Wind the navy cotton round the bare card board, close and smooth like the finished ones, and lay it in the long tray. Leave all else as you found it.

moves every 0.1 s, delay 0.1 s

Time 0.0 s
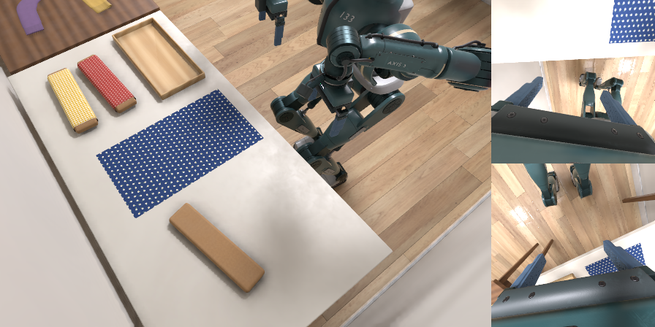C560 R516679469500600501535501406110e497653535 L547673384499600500464499593110e620634386

hold
R500498500 L500498500
R500493500e500493500 L500493500e500493500
R500486500e500485500 L500486500e500485500
R500480500e500480500 L500480500e500480500
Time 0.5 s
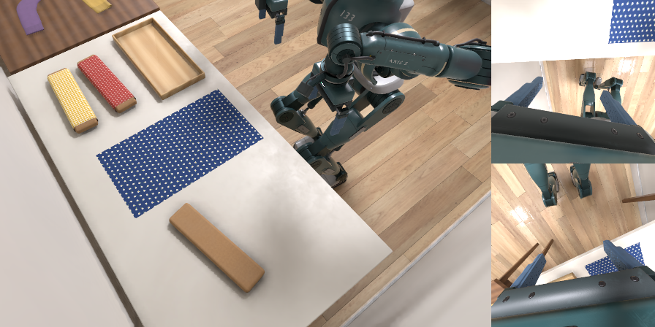C560 R516675469500600501535501406110e497649535 L547669384499600500464499593110e620631386

R500475500e501478499 L500475500e499478501
R500475500e501477499 L500475500e499478501
R500479500e500479500 L500479500e500479500
R500480500e500479500 L500480500e500479500
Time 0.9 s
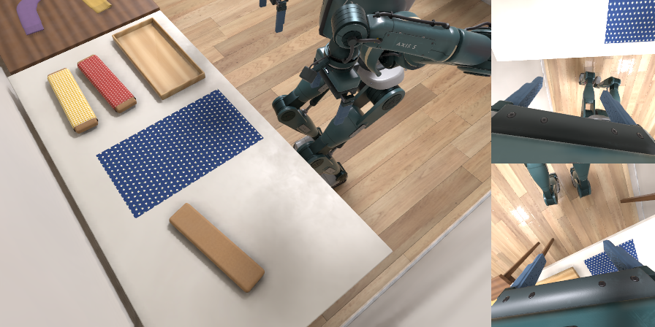C560 R516664469500600501535501406110e497639535 L547658384500600500464499593110e620621386

R500480500e500479500 L500480500e500479500
R500478500e500479500 L500479500e500479500
R500479500e500479500 L500479500e500479500
R500480500e500479500 L500479500e500479500
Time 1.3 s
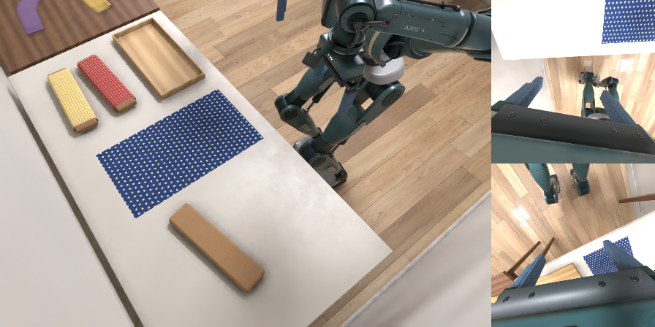C560 R516654469500600501535501406110e497630535 L547648384500600500464499593110e620612386

R500480500e500480500 L500480500e500480500
R500481500e500481500 L500481500e500480500
R500484500e499482501 L500484500e501482499
R500491500e498488501 L500491500e501487498
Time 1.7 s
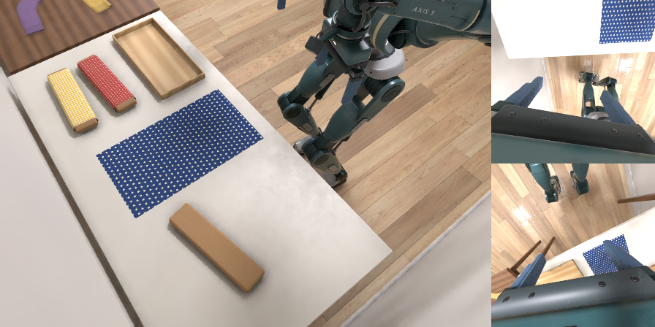C560 R516647469500600501535501406110e497621535 L547641384499600500464499593110e620603386

hold
L500500500
hold
hold
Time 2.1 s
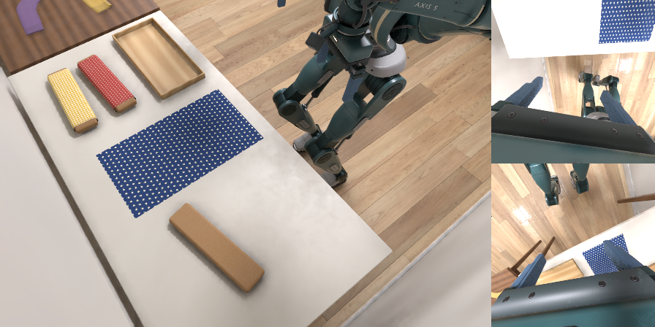C560 R516646469500600501535501406110e497620535 L547640384500600500464499593110e620602386

hold
B502500501
B510501506
B522503514
B535506521
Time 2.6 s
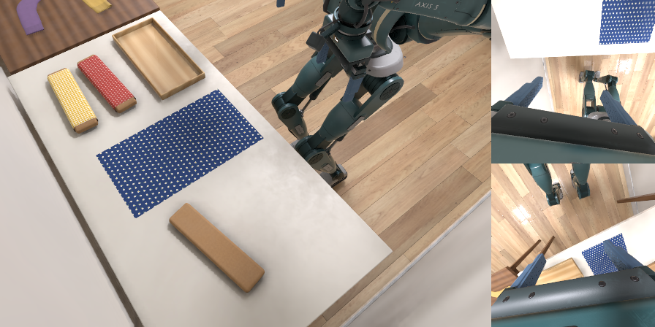C560 R514646466500600500537500407110e492620531 L546640381499600500462500593110e619602384

B545507526
B553508531
B558509535
B561510537
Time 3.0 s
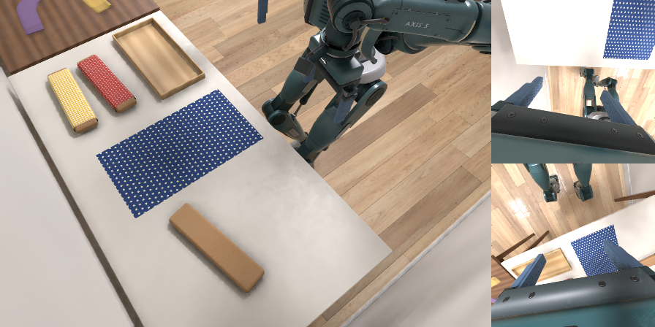C560 R497646446500600501545501411110e470620509 L537640365499600500454499589110e610602375

B561510537
B558510535
B554509532
B546508528
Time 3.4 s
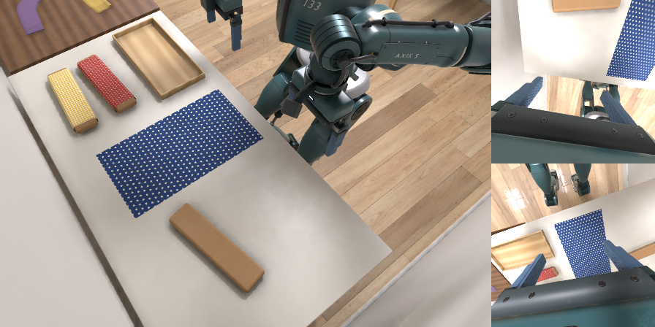C560 R480647418500600501556501417110e448620481 L529640343499600500444499583110e601602363

B537506523
B526504516
B515502509
hold
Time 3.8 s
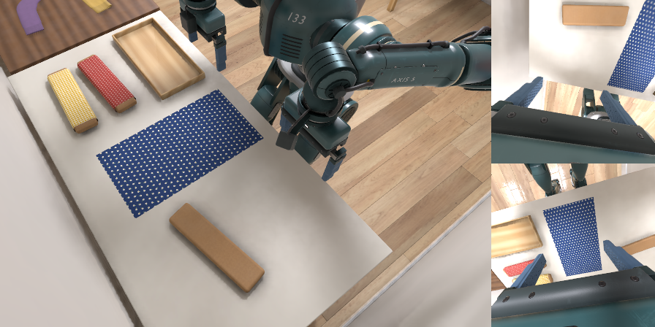C560 R475647408500600501559501420110e438620466 L527641335499600501440499580110e598602357

hold
hold
hold
hold
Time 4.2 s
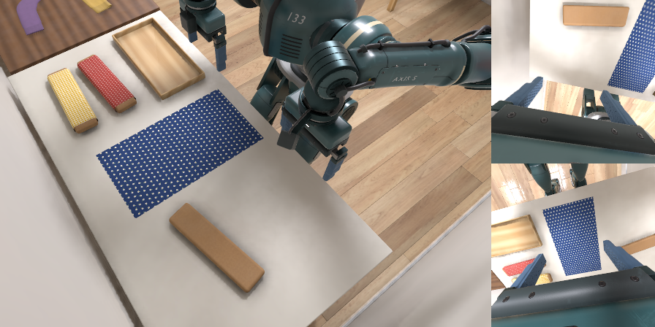C560 R475646409500600501559501419110e438620467 L527640335499600500440499580110e598602357

hold
hold
hold
L502500498
L505501494500499502500
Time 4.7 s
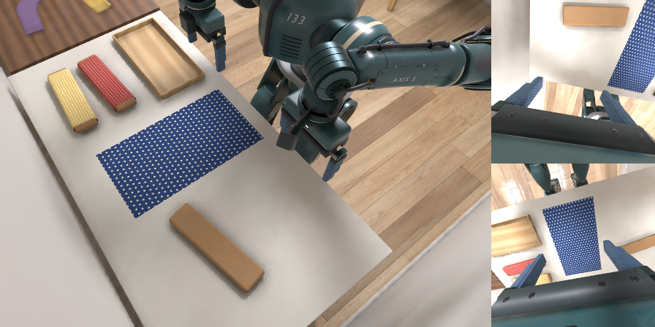C560 R475646409500600501559501419110e438620467 L528640335499600500440499580110e598602357

L509501490501499503500e510507499
L513503486502499504500
L516504483502498505500e516512499
L519507480502498506500e518514500
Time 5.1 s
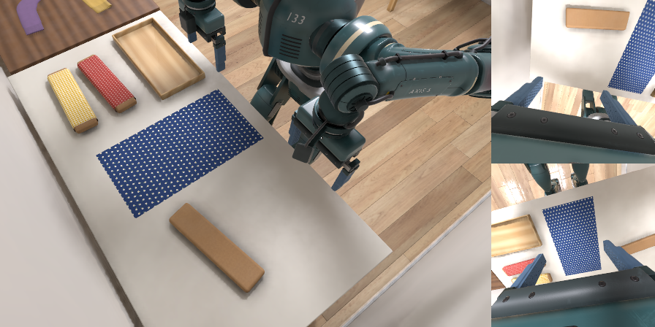C560 R475646409500600501559501419110e438620467 L534642328492600503438493578110e604606356

L521510478502498507500
L522515476503499507500e519525496
L522520475504500507500e518526497
L520525477505501508500e517531495
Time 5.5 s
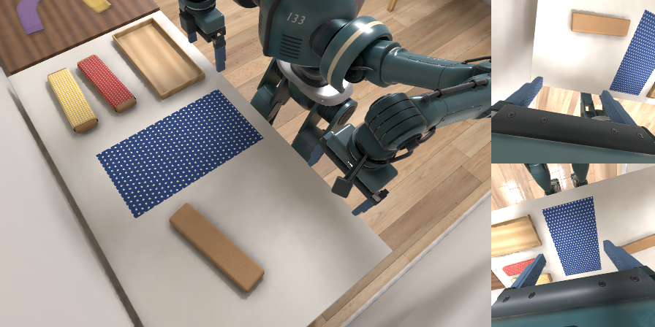C560 R475646409500600501559501419110e438620467 L544649317480598508439481577110e612617354

L517531479505502509500e514536493
L512537480505504509500
L504541483505507508500
L495544487505509507500e497539487
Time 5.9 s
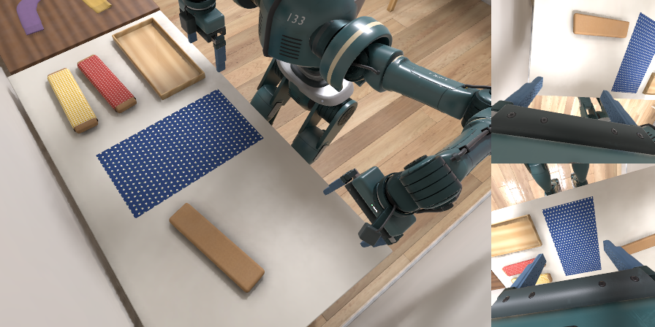C560 R475646409500600501559501419110e438620467 L548666309468593519449466579110e617635350

L487546491504511507500e491541485
L478546494503513507500
Re500500500 L469544498502516506500e477536483
L462539503500518504500e470530482
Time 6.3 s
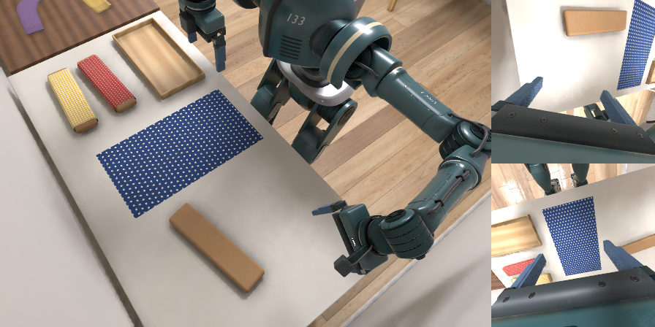C560 R475646409500600501559501419110e438620467 L539684307464588529468459585110e610652344

L454534506498520504500e464524482
L451530509497521503500e461518484
L451522510495522502500e458511485
L451516512493523501500e457504487
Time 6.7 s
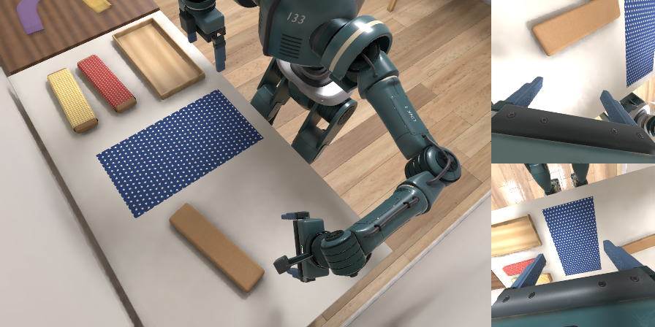C560 R475646409500600501559501419110e438620467 L518697311471588537500462592110e592660336

L453510512491523500500e457498489
L456505510490522499500e457493492
L459501508489521499500e460488495
L464497507488520498500e463484497
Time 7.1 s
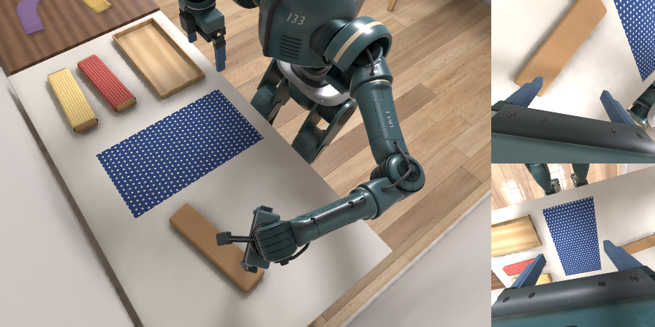C560 R475646409500600501559501419110e438620467 L496700316486594530535477591110e573657332

L469494505487518497500e466483499
Re500500500 L473491502487516497500e470482501
L477489500488514497500e474482503
L481489499489513497500e478482504
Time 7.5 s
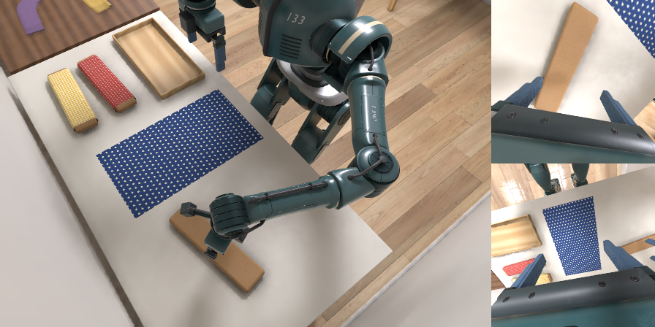C560 R475646409500600501559501419110e438620467 L484696316496599513556491582110e559650333

L484489499490511498500
L488490499492508498500e486487503
L492491498494506498500
L494495498495504499500
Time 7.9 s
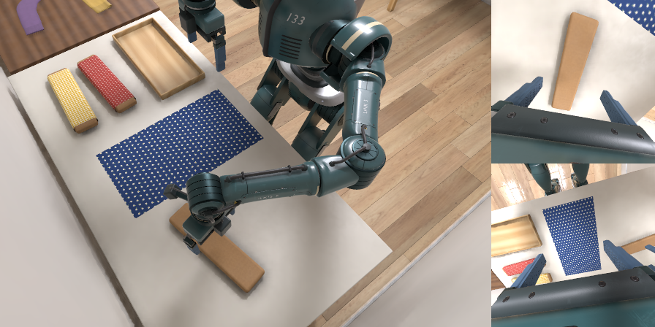C560 R475646409500600500559501419110e438620467 L480692316500600503565498576110e552643334

L497498499
hold
hold
hold
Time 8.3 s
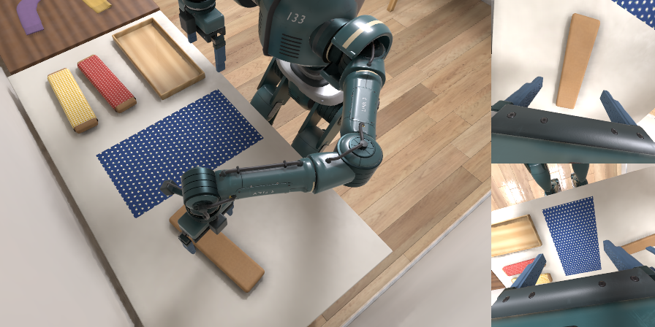C560 R475646409500600501559501419110e438620467 L479691315500600501566499575110e552643334

L499515500500500500496e500502500
L499530501
L500534501500500500496
L502531500
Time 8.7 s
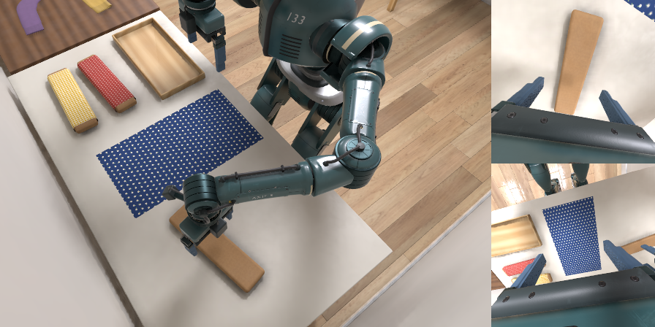C560 R475646409500600501559501419110e438620467 L479701316500600501566499575102e552647334

L503528500500500500496
L503525500
L502523500500500500495
L501521500
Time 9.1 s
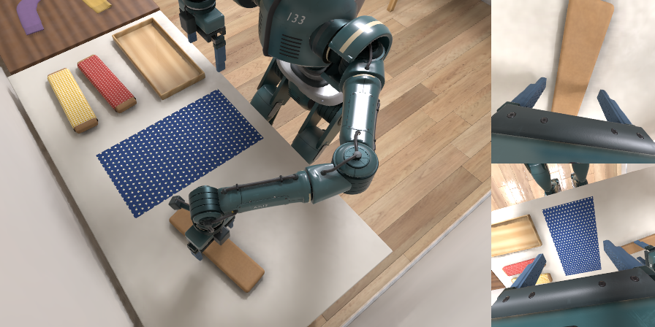C560 R475646409500600501559501419110e438620467 L480713316500600501566499575093e553652334

L501518500
L501513500
L500507500
L500502500
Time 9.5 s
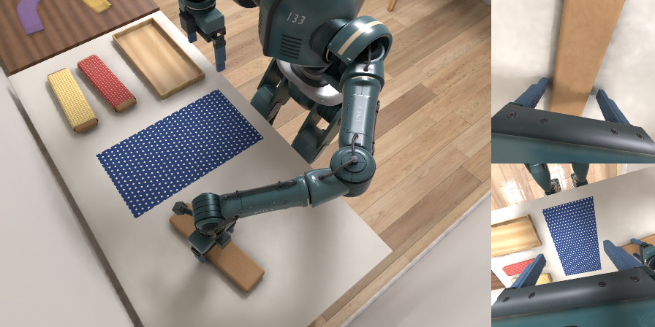C560 R475646409500600501559501419110e438620467 L480719316500600500566499575093e552654334

hold
L500500500500500500496
hold
hold
L500500500500500500496
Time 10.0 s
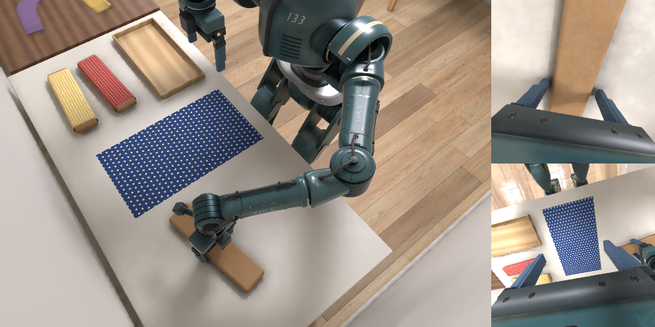C560 R475646409500600501559501419110e438620467 L480719316500600500566499575089e552654334

hold
L500500500500500500496
hold
L500500500500500500496
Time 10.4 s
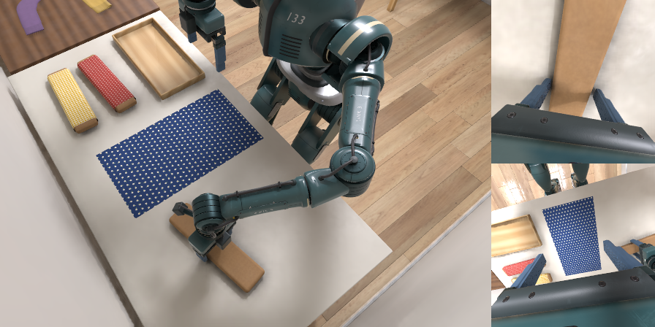C560 R475646409500600501559501419110e438620467 L480719316500600500566499575081e552654334

hold
L500500500500500500496
hold
L500500500500500500496
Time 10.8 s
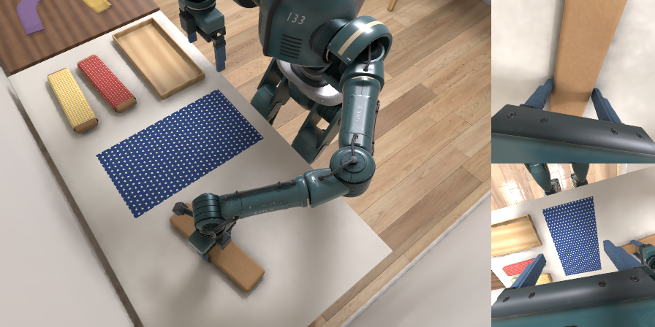C560 R475646409500600501559501419110e438620467 L480719316500600500566499575073e552654334

hold
L500500500500500500496
hold
L500500500500500500496
hold
L500500500500500500505
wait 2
R496505512500506500460e495494517 L501492500
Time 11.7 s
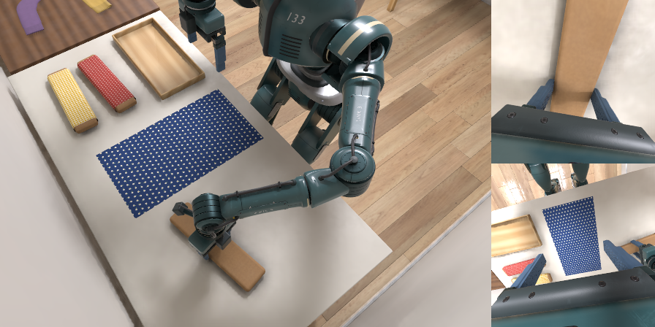C560 R475647409500600501558501419110e438620467 L480719316500600501566499575069e552654334

R491510524500511500460e491487534 L501484501e502490499
R488511530500513500460e491485541 L500481503
R488511530500513500460e493487540 L500483504500501500500
R490512527500513500460 L499486504
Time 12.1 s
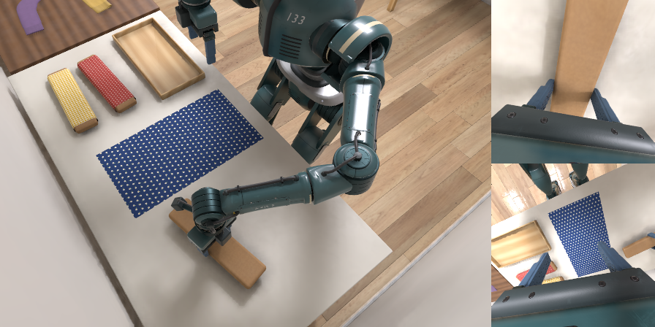C560 R470651421500600501543501410081e434614483 L481712317500600500566500575069e553651333

R491512527500513500460e492502531 L499488506
R489511526500513500461 L499490510
R489510524500513500500 L499491513500501500500
R490511523500513499500 L499492518
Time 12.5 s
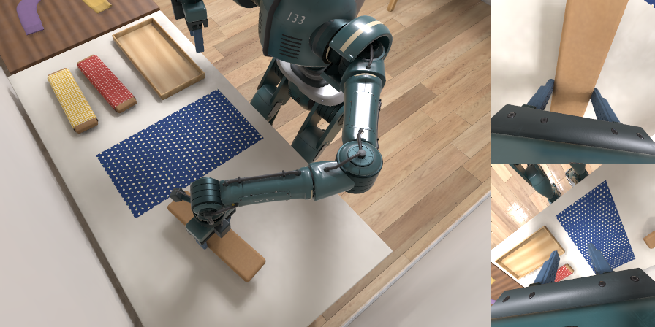C560 R465657433500600500522500402041e431616496 L480707322500600500567500574069e554649333

R491512522501512500500 L498493523500502500500
R492513520501512500500 L498493528
R493513518500512500500 L498493532501502500500
R495513517500512500500e500505521 L497493535501503500500
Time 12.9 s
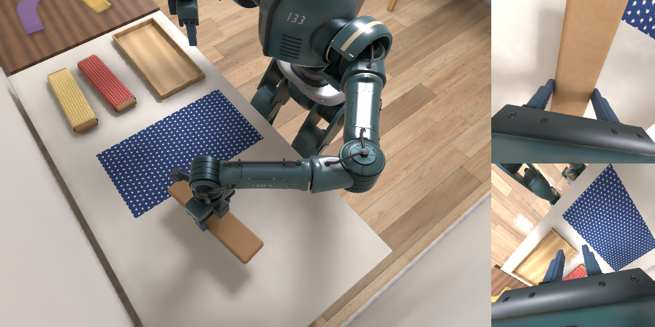C560 R462662441500600500505500400033e429620507 L479704333500600500569500572069e554648333

R496513515500512500500 L496493538500503500500
R497512513500512500500 L496495540500502499500e492494502
R497512512500512500500 L496497540500503499500
R498513511500512500500 L496498538500503500500
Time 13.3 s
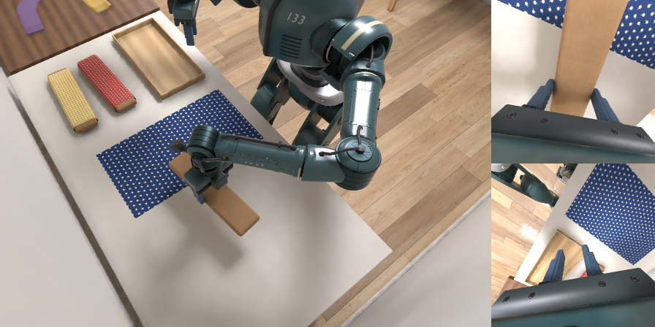C560 R461668447500600500487500401033e429622514 L477702350501600500572500569069e551646334

R499513510500512500500 L497498536501502500500
R499513509500512500500 L497499536501502500500
R500514509500512500500 L496501537500503500500
R499514509500511500500 L494503539500503500500e481497507
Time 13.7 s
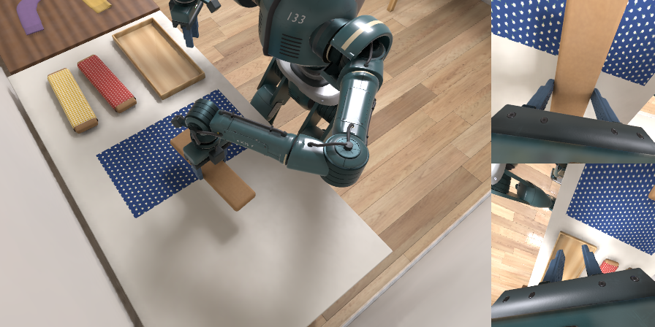C560 R461675452500600500466500406033e429625519 L476702369500600500575500566069e544646336

R499514509500511500500 L493504540501502500500
R499514508500511500500 L493504540501502500500
R500514507500511500500 L495506540500503500500
R501515507500511500500 L496508540500503500500
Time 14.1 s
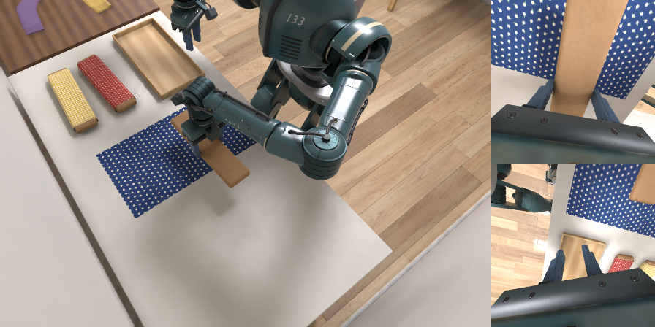C560 R461680455500600500452500412033e429629523 L473704384500600500577499564069e534646341

R501516507500511500500 L497509540500502500500
R501515508500511500500 L497508536500502500500
R501515507500511500500 L496506530501502500500
R500515506500511500500 L497505524501502500500e485498511
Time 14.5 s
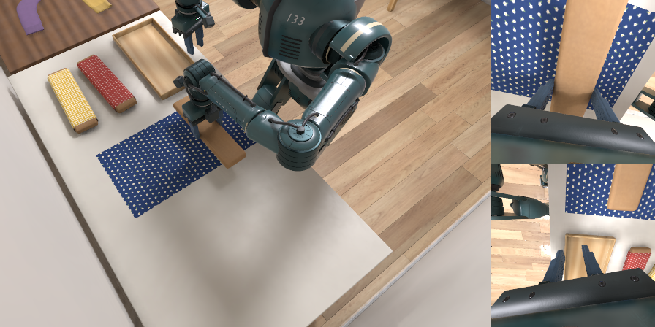C560 R461687459500600500438500421033e429632526 L472707400501600500579499561069e524648347

R500515505500511500500 L498505518
R501515504500511500500 L499505513
R502515504500511500500 L500507508
R502515503500510500500 L500509505500501500500
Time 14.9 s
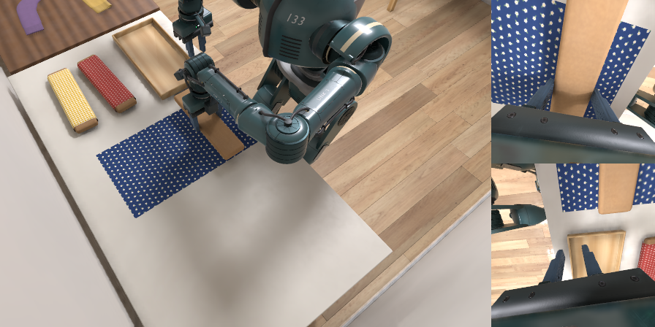C560 R462695461500600500424500435033e429636528 L471710407501600501580499560069e520648350

R502515502500510500500 L500509504
R501509501500506500500 L500506502
hold
hold
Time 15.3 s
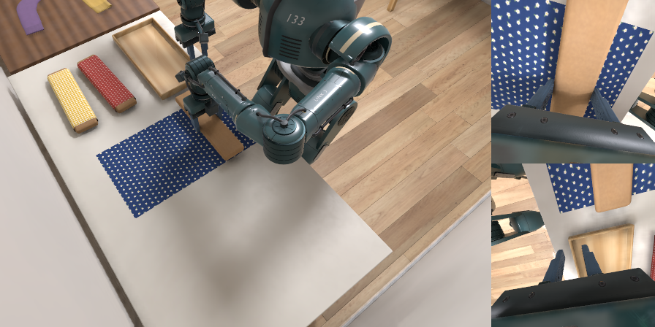C560 R462698461500600500420500441033e429637528 L471712408501600501580499560069e519649350

hold
hold
L500505499
L500511499
L501513499
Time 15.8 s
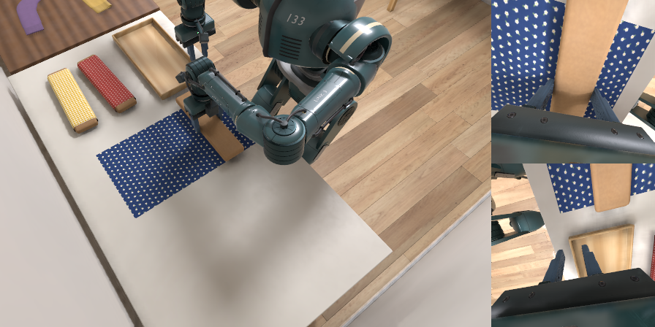C560 R462698461500600500420500440033e429637528 L471716407501600501580499560069e519651350

L500510499500500501500
L500507500
L500504500500500500519
hold
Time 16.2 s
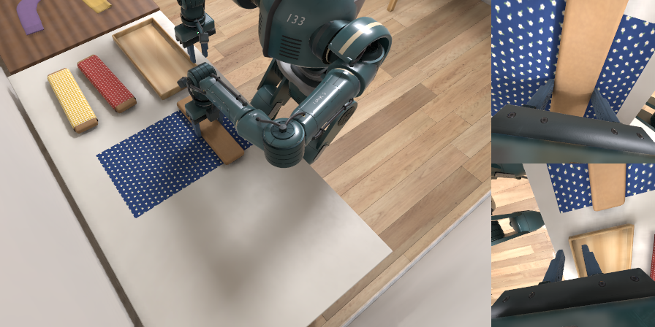C560 R462698461500600500420500440033e429637528 L471718407500600501580499560073e519653350

hold
L500500500
hold
hold
R500501499 L500491500
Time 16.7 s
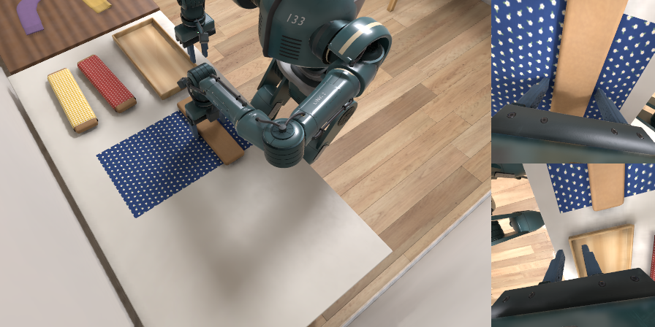C560 R462698461500600500420500440033e429637528 L471718407500600501580499560088e519653350

R501501499500500499500 L500482501
R501501499 L500480501
R501502499 L501484500
R502503498 L502487499
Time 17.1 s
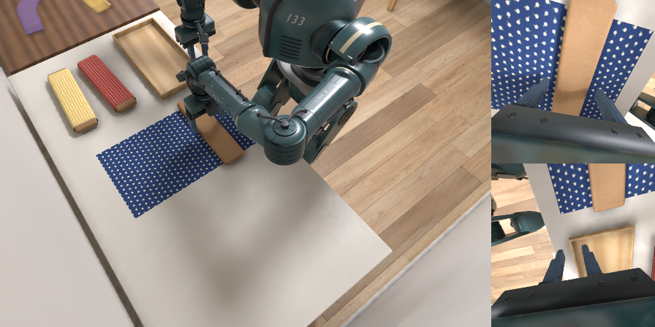C560 R463699461501600500420501440033e429638527 L471711407500600501580500560088e519649350

R502503496 L503491499500500500496
R503504494 L508495499
R505506492 L515497498500500500496
R508508488 L523498496500499500496
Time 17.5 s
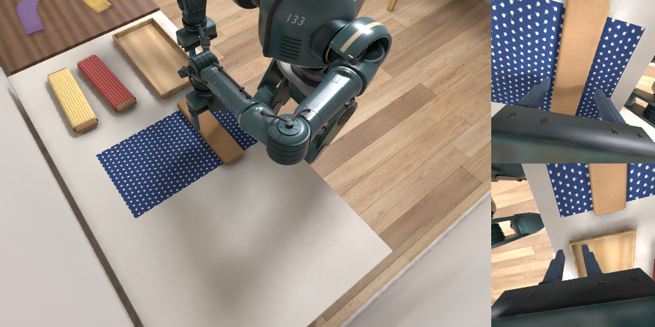C560 R465701457501600500420501440033e427638523 L476708407500600501580500560080e522648348

R511509485 L529498494500499500496
R512509483e494496470 L533498494500500500496
R512509484 L533498494500500500496
R512510485 L529500496500500499496
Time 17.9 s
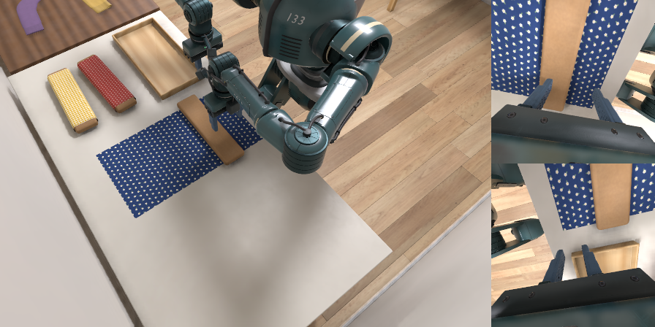C560 R469705451501600500420501440033e425637510 L489707404499600501580500560075e531647342

R511510486 L524501498500500499496
R509509488 L519501499500500499496
R508509490 L515502500500500500496
R508509491 L512505501500501500496
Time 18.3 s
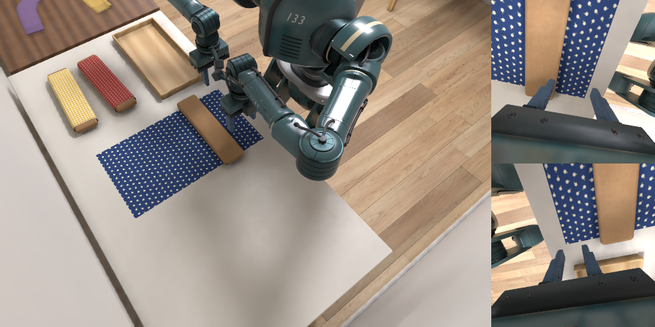C560 R474710445501600500420501440033e424639500 L499708404499600501580500560064e536647339

R507508491 L511508502500500499496
R507508491 L510510501500500499496
R506509492 L509510501500500500496
R505509493 L507512501500500500496
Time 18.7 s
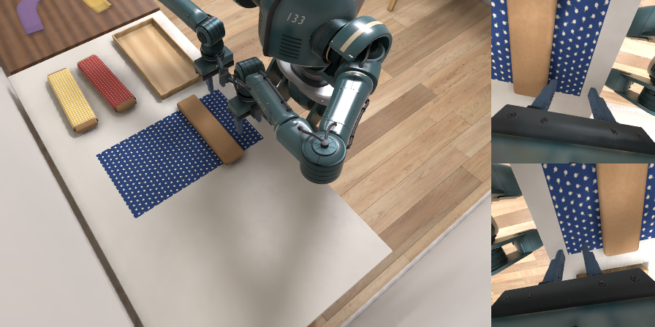C560 R477714441501600500420501440033e424641493 L503712404500600500580500560056e538649338

R505508494 L505513501500500500496e500504500
R503505496 L502508501500500500496
L500502500500500500496
L500500500500500500496
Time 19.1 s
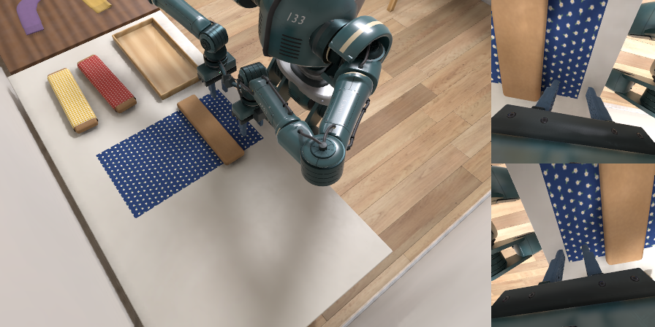C560 R478715440501600500420501440033e424642489 L504715405500600500580500560051e538651338

L500500500500500500496
L500500500500500500496
L500500500500500500496
L500500500500500500496
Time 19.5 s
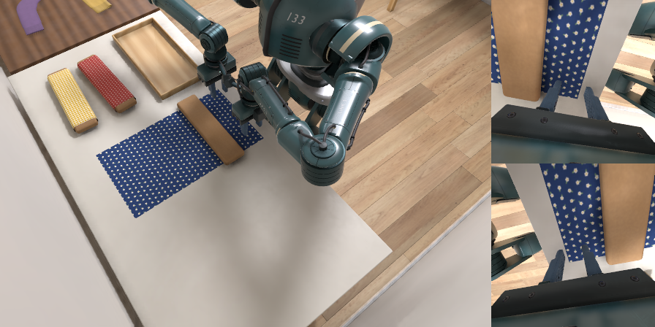C560 R478715440501600500420501440033e424642490 L504715405500600500580500560040e538651338

L500500500500500500496
L500500500500500500496
L500500500500500500496
R500501500 L500501500500500500496
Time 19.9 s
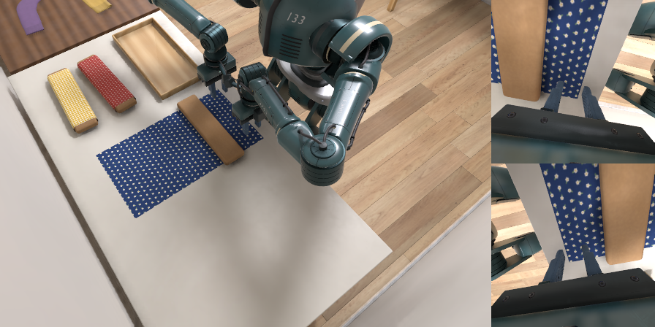C560 R478715440501600500420501440033e424642490 L504715405500600500580500560035e538651338

R499506500 L500504501
R498510500500501501500 L500507501
R498510499 L500508501
R499509499 L500508501500501500500
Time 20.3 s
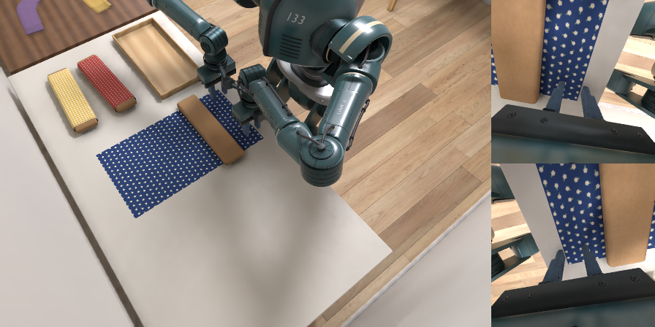C560 R477719440500600500419500441033e424644489 L504718405500600500580500560032e537652339

R499507500 L500506501
R500506501 L499505501
R500505500 L500504501
R500504500 L500503500
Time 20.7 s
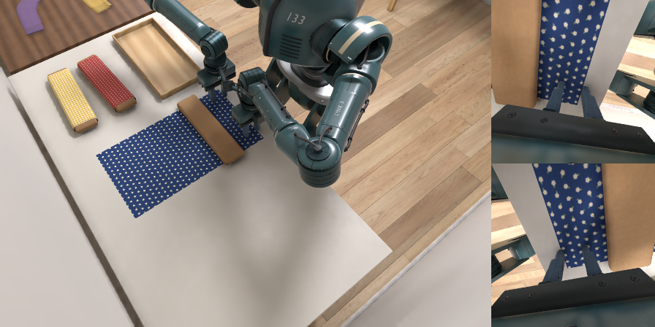C560 R477721440500600500419500441033e424646489 L504720405500600500581500559032e537654339

L500502500
hold
L500500500
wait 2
L500502500
R499503499500500500490 L500503499500500500492
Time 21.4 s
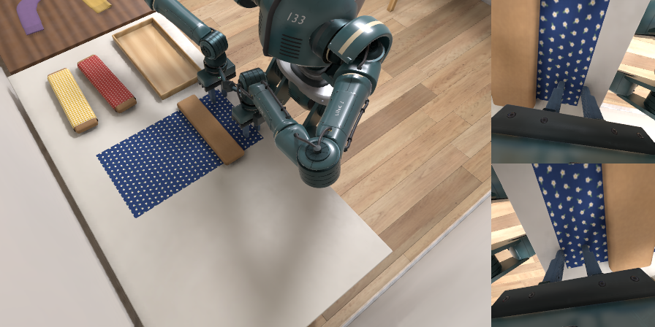C560 R477721440500600500419500441032e424646489 L504720405500600500581500559032e537654339

R498503498 L499503498
R497503497500500500490 L497503497500500500490
R496503497e500498500 L496503496500500500492
R496504498500500500491 L495503496500499500490
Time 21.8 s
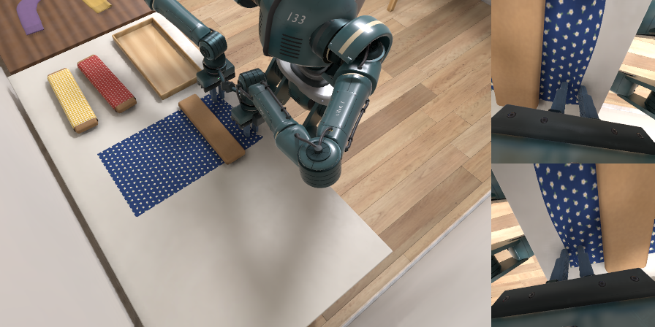C560 R476721439500600500419500441013e424645489 L503720405500600500581500559012e537654339

R495504498 L495503496500499500493
R495504498500500500495 L495503496500500500494
R495504497 L496503496
R496504498 L497503497
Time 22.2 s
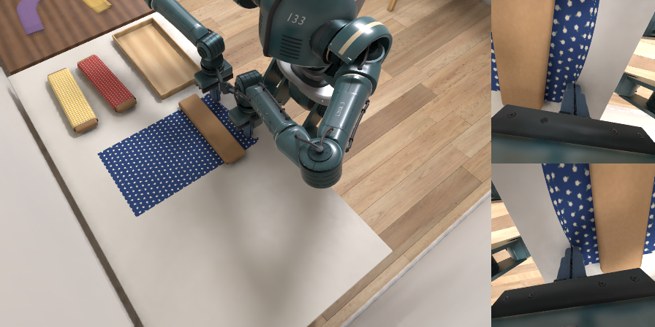C560 R475721438500600500419500441002e424645489 L501720403500600501580500559002e538654339

R497504498
hold
hold
R498502499501500499500 L499500499
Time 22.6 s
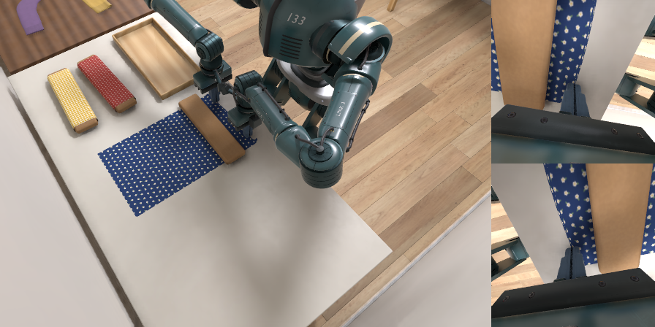C560 R474721438500600500419500441002e424645489 L501720403500600501580500559002e538654339

R498499499 L499497499501500499500
R498496498501500499500 L498494499502500498500
R499493498502500498500 L497491499502500497495
R497491497503500496500 L496490498502500496500
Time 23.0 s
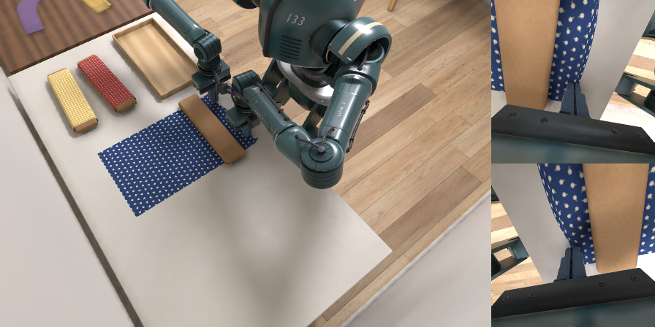C560 R474719437504600503420505441002e424645490 L500717403504600503580495559000e538653338

R495490496503500495500 L495490496503500496500
R495490496504500495500 L493490496504500495500
R495490496504500494500 L493490496504500494500
R494491496504500494500 L494491496504500494500
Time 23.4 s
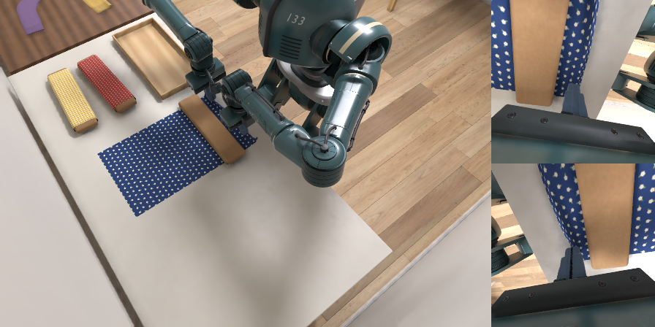C560 R471714435512599508420515441002e424643491 L497713401512599509580485559000e538651338

R493494496505500494500 L494493495504500494500
R494495495505500494500 L494494495504500494500e498497500
R493495495504500494500 L494495496505500494500
R493496496504500494500 L493496496505500494500
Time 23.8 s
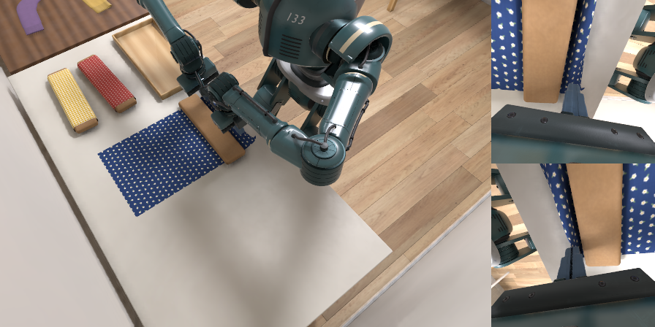C560 R469712433520597515422525443002e424644490 L495710399520597515578475557000e537651339

R494497497505500495500 L493497496504500494500
R496498497503500497500 L496498497
hold
hold
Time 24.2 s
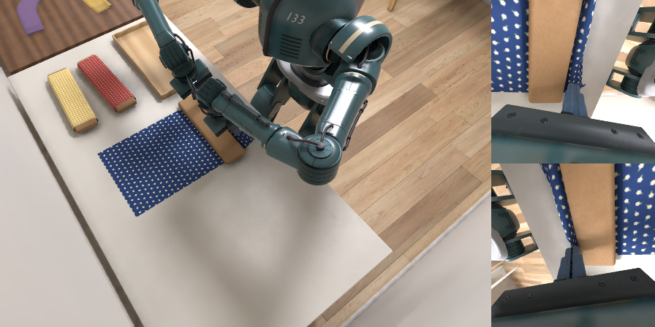C560 R467711432525595519423532444002e424645489 L493709398525595518577469556000e536651339

hold
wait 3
L500500500500500500527
L504501503498500503500
L509503507496500506500
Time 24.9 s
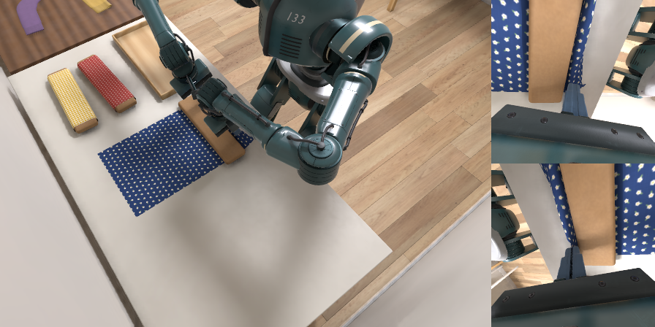C560 R467711432525595519423531444002e424645489 L493709398524595518577470557005e537651339

L510504508495500507500
L508504506495500507500
L507504506495500506500
L506505505496500506500
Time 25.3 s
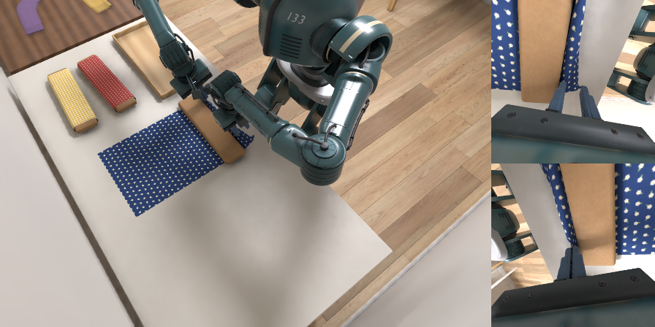C560 R467711432525595519423531444002e424645489 L497711401513599509579484559027e538650338

L504506504496500506500
L504508503496499505500e498498501
L503509503496500505500
L502509503497500505500
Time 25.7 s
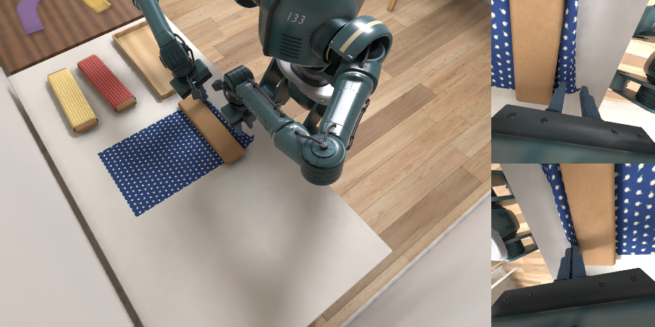C560 R467711432525595519423531444002e424645489 L499715403504600503580495559027e537650339

L503510503498500503500
L502509502498500502500
L501509501
L500509500
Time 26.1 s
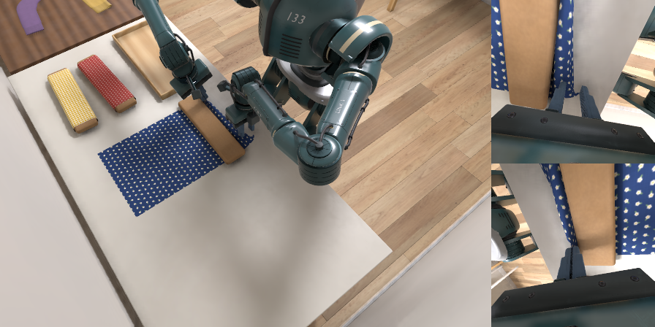C560 R467711432525595519423531444002e424645489 L500718404501600500580499560027e536652339

L500508499
L500507499
L501505499
L501505499500500500491
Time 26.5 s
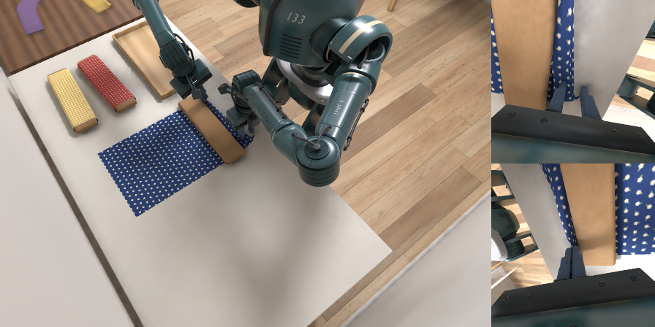C560 R467711432525595519423531444002e424645489 L500720404500600500580500560027e536653339

L500505499
R500500500
L501505500
hold
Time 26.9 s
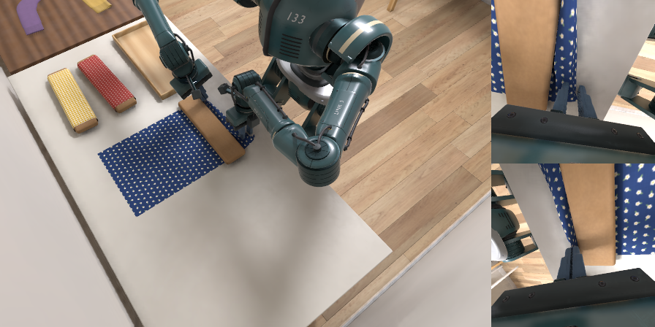C560 R467711432525595519423531444002e424645489 L499720403499600500580501560018e536653339

hold
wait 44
L501505500501500499491
L501505499
L501505499501500499493
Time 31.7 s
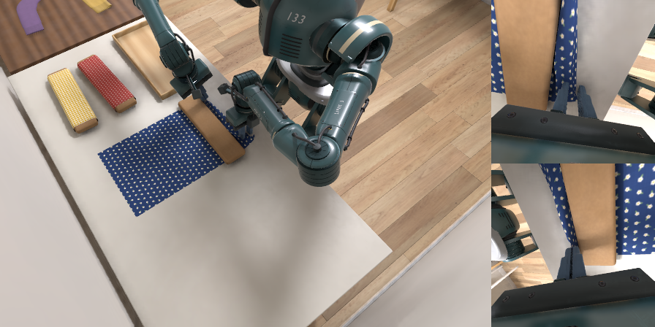C560 R467711432525595519423531444002e424645489 L499720403499600500580501559010e537653339

hold
L501505500500500499495
hold
hold
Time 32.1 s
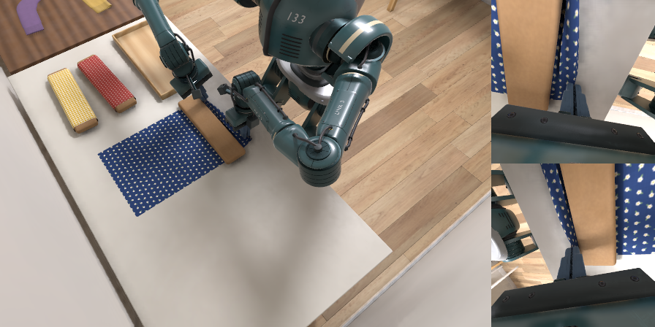C560 R467711432525595519423531444002e424645489 L499720403499600500581501559002e537653339

hold
hold
hold
hold
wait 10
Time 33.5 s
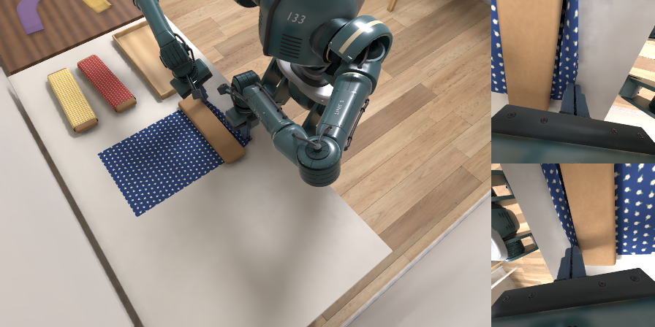C560 R467711432525595519423531444002e424645489 L499720403499600500580500559002e537653339

hold
L501502499
L501499499501500498500
L500496499
L499493499501500499500
L499492499502500498500
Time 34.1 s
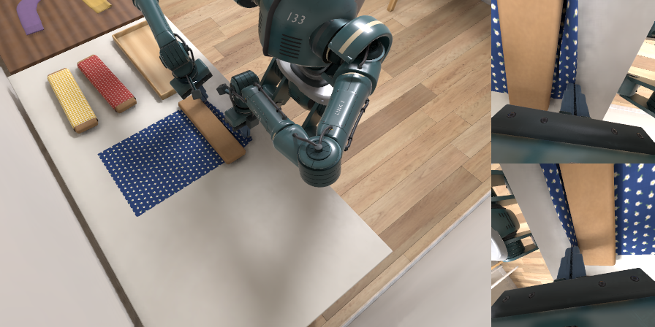C560 R467711432525595519423531444002e424645489 L499719403501600501581498559002e537652339

L498493498502500497500
L497494497502500496500
L497494497503500496500
L497494496504500495500
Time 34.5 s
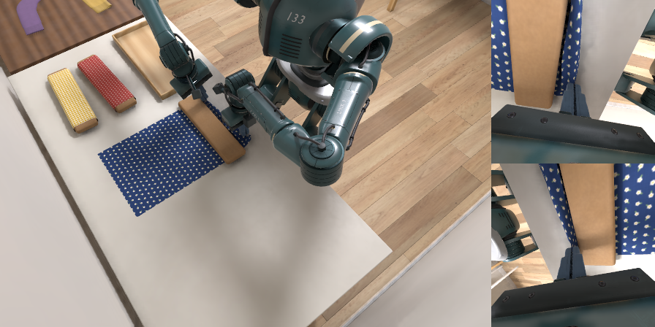C560 R467711432525595519423531444002e424645489 L498716402507600505580491559002e538651338

L496494496504500495500
L496494497504500495500
L496494497504500495500
L496495496504500494500
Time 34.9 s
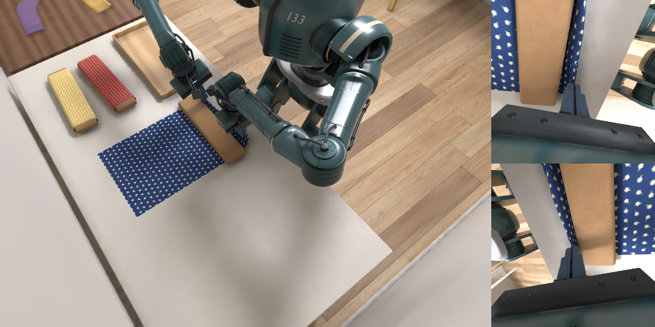C560 R467711432525595519423531444002e424645489 L496713400516598512579480558001e538651338

L496496495504500494500
L494497495504500494500
L494497496504500494500
L496498498503500496500
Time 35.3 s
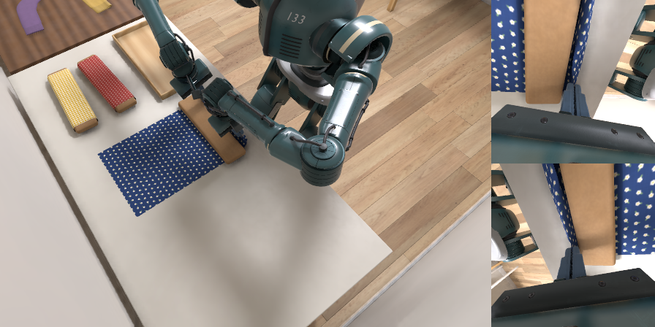C560 R467711432525595519423531444002e424645489 L494711398524595518577470557001e537652339

hold
hold
hold
hold
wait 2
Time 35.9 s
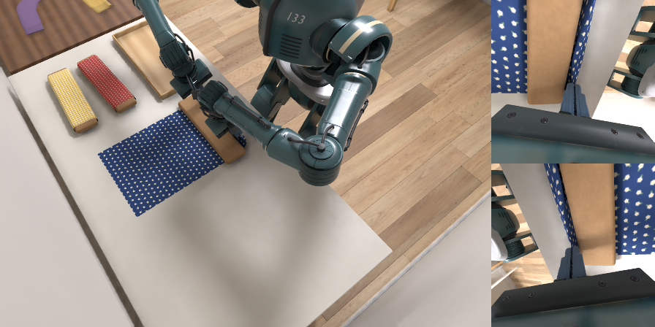C560 R467711432525595519423531444002e424645489 L493711398525595519576469556001e537652339

hold
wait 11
R498500499501500498500 L498500497501500498500
R496501497503500496500 L497499495503500496500
R496501496504500495500 L496500495504500496500
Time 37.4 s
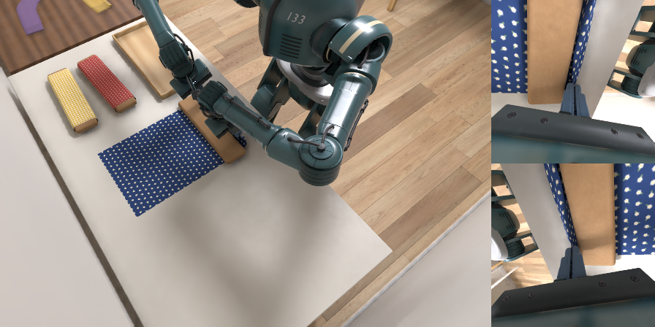C560 R466711432527594520424534444002e424645489 L493711397527594520576466556001e536652339

R496501496503500495500 L496500496503500496500e497499501
R496501496503500496500e501503494 L496500496503500496500
R495501497503500496500 L496501496503500496500
R496502497502500497500 L496502497503500496500
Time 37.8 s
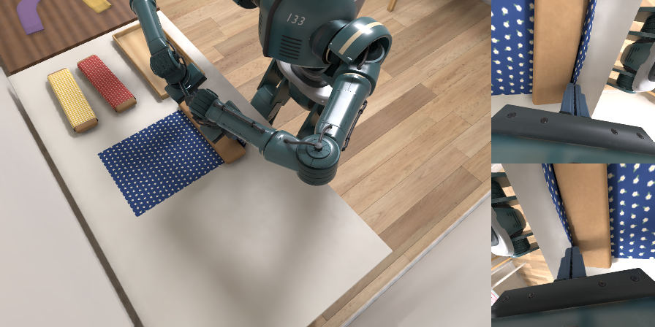C560 R464711430534590525427543447002e424647486 L491711395533591526573458554001e535652340

R496504497502500497500 L496502498502500496500
R496504497503500497500 L496501498502500497500
R497503497503500497500 L496502497502500497500
R497503497502500497500 L496503496502500497500
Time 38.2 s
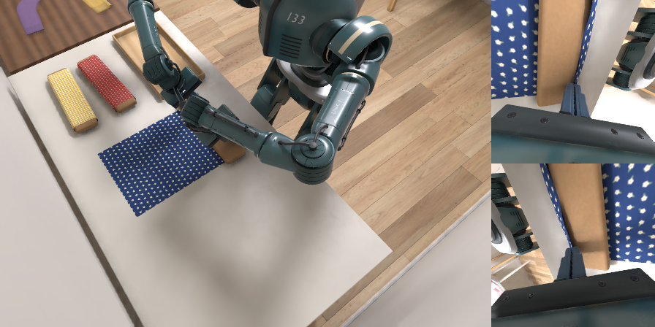C560 R463713429538588529429547448002e425649484 L489712394538588528571453552001e533654341

R497503498501500498500 L497502497502500498500
R498502499501500499500 L498501499
hold
hold
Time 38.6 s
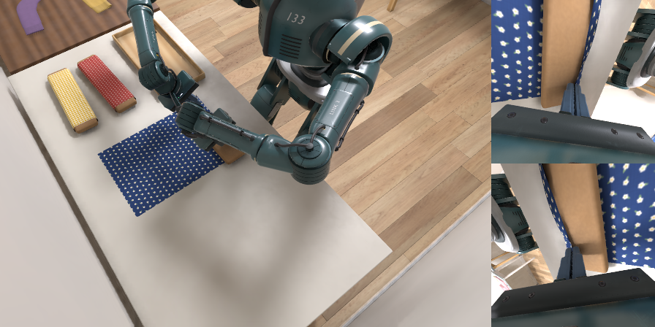C560 R462714428540586530430550449002e425650483 L488712393540587530570450551001e532655341

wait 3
L500500499500500499500
hold
R499499499 L499500499
R497499498 L498500497
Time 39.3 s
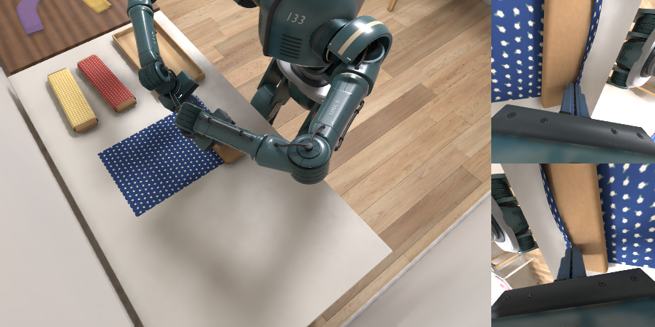C560 R462714428540586530430550449002e425650483 L488712392540586530569450551001e532655341

R496499498 L497501496
R497499498 L497501497
R497499498 L496500497
R496499498 L496500497
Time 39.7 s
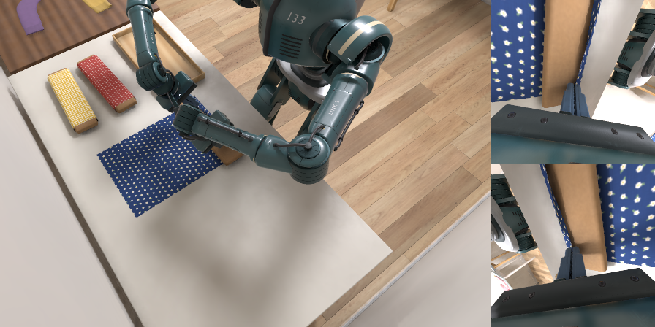C560 R460713427540586530430550449002e425650482 L486713391540586530569450551001e531655342

R496499498 L496500497
R496499497 L496500497
R496499497 L496500496
R496500498 L496500496
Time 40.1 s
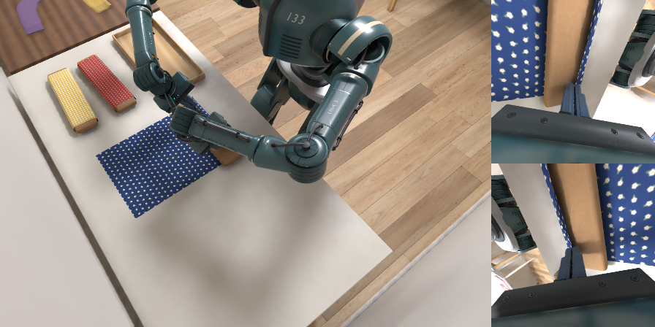C560 R458713426540586530430550449002e425650482 L485713390541586530569449551001e530655342

R496500498 L496499496
R497500498 L497499497
R498499498 L498500498
hold
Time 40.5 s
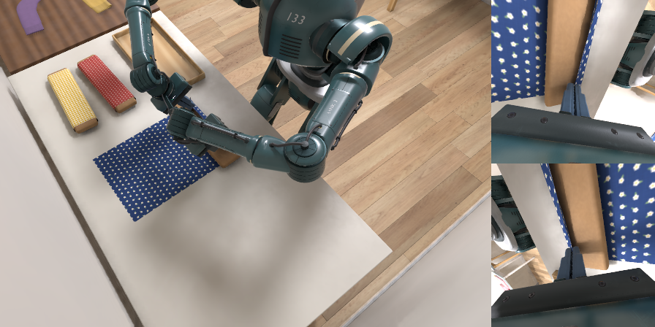C560 R457713425540586530430550449002e426650481 L483712388540586530569449551001e530655343

R500500500
hold
hold
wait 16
L500501500497500505500
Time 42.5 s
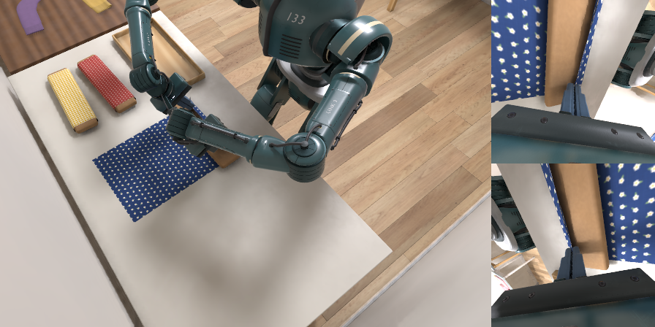C560 R457713425540586530430550449002e426650481 L483713388540587530570451552001e530655343

L500501500494500509500
L500501500493500510500
L499501499492500510500
L499501499492500510500
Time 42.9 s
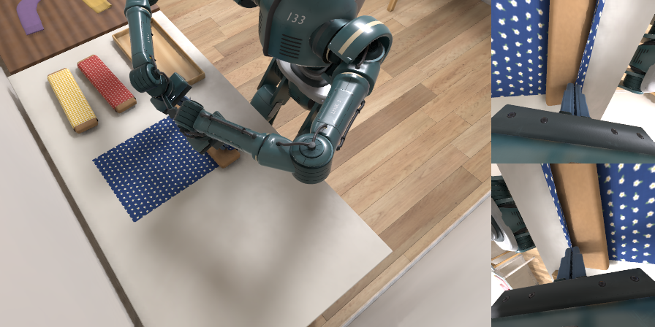C560 R457713425540586530430550449002e426650481 L483713388525595519576468556001e534653341

L500501500493500510500
L501501500493500510500
L501501500492500511500e507491497
L500501500492500511500
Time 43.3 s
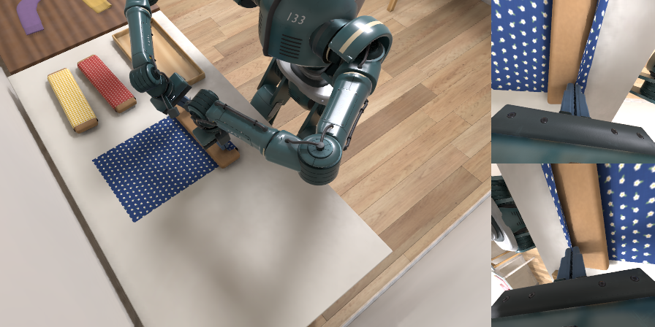C560 R457713425540586530430550449002e426650481 L483714388510599508580488559001e537650339

L499500500493500509514
L498500499495500507508
L497500498497500505515
L497500497
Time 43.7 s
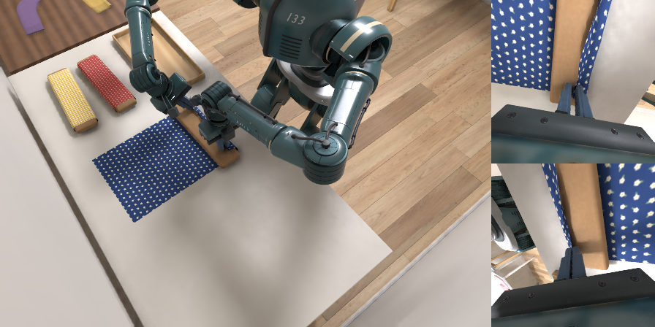C560 R457713425540586530430550449002e426650481 L483714388500600501580499559013e539649338

L497500497499500500514
L497500497
L497500498
L498500499
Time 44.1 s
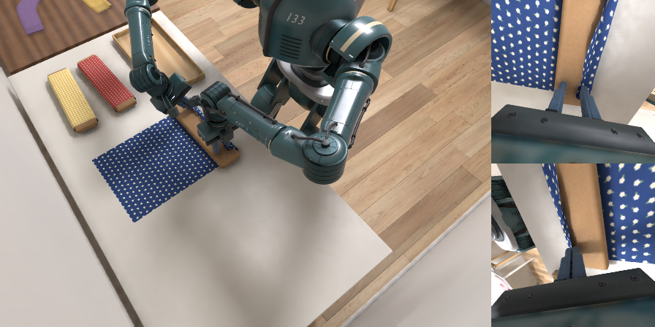C560 R457713425540586530430550449002e426650481 L481714386500600500580500559027e538648338

hold
hold
hold
L501497500500500500489
L502493499
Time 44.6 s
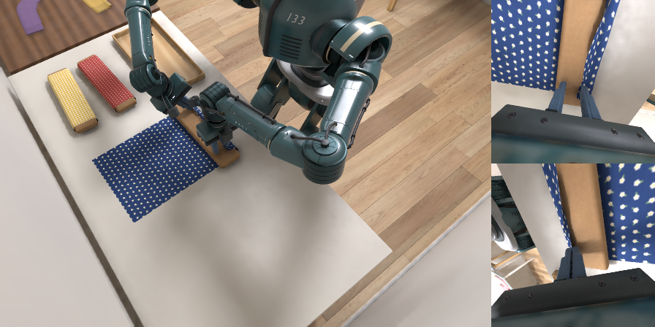C560 R457713425540586530430550449002e426650481 L481713386500600500580500559022e538648338

L503493498
L503495498501499500500
L505498496
L507500495500500500500
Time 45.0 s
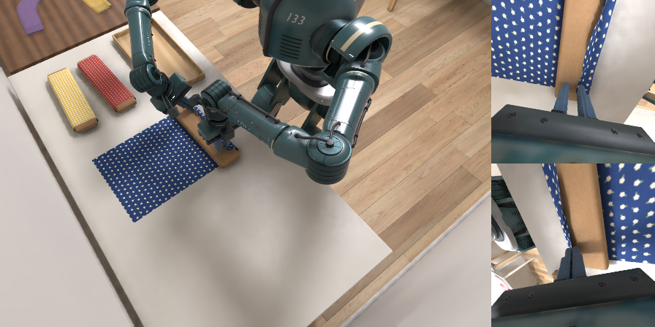C560 R457713425540586530430550449002e426650481 L483711385500600501580499560016e541647337

L507502494
L505503495
L502503497
L500503499
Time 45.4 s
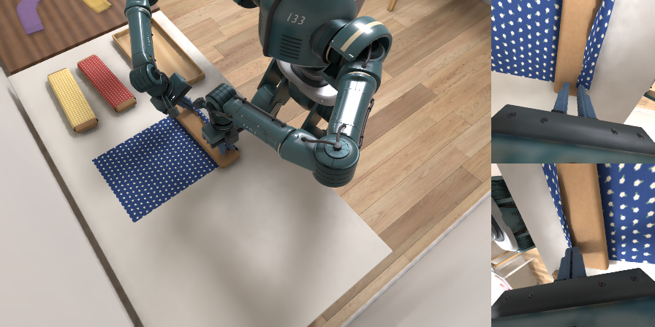C560 R457713425540586530430550449002e426650481 L485712383500600501580499560016e543648336

L499504500
L500505500
L500507500
L500507501500500500493
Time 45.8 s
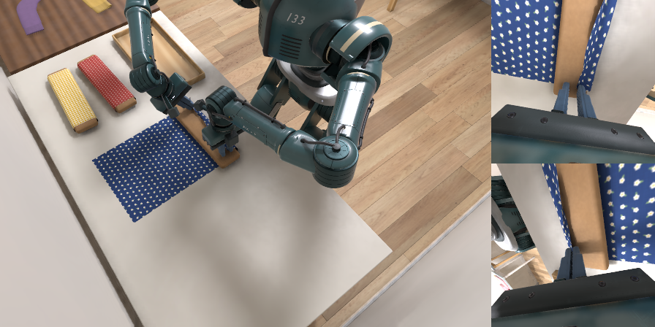C560 R457713425540586530430550449002e426650481 L485714383500600501580499560016e543649336

L502504501
L503501501500500500489
L503502502
L503502502
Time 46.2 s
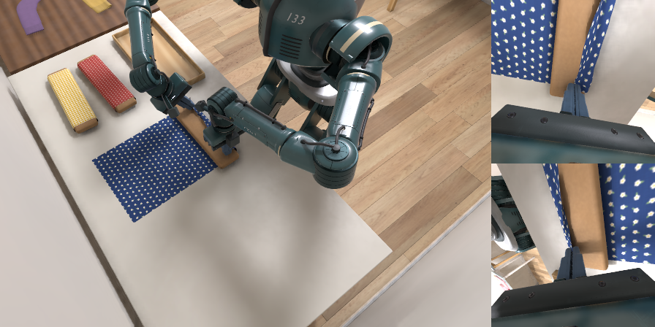C560 R457713425540586530430550449002e426650481 L486715384500600501580500560000e543650336

hold
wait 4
L501500500
L500498499
L499498498
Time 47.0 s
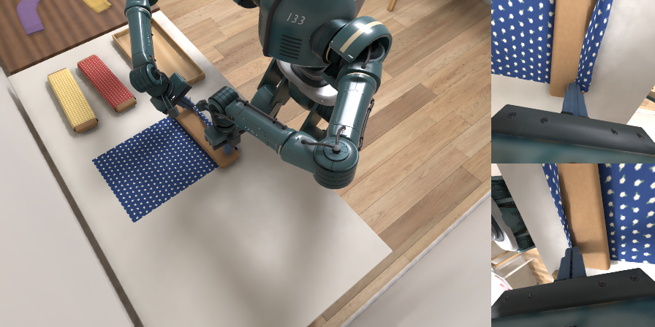C560 R457713425540586530430550449002e426650481 L486714384500600501580499560000e544649336

L499498498
L499498498
L498499498
L498500497
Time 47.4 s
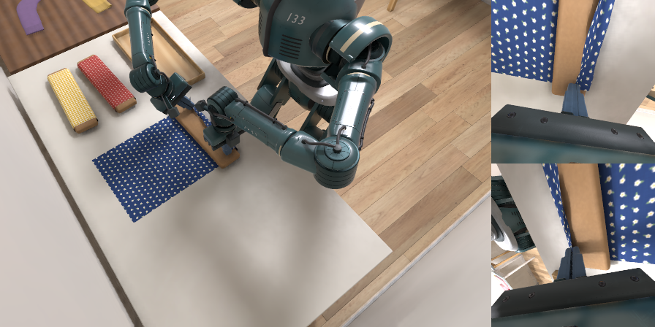C560 R457713425540586530430550449002e426650481 L486714383500600501580499560000e544649336

L498500497
L497499496
L497499495
L497500494
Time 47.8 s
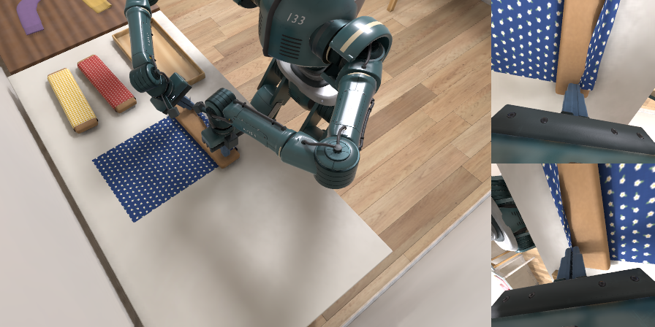C560 R457713425540586530430550449002e426650481 L484714381500600501580499560000e544649336

L496500494
L496500494
L496501494e500496500
L498501496
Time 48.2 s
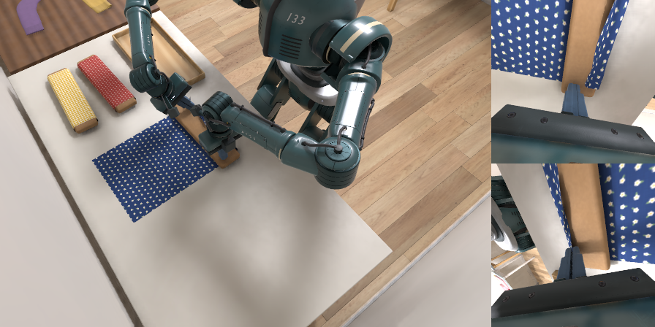C560 R457713425540586530430550449002e426650481 L483714378500600501580499560000e544649336

L499500498
hold
hold
R500501499497500504500 L500498501500500500516
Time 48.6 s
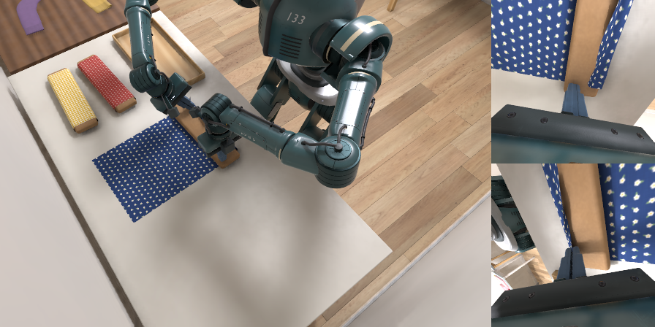C560 R457713425540586530430550449002e426650481 L482714378500600501580499560000e544648336

R499501499493500508500 L500497503
R500501500492500509500 L500496504499500500500
R500501499492500510500 L499496503
R500501499493500510500 L499497502
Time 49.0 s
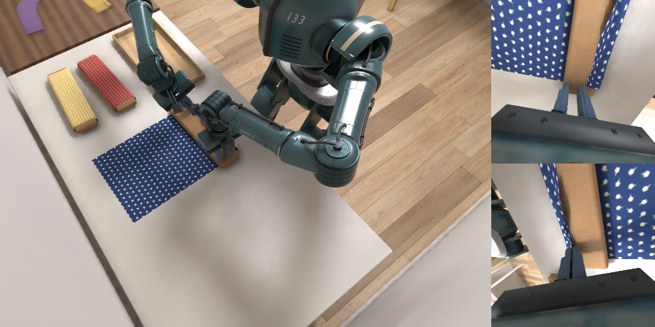C560 R457714424528594520424534444002e425647485 L482712379500600500580500560016e543647336

R500500499493500510500 L500497502
R499500499492500510500 L500497502
R499501499492500510500e500490506 L500497502
R500502500493500510500 L500497502
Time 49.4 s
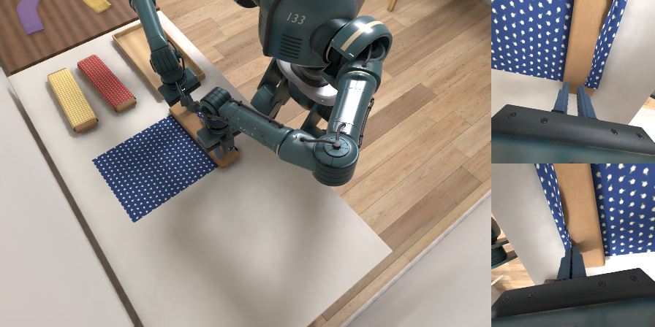C560 R456714424511599507420513441002e424644488 L482711380500600500580500560016e543647337

R500501500493500509508 L500497502
R499500499495500507500 L499496502
R497500497497500505514 L499496502
R496501497498500502500 L500496501
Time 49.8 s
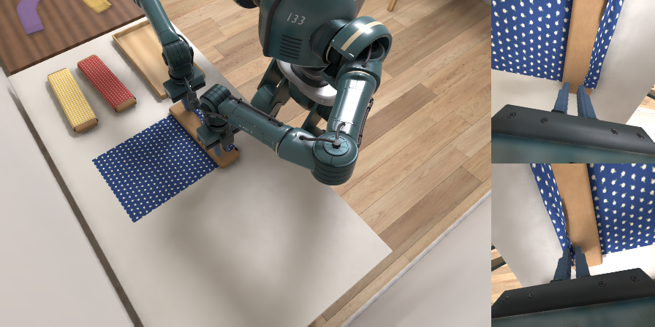C560 R456714423501600501419502441018e424642489 L482709381500600500580500560016e542646337

R496500498499500500509 L500496502
R496500498500500500500 L499496502
R495500497500500500508 L499496502
R496501497 L500496502
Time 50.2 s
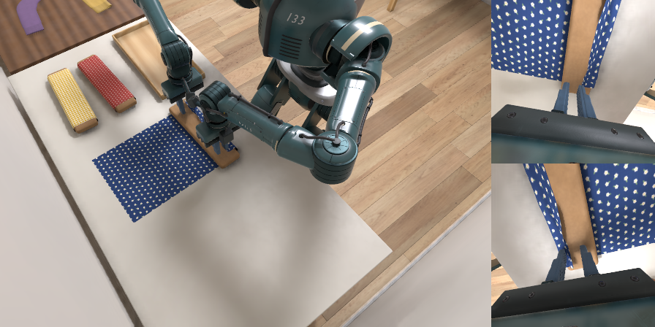C560 R453714422501600500419501441035e424642489 L482707382500600500580500560016e542646337

R496500497 L500496502
L500498502
hold
hold
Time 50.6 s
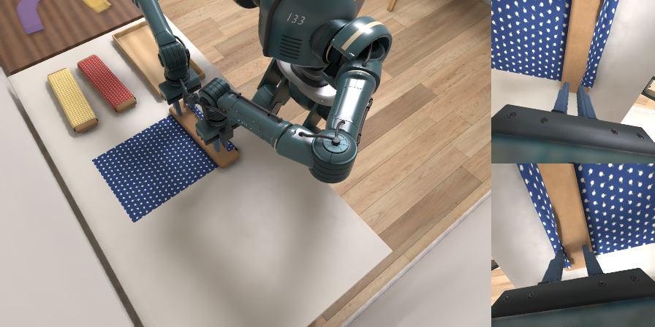C560 R453714422501600500419501441035e424642489 L482707382500600500580500560016e541645337

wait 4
R502500501500500500491
R503500502500500500482
R504500503
R504500503500500500485
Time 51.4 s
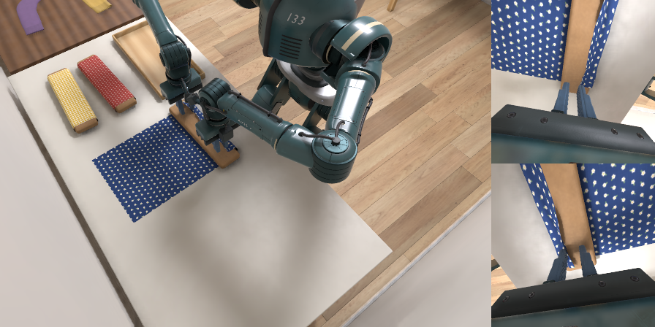C560 R454714423501600500420501441013e424642489 L482707382500600500580500560016e541645337

R504500503
R504500504500500500491
R504500504
R503500503
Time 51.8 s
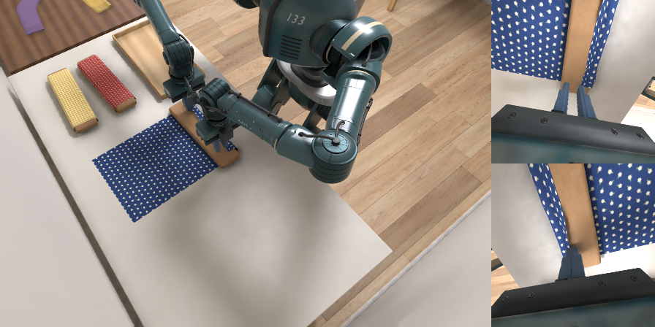C560 R456714424501600500420501441000e424642490 L482707382500600500580500560016e541645337

hold
hold
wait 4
R497500497 L497503507500500500484
R493500494501500501500 L493507513
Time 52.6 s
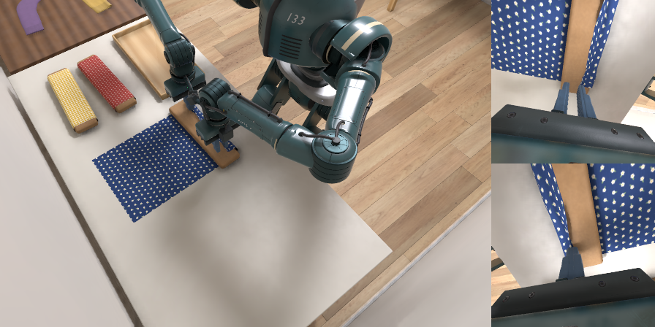C560 R456714424501600500420501441000e424642490 L481707383500600500580500560013e540645338

R490500493 L493508515
R491500493 L494507514
R494500495 L496506513
R496500497 L497505510
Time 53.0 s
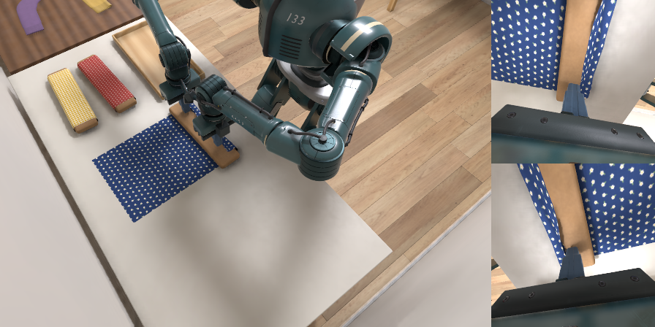C560 R452714421501600501420501441000e425642488 L479710390500600500580500560000e534647340

R497500498 L498505507
R499501498 L498505504
R500502499 L499505502
R500502500 L499504501
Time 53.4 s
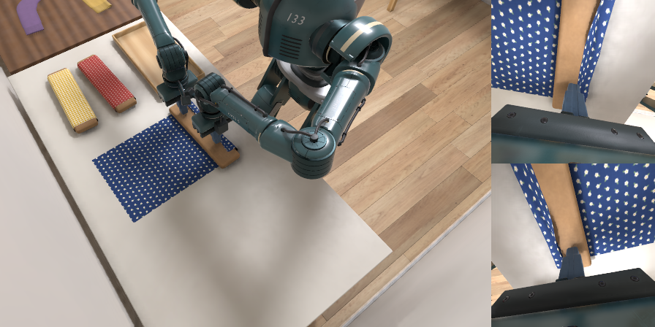C560 R451715420501600501420501441000e425642488 L478713392500600500580500560000e532648341

R499503500 L499504501
R499504500 L499505500
R500505500 L500505500
R500506499 L500504500
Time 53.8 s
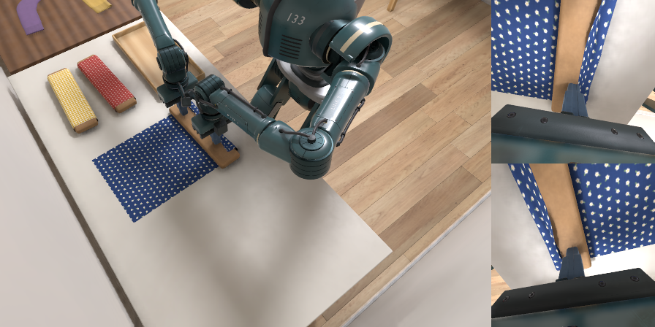C560 R451716420500600501420501441000e425643488 L477714392500600500580500560000e532650341

hold
hold
hold
hold
R501507501 L501499501
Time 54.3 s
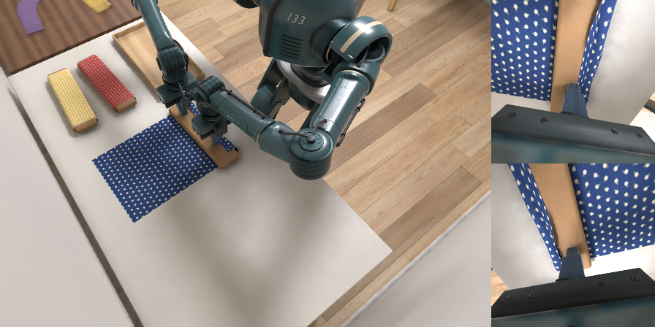C560 R451716420500600500419500441000e425643487 L477715392500600500580500560000e532650341

R501508501 L502497501e500495500
L503497502
L504500503
L502503501
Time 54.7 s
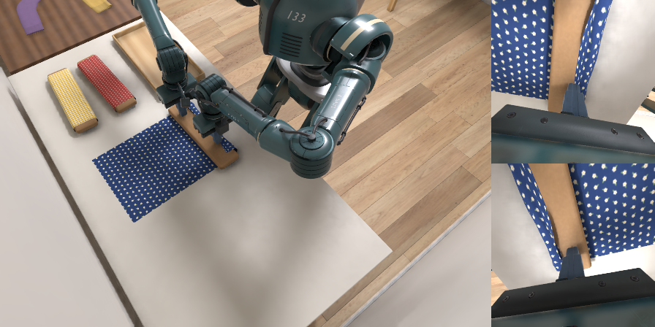C560 R451716419500600500419500441000e425642487 L479714393500600500580500560000e532649341

L500503499
L500503500
L500502500
L499502499
L498502498
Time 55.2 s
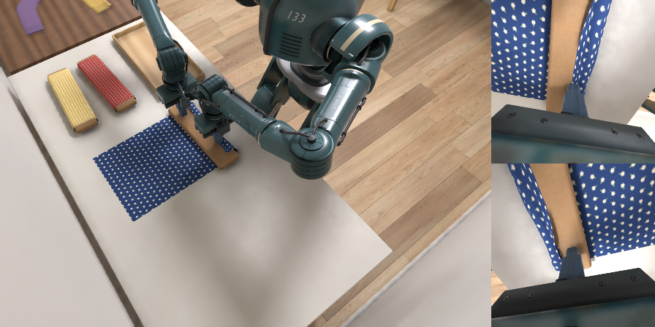C560 R451716419500600500419500441000e425642487 L479715393500600500580500560000e532649341

L497502497
L496502496
L496502496
L496502497
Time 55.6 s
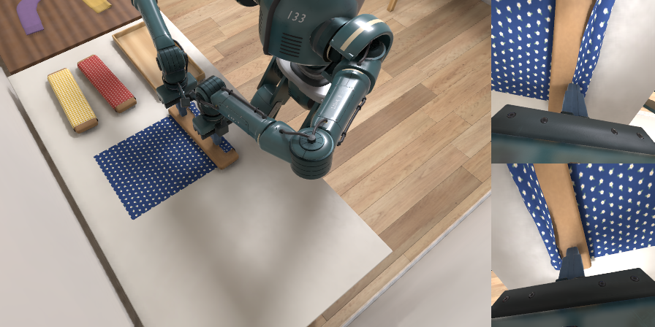C560 R451716419500600500419500441000e425642487 L477715392500600500580500560000e532649341

L495501496
L495501496
L496501496
L496501496
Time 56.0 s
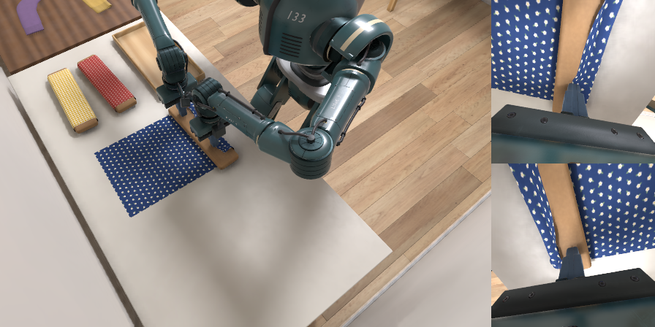C560 R451716419500600500419500441000e425642487 L476715390500600500580500560000e532649341

L496501496
L497501498
L498501499
hold
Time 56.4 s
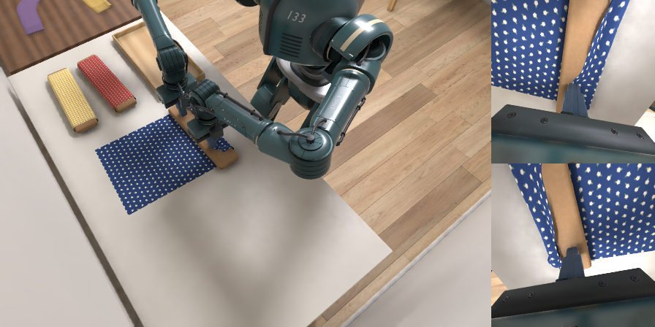C560 R451716419500600500419500441000e425642487 L475715389500600500580500560000e531649342

hold
hold
hold
hold
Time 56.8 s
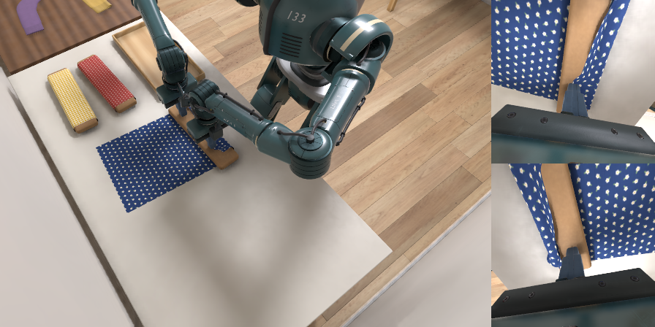C560 R451716419500600500419500441000e425642487 L474715389500600500580500560000e531649342

hold
hold
hold
hold
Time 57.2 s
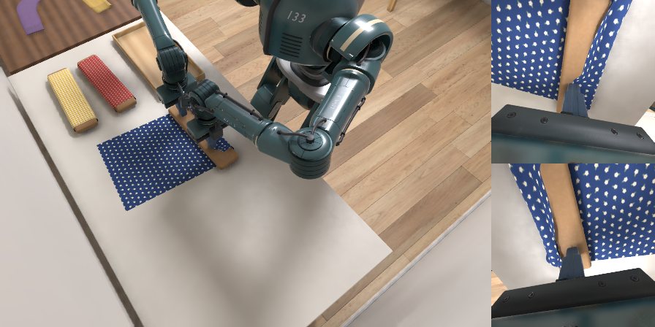C560 R451716419500600500419500441000e425642487 L474715389500600500580500560000e531649342

hold
hold
hold
hold
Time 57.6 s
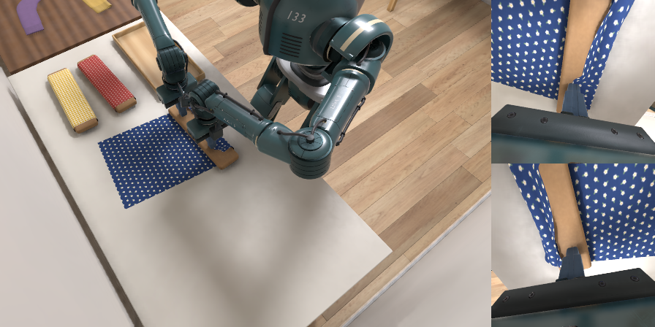C560 R451716419500600500419500441000e425642487 L474715389500600500580500560000e531649342

hold
hold
hold
hold
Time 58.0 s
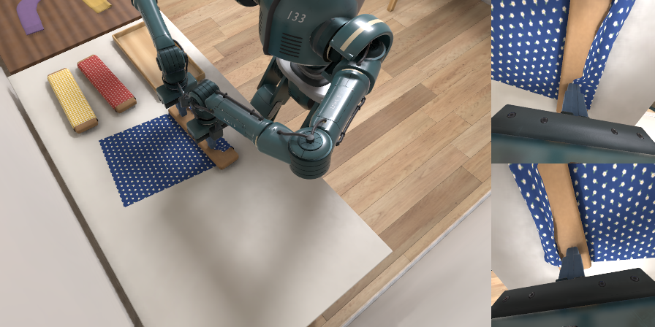C560 R451716419500600500419500441000e425642487 L474715389500600500580500560000e531649342

hold
hold
hold
hold
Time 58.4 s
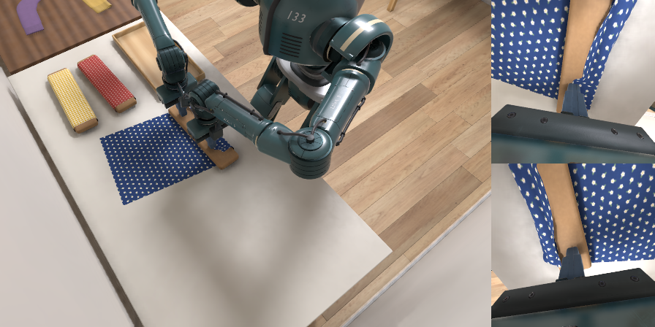C560 R451716419500600500419500441000e425642487 L474715389500600500580500560000e531649342

hold
hold
hold
hold
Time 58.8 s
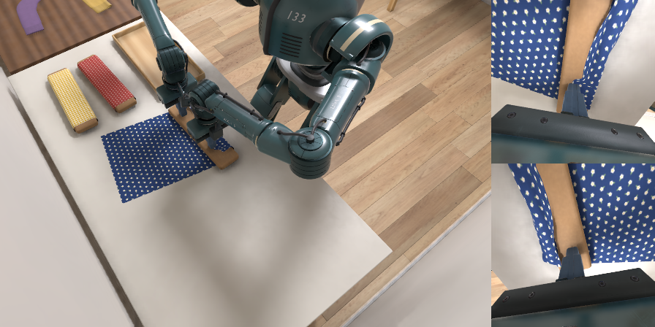C560 R451716419500600500419500441000e425642487 L474715389500600500580500560000e531649342

hold
hold
hold
hold
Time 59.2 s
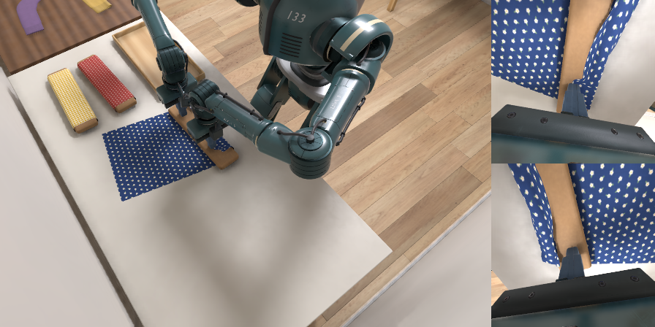C560 R451716419500600500419500441000e425642487 L474715389500600500580500560000e531649342

hold
hold
hold
hold
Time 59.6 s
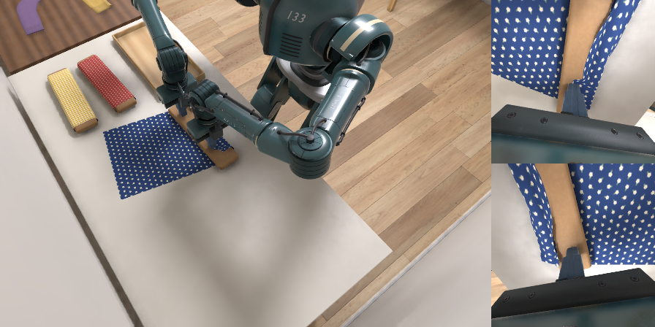C560 R451716419500600500419500441000e425642487 L474715389500600500580500560000e531649342

hold
hold
hold
hold
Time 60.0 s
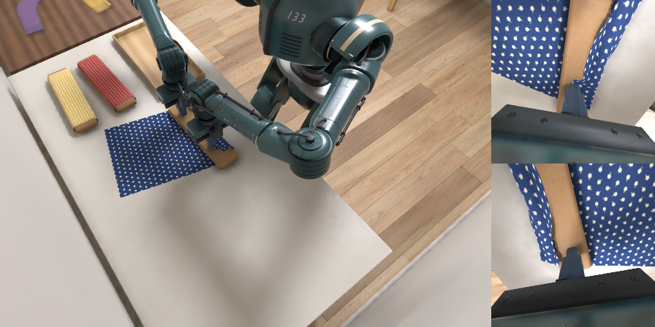C560 R451716419500600500419500441000e425642487 L474715389500600500580500560000e531649342

hold
hold
hold
hold
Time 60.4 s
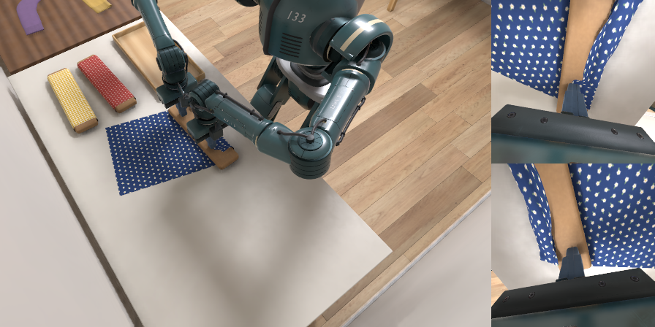C560 R451716419500600500419500441000e425642487 L474715389500600500580500560000e531649342

hold
hold
hold
hold
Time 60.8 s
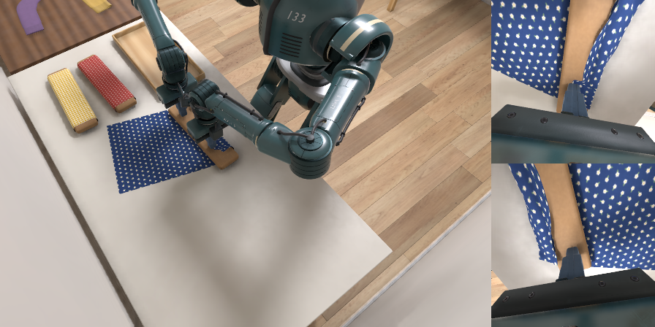C560 R451716419500600500419500441000e425642487 L474715389500600500580500560000e531649342

hold
hold
hold
hold
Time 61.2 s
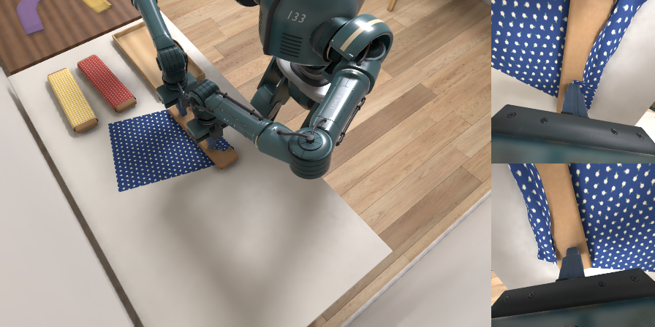C560 R451716419500600500419500441000e425642487 L474715389500600500580500560000e531649342

hold
hold
hold
hold
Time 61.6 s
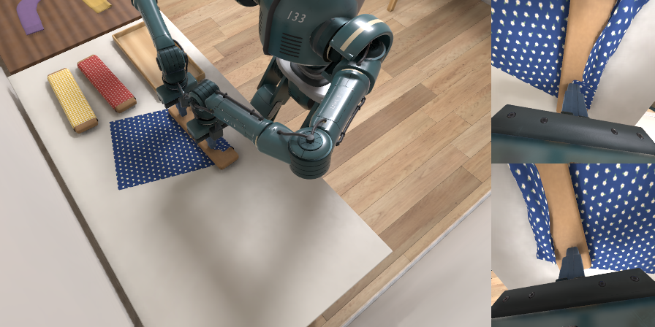C560 R451716419500600500419500441000e425642487 L474715389500600500580500560000e531649342

hold
hold
hold
hold
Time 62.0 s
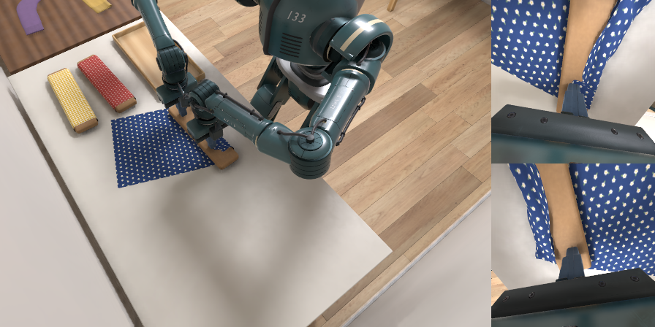C560 R451716419500600500419500441000e425642487 L474715389500600500580500560000e531649342

hold
hold
hold
hold
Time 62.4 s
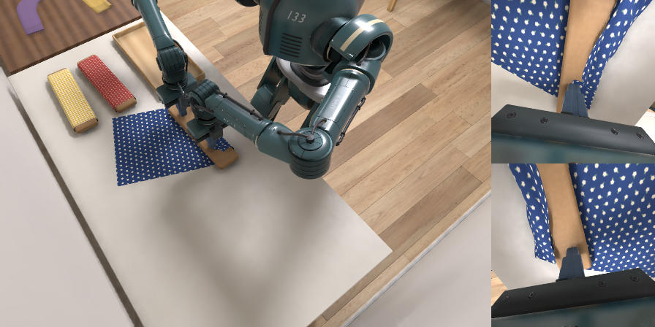C560 R451716419500600500419500441000e425642487 L474715389500600500580500560000e531649342

hold
hold
hold
hold
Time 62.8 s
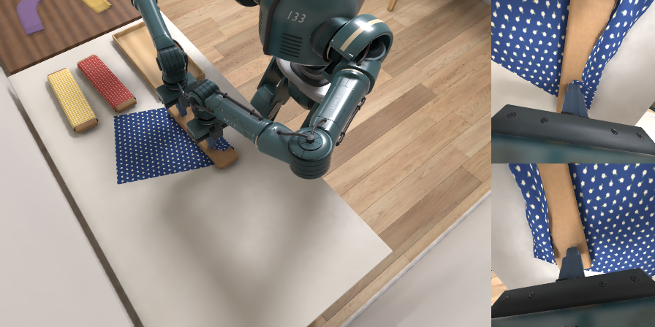C560 R451716419500600500419500441000e425642487 L474715389500600500580500560000e531649342

hold
hold
hold
hold
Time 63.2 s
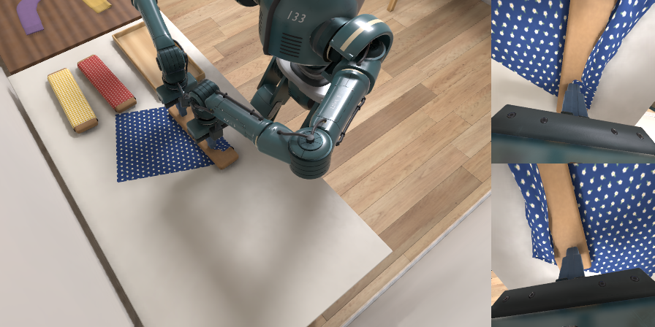C560 R451716419500600500419500441000e425642487 L474715389500600500580500560000e531649342

hold
hold
hold
R502500503 L500496500
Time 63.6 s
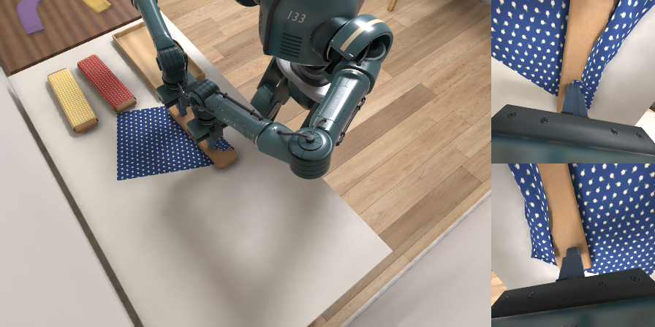C560 R451716419500600500419500441000e425642487 L474715389500600500580500560000e531649342

R502492504 L500491499
R500486501 L500487499
R499484500 L501486499
R499485502 L501487498
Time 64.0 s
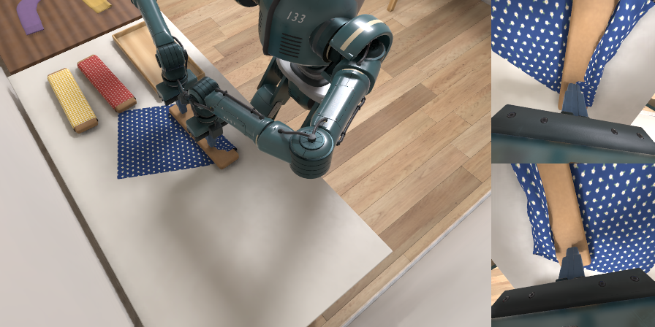C560 R451712420500600501419501441000e425640488 L475710389500600500580500560000e532647341

R499486503 L501487497
R498486504 L501485497
R498486504 L502486498
R498492503 L502492499
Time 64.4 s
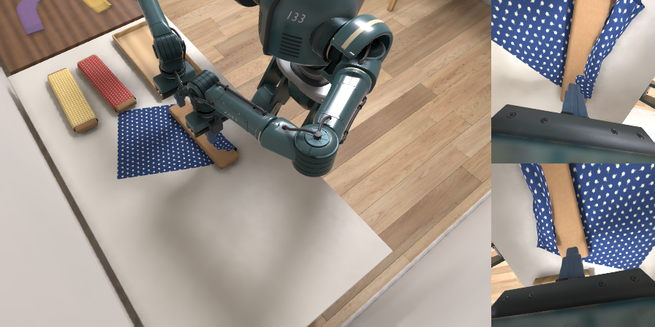C560 R450704422500600500420501441000e425637491 L475703388500600500580500560000e534644341

R499498501
hold
hold
R491500494500505500540 L505500496500500500540
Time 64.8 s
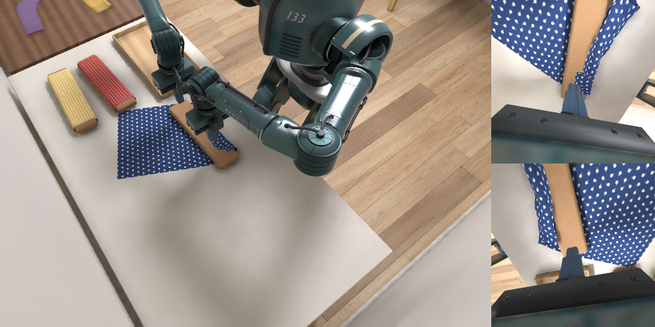C560 R449704422500600501419501441000e425637491 L476703387500600500580500560000e534644341

R482501489499510500540 L510500492501499500540
R481503487499512500540 L512501490501499500540
R482504486500511500540 L512503492500499500540
R483505487500510500540 L511503493500499500540
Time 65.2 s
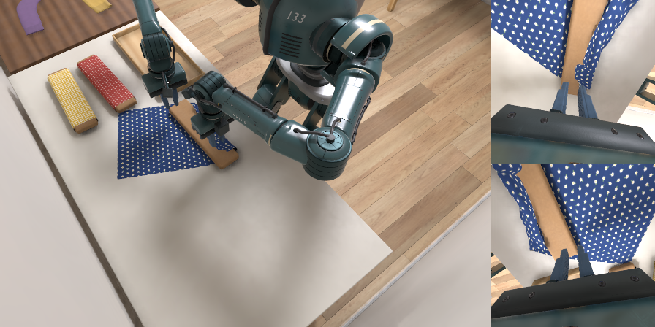C560 R441705416501600500410501456031e425638489 L481703384500600501579499561033e540644338

R484505489500510500534 L509503493500499500540
R486505490500509500500 L508504493500499500540
R488505491500508500500 L507505494500499500540
R490506492500507500500 L506506496500500500538
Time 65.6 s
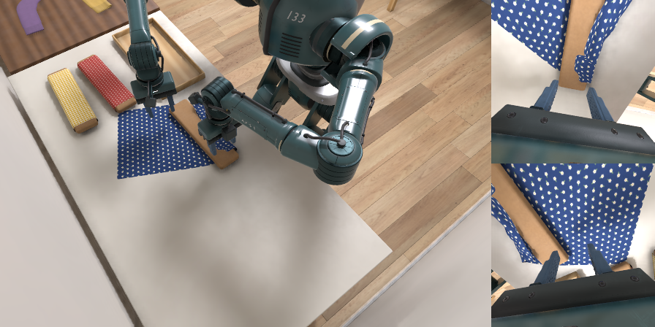C560 R436707412501600500405501467060e425640485 L484705381500600501578500562064e545646336

R491507493500507501500 L506506497e506499498
R491509494500506501500 L504507497
R492512494499505500500 L502509497500499500500
R493515494499505500500 L501512498
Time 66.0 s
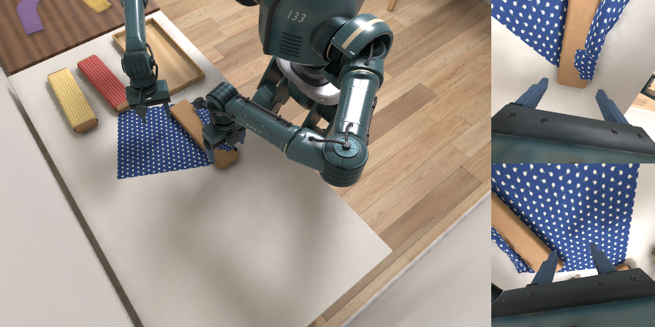C560 R432712409501600500403501478060e426642482 L486709379500600501578499562093e547646335

R494515495500505500500 L501514499
R496515497500504500500 L502514499
R498514499 L502514499
R499512500 L501513500
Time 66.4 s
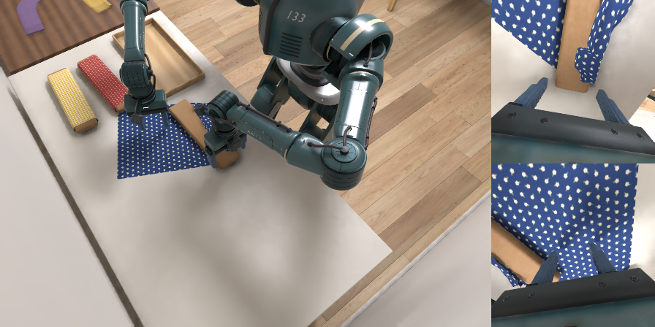C560 R430718407501600500402501482060e426646480 L487714379500600501578499563093e547649335

R501511500 L501512500
R501509500 L500511501
R501506500e501499497 L500509501
L500505501e498501501
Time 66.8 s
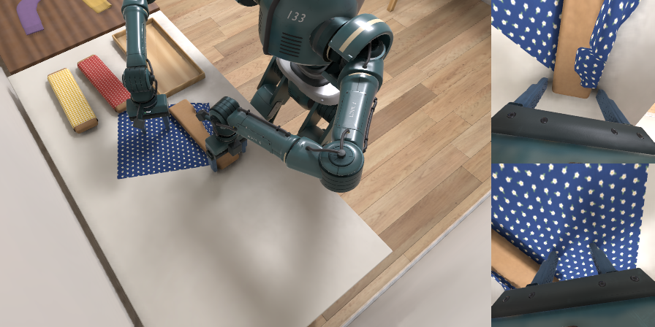C560 R430721407501600500402501482060e426647480 L487719379500600501578500563093e547653335

Re500500500 L500501500
hold
L500501500500500499460
L499499500500500500460
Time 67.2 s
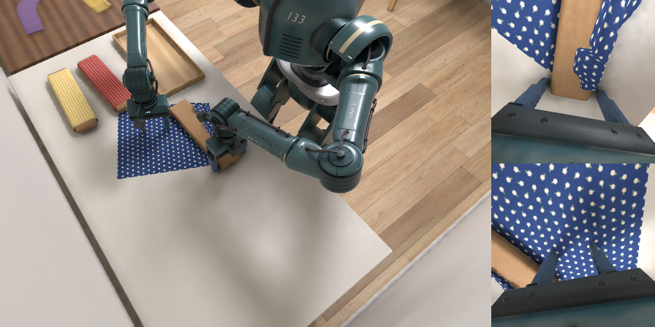C560 R430721407501600500402501482060e426647480 L487720379500600501578499563088e546652335

L500500500500500500460
L500500500500500500460
L500500500500500500460
L500500500500500500490
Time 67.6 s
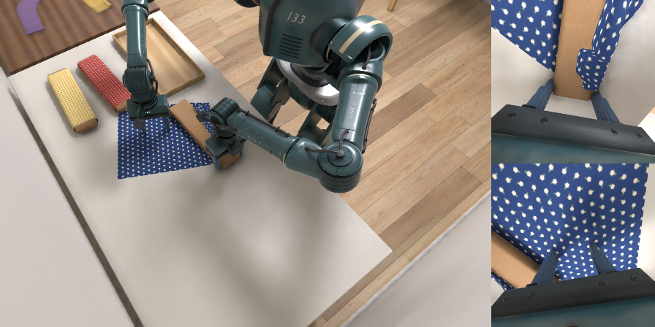C560 R430721407501600500402501482060e426647480 L487720379500600501578499563069e546652335

L500500500500500500490
L500500500500500500490
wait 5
L500497499
L500493499
L499493500
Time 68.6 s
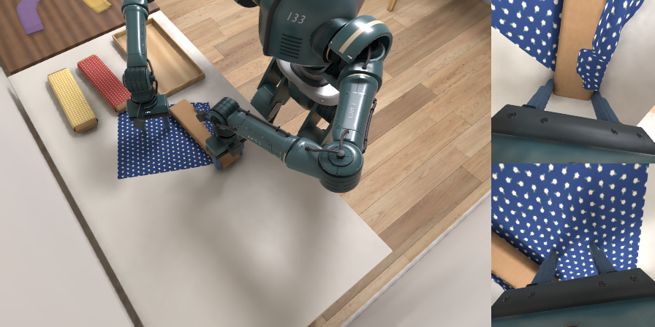C560 R430721407501600500402501482060e426647480 L487718379500600501578499563069e547652335

R500503500 L499494500
L499496500
L500498499
R499503499 L500499500
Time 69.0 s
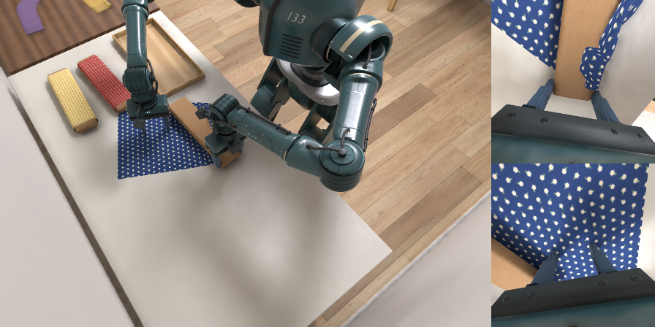C560 R430721407501600500402501482060e426647480 L487716379500600501578499563069e547651335

R499503498500499500500 L501499501
R499503496500498500500 L502500502
R498503494500497500500 L502501502
R498502491500496500500 L503501502
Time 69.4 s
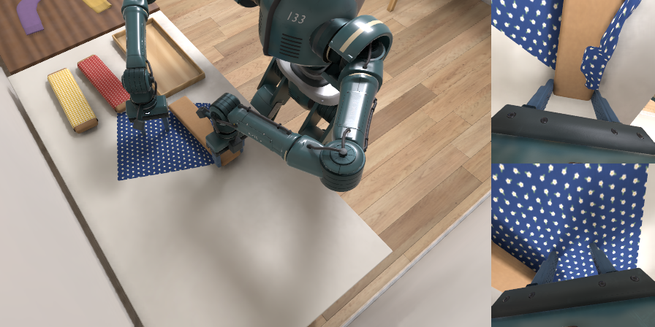C560 R430721406501600500402501479060e427647478 L487716380500600501578500563069e547651335

R498502490500495500500 L505500503e501496500
R497502489500494500500 L505500503
R496502488500494500500 L505500503500501500500
R496503487500494500500 L505500503
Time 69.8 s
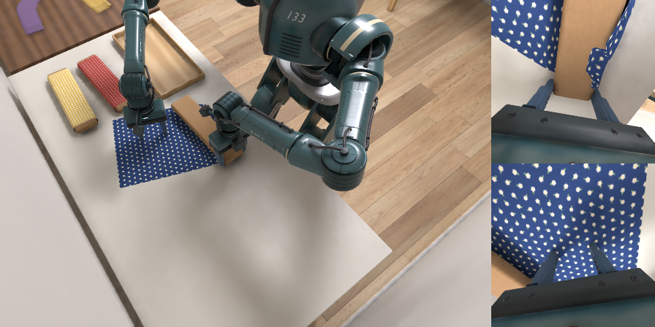C560 R428721400501600500404501471060e428648473 L490716382500600500579499562069e548650335

R496503486500494500500 L505500503
R496503487500494500500 L505500503
R496503488500494500500 L505500504
R497503488500494500500 L505499504
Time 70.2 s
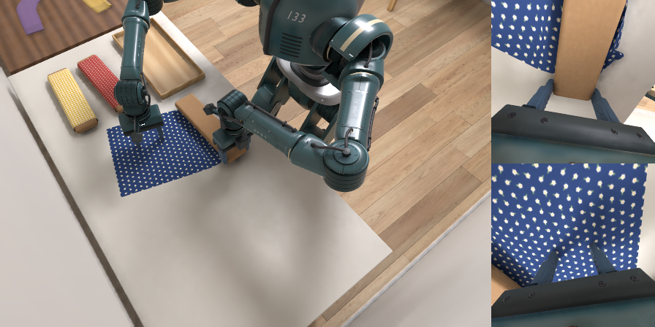C560 R427721395501600500407501463060e430649468 L492716383500600500579500562069e548650335

R497503489500494500500 L505500504501501500500
R498503490500495500500 L505500504
R497503491500496500500 L505501503
R498503492500496500500 L504500503
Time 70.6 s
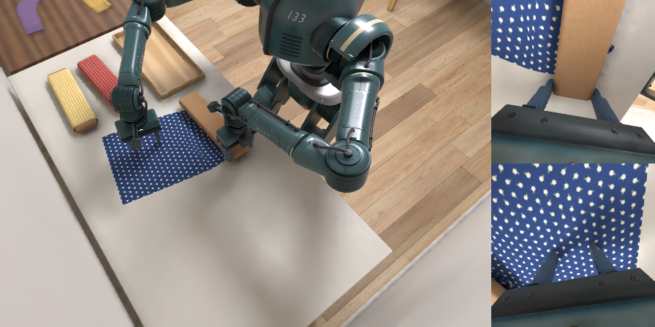C560 R425721391501600500410501456060e433650463 L495716385500600501579499561069e550650334

R499503492500496500500 L505500504
R499503492500495500500 L505500504
R498503493500495500500 L505500504500501500500
R498504493500496500500 L506500505
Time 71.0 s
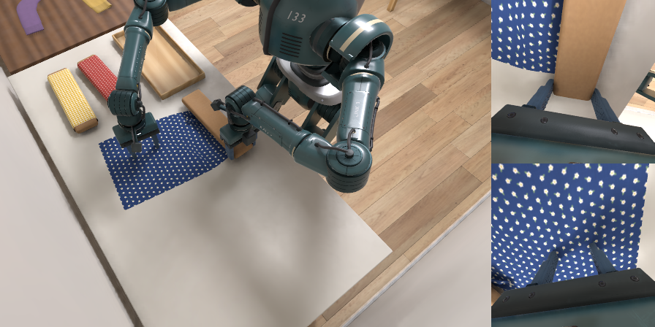C560 R424721387501600500414501450060e435651460 L497716387500600501580499560069e550650334

R498504493500496500500 L506500505
R498504492500496500500 L506500504
R498503492500496500500 L506500504
R498503492500496500500 L507500504500501500500
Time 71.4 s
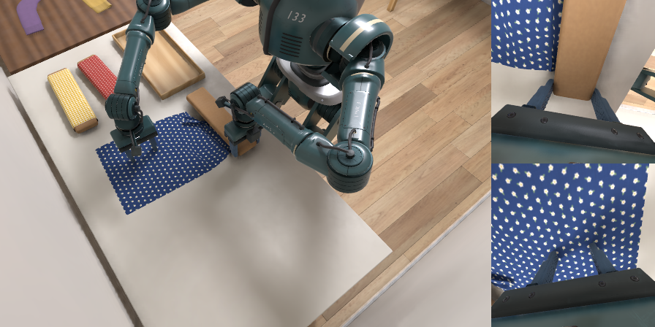C560 R424721384501600500416501445060e437652456 L500716389500600501580499560069e551650334

R498503492500496500500 L508500504
R498503493500496500500 L508499505
R499504494500497500500 L506499505
R499504496500498500500 L503500503
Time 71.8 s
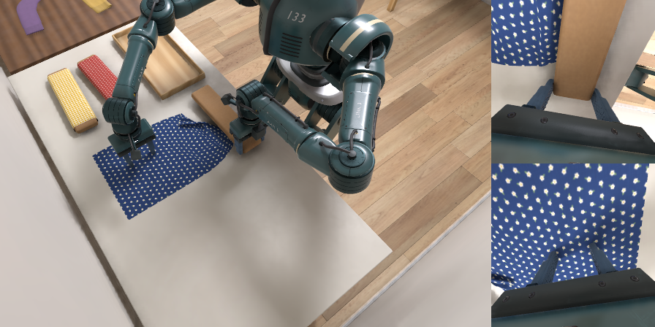C560 R423721381501600500419501441060e440653453 L503716391500600500580500560069e551651334

hold
hold
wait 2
L499495499
L497490498
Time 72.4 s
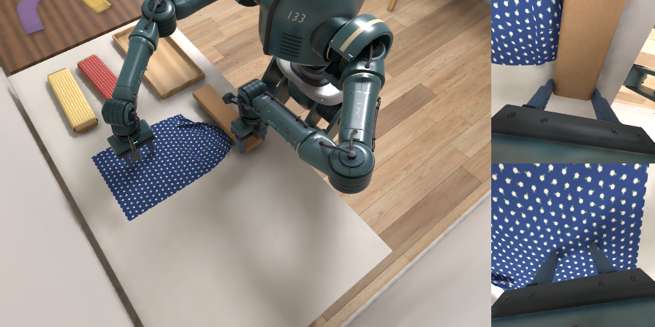C560 R423721381501600500420501441060e440653452 L503715391500600501580499560069e551650334

L495490498
L494491497
L493493496
L493496495
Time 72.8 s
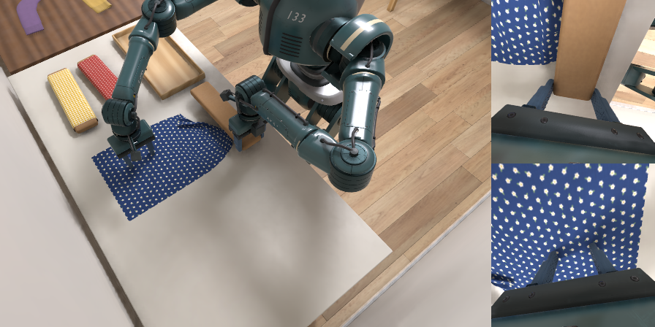C560 R423721381501600500420501441060e440653452 L501711390500600501580499560069e551648334

L491498494
L487499492
L484500489e496496501
L482501486
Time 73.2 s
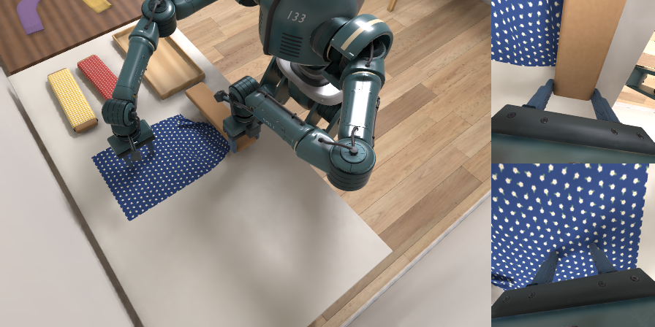C560 R423721381501600500420501441060e441653452 L496710386501600501580499560069e550647334

L479501485
L477500485
L476499485
L477500486
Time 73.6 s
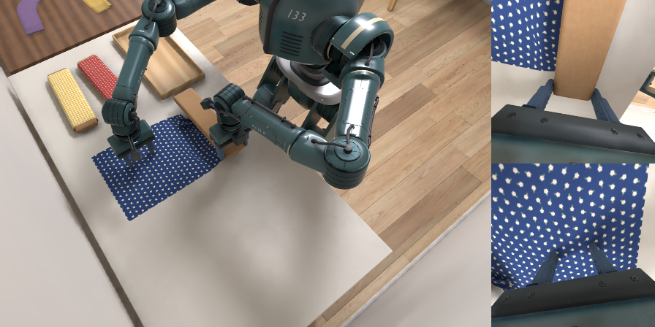C560 R423721381501600500420501441060e441653452 L487710380501600501580499560069e546647335

L480500487
L482500487
L486500490
L489500493
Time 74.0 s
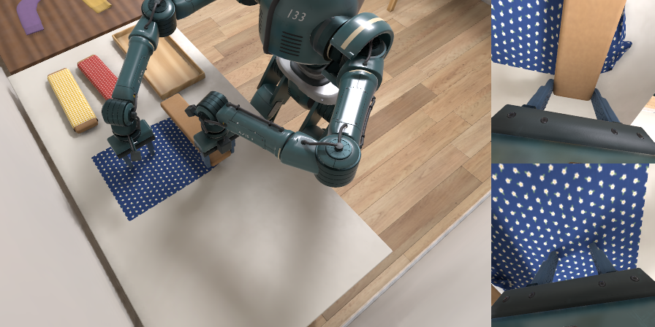C560 R423721381501600500420501441060e441653452 L479710375501600501580499560069e543648336

L493503495
L495507496
L496510497
L497513498
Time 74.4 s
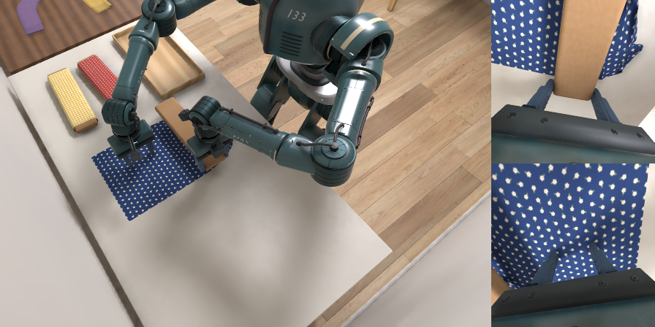C560 R423721381501600500420501441060e441653452 L476713373500600501580499560069e541649337

L498514498
L498513499e499502500
L499510499
L498506498500500500519
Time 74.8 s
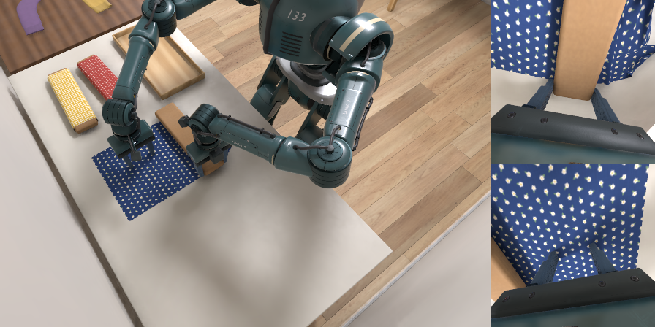C560 R423721381501600500420501441060e440653452 L475718372500600501580499560069e541651337

hold
L500502500
hold
hold
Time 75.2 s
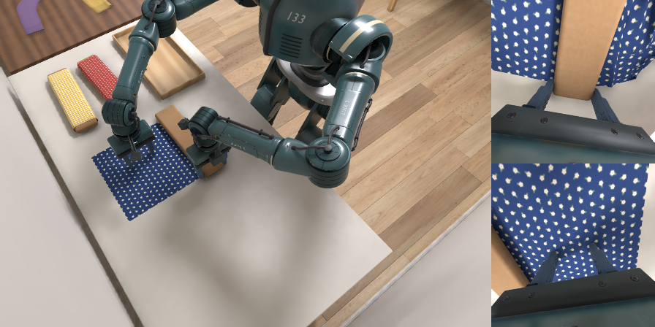C560 R423721381501600500420501441060e440653452 L475719372500600501580499560069e540651337

hold
hold
hold
L499499500
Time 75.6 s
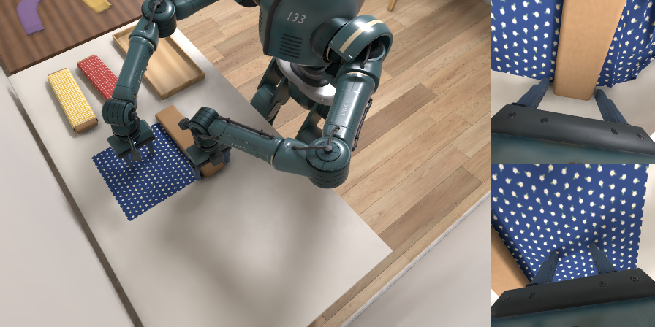C560 R423721381501600500420501441060e440653452 L475719372500600501580499560088e540651337

L500493500
L499486500
L496484505
L492487512
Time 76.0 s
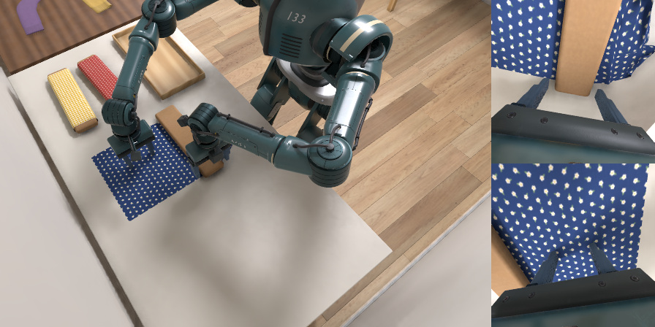C560 R423721381501600500420501441060e440653452 L474713374500600501580499560088e540649338

L485491520
L478494527
L476498531
L477501532e469500519
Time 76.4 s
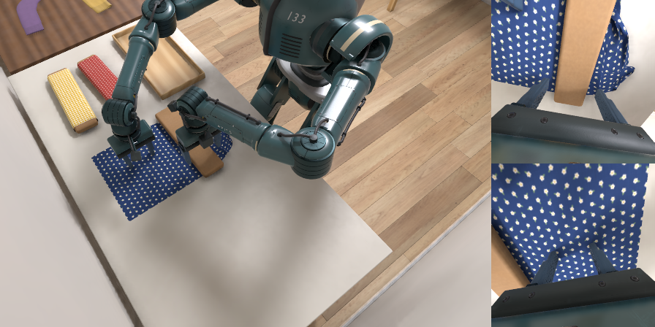C560 R423721381501600500420501441060e440653452 L466711384501600500580499560088e529649343

L480506528
L483511523
L487515516
L491515510
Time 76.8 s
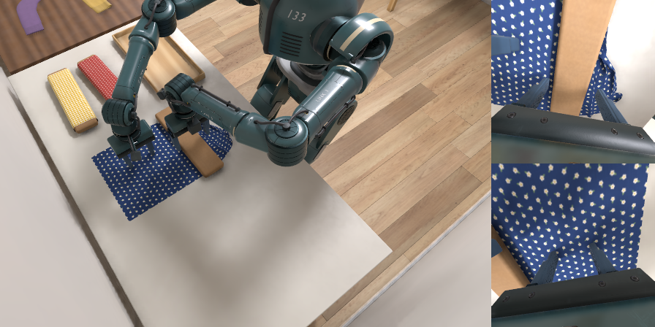C560 R423721381501600500420501441060e441653452 L459715395501600500580499560088e519651351

L495512504
L498508501
hold
hold
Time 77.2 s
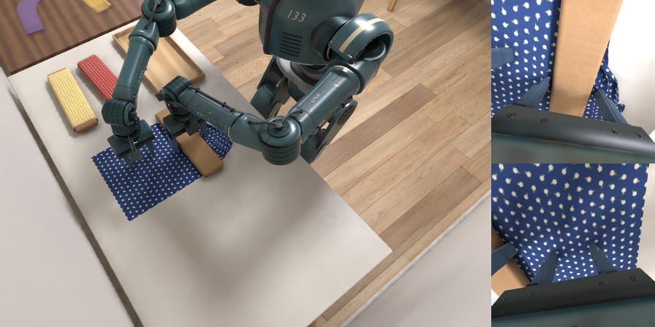C560 R423721381501600500420501441060e441653452 L457719396500600501580499560088e517653352

hold
L500501500500500500483
L500501501
L500502501
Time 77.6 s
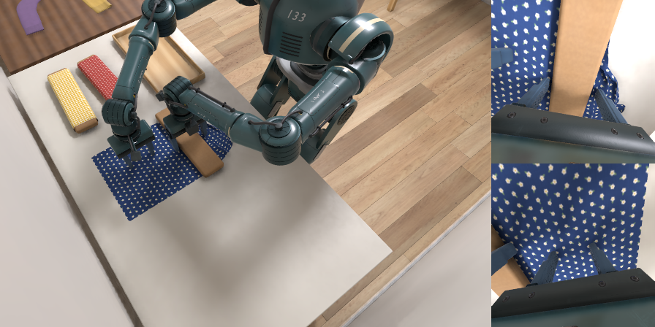C560 R423721381501600500420501441060e441653452 L457719396500600500580499560078e517653352

L499501501
L500501501
L501500501
L502501501
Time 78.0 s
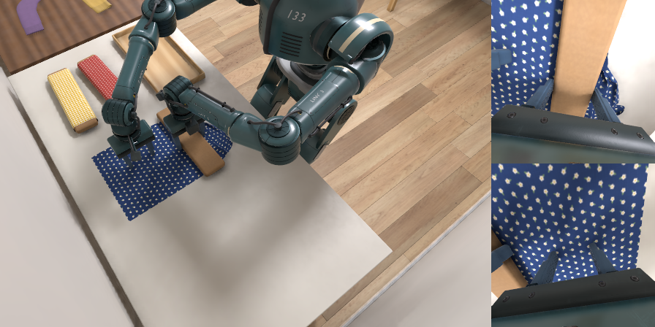C560 R423721381501600500420501441060e441653452 L458719397500600500580499560071e517653352

L502501501
L502501502
L503500503
L504500503
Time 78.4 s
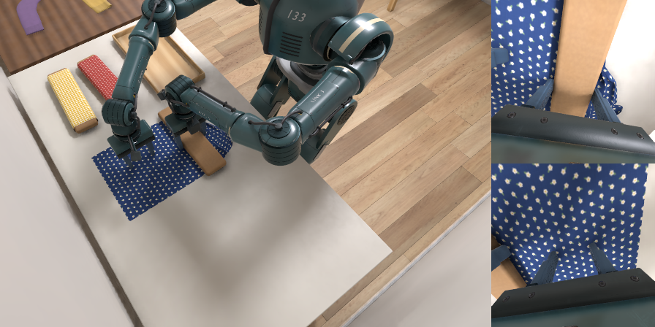C560 R423721381501600500420501441060e441653452 L459719398500600500580499560071e517654352

L504500503
L504500503e501497499
L504500503
L505501503
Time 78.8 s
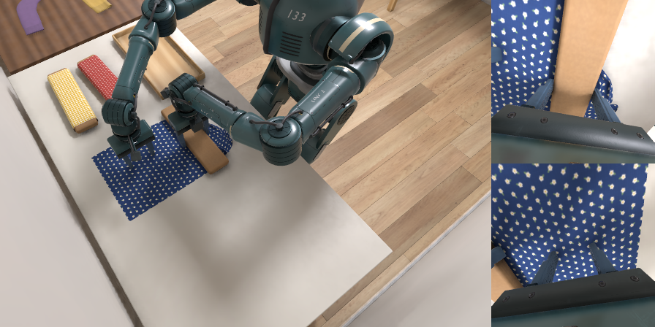C560 R423721381501600500420501441060e441653452 L461719399500600500580500560071e518653351

L506502504
L506501505
L507500506
L508500506
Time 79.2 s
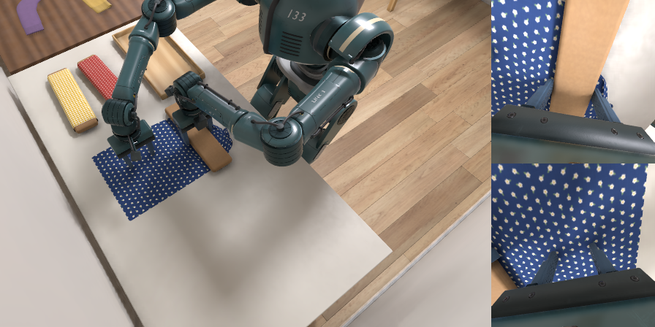C560 R423721381501600500420501441060e441653452 L464719401500600500580499560071e518653351

L508500505
L508500506
L508500507
L509500507
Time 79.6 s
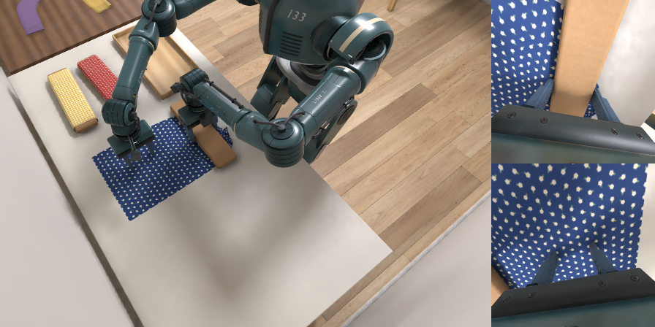C560 R423721381501600500420501441060e441653452 L468719404500600500580500560071e519653350

L510500506
L511501507e501498499
L511502508
L511501509
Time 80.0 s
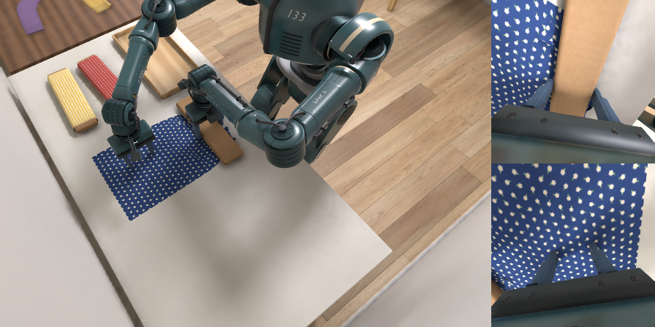C560 R423721381501600500420501441060e441653452 L473719408500600500580500560071e519653350

L510500509
L506500505
hold
hold
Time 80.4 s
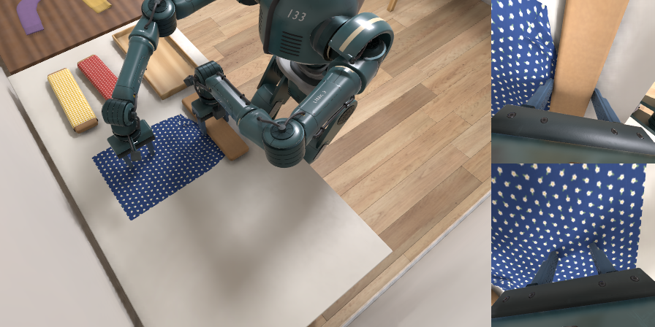C560 R423721381501600500420501441060e441653452 L475719410500600500580499560071e519653350

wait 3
L500500500500500500460
L500500500500500500460
L500500500500500500460
L499501499500500500490
L499501499500500500490
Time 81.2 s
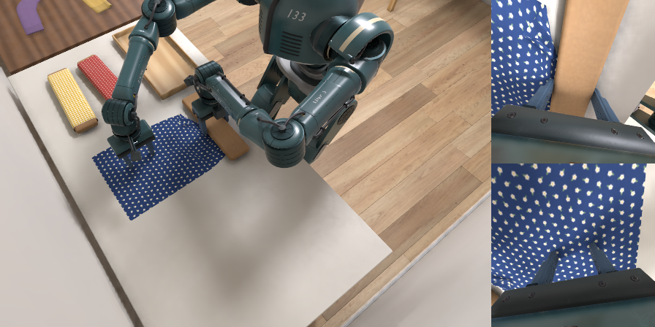C560 R423721381501600500420501441060e441653452 L475719410500600500580500560069e519653350

L500500500500500500490
L500500500
hold
hold
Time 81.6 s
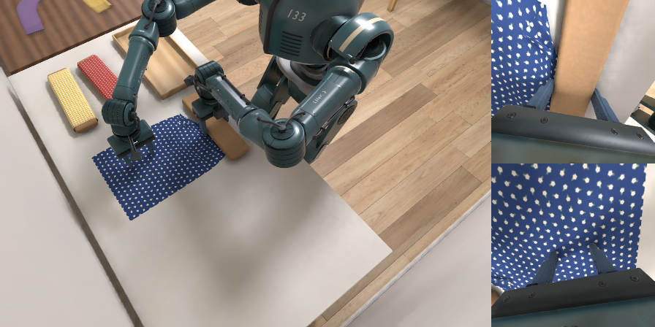C560 R423721381501600500420501441060e441653452 L475719410500600500580500560069e519653350

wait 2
L500494498
L501487497
L502486496
L503489495
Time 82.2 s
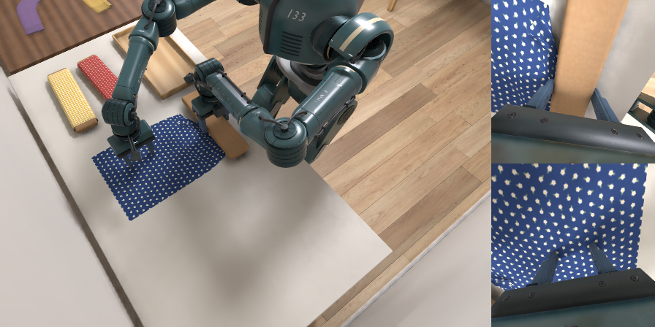C560 R423721381501600500420501441060e441653452 L476715409500600500580500560069e520651349

L506493492
L509496489
L513498485
R501503500 L518498480
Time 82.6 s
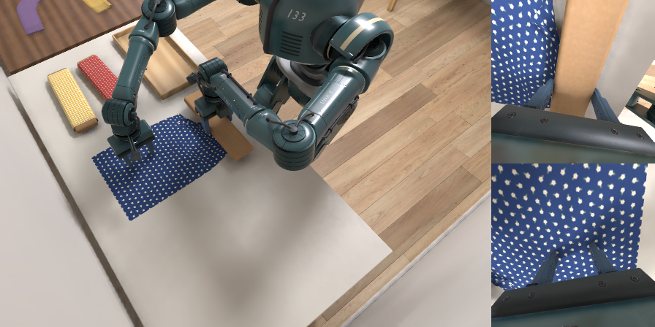C560 R423721381501600500420501441060e441653452 L480713404500600500580500560069e526649345

L521498475
R502503501 L524497471
R503502503 L527498468
R504502504e496500503 L528498467e545495483
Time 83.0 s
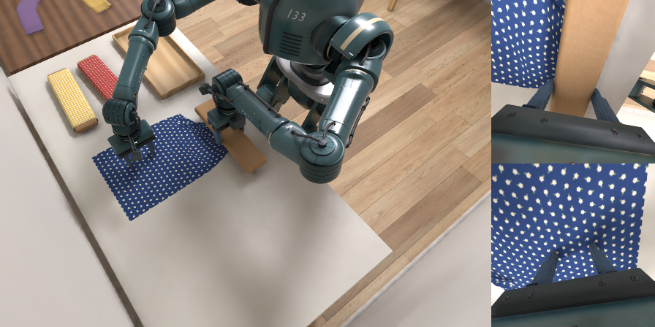C560 R424721382501600500420501441060e440652453 L492712390500600501580500560069e542649337

R504502503 L529499465
R505502504 L529499463
R506503505 L528500464
R506503505 L527500467
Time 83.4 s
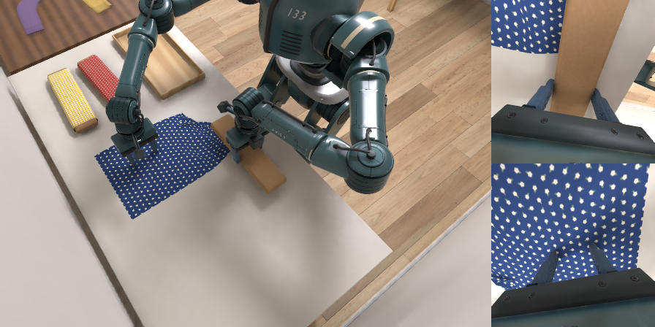C560 R426721383501600500420501441060e438652455 L505711374500600501580500560069e564648332

R507503506 L525499469
R508503507 L523499471
R508503507 L519499475
R509503507 L516500479
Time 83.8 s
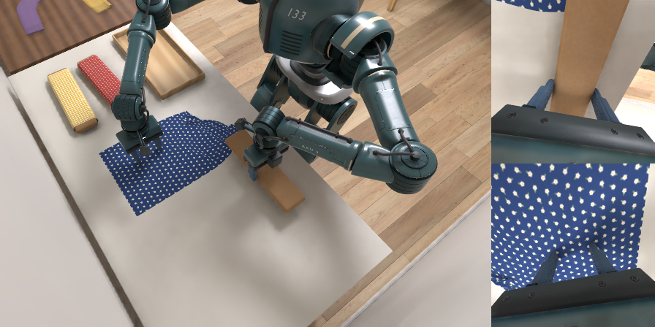C560 R429721386501600500420501441060e436651458 L515711362500600501580500560069e582648333

R510503507 L511500485
R512503508 L507500491
R512503509 L503500496
R512502510 L501500499
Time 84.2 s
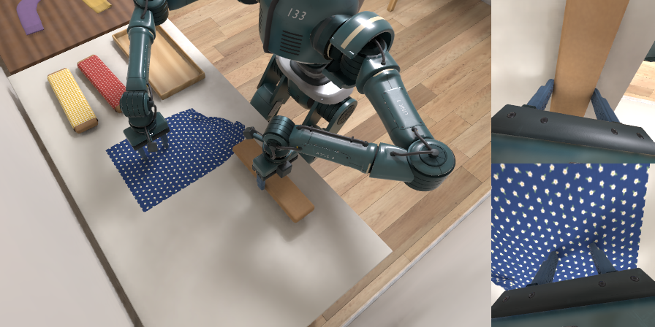C560 R434721389501600500420501441060e434650461 L518711359500600500580500560069e588648334

R512502510
R512503511
R513503510
R513503510
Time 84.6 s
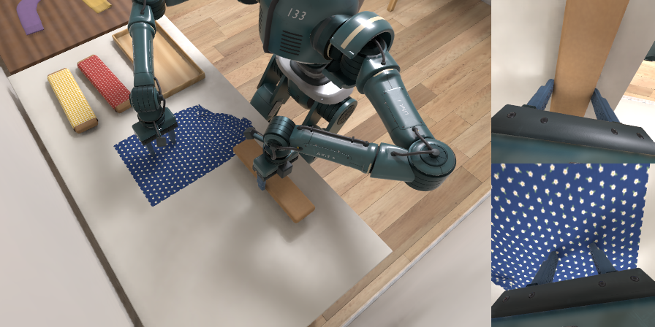C560 R439721393501600500420500441060e432649465 L518711359500600500580500560069e588648334

R514503511
R516504512
R517504512
R517504513e497495506 Le500500499
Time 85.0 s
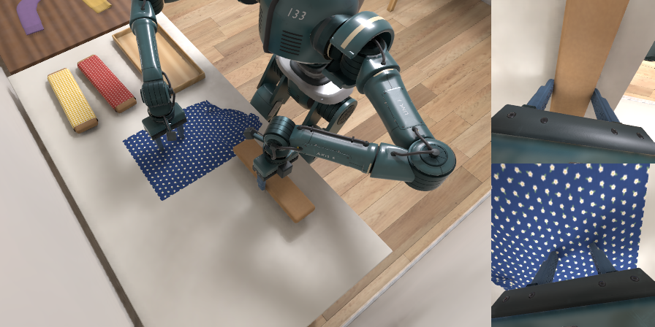C560 R446721398501600500420501441060e430648468 L518711359500600500580500560069e588648334

R517503514
R517503514
R518503515
R520503516
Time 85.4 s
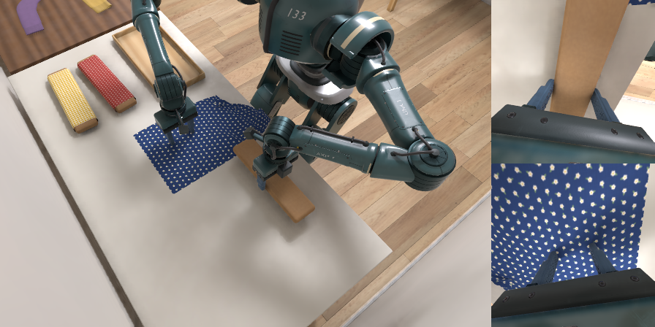C560 R454721404501600500420501441060e429646471 L518711359500600501580500560069e588648334

R520504516
R519505515
R518505515
R519505516
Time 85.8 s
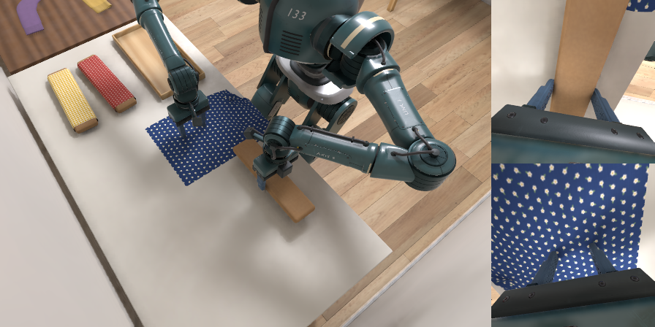C560 R461721409501600500420501441060e428645473 L518711359500600500580500560069e588648334

R521505518
R522505519
R523505520
R522505520
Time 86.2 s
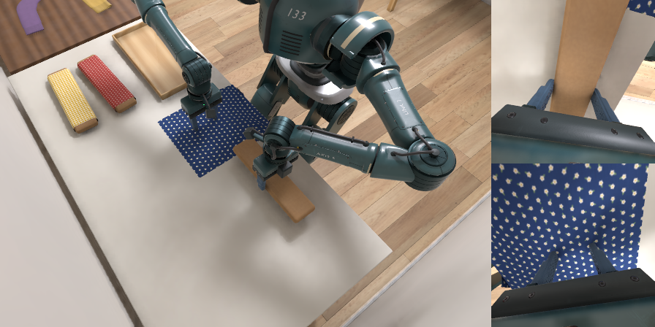C560 R471721417501600500420501441060e428645475 L518711359500600500580500560069e588648334

R514505514
hold
hold
hold
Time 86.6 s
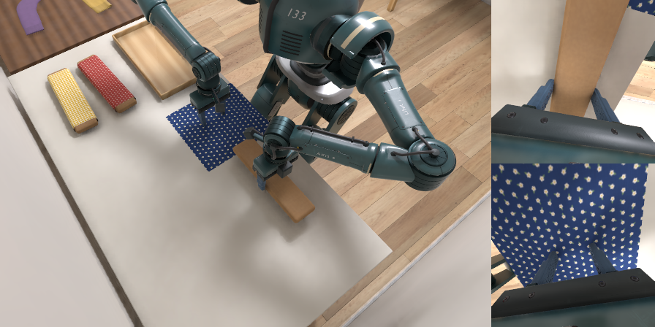C560 R473721419501600500420501441060e428645475 L518711359500600500580500560069e588648334

hold
hold
hold
hold
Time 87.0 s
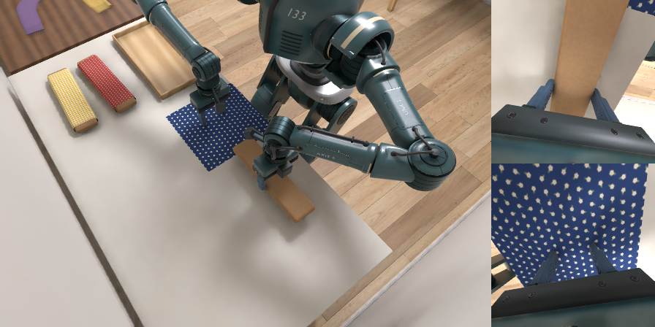C560 R473721419501600500420501441060e428645475 L518711359500600500580500560069e588648334

hold
hold
hold
hold
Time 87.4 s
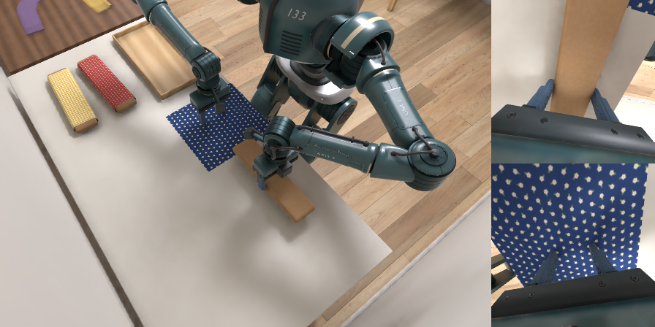C560 R473721419501600500420501441060e428645475 L518711359500600500580500560069e588648334

hold
hold
hold
hold
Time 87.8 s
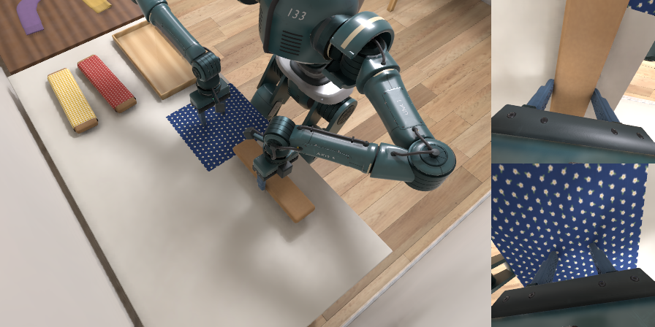C560 R473721419501600500420501441060e428645475 L518711359500600500580500560069e588648334

hold
hold
hold
hold
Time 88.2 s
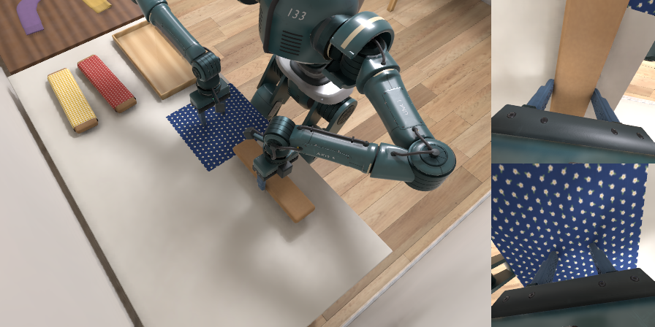C560 R473721419501600500420501441060e428645475 L518711359500600500580500560069e588648334

hold
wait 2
R500504501
R499504500e501498498
R498504498
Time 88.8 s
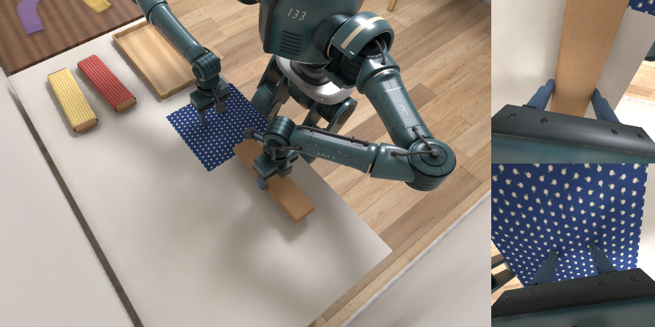C560 R473721419501600500420501441060e428644475 L518711359500600500580500560069e588648334

R496504497
R494504496
R492504495
R490503494
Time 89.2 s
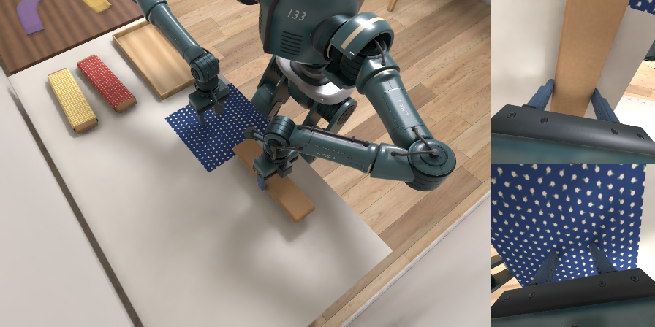C560 R472721417501600500420501441060e428644474 L518711359500600500580500560069e588648334

R489503492
R488503491
R486502490
R484502490
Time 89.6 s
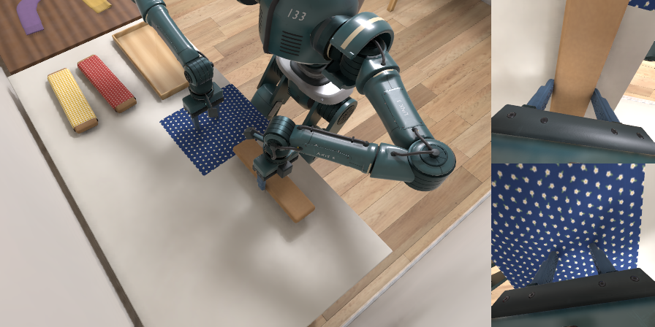C560 R467721414501600500420501441060e428644474 L518711359500600500580500560069e588648334

R483501489
R482501487
R481501485
R481502485
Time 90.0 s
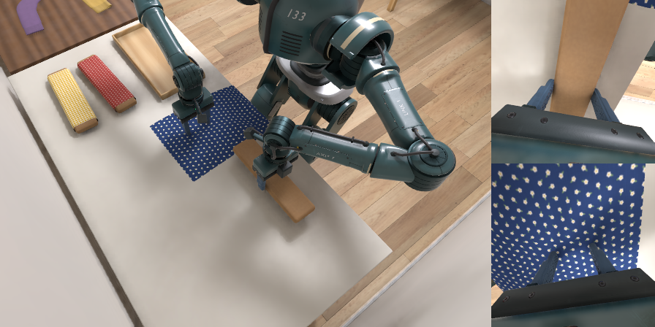C560 R460721409501600500420501441060e428645473 L518711359500600500580500560069e588648334

R480502486
R480502486
R479502484
R479502485
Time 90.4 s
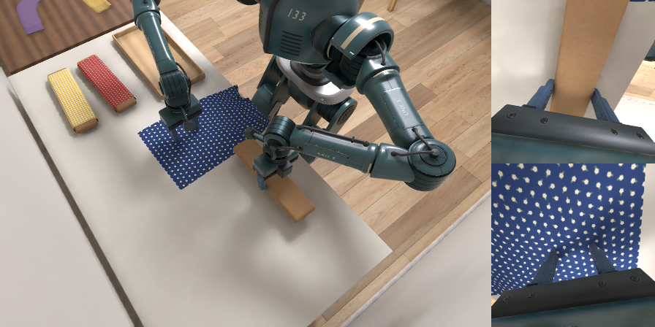C560 R450721401501600500420501441060e429646470 L518711359500600500580500560069e588648334

R479502486
R479502486
R479503486
R481503485
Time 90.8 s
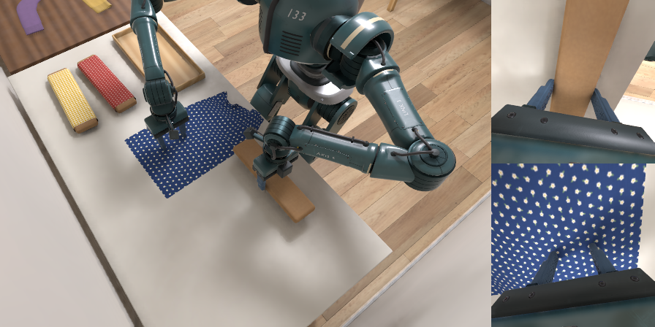C560 R441721395501600500420501441060e431648467 L518711359500600500580500560069e588648334

R483503485
R483503487
R483504489
R484504490
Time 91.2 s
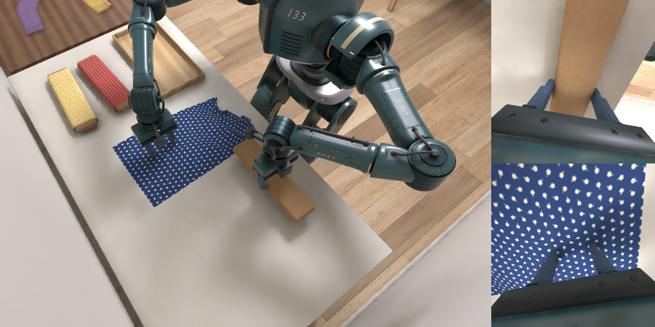C560 R434721389501600500420501441060e434650462 L518711359500600500580500560069e588648334

R484504490
R485504490
R487504491
R490504493
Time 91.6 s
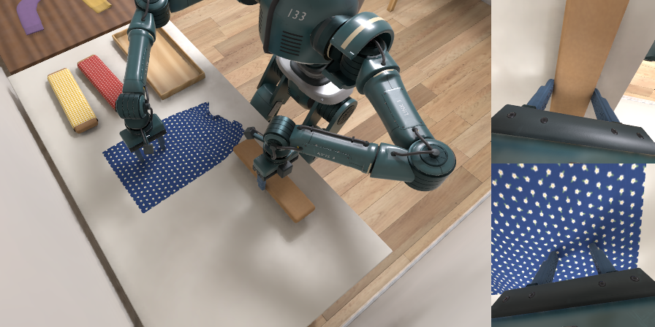C560 R429721385501600500420501441060e437651457 L518711359500600500580500560069e588648334

R493504495
R494504497
R495504498
R496504498
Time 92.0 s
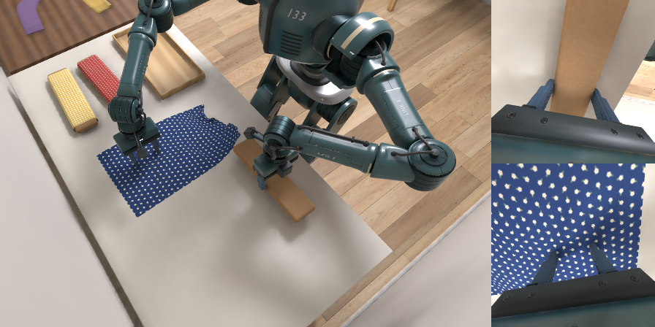C560 R426721383501600500420501441060e438652455 L518711359500600500580500560069e588648334

R497504498
hold
hold
hold
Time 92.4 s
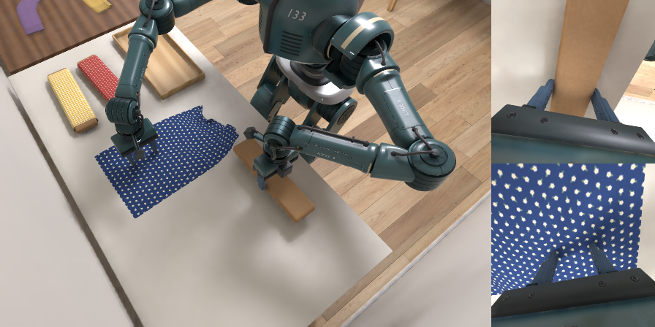C560 R425721382501600500420501441060e439652454 L518711359500600500580500560069e588648334

R499498500
R499493500500501500500
R500491500500508500500
R501492500500515500540
R501495498500517500540
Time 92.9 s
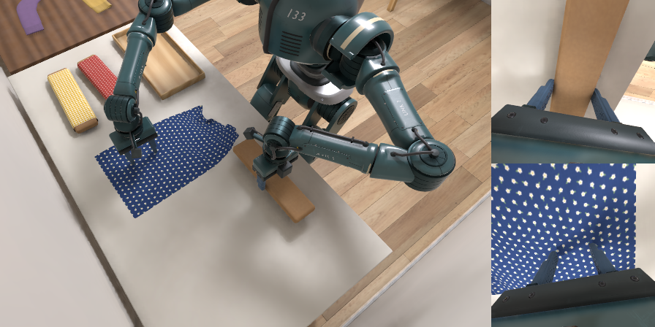C560 R425718382501600500413501451063e439651454 L518711359500600500580500560069e588648334

R501497497500518500540
R501498497500518500538
R501499497500517500500
R502500497500517500500
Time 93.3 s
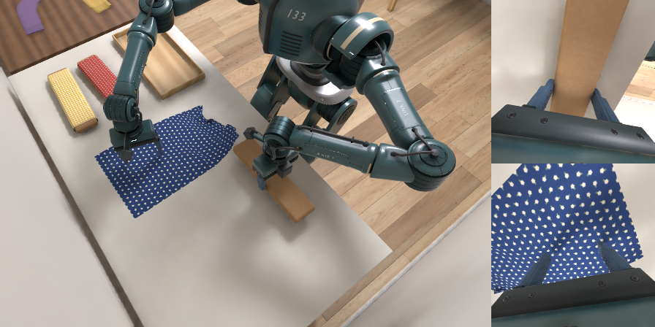C560 R425717381501600500403501476099e440650453 L518711359500600500580500560069e588648334

R503500497500518500500
R503500498500518500500
R502500498500517500500
R502500497500517500500
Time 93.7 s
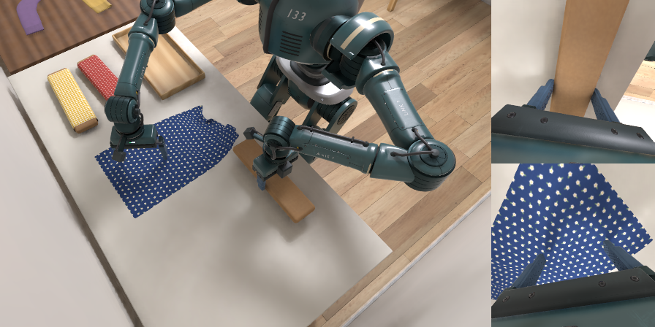C560 R427717379501600500400501503110e441650452 L518711359500600500580500560069e588648334

R503500497500517500500
R503500498500517500500
R502500497500517500500
R502500497500517500500
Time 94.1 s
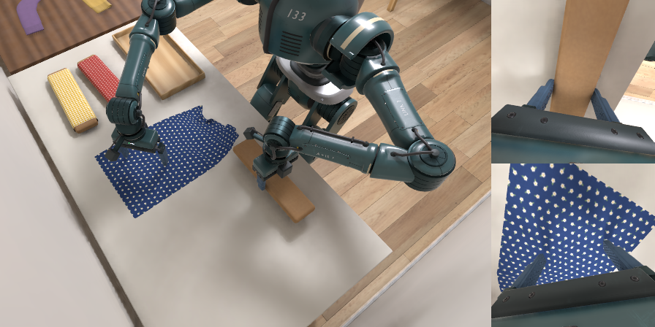C560 R428717378501600499406501533110e442650451 L518711359500600500580500560069e588648334

R503501497500517500500
R502500498500518500500
R502500498500518500500
R501500498500517501500 L499500501
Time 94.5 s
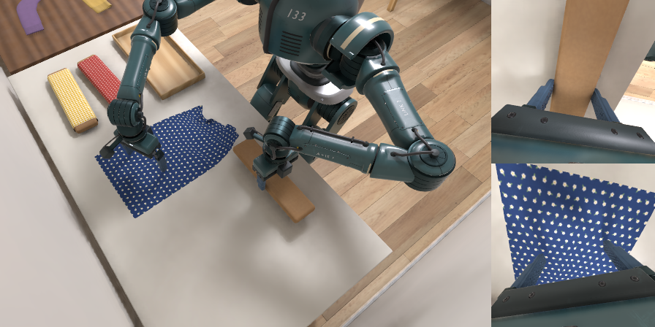C560 R429717377501600499416501555110e442650450 L518711359500600500580500560069e588648334

R501500499500517500500 L499500503
R501500499500517500500 L497499506
R501500499500516500500 L495499509
R501502498500511500500e502500499 L493500512e487496497
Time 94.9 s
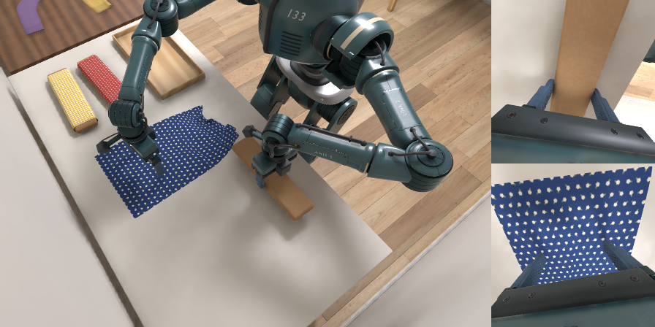C560 R429717376500600499433501574110e443650449 L516711361500600500580500560069e586648334

R501505499500505500500 L492501515
R501508499500503500500 L491500518
R500510499500503500500 L490500519
R500508499500503500500 L489500520
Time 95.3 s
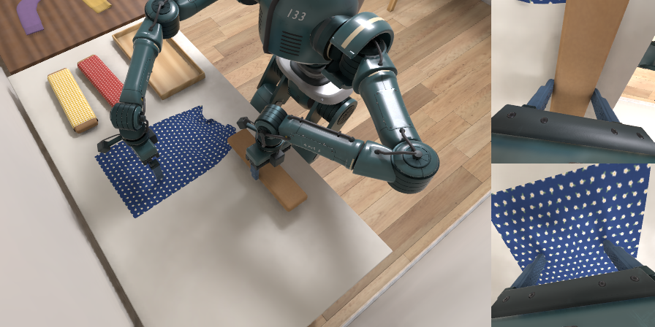C560 R429720375500600499439501579110e444652448 L512711369500600500580500560069e577648332

R501506500500503500500 L488500522
L488500523
L487500524
R501503501 L486499525e467496503
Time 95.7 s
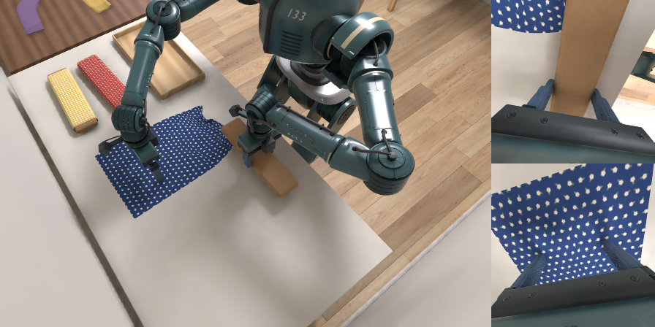C560 R430721375500600499441501581110e444652448 L506711381500600500580500560069e565648332

R503503503 L485499527
R507503505 L484499527
R510503507 L484500527
R511504509 L486500526
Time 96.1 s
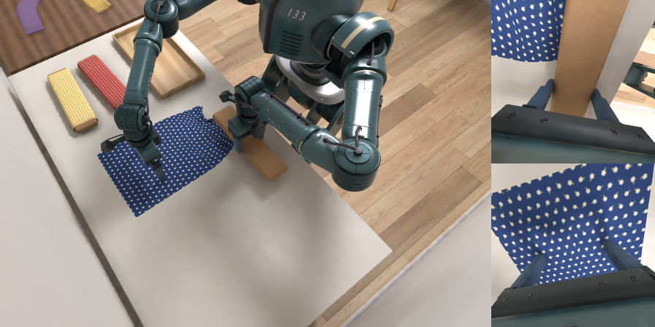C560 R432721377500600499441501581110e442651450 L500711391501600500580499560069e549647335

R512504511 L487500526
R514504512e491494510 L488501525
R515505512 L488502524e473499512
R517504513 L488501523
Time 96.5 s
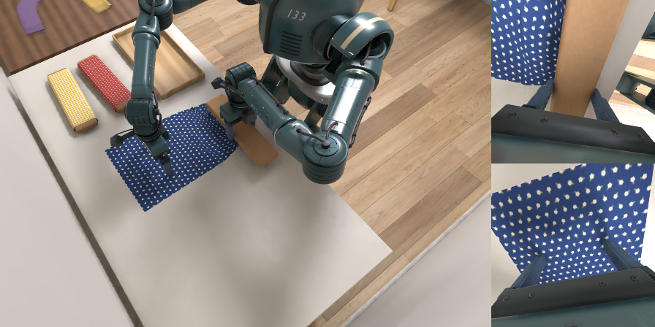C560 R438721382500600499441501581110e438648455 L494711404500600500580500560069e535648340

R518503513 L488500522
R517503513 L489501519
R517503513 L490501517
R516503512 L491501515
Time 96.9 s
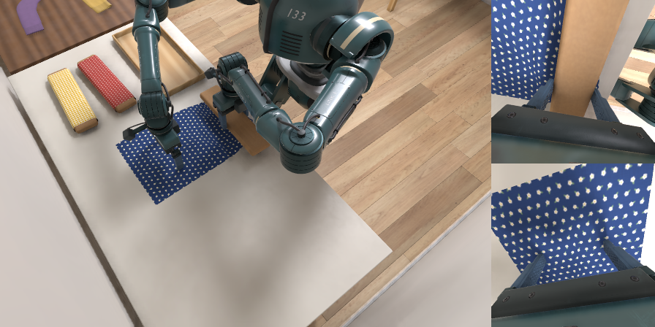C560 R445721387500600499441501581110e435646459 L490711411500600500580500560069e525649345

R515502511 L493501513
R512502510 L494501510
R510502508 L496501508
R508502506 L497503506
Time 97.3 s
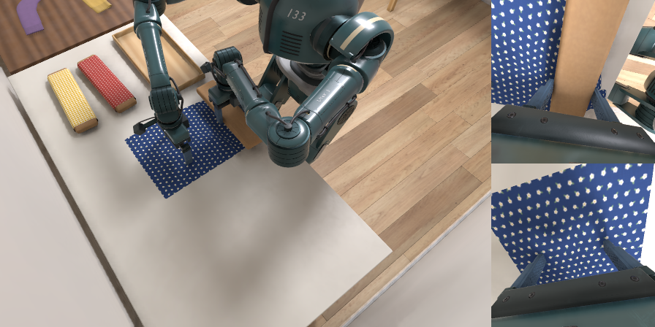C560 R450721391500600499441501581110e434644461 L487712416500600500580499560069e520649349

R505503504 L498505504
R503503502 L499508503
L499510503
L499510502
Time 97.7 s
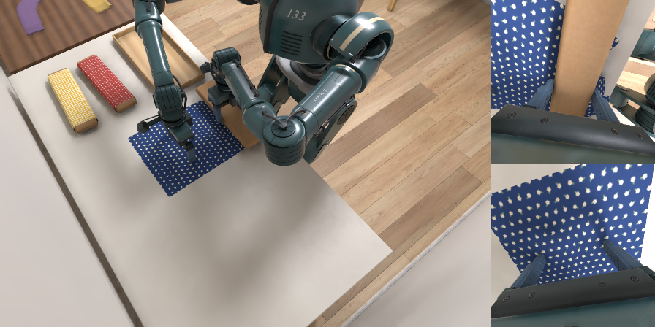C560 R451721391500600499441501581110e434644462 L486716418500600500580499560069e519651350

L499509501
L500507501
L500505501
L500504500
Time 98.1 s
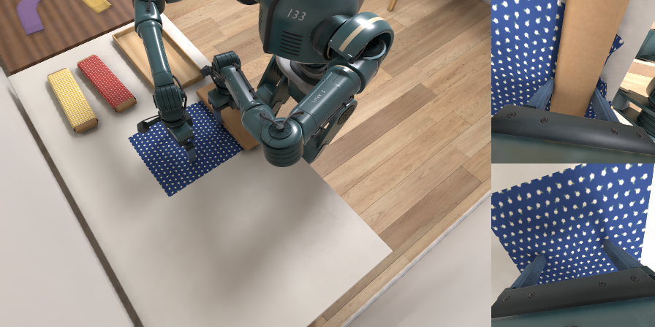C560 R451721391500600499441501581110e434644462 L486719418500600500580500560069e518653351

L500503500500500500514
L500501500500500500504
hold
hold
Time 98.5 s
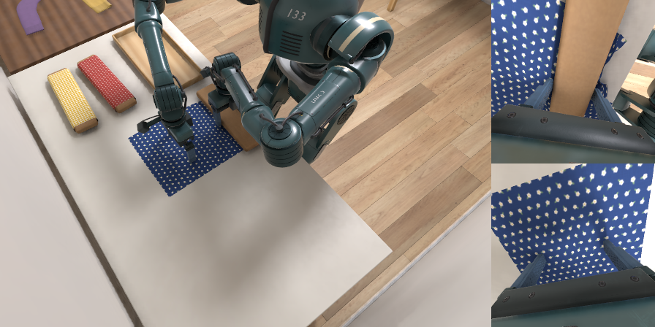C560 R451721391500600499441501581110e434644462 L486719418500600500580500560073e518654351

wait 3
R497503499
R494503497
R492503495
R492503495
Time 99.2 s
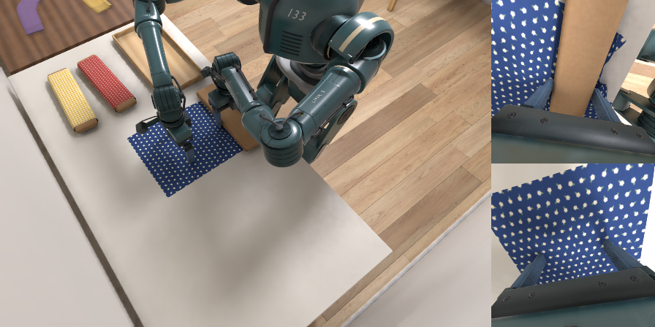C560 R450721390500600499441501581110e434645461 L486719418500600500580500560073e518654351

R492503495
R492503495
R493503496
R493503496
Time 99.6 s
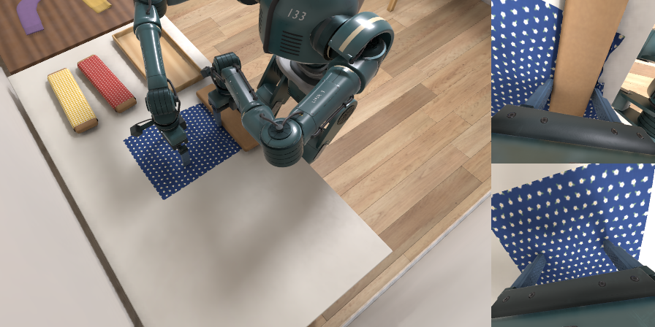C560 R446721388500600499441501581110e435646460 L486719418500600500580500560073e518654351

R493503496
R493503495
R493503494
R492503494
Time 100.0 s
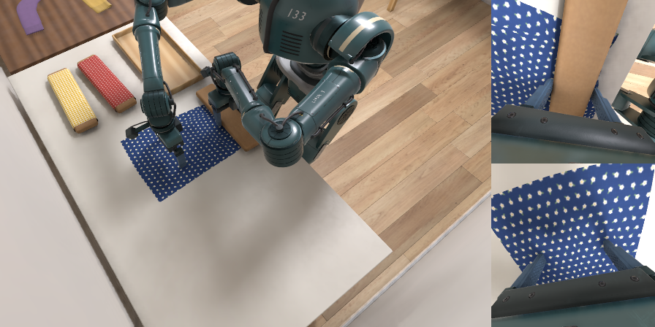C560 R444721386500600499441501581110e436646458 L486719418500600500580500560073e518654351

R492503495
R493504495
R493504495
R493504495
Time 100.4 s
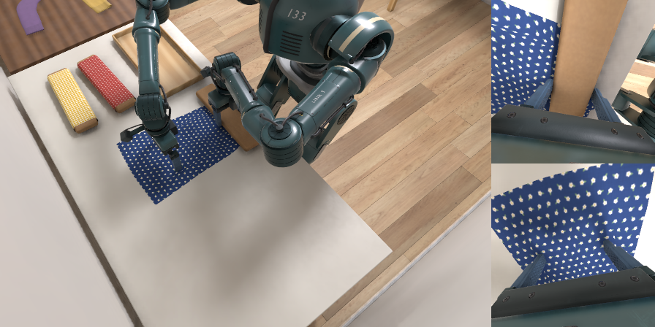C560 R441721384500600499441501581110e437647457 L486719418500600500580500560073e518654351

R495504497
hold
hold
L499500500500500500460
L499500499500500500460
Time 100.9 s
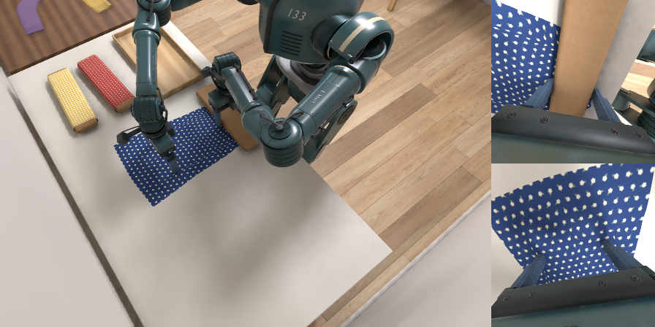C560 R440721383500600499441501581110e438648456 L486719418500600500580500560073e518654351

L499500499500500500460
L500500500500500500490
L500501500500500500490
L500501500500500500490
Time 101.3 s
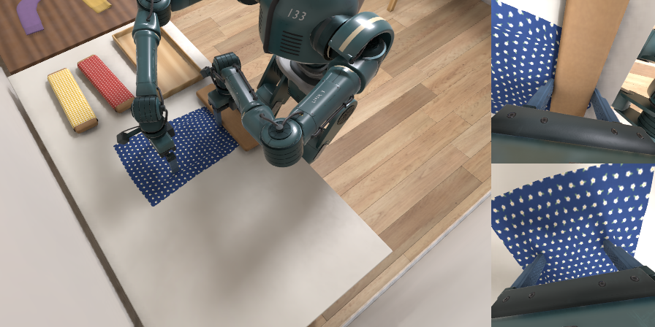C560 R440721383500600499441501581110e438648456 L486719418500600500580500560069e518654351

hold
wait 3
R498497500 L500494498
R498490501500499500500 L500487496
R498485503500493500500 L500486496
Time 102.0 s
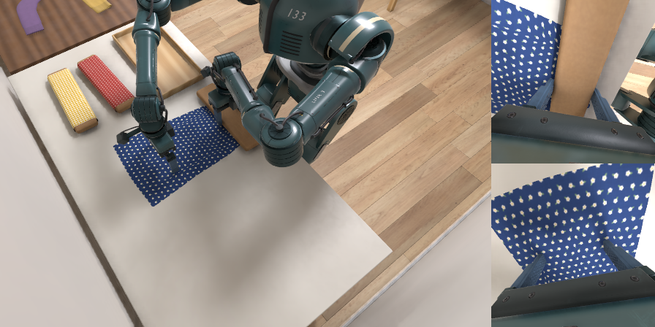C560 R439719383500600499440501580110e437647456 L486717417500600500580500560069e519652350

R498484505500487500500 L502488495
R496485508500485500500 L504491491
R495486511500485500500 L507493485
R494488512500485500500 L511495477
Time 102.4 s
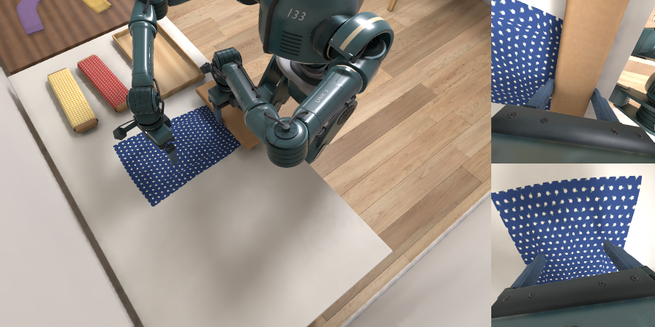C560 R438713386500600499425501566110e435643460 L488712413500600500580500560069e523650347

R494490512500485500500 L514497470e531494479
R494493511500486500500 L516497464
R494495511500487500500 L517497460
R495496512500487500500 L518498457
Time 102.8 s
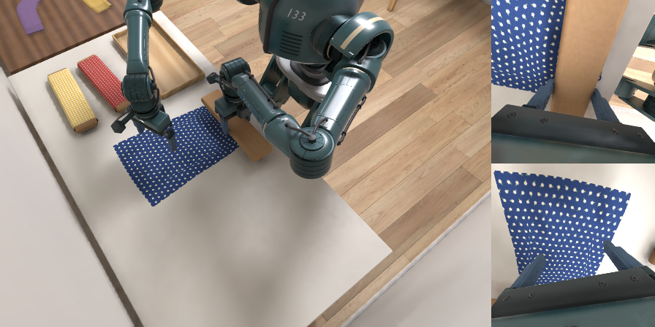C560 R435709391500600499413501550110e432641466 L494711400500600501580500560069e540648338

R495496512500487500500 L518498457
R495496512500487500500 L517498459
R495496511500487500500 L515499462
R496497511501487500500 L515499463
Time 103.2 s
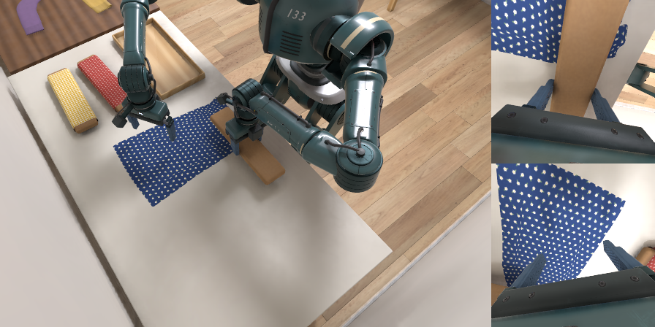C560 R433707397500600499404501529110e429640472 L503710380500600501580500559069e561648332

R496498512501487500500 L517500463
R497498512500487500500 L516501463
R496497512500488500500 L515502462
R496497512500487499500 L515503462
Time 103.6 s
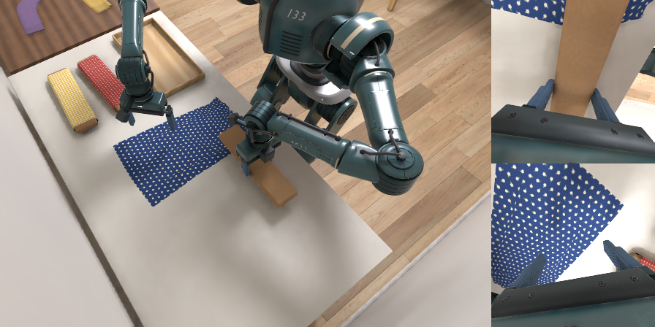C560 R431706402500600499401500511110e427639477 L509710365500600501580500559069e578648332

R496497512500487499500 L516503462
R497497512500487500500 L514503465
R497498513500487500500 L512503470
R496498513501487500500 L509504477
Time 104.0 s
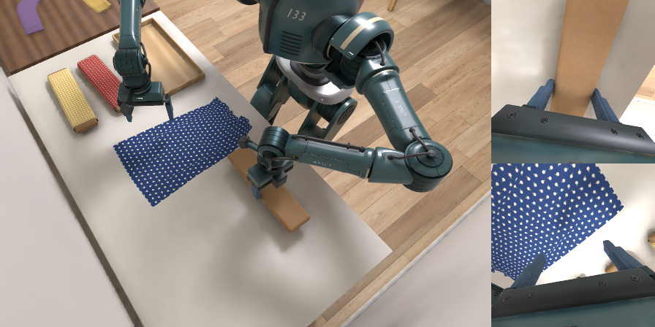C560 R430705408501600499401501488110e426639483 L516712348500600501580500560069e590649335

R496498512500487500500 L507505483
R497498512500487500500 L505507488
R498499513500488500500 L503509494
R498499513500488500500 L502512495
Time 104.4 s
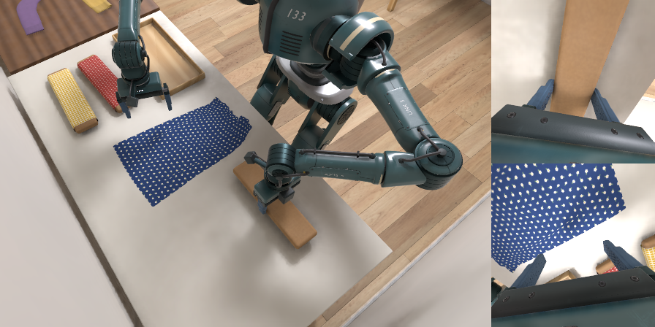C560 R428704414501600500405501469110e425639488 L519715342500600500580500560069e593650336

R497499513500487500500 L502513495
R497500513500487500500e499497512 L501510497e499498499
R497500514500487500500 L500506498500500500540
R497500514500487500500 L499502499500500500540
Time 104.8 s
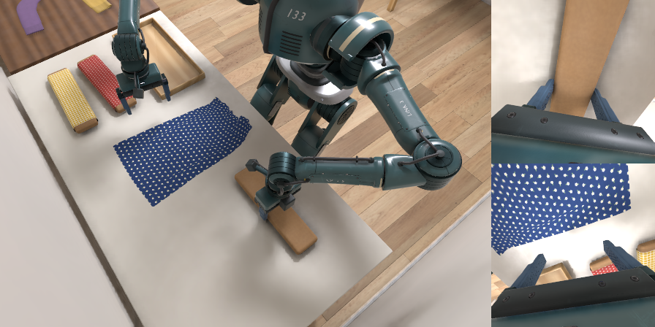C560 R427704420501600500413500450110e424638494 L519719340500600500580500560071e593649335

R498500513501488500500 L500502500500500500539
R499500508501492500500 L500501500
hold
hold
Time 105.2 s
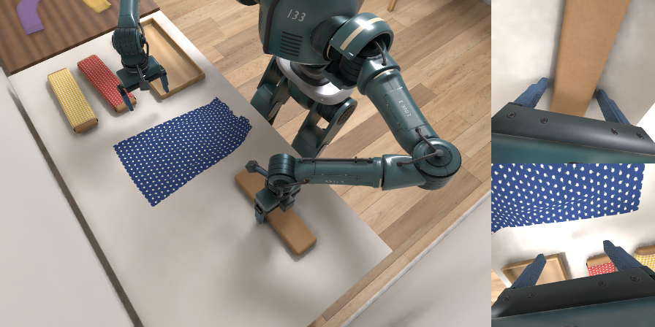C560 R426704424501600500420501440110e424638497 L519720340500600500580500560107e592650335

hold
hold
hold
R501501499 L499489501
L498480501501500499500
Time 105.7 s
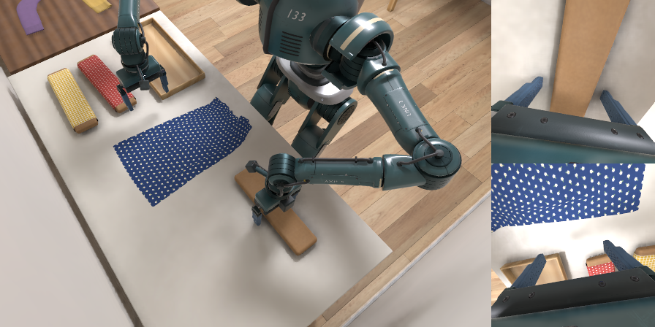C560 R426704423501600500420501440110e424638497 L519718341500600500580500560110e593649336

R501501499 L497481502
R501501498499501500500 L495486504
R501502496 L491493507500499500500
R501503495500501500500 L484497509
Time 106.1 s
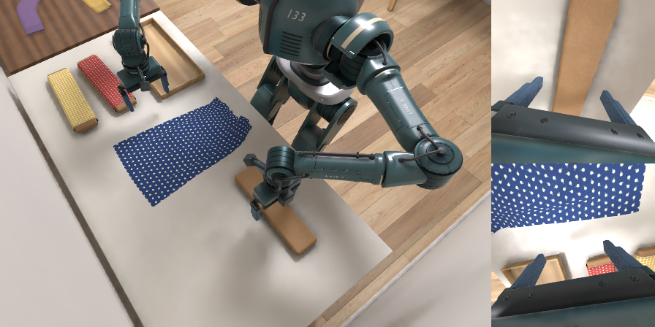C560 R427705422501600500419500441110e424639497 L516712342501600501580499560110e590648335

R500505493 L475498514
R501506491500502500500 L468499518500499500500
R501506490500503500500 L462501521
R501506490 L459501523500498500500e453497497
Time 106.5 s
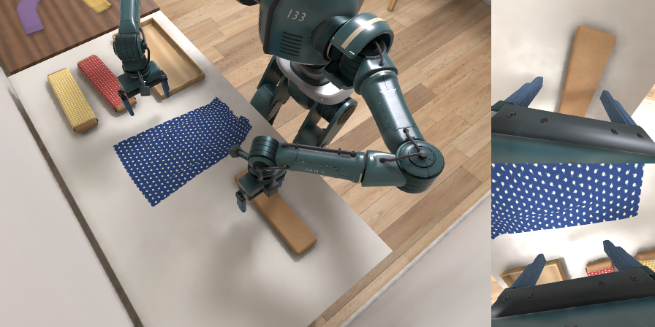C560 R427707419501600500417501443110e424640492 L503711350501600501579499561110e575648332

R502507489500502500500 L456500523
R502507489500503500500 L454499522500499500500
R502507489 L455499521500499501500
R501507490500502500500 L458499520500499501500
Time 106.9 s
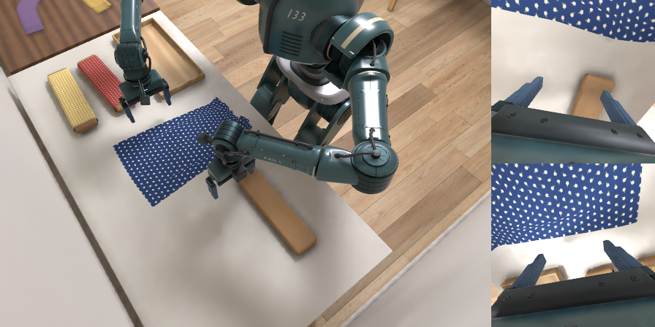C560 R428710414501600500416501446110e424642487 L483711360501600501578499563110e552648334

R501507492 L464500516e463497511
R501507493499502500500 L470500511500499500500
R501507494 L474501507
R501508495 L478504505
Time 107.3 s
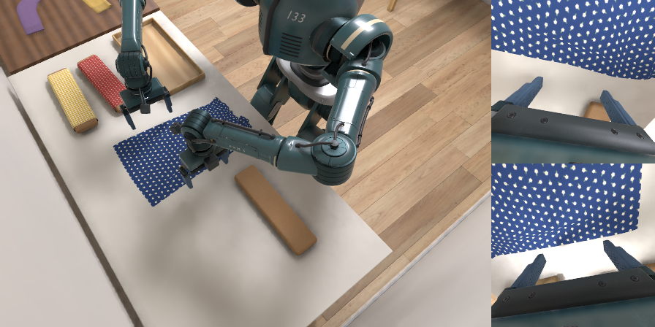C560 R428713411501600500414500448110e425644484 L470711365501600501577498564110e538647339

R501509496 L479508504500500501500
R501508496500501500500 L480510504
R501508497e501500494 L485511503
R501509498 L490512501
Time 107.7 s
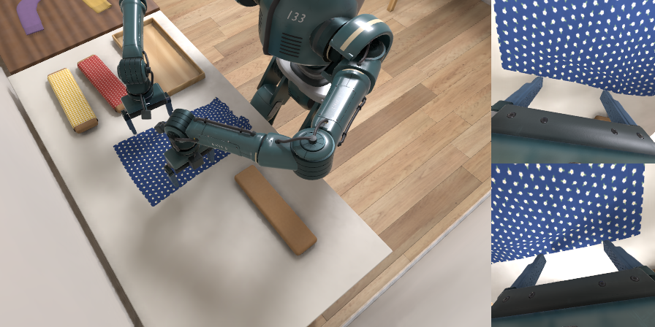C560 R429717409501600500414501449110e425645482 L461715367501600501577499564110e530649342

R500510499 L494513500
R499511499 L498512500
R499508499 L500509500
R501507500 L500506500
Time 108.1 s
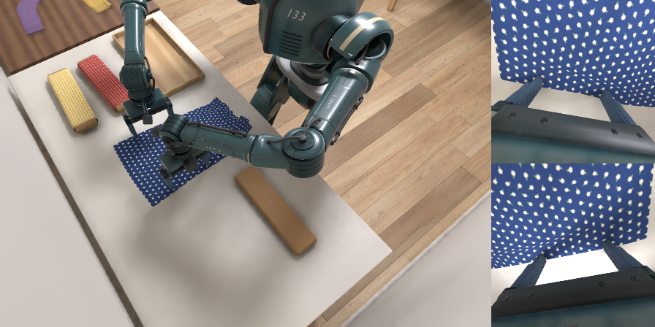C560 R428721408501600500414501449110e426647481 L459720367501600501577499564110e529652343

L500504500
hold
R500504501 L501503499
R499503502500499500500 L501504498
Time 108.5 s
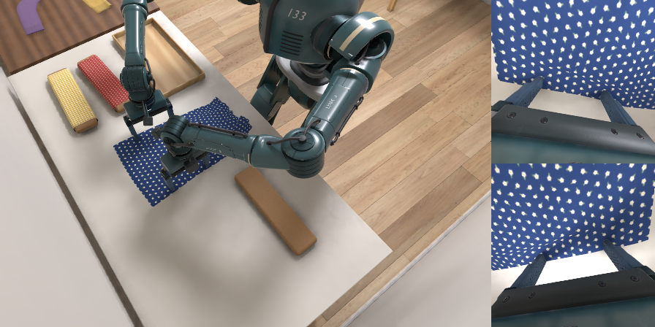C560 R429721408501600500414501449110e426647481 L459720367500600501577499564110e529652343

R498503503500497500500 L501504497500501500500
R496503504500497500500 L501504496500502499500
R495503504501497500500 L501504495500502499500
R495504504501496500500 L501504495500502500500
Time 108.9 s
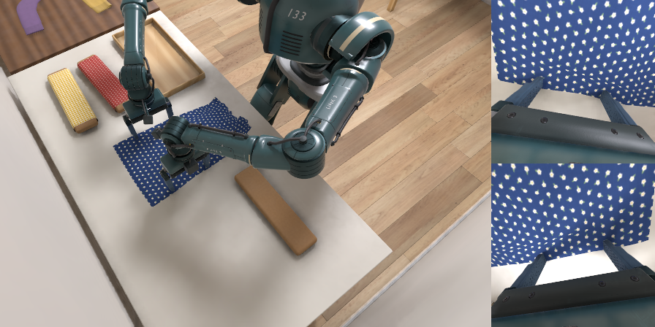C560 R427721410501600500417501445109e425647482 L459720366500600501578499562110e529652343

R495504504500496500500 L501504495500502499500
R495504503500497500500 L501503494500502499500
R495504503501498500500 L501503495
R495504502 L500503495
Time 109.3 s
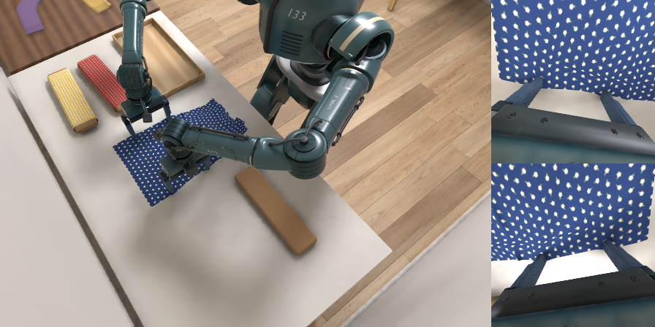C560 R426721410501600499419501442109e425647483 L459720364500600501580499560110e530652343

R494504501501499500500 L499503495
R493504499 L497503495
R492504497 L495503494
R491505496 L494504492
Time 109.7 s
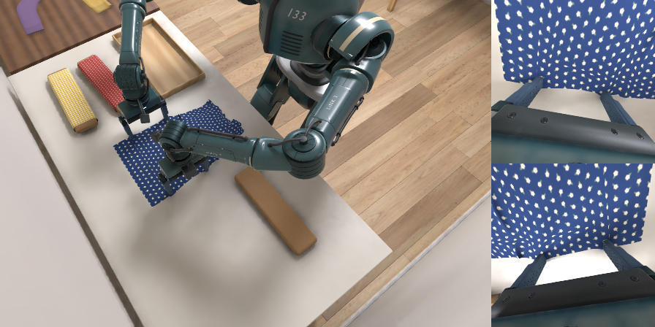C560 R424721409501600500420501441109e425648482 L457720363500600501580499560110e529652343

R490504496 L493504492
R490504496 L492504492
R490504495 L492504491
R490504496 L493504491
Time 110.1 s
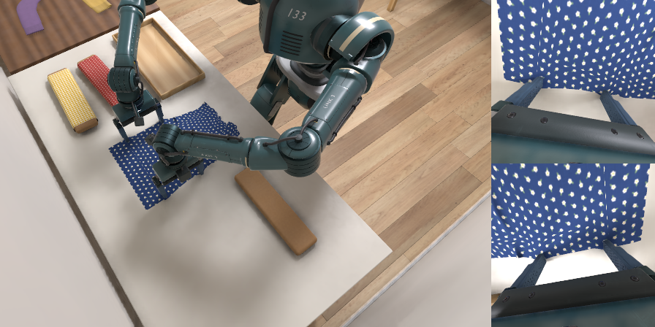C560 R420721406501600500420501441109e426649479 L453720360500600501580499560110e526653345

R490504496 L493504492
R491503496 L494504493
R494504498 L496505494
R496503499 L498504496
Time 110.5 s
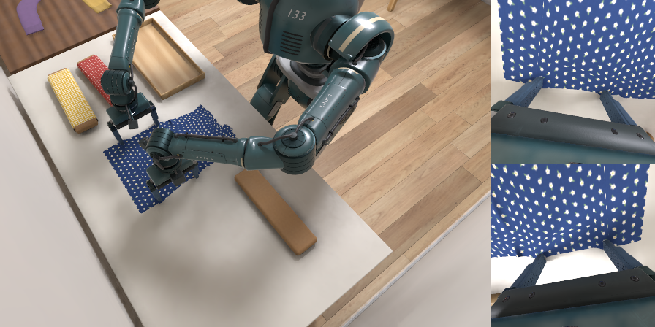C560 R417721405501600500420501441109e427649477 L451720358500600501580499560110e524654346

R497501500 L499501497500500499500
R498498500 L500498498
R499492500 L501492499
R499488501 L501487501
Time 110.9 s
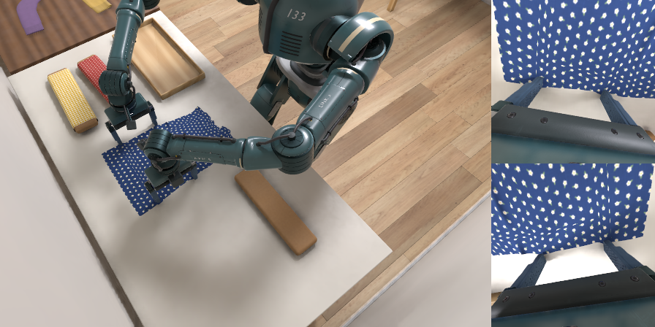C560 R416720404501600500419501441110e427648476 L451719357501600501580499560110e524653346

R500492501 L500491501
L500497500
hold
hold
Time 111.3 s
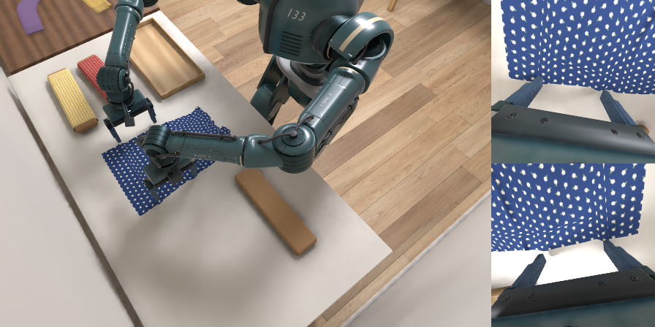C560 R416718405501600500419501441110e427647477 L451717357501600501580499560110e524652346

R501494501500500501460 L501494500
R502490501500500500460 L503488500
R503491502500500500460 L506487499
R504494503500500500460 L509491497
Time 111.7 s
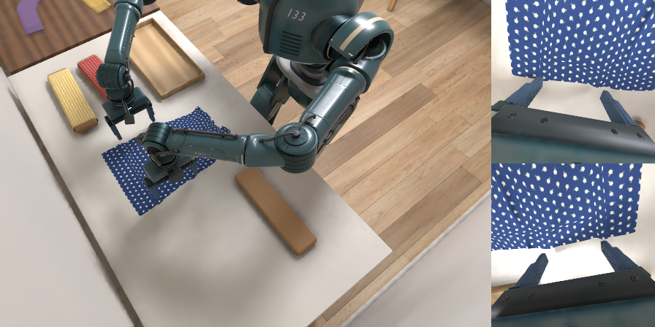C560 R417715405501600500419501441092e427646478 L452713357501600501580499560110e526650345

R506496504500500500460 L514495496
R508498506500500500460 L519497495e517495489
R511499508500500500460 L525498493
R514499509500500500460 L531499492
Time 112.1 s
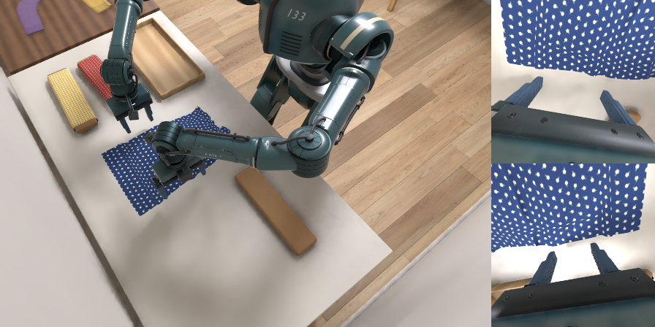C560 R421713408501600500419501441056e426644481 L461711355501600501580499560110e534648340

R517499510500500500460 L536500490
R519499512500500500460 L539500489
R520499513500500500462 L542499489
R521499514 L545498489500500500484e544496490
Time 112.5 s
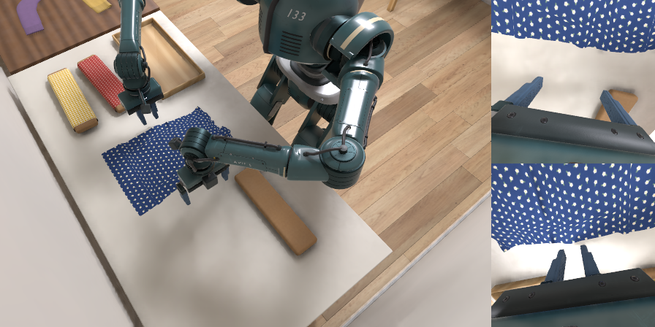C560 R430713414500600500419500441015e424643486 L480710349500600501580499560109e551648334

R523499515 L546498489
R524499515 L547498490
R523501515 L545499490
R523501515e500496508 L542500490
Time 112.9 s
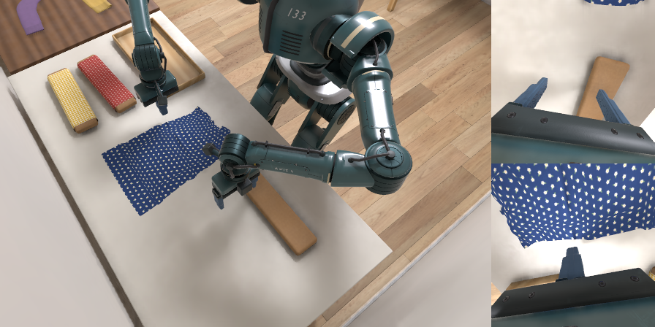C560 R439713420500600500419500441000e424642491 L498710345500600501580500560094e572647332

R523500515 L536501492e536500504
R522499516 L530500494
R521499514 L524499496
R520501513 L520501497
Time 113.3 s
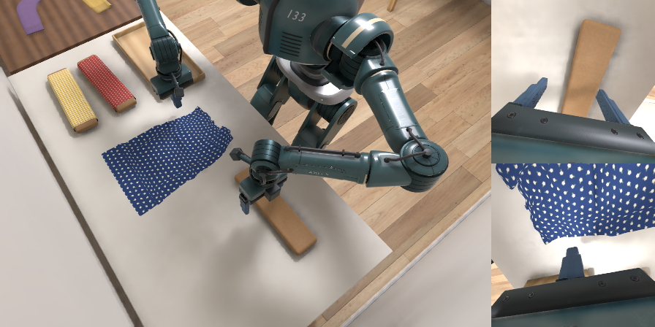C560 R449713426500600500419500441000e424640495 L512710343500600501580500560094e587647334

R518501511 L513503497
R515501509 L508506497
R512500507 L506510498
R510500506 L506513498
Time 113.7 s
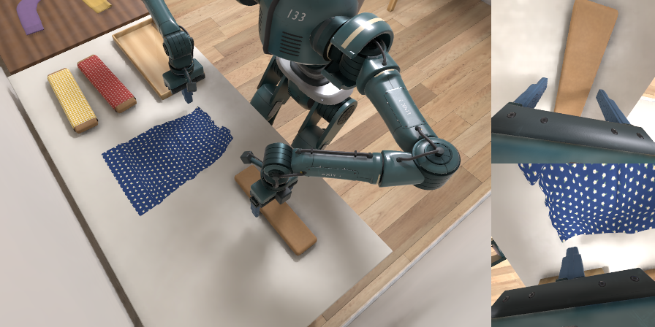C560 R456713431500600500419500441000e423640496 L517712342500600501580499560094e591648335

R508501504 L506515497
R506503503 L504515498
R505506502 L503511499
R505508501 L502508500500500500460
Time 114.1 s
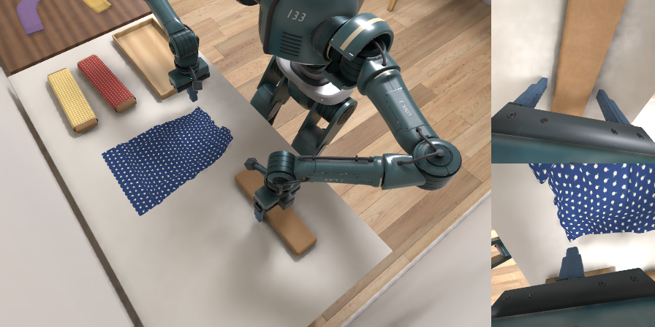C560 R459714432501600500419500441000e423641496 L519718341500600501580499560094e592650335

R505509500 L501504500500500500460
R504509501 L500501500500500500460
R502506501 L500500500500500500460
L500500500500500500460
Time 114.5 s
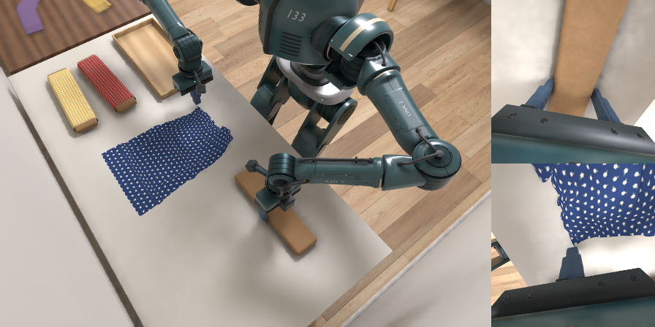C560 R460718432501600500419500441000e423643495 L519719341500600501580499560069e593650335

L500500500500500500490
L500500500500500500490
L500500500500500500490
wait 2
L499493500
L498486500
L496486500
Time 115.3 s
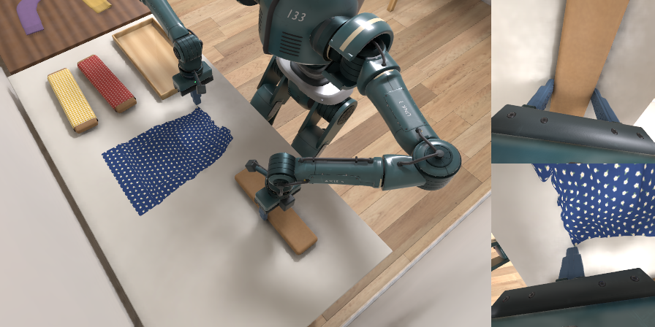C560 R460718432501600500419500441000e423643495 L519717341500600501580499560069e593650335

L494489501
L488492503
L481494504
L472495503
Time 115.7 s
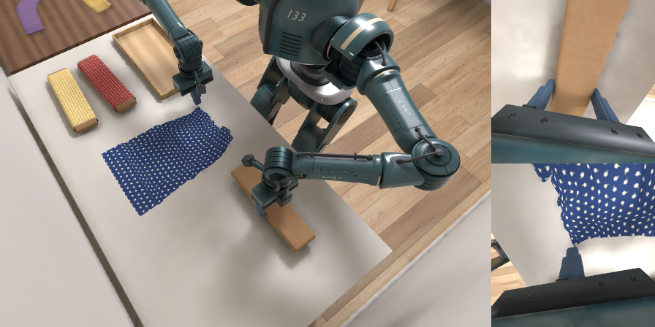C560 R460718432501600500419500441000e423643495 L513713342501600501580499560069e587649334

Re500499500 L464496503e463495493
L458497505
L454497507
L454498509
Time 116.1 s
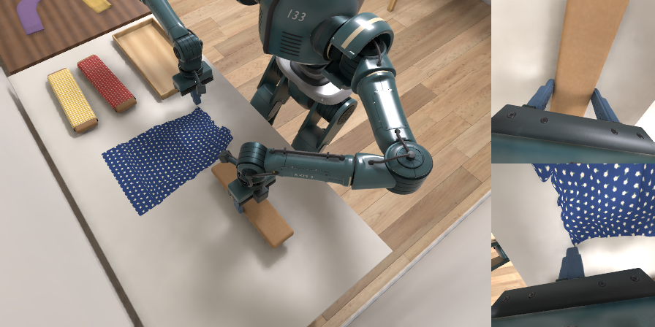C560 R460718432501600500419500441000e423643495 L498711343501600501580499560069e569647332

L454497511
L458497512
L462498513e463497508
L465499514
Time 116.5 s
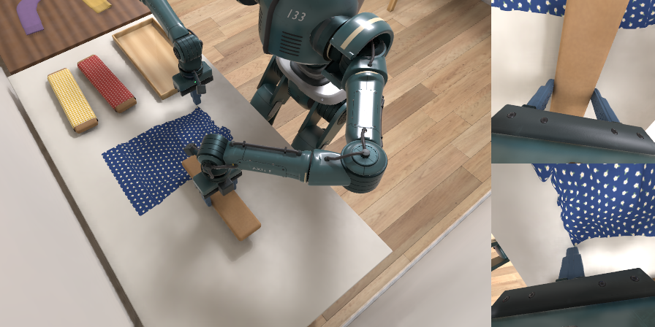C560 R460718432501600500419500441000e423643495 L476710349501600501580499560069e549647334

L466500516
L465502522
L463503525
L462503527e461501521
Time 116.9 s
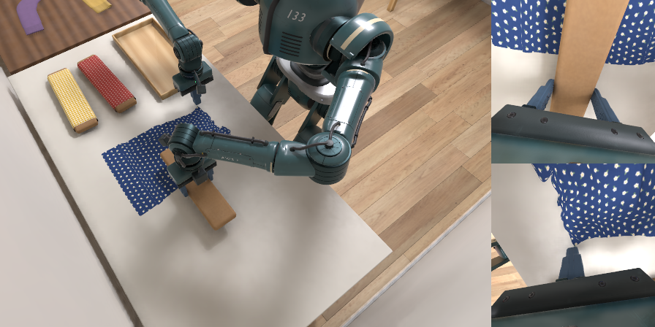C560 R460718432501600500419500441000e423643495 L463711357501600501580499560069e533648341

L462502528
L465503528
L468504527
L471502524
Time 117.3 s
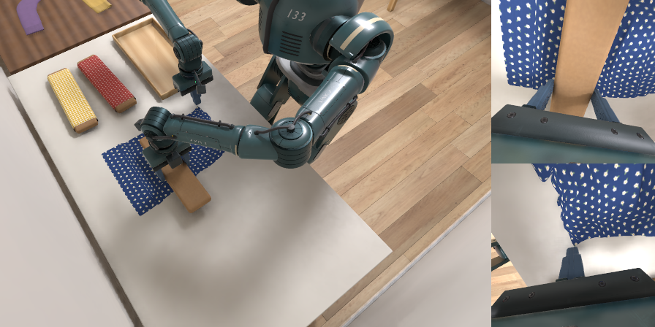C560 R460718432501600500419500441000e423643495 L447712369501600501580499560069e517650352

L476501521
L483501517
L489502513e488499513
L492505509
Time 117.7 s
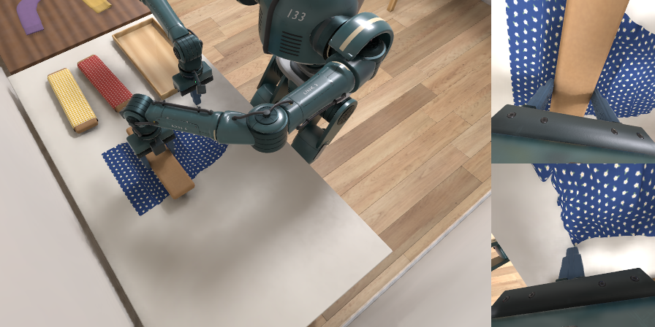C560 R460718432501600500419500441000e423643495 L437713378501600501580499560069e509651360

L495508505
L496510504
L496510503
L498508502
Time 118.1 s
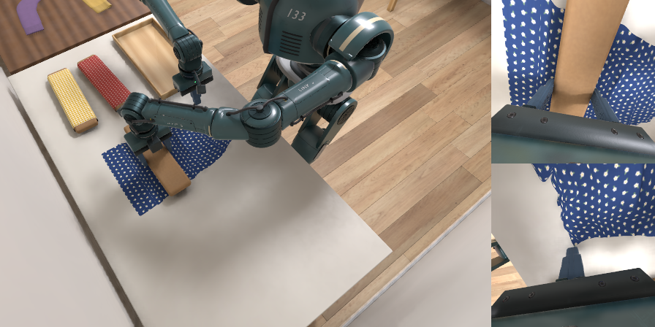C560 R460718432501600500419500441000e423643495 L435717380501600501580499560069e507653363

L499506501500500500519
hold
L500501500
hold
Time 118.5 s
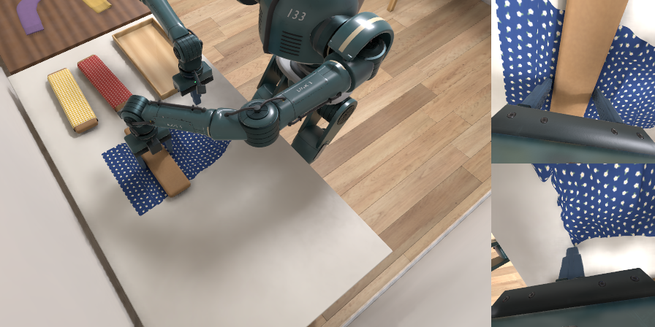C560 R460718432501600500419500441000e423643495 L434719381501600501580499560088e506654364

L500499500
L500493500
L501486500
L503483500
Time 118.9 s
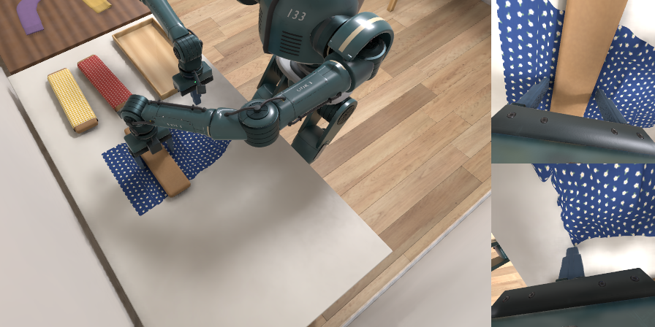C560 R460718432501600500419500441000e423643495 L434716381501600501580499560088e507652363

L504485501
L507490502
L511496502
L516499504e510495487
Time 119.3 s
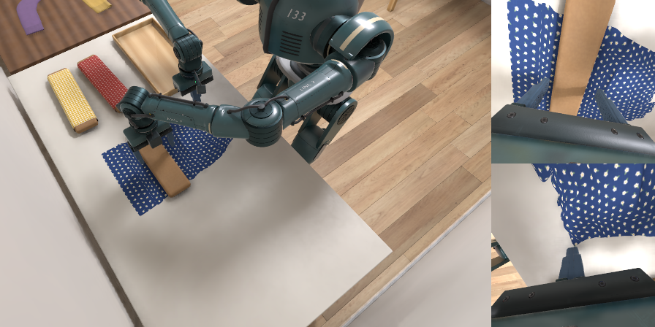C560 R460718432501600500419500441000e423643495 L437711381500600501580499560088e509650360

L521499507500500500460
L527499510500500500460
L531498511500500500460
L534498513500500499460
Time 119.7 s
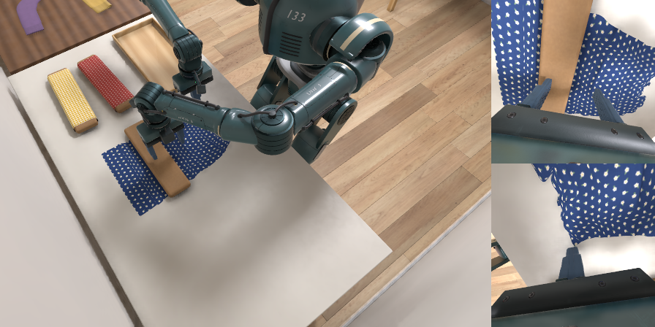C560 R460718432501600500419500441000e423643495 L447711385500600501580500560070e516648352

L536499515501500499460e518494485
L538500515501500499460
L539500514500500499460
L537500513500500500461
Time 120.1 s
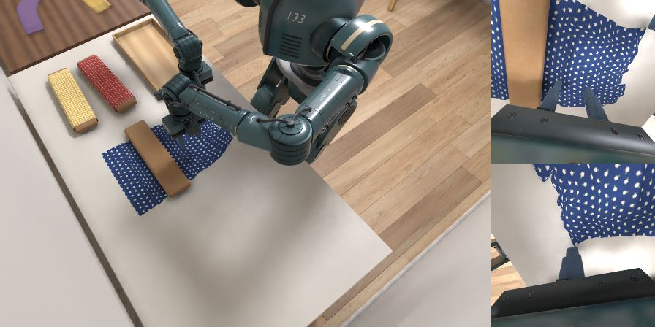C560 R460717432501600500419500441000e423643495 L466710392500600501580499560029e525646346

L536501513
L532500512
L528499510
L522499507
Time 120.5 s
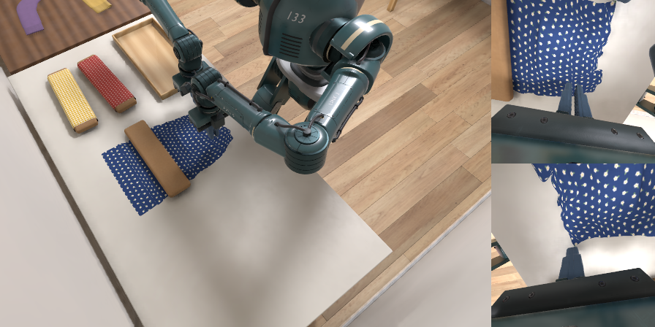C560 R460718432501600500419500441000e423643495 L479710397500600501580500560000e531646342

L517500506
L513502504
L510505503
L508508503
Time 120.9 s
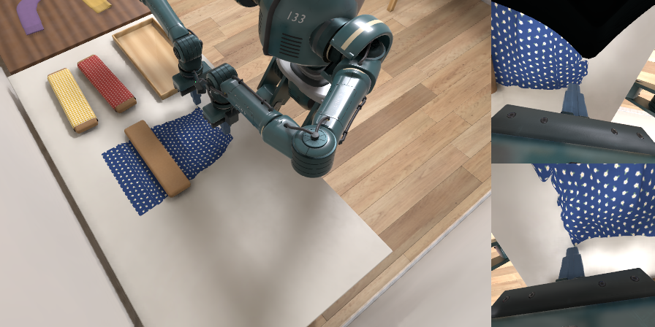C560 R460718432501600500419500441000e423643495 L486711399500600501580499560000e533647341

L507510502
L505512502
L503512501
L501507501
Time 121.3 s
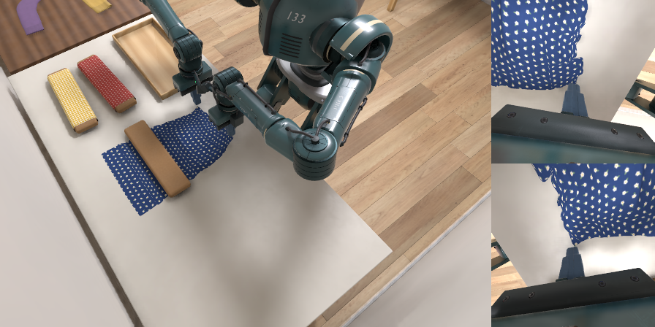C560 R460718432501600500419500441000e423643495 L489716400500600501580499560000e534650340

hold
L500500500
hold
R500500499
R499502498 L501502500
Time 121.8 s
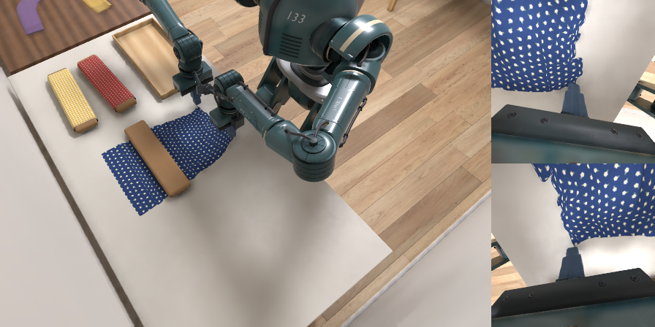C560 R460718432501600500419500441000e423643495 L489717400500600501580499560000e534650340

R499505497 L501505500
R499506497 L501506500
R499506498500499499500 L500506500
R500504498 L500505500
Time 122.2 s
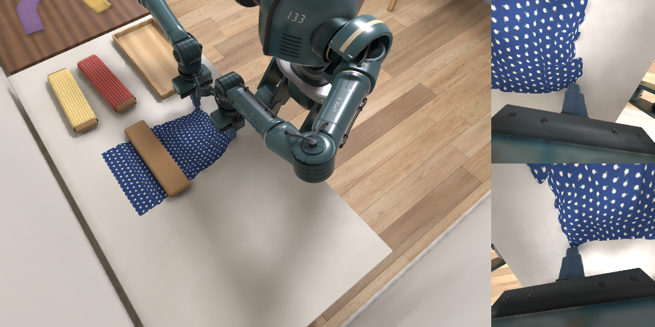C560 R460720431501600500420501440000e423645494 L489719400500600501580499560000e534651340

R500503498 L500504500
R500503498 L501503500
R500503499 L501503499
R500503500
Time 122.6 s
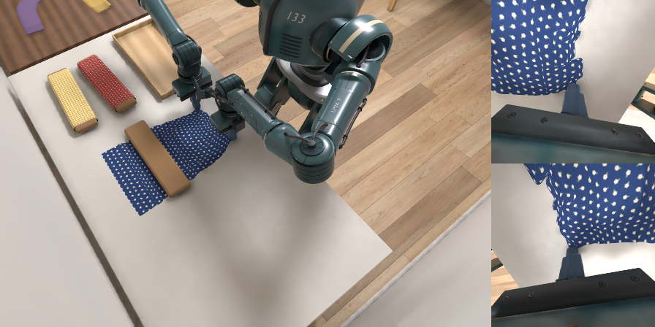C560 R460721430502600500420501440000e423646493 L489720400500600501580499560000e534652340

R500502501 L500502500
R500503501 L500503500
L501503500
R501503501
R501503502 L502503500
R502503503501500500500 L503503500
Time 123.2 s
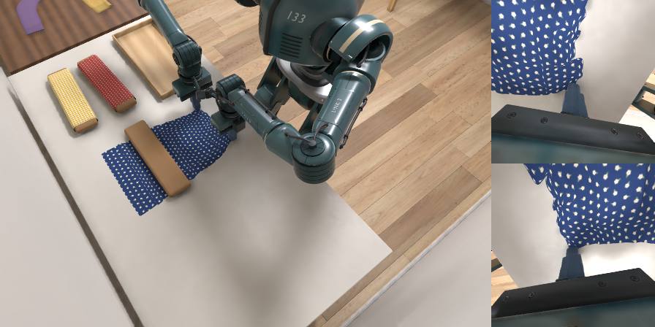C560 R460721430501600499420501440000e423646493 L489720400500600501580500560000e534652340

R502503503 L503503500
R502502503 L503504499
R502502503 L504504499
R502502503 L504504500
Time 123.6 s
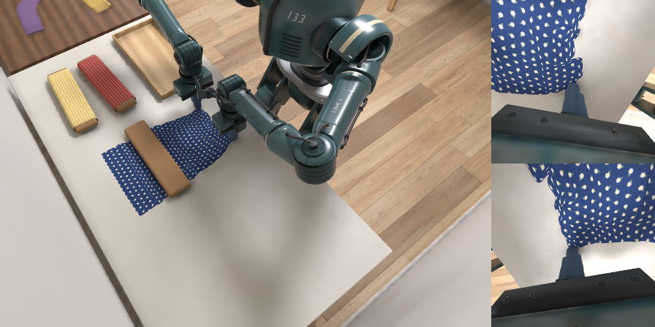C560 R461721431501600500420501440000e423646493 L490720400500600501580500560000e535652340

R502502503 L503504500
R501503503 L504503500
R501503503 L504503500
L503503500
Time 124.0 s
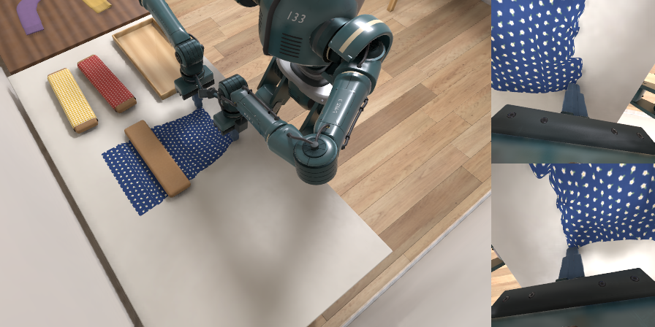C560 R461721432501600500420501440000e423646494 L491720400500600501580500560000e535652340

R501502503 L503503499
R501502503 L503503499
R501502503 L503504499
R501503503 L503504499
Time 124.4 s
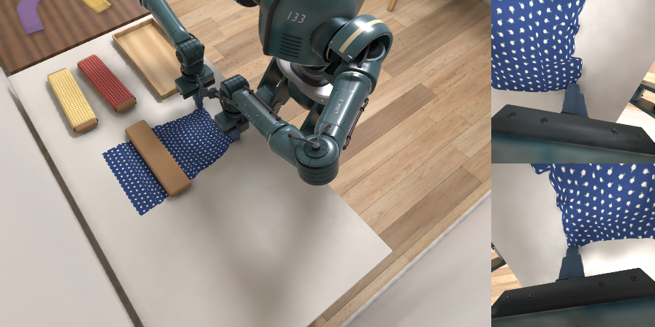C560 R462721433501600500420501440000e423646494 L492720400500600501580500560000e536652339

R501503503 L504504499
R501503504 L504504499
R501503504 L504504500
R501503503 L504504500
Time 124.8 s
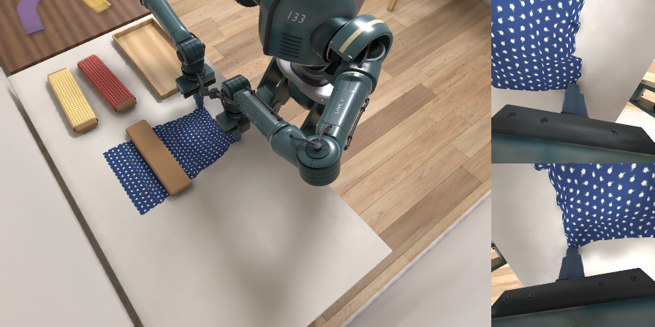C560 R462721434501600499420501440000e423646495 L493720399499600501580500560000e536652339

R501503503 L504504499
R501503504 L504504499
R501503504 L504504499
R501503503 L505504499
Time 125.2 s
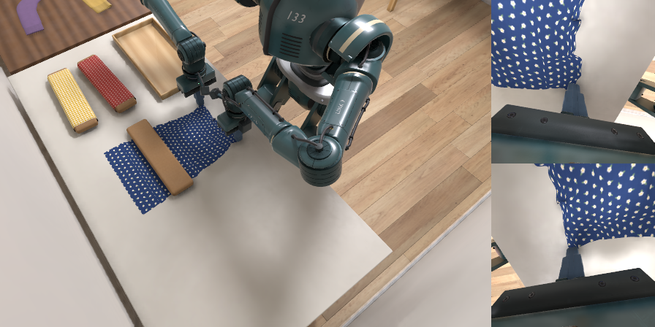C560 R463721435501600499420501440000e423646496 L494720399499600501580500560000e537652339

R501503503
R502503503 L504504500
R502503503 L504504499
R502503503
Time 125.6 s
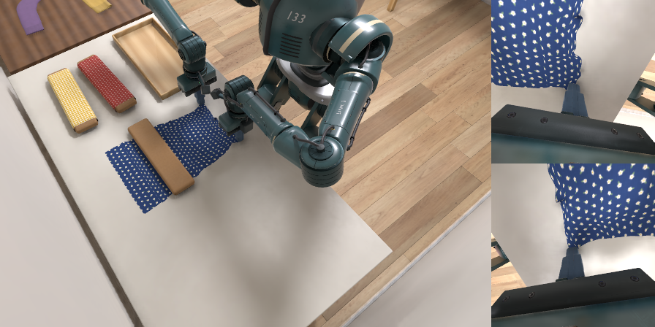C560 R463721435501600500420501440000e423646496 L495720399499600501580500560000e538652338

R501503503 L503504499
R501503503 L503504499
R501503503 L504504499
R501503504
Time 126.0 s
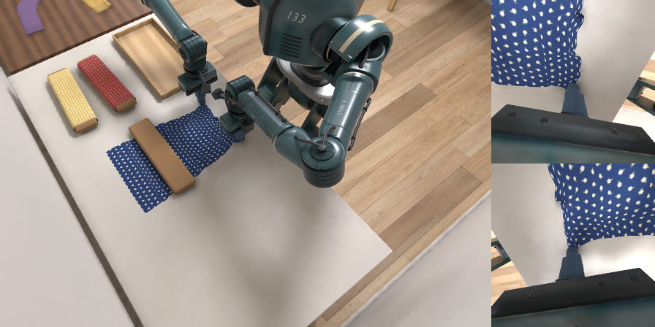C560 R464721436501600500420501440000e423646496 L495720399499600501580500560000e539652338

R501503504 L504504499
R501503503 L504504499
R502503502 L504504500
R502503503 L504504500
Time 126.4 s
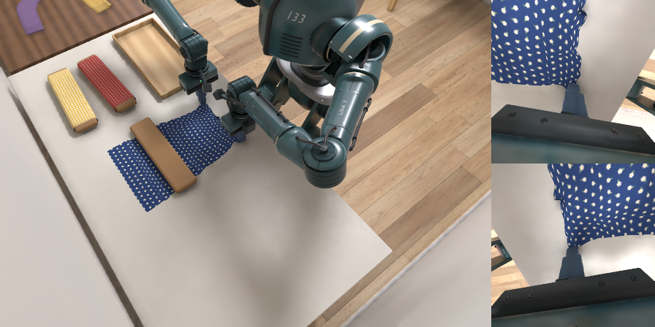C560 R464721437501600500420501440000e423646497 L496720399499600501580500560000e539652338

R502504503 L504504499
R502504503 L504504500
R502504503 L503504500
R502503503 L503504500
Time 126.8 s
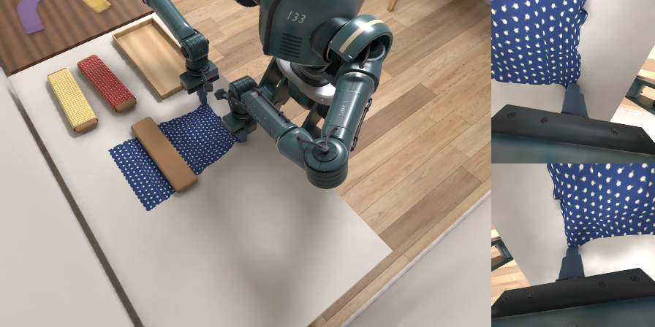C560 R465721437501600499420500440000e423646497 L497720399499600501580500560000e540652338

R501503504 L504504500
R501503504 L504504499
R501503503 L504504499
R501503503 L504504499
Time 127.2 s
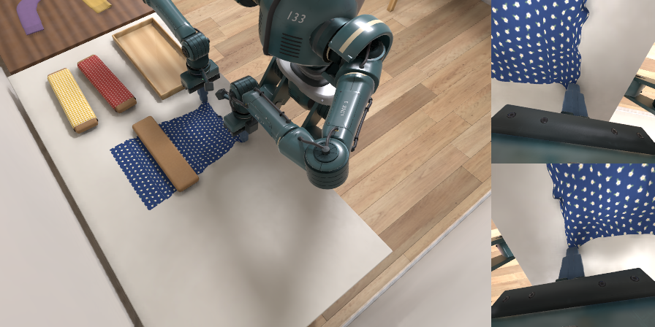C560 R465721438501600499420501440000e423646497 L498720399499600501580500560000e541652337

R501503503 L505504500
R502503503
R502503504 L504504499
R502503504
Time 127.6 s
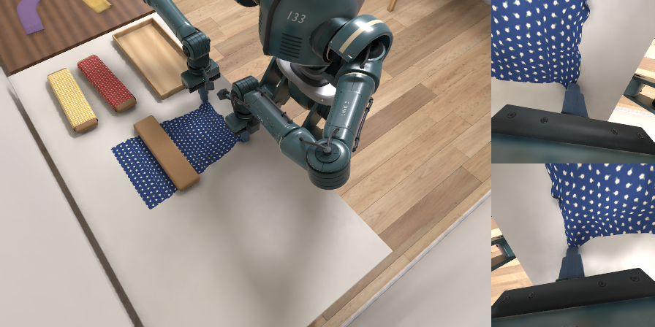C560 R466721439501600499420501440000e423646498 L499720399499600501580500560000e541652337

R502503504 L504503499
L504503499
R501503503 L504504499
R501503503 L504503499
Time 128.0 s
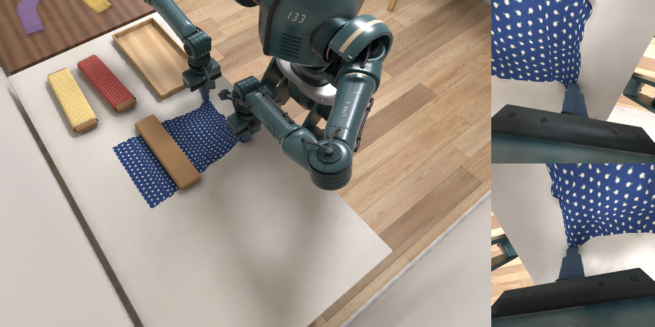C560 R466721440501600500420501440000e423646498 L500720398499600501580500560000e542652337

R501502503 L504503499
R501503503 L503503499
R501503503 L503504499
R501503504 L504504499
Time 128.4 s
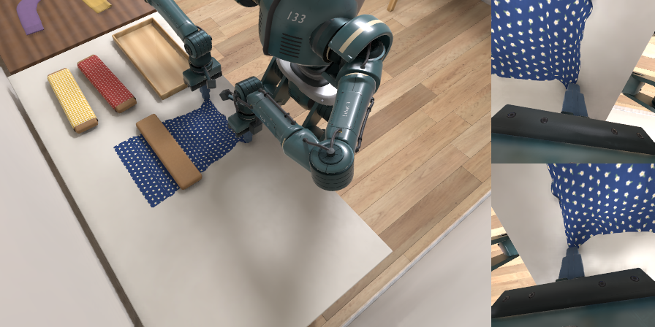C560 R467721441501600500420501440000e423646499 L501720398499600501580500560000e543652336

R501503504 L504504499
R502503503 L504504499
R502503503 L504503500
R502503504 L504503499
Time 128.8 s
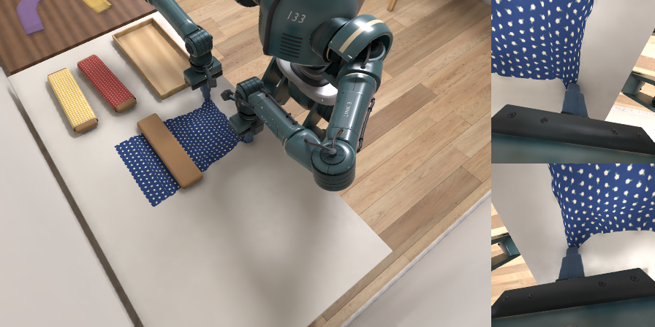C560 R467721441501600500420501440000e423646499 L502720398499600501580500560000e544653336

R501503504 L503503499
hold
L502503500
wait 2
R499499502 L502499500
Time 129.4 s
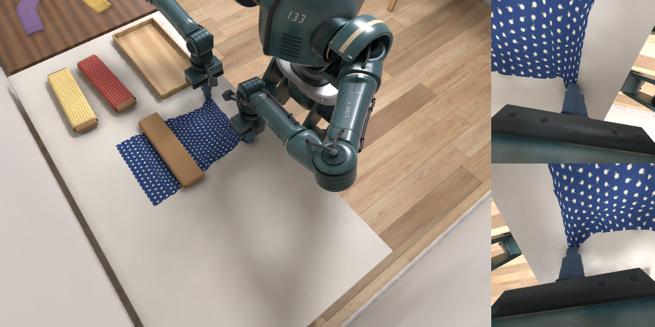C560 R468721442501600499420501440000e423646500 L503720398500600501580500560000e544653336

R499495502 L502496501
R499493501 L501494501
R500494500500500500540 L500494500499500499540
R500497498500499500540 L499496500499500500540
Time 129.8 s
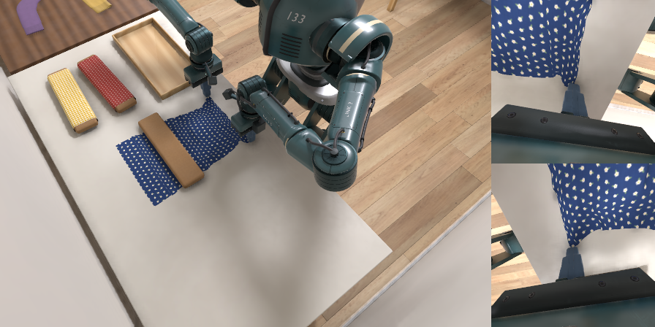C560 R467719443501600500420501440000e423645500 L503718398501600500580499560002e544651336

R499499497500498500540 L498499500500501500540
R499500497500498500540 L498500499500502500532
R498500496500497500540 L497500499500503500500
R497500496500494500534e501496496 L496500499500504500500
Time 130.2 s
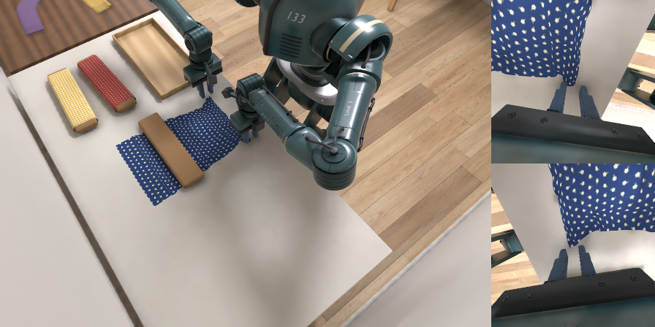C560 R467719441501600500422501437035e423645499 L502718398501600500582499558038e543651336

R497500495500493500500 L495501498500504500500e497497501
R497500494500493500500 L495501498500504500500
R496500493500492500500 L494501498500505500500
R496500493500490500500 L494501498500506500500
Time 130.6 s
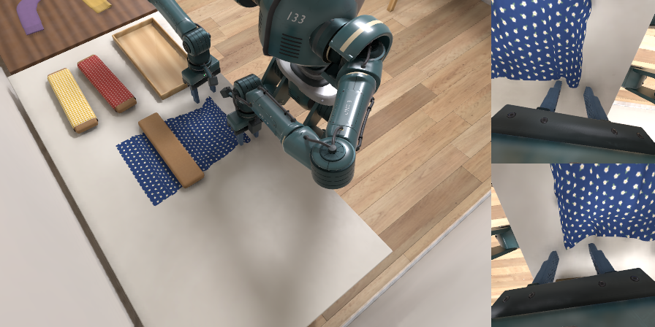C560 R466718439501600500429501430060e423644498 L500718397501600500585499553043e542650337

R496500492500489500500 L494500497500507500500
R495500491500488500500 L493500497500508500500
R495501492500489500500 L493500497500507500500
R497501495500493500500 L496500498500504500500
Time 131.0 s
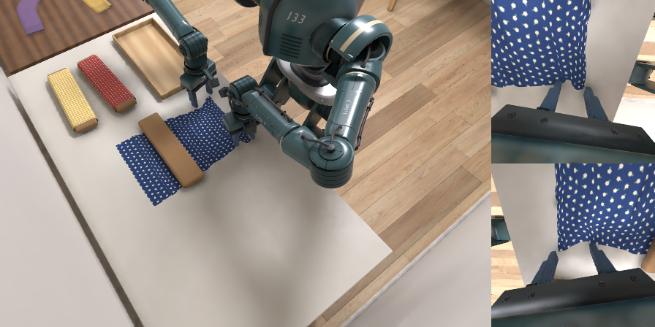C560 R463719435501600501443501418060e423644495 L497718396501600500591499542043e541650337

hold
hold
hold
R500502500500502500500 L499501499
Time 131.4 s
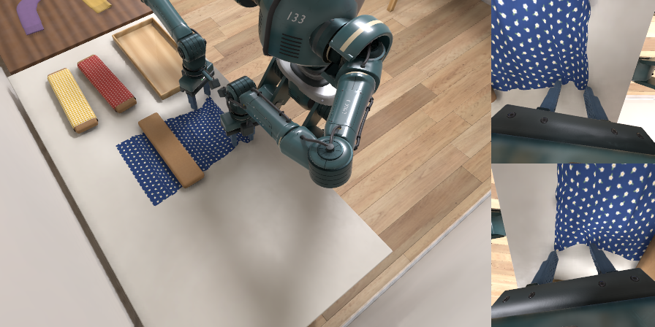C560 R463719435501600501445501416060e423644495 L497718395501600500591499541043e541650337

R500503499500504500500 L499503499500499500500
R500504499 L499503499
R501504499500502500500 L500503499500499500500
R501504500 L500504499
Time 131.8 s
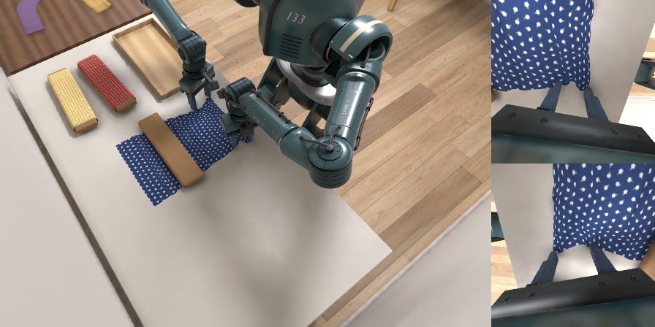C560 R463720434501600501441501419060e423645494 L496719395501600500591499542043e542651337

R500505500 L500504499
R500505500 L500504499
R500505500 L500505500
L500504500
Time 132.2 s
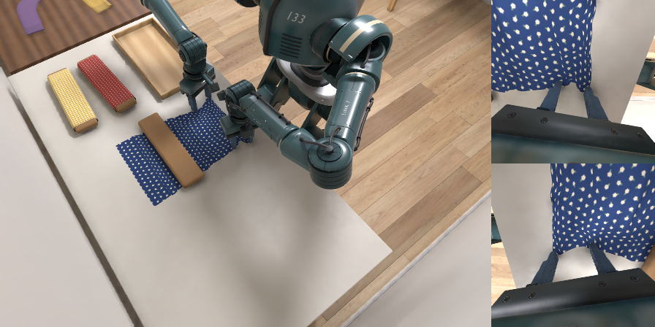C560 R463721434501600500441501419060e423645494 L496720395501600500591499542043e542651337

L500504500501500500504
R499504500500501500500 L501504500500499500500
R499504501500502500505 L502504499500498500507
R500504502501503500500 L502504499500498499500
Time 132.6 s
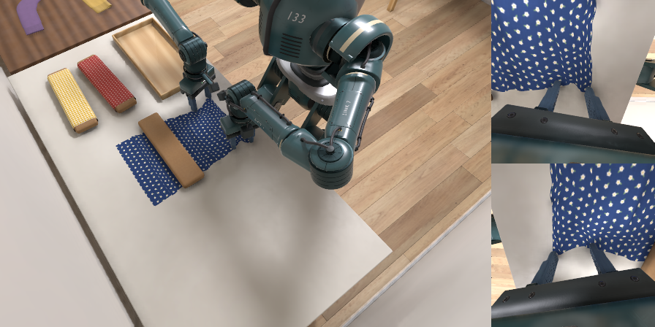C560 R463721434501600500440500420060e423646494 L496720395500600501590500544052e542651337

R500504503501504500506 L503504500500498499504
R501504504500503500500 L503504500500498500500
R501504505500503500503 L503504499500498500505
R501504505501503500500 L505505500500498499500
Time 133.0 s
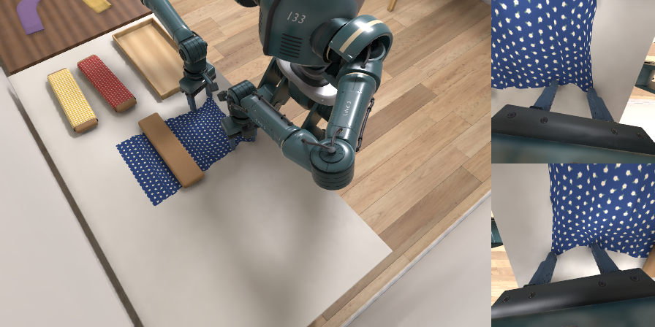C560 R463721435501600500436500423069e423646495 L497720395500600501589500546060e543652336

R502504504501503500504 L505505500499498499504
R502504504501503500500 L505505500
R501504504501503500504 L504505499500498499505
R502503505501503500500 L504505499
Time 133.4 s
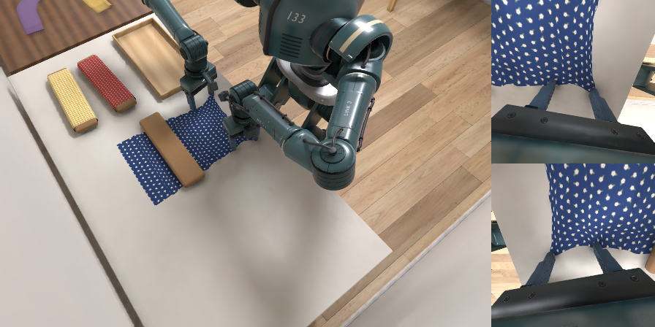C560 R464721437501600500433501426076e423646496 L499720395500600501587499549069e544652336

R502503505501503500503 L503505499500498499504
R501503505500503500500 L504505499499498499500
R501503506501503500504 L504505499499498499505
R501503505501503500500 L505505499500498499500
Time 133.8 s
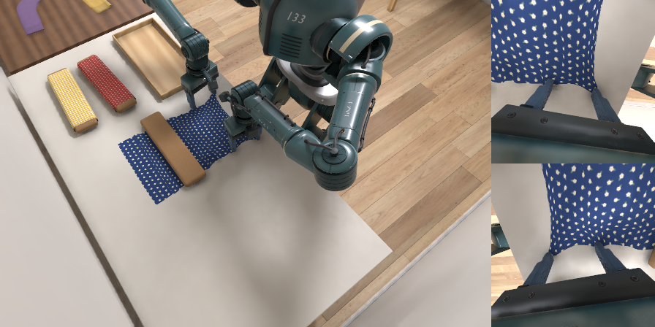C560 R465721438501600500429501429083e423646497 L499720395500600501586499552077e544652336

R502503504501502500503 L505505499500498500505
R501502504501502500500 L505505499500498499500
R501502505500503500504 L505505498499498499504
R501503504500503500500 L505505498499498499500
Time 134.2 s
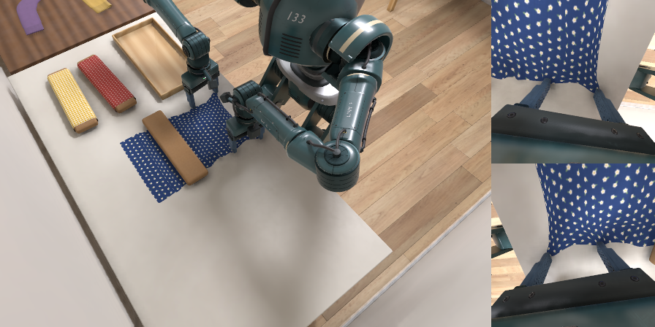C560 R465721439501600500427500432090e423646499 L501720395500600501584500554086e546652336

R502503504501503500504 L504505498500498499505
R502503503501503500500 L503505498
R501503503501503500503 L503505498499498499505
R501503504501503500500 L504505498499497499500
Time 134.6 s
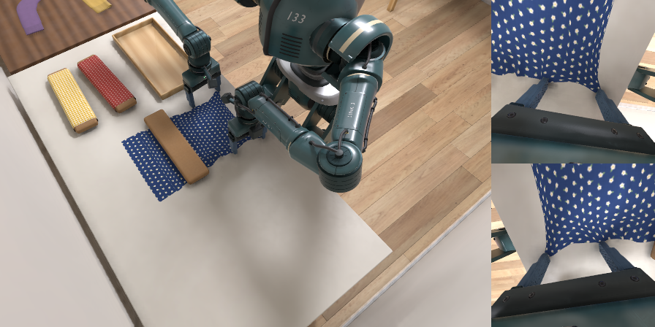C560 R466721440501600500424501435097e423646499 L502720394500600501583499556095e546652335

R501504504501503500504 L504505498500498499505
R501504505501503500500e500498501 L504505499500498499500
R501504506501503500503 L504505499499498499504
R501504506501503500500 L505505499499498499500
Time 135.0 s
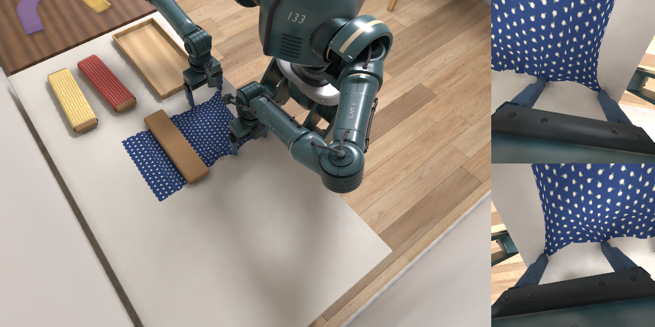C560 R467721442501600499421501439103e423646500 L503720394500600501581499559103e547652335

R501504505501503500500 L504505499
R501504503 L503505499499499499500
hold
hold
hold
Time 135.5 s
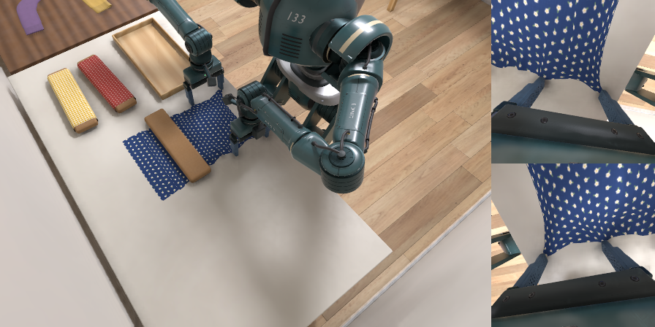C560 R467721442501600499420501440103e423646500 L503720394500600501580499560103e548652335

hold
R501500502 L502501499
R501496502 L502497500
R501495500 L500495500
R501495499 L499495501500500500500
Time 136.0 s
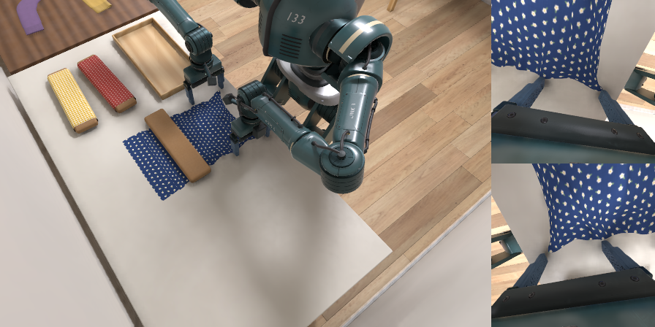C560 R467720443501600500420501440103e423645500 L503719394501600500580499560104e547652335

R501498498500497500500 L499498502500502500500
R501500496500494500500 L498500502500504500500e496496501
R501501496500494500500 L498501502500505500500
R500502497500495500500 L499501502500505500500
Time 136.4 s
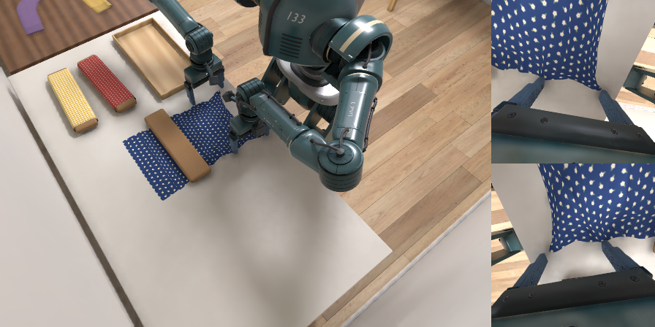C560 R468720441501600500424501434103e423644499 L503719395501600500584499555104e546650335

R500503498500496500500 L499502501
R500503499 L499503500
R501504500 L500505500
R501506500 L501505500
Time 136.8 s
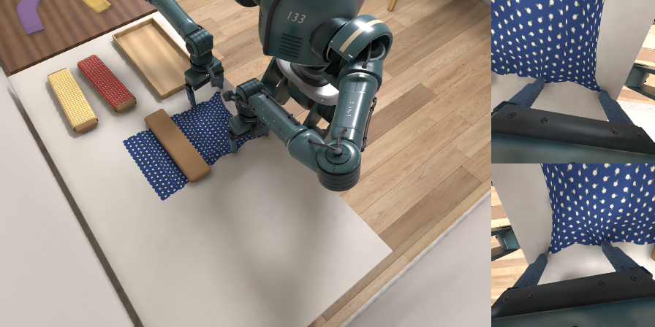C560 R468721441501600500426501433103e423645498 L502720395501600500584499554104e546651336

R500507501 L501506499
R500508501 L501507499
R500508501 L501508499
hold
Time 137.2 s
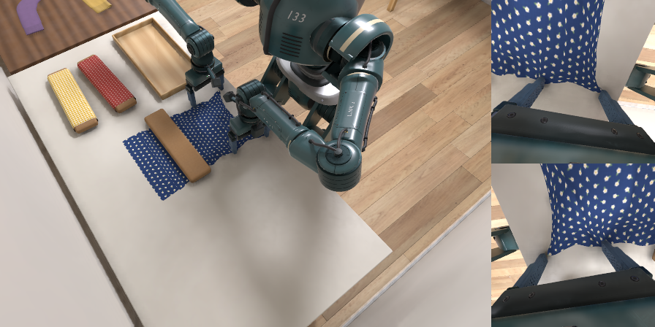C560 R468721441500600499426500433103e423646498 L503720395500600501584500554104e546652335

R499507501
R499507501501501499500
hold
hold
R498507502
L501508498500499499500
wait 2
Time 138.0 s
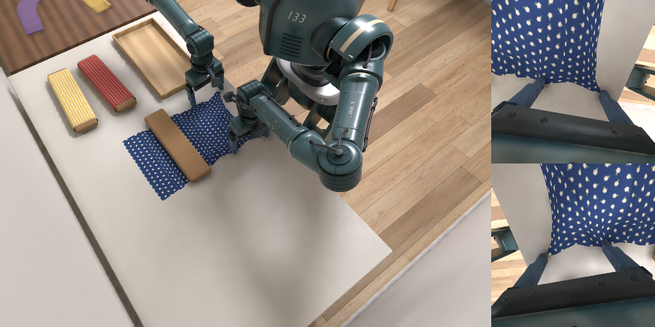C560 R468721441501600499426500433103e423646498 L503720395500600501584500554104e546652335

R498508502
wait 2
R498507503501502500500 L502508498
hold
R498507503 L501508497499499499500
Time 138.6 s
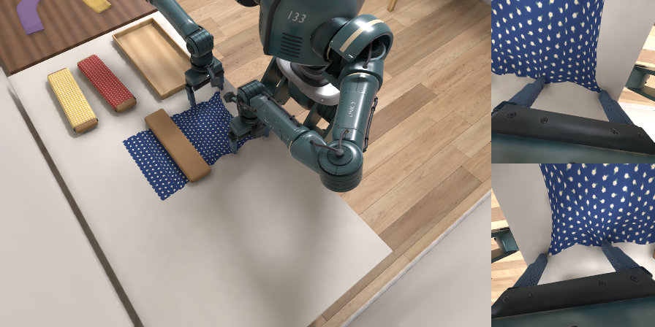C560 R468721441501600499425500434103e423646499 L503720395500600501584500555104e547652335

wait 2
R498507503 L501508497
R497507503 L502508497
hold
R497507504502500500500
L501508497499499499500
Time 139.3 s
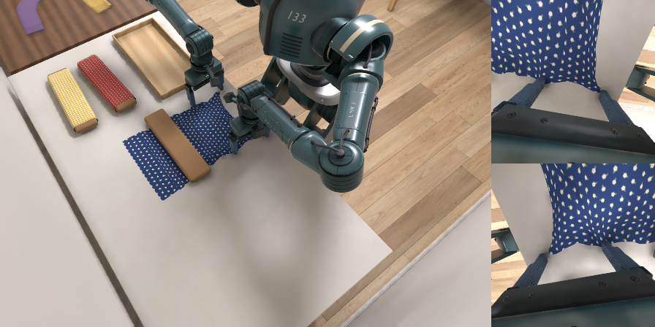C560 R467721441501600499425500434103e423646499 L503720395500600501584500555104e547652335

hold
R498507503
R498507503502501500500
L502507497
L502508497
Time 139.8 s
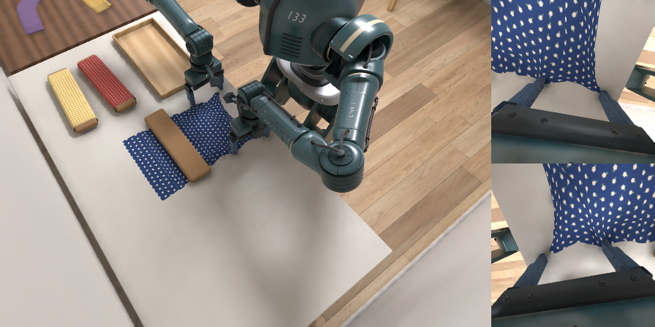C560 R467721441501600499424500435103e423646499 L503720395500600501583500555104e547652335

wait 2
R498507503
L502508497499499499500
hold
R498507504
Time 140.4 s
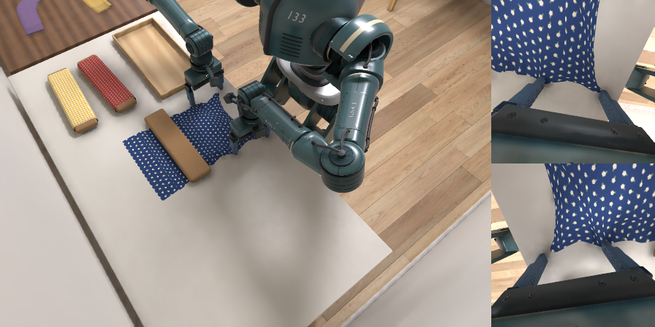C560 R467721441501600499424500435103e423646499 L503720394500600501583500556104e547652335

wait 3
R498507503
hold
R497507504
L502508497
R497508504502501500500
L502507497
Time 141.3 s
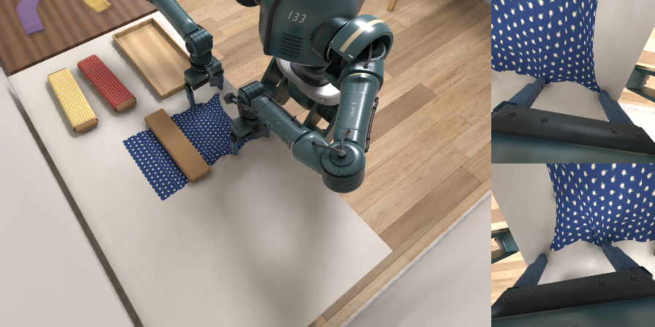C560 R467721442501600499424500435103e423646500 L503720394500600501583500556104e548652335

R497507504
L501507497499499499500
hold
hold
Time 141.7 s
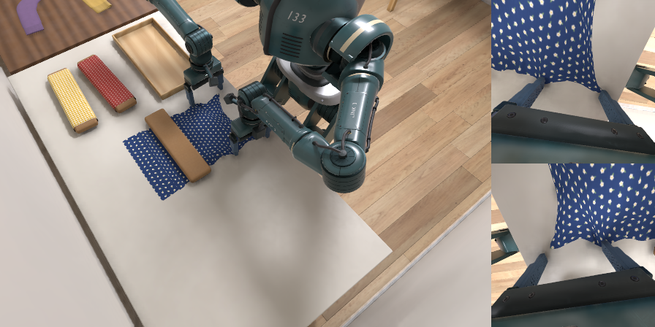C560 R467721442501600499423500436103e423646500 L503720394500600501583500556104e548652335

L502507498
hold
hold
L501508498
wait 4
L502508498
R498508503 L502508497
hold
hold
R498504503 L502504498
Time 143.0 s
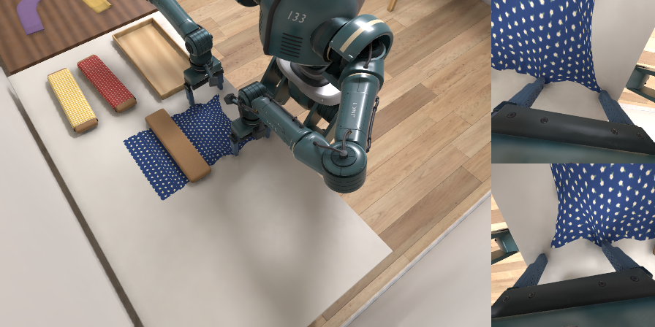C560 R467721442501600499423500436103e423646500 L503720394500600501583500556104e548652335

R499501502 L502501498
R500497501 L501498500
R501494499 L501495501
R501494498 L499495501
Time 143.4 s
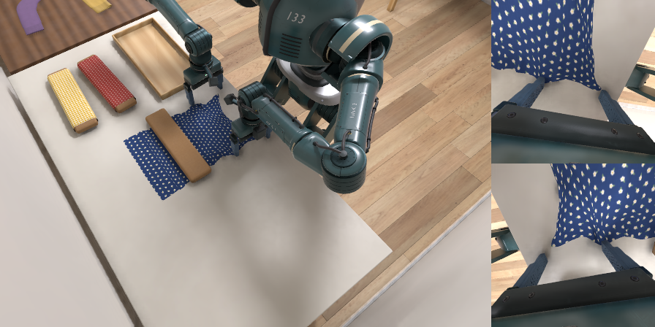C560 R467720442501600500424501435103e423645500 L504720394501600501583499556104e548651335

R501497498500501500473 L499497501500500500495
R501499498 L499498501
R500500498500501500500 L499499501
R499501498500503500500
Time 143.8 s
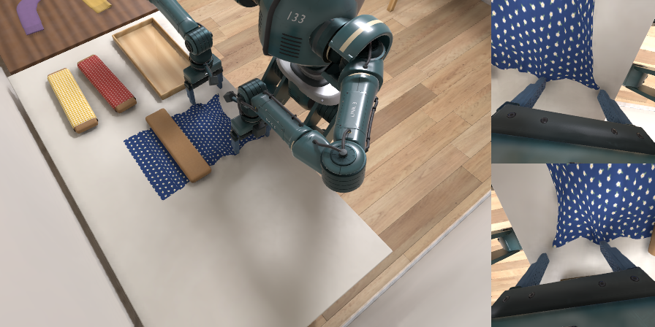C560 R467719441501600500423501436088e423645499 L503718394501600500583499556099e548651335

R499502497500504500500 L499501501
R499502495500505500500
R498501494500506500500 L499501500
R498501494500507500500 L499501500
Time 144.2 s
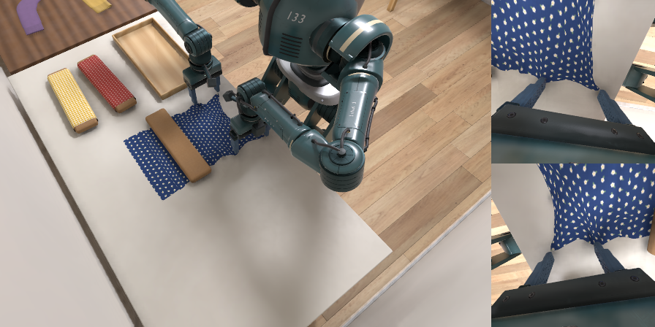C560 R467719439501600500418501443076e423645497 L503718394501600500583499557099e547651335

R498500494500507500500
hold
hold
R500501500
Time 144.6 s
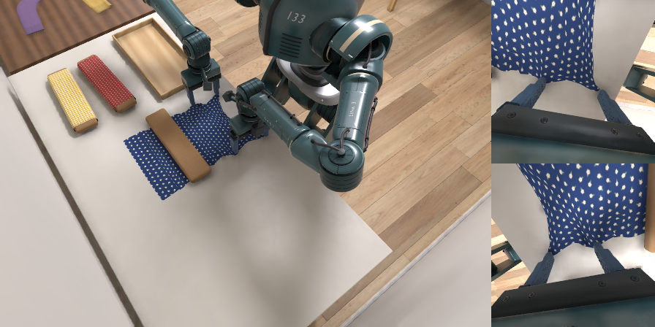C560 R466719438501600500415501448076e423645496 L503718394501600500583499556099e547651335

hold
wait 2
L498501500500499500500
L497501500500498500500
R499501500500499500500 L498502500
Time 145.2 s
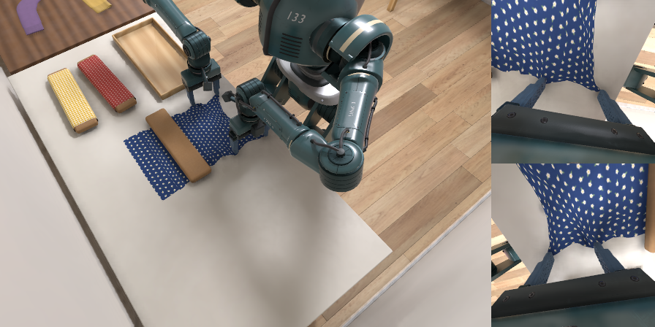C560 R466719438501600500415501448076e423645496 L502719394501600500581499558099e546651335

R499502500 L499502500500499500500
R500503500 L499503500
R500504500 L499504500
R500505500 L499505500
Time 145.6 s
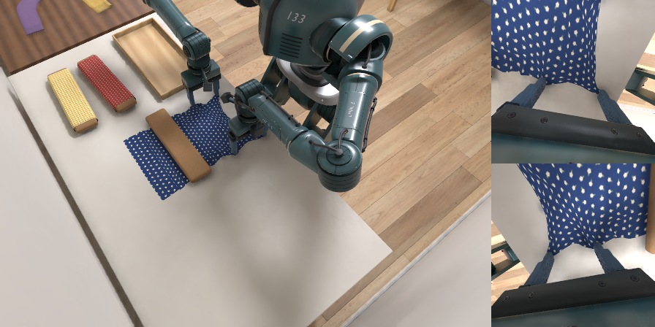C560 R466721438501600500415501447076e423646496 L502720394501600501581499559099e546652335

R500505500 L500506500
R500506501 L500506500
R500509501 L501509499
hold
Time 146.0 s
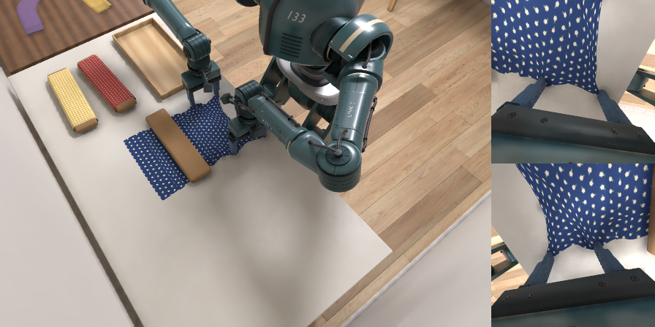C560 R466721438501600500415501447076e423647496 L502720394500600501581499558098e546652335

L500510499
hold
R499509502
hold
R499510502 L501509498
hold
R499510502501499500504 L500510499
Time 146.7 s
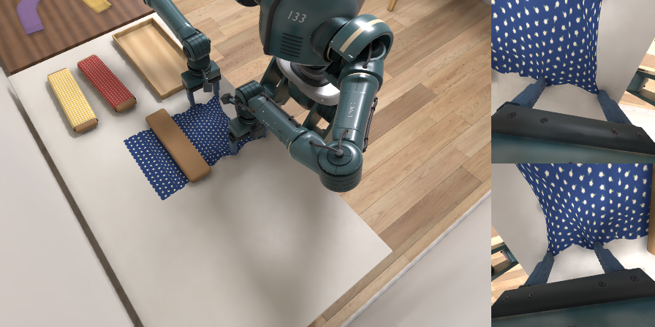C560 R466721438501600499415501447076e423647497 L502720394500600501581499558098e546652335

R500510502
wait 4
L501510499
hold
R500510503 L502510499
L502510498
hold
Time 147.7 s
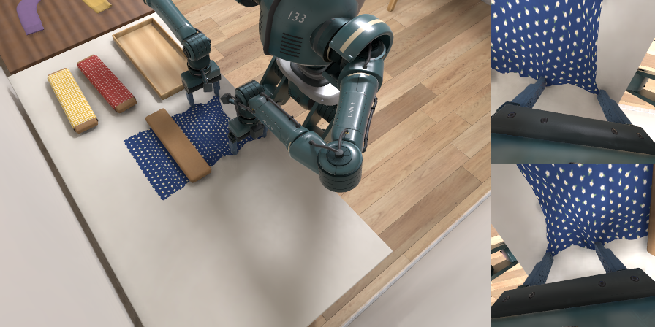C560 R466721438501600499416501446080e423647497 L502720394500600501581499558098e546652335

R501509503
R501509504501499500503
Re500500499
L501509498
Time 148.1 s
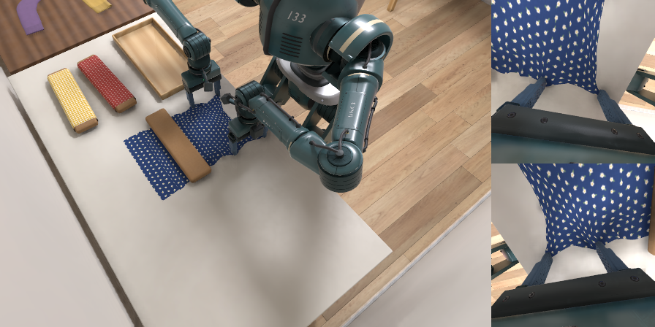C560 R466721438501600499416501446083e423646497 L502720394500600501581499558098e547652335

hold
L501510499
R500509503
hold
R499509504
L502509499
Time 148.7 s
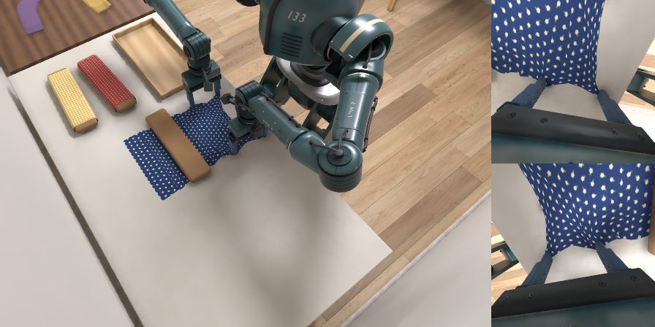C560 R466721438501600499416501446083e423646497 L502720394500600501581499558098e546652335

hold
hold
R499510504502499500500
R499509504502499500504 L501509499500500499504
L501510498
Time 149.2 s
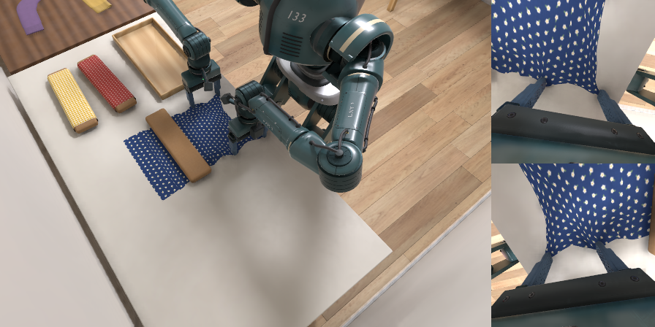C560 R466721438501600499417501445086e423646497 L502720394500600501581499558099e546652335

R500510504
L502510498
L502511498
hold
R500509504 L502510498
hold
R501510504
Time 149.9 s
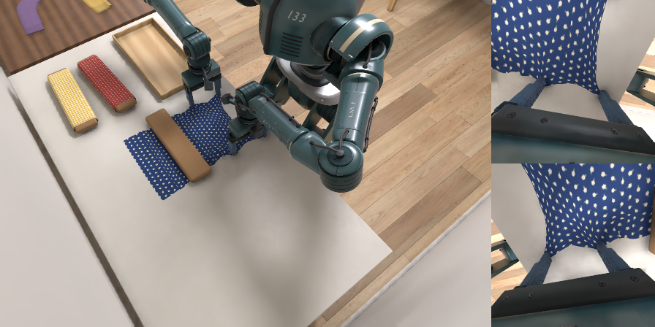C560 R466721439501600499416501445087e423646498 L501720394500600501581499558102e547652335

hold
R501510504501499500500
hold
R500510503502499500503
hold
R500509503 L503510498
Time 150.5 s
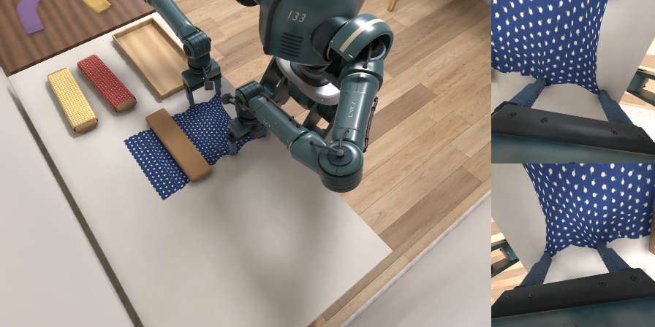C560 R466721439501600499417501444089e423646498 L502720394500600501581499558102e547652335

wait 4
R500509504
hold
hold
R499509504
L503509498
R499509504502499500504
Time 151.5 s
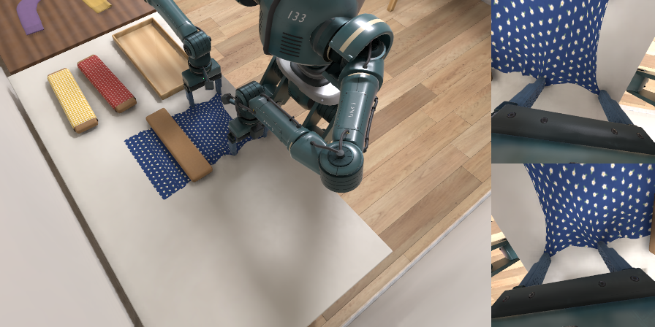C560 R466721439502600499417501444090e423646498 L502720394500600501581499558102e547652335

R500510504
hold
R500510504 L504509498499499499500
hold
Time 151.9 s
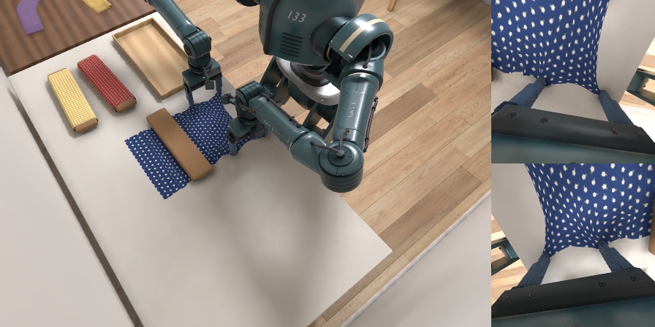C560 R466721440501600499418501443093e423646498 L502720394500600501581500559102e547652335

L503510498
hold
hold
L503509498
hold
hold
R500510504501499500500
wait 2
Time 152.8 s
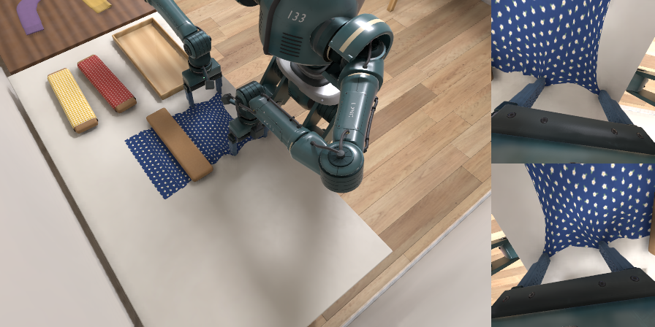C560 R466721440502600498418501443093e423646499 L502720394500600501581499559102e547652335

R500509504
R500509505502500500503
L503509499
hold
hold
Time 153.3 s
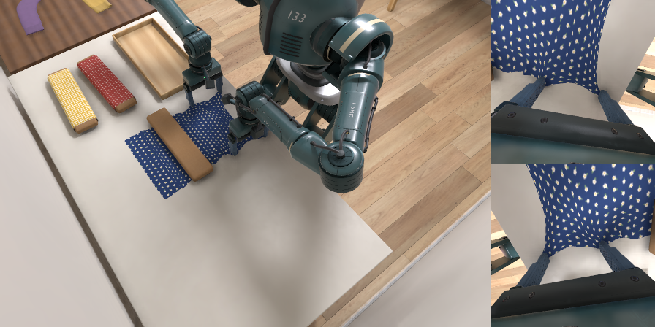C560 R467721440502600499418501443096e423646499 L502720394500600501581499559102e547652335

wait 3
R499509504502499500500 L503510498
hold
L503510499499500499500
hold
L503510498
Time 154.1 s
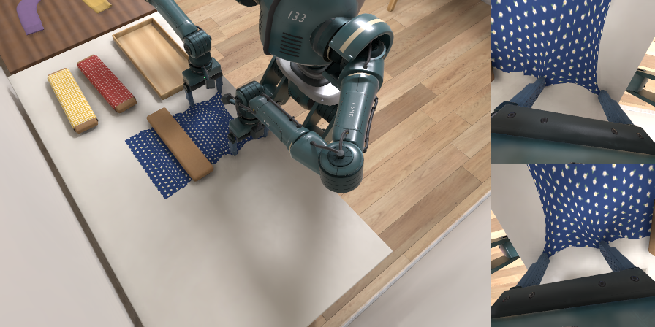C560 R467721440502600499418501442096e423646499 L502720394500600501581499559102e547652335

R499509504 L503510498499500499504
L504510498
R499509504502500500504
hold
R499508504
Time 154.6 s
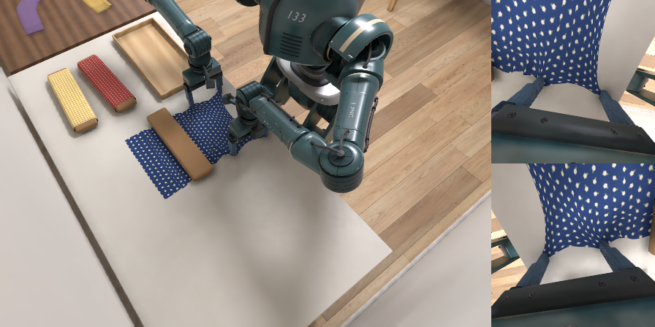C560 R467721440502600499418501442099e423646499 L502720394500600501581500559105e547652335

R499508504
L503510498
R499508504502499500500
R499509504
hold
R500509504 L503510497
hold
R499509505 L504510498499500499500
hold
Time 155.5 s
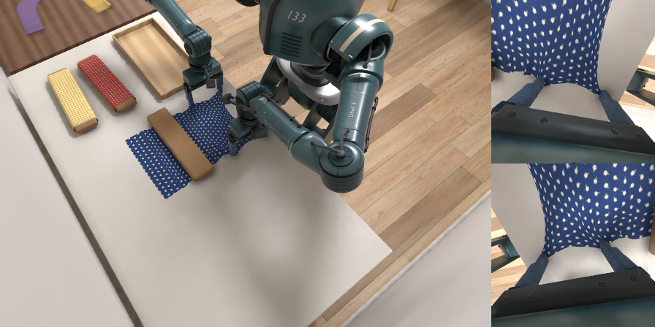C560 R467721441502600499419501441100e423646499 L502720394500600501581500558106e547652335

hold
R500509505
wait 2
R500509505502499500504 L503510497
hold
R499509504
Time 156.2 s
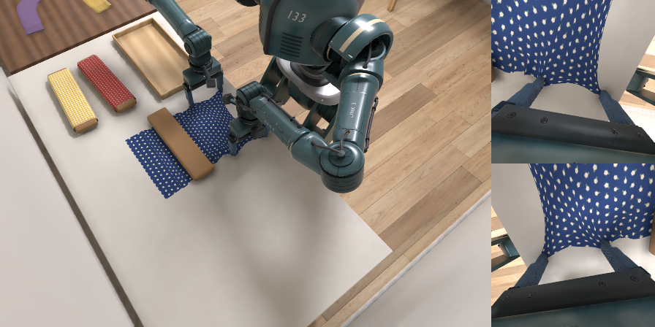C560 R467721441502600499419501441103e423646500 L502720394500600501581499558106e547652335

hold
R499509504
L504510498
hold
hold
R500509504
L504510497
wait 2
R499509504502499500500
L504510497
R499509505502500500504
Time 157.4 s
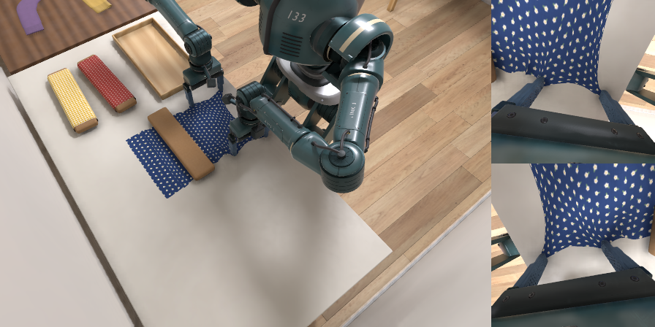C560 R467721441502600499420501440103e423646500 L502720394499600502581500558106e548652335

L504510497499501499500
hold
hold
L504509497499500498504
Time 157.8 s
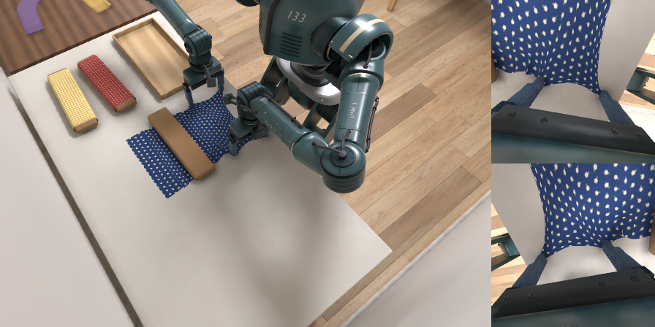C560 R467721441502600499420501440106e423646500 L502720394499600502582500557106e548652335

R499509505
R499509505502499501500
R499509505 L503509498499499498500
hold
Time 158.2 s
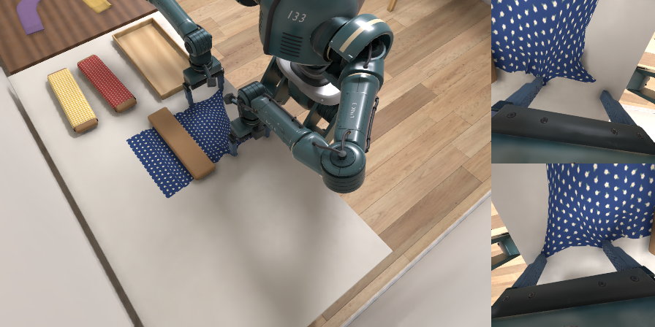C560 R467721442501600499420501440107e423646500 L503721394499600501582500557109e548652335

hold
R499509505
hold
hold
hold
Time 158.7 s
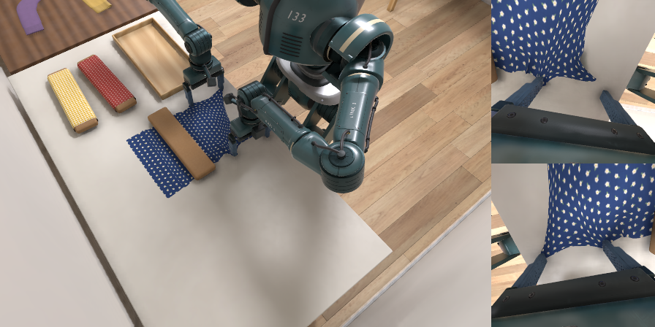C560 R467721442502600499420501440106e423646500 L503721394499600500582500557109e548652335

R499509504501499500503
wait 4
R500510503 L503508497
hold
hold
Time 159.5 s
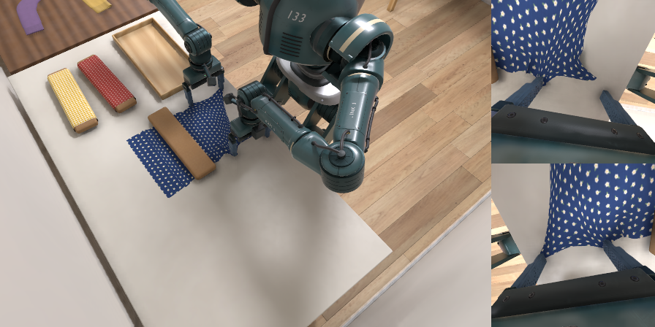C560 R467721442502600499421501439109e423646501 L503721394499600501582500557109e548652335

R499500503 L504499497
R499490503502501501500 L504490497500500498500e503491498
R498482499500506502500 L500482499500506499500
R498480496499511502477 L498482501500513500464
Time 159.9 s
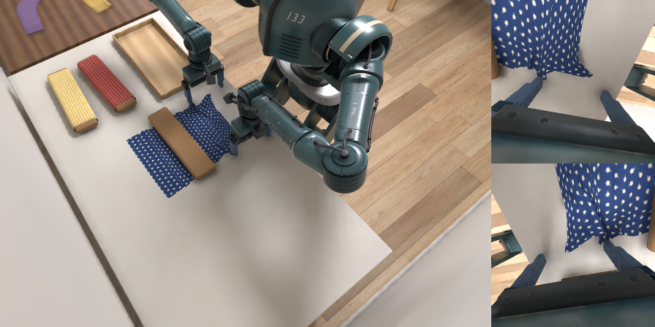C560 R466716442500600499417500444109e423644501 L503715393501600500586499552110e549649335

R496485492498514502500 L497487503500515500500
R493491489498515502500e501492494 L497492504500515500500
R492497486498515502500 L496496504500516500500
R492501482498515502500 L495499505500516500500
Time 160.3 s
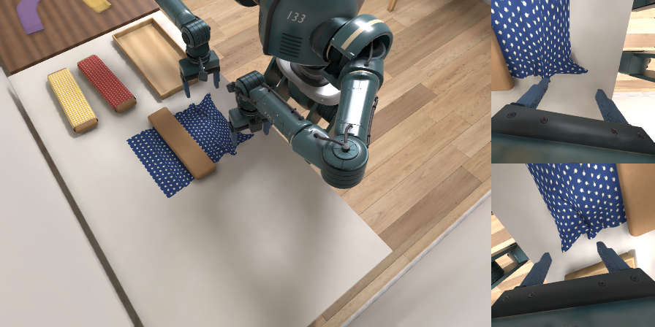C560 R464712438497600497408496462086e423640499 L502712395501600500595499532080e546646335

R490502479497514502500 L494501508500515500500
R487501476497514502500 L494501509500515500500
R485501474497515501500 L493500509500515500500
R485502473497515501500 L492500508500515500500
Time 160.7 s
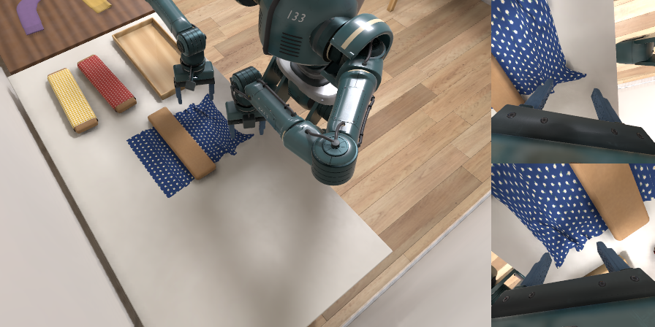C560 R458713427494600494401493484086e424641493 L499712398501600500600499509074e541646337

R485502472497514502500 L492501509500515500500
R485501471497514502500e503499481 L492501510501515500500
R484500470496514501500 L492501510501516500500
R483500469496514501500 L492501510500516500500
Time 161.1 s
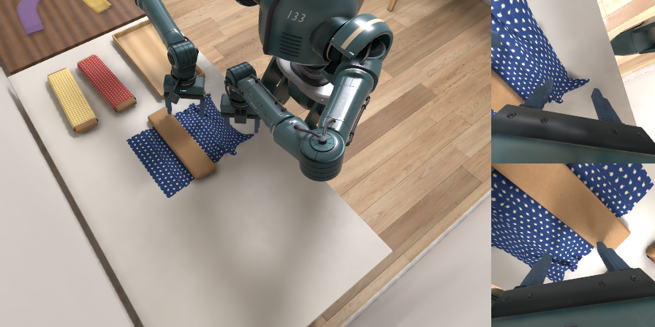C560 R452713414490599491401491507086e425642485 L496712403501600500599499485074e535647340

R482501469496514501500 L492501510500515500500
R481500469496514501500 L492500510500515501500
R482499469496515501500 L491500511500515501500
R483499470496515501500 L491500511500515500500e487496508
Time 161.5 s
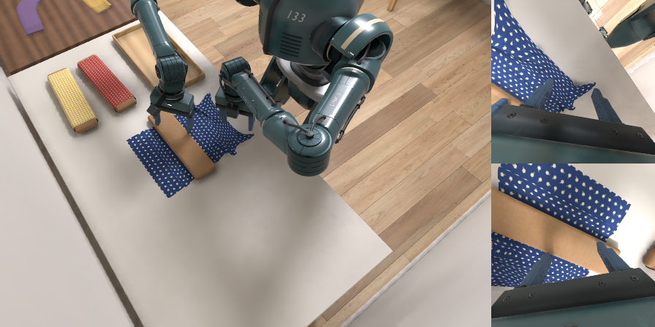C560 R444713400487598489405491529086e427644476 L492712407501600500593499462074e529647343

R484500472496514501500e507502481 L493500510500515500500
R485500474495514501500 L493500509500515500500
R487500474495514501500 L493501509500515500500
R488502476496514501500 L494502508501515500500
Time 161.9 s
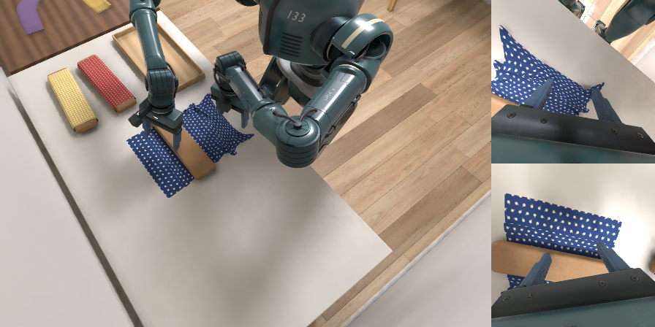C560 R437713388483598486414492550086e431645468 L489712411501600499581499442074e524645347

R488502478495514501500 L494502507501515500500
R489504481495514501500 L495504506500516500500
R491508485495514500500 L496507505500516500500
R494511488495514500500 L497509504500515500500
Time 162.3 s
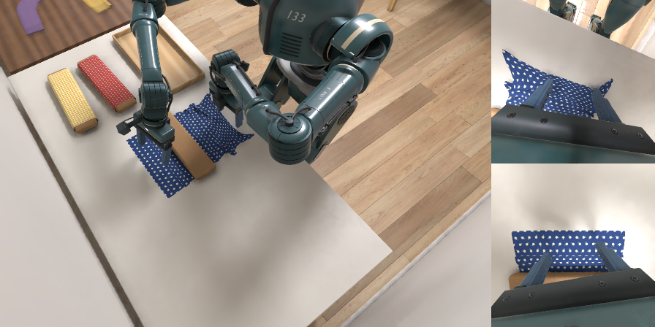C560 R432715379479596483427496568086e434648461 L486714414501600500565499424074e521647349

R495513491495514500500 L498511504500515501500
R497512495495512500500 L499511503500514501500
R498508498496507500500 L499507502500509500500
hold
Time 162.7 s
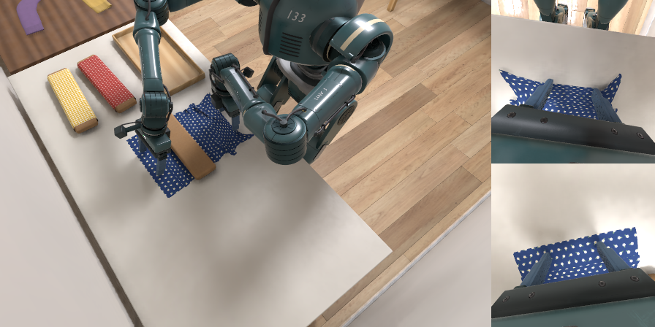C560 R431720376476595481440501580086e435651460 L486718415501600499549499413074e519649350

L500500500
hold
L500500500500499500500
L498500498500497500500
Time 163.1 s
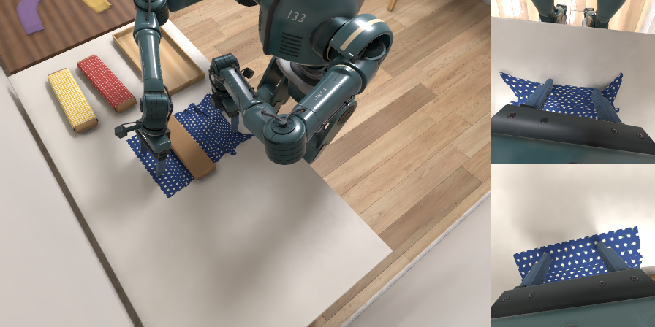C560 R431720376476595480440502580086e435651460 L486718415501600499549499413074e519649350

L496501496500494500500
R500501500 L495502496500493500500
R500503500 L495503496500493500500
R500505500 L497506498
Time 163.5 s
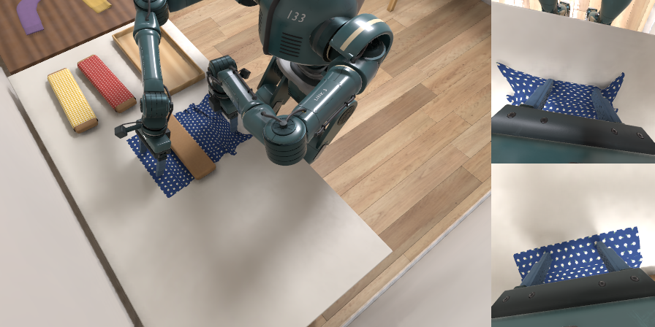C560 R431720376476595480440502580086e435651460 L484719414501600500557499418074e520650350

R501505500 L499508499
R501505500 L500507500
L500504499
R501506500
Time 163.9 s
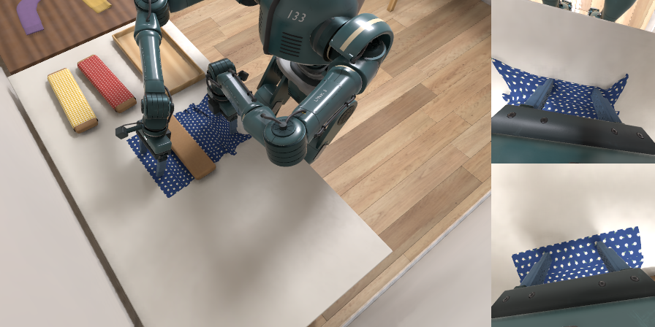C560 R431721376476595480440501580087e435652460 L483720414501600500558499418074e520651350

R501506500500501499500
R500505499 L502504500
R498505497 L503504502
R496505497 L504504503
R496505497 L504504503
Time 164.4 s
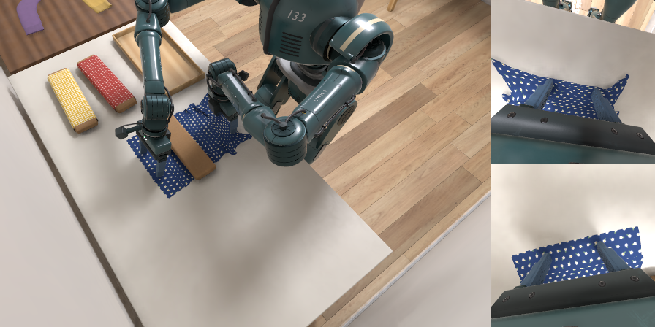C560 R430721375476595481440501580086e435652459 L484720414500600499558499418074e519651350

R496505497 L504504503
R496505497 L504504502
R496505497 L504504502
R496505497 L504505502
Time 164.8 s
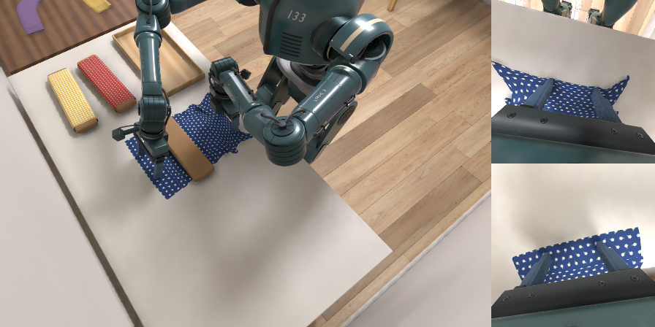C560 R429721374476595481440501580086e436652458 L485720415500600499558499418074e519651350

R496505496 L504504502
R496505496 L505504502
R496506497 L505505502
R495506497 L505505503
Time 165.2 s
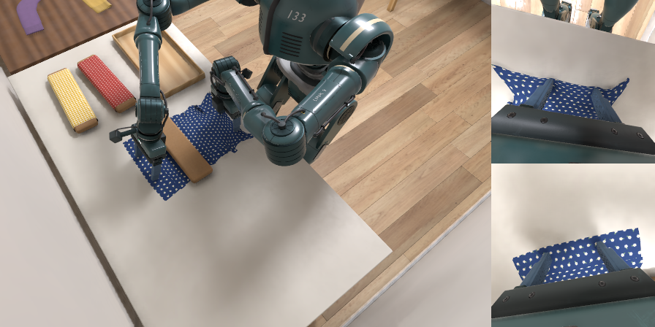C560 R427721373476595481440501580086e437653457 L486720416500600499558499418074e519651350

R495506497 L506505503
R496506497 L506505502
R496506497 L505505502
R496506496 L505505502
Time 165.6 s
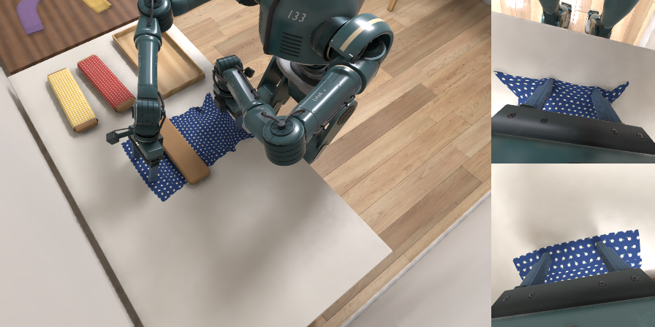C560 R425721372476595481440501580086e438653456 L488720417500600499558499418074e519651350

R495506497 L505505502
R495506497 L505505503
R495506497 L506505503
R496506497 L505505503
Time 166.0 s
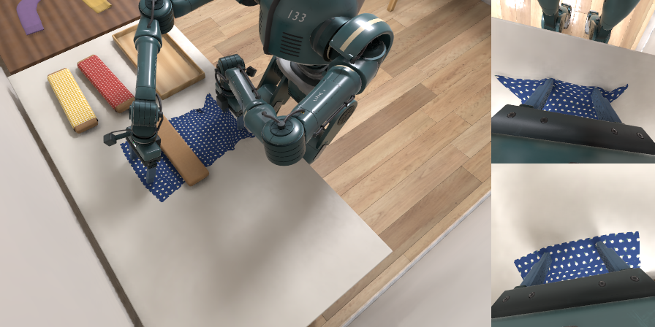C560 R424721371476595481441501580086e439653455 L489720418500600499558499418074e519651350

R497506498
hold
hold
R499501499 L502500500
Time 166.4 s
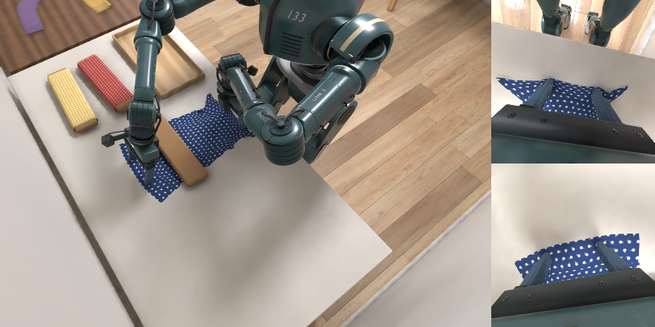C560 R423721370476595481441501580086e439654454 L490720418500600499558499418074e518651351

R500496499 L503494500
R500491499 L500489500
R500487500500498500500 L499487501500498500500
R501487502503492500500 L499487501500492500500
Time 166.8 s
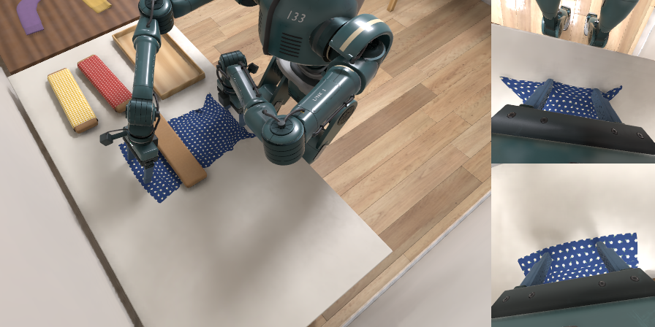C560 R423717370476595481439501580086e438652455 L490716419501600500559499419074e519649350

R503488504505487500469 L500488499500485500505
R505490508505484500500 L499489496500482500500
R508493513506483500500 L499491494500482500500
R511496516506483500500 L498496491500482500497
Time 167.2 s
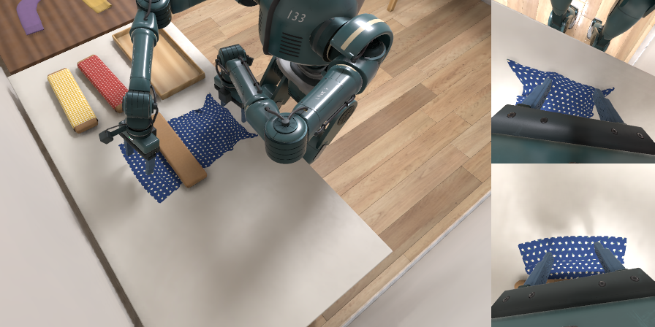C560 R426712375481597484421494561064e436649457 L490711417501600500579499439078e520647349

R513499518505483500500 L497500490500482500500e507497495
R515500521505483500500e491494514 L497501489500482500500
R517500523506484500500 L497500487500482499500
R519500526505484499500 L498500487500482500500
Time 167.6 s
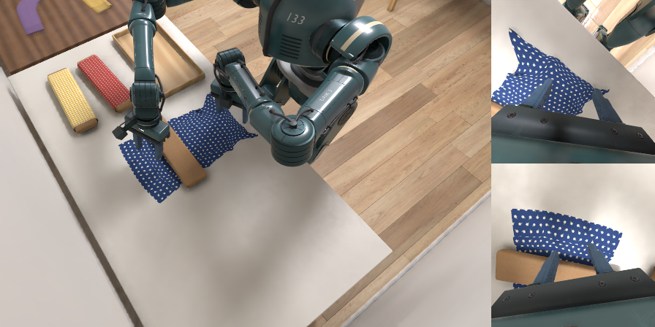C560 R433712384484598487408490538055e433646464 L489711411501600500593499464076e524646347

R519502528505483499500 L498501487500482500500
R518500529505483499500 L497501487500482500500
R519500529505483499500 L497500485499482500500
R520500528504483498500 L497500486499482500500
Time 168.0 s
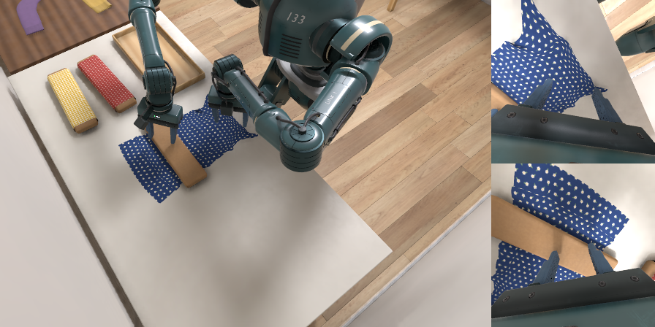C560 R441712396488599490402489515055e428644473 L488711406501600500599499487076e528647344

R522501528504483498500 L497499486500482500500
R522501528504483498500 L497499486500482500500
R521501527504483498500 L498499486500482500500
R519501526504483498500 L498500487500482500500
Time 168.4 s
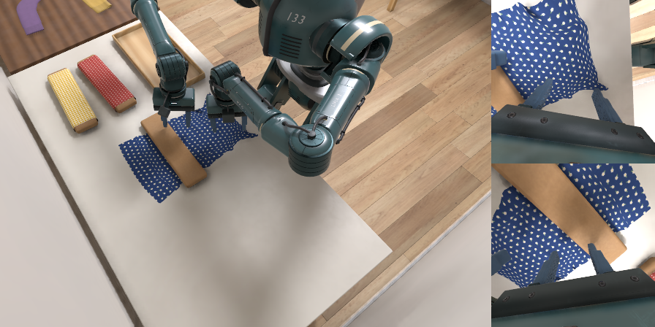C560 R450712409493599493401492488055e426644481 L487711400501600500599499516076e532647341

R517500524504483498500 L498501487500482500500
R515501522504483498500 L498501488500482500500e507496497
R512502520503483498500e498497510 L498502490500482500500
R511506517503483498500 L499506492500482500500
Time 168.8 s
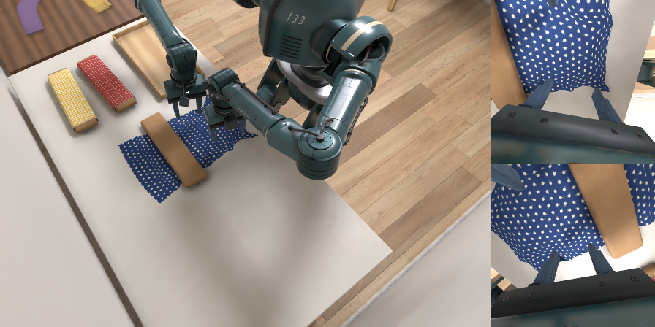C560 R457713419497600496408496462055e425643486 L486712395501600501591499542076e536646340

R510510513503483498500 L499511493500482500500
R506514509503483497500 L500515495500482500500
R503514505502484497500 L500514496500483500500
R501510502501490498500 L500509498499490500500
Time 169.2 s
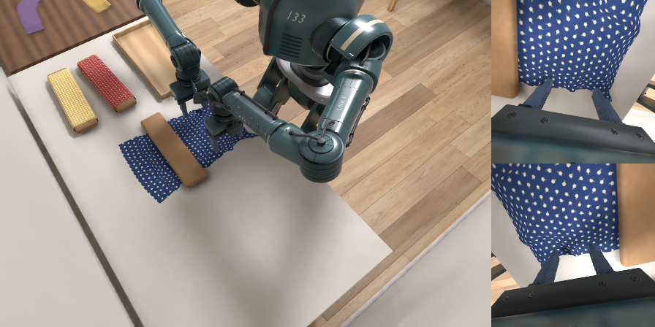C560 R460719423501600500422501438055e424646487 L486718392501600501574499567076e537649339

hold
L500500500500500500500
hold
hold
R499500503500503500500
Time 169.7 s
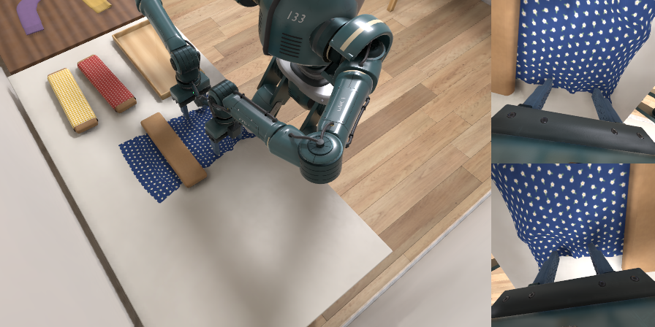C560 R460719423502600500422501437055e424647487 L486718392501600501574499568076e537649339

R498500505500505500500 L501500499
R498501505500504500500 L501502498
R498503503500504500500 L501505498500499500500
R499506502 L501507498
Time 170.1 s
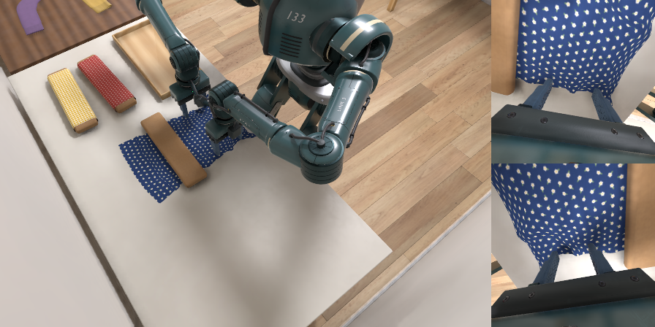C560 R459719425502600500419501442055e424647489 L486718392500600501574499568076e537650339

R500508501 L500507499
R500506500 L500505500
R500503501500500500507 L500503500500501500503
R499503502 L501503499
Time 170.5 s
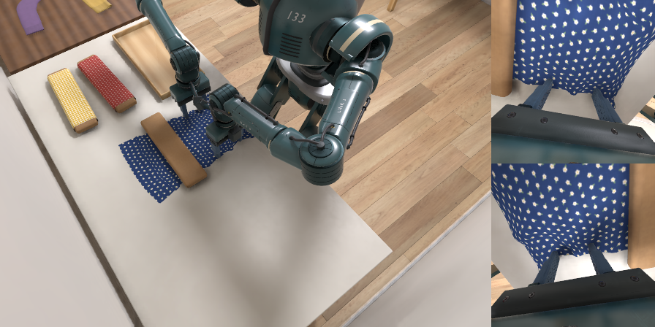C560 R459721425501600500418501443055e424648490 L486720391500600500573499568076e537651339

R499503503501500500513 L502503498
R499503504 L502503497
R499503505500499500507 L502503496500500499504
R498503505 L502503496
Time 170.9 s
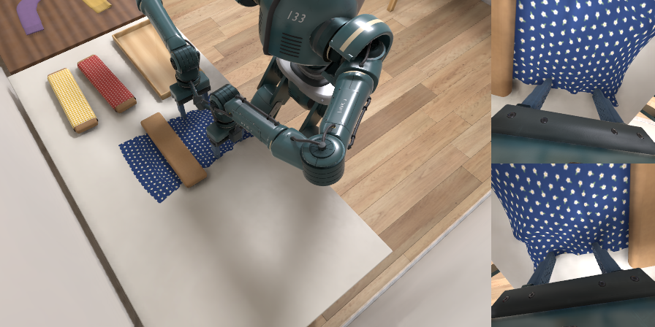C560 R459721427501600500418501443074e424648491 L486720391500600501574499568082e538651338

R497503505501500500507 L502503496
R497502505501500500500 L502503496
R497502505500500500507 L502503495500500499503
R498502506 L502503495
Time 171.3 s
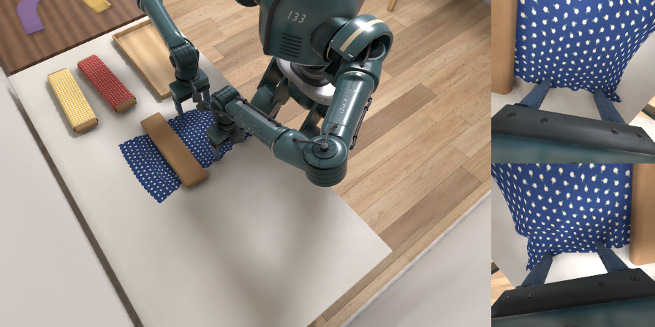C560 R457721429501600500418501442090e423648493 L487720389500600501574499568085e540651338

R498503506501499500507 L502503496
R498503505 L502504496
R498502505501500500508 L503504495500501499504
R498502505 L503504495
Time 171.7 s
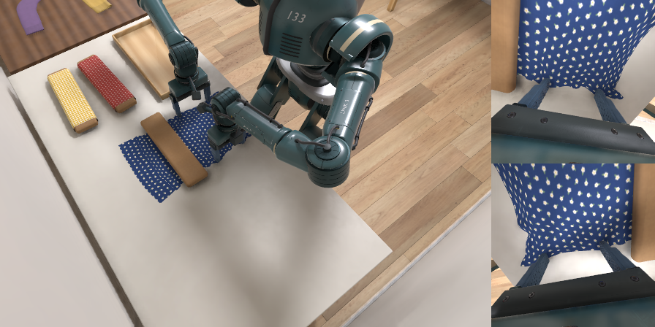C560 R457721430501600500419501442101e423648495 L487720388500600501574499567089e541651337

R498502503 L503505495
R499502502
L503504498
R499498501 L502500498
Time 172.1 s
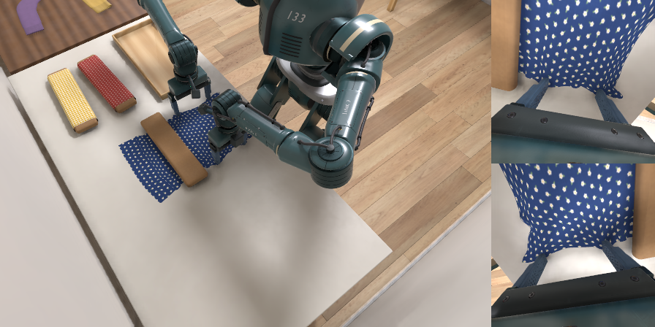C560 R457721431501600500419501442105e423648496 L488720387500600501575499567089e542651337

R499494502 L502496499
R500491501 L501492500
R501492500 L501492500
R501495500 L500495500
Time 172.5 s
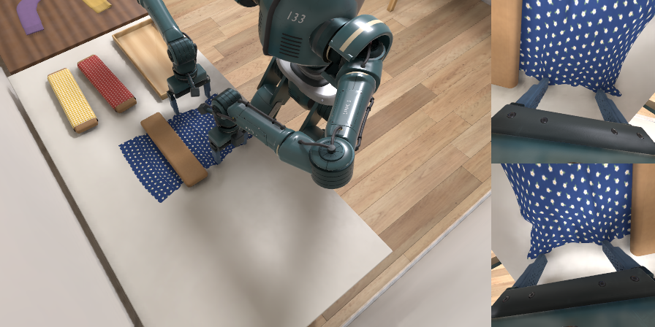C560 R457718432501600500418501442105e423646497 L488718387501600501574499567089e542649337

hold
hold
hold
R498493498499506501500 L500493500500507500500
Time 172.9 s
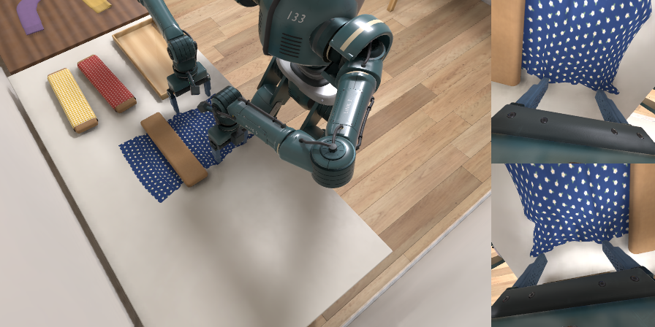C560 R457718432501600501419501442105e423646497 L488717387501600501574499567089e542649337

R497487495498513502504 L499486500500514500504
R495487490498516502500e501490496 L499487501500516500500
R494491487498515502500 L499491503500516500497
R491495484498515502500 L499495504500517500500
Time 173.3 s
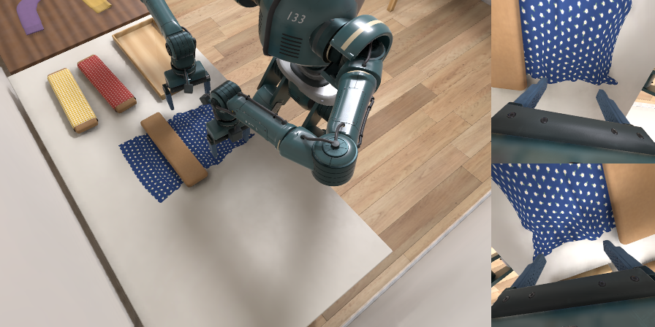C560 R454712427498600497407497464109e424643495 L488712387501600501589499545091e542647337

R489498482497515502500 L499498506500517500500
R487501480497515502500 L500501507500516500500
R486501478497515502500 L500501507500516500500e495496502
R485501474497515502500 L499501507500516500500
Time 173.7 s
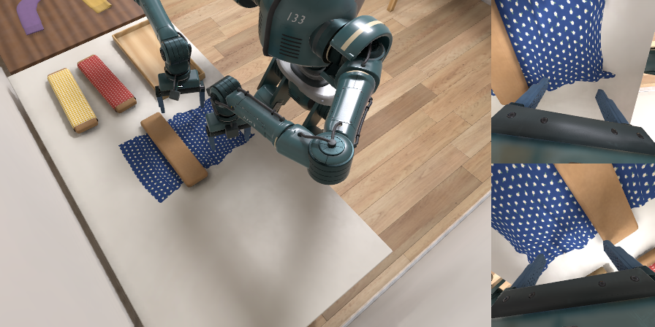C560 R449712419494600494402493484109e424643490 L488712390501600500597499524091e540646338

R484501472497515502500 L499500509500516500500
R483500471496515501500 L499500510500517500500
R483499470496516501500 L499500510500517500500
R484499471496515502500 L499500511500516500500
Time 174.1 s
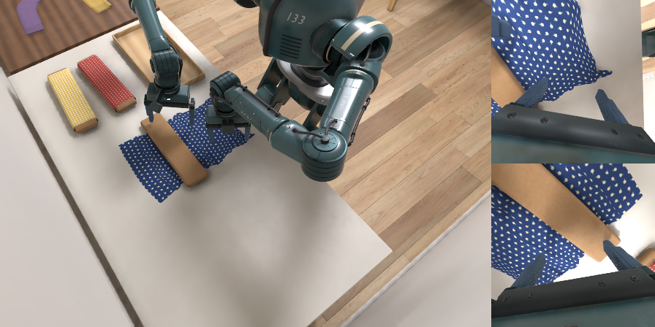C560 R442712406491599491401491508109e426644481 L487712394501600500600499498091e537646339

R485499471496515502500 L499499511501516500500
R484500470496515501500 L499499511501516500500
R484501469496515501500 L499499511500516500500
R483500470496515501500 L499500512500516500500
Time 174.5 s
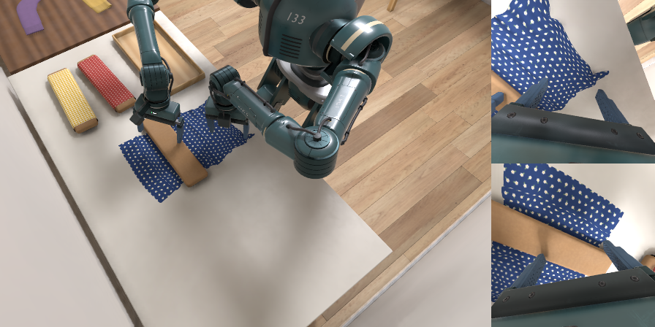C560 R435712392487598489406491532109e429646471 L487711399501600500596499473091e533646341

R484500472495515501500 L499500513500516500500
R485500474495515501500 L499500513500516500500
R485500476495514501500 L499500513500517500500e490496506
R486500478495514501500e509501485 L499500514500516500500
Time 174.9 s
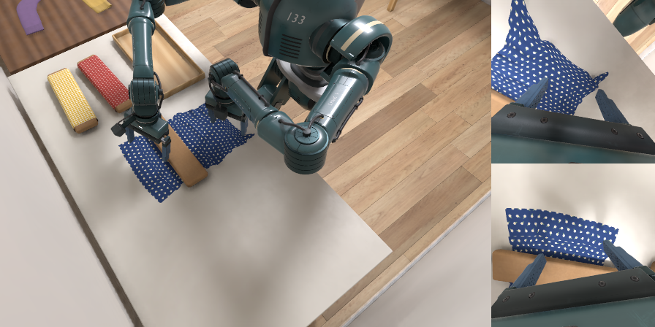C560 R427713379482597485417493556109e433648462 L486711406501600500585499447091e528646344

R488502481495515501500 L499501515500516500500e489500506
R491507484494515501500 L499506515501516500500
R493512487494515500500 L499512515501516500500
R495512490495514500500 L498514516500517500500
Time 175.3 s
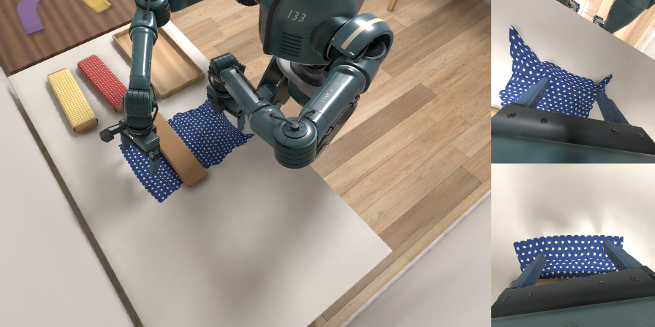C560 R423716372478596482433498574109e437650457 L486715412501600500569499427091e523648347

R498512494495513500500 L499515515500515500500
R500507497496508500500 L499509509500509501500
R500502500499503500500 L500503503
hold
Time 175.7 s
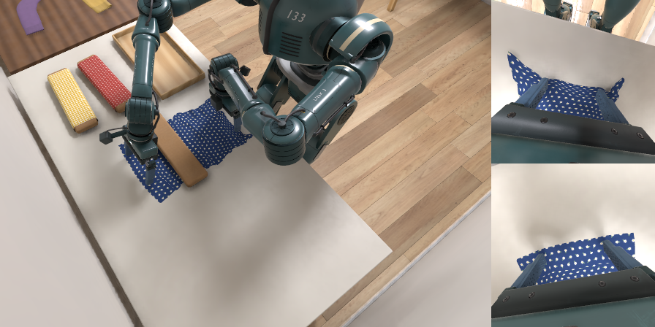C560 R423718371476595481440501580109e438652456 L485718416501600499560499420091e519650350

R500500500 L500500500
L500500500500500500480
R500500499 L501500501500501500500
R499500499 L503499501500502500500
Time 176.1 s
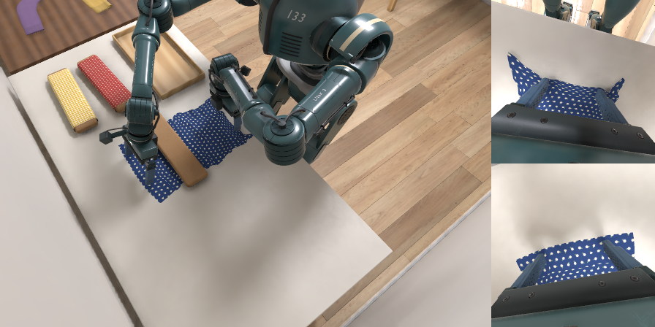C560 R423718371476595481440501580109e438652455 L486718416501600500559499419076e519650350

R499501499 L503500502500503500500
R499503499 L502503502
R498506499 L501506501
R498507499 L500506500
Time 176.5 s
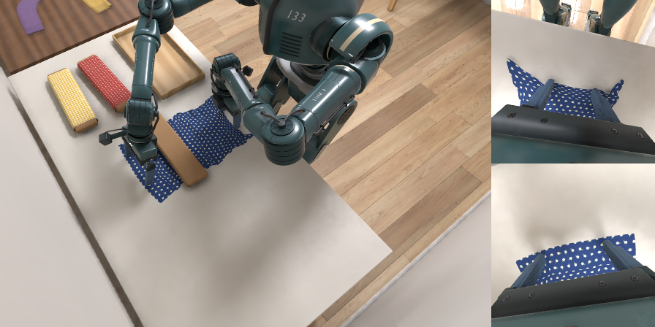C560 R422720370476595481440501580109e438653455 L487720416501600499557499418071e519651350

R500506499 L500505500
R501504500 L501504500
hold
R500505500
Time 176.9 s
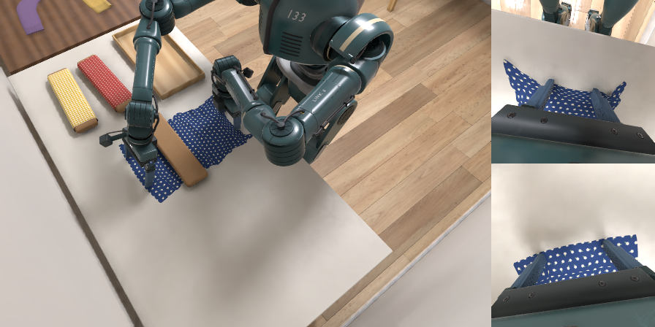C560 R422721370476595481440501580109e439654454 L487720417500600499557499418071e519651350

L501502501
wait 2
L501502500
hold
L502502500
hold
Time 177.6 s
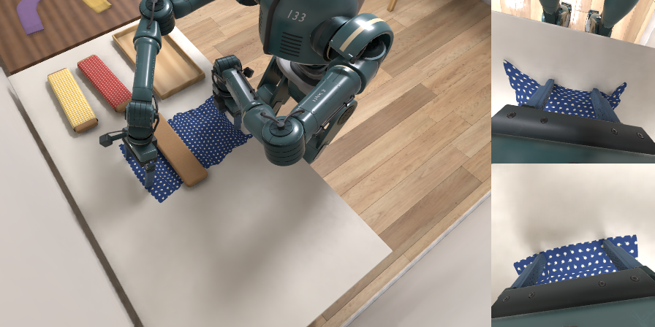C560 R422721370476595481440501580109e439654454 L487720417500600499557499418071e519652350

hold
hold
L500503500
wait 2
L501502500
hold
L501502500
hold
L501502501
hold
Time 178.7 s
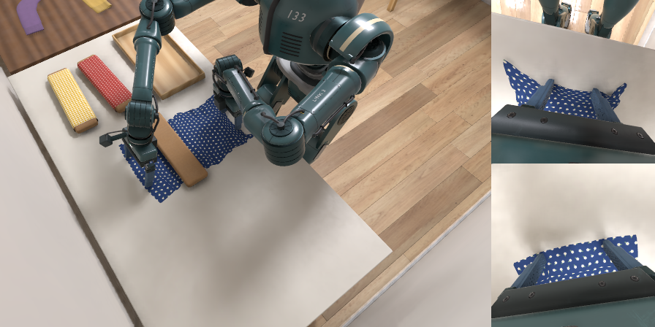C560 R422721370476595481440501580109e439654454 L487720417500600499557499418071e519652351

hold
L501502500
hold
L501503500
hold
L502503501
hold
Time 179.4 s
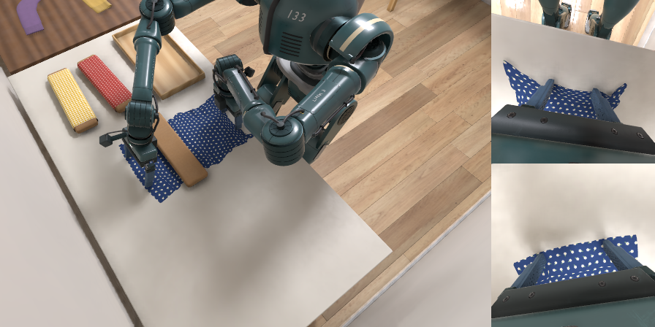C560 R422721370476595481440501580109e439654454 L488720418500600499557499418071e519652351

hold
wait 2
L502502500
hold
L501502500
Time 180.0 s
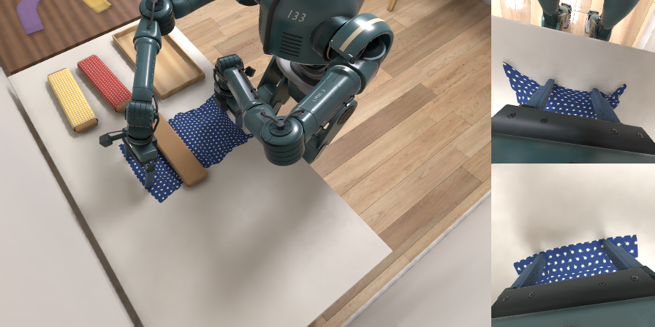C560 R422721370476595481440501580109e439654454 L488720418500600499557499418071e519652351

L501502500
L502502500
hold
hold
L500503499
L500503500
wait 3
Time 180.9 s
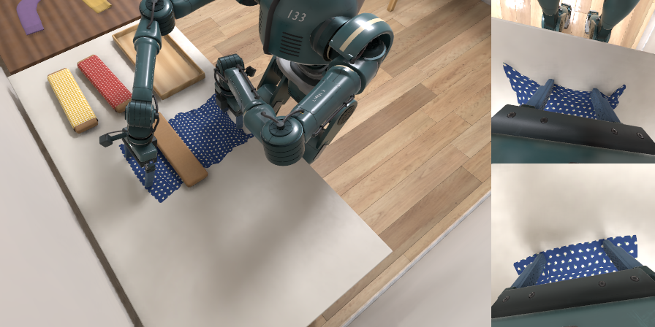C560 R422721370476595481440501580109e439654454 L489720418500600499557499418071e519652351

hold
hold
L501503500
hold
L501503501
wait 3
L502503500
hold
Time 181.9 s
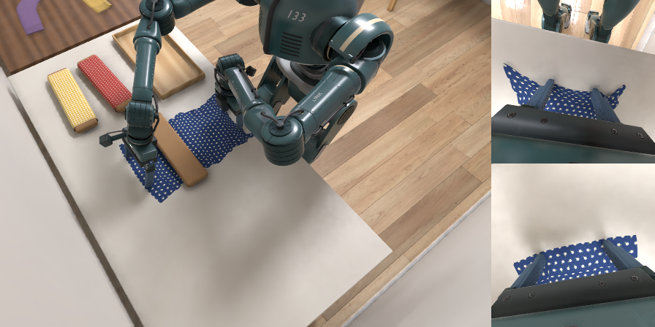C560 R422721370476595481440501580109e439654454 L489720418500600499557499418071e518652351

hold
hold
L502503501
hold
L502503501
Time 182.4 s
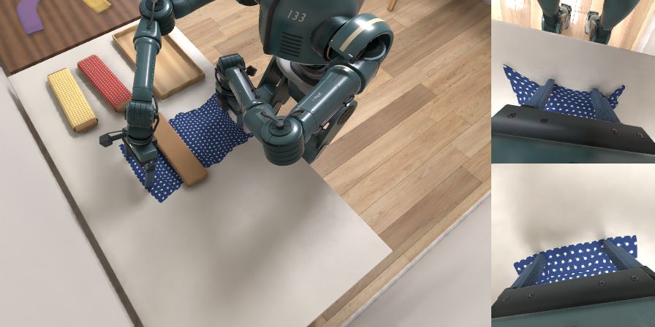C560 R422721370476595481440501580109e439654454 L489720418500600499557499418071e518652351

hold
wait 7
R500501500 L502499500
R500497501 L502495501
R500492501 L500490500
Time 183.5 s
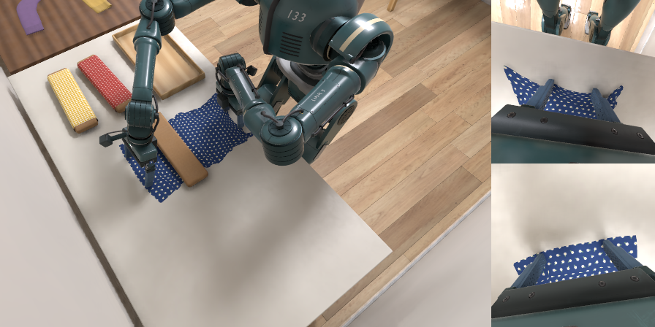C560 R422720370476595481440501580109e438653455 L490720419501600499557499418071e518651351

R500487500500499500500 L500488500500499500500
R501487501502494500500 L500487499500493500500
R502488503504489500465 L500487498500486500510
R504490507505487500500 L499489496500483499500e504491496
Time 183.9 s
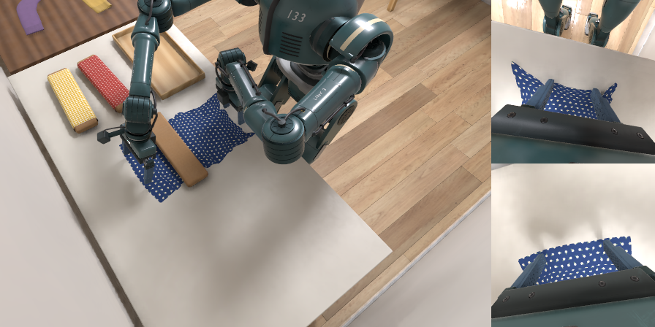C560 R422715371477596482435499576109e438650455 L490714418500600500563499423071e519648350

R506492511505487500500 L498492493500482499500
R508496514504487500500 L497496491500482500500
R510499517504487499500 L497499490500483500500
R511501520505487499500 L497500489500483500500
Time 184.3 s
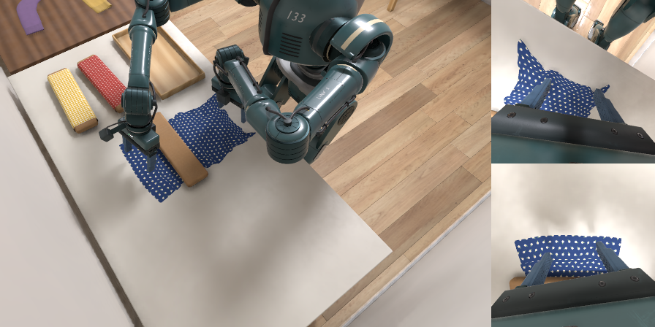C560 R425712376481597484421495561075e434648460 L489711415501600500582499443081e522647348

R512501521505487499500 L497500488500482500500
R514500523505487499500e492493517 L498500487500482500500
R515500524504486499500 L498499486500483500500e510498493
R516500525504486499500e492496517 L498499485500483500500
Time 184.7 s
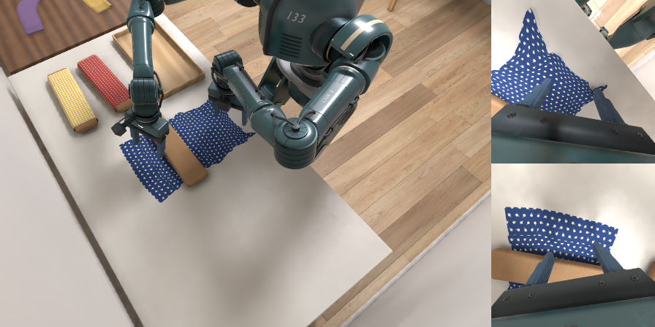C560 R431713386485598487410492543074e431645468 L488712410501600500594499467081e526647345

R516501525504487499500 L497500485499483500500
R515502526504487498500 L497501485500483500500e509498495
R514498526504487498500 L496499484500482500500
R516499527504487499500 L498501484500482500500
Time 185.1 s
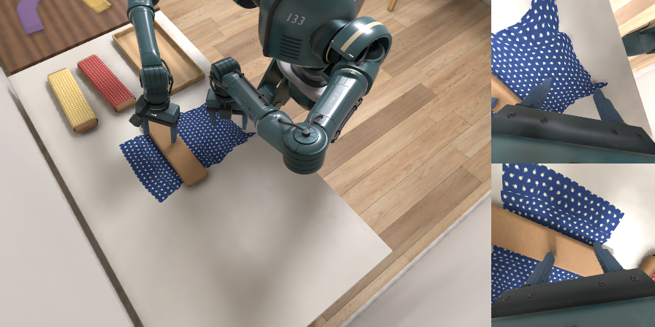C560 R439712399489599490402492520074e427644476 L486711402501600501600499497081e530646342

R516500528504486499500 L498501484500483500500
R515499527504486498500 L498500484500483500500
R516499526503487498500 L498500485499483500500
R515500523503487498500 L498500486499483500500
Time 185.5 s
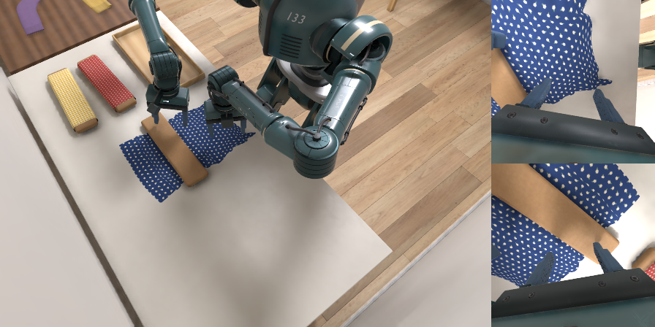C560 R446712412493600493400493499074e425643485 L485711395501600500597499524081e535647340

R513501521503486498500 L498501486500483500500
R512501519503486498500 L498502487500482500500
R511502517503487498500 L498503489500482500500
R509506514503487497500 L499506492500483500500
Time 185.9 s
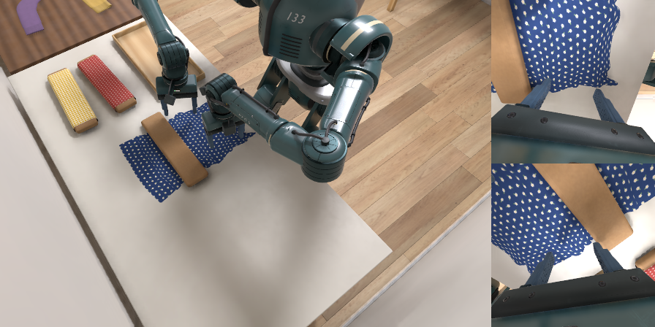C560 R451712419496600496402495480074e424643490 L485712390501600501589499546081e538647338

R508511511503486497500 L500510493500483500500
R506514508502486498500 L500514495500483500500e502504499
R504515505502487498500 L501515497500484500500
R501509502 L500508499500490500500
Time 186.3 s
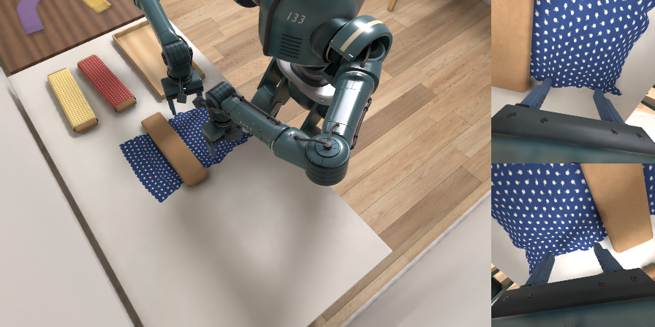C560 R454717424500600499408500460074e424647491 L485717387500600501573499568081e540650338

R500503500500498499500 L500503500
hold
hold
R499500501 L499499499500499500493
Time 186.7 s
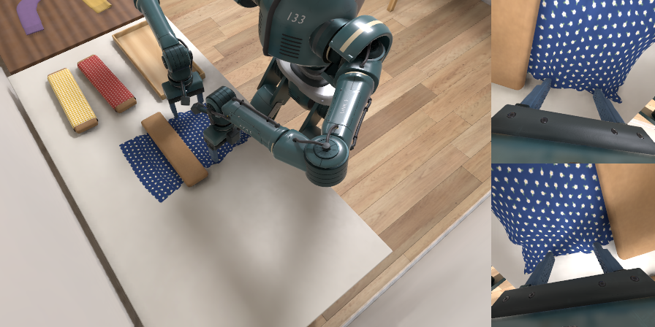C560 R454719424502600500410501456074e424647491 L485718387501600501569499572081e539650338

R499501502 L498500498500498500500
R499504501 L498505498
R500508501 L499510498500499500500
R500509501 L500510498
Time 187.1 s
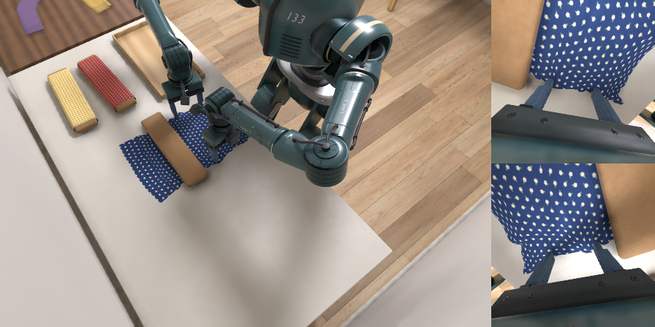C560 R454720425502600500410501456074e424648492 L484719387501600501568499574074e539651338

R499508501 L500508499
L500509499
R499507501501499500500 L500510499
hold
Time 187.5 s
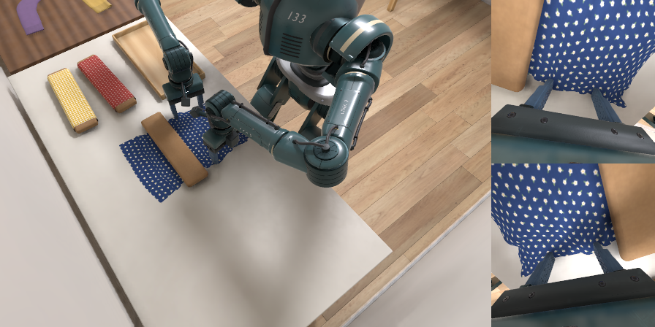C560 R454721425501600499410501456074e424649492 L484720386500600501567499574073e539652338

R499507501501500500504 L500510499500500499504
R499507502 L500510498500501499500
hold
R499508503501499500500 L501510498
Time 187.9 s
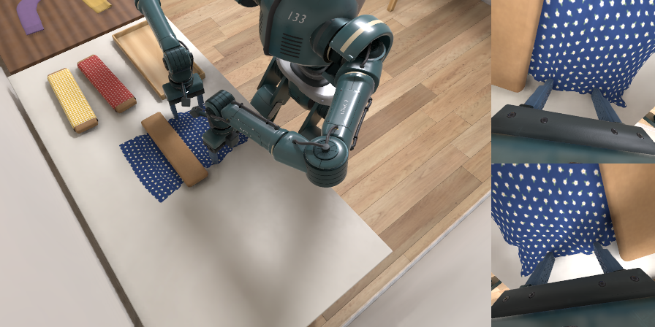C560 R454721425501600499410501456075e423649492 L484720386500600501568499573075e539652338

L502510498500501499500
hold
R499508503 L502510498
L502510498500501499500
R499508503501499500503 L503510498500501499503
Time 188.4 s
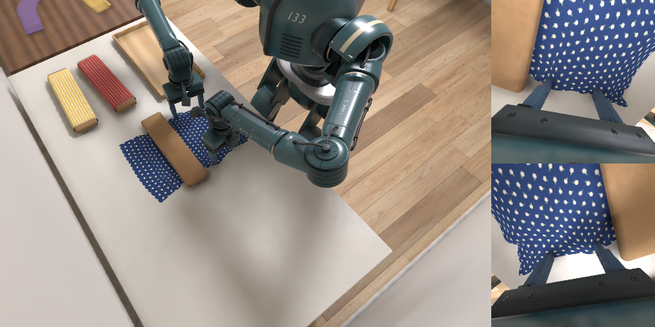C560 R454721425501600499411501455078e423649492 L484720386500600501569499573077e540652338

R499507504 L503510498499501499500
L503510498499501499500
R499507503 L503510498500502499500
R499507503
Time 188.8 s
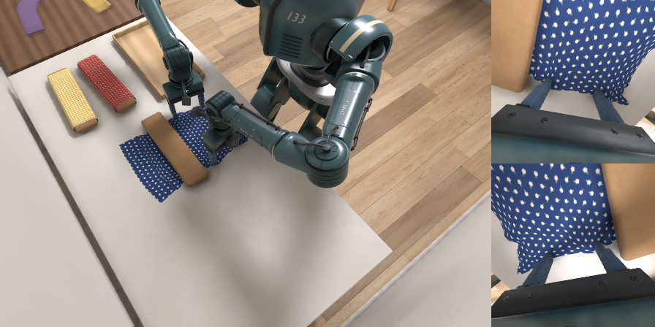C560 R454721426501600499411501454081e423649493 L484720386500600501570499572080e540652337

R499507503 L503510498
L503510497499501499500
R499508503501499500500
R499508503501499500504 L503510497499501499504
R499508504
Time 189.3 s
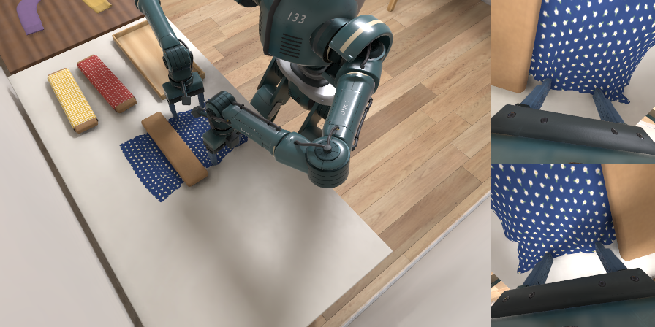C560 R454721426501600499411501454081e423649493 L484720386500600501571499571080e540652337

L503509498499501499500
hold
L503509498499501499500
R499508504 L504509498
L504509497500501499500
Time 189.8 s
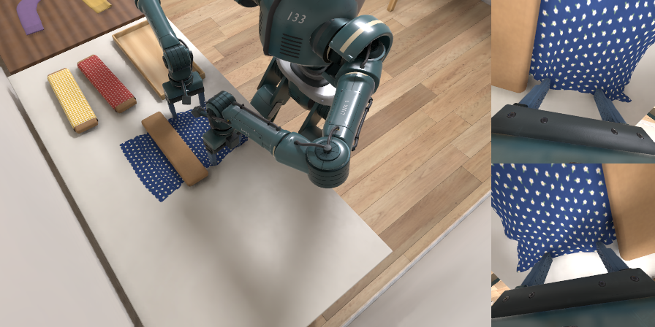C560 R454721427501600499411501453084e423649493 L484720386500600501572499570084e540652337

R499508504501499500500
R499508504501499500504 L504509497499501499504
hold
L503509497499501499500
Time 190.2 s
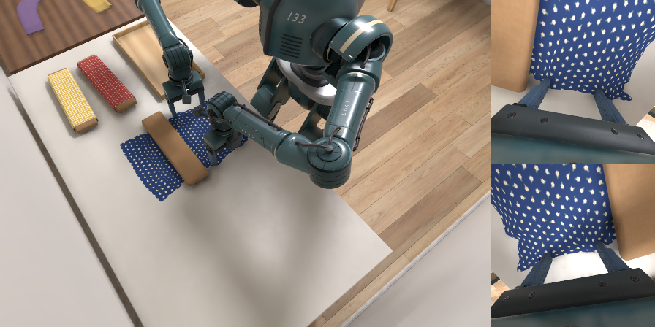C560 R454721427501600499412501453088e423649494 L485720385500600501573499569087e541652337

R499508503 L503509498
R499508504 L503509498499501499500
hold
R499508504502499500504 L504508498499501499503
hold
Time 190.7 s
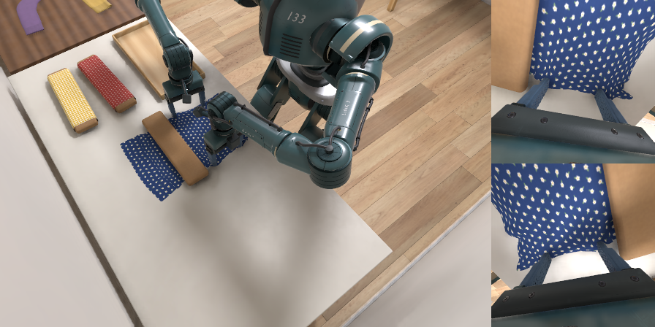C560 R454721427501600499412501452088e423649494 L485720385500600501573499568088e541652337

R499508504501500500500 L502508498500501499500
L502509498
R499508504 L502509497499501499500
hold
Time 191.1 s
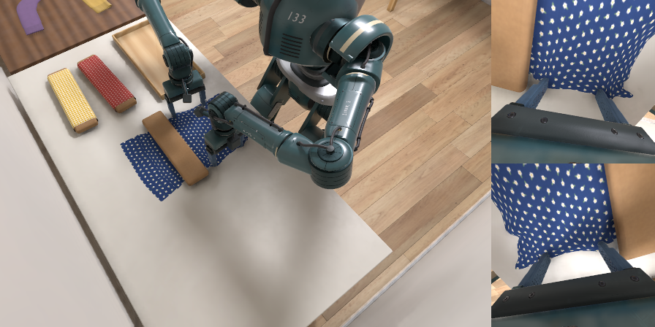C560 R454721428501600499412501452091e423649495 L485720385500600501574499567090e542652337

R499508504 L503509497499501499500
R499508504502499500500
R499508504502499500504 L502509497499501499504
R498507504
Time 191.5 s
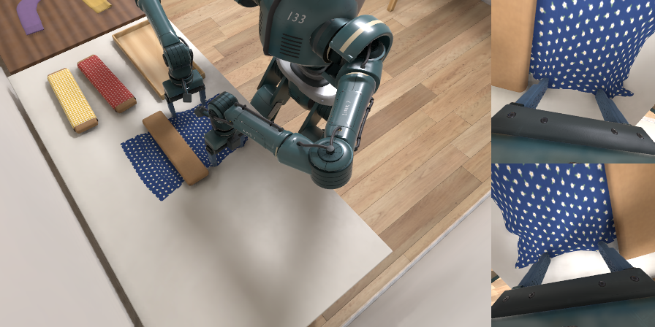C560 R454721428501600499413501451092e423649495 L485720385500600501575499566090e542652337

R498507504501500500500 L503509497500501499500
R498507504
R498507504 L503509497499501499500
R498508504
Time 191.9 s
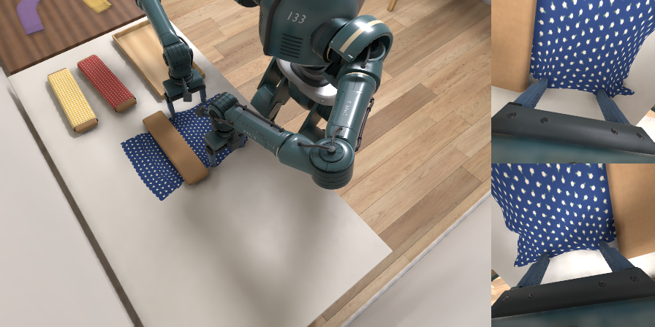C560 R454721429501600499413501451095e423649496 L485720385500600501576499565094e542652337

R498508504 L502509496499501499500
L502509496499501499500
R499508504502499500504 L503509496499501499504
R498508505 L503509496499501499500
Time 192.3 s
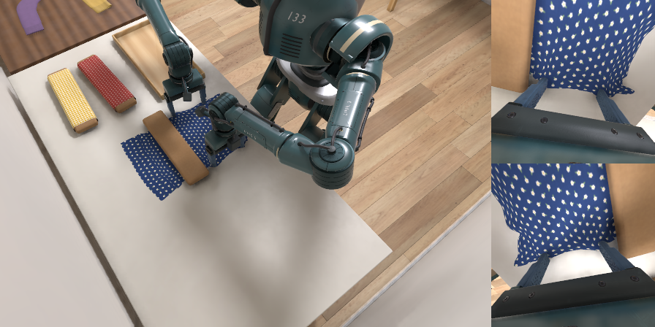C560 R453721429502600499413501451095e423649496 L486720385500600501577499564094e542652337

hold
L502509497499501499500
L503509497
L503509497499501499500
hold
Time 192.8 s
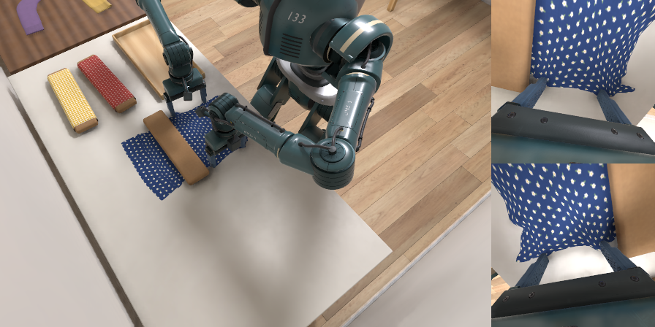C560 R453721430501600499414501450099e423649496 L486720384500600501578499563097e543652337

hold
R499507502 L502509499
R500507501 L501509500
R501507500 L501508501
R501506499 L500507502
R501501499e500495497 L500502501
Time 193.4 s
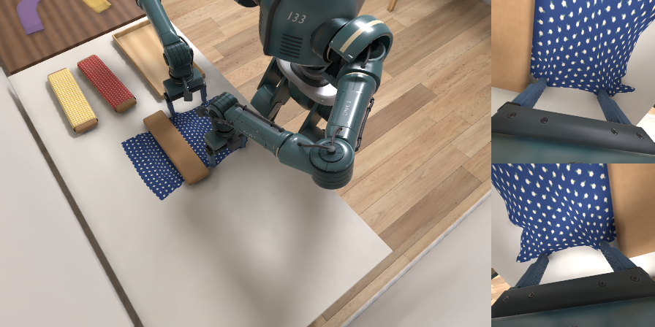C560 R454721429501600500413501450099e423649496 L486720385500600501578499563097e542652337

R501496500 L500496500
R501491500500500500500 L499490500
R501488500500501500500 L499486501500501500500
R499486499499506501500 L500486501500507500500
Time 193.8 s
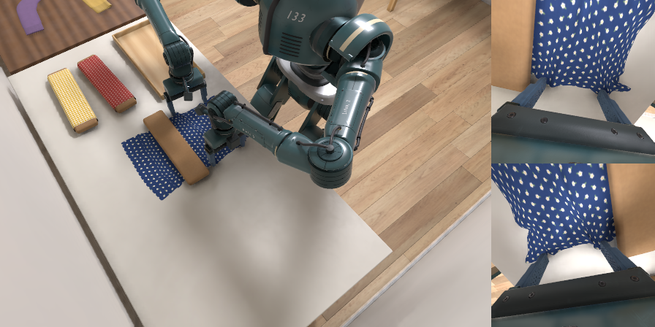C560 R454718429501600500413501451099e423646495 L485717385501600501578499562098e542649337

R497486496498512502488 L500487500500513500461
R496489492498514502500 L499489501500516500500
R495493489498514502500 L499492502500517500500
R493496485498514502500 L499496504500517500500
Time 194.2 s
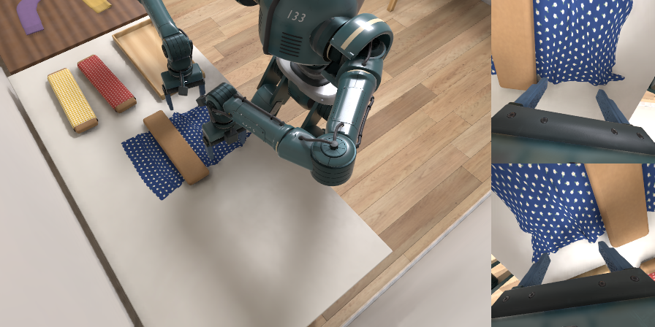C560 R453713427498600498406498466087e423643495 L485712385501600500589499546084e542647337

R491498482498514502500 L500500505500516500500
R489500480497515502500 L501501507500516500500
R487501478497515502500 L501501508500516500500
R486501477497514502500 L501501509500516500500e495497502
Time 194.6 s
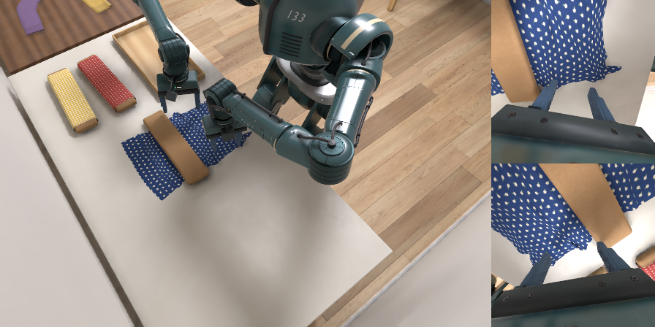C560 R449712418495600495401494488087e424643489 L485711388501600500598499522059e540647338

R486501477497514502500 L501500509500516500500
R486501475497514502500 L500500509500516500500
R485501472496514501500 L500500510500517500500
R484502471496514501500e505500481 L500501511500517500500
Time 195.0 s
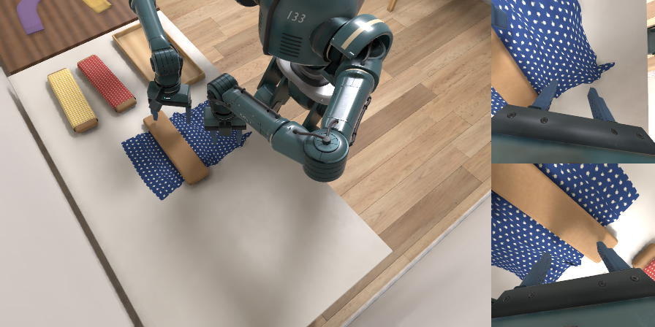C560 R441713405490599492401492514087e426645481 L486711392501600500600499493059e537646339

R484502471496514502500 L499501512500516500500
R485501471496514502500 L500500513501516500500
R486500472496514501500 L500500514501516500500
R486498472496514501500 L500500514500516500500
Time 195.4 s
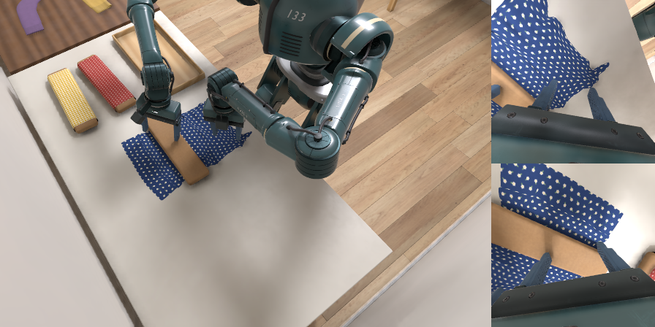C560 R435713392486598489407491535087e429646471 L485711398501600500595499469059e533646341

R486498473495514501500 L500500514500516500500
R487499476495514501500 L500500514500516500500
R487501478495514501500 L500500515500516500500
R488501479495514501500 L500501515500516500500
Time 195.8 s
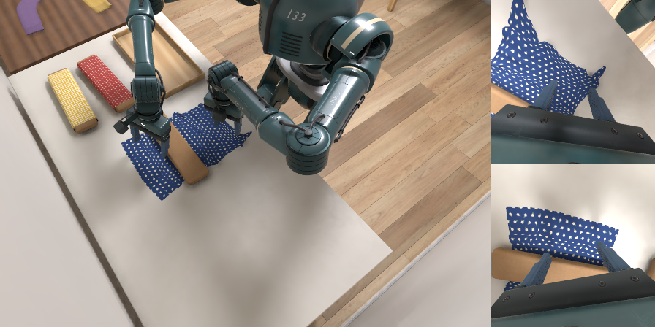C560 R429712382483598486415493553087e433647463 L485711404501600500586499448059e528646344

R491501481495514501500 L500503515500516500500
R492504484495514501500 L500507516500516500500
R493509487495513500500 L500511516500516500500
R495512491495513500500 L500514516501516500500
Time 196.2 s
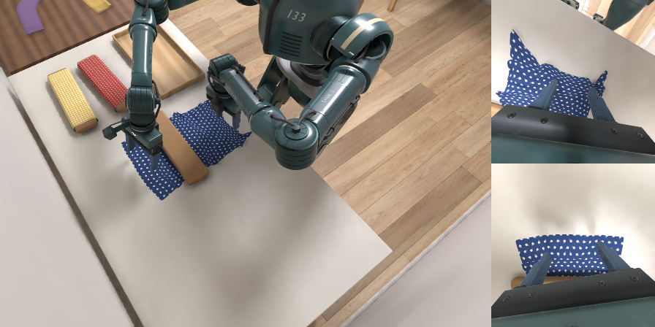C560 R425715374479596483431498572087e436650458 L485714411501600499568499427059e522648347

R497511495495513500500 L500514515501515500500
R498506498497508501500 L500508509500509500500e492502506
L500502504500503500500
R500500500499500500500
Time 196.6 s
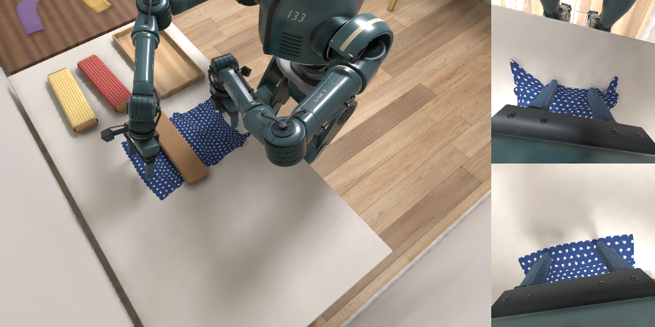C560 R424718372476595481440501580087e437652457 L485718416501600500556499417059e519650350

hold
hold
L499501499
R501502500 L498501498
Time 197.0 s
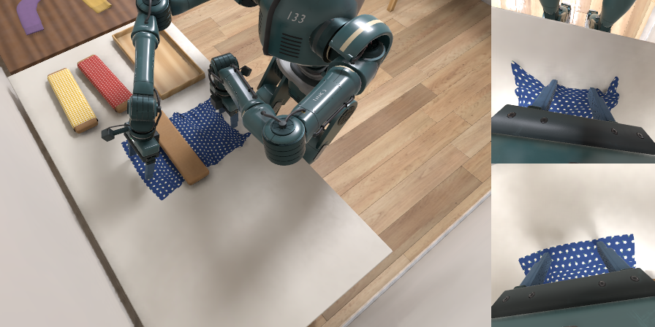C560 R424718372476595480440502580087e437652457 L485718416501600500556499417059e519650350

R501505500 L498503499
R501509499 L499506499
R501510499 L499507499
R501508499 L499507500
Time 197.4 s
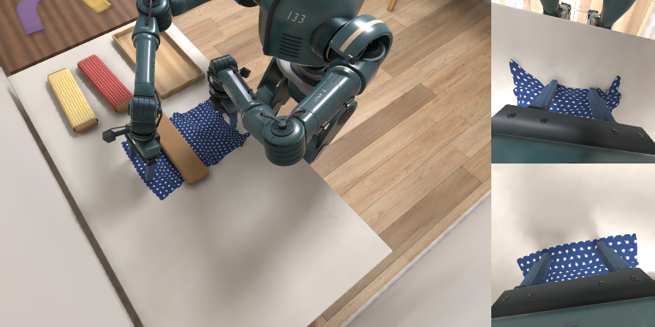C560 R424720372476595480440502580087e437654457 L485720415501600500556499417059e519651350

R500507500 L499505500
L500505500
R499508499 L501505500
R497508498 L503505501
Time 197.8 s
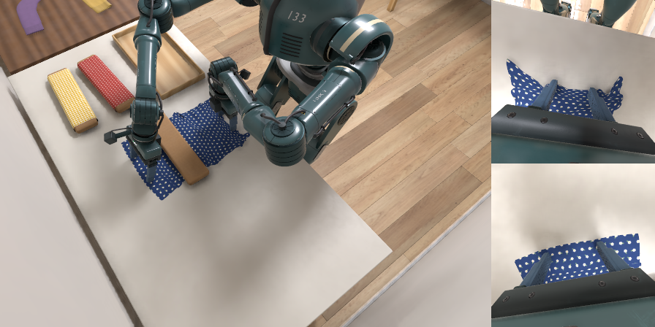C560 R424721372475595480440501580087e437654456 L485720415500600500557499417059e519652350

R496508498 L504505502
R496508498 L505505503
R496508498 L505505503
R496508498 L505505503
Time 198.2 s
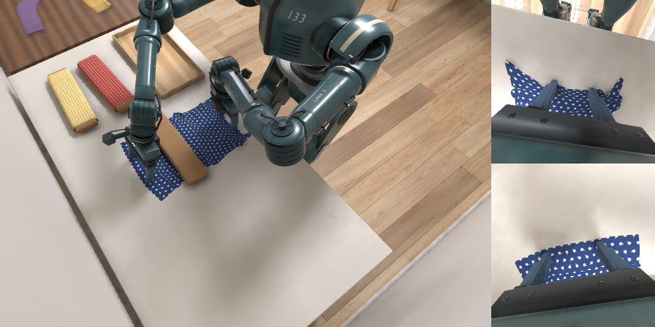C560 R423721371475595481440501580087e438654455 L486720416500600499557499418059e519652350

R496508498 L506505503
R495508497 L506505503500500499504
R495508497 L505505503
R496508498 L504504503
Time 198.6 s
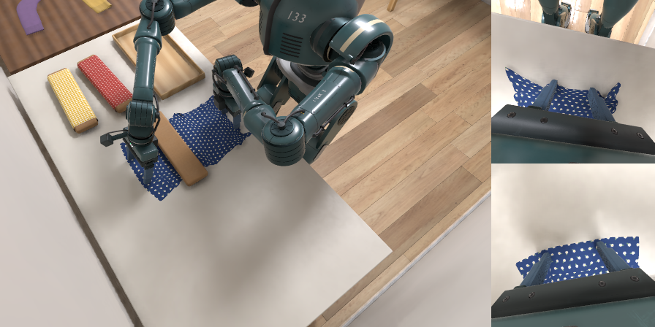C560 R422721370476595481440501580087e439655454 L488720417500600499557499418062e519652351

R496507498 L505504503
R495507498 L505504503
R495507498 L505504503
R495507498 L505504503
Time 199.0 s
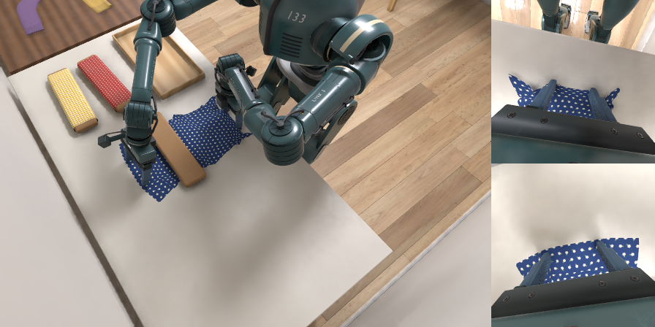C560 R421721369476595481440501580087e439655453 L489720419500600499557499418062e518652351

R495508498 L505504503
R495508498 L504504502
L503504501
R498507499
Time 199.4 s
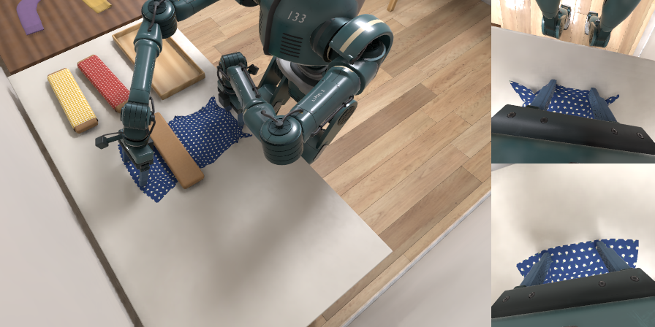C560 R419721368476595481440501580087e440655453 L491720420500600499557499418062e518652351

R499502499 L501499500
R499496499 L501494500
R499491499 L500490499
R500488500500499500500 L501488500500499500500
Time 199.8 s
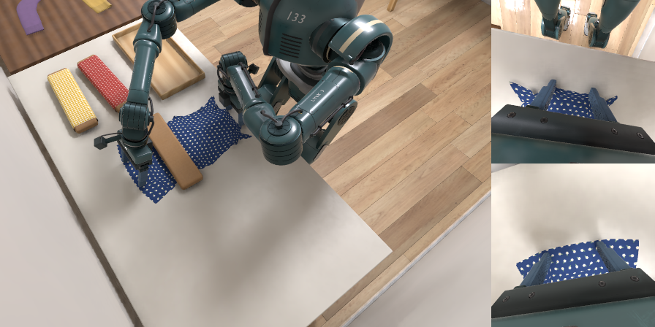C560 R419720368476595481440501580087e440654453 L491719420501600499557499418063e518651351

R501487501503493500500 L501488499500493500500
R503487504505487500474 L501488498500486500503
R506489508505485500500 L500489496500483500500e504492497
R509492513505485500500e491490511 L499492494500483500500
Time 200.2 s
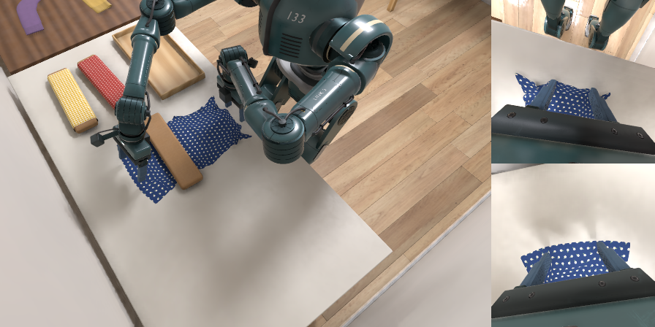C560 R420714370478596482430497571078e439651454 L491713419501600499568499426066e519648350

R512495518506484500500 L497496493500482500495
R515499521506484500500 L497499491500482500500
R517503523505484499500 L498501488500483500500
R517501524505485499500 L498500486500483500500
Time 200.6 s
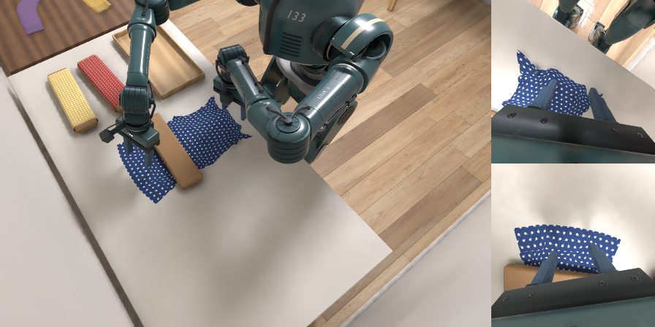C560 R427712379483597486413492549061e434648462 L490712415501600500587499450061e522646348

R519500528505484499500 L498500485500483500500
R521500530505484499500 L497499484500483500500
R522499531505484499500 L496499484500483500500
R523499531504484498500 L496500484500483500500
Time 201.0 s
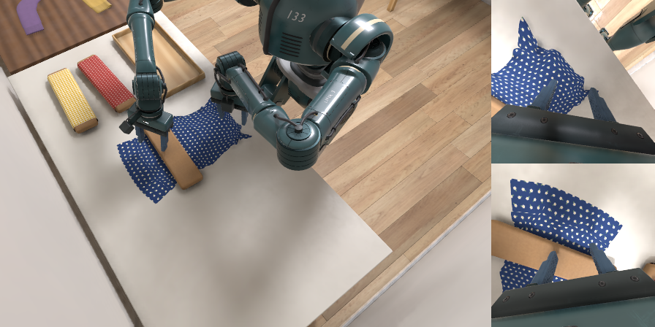C560 R436712393487598489404490525061e429646471 L489711408501600500597499475061e527647344

R524500530504485498500 L496501484500483500500
R523501529504485498500 L495502484500483500500
R521501528504484498500 L496501485500483500500
R520501528504484498500 L496500485500483500500
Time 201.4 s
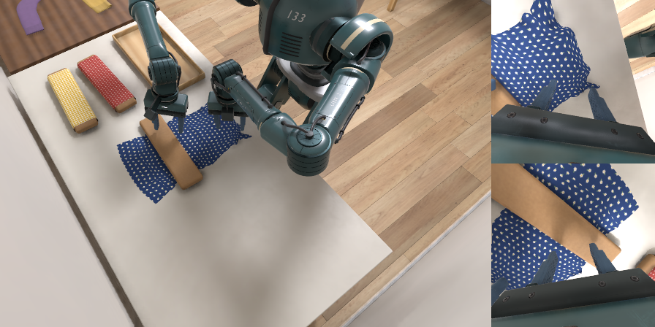C560 R445712404491599491400491504061e426645480 L487712402501600501600499498061e532647341

R519501527504484498500e497495514 L497500486499483500500
R518501526504484498500 L498500487499483499500
R516501524504484498500 L498500488500483500500
R514502522503484498500 L497502489500482500500
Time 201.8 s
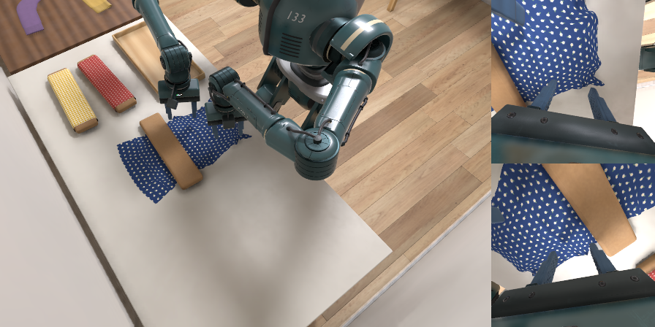C560 R453712417495600495402494479061e425643487 L486712395501600500597499525061e536648339

R513506518503484498500 L498507491500483500500e504500498
R511511515503484497500 L499511493500483500500
R508515510503484497500 L499514495500483500500
R504515506502485498500 L499514497500484500500
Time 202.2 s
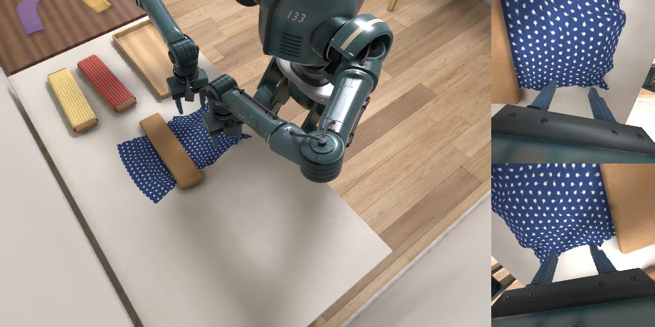C560 R458716424500600499411499455061e424646489 L485715392501600501587499550061e537649339

R502509502501491499500 L499508498500490500500
L500503500
R500500500
hold
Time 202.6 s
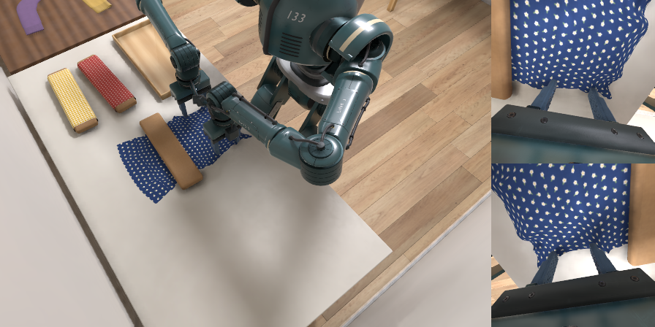C560 R459719425501600500416501445061e424647489 L485718391501600501580499560061e537651339

hold
hold
R501500500500497500475 L506500505500499500487
R503500501500495500500 L512500510500497500500
R504502501500495500500 L512501510500496500500
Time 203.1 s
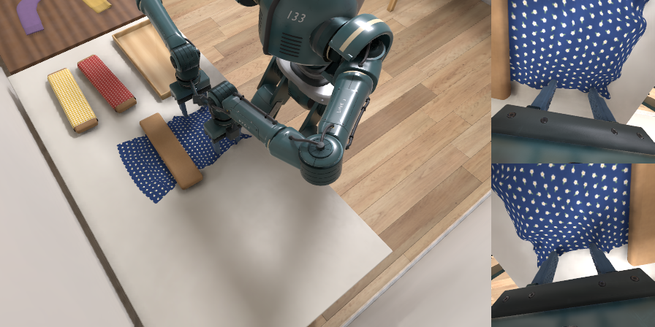C560 R460719425501600500419501442046e424647489 L488718394501600501579499562049e537651339

R503505501500496500500 L509503509500497500500
R502507500500497499500 L505506505
R501507500 L502508501
R500506499500500500500 L501506500
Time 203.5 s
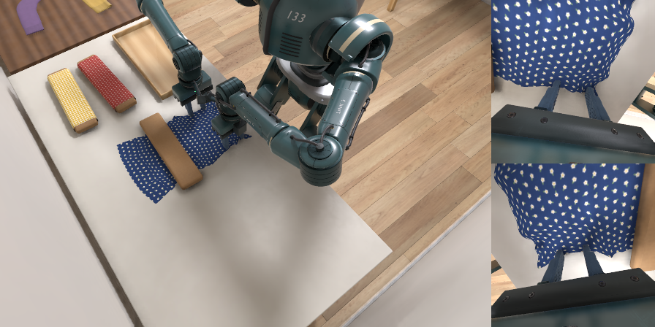C560 R460721426502600500421501438036e424648489 L490720396501600501577499564048e537653339

hold
R500505501 L501503499
R500504502 L502503498
R499505503 L503503497
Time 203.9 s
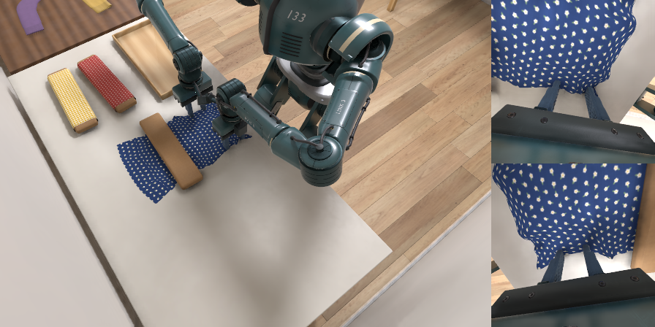C560 R460721426501600500421501438036e424648489 L490720396500600501577499564048e538653339

R498505504 L503503497
R498504504 L502504497
R498504504501500500505 L502504497500500499505
R498504504 L503504496
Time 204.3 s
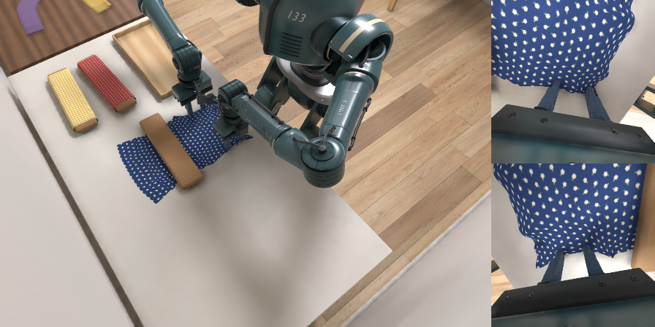C560 R460721427501600500421501438038e424648490 L491720395500600501577499564051e539653338

R498504504 L503504496
R498504504 L503504496
R498504504 L503503496
R497504504 L503504496
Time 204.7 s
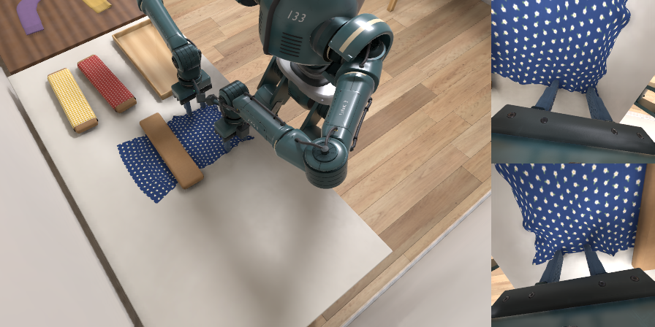C560 R460721428501600500421501438041e424648491 L492720394500600501577499564053e540653337

R497503504 L503503496
R498500503 L502499497
R499496502 L501494498
R499491500 L500490499
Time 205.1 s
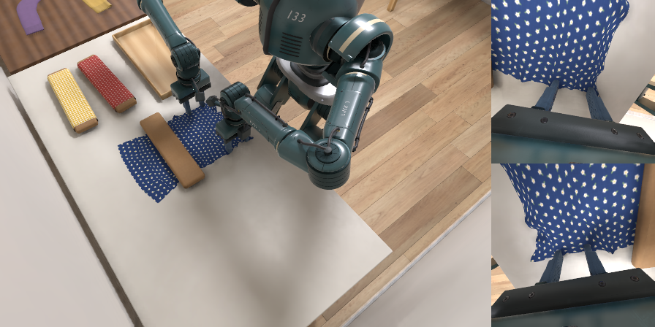C560 R459721429501600500421501438041e423648493 L493719393501600501577499564053e541652337

R499487499500501500540 L500488499
R498484495500501500540e500496500 L499486494500502500500e504488498
R495482491500501500540e501489496 L498484487500504500500
R493485488500501500539 L496486483500503500500
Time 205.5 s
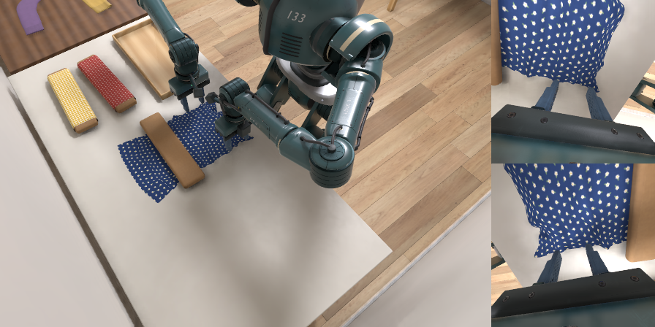C560 R458715427501600500421501439055e424645492 L492714391501600501578499562053e544648336

R492489484500501500500 L495490481500502500500
R490495482500501500500 L493495480
R490498480500501500500 L491499479
R490500479 L489500477
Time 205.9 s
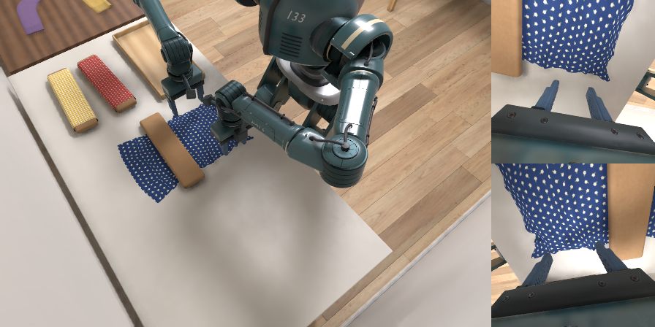C560 R454711420501600500420501441090e424643487 L490710383501600501580499560053e548646335

R490500476500501500500 L487500475
R490501472 L484500474
R490502468500501500500 L481500473
R488501466 L478499472
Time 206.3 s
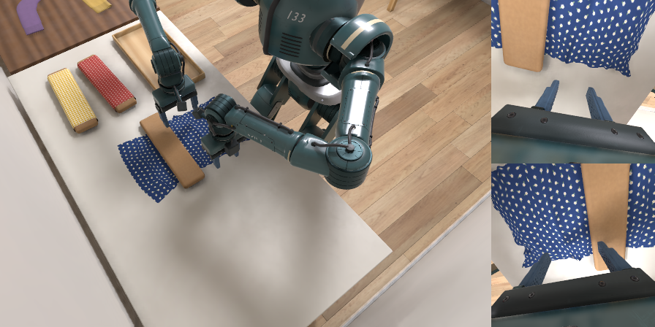C560 R449711407502600501419502442090e427645477 L482710370501600501580498560053e548647335

R487500465499501501500 L476499470
R487500464499501501500 L474501469e488499504
R489500466 L475502471
R494500479 L484501482
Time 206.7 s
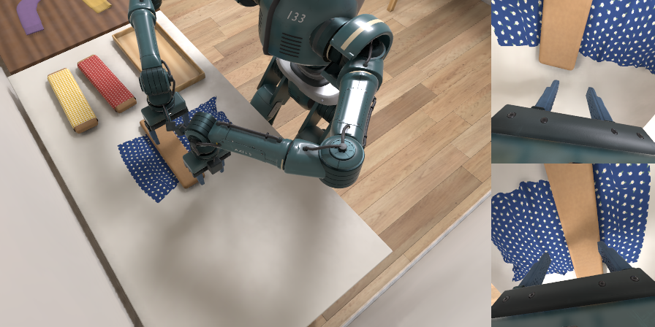C560 R444711391502600501418502443090e432647464 L471710356501600501580498560053e543647336

hold
hold
hold
R500507499
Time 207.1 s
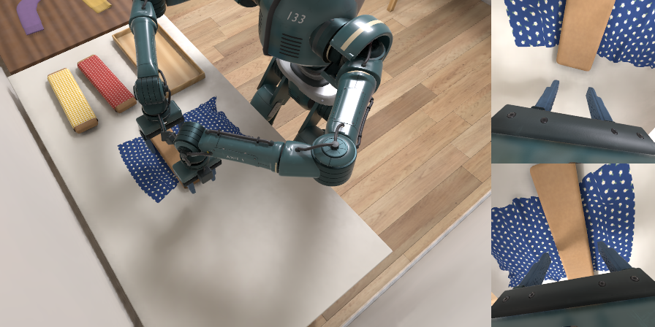C560 R443711389501600500418501443090e433647463 L470710355501600501580499560053e542648337

R500513498
R500516498
R499516498
R499513499
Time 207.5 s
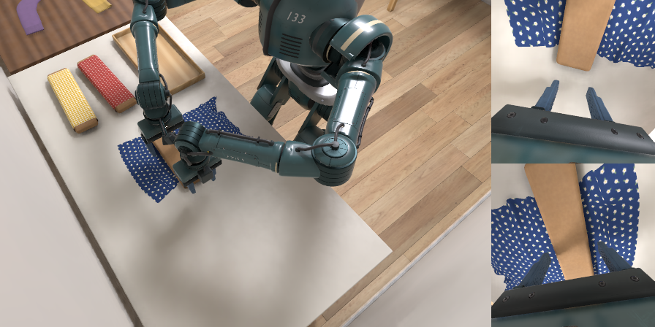C560 R443717388501600500418501443090e434650462 L470710355501600501580499560053e542648337

R500509500
R500505501
hold
hold
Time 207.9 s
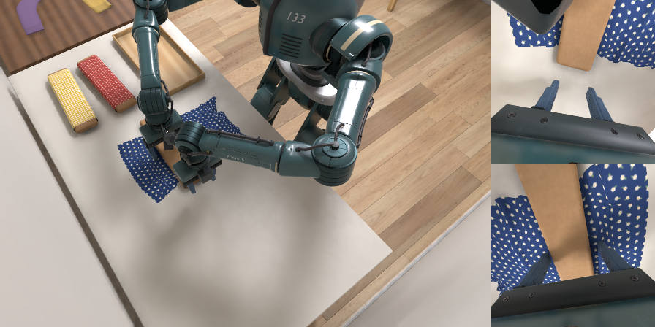C560 R443720389501600500418501443090e434651462 L470710355501600501580499560053e542647337

R500500500500500500465
hold
hold
hold
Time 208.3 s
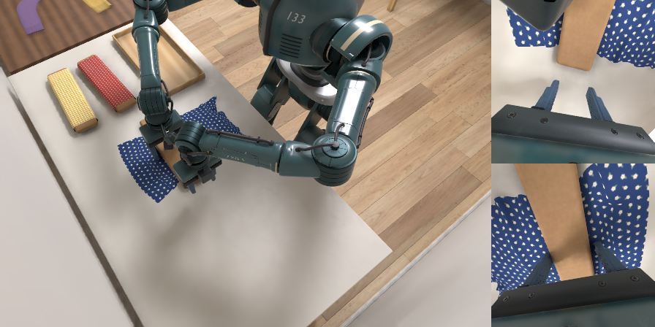C560 R443720389501600500418501443071e434651462 L470710355501600501580499560053e542648337

hold
hold
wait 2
R500496500 L514499500500506500540
R501492500 L528498500500511500540
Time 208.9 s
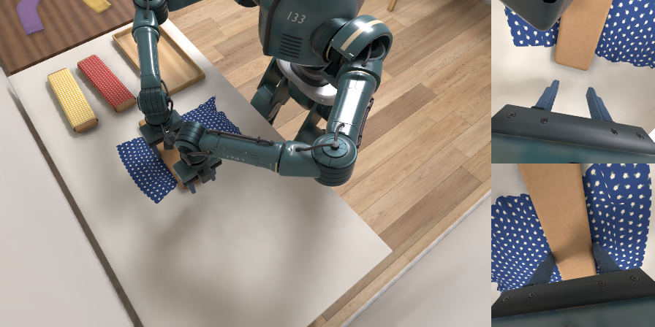C560 R443719389501600500418501443069e434651462 L472710355501600501582499557057e544647336

R504490502 L532499501500513500540
R507490505 L531500503500514500540
R511494509500499500500e497492505 L530500506500514500500
R517498513 L529500509500514500500
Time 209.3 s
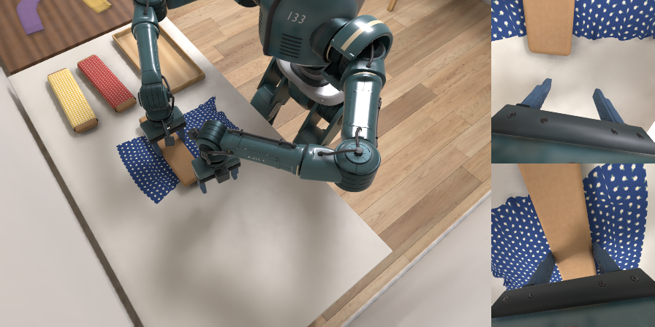C560 R446716391501600500418501442069e433648463 L486710356500600500592500539093e557648333

R523501516500499500500 L527500511500515499500
R526502516 L525499513500515499500e519496498
R525501515501499499500 L524498515500515500500
R521501514 L524499516501516500500
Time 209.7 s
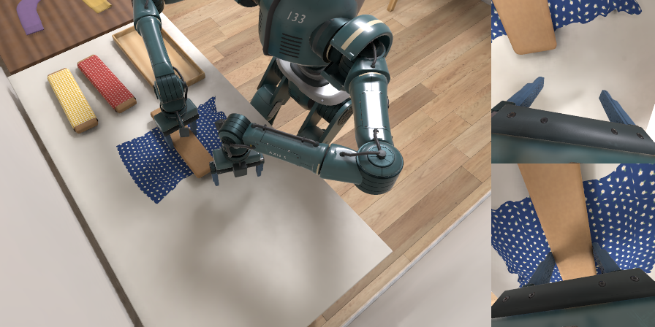C560 R457716398501600500419501441069e431647467 L498710362500600500599500516106e566647332

R515503510500499500500 L522500517501517499500
R510506506 L521500519500517499500
R505508504 L521500520500517500500
R502507502 L522501521500517500500
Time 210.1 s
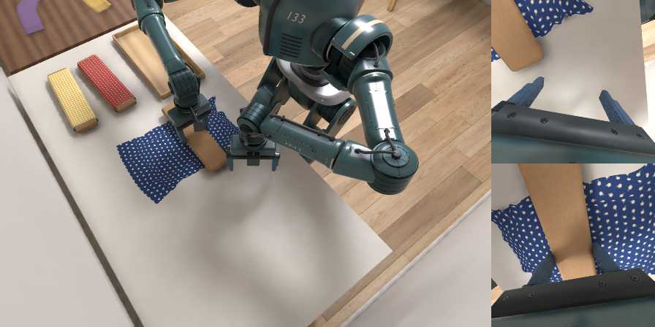C560 R461718401501600500420501440069e431648468 L506709369501600500600499493106e571647332

R500505500 L521500523500518500500
R499503500 L517499522500517499500
R499501500 L510499514501510499500
hold
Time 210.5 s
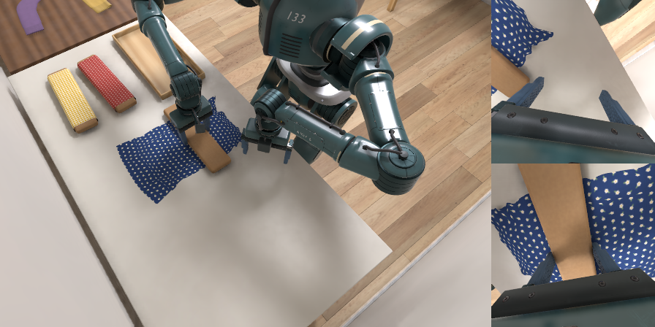C560 R461720401501600500420501440069e431649468 L515709379501600500595499468106e573648332

L500501500500501500500
hold
L500500500
R500500500500500500514
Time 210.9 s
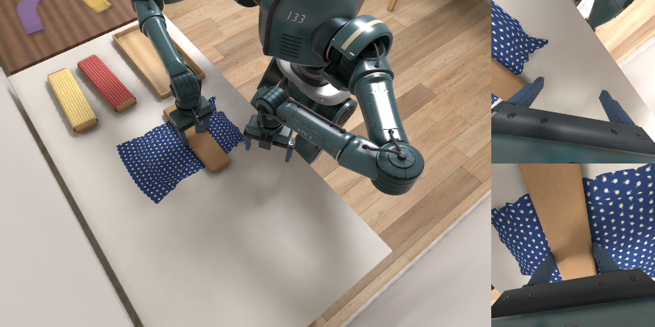C560 R461720401501600500420501440069e431649468 L515709379501600500594499467106e573648332

hold
hold
hold
hold
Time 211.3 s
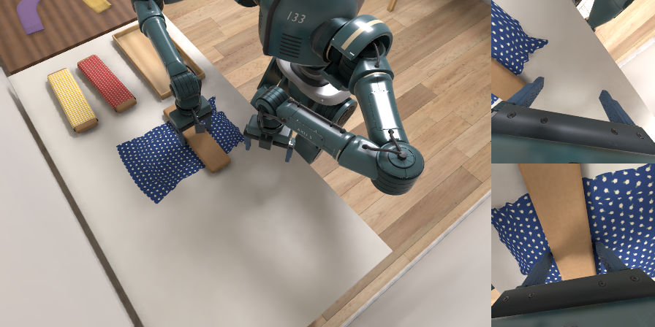C560 R461720401501600500420501440083e431649468 L515709379501600500594499467106e573648332

hold
R500495499 L499500501500502500500
R500489499 L498500501500505500500e497496500
R500485499 L498501502500506500500
R500484500500501500500 L497500503500505500500
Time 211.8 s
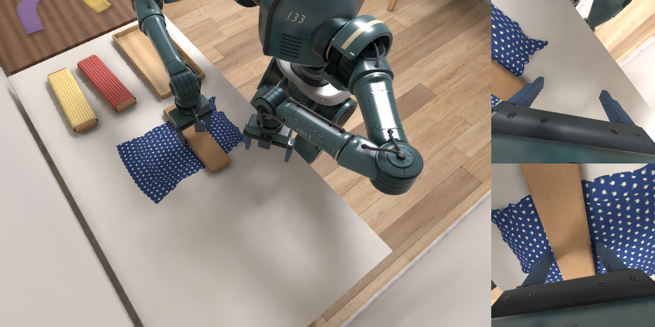C560 R461717401501600500420501440083e431647468 L514709379501600500593499462106e571647332

R498487499499507501500 L497500504500505500500
R496493497498514502500 L497501504500506500500
R492496495498517502500 L496501505500506500500
R490497493498517502525 L495500505500505500500
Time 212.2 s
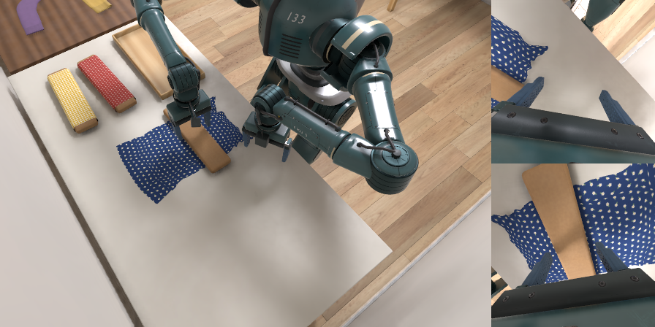C560 R460712400499600498412498452083e431645468 L513710381501600500589499454106e568647332

R487499492498517502500 L494501508500505500500
R485500490497517502500 L493501511500506500500
R483500488497517502500e502496496 L489501514500506500500
R482500486497517502500 L486501516500505500500
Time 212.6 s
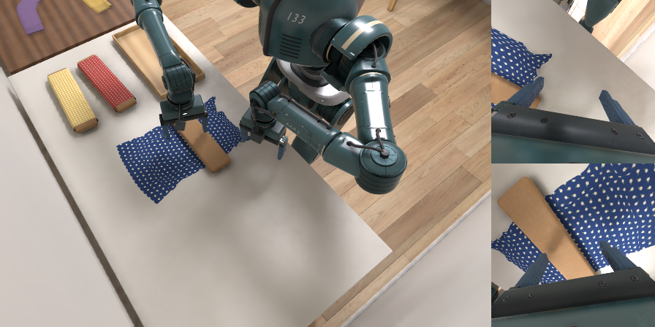C560 R454711396495600495403494477107e431644467 L510710385501600499585499447106e560647332

R479500484496517502500 L484501519501505500500
R477500483496517502500 L482500521501506500500
R477499483496517502500 L481500522500506500500
R477500483496516502500 L481501523500506500500
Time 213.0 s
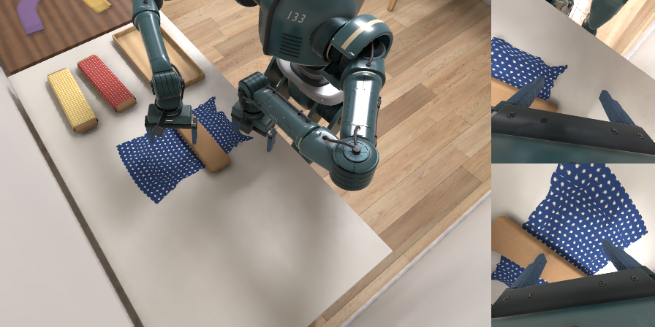C560 R443711387490599491401491508108e433644464 L501710395502600500579499439106e545647336

R477500483496516501500 L481502523500505501500
R477500483496517501500 L482502522500505501500
R478500483496517501500 L483502521500505500500
R479501484495516501500 L484502520500504500500e475499513
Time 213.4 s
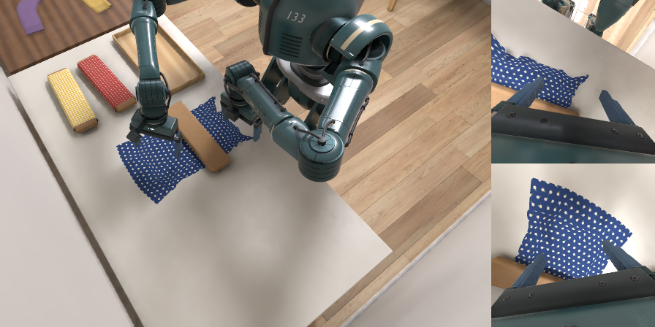C560 R434711380487598489405491530108e435646459 L494711404501600499575499433106e531648342

R479501485495516501500 L486503517501504500500
R480500486495517501500 L489503514501504500500
R482501487494517501500 L491504511500503501500
R484502488494516501500 L492505509500503501500
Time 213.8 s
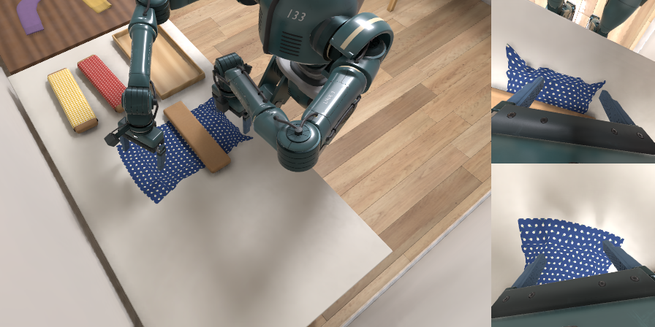C560 R424712373482597485418494557108e438647455 L488713411501600500570499429106e524648346

R487506491495516500500 L493507508
R490510492494516500500 L494508507500502500500
R493514495494516501500 L496510506500502500500
R497516497495515500500 L496510505500502500500
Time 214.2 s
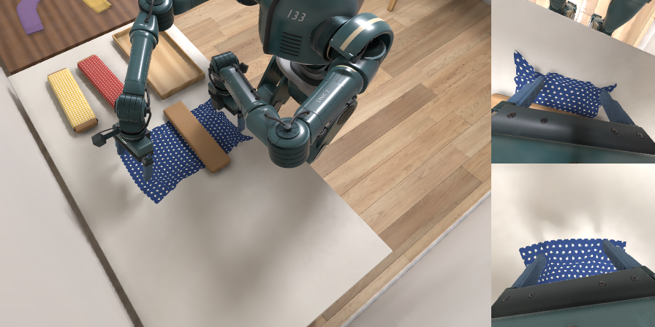C560 R420716369478596482435499576108e440650453 L485716415501600500568499426106e520651349

R499510498496509500500 L498507503
hold
R500500501500500500500
hold
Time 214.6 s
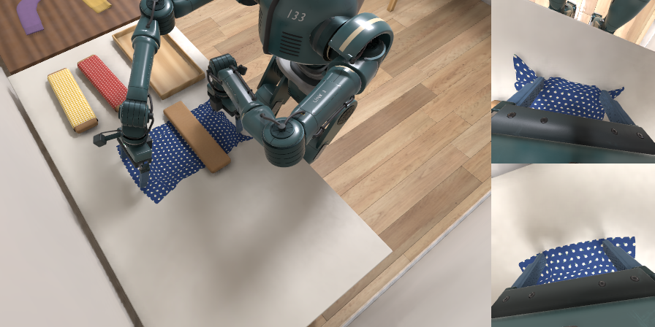C560 R419719369476595480441502581108e440652453 L485718415501600500567499426106e519652350

hold
R499500501
R498501501 L499500499
R499502501 L499502499
R500503501 L499504500
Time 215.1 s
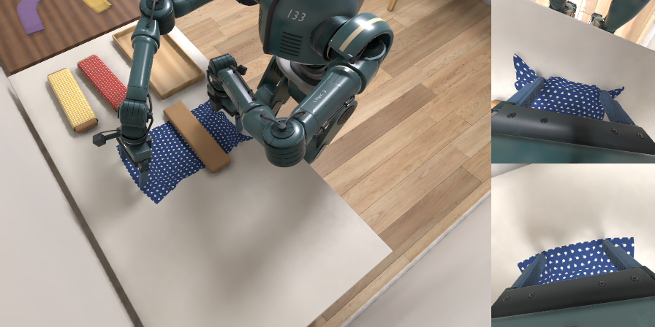C560 R419719369476595481441502581108e439652453 L484719415501600500567499426106e519652350

R499506501 L500506500
R499508501 L500507501
R499505500 L500505500
R499505500 L501503500500500500503
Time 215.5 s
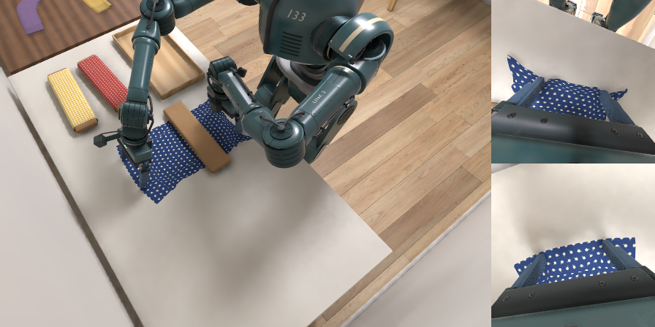C560 R419720369476595481441501581108e440653453 L484720415501600500567499426106e519653350

L502504500
R499504499 L503504501
R498504499 L504503502
R498504499 L505503502
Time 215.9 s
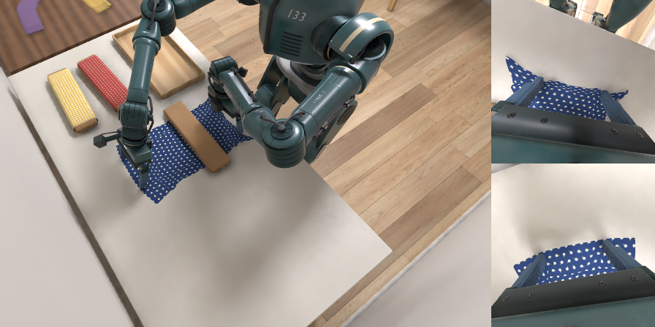C560 R418721369476595481441501581108e440653453 L485720416500600499567499426109e519653350

R498504498 L505503502
R498504498 L505503502
R498504498 L505503503
R497504498 L506503503
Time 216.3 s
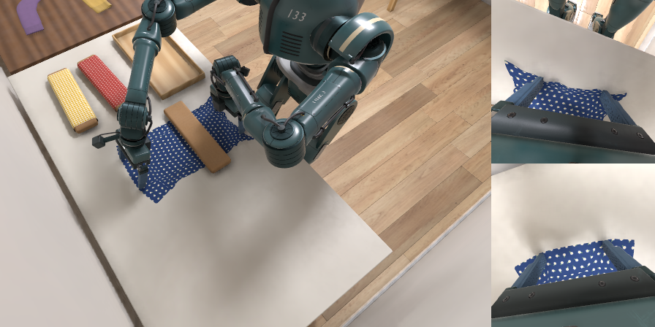C560 R418721369476595481441501581108e441653452 L487720417500600499567499426109e519653350

R497504498 L505503503
R497504498 L504503503
hold
R499503499 L503502501
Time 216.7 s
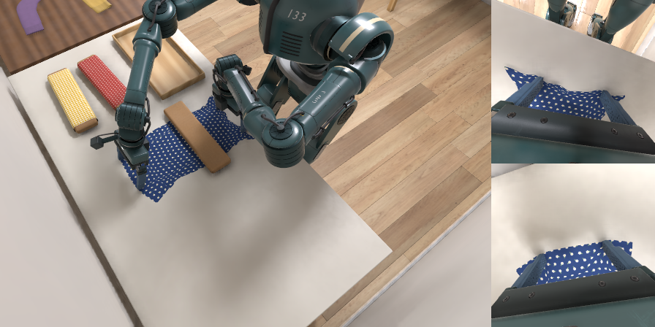C560 R417721368476595481441501581108e441654451 L488720418500600499567499426109e519654351

R500500499 L502499501
R500496498 L501494500
R500491498 L500490500
R501488500500499500500 L500489500500499500500
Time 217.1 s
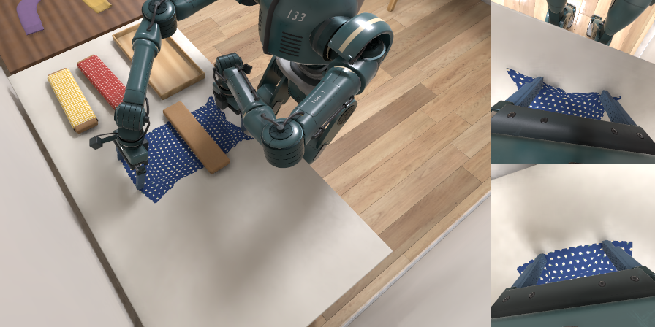C560 R417719368476595481441502581108e441653452 L488718418501600500567499426109e519652350

R502487502502494500500 L500488500500494500500
R504487505504488500460 L500487500500488500460
R508489509505485500460 L501489499500485500460
R513492513506485500460 L502491498500485500460
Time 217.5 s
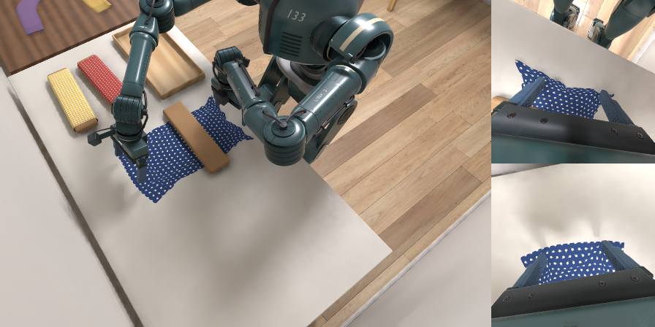C560 R420713371479596483427497569091e439649454 L489712418501600500579499439090e519650350

R516497517505485500460 L503495496500486500460
R517499520505485500460 L504499495500486500460
R518500523505485500460 L504500496500485500460
R521500524505484499460 L504500495500485500460
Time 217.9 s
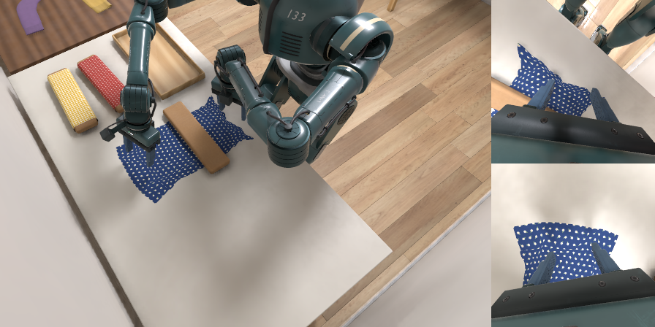C560 R427712379482597485415492552059e434646461 L490711416501600500590499456059e522650348

R524499528505485499460 L504500495500486500460
R527499530505485499465 L504500495500486500465
R529499531505485499500 L504500494500485500500e505497496
R531499531504485499500 L504500494500485499500
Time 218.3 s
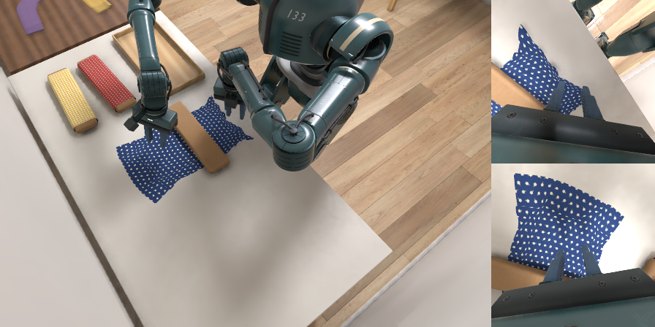C560 R438712392486598488405490530023e429644471 L492711413501600500597500478023e524649346

R532500533504484499500 L505500494500486499500
R531501534505484498500e494493518 L506500494500486500500
R531502534505485498500 L506500494500485500500
R531502534504485498500 L505500494500485500500
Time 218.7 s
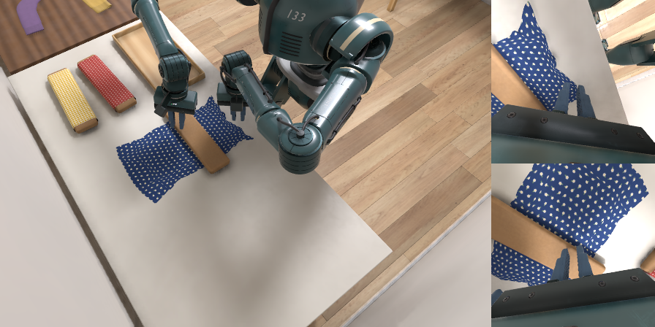C560 R452712407490599491401491505015e427641479 L494711411501600501600499500015e528649344

R529502532503485498500 L505500494500486500500
R527502529503485498500 L505500494500486500500
R525501527504484498500 L504500494499486500500
R523500526504484498500 L504500494499485500500
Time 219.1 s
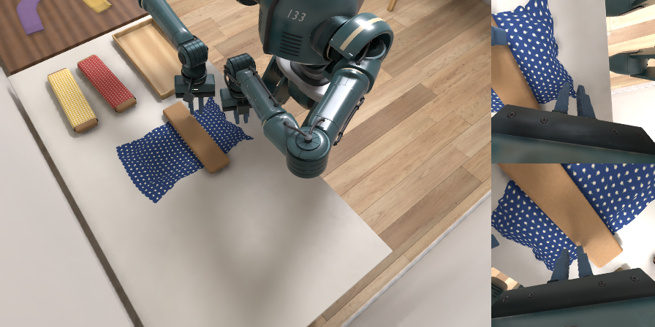C560 R464712421494600494402493481015e425641484 L496711408501600500597499522015e531650342

R521501524503484498500 L504501495500485500500
R518503522503484498500 L504502495500486500500
R515506519503485498500e499500504 L503506496500486500500
R513510515503485498500 L503511497500485499500
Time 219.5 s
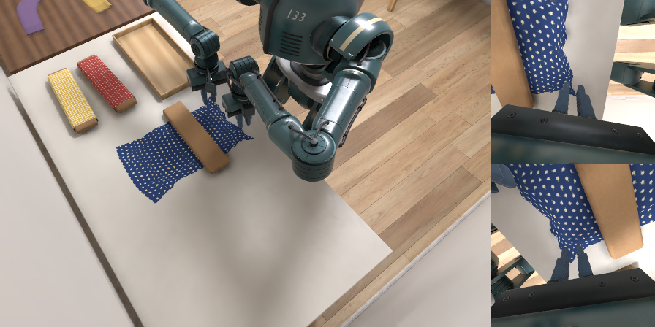C560 R473714432498600498411497455015e425641487 L498713406501600500589499546015e534651340

R509513510502484498500 L502514499500485500500
R505514506502485497500 L501514500500487500500
R502509503501491498500 L501509500500492500500
hold
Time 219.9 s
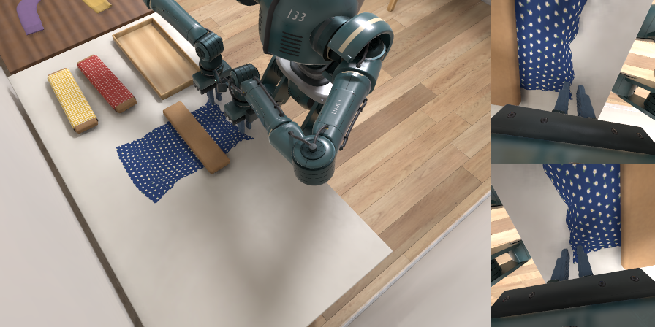C560 R475719434501600500420501440015e424644487 L499718406501600501580499560015e534654340

hold
hold
R499500498 L496500497
R498500497 L493501495
R498502498 L494503495
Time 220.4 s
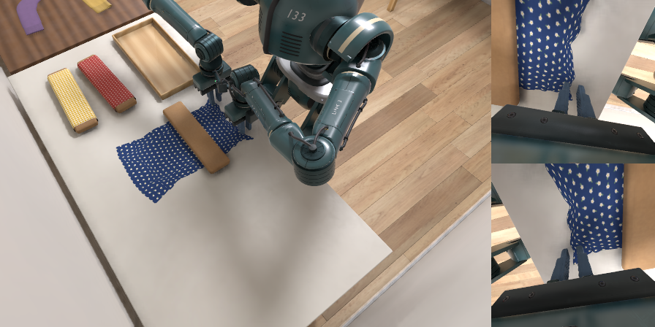C560 R475719434501600500420501440015e424644487 L498718405501600500580499560015e535654340

R498505499 L496505496
R499507499 L497507498
R500507499 L499508500
R500505500 L500506501
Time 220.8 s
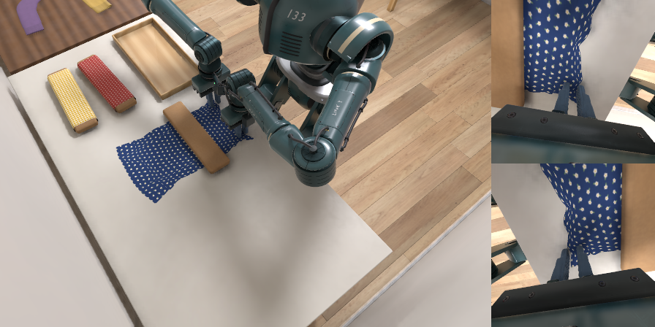C560 R474721433501600500420501440015e424646486 L496720404501600500580499560015e535656340

R500504500 L500506501
hold
R500504500501500500492 L500506501500500499493
R500504500501500499492 L500506501500500500493
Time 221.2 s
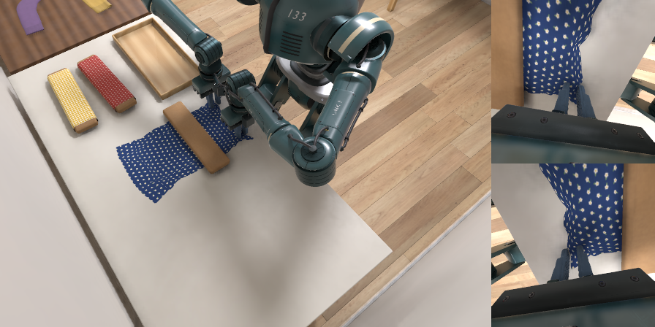C560 R474721433500600500420500440010e424646486 L496720404501600500580499560011e534656340

R500504501501500499495 L500506500500500500495
hold
L501506499500500499495
hold
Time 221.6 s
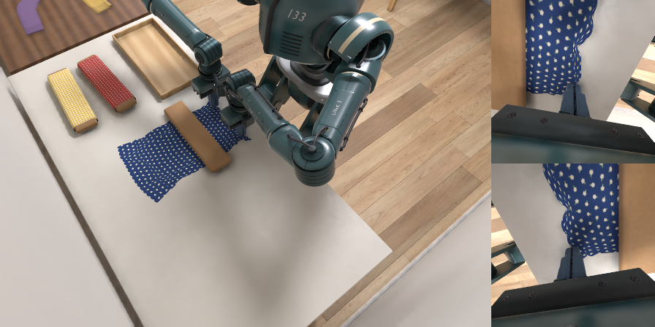C560 R474721433501600500420501440002e424646486 L496720404500600500580500560000e534656340

hold
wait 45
R501501501 L501502499
R501498501 L501498500
R500494500 L501495500
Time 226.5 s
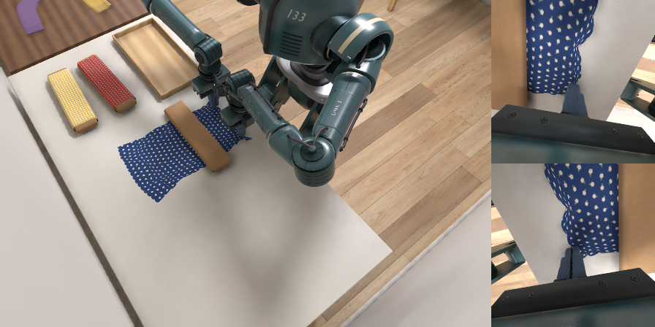C560 R474721433501600500420501440001e424646486 L496720404501600500580499560000e534656340

R499492499 L500492500
R499492499 L499492499e500492499
R499493498 L498494499
L499497500
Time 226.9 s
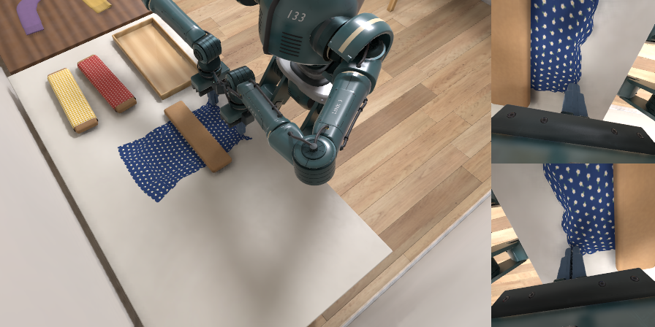C560 R474717433501600501420501440001e425644486 L496717404501600500580499560000e534653340

hold
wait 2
R500500500
L503500498500496500525
L508501494500489500500
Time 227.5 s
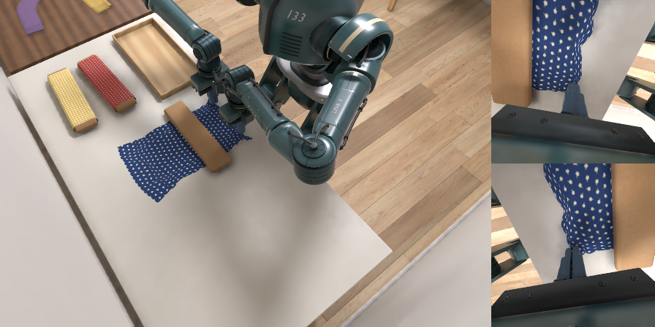C560 R474717433501600501420501440001e425644486 L497717403501600500577499564002e535653340

L510501492500485500500
L509501492500484500500
L507500495500483500500
L505500497500483500500
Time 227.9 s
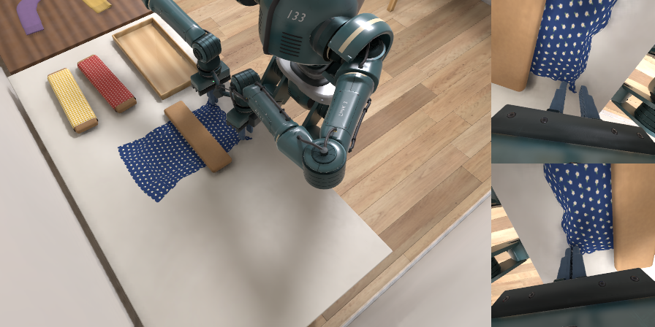C560 R474717433501600501420501440001e425644486 L500717400501600500559499581025e540654338

L504501498500485500500
L503504499500486500500
L501506499500489500500
L500507499
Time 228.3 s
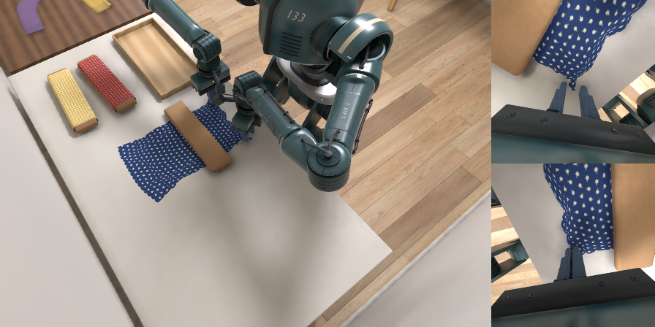C560 R474717433501600501420501440001e425644486 L501718400500600500543499590025e542655337

L500507500
L500507501
L499506500
L500505500
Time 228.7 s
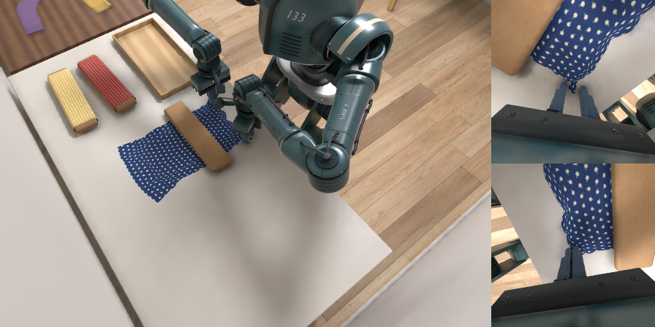C560 R474717433501600501420501440001e425644486 L501721400500600500543499590025e542657337

hold
hold
L500504500500500500475
hold
hold
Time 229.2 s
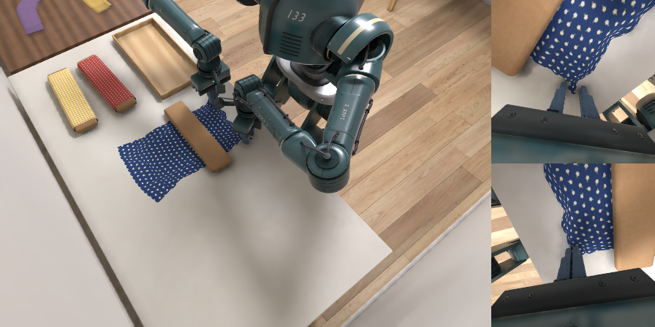C560 R474717433501600501420501440001e425644486 L501721400500600501543499590016e542657337

hold
hold
hold
hold
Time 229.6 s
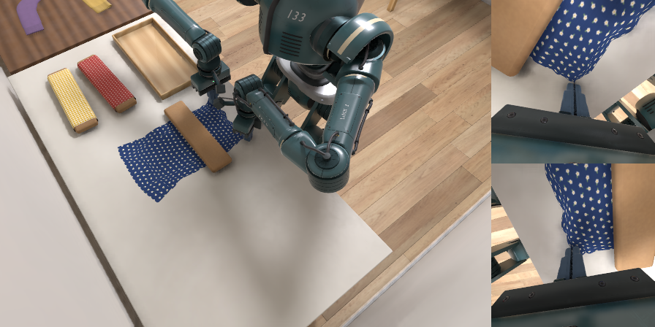C560 R474717433501600501420501440001e425644486 L501721400500600501543499590002e542657337

hold
L500500499500501500500
R499500499 L499495499500502500500
R499499500 L499490500500504500500
R499498500 L500488501500506500500e498489500
R499495499e500494500 L499487500500507500500
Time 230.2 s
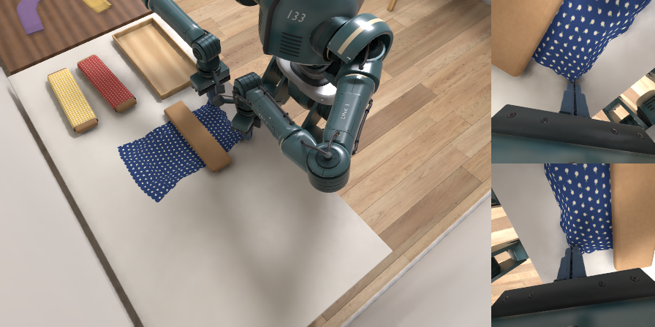C560 R473717432501600501420501440001e424644487 L501717400500600501549499587002e542654337

R498492498 L497486497500506500500
R497490498 L496485496500506499500
R496488498 L496484496500507500500
R494486497 L494484496500507500500
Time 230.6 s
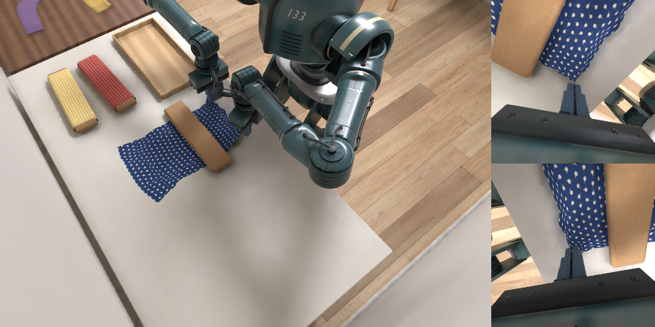C560 R472711431501600501420501440001e425640487 L499710398500600501558499582002e542649337

R494487496 L493485495500506500500
R493488494 L492486494500506500500
R493488493 L491488493500506500500
R493490494 L491490493500507500500
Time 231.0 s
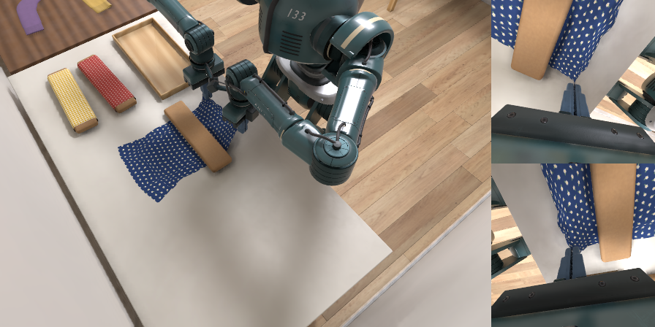C560 R469706429501600501420501440001e425638488 L496704396501600501564499577002e542646337

R494493495 L493491494500506500500
R496496497 L496495497
L499499499500501500500
L500500500
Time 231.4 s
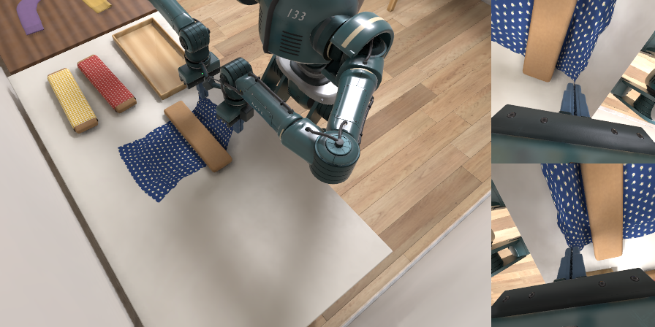C560 R467704428501600501420501440001e425637488 L494702394501600501568499573002e542645337

hold
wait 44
R499498499501500498500 L498498499501502499500
R496496497502500497500 L495496497502504497500
R493495495503500496500 L492495494503505496500
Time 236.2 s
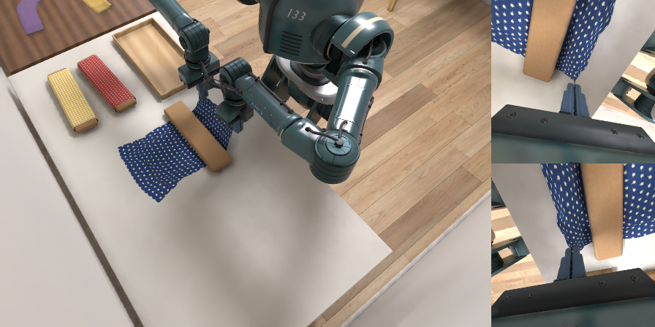C560 R467704427504600502420504440001e425637488 L493701394503600502570496571002e542645337

R490494493503500496500 L490494492503505496500
R487495491503500496500 L487494491504504496500
R485496490503500495500 L485494490504504496500
R485497489503500495500 L484497488503504496500
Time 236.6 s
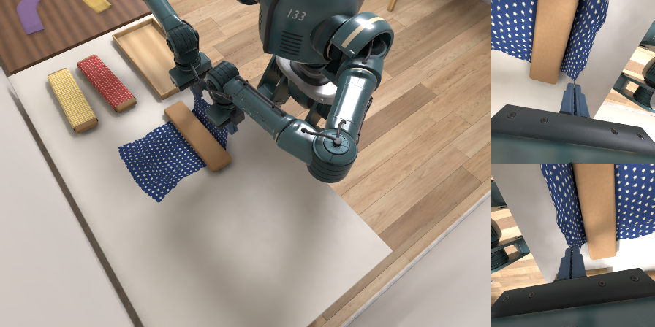C560 R462701424509599506420511441001e425638487 L488699390509599507574489566002e540645338

R485499489503500496500 L484500487503504496500
R486501489503500496500 L484503487504504496500
R486502490503500496500 L484504488504504496500
R486505490504500496500 L484506489504504496500
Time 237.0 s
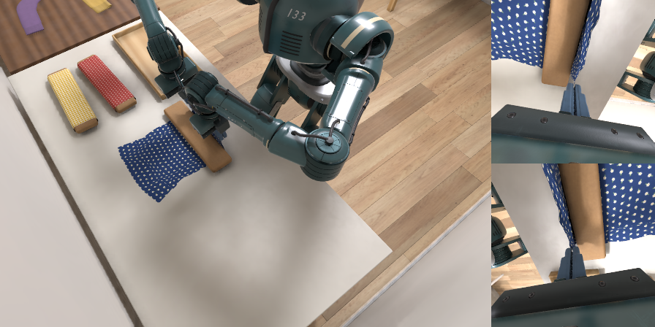C560 R456701419516598511421520441001e425640484 L481699385516598512577480561002e536647339

R487508491503500496500 L485508490503504497500
R488510491503500496500 L487511490504504497500
R490510491503500496500 L488512489504504496500
R492511492503500496500 L490511491504503496500
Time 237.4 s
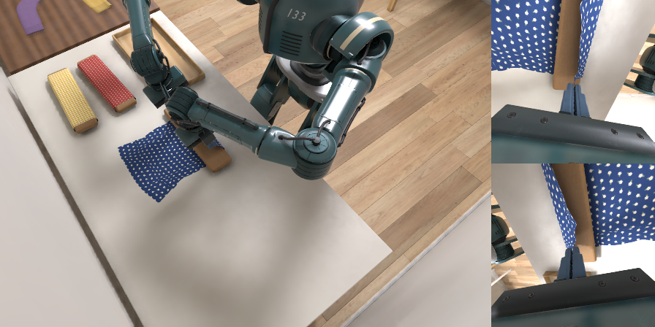C560 R450705415524596517423529443001e426644479 L474703379524596518579471553002e531650342

R494511494503500496500 L492511493504503497500
R496510496503500496500 L494511495504504497500
R496508497503500496500 L495510496504504497500
R497507498503500496500 L496508499504504497500
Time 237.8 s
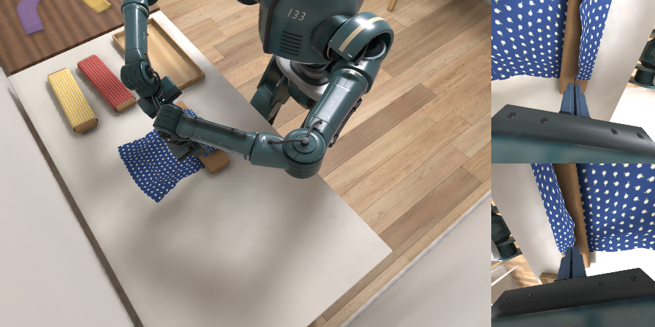C560 R448709413529593521425536444001e428647474 L471708377529593522580464548002e527654344

R498506499503500496500 L497506500504503497500
L499504501502502498500
R499501500
R500500500500500500500
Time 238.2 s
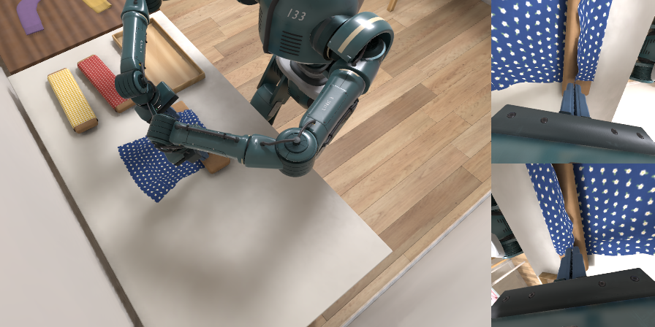C560 R447711412534591524427541446001e428649473 L470710377533591525581459543002e525655346

hold
hold
R497503499501500499500 L498503498501501499500
R495506498 L497507497502502499500
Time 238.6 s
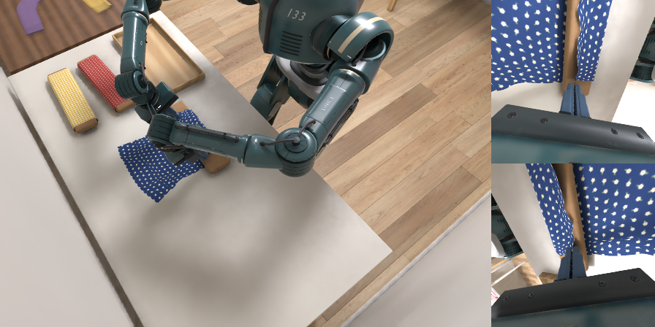C560 R446712412535590525427543446001e429650472 L470711376534591525581458542002e525655346

R496507498501500499500 L497509498502502499500
R498505499 L498507499
R499504499 L499505499500501500500
R499504499 L499504499
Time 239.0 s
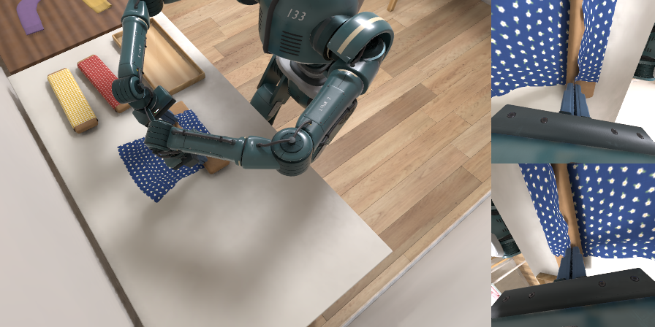C560 R445714411535590526428543446001e429651471 L469714376535590525581457540002e523657347

L499503500
hold
hold
hold
R498501499 L500499499
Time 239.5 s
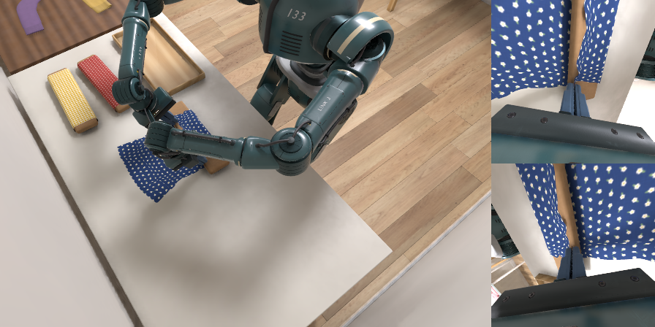C560 R445715411535590526428543446001e429651470 L469714376535590525581457540002e523658348

R497501498 L500499498
R497501498 L500500497
R497501498500500500508 L499500498500500500514
L499500499500500500508
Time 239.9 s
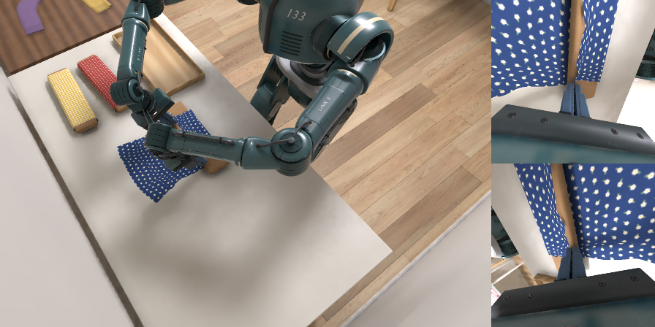C560 R444715410535590526428543446003e430652470 L469714375535590526581457540009e523657347

L500500500
hold
hold
hold
hold
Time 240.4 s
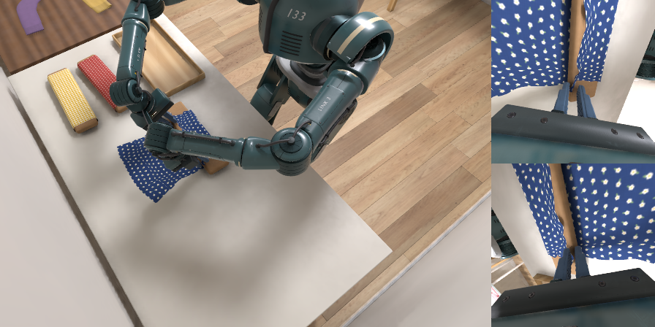C560 R444715410535590526428543446009e430652469 L469714375535590525581457540009e523657347

hold
hold
hold
R498495499499499501500 L499496498500501501500e500494499
R496491498498498501500 L497491495500502503500
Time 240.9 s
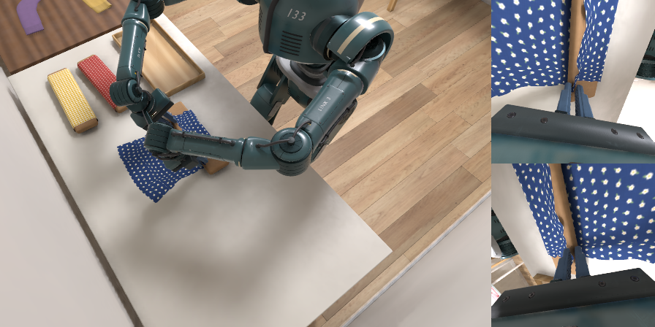C560 R443714410534591525428542445009e430651470 L468713374534591525582459539009e523656347

R493489496496496502500 L495489492499503504500
R488490494495495503500 L493491489498503505500
R484492493494493504500 L489492488497504506500
R482495492493492504523 L486493487497505507522
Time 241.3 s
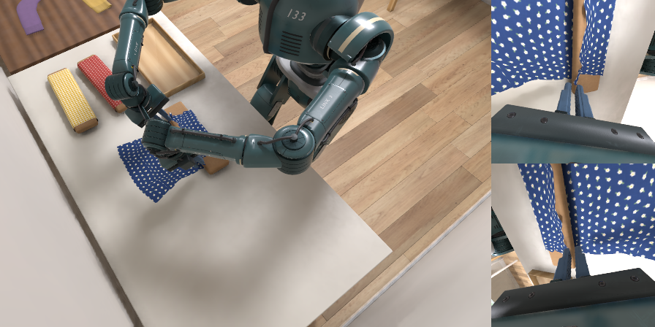C560 R437710407528594520432534435009e430648470 L464709369527594520588467535009e524653347

R479498491493491504500 L484497486497505507500
R475500490493491505500 L482501483496505507500
R472502487493490505500 L479503480496506507500
R470504485493489505500 L477502479496507508500
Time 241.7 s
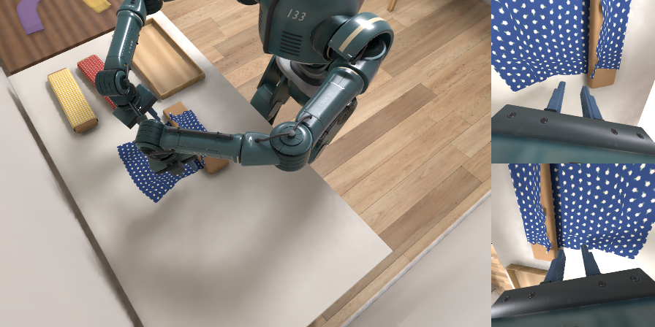C560 R427710403520597514439523424032e430648468 L457709362520597514593477530031e521652349

R469506485493489506500 L476503479496507508500
R469506486494489506500 L476505479496506507500
R469506487494490505500 L476507480496506507500
R472506487495490505500 L477507482496506507500e487499511
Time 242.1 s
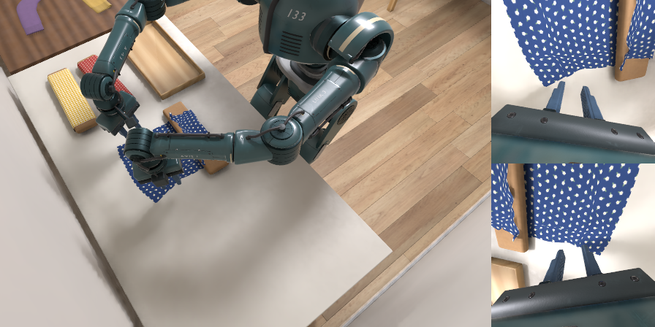C560 R413712397510599507451511413032e433649463 L446711353510599507597489521031e516653353

R477506489496491505500 L481507485496505505500
R483506492496492504500 L486507488497504504500
R487507494497494504500 L490509492498504504500
R491508495498495503500 L492509494498503503500
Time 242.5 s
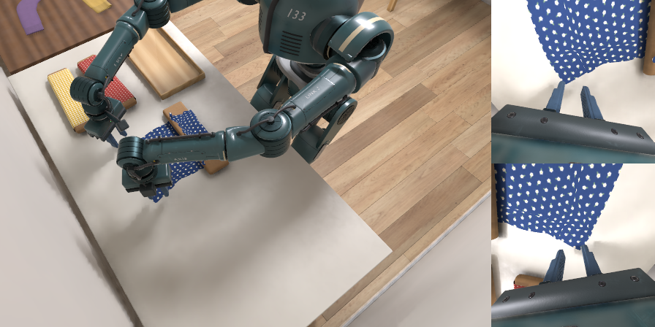C560 R404716393503600502463503407032e436651458 L439715347503600502599497514031e512654357

R494509496498495502500 L495510496498502502500
R495510499499496502500 L496509498499502502500
R497506499 L498506499499501501500
R499502499
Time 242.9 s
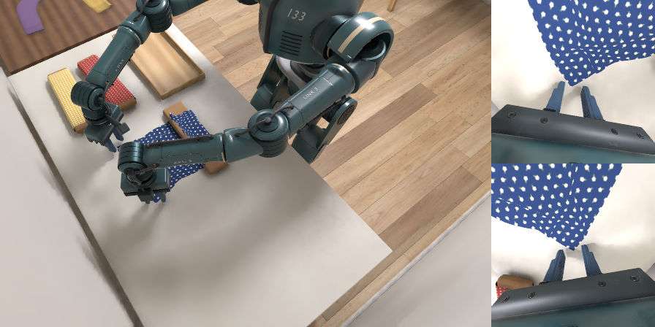C560 R403719392501600501467501406032e437653457 L438718346501600500599499512031e511655358

hold
hold
R501503500 L500503500
R501506500 L500506499
R500507500 L500507499
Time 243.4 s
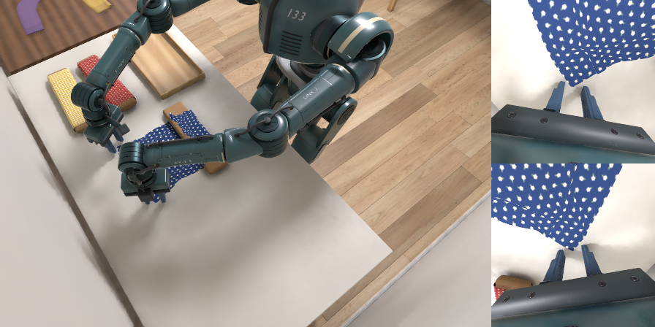C560 R403720392501600501467501406032e437654457 L438719346501600500599499512031e511656358

R499506499 L500506499
R500504499 L500505500
R500505500 L500505500
hold
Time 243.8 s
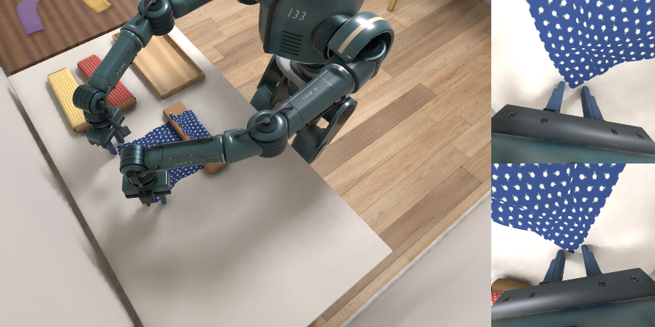C560 R403721392501600501467501406032e438655456 L438720346500600500599500512031e511657359

R500505500500500499490 L500505500500500500469
R500505500500500499490
R500505500500500500490
R500505501500500500490
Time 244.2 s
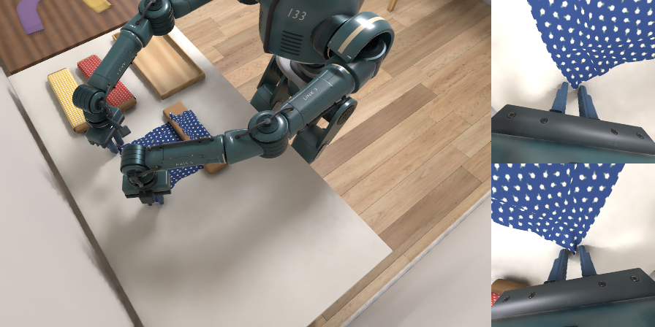C560 R403721391501600500467500406017e438655456 L438720346500600500599500512006e511657358

R499505501501500500490
R499505500501500500494
R499505500500500500494
hold
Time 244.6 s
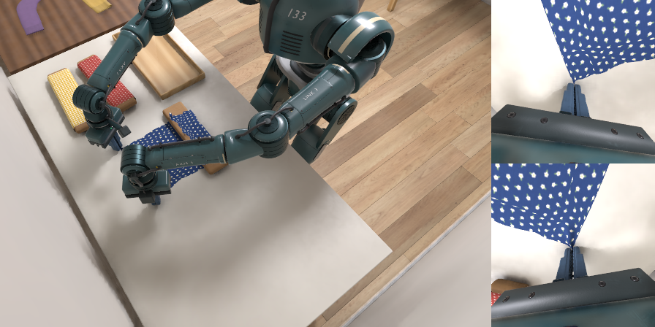C560 R403721391501600500467500405002e438655456 L438720346500600500599500512001e511657358

R499505501501501500495
hold
hold
hold
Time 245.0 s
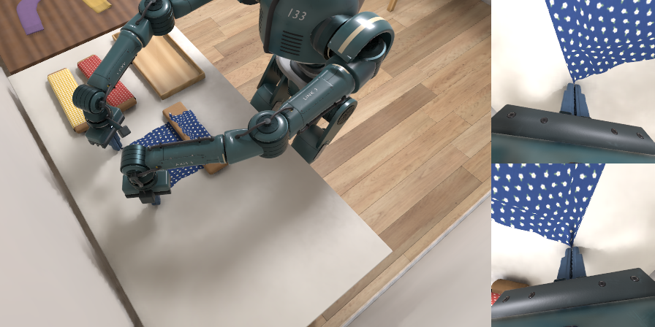C560 R403721391501600500467501406001e438655456 L438720346500600500599500512001e511657358

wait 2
R499502501500503500500 L501501500500498499500
R500498501500505500500 L500498500500495499500
R500495501500506500500 L500495499500494499500
R500491501500507500500 L501491500500494500500
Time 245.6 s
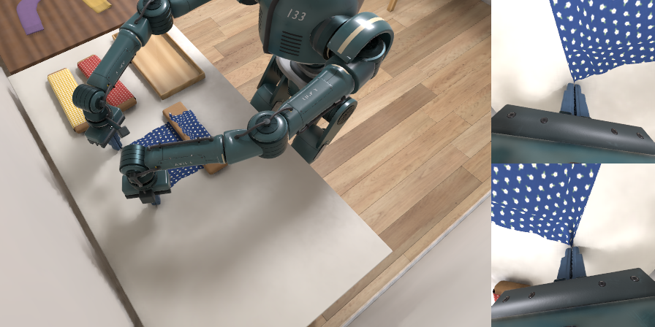C560 R403720392501600500461501408001e437654457 L438720346501600500598499518001e511656358

R500487501500507500500 L502487500500494500500
R501484501500506500500 L503483500500495500500
R502480503501506500500 L503481502500495500500
R503477504501507500500 L504479503500494500500
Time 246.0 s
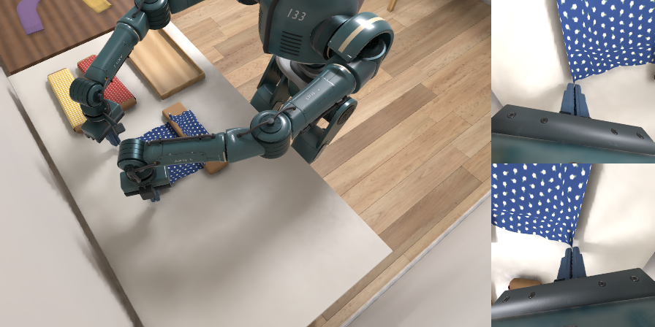C560 R404712393501600501451501413001e435650459 L439711347501600500596499527001e513653356

R505474506500507500500 L506475505500494500500
R507472508500506500500 L508472507500495499500
R511472509500506500500e492480516 L510471508500495499500e510481492
R515472509500507500500 L512471509501494500500
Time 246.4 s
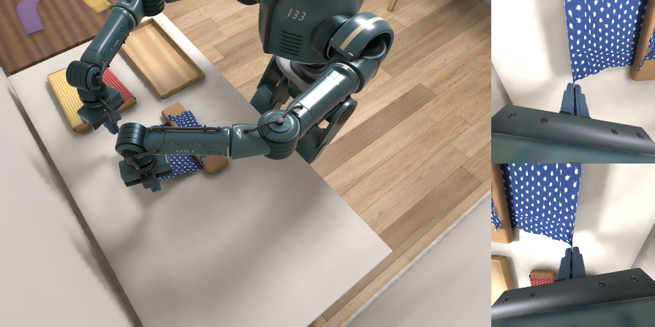C560 R407701396501600500444501417001e432643466 L442700350501600500594499534001e517647352

R516472511500507500500 L515472511501494500500
R517472513500506499500 L517474513500494500500
R518474515500506499500 L520477514500494499500
R519477516501506500500 L521479515500495499500
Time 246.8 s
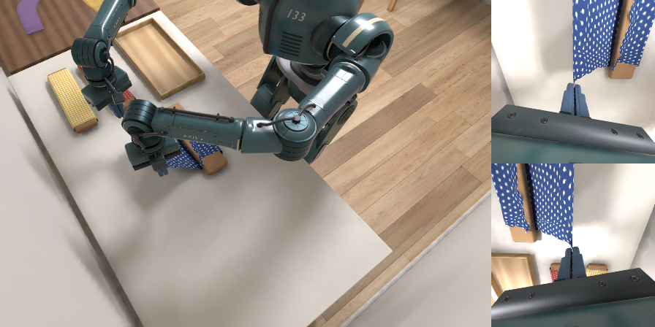C560 R415689401501600500436500424001e429635475 L450689355501600500590499543001e524641347

R520481516501506500500 L521481515500495500500e516488491
R519484515500507499500 L520483514500494500500
R518488515500507499500 L519487513501494499500
R517490514500506500500 L518490512501494499500
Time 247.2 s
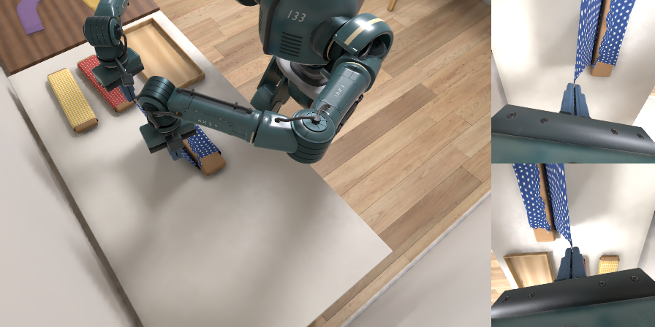C560 R424681409501600500427501431001e427631483 L460681362501600500586499551001e531637343

R514492511501506500500 L515492510500494500500
R511493508501507500500 L511493507500495500500
R507496505500506499500 L507495504500495499500
R504498503500506499500 L504498502500495499500
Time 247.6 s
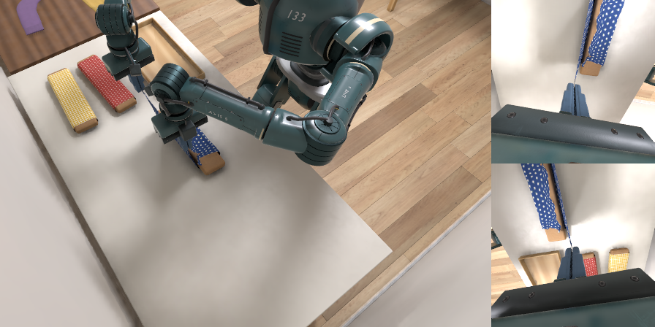C560 R428679412501600500422501438001e427629486 L464678365501600500582499557001e534635342

L502500501500497500500
hold
L500500500
hold
hold
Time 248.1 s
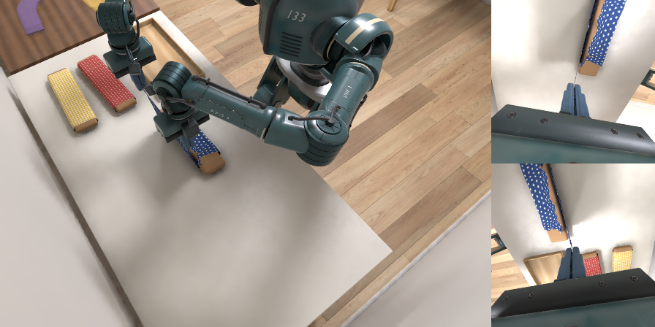C560 R429678412502600500420501440001e427629487 L464678365501600500580499559001e534635341

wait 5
R504499503 L502499502
R508498507e500494506 L505499505
R512497510 L510498509
R515497511 L515498511
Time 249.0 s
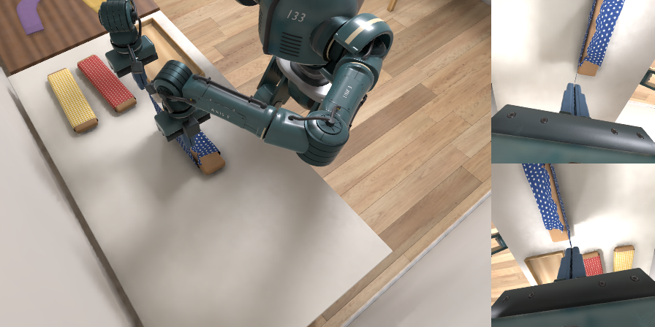C560 R432678415501600500420501440001e427627489 L467677368501600500580499559001e536635341

R518498512 L518499513
R520500513 L519500514
R520502514 L520501514
R520504515 L519503514e511498496
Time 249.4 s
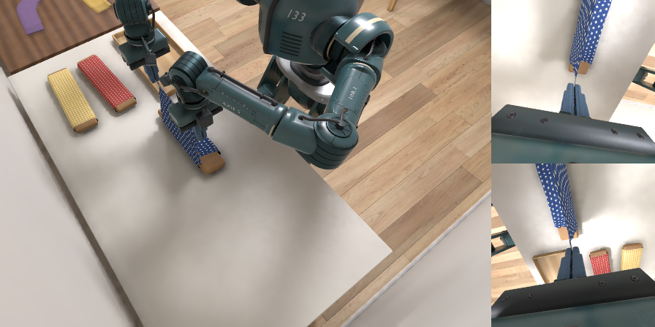C560 R440678420501600500420501440001e426626494 L475677374500600500580500559001e540635339

R518506515 L518505513
R517507513 L516506512
R515506511 L513506510
R513505509 L511506508
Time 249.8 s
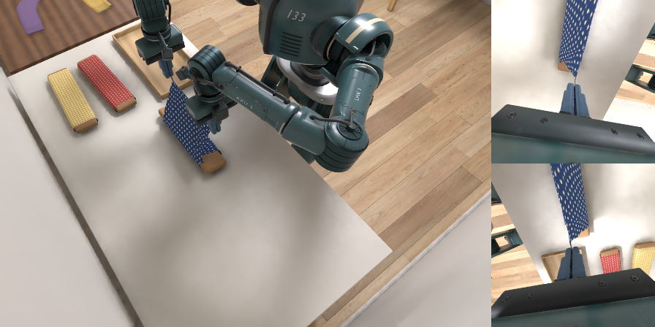C560 R448680426501600500420501440001e426627498 L482680379500600500580500560001e544635337

R510505507 L510505507
R508504506 L508504506
R505502504 L505503504
R503501503 L503501503
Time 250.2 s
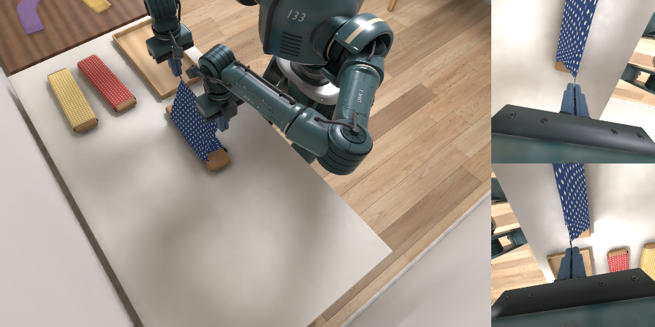C560 R452682429501600500420501440001e426628499 L486682382500600500580500559001e545636337

hold
R500500501
hold
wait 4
R499499499 L500499500
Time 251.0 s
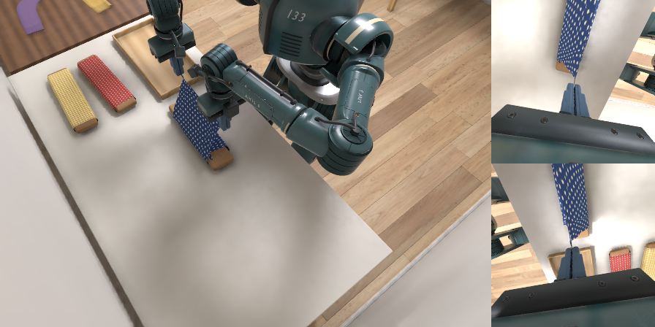C560 R452682430502600500420501440001e426628500 L486682382501600500580499559001e545636337

R498498498 L499497499
R496497498 L498496498
R496496498 L497496498
R496496497 L496496498
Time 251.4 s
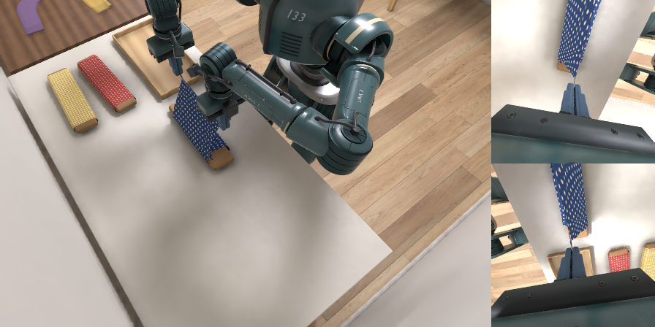C560 R451681429502600500420501440001e426627499 L485681381501600500580499559001e545636337

R497496497 L496496498
R497497498 L497497499
R498498500 L499498499
hold
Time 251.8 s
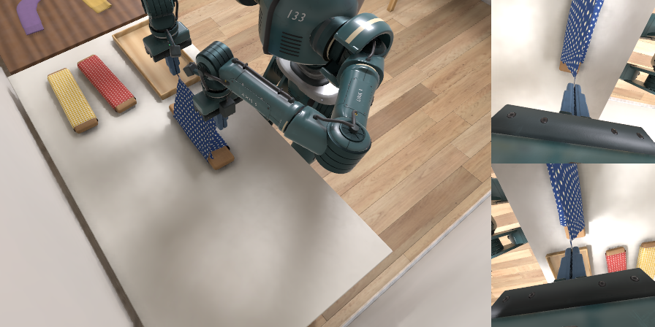C560 R449680428502600500420501440001e426627499 L484679381501600500580499559001e544635337

R500499500 L500500500500499500500
L500500500
hold
hold
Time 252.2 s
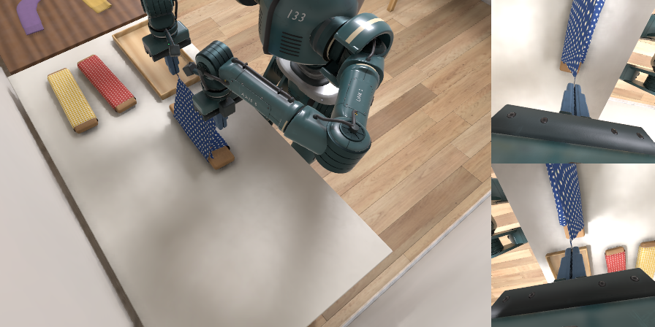C560 R449679428502600500420501440001e426627499 L484679381501600500580499560001e544635337

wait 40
R501503501e501497501 L501502501
R502505502 L503504502
R506506504 L506506504
R510507507 L509507506
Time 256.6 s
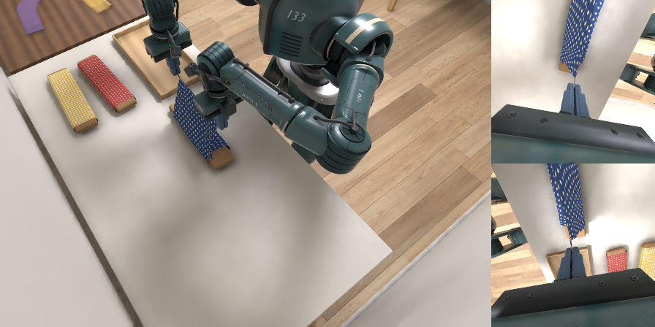C560 R451681429502600500420501440001e426627499 L485680382501600500580499560001e544636337

R513509510 L513508509
R516511512 L516509512
R518514513 L518512513e506501498
R518516514 L519515514
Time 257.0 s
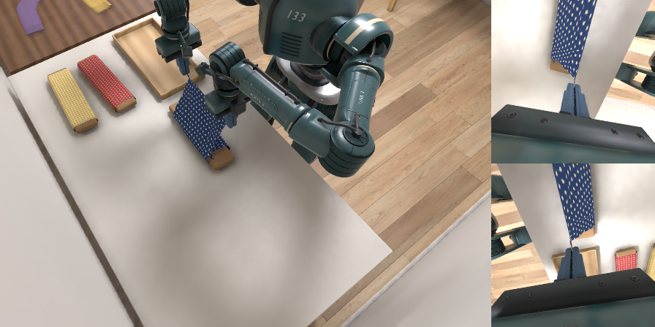C560 R458686434501600500420501440001e426628502 L492685387501600500580499560001e547637336

R519518514 L519517514
R518520513 L518520513
R516523512 L516523512
R513525511 L514525512
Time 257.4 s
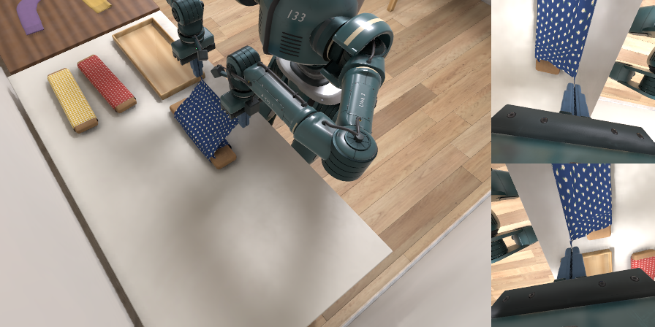C560 R465695440501600500420501440001e425632502 L500694393500600500580500560001e548641335

R510525509 L512526509
R508525507e498509496 L509525506
R506524505 L506524505
R505521503 L504522505
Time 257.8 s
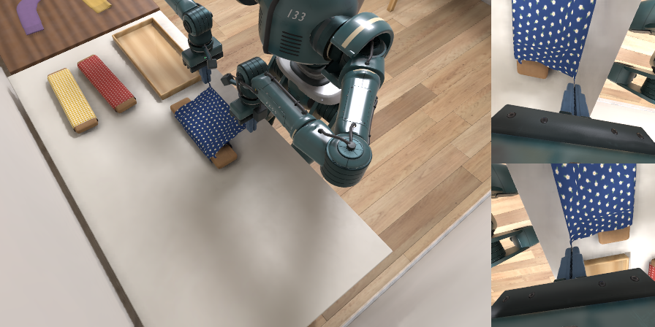C560 R469706443501600500420501440001e424636501 L504705396501600500580499560001e547646335

R504519503 L502521503
R503518502 L501519502
R502515501 L501516500
R501511500 L501512499
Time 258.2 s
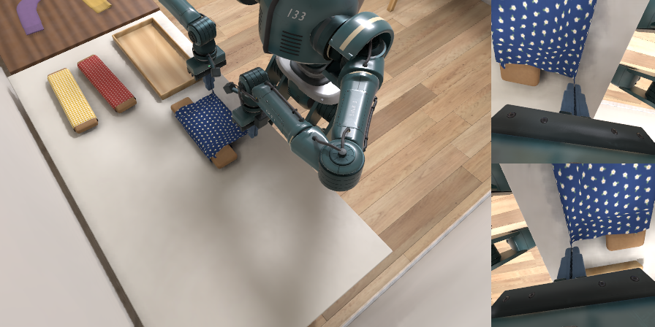C560 R471715444502600500420501440001e423641499 L505714397501600500580499560001e547651335

R500506499 L500506499
R500502500
hold
hold
hold
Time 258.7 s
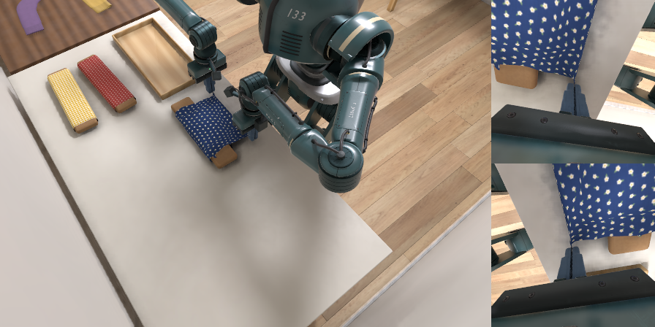C560 R471716444502600500420501440001e423642499 L505715397501600500580499560001e547652335

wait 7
L501500500
hold
L501500500
L501500501
hold
R501500501
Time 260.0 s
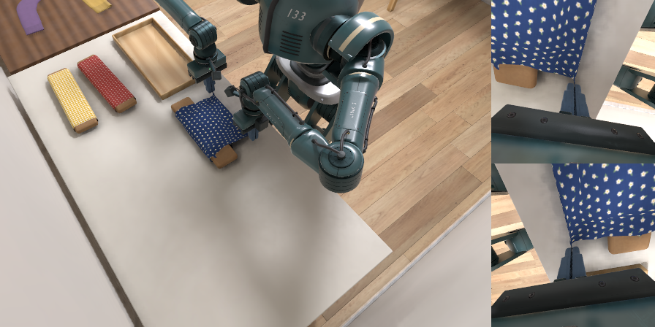C560 R471716444502600500420501440001e423642499 L505715397501600500580499560001e547652335

L500499500
hold
R500499500 L500500500
hold
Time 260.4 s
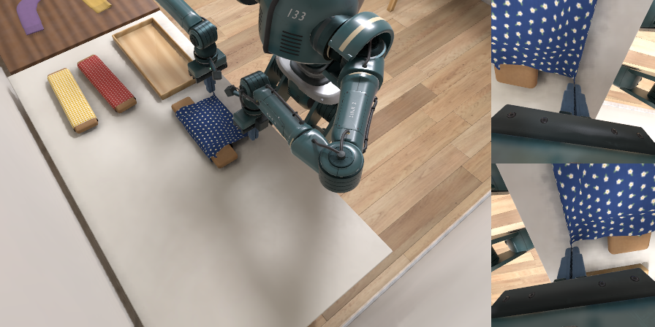C560 R471716444502600500420501440001e423642499 L505715397501600500580499560001e547652335

hold
L501501500
hold
hold
hold
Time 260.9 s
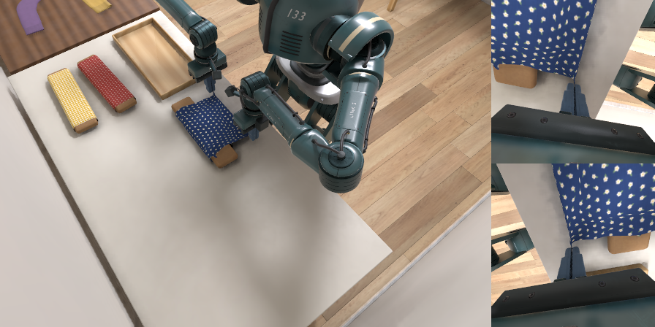C560 R471716444502600500420501440001e423642499 L505715397501600500580499560001e547652335

hold
R501500500
R501500501 L501499500
hold
R501501501
hold
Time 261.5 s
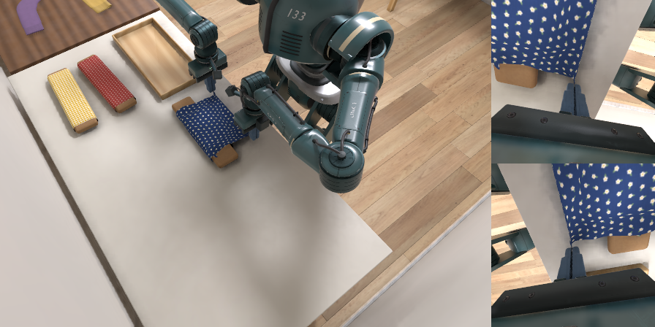C560 R471716444502600500420501440001e423642499 L506715397501600500580499560001e547652335

L500500501
R500499500
L501500501
L501500501
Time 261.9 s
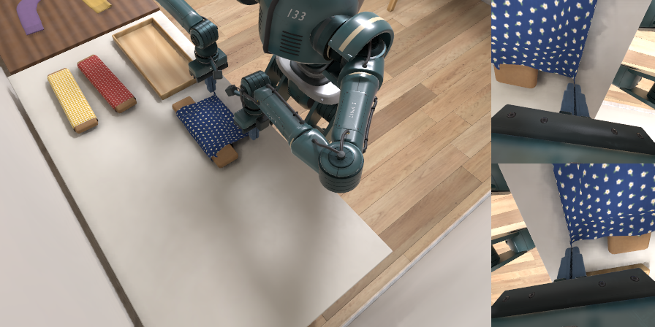C560 R471716444502600500420501440001e423642499 L506715397501600500580499560001e547652335

R501500500
hold
R500500500
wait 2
R500500501
hold
L501499500
hold
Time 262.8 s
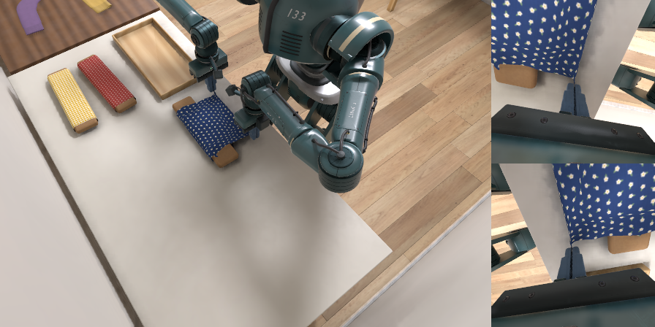C560 R472716444502600500420501440001e423642499 L506715398501600500580499560001e547652335

L500500500
R500501500
R501501500
L501500500
R501500501
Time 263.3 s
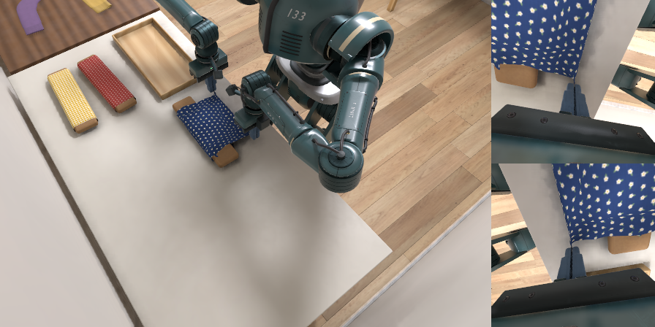C560 R472716444502600500420501440001e423642499 L506715398501600500580499560001e547652335

hold
hold
L500501500
L501501501
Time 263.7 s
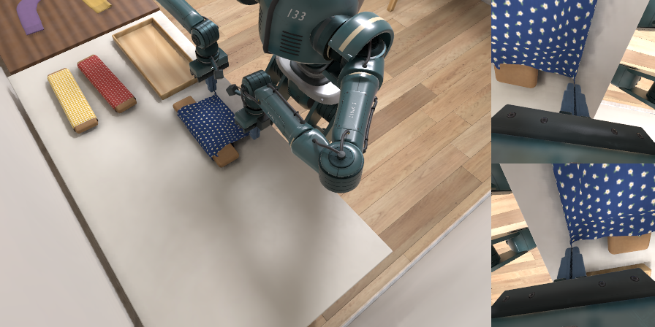C560 R472716445502600500420501440001e423642499 L506715398501600500580499560001e547652335

hold
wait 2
L500501500
hold
R501500501 L500500500
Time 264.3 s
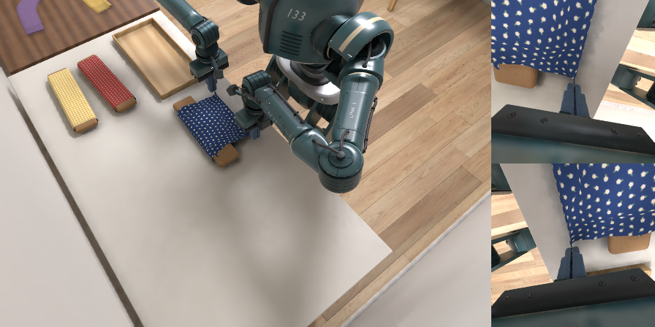C560 R472716445502600500420501440001e423642499 L506715398501600500580499560001e547653335

hold
R500501500
R500501500 L501500500
R501500501
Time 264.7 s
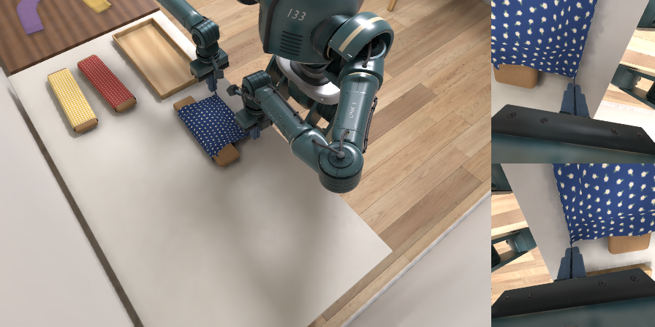C560 R472716445502600500420501440001e423642499 L506715398501600500580499560001e547653335

R501499501 L501500501
hold
hold
hold
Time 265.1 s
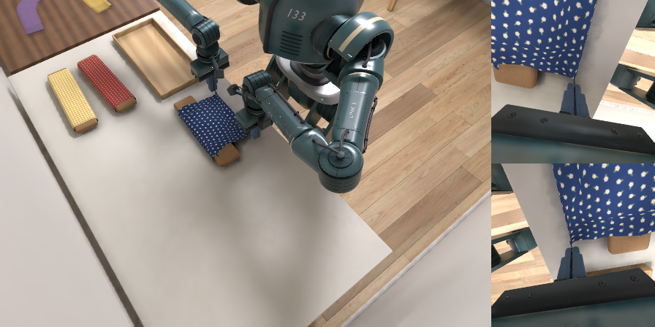C560 R472716445502600500420501440001e423642499 L507715398501600500580499560001e547653335

R500499500
hold
L501500500
hold
R500501501 L501499500
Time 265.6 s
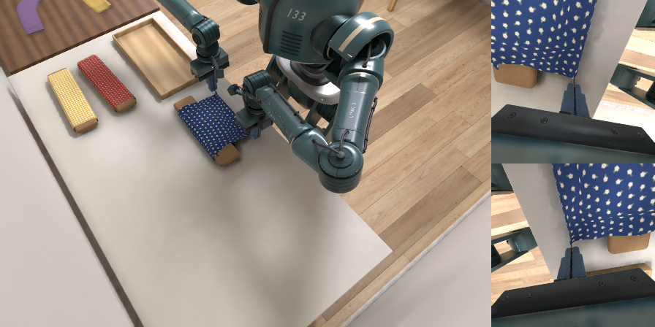C560 R472716445502600500420501440001e423642499 L507715398501600500580499560001e547653335

hold
R501500501 L500500501
hold
R501499500
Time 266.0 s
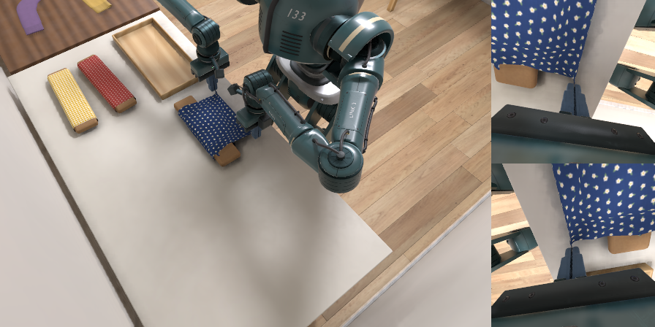C560 R473716445502600500420501440001e423642499 L507715398501600500580499560001e547653335

hold
hold
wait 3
R500503499 L499502499
R499506498 L498505498
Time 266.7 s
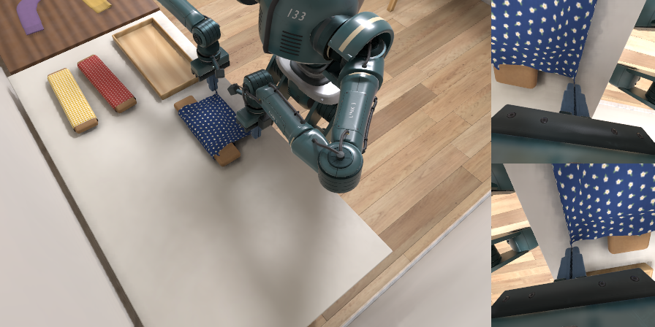C560 R473716445501600500420501440001e423643499 L507716398501600500580499560001e547653335

R497508498 L497507498
R497508499 L496508499
R498507499e500500499 L497507499
R499505498500501500514 L498505499500500500515e499500500
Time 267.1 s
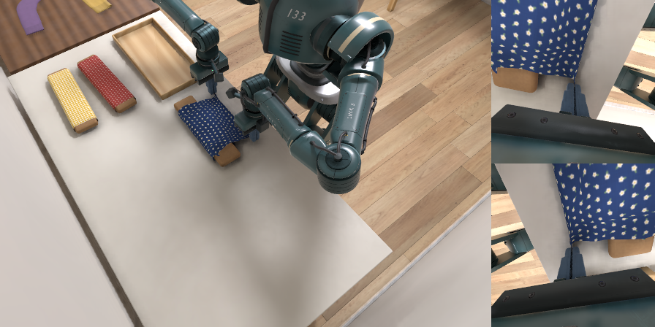C560 R472720444502600500420501440001e423644498 L505719398501600500580499560001e546655336

R500502499500501500509 L499502500500500500509
R500500500
hold
hold
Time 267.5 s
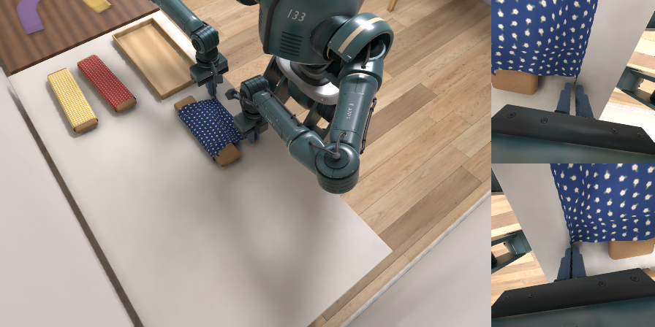C560 R472720444502600500420501441010e423644498 L505719398501600500580499560010e546654336

hold
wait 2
R499496500 L501496499
R499490501 L502491497
R499485500 L503486494
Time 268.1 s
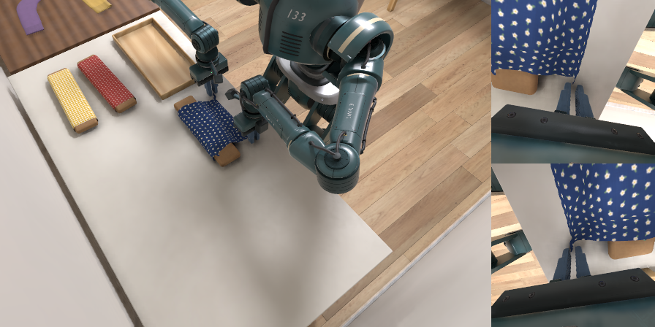C560 R472719444502600500419501441010e423643499 L505718397501600500580499560010e547653335

R499482498500499500540 L504482491
R497482497500499500540 L505481487
R495483495500500500540 L505481485
R495487488500501500540 L504483484
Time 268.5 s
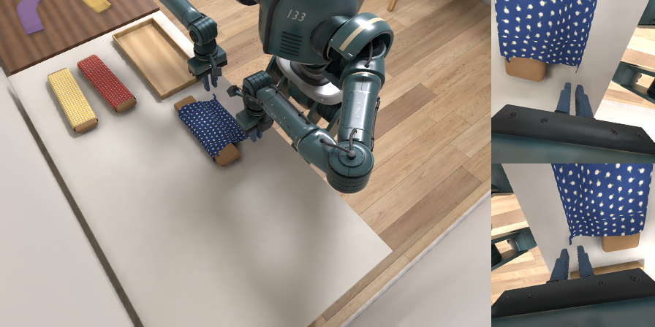C560 R471711443502600500420501440026e424638500 L507710393501600500580499560010e554649333

R496491481500500501540 L502484483
R497494474501500500540 L503486481
R499495469500501500540 L505487481
R499496467500501500540 L505487481
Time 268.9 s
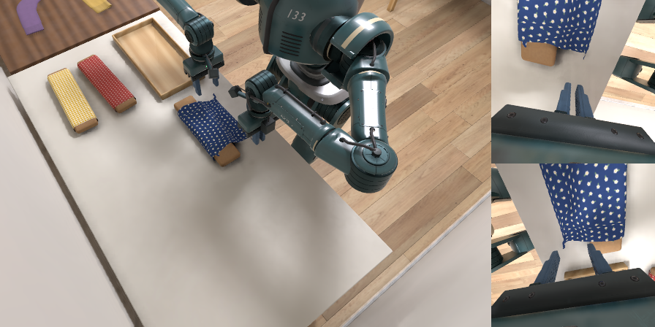C560 R469707434502600501419502441062e424637491 L509703385501600500580499560010e564645332

R499498468500500500535 L504488481
R499499471 L504489479
R499499473 L504488477
R499502474 L505489476
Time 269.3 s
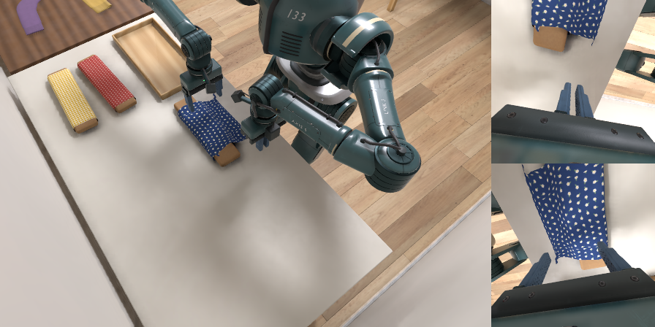C560 R469706420501600501419502441098e427637479 L511698376501600501580499560010e573644332

R498506476500501500500 L506491476500500500500
R498508477 L506493474
R499508480 L506494473
R500504488 L504496483
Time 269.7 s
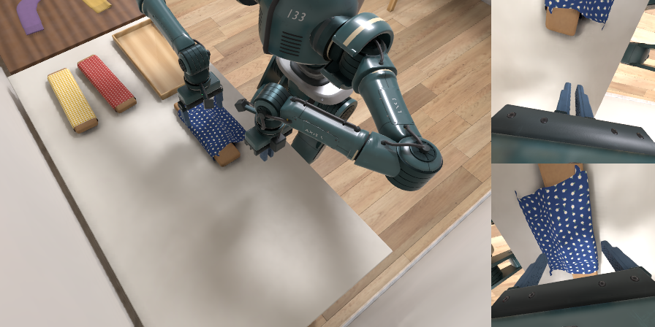C560 R468709409502600501419502442102e430640471 L514694364501600501580499560010e583644333

R500501496
Re500496501 L499500500
Le500496500
hold
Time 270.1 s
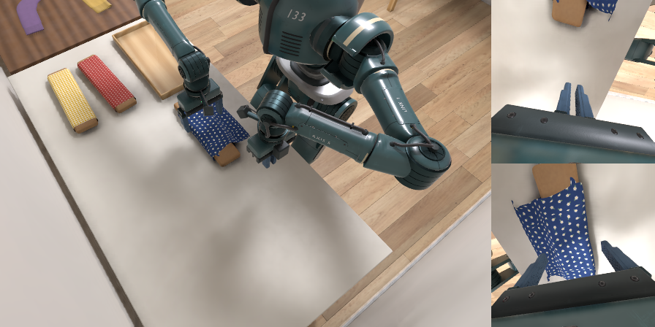C560 R468709407501600501419502442102e430639470 L514693362501600501580499560010e583644333

hold
R501507499
R501514499
R501516500
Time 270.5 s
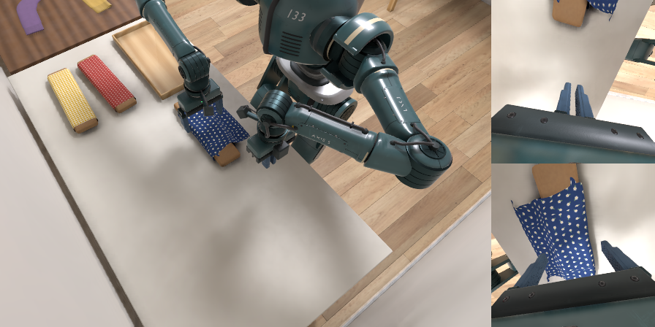C560 R468712407501600501419502442102e430641470 L514693362501600500580499560010e583643333

R501515500
R501513500
R501512500
R500509500
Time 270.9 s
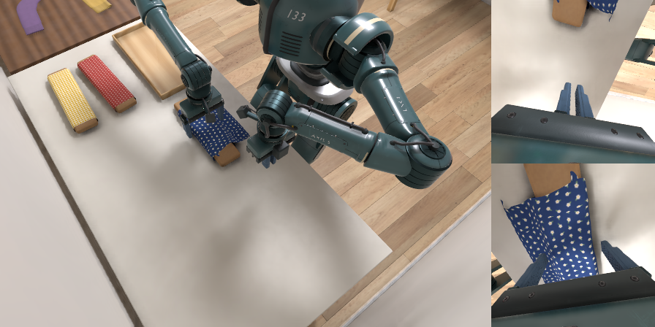C560 R469718407501600501419502442102e430644469 L514693362501600500580499560010e583643333

R500505500
R500502500
hold
R500500500499500500497
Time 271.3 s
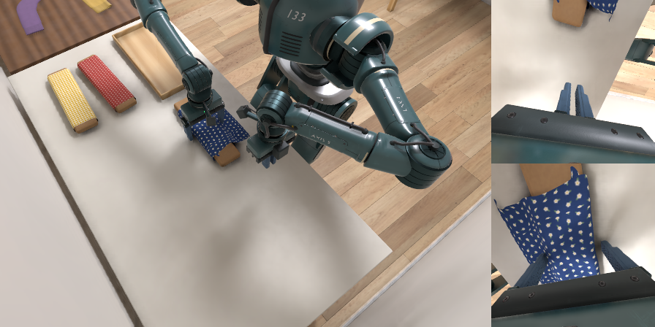C560 R469720407501600501419502442102e430645468 L514693362501600500580499560010e583643333

hold
R500500500500500500497
R500500500500500500497
R500500500500500500497
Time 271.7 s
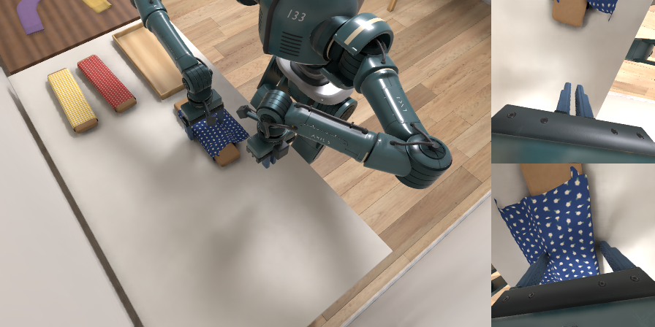C560 R469720407501600500419501441096e430645469 L514693362501600500580499560010e583643333

R500500500500500500497
R500500500500500500497
R500500500500500500497
R500500500500500500497
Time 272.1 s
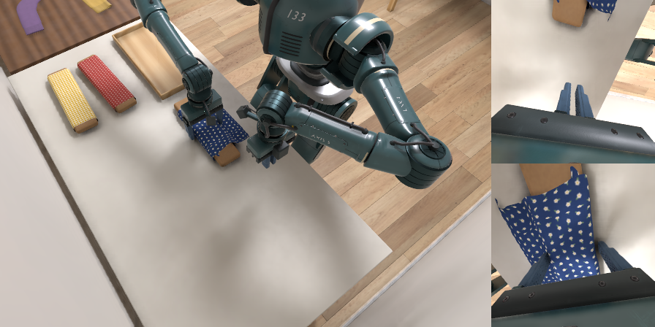C560 R469720407501600500419501441090e430645469 L514693362501600500580499560010e583643333

R500500500500500500497
R500500500500500500497
R500500500500500500497
R500500500500500500497
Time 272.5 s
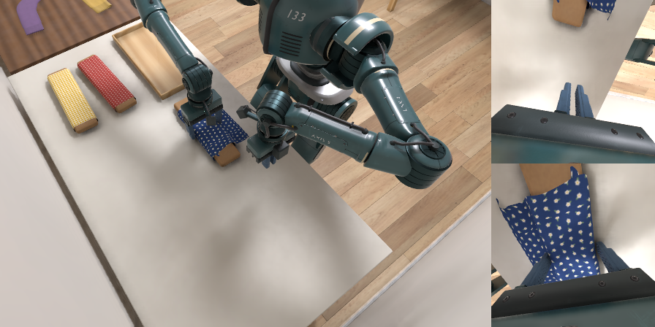C560 R469720407501600500419501442084e430645469 L514693362501600500580499560010e583643333

R500500500500500500497
R500500500500500500497
R500500500500500500497
R500500500500500500497
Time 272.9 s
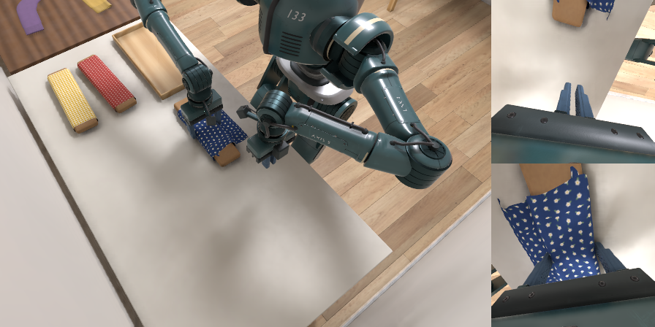C560 R469720407501600500419501442078e430645469 L514693362501600500580499560010e583643333

R500500500500500500497
R500500500500500500497
R500500500500500500497
R500500500500500500497
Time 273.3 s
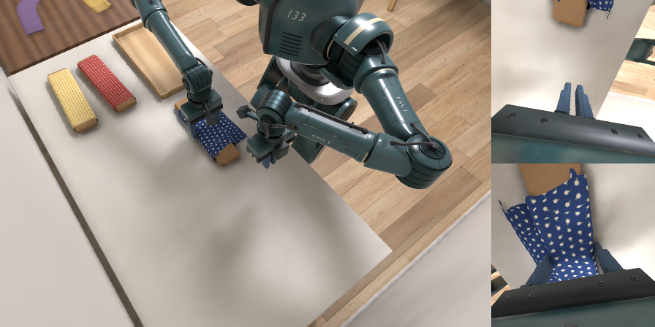C560 R469720407501600500419501442073e430645469 L514693362501600500580499560010e583643333

hold
R500500500500500500497
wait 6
R500497501
R500493501
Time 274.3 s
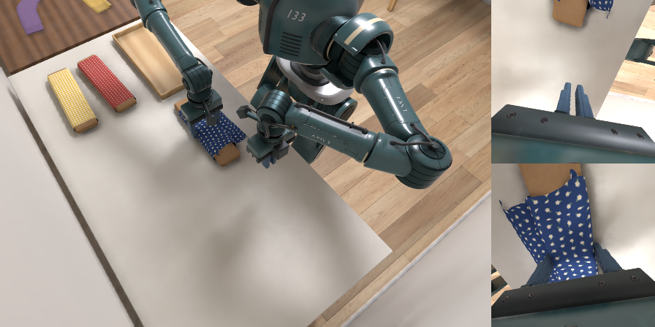C560 R469719407501600500419501441072e430645469 L514693362501600500580499560010e583643333

R501488501
R502484501
R502480501
R501477502
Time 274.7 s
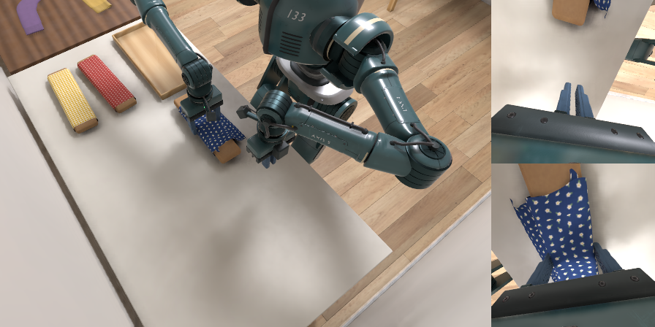C560 R469714408501600500419501442072e430641470 L514693362501600500580499560010e583643333

R498477504
R496478505
R493480508
R490483511
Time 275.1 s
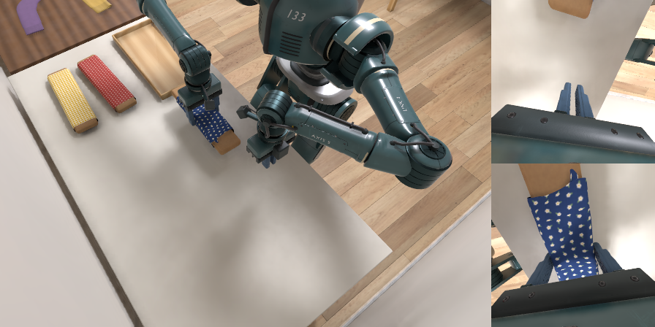C560 R468703410501600500419501442072e429636474 L514693362501600501580499560010e583643333

R485487515
R481490518
R478493523501499500500
R475495526e494496534
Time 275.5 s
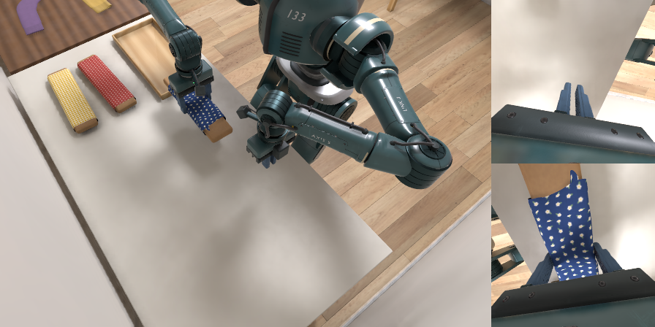C560 R461698417501600500419501441072e426634485 L514693362501600501580499560010e583643333

R474498528
R474499528
R472498528
R470497528500500500500
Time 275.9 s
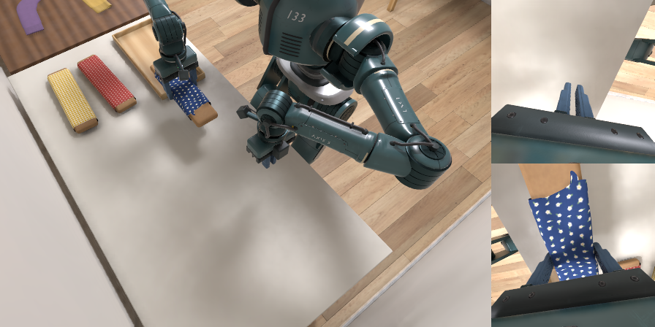C560 R449697429501600500419501441072e424635502 L514693362501600501580499560010e583644333

R470498529
R469500530
R468500530e506502535
R468499530
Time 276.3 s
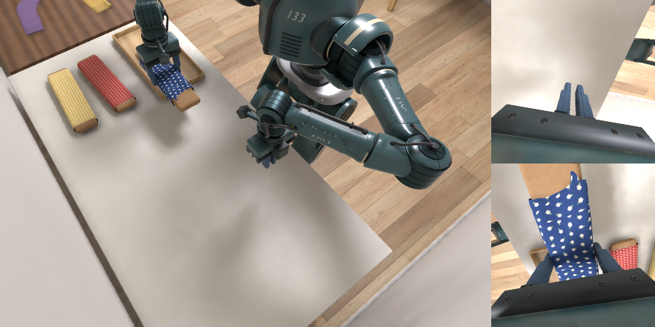C560 R433697444501600500419501441072e426637518 L514693362501600501580499560010e583644333

R470499530
R471501529
R472502528
R473503526
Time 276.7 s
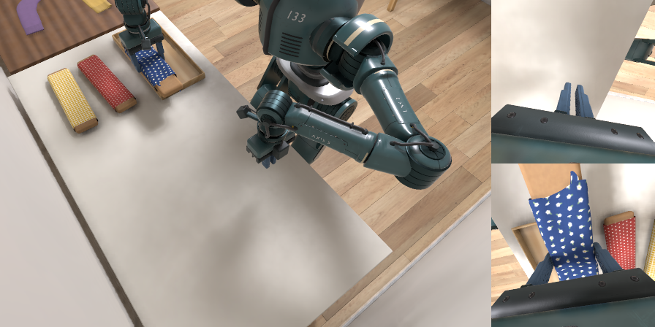C560 R422697455502600500419501441072e429640531 L514693362501600501580499560010e583644333

R475503523
R477502520
R481502517e505500510
R484503515
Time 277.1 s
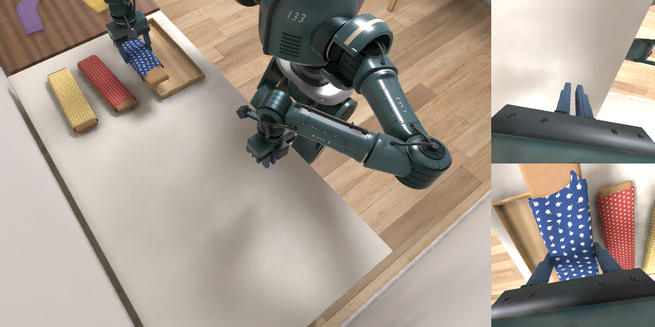C560 R410698466502600500419501441072e432641537 L514693362501600500580499560010e583644333

R485505513
R487506512500499500500
R489506510
R492505509
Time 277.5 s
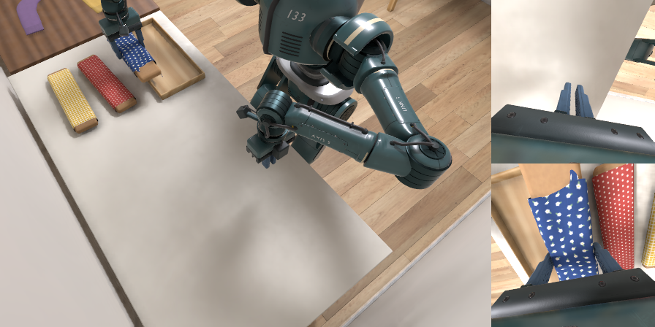C560 R404701472502600500420501440072e433643540 L514693362501600500580499560010e583643333

R496502505
hold
R500500500
hold
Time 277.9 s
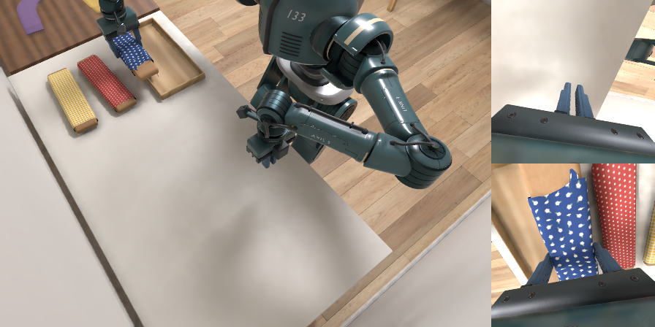C560 R403702473501600500420501440072e434643541 L514693362501600500580499560010e583643333

hold
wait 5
R499501499497500505500
R498502498493500509500
R498503498492500511500
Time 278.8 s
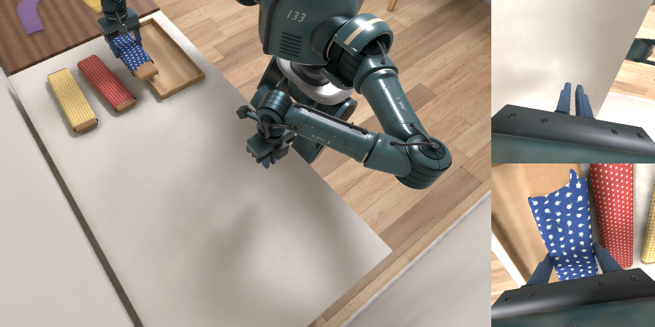C560 R403702472495600495420493440072e436644544 L514693362501600501580499560010e583643333

R498504499492500511500
R499505500492500510500
R500504501493500509500
R502504502494500507500
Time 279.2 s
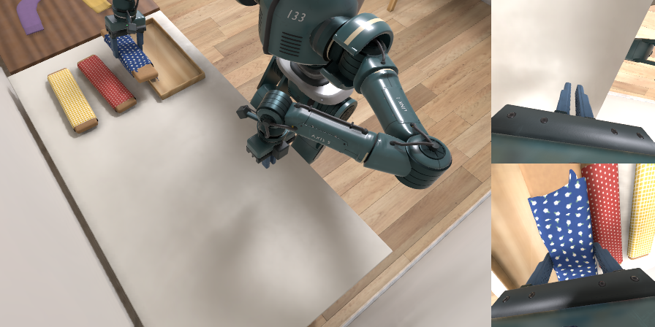C560 R402704472478596482423472443073e441647551 L514693362501600501580499560010e583643333

R504505502495500505500
R506505504498500503500
R507504506
R508504506
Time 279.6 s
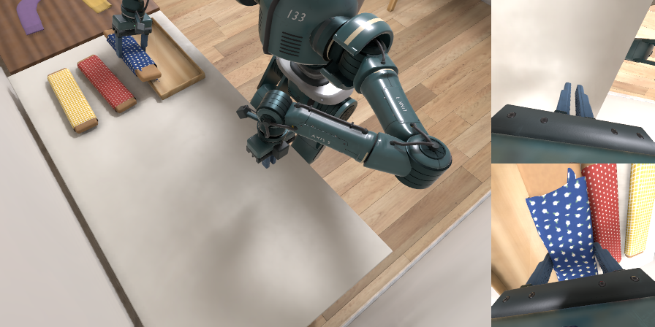C560 R405707474474594480424467444073e445648555 L514693362501600501580499560010e583643333

R509505506
R511505507500500499500
R512505509501500498500
R511506509502500498500
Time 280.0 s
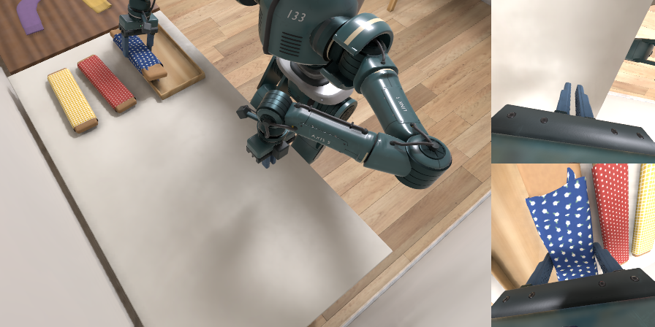C560 R409709477475595480424468444073e448649558 L514693362501600500580499560010e583643333

R511507509502500497500
R511507508503500496500
R511507508503500496500
R510508508504500495500
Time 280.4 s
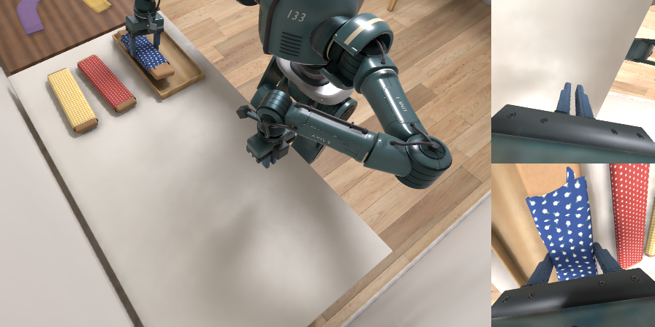C560 R415712482481597485422475442072e450649560 L514693362501600500580499560010e583643333

R510508508504500494500
R509508507505500494500
R509508506505500493500
R508507505505500493500
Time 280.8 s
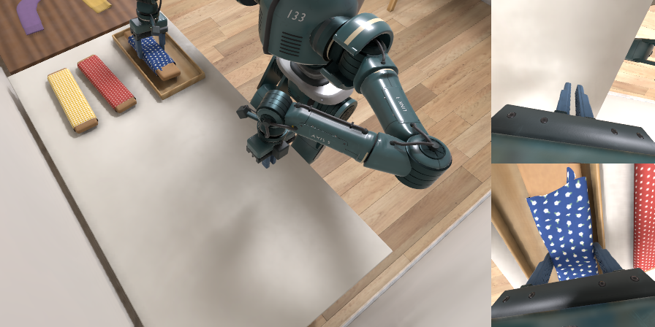C560 R418715484489599491420486441072e449649559 L514693362501600500580499560010e583643333

R507506505505500494500
R506505503505500494500
R505503502504500494500
R503502502503500496500
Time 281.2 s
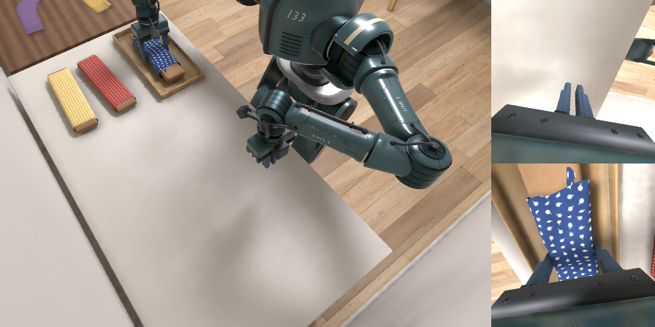C560 R421718486500600499420499440072e446649556 L514693362501600500580499560010e583643333

R502501502502500497500
hold
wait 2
R500501501
R501501501
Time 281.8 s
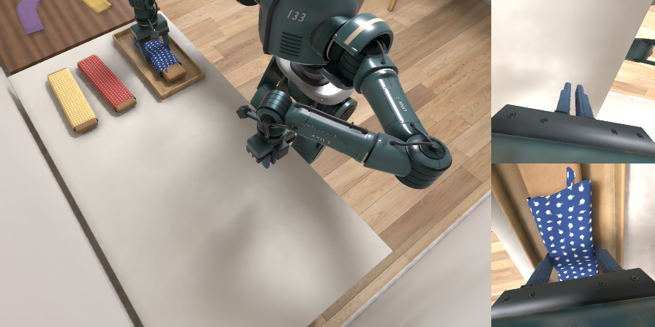C560 R421718487501600500420501440072e445649556 L514693362501600500580499560010e583643333

R501502501
R500502501500500500519
R500502500
hold
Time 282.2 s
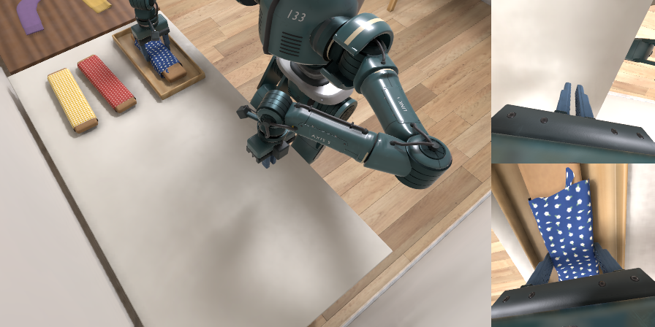C560 R422719487502600500420501440082e445649556 L514693362501600500580499560010e583643333

R500500500
hold
hold
hold
R500493499 L503495500500500500540
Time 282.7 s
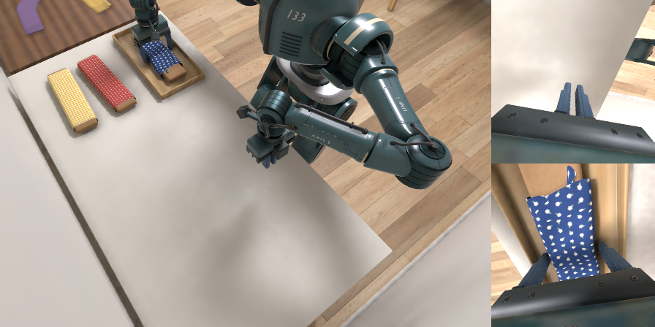C560 R422719487501600500420501440091e446649556 L514693362501600500580499560010e583643333

R500486499 L505489500500500500540
R500481499 L505487500500500500540
R500477499 L505488501500500500540
R501473500 L505488501500500500540
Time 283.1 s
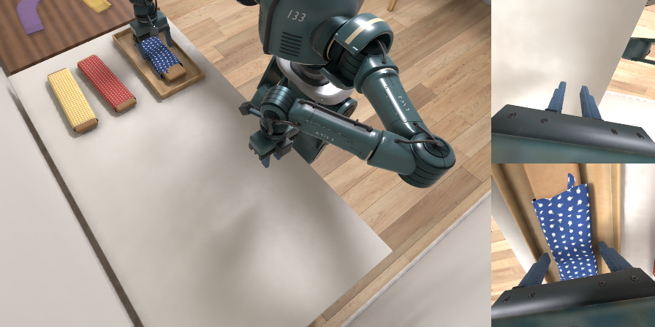C560 R422711486501600500420501440091e446649557 L516688362500600501580499560041e585642334

R502470501 L506488501500500500540
R502470501 L506489501500500500537
R503471500 L506490501
R505471500 L506490501
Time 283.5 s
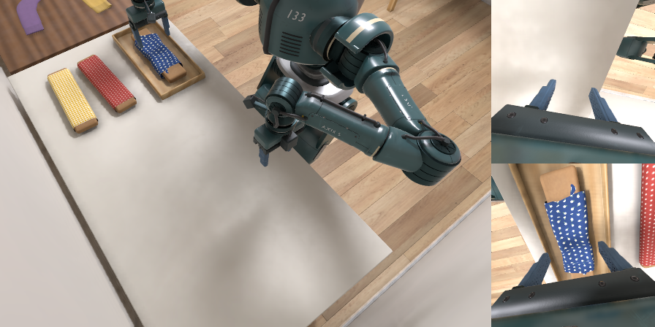C560 R423699487501600500420501440091e447647557 L519684362500600500580499560073e587641334

R508471500 L506490501
R510471500 L506489501
R512471500 L506489501
R516471499 L506489500
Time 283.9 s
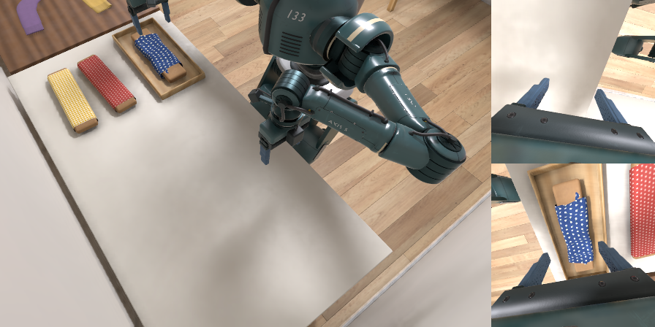C560 R427684487501600500420501440091e446646557 L522678363500600501580499560087e589640335

R519470498e499490497 L507489500
R520469498 L507489501
R518472499 L506490501
R512484499 L503494501
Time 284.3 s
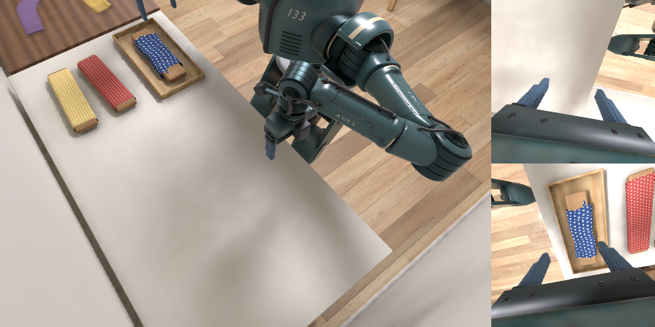C560 R436671486501600500420501440091e445642555 L525673363500600500580499560087e591639336

R504495500
R500499500
hold
R497503501500500500515
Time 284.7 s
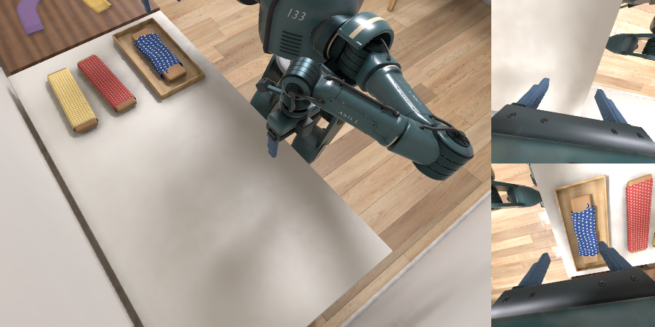C560 R437669486501600500420501440091e445641555 L525673363500600500580499560087e591639336

R487516509
R477529517
R473534520
R474534518
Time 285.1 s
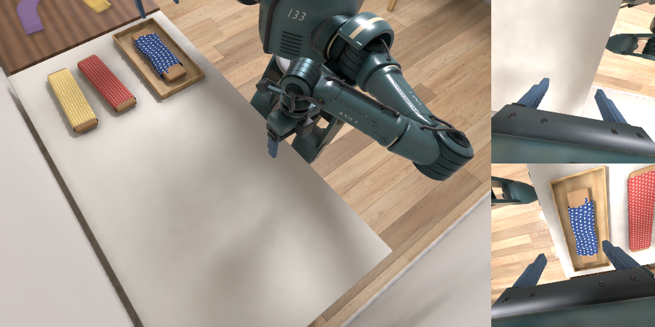C560 R428680492502600500420501440106e450646560 L525673363501600500580499560087e591639336

R477533517
R479531516
R481529514e506508505
R482528511
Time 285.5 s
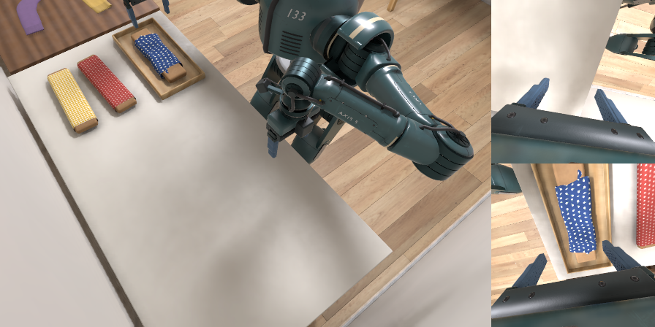C560 R419692498502600500420501440106e454649563 L525673363500600501580499560087e591639336

R483528509
R485527508
R488527506
R492524503
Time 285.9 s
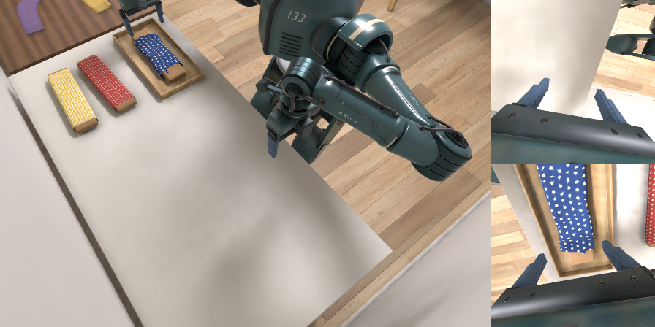C560 R412706502502600500420501440106e454650563 L525673363500600500580499560087e591640336

R496514501
hold
R500500500
hold
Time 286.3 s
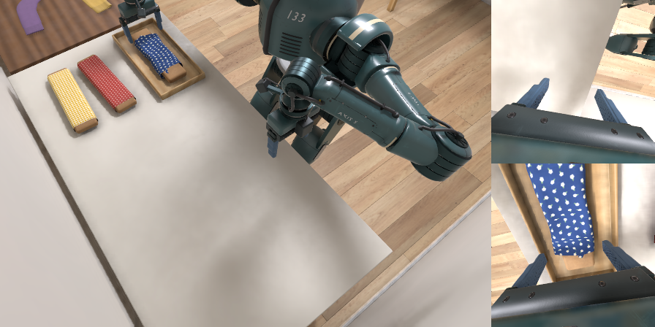C560 R411710503501600500420501440106e454650563 L525673363500600501580499560087e591640336

R500501500
R500506500
R500511500
R499513500
R499513500
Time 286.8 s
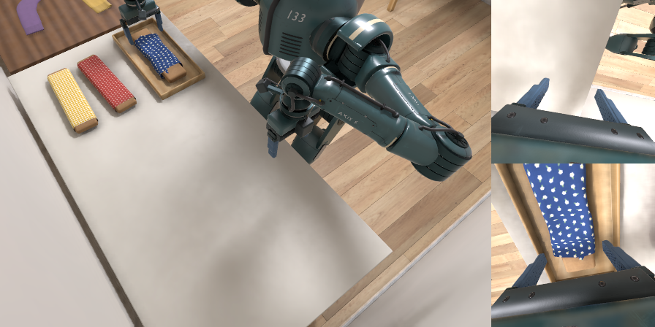C560 R411713503501600500420501440106e453650563 L525673363501600501580499560087e591640336

R500512501
R501510501
R500506500
R500503499
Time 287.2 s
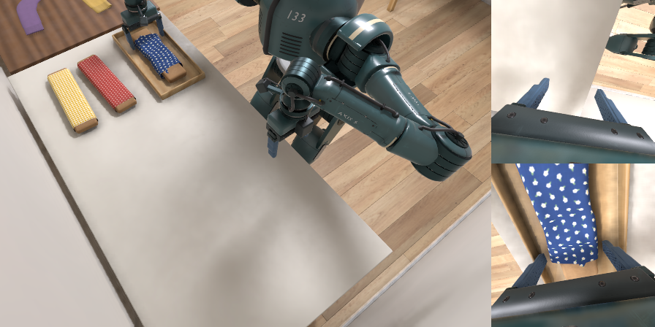C560 R411718503501600500420501440106e453650563 L525673363501600501580499560087e591640336

R500502500
R500501500
hold
R500500500500500500497
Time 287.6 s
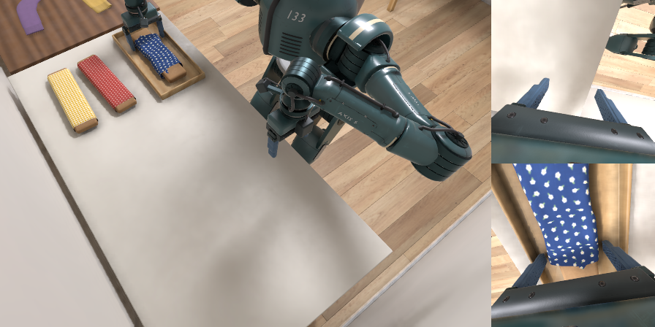C560 R411719503501600500420501440106e453650563 L525673363501600500580499560087e591640336

hold
hold
R500500499
R499500499500500500497
hold
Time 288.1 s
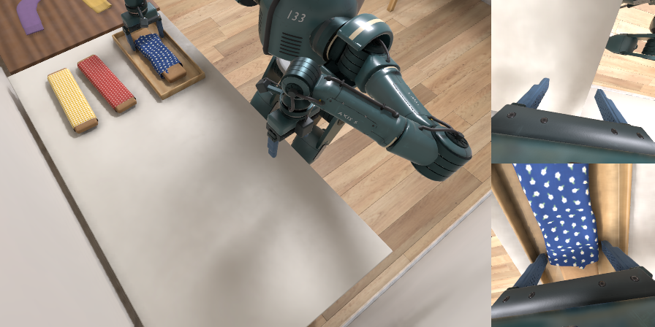C560 R411719503501600500420501440100e453650562 L525673363500600500580499560087e591640336

R499500500500500500496
hold
R499500499500500500497
hold
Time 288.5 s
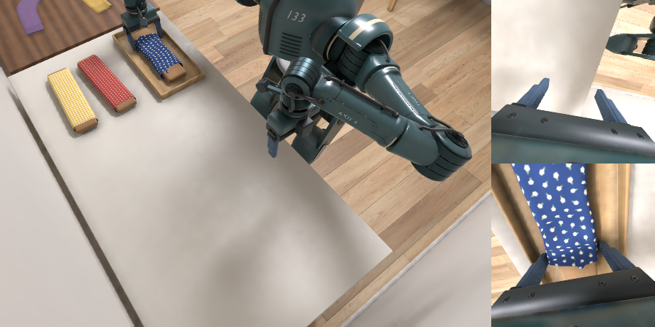C560 R410719502501600500420501440093e452650562 L525673363500600501580499560087e591640336

hold
R500500500500500500497
hold
R500500499500500500497
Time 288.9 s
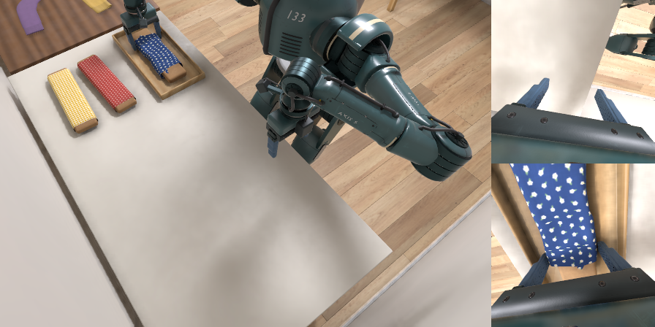C560 R410719502501600500420501440090e452650562 L525673363501600501580499560087e591640336

hold
R500501500500500500497
hold
R500500500500500500497
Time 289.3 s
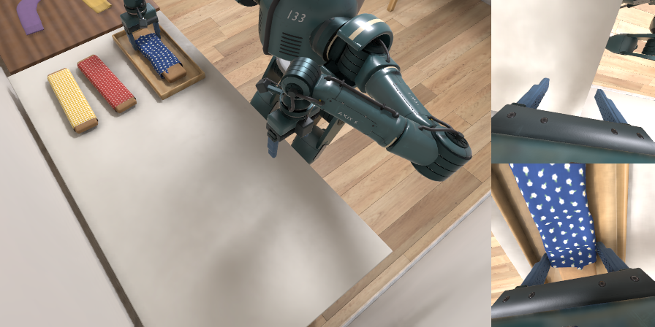C560 R410719502501600500420501440084e452650562 L525673363501600501580499560087e591640336

hold
hold
hold
R500500500500500500497
hold
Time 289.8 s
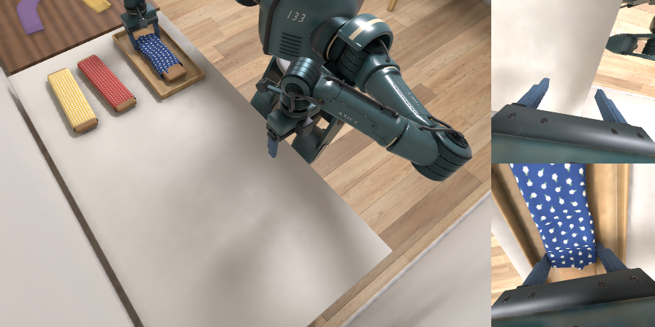C560 R410719502501600500420501440078e452650562 L525673363501600501580499560087e591640336

hold
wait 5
R499500500500500500515
hold
R500500500
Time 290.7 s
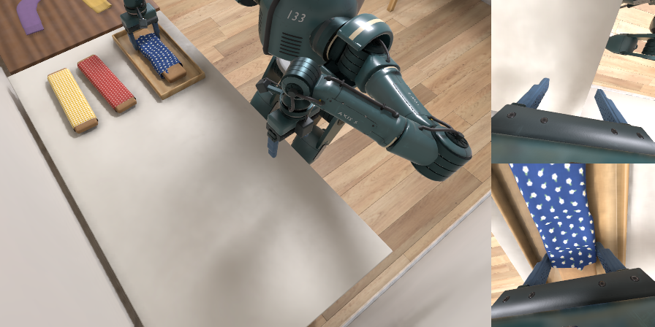C560 R410719502501600500420501440092e452650562 L525673363501600501580499560087e591640336

hold
R500500500500500500512
R500499500
hold
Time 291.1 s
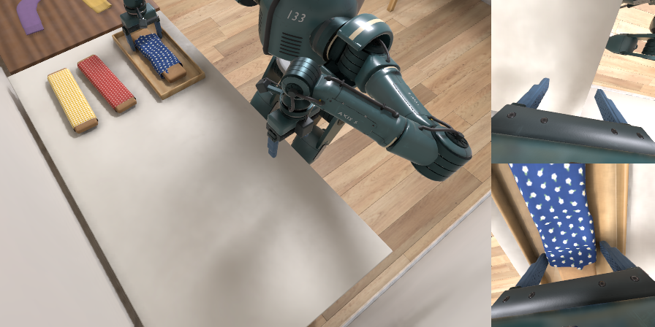C560 R410719502501600500420501440105e452650562 L525673363501600501580499560087e591640336

hold
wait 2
R501500500
R502499498
R503498495
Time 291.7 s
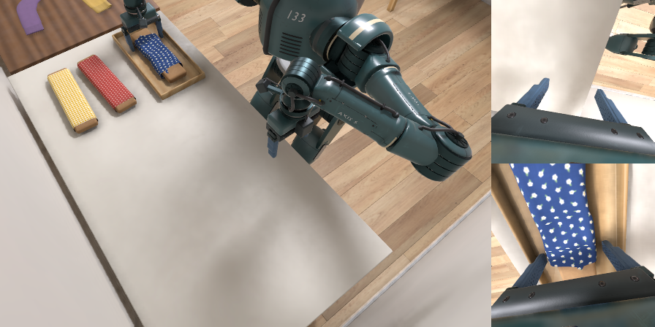C560 R410719502501600500420501440105e452650562 L525673363501600500580499560087e591640336

R505499493
R507499490
R510500486
R513500483
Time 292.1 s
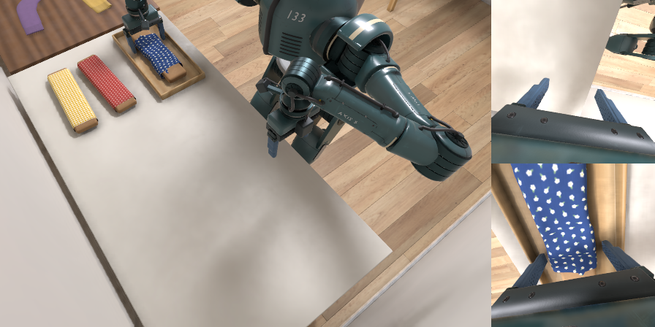C560 R413718497501600500420501440105e450650561 L525673363501600500580499560087e591640336

R514499481
R515498479
R516499479
R516500480
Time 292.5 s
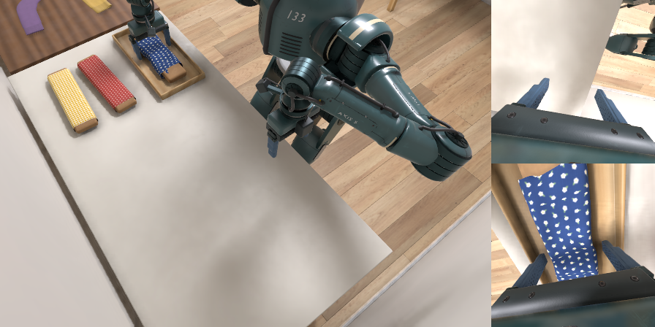C560 R420718488501600500420501440105e446650557 L525673363501600500580499560087e591640336

R514501482
R512501482
R512501482
R513501482
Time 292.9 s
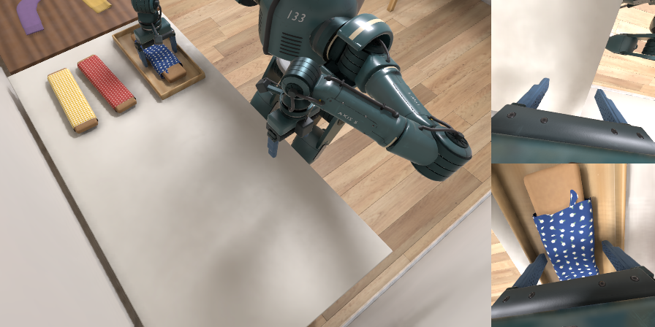C560 R426718480501600500420501440105e442650552 L525673363501600500580499560087e591640336

R513501482e488498487
R513501483
R512500484
R510500488
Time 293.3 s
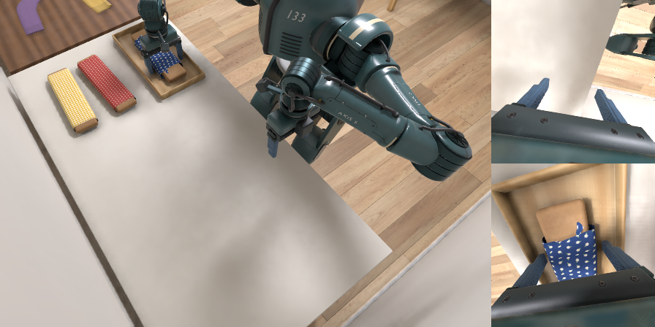C560 R432719473501600500420501440105e437650546 L525673363501600500580499560087e591639336

hold
hold
hold
hold
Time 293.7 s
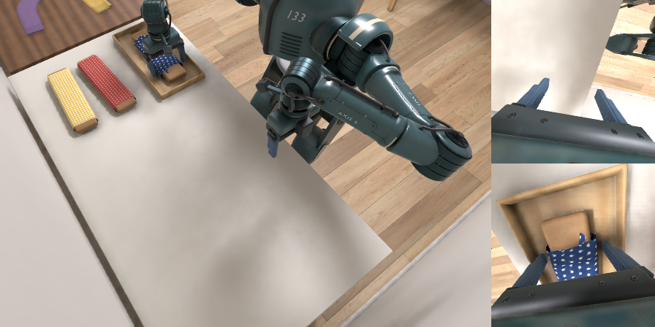C560 R433719471501600500420501440105e436650545 L525673363501600500580499560087e591639336

R500496500500500500505
R501491500
R501486500
R500483499
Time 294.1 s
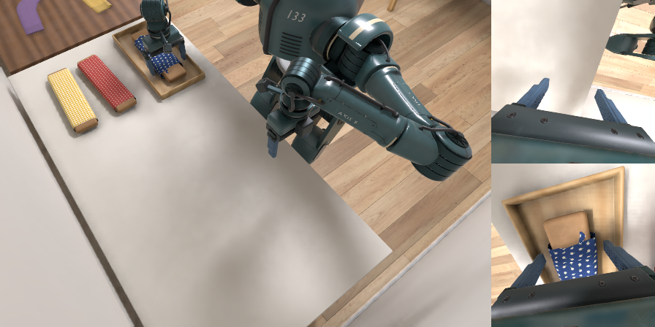C560 R433715471501600500420501440110e437649545 L525673363501600501580499560087e591639336

R500480500
R500478501
R500476501
R501473501
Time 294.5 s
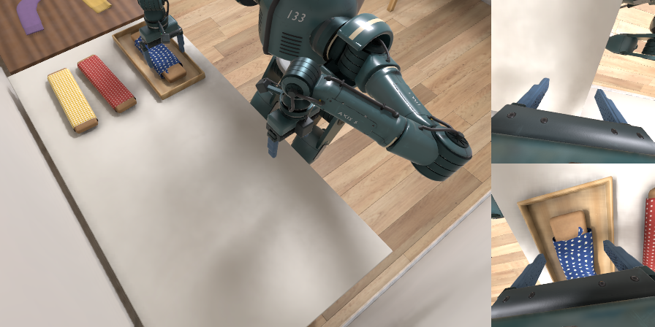C560 R433705472501600500420501440110e437647546 L525673363501600501580499560087e591639336

R502468502
R504465502e501489500
R506467501
R506470501
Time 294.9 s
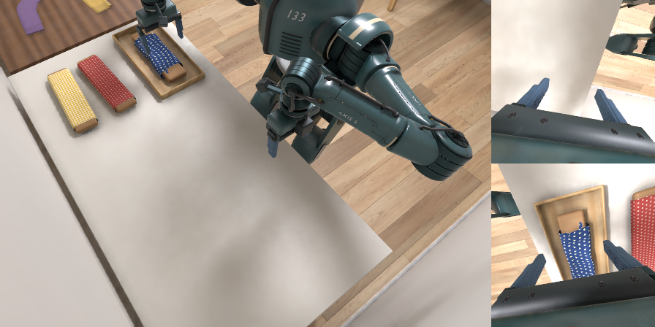C560 R435689472501600500420501440110e438643546 L525673363501600500580499560087e591639336

R508474502
R510477502
R511479502
R511479502
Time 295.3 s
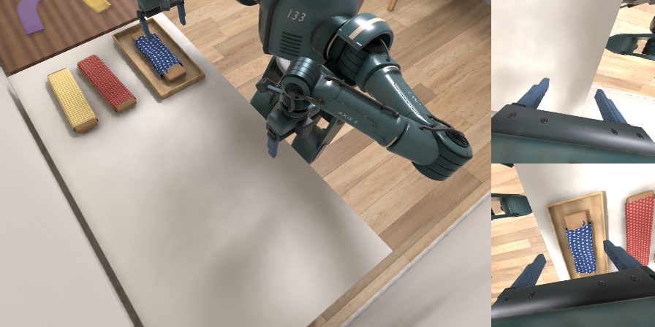C560 R439679473501600500420501440110e438641546 L525673363501600501580499560087e591639336

R512480502
R513482502
R514484503
R515486504
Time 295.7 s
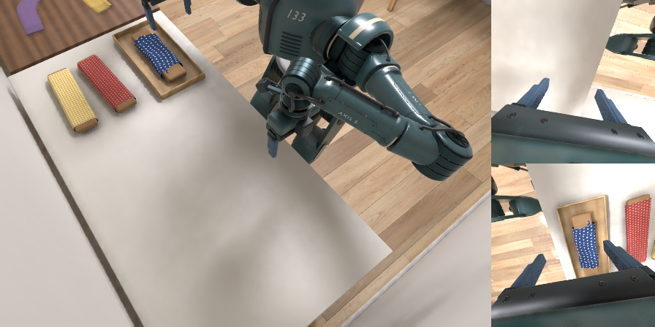C560 R446670474501600500420501440110e437638545 L525673363501600501580499560087e591639336

R509492503
hold
R500500500
hold
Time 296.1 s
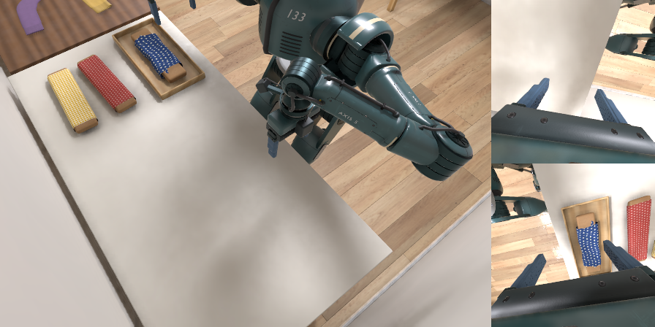C560 R447669475501600500420501440110e437637545 L525673363501600501580499560087e591639336

hold
hold
hold
hold
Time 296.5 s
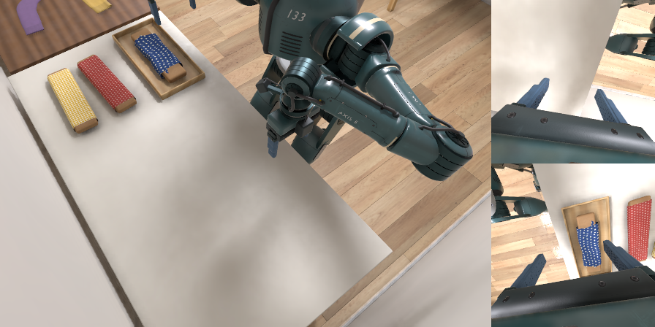C560 R447669475501600500420501440110e437637545 L525673363501600501580499560087e591639336

hold
hold
hold
hold
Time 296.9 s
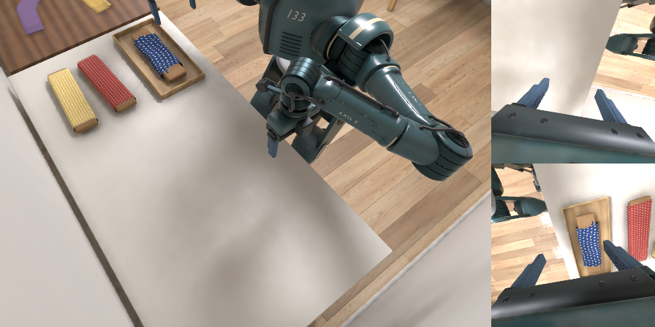C560 R447669475501600500420501440110e437637545 L525673363501600501580499560087e591639336

done
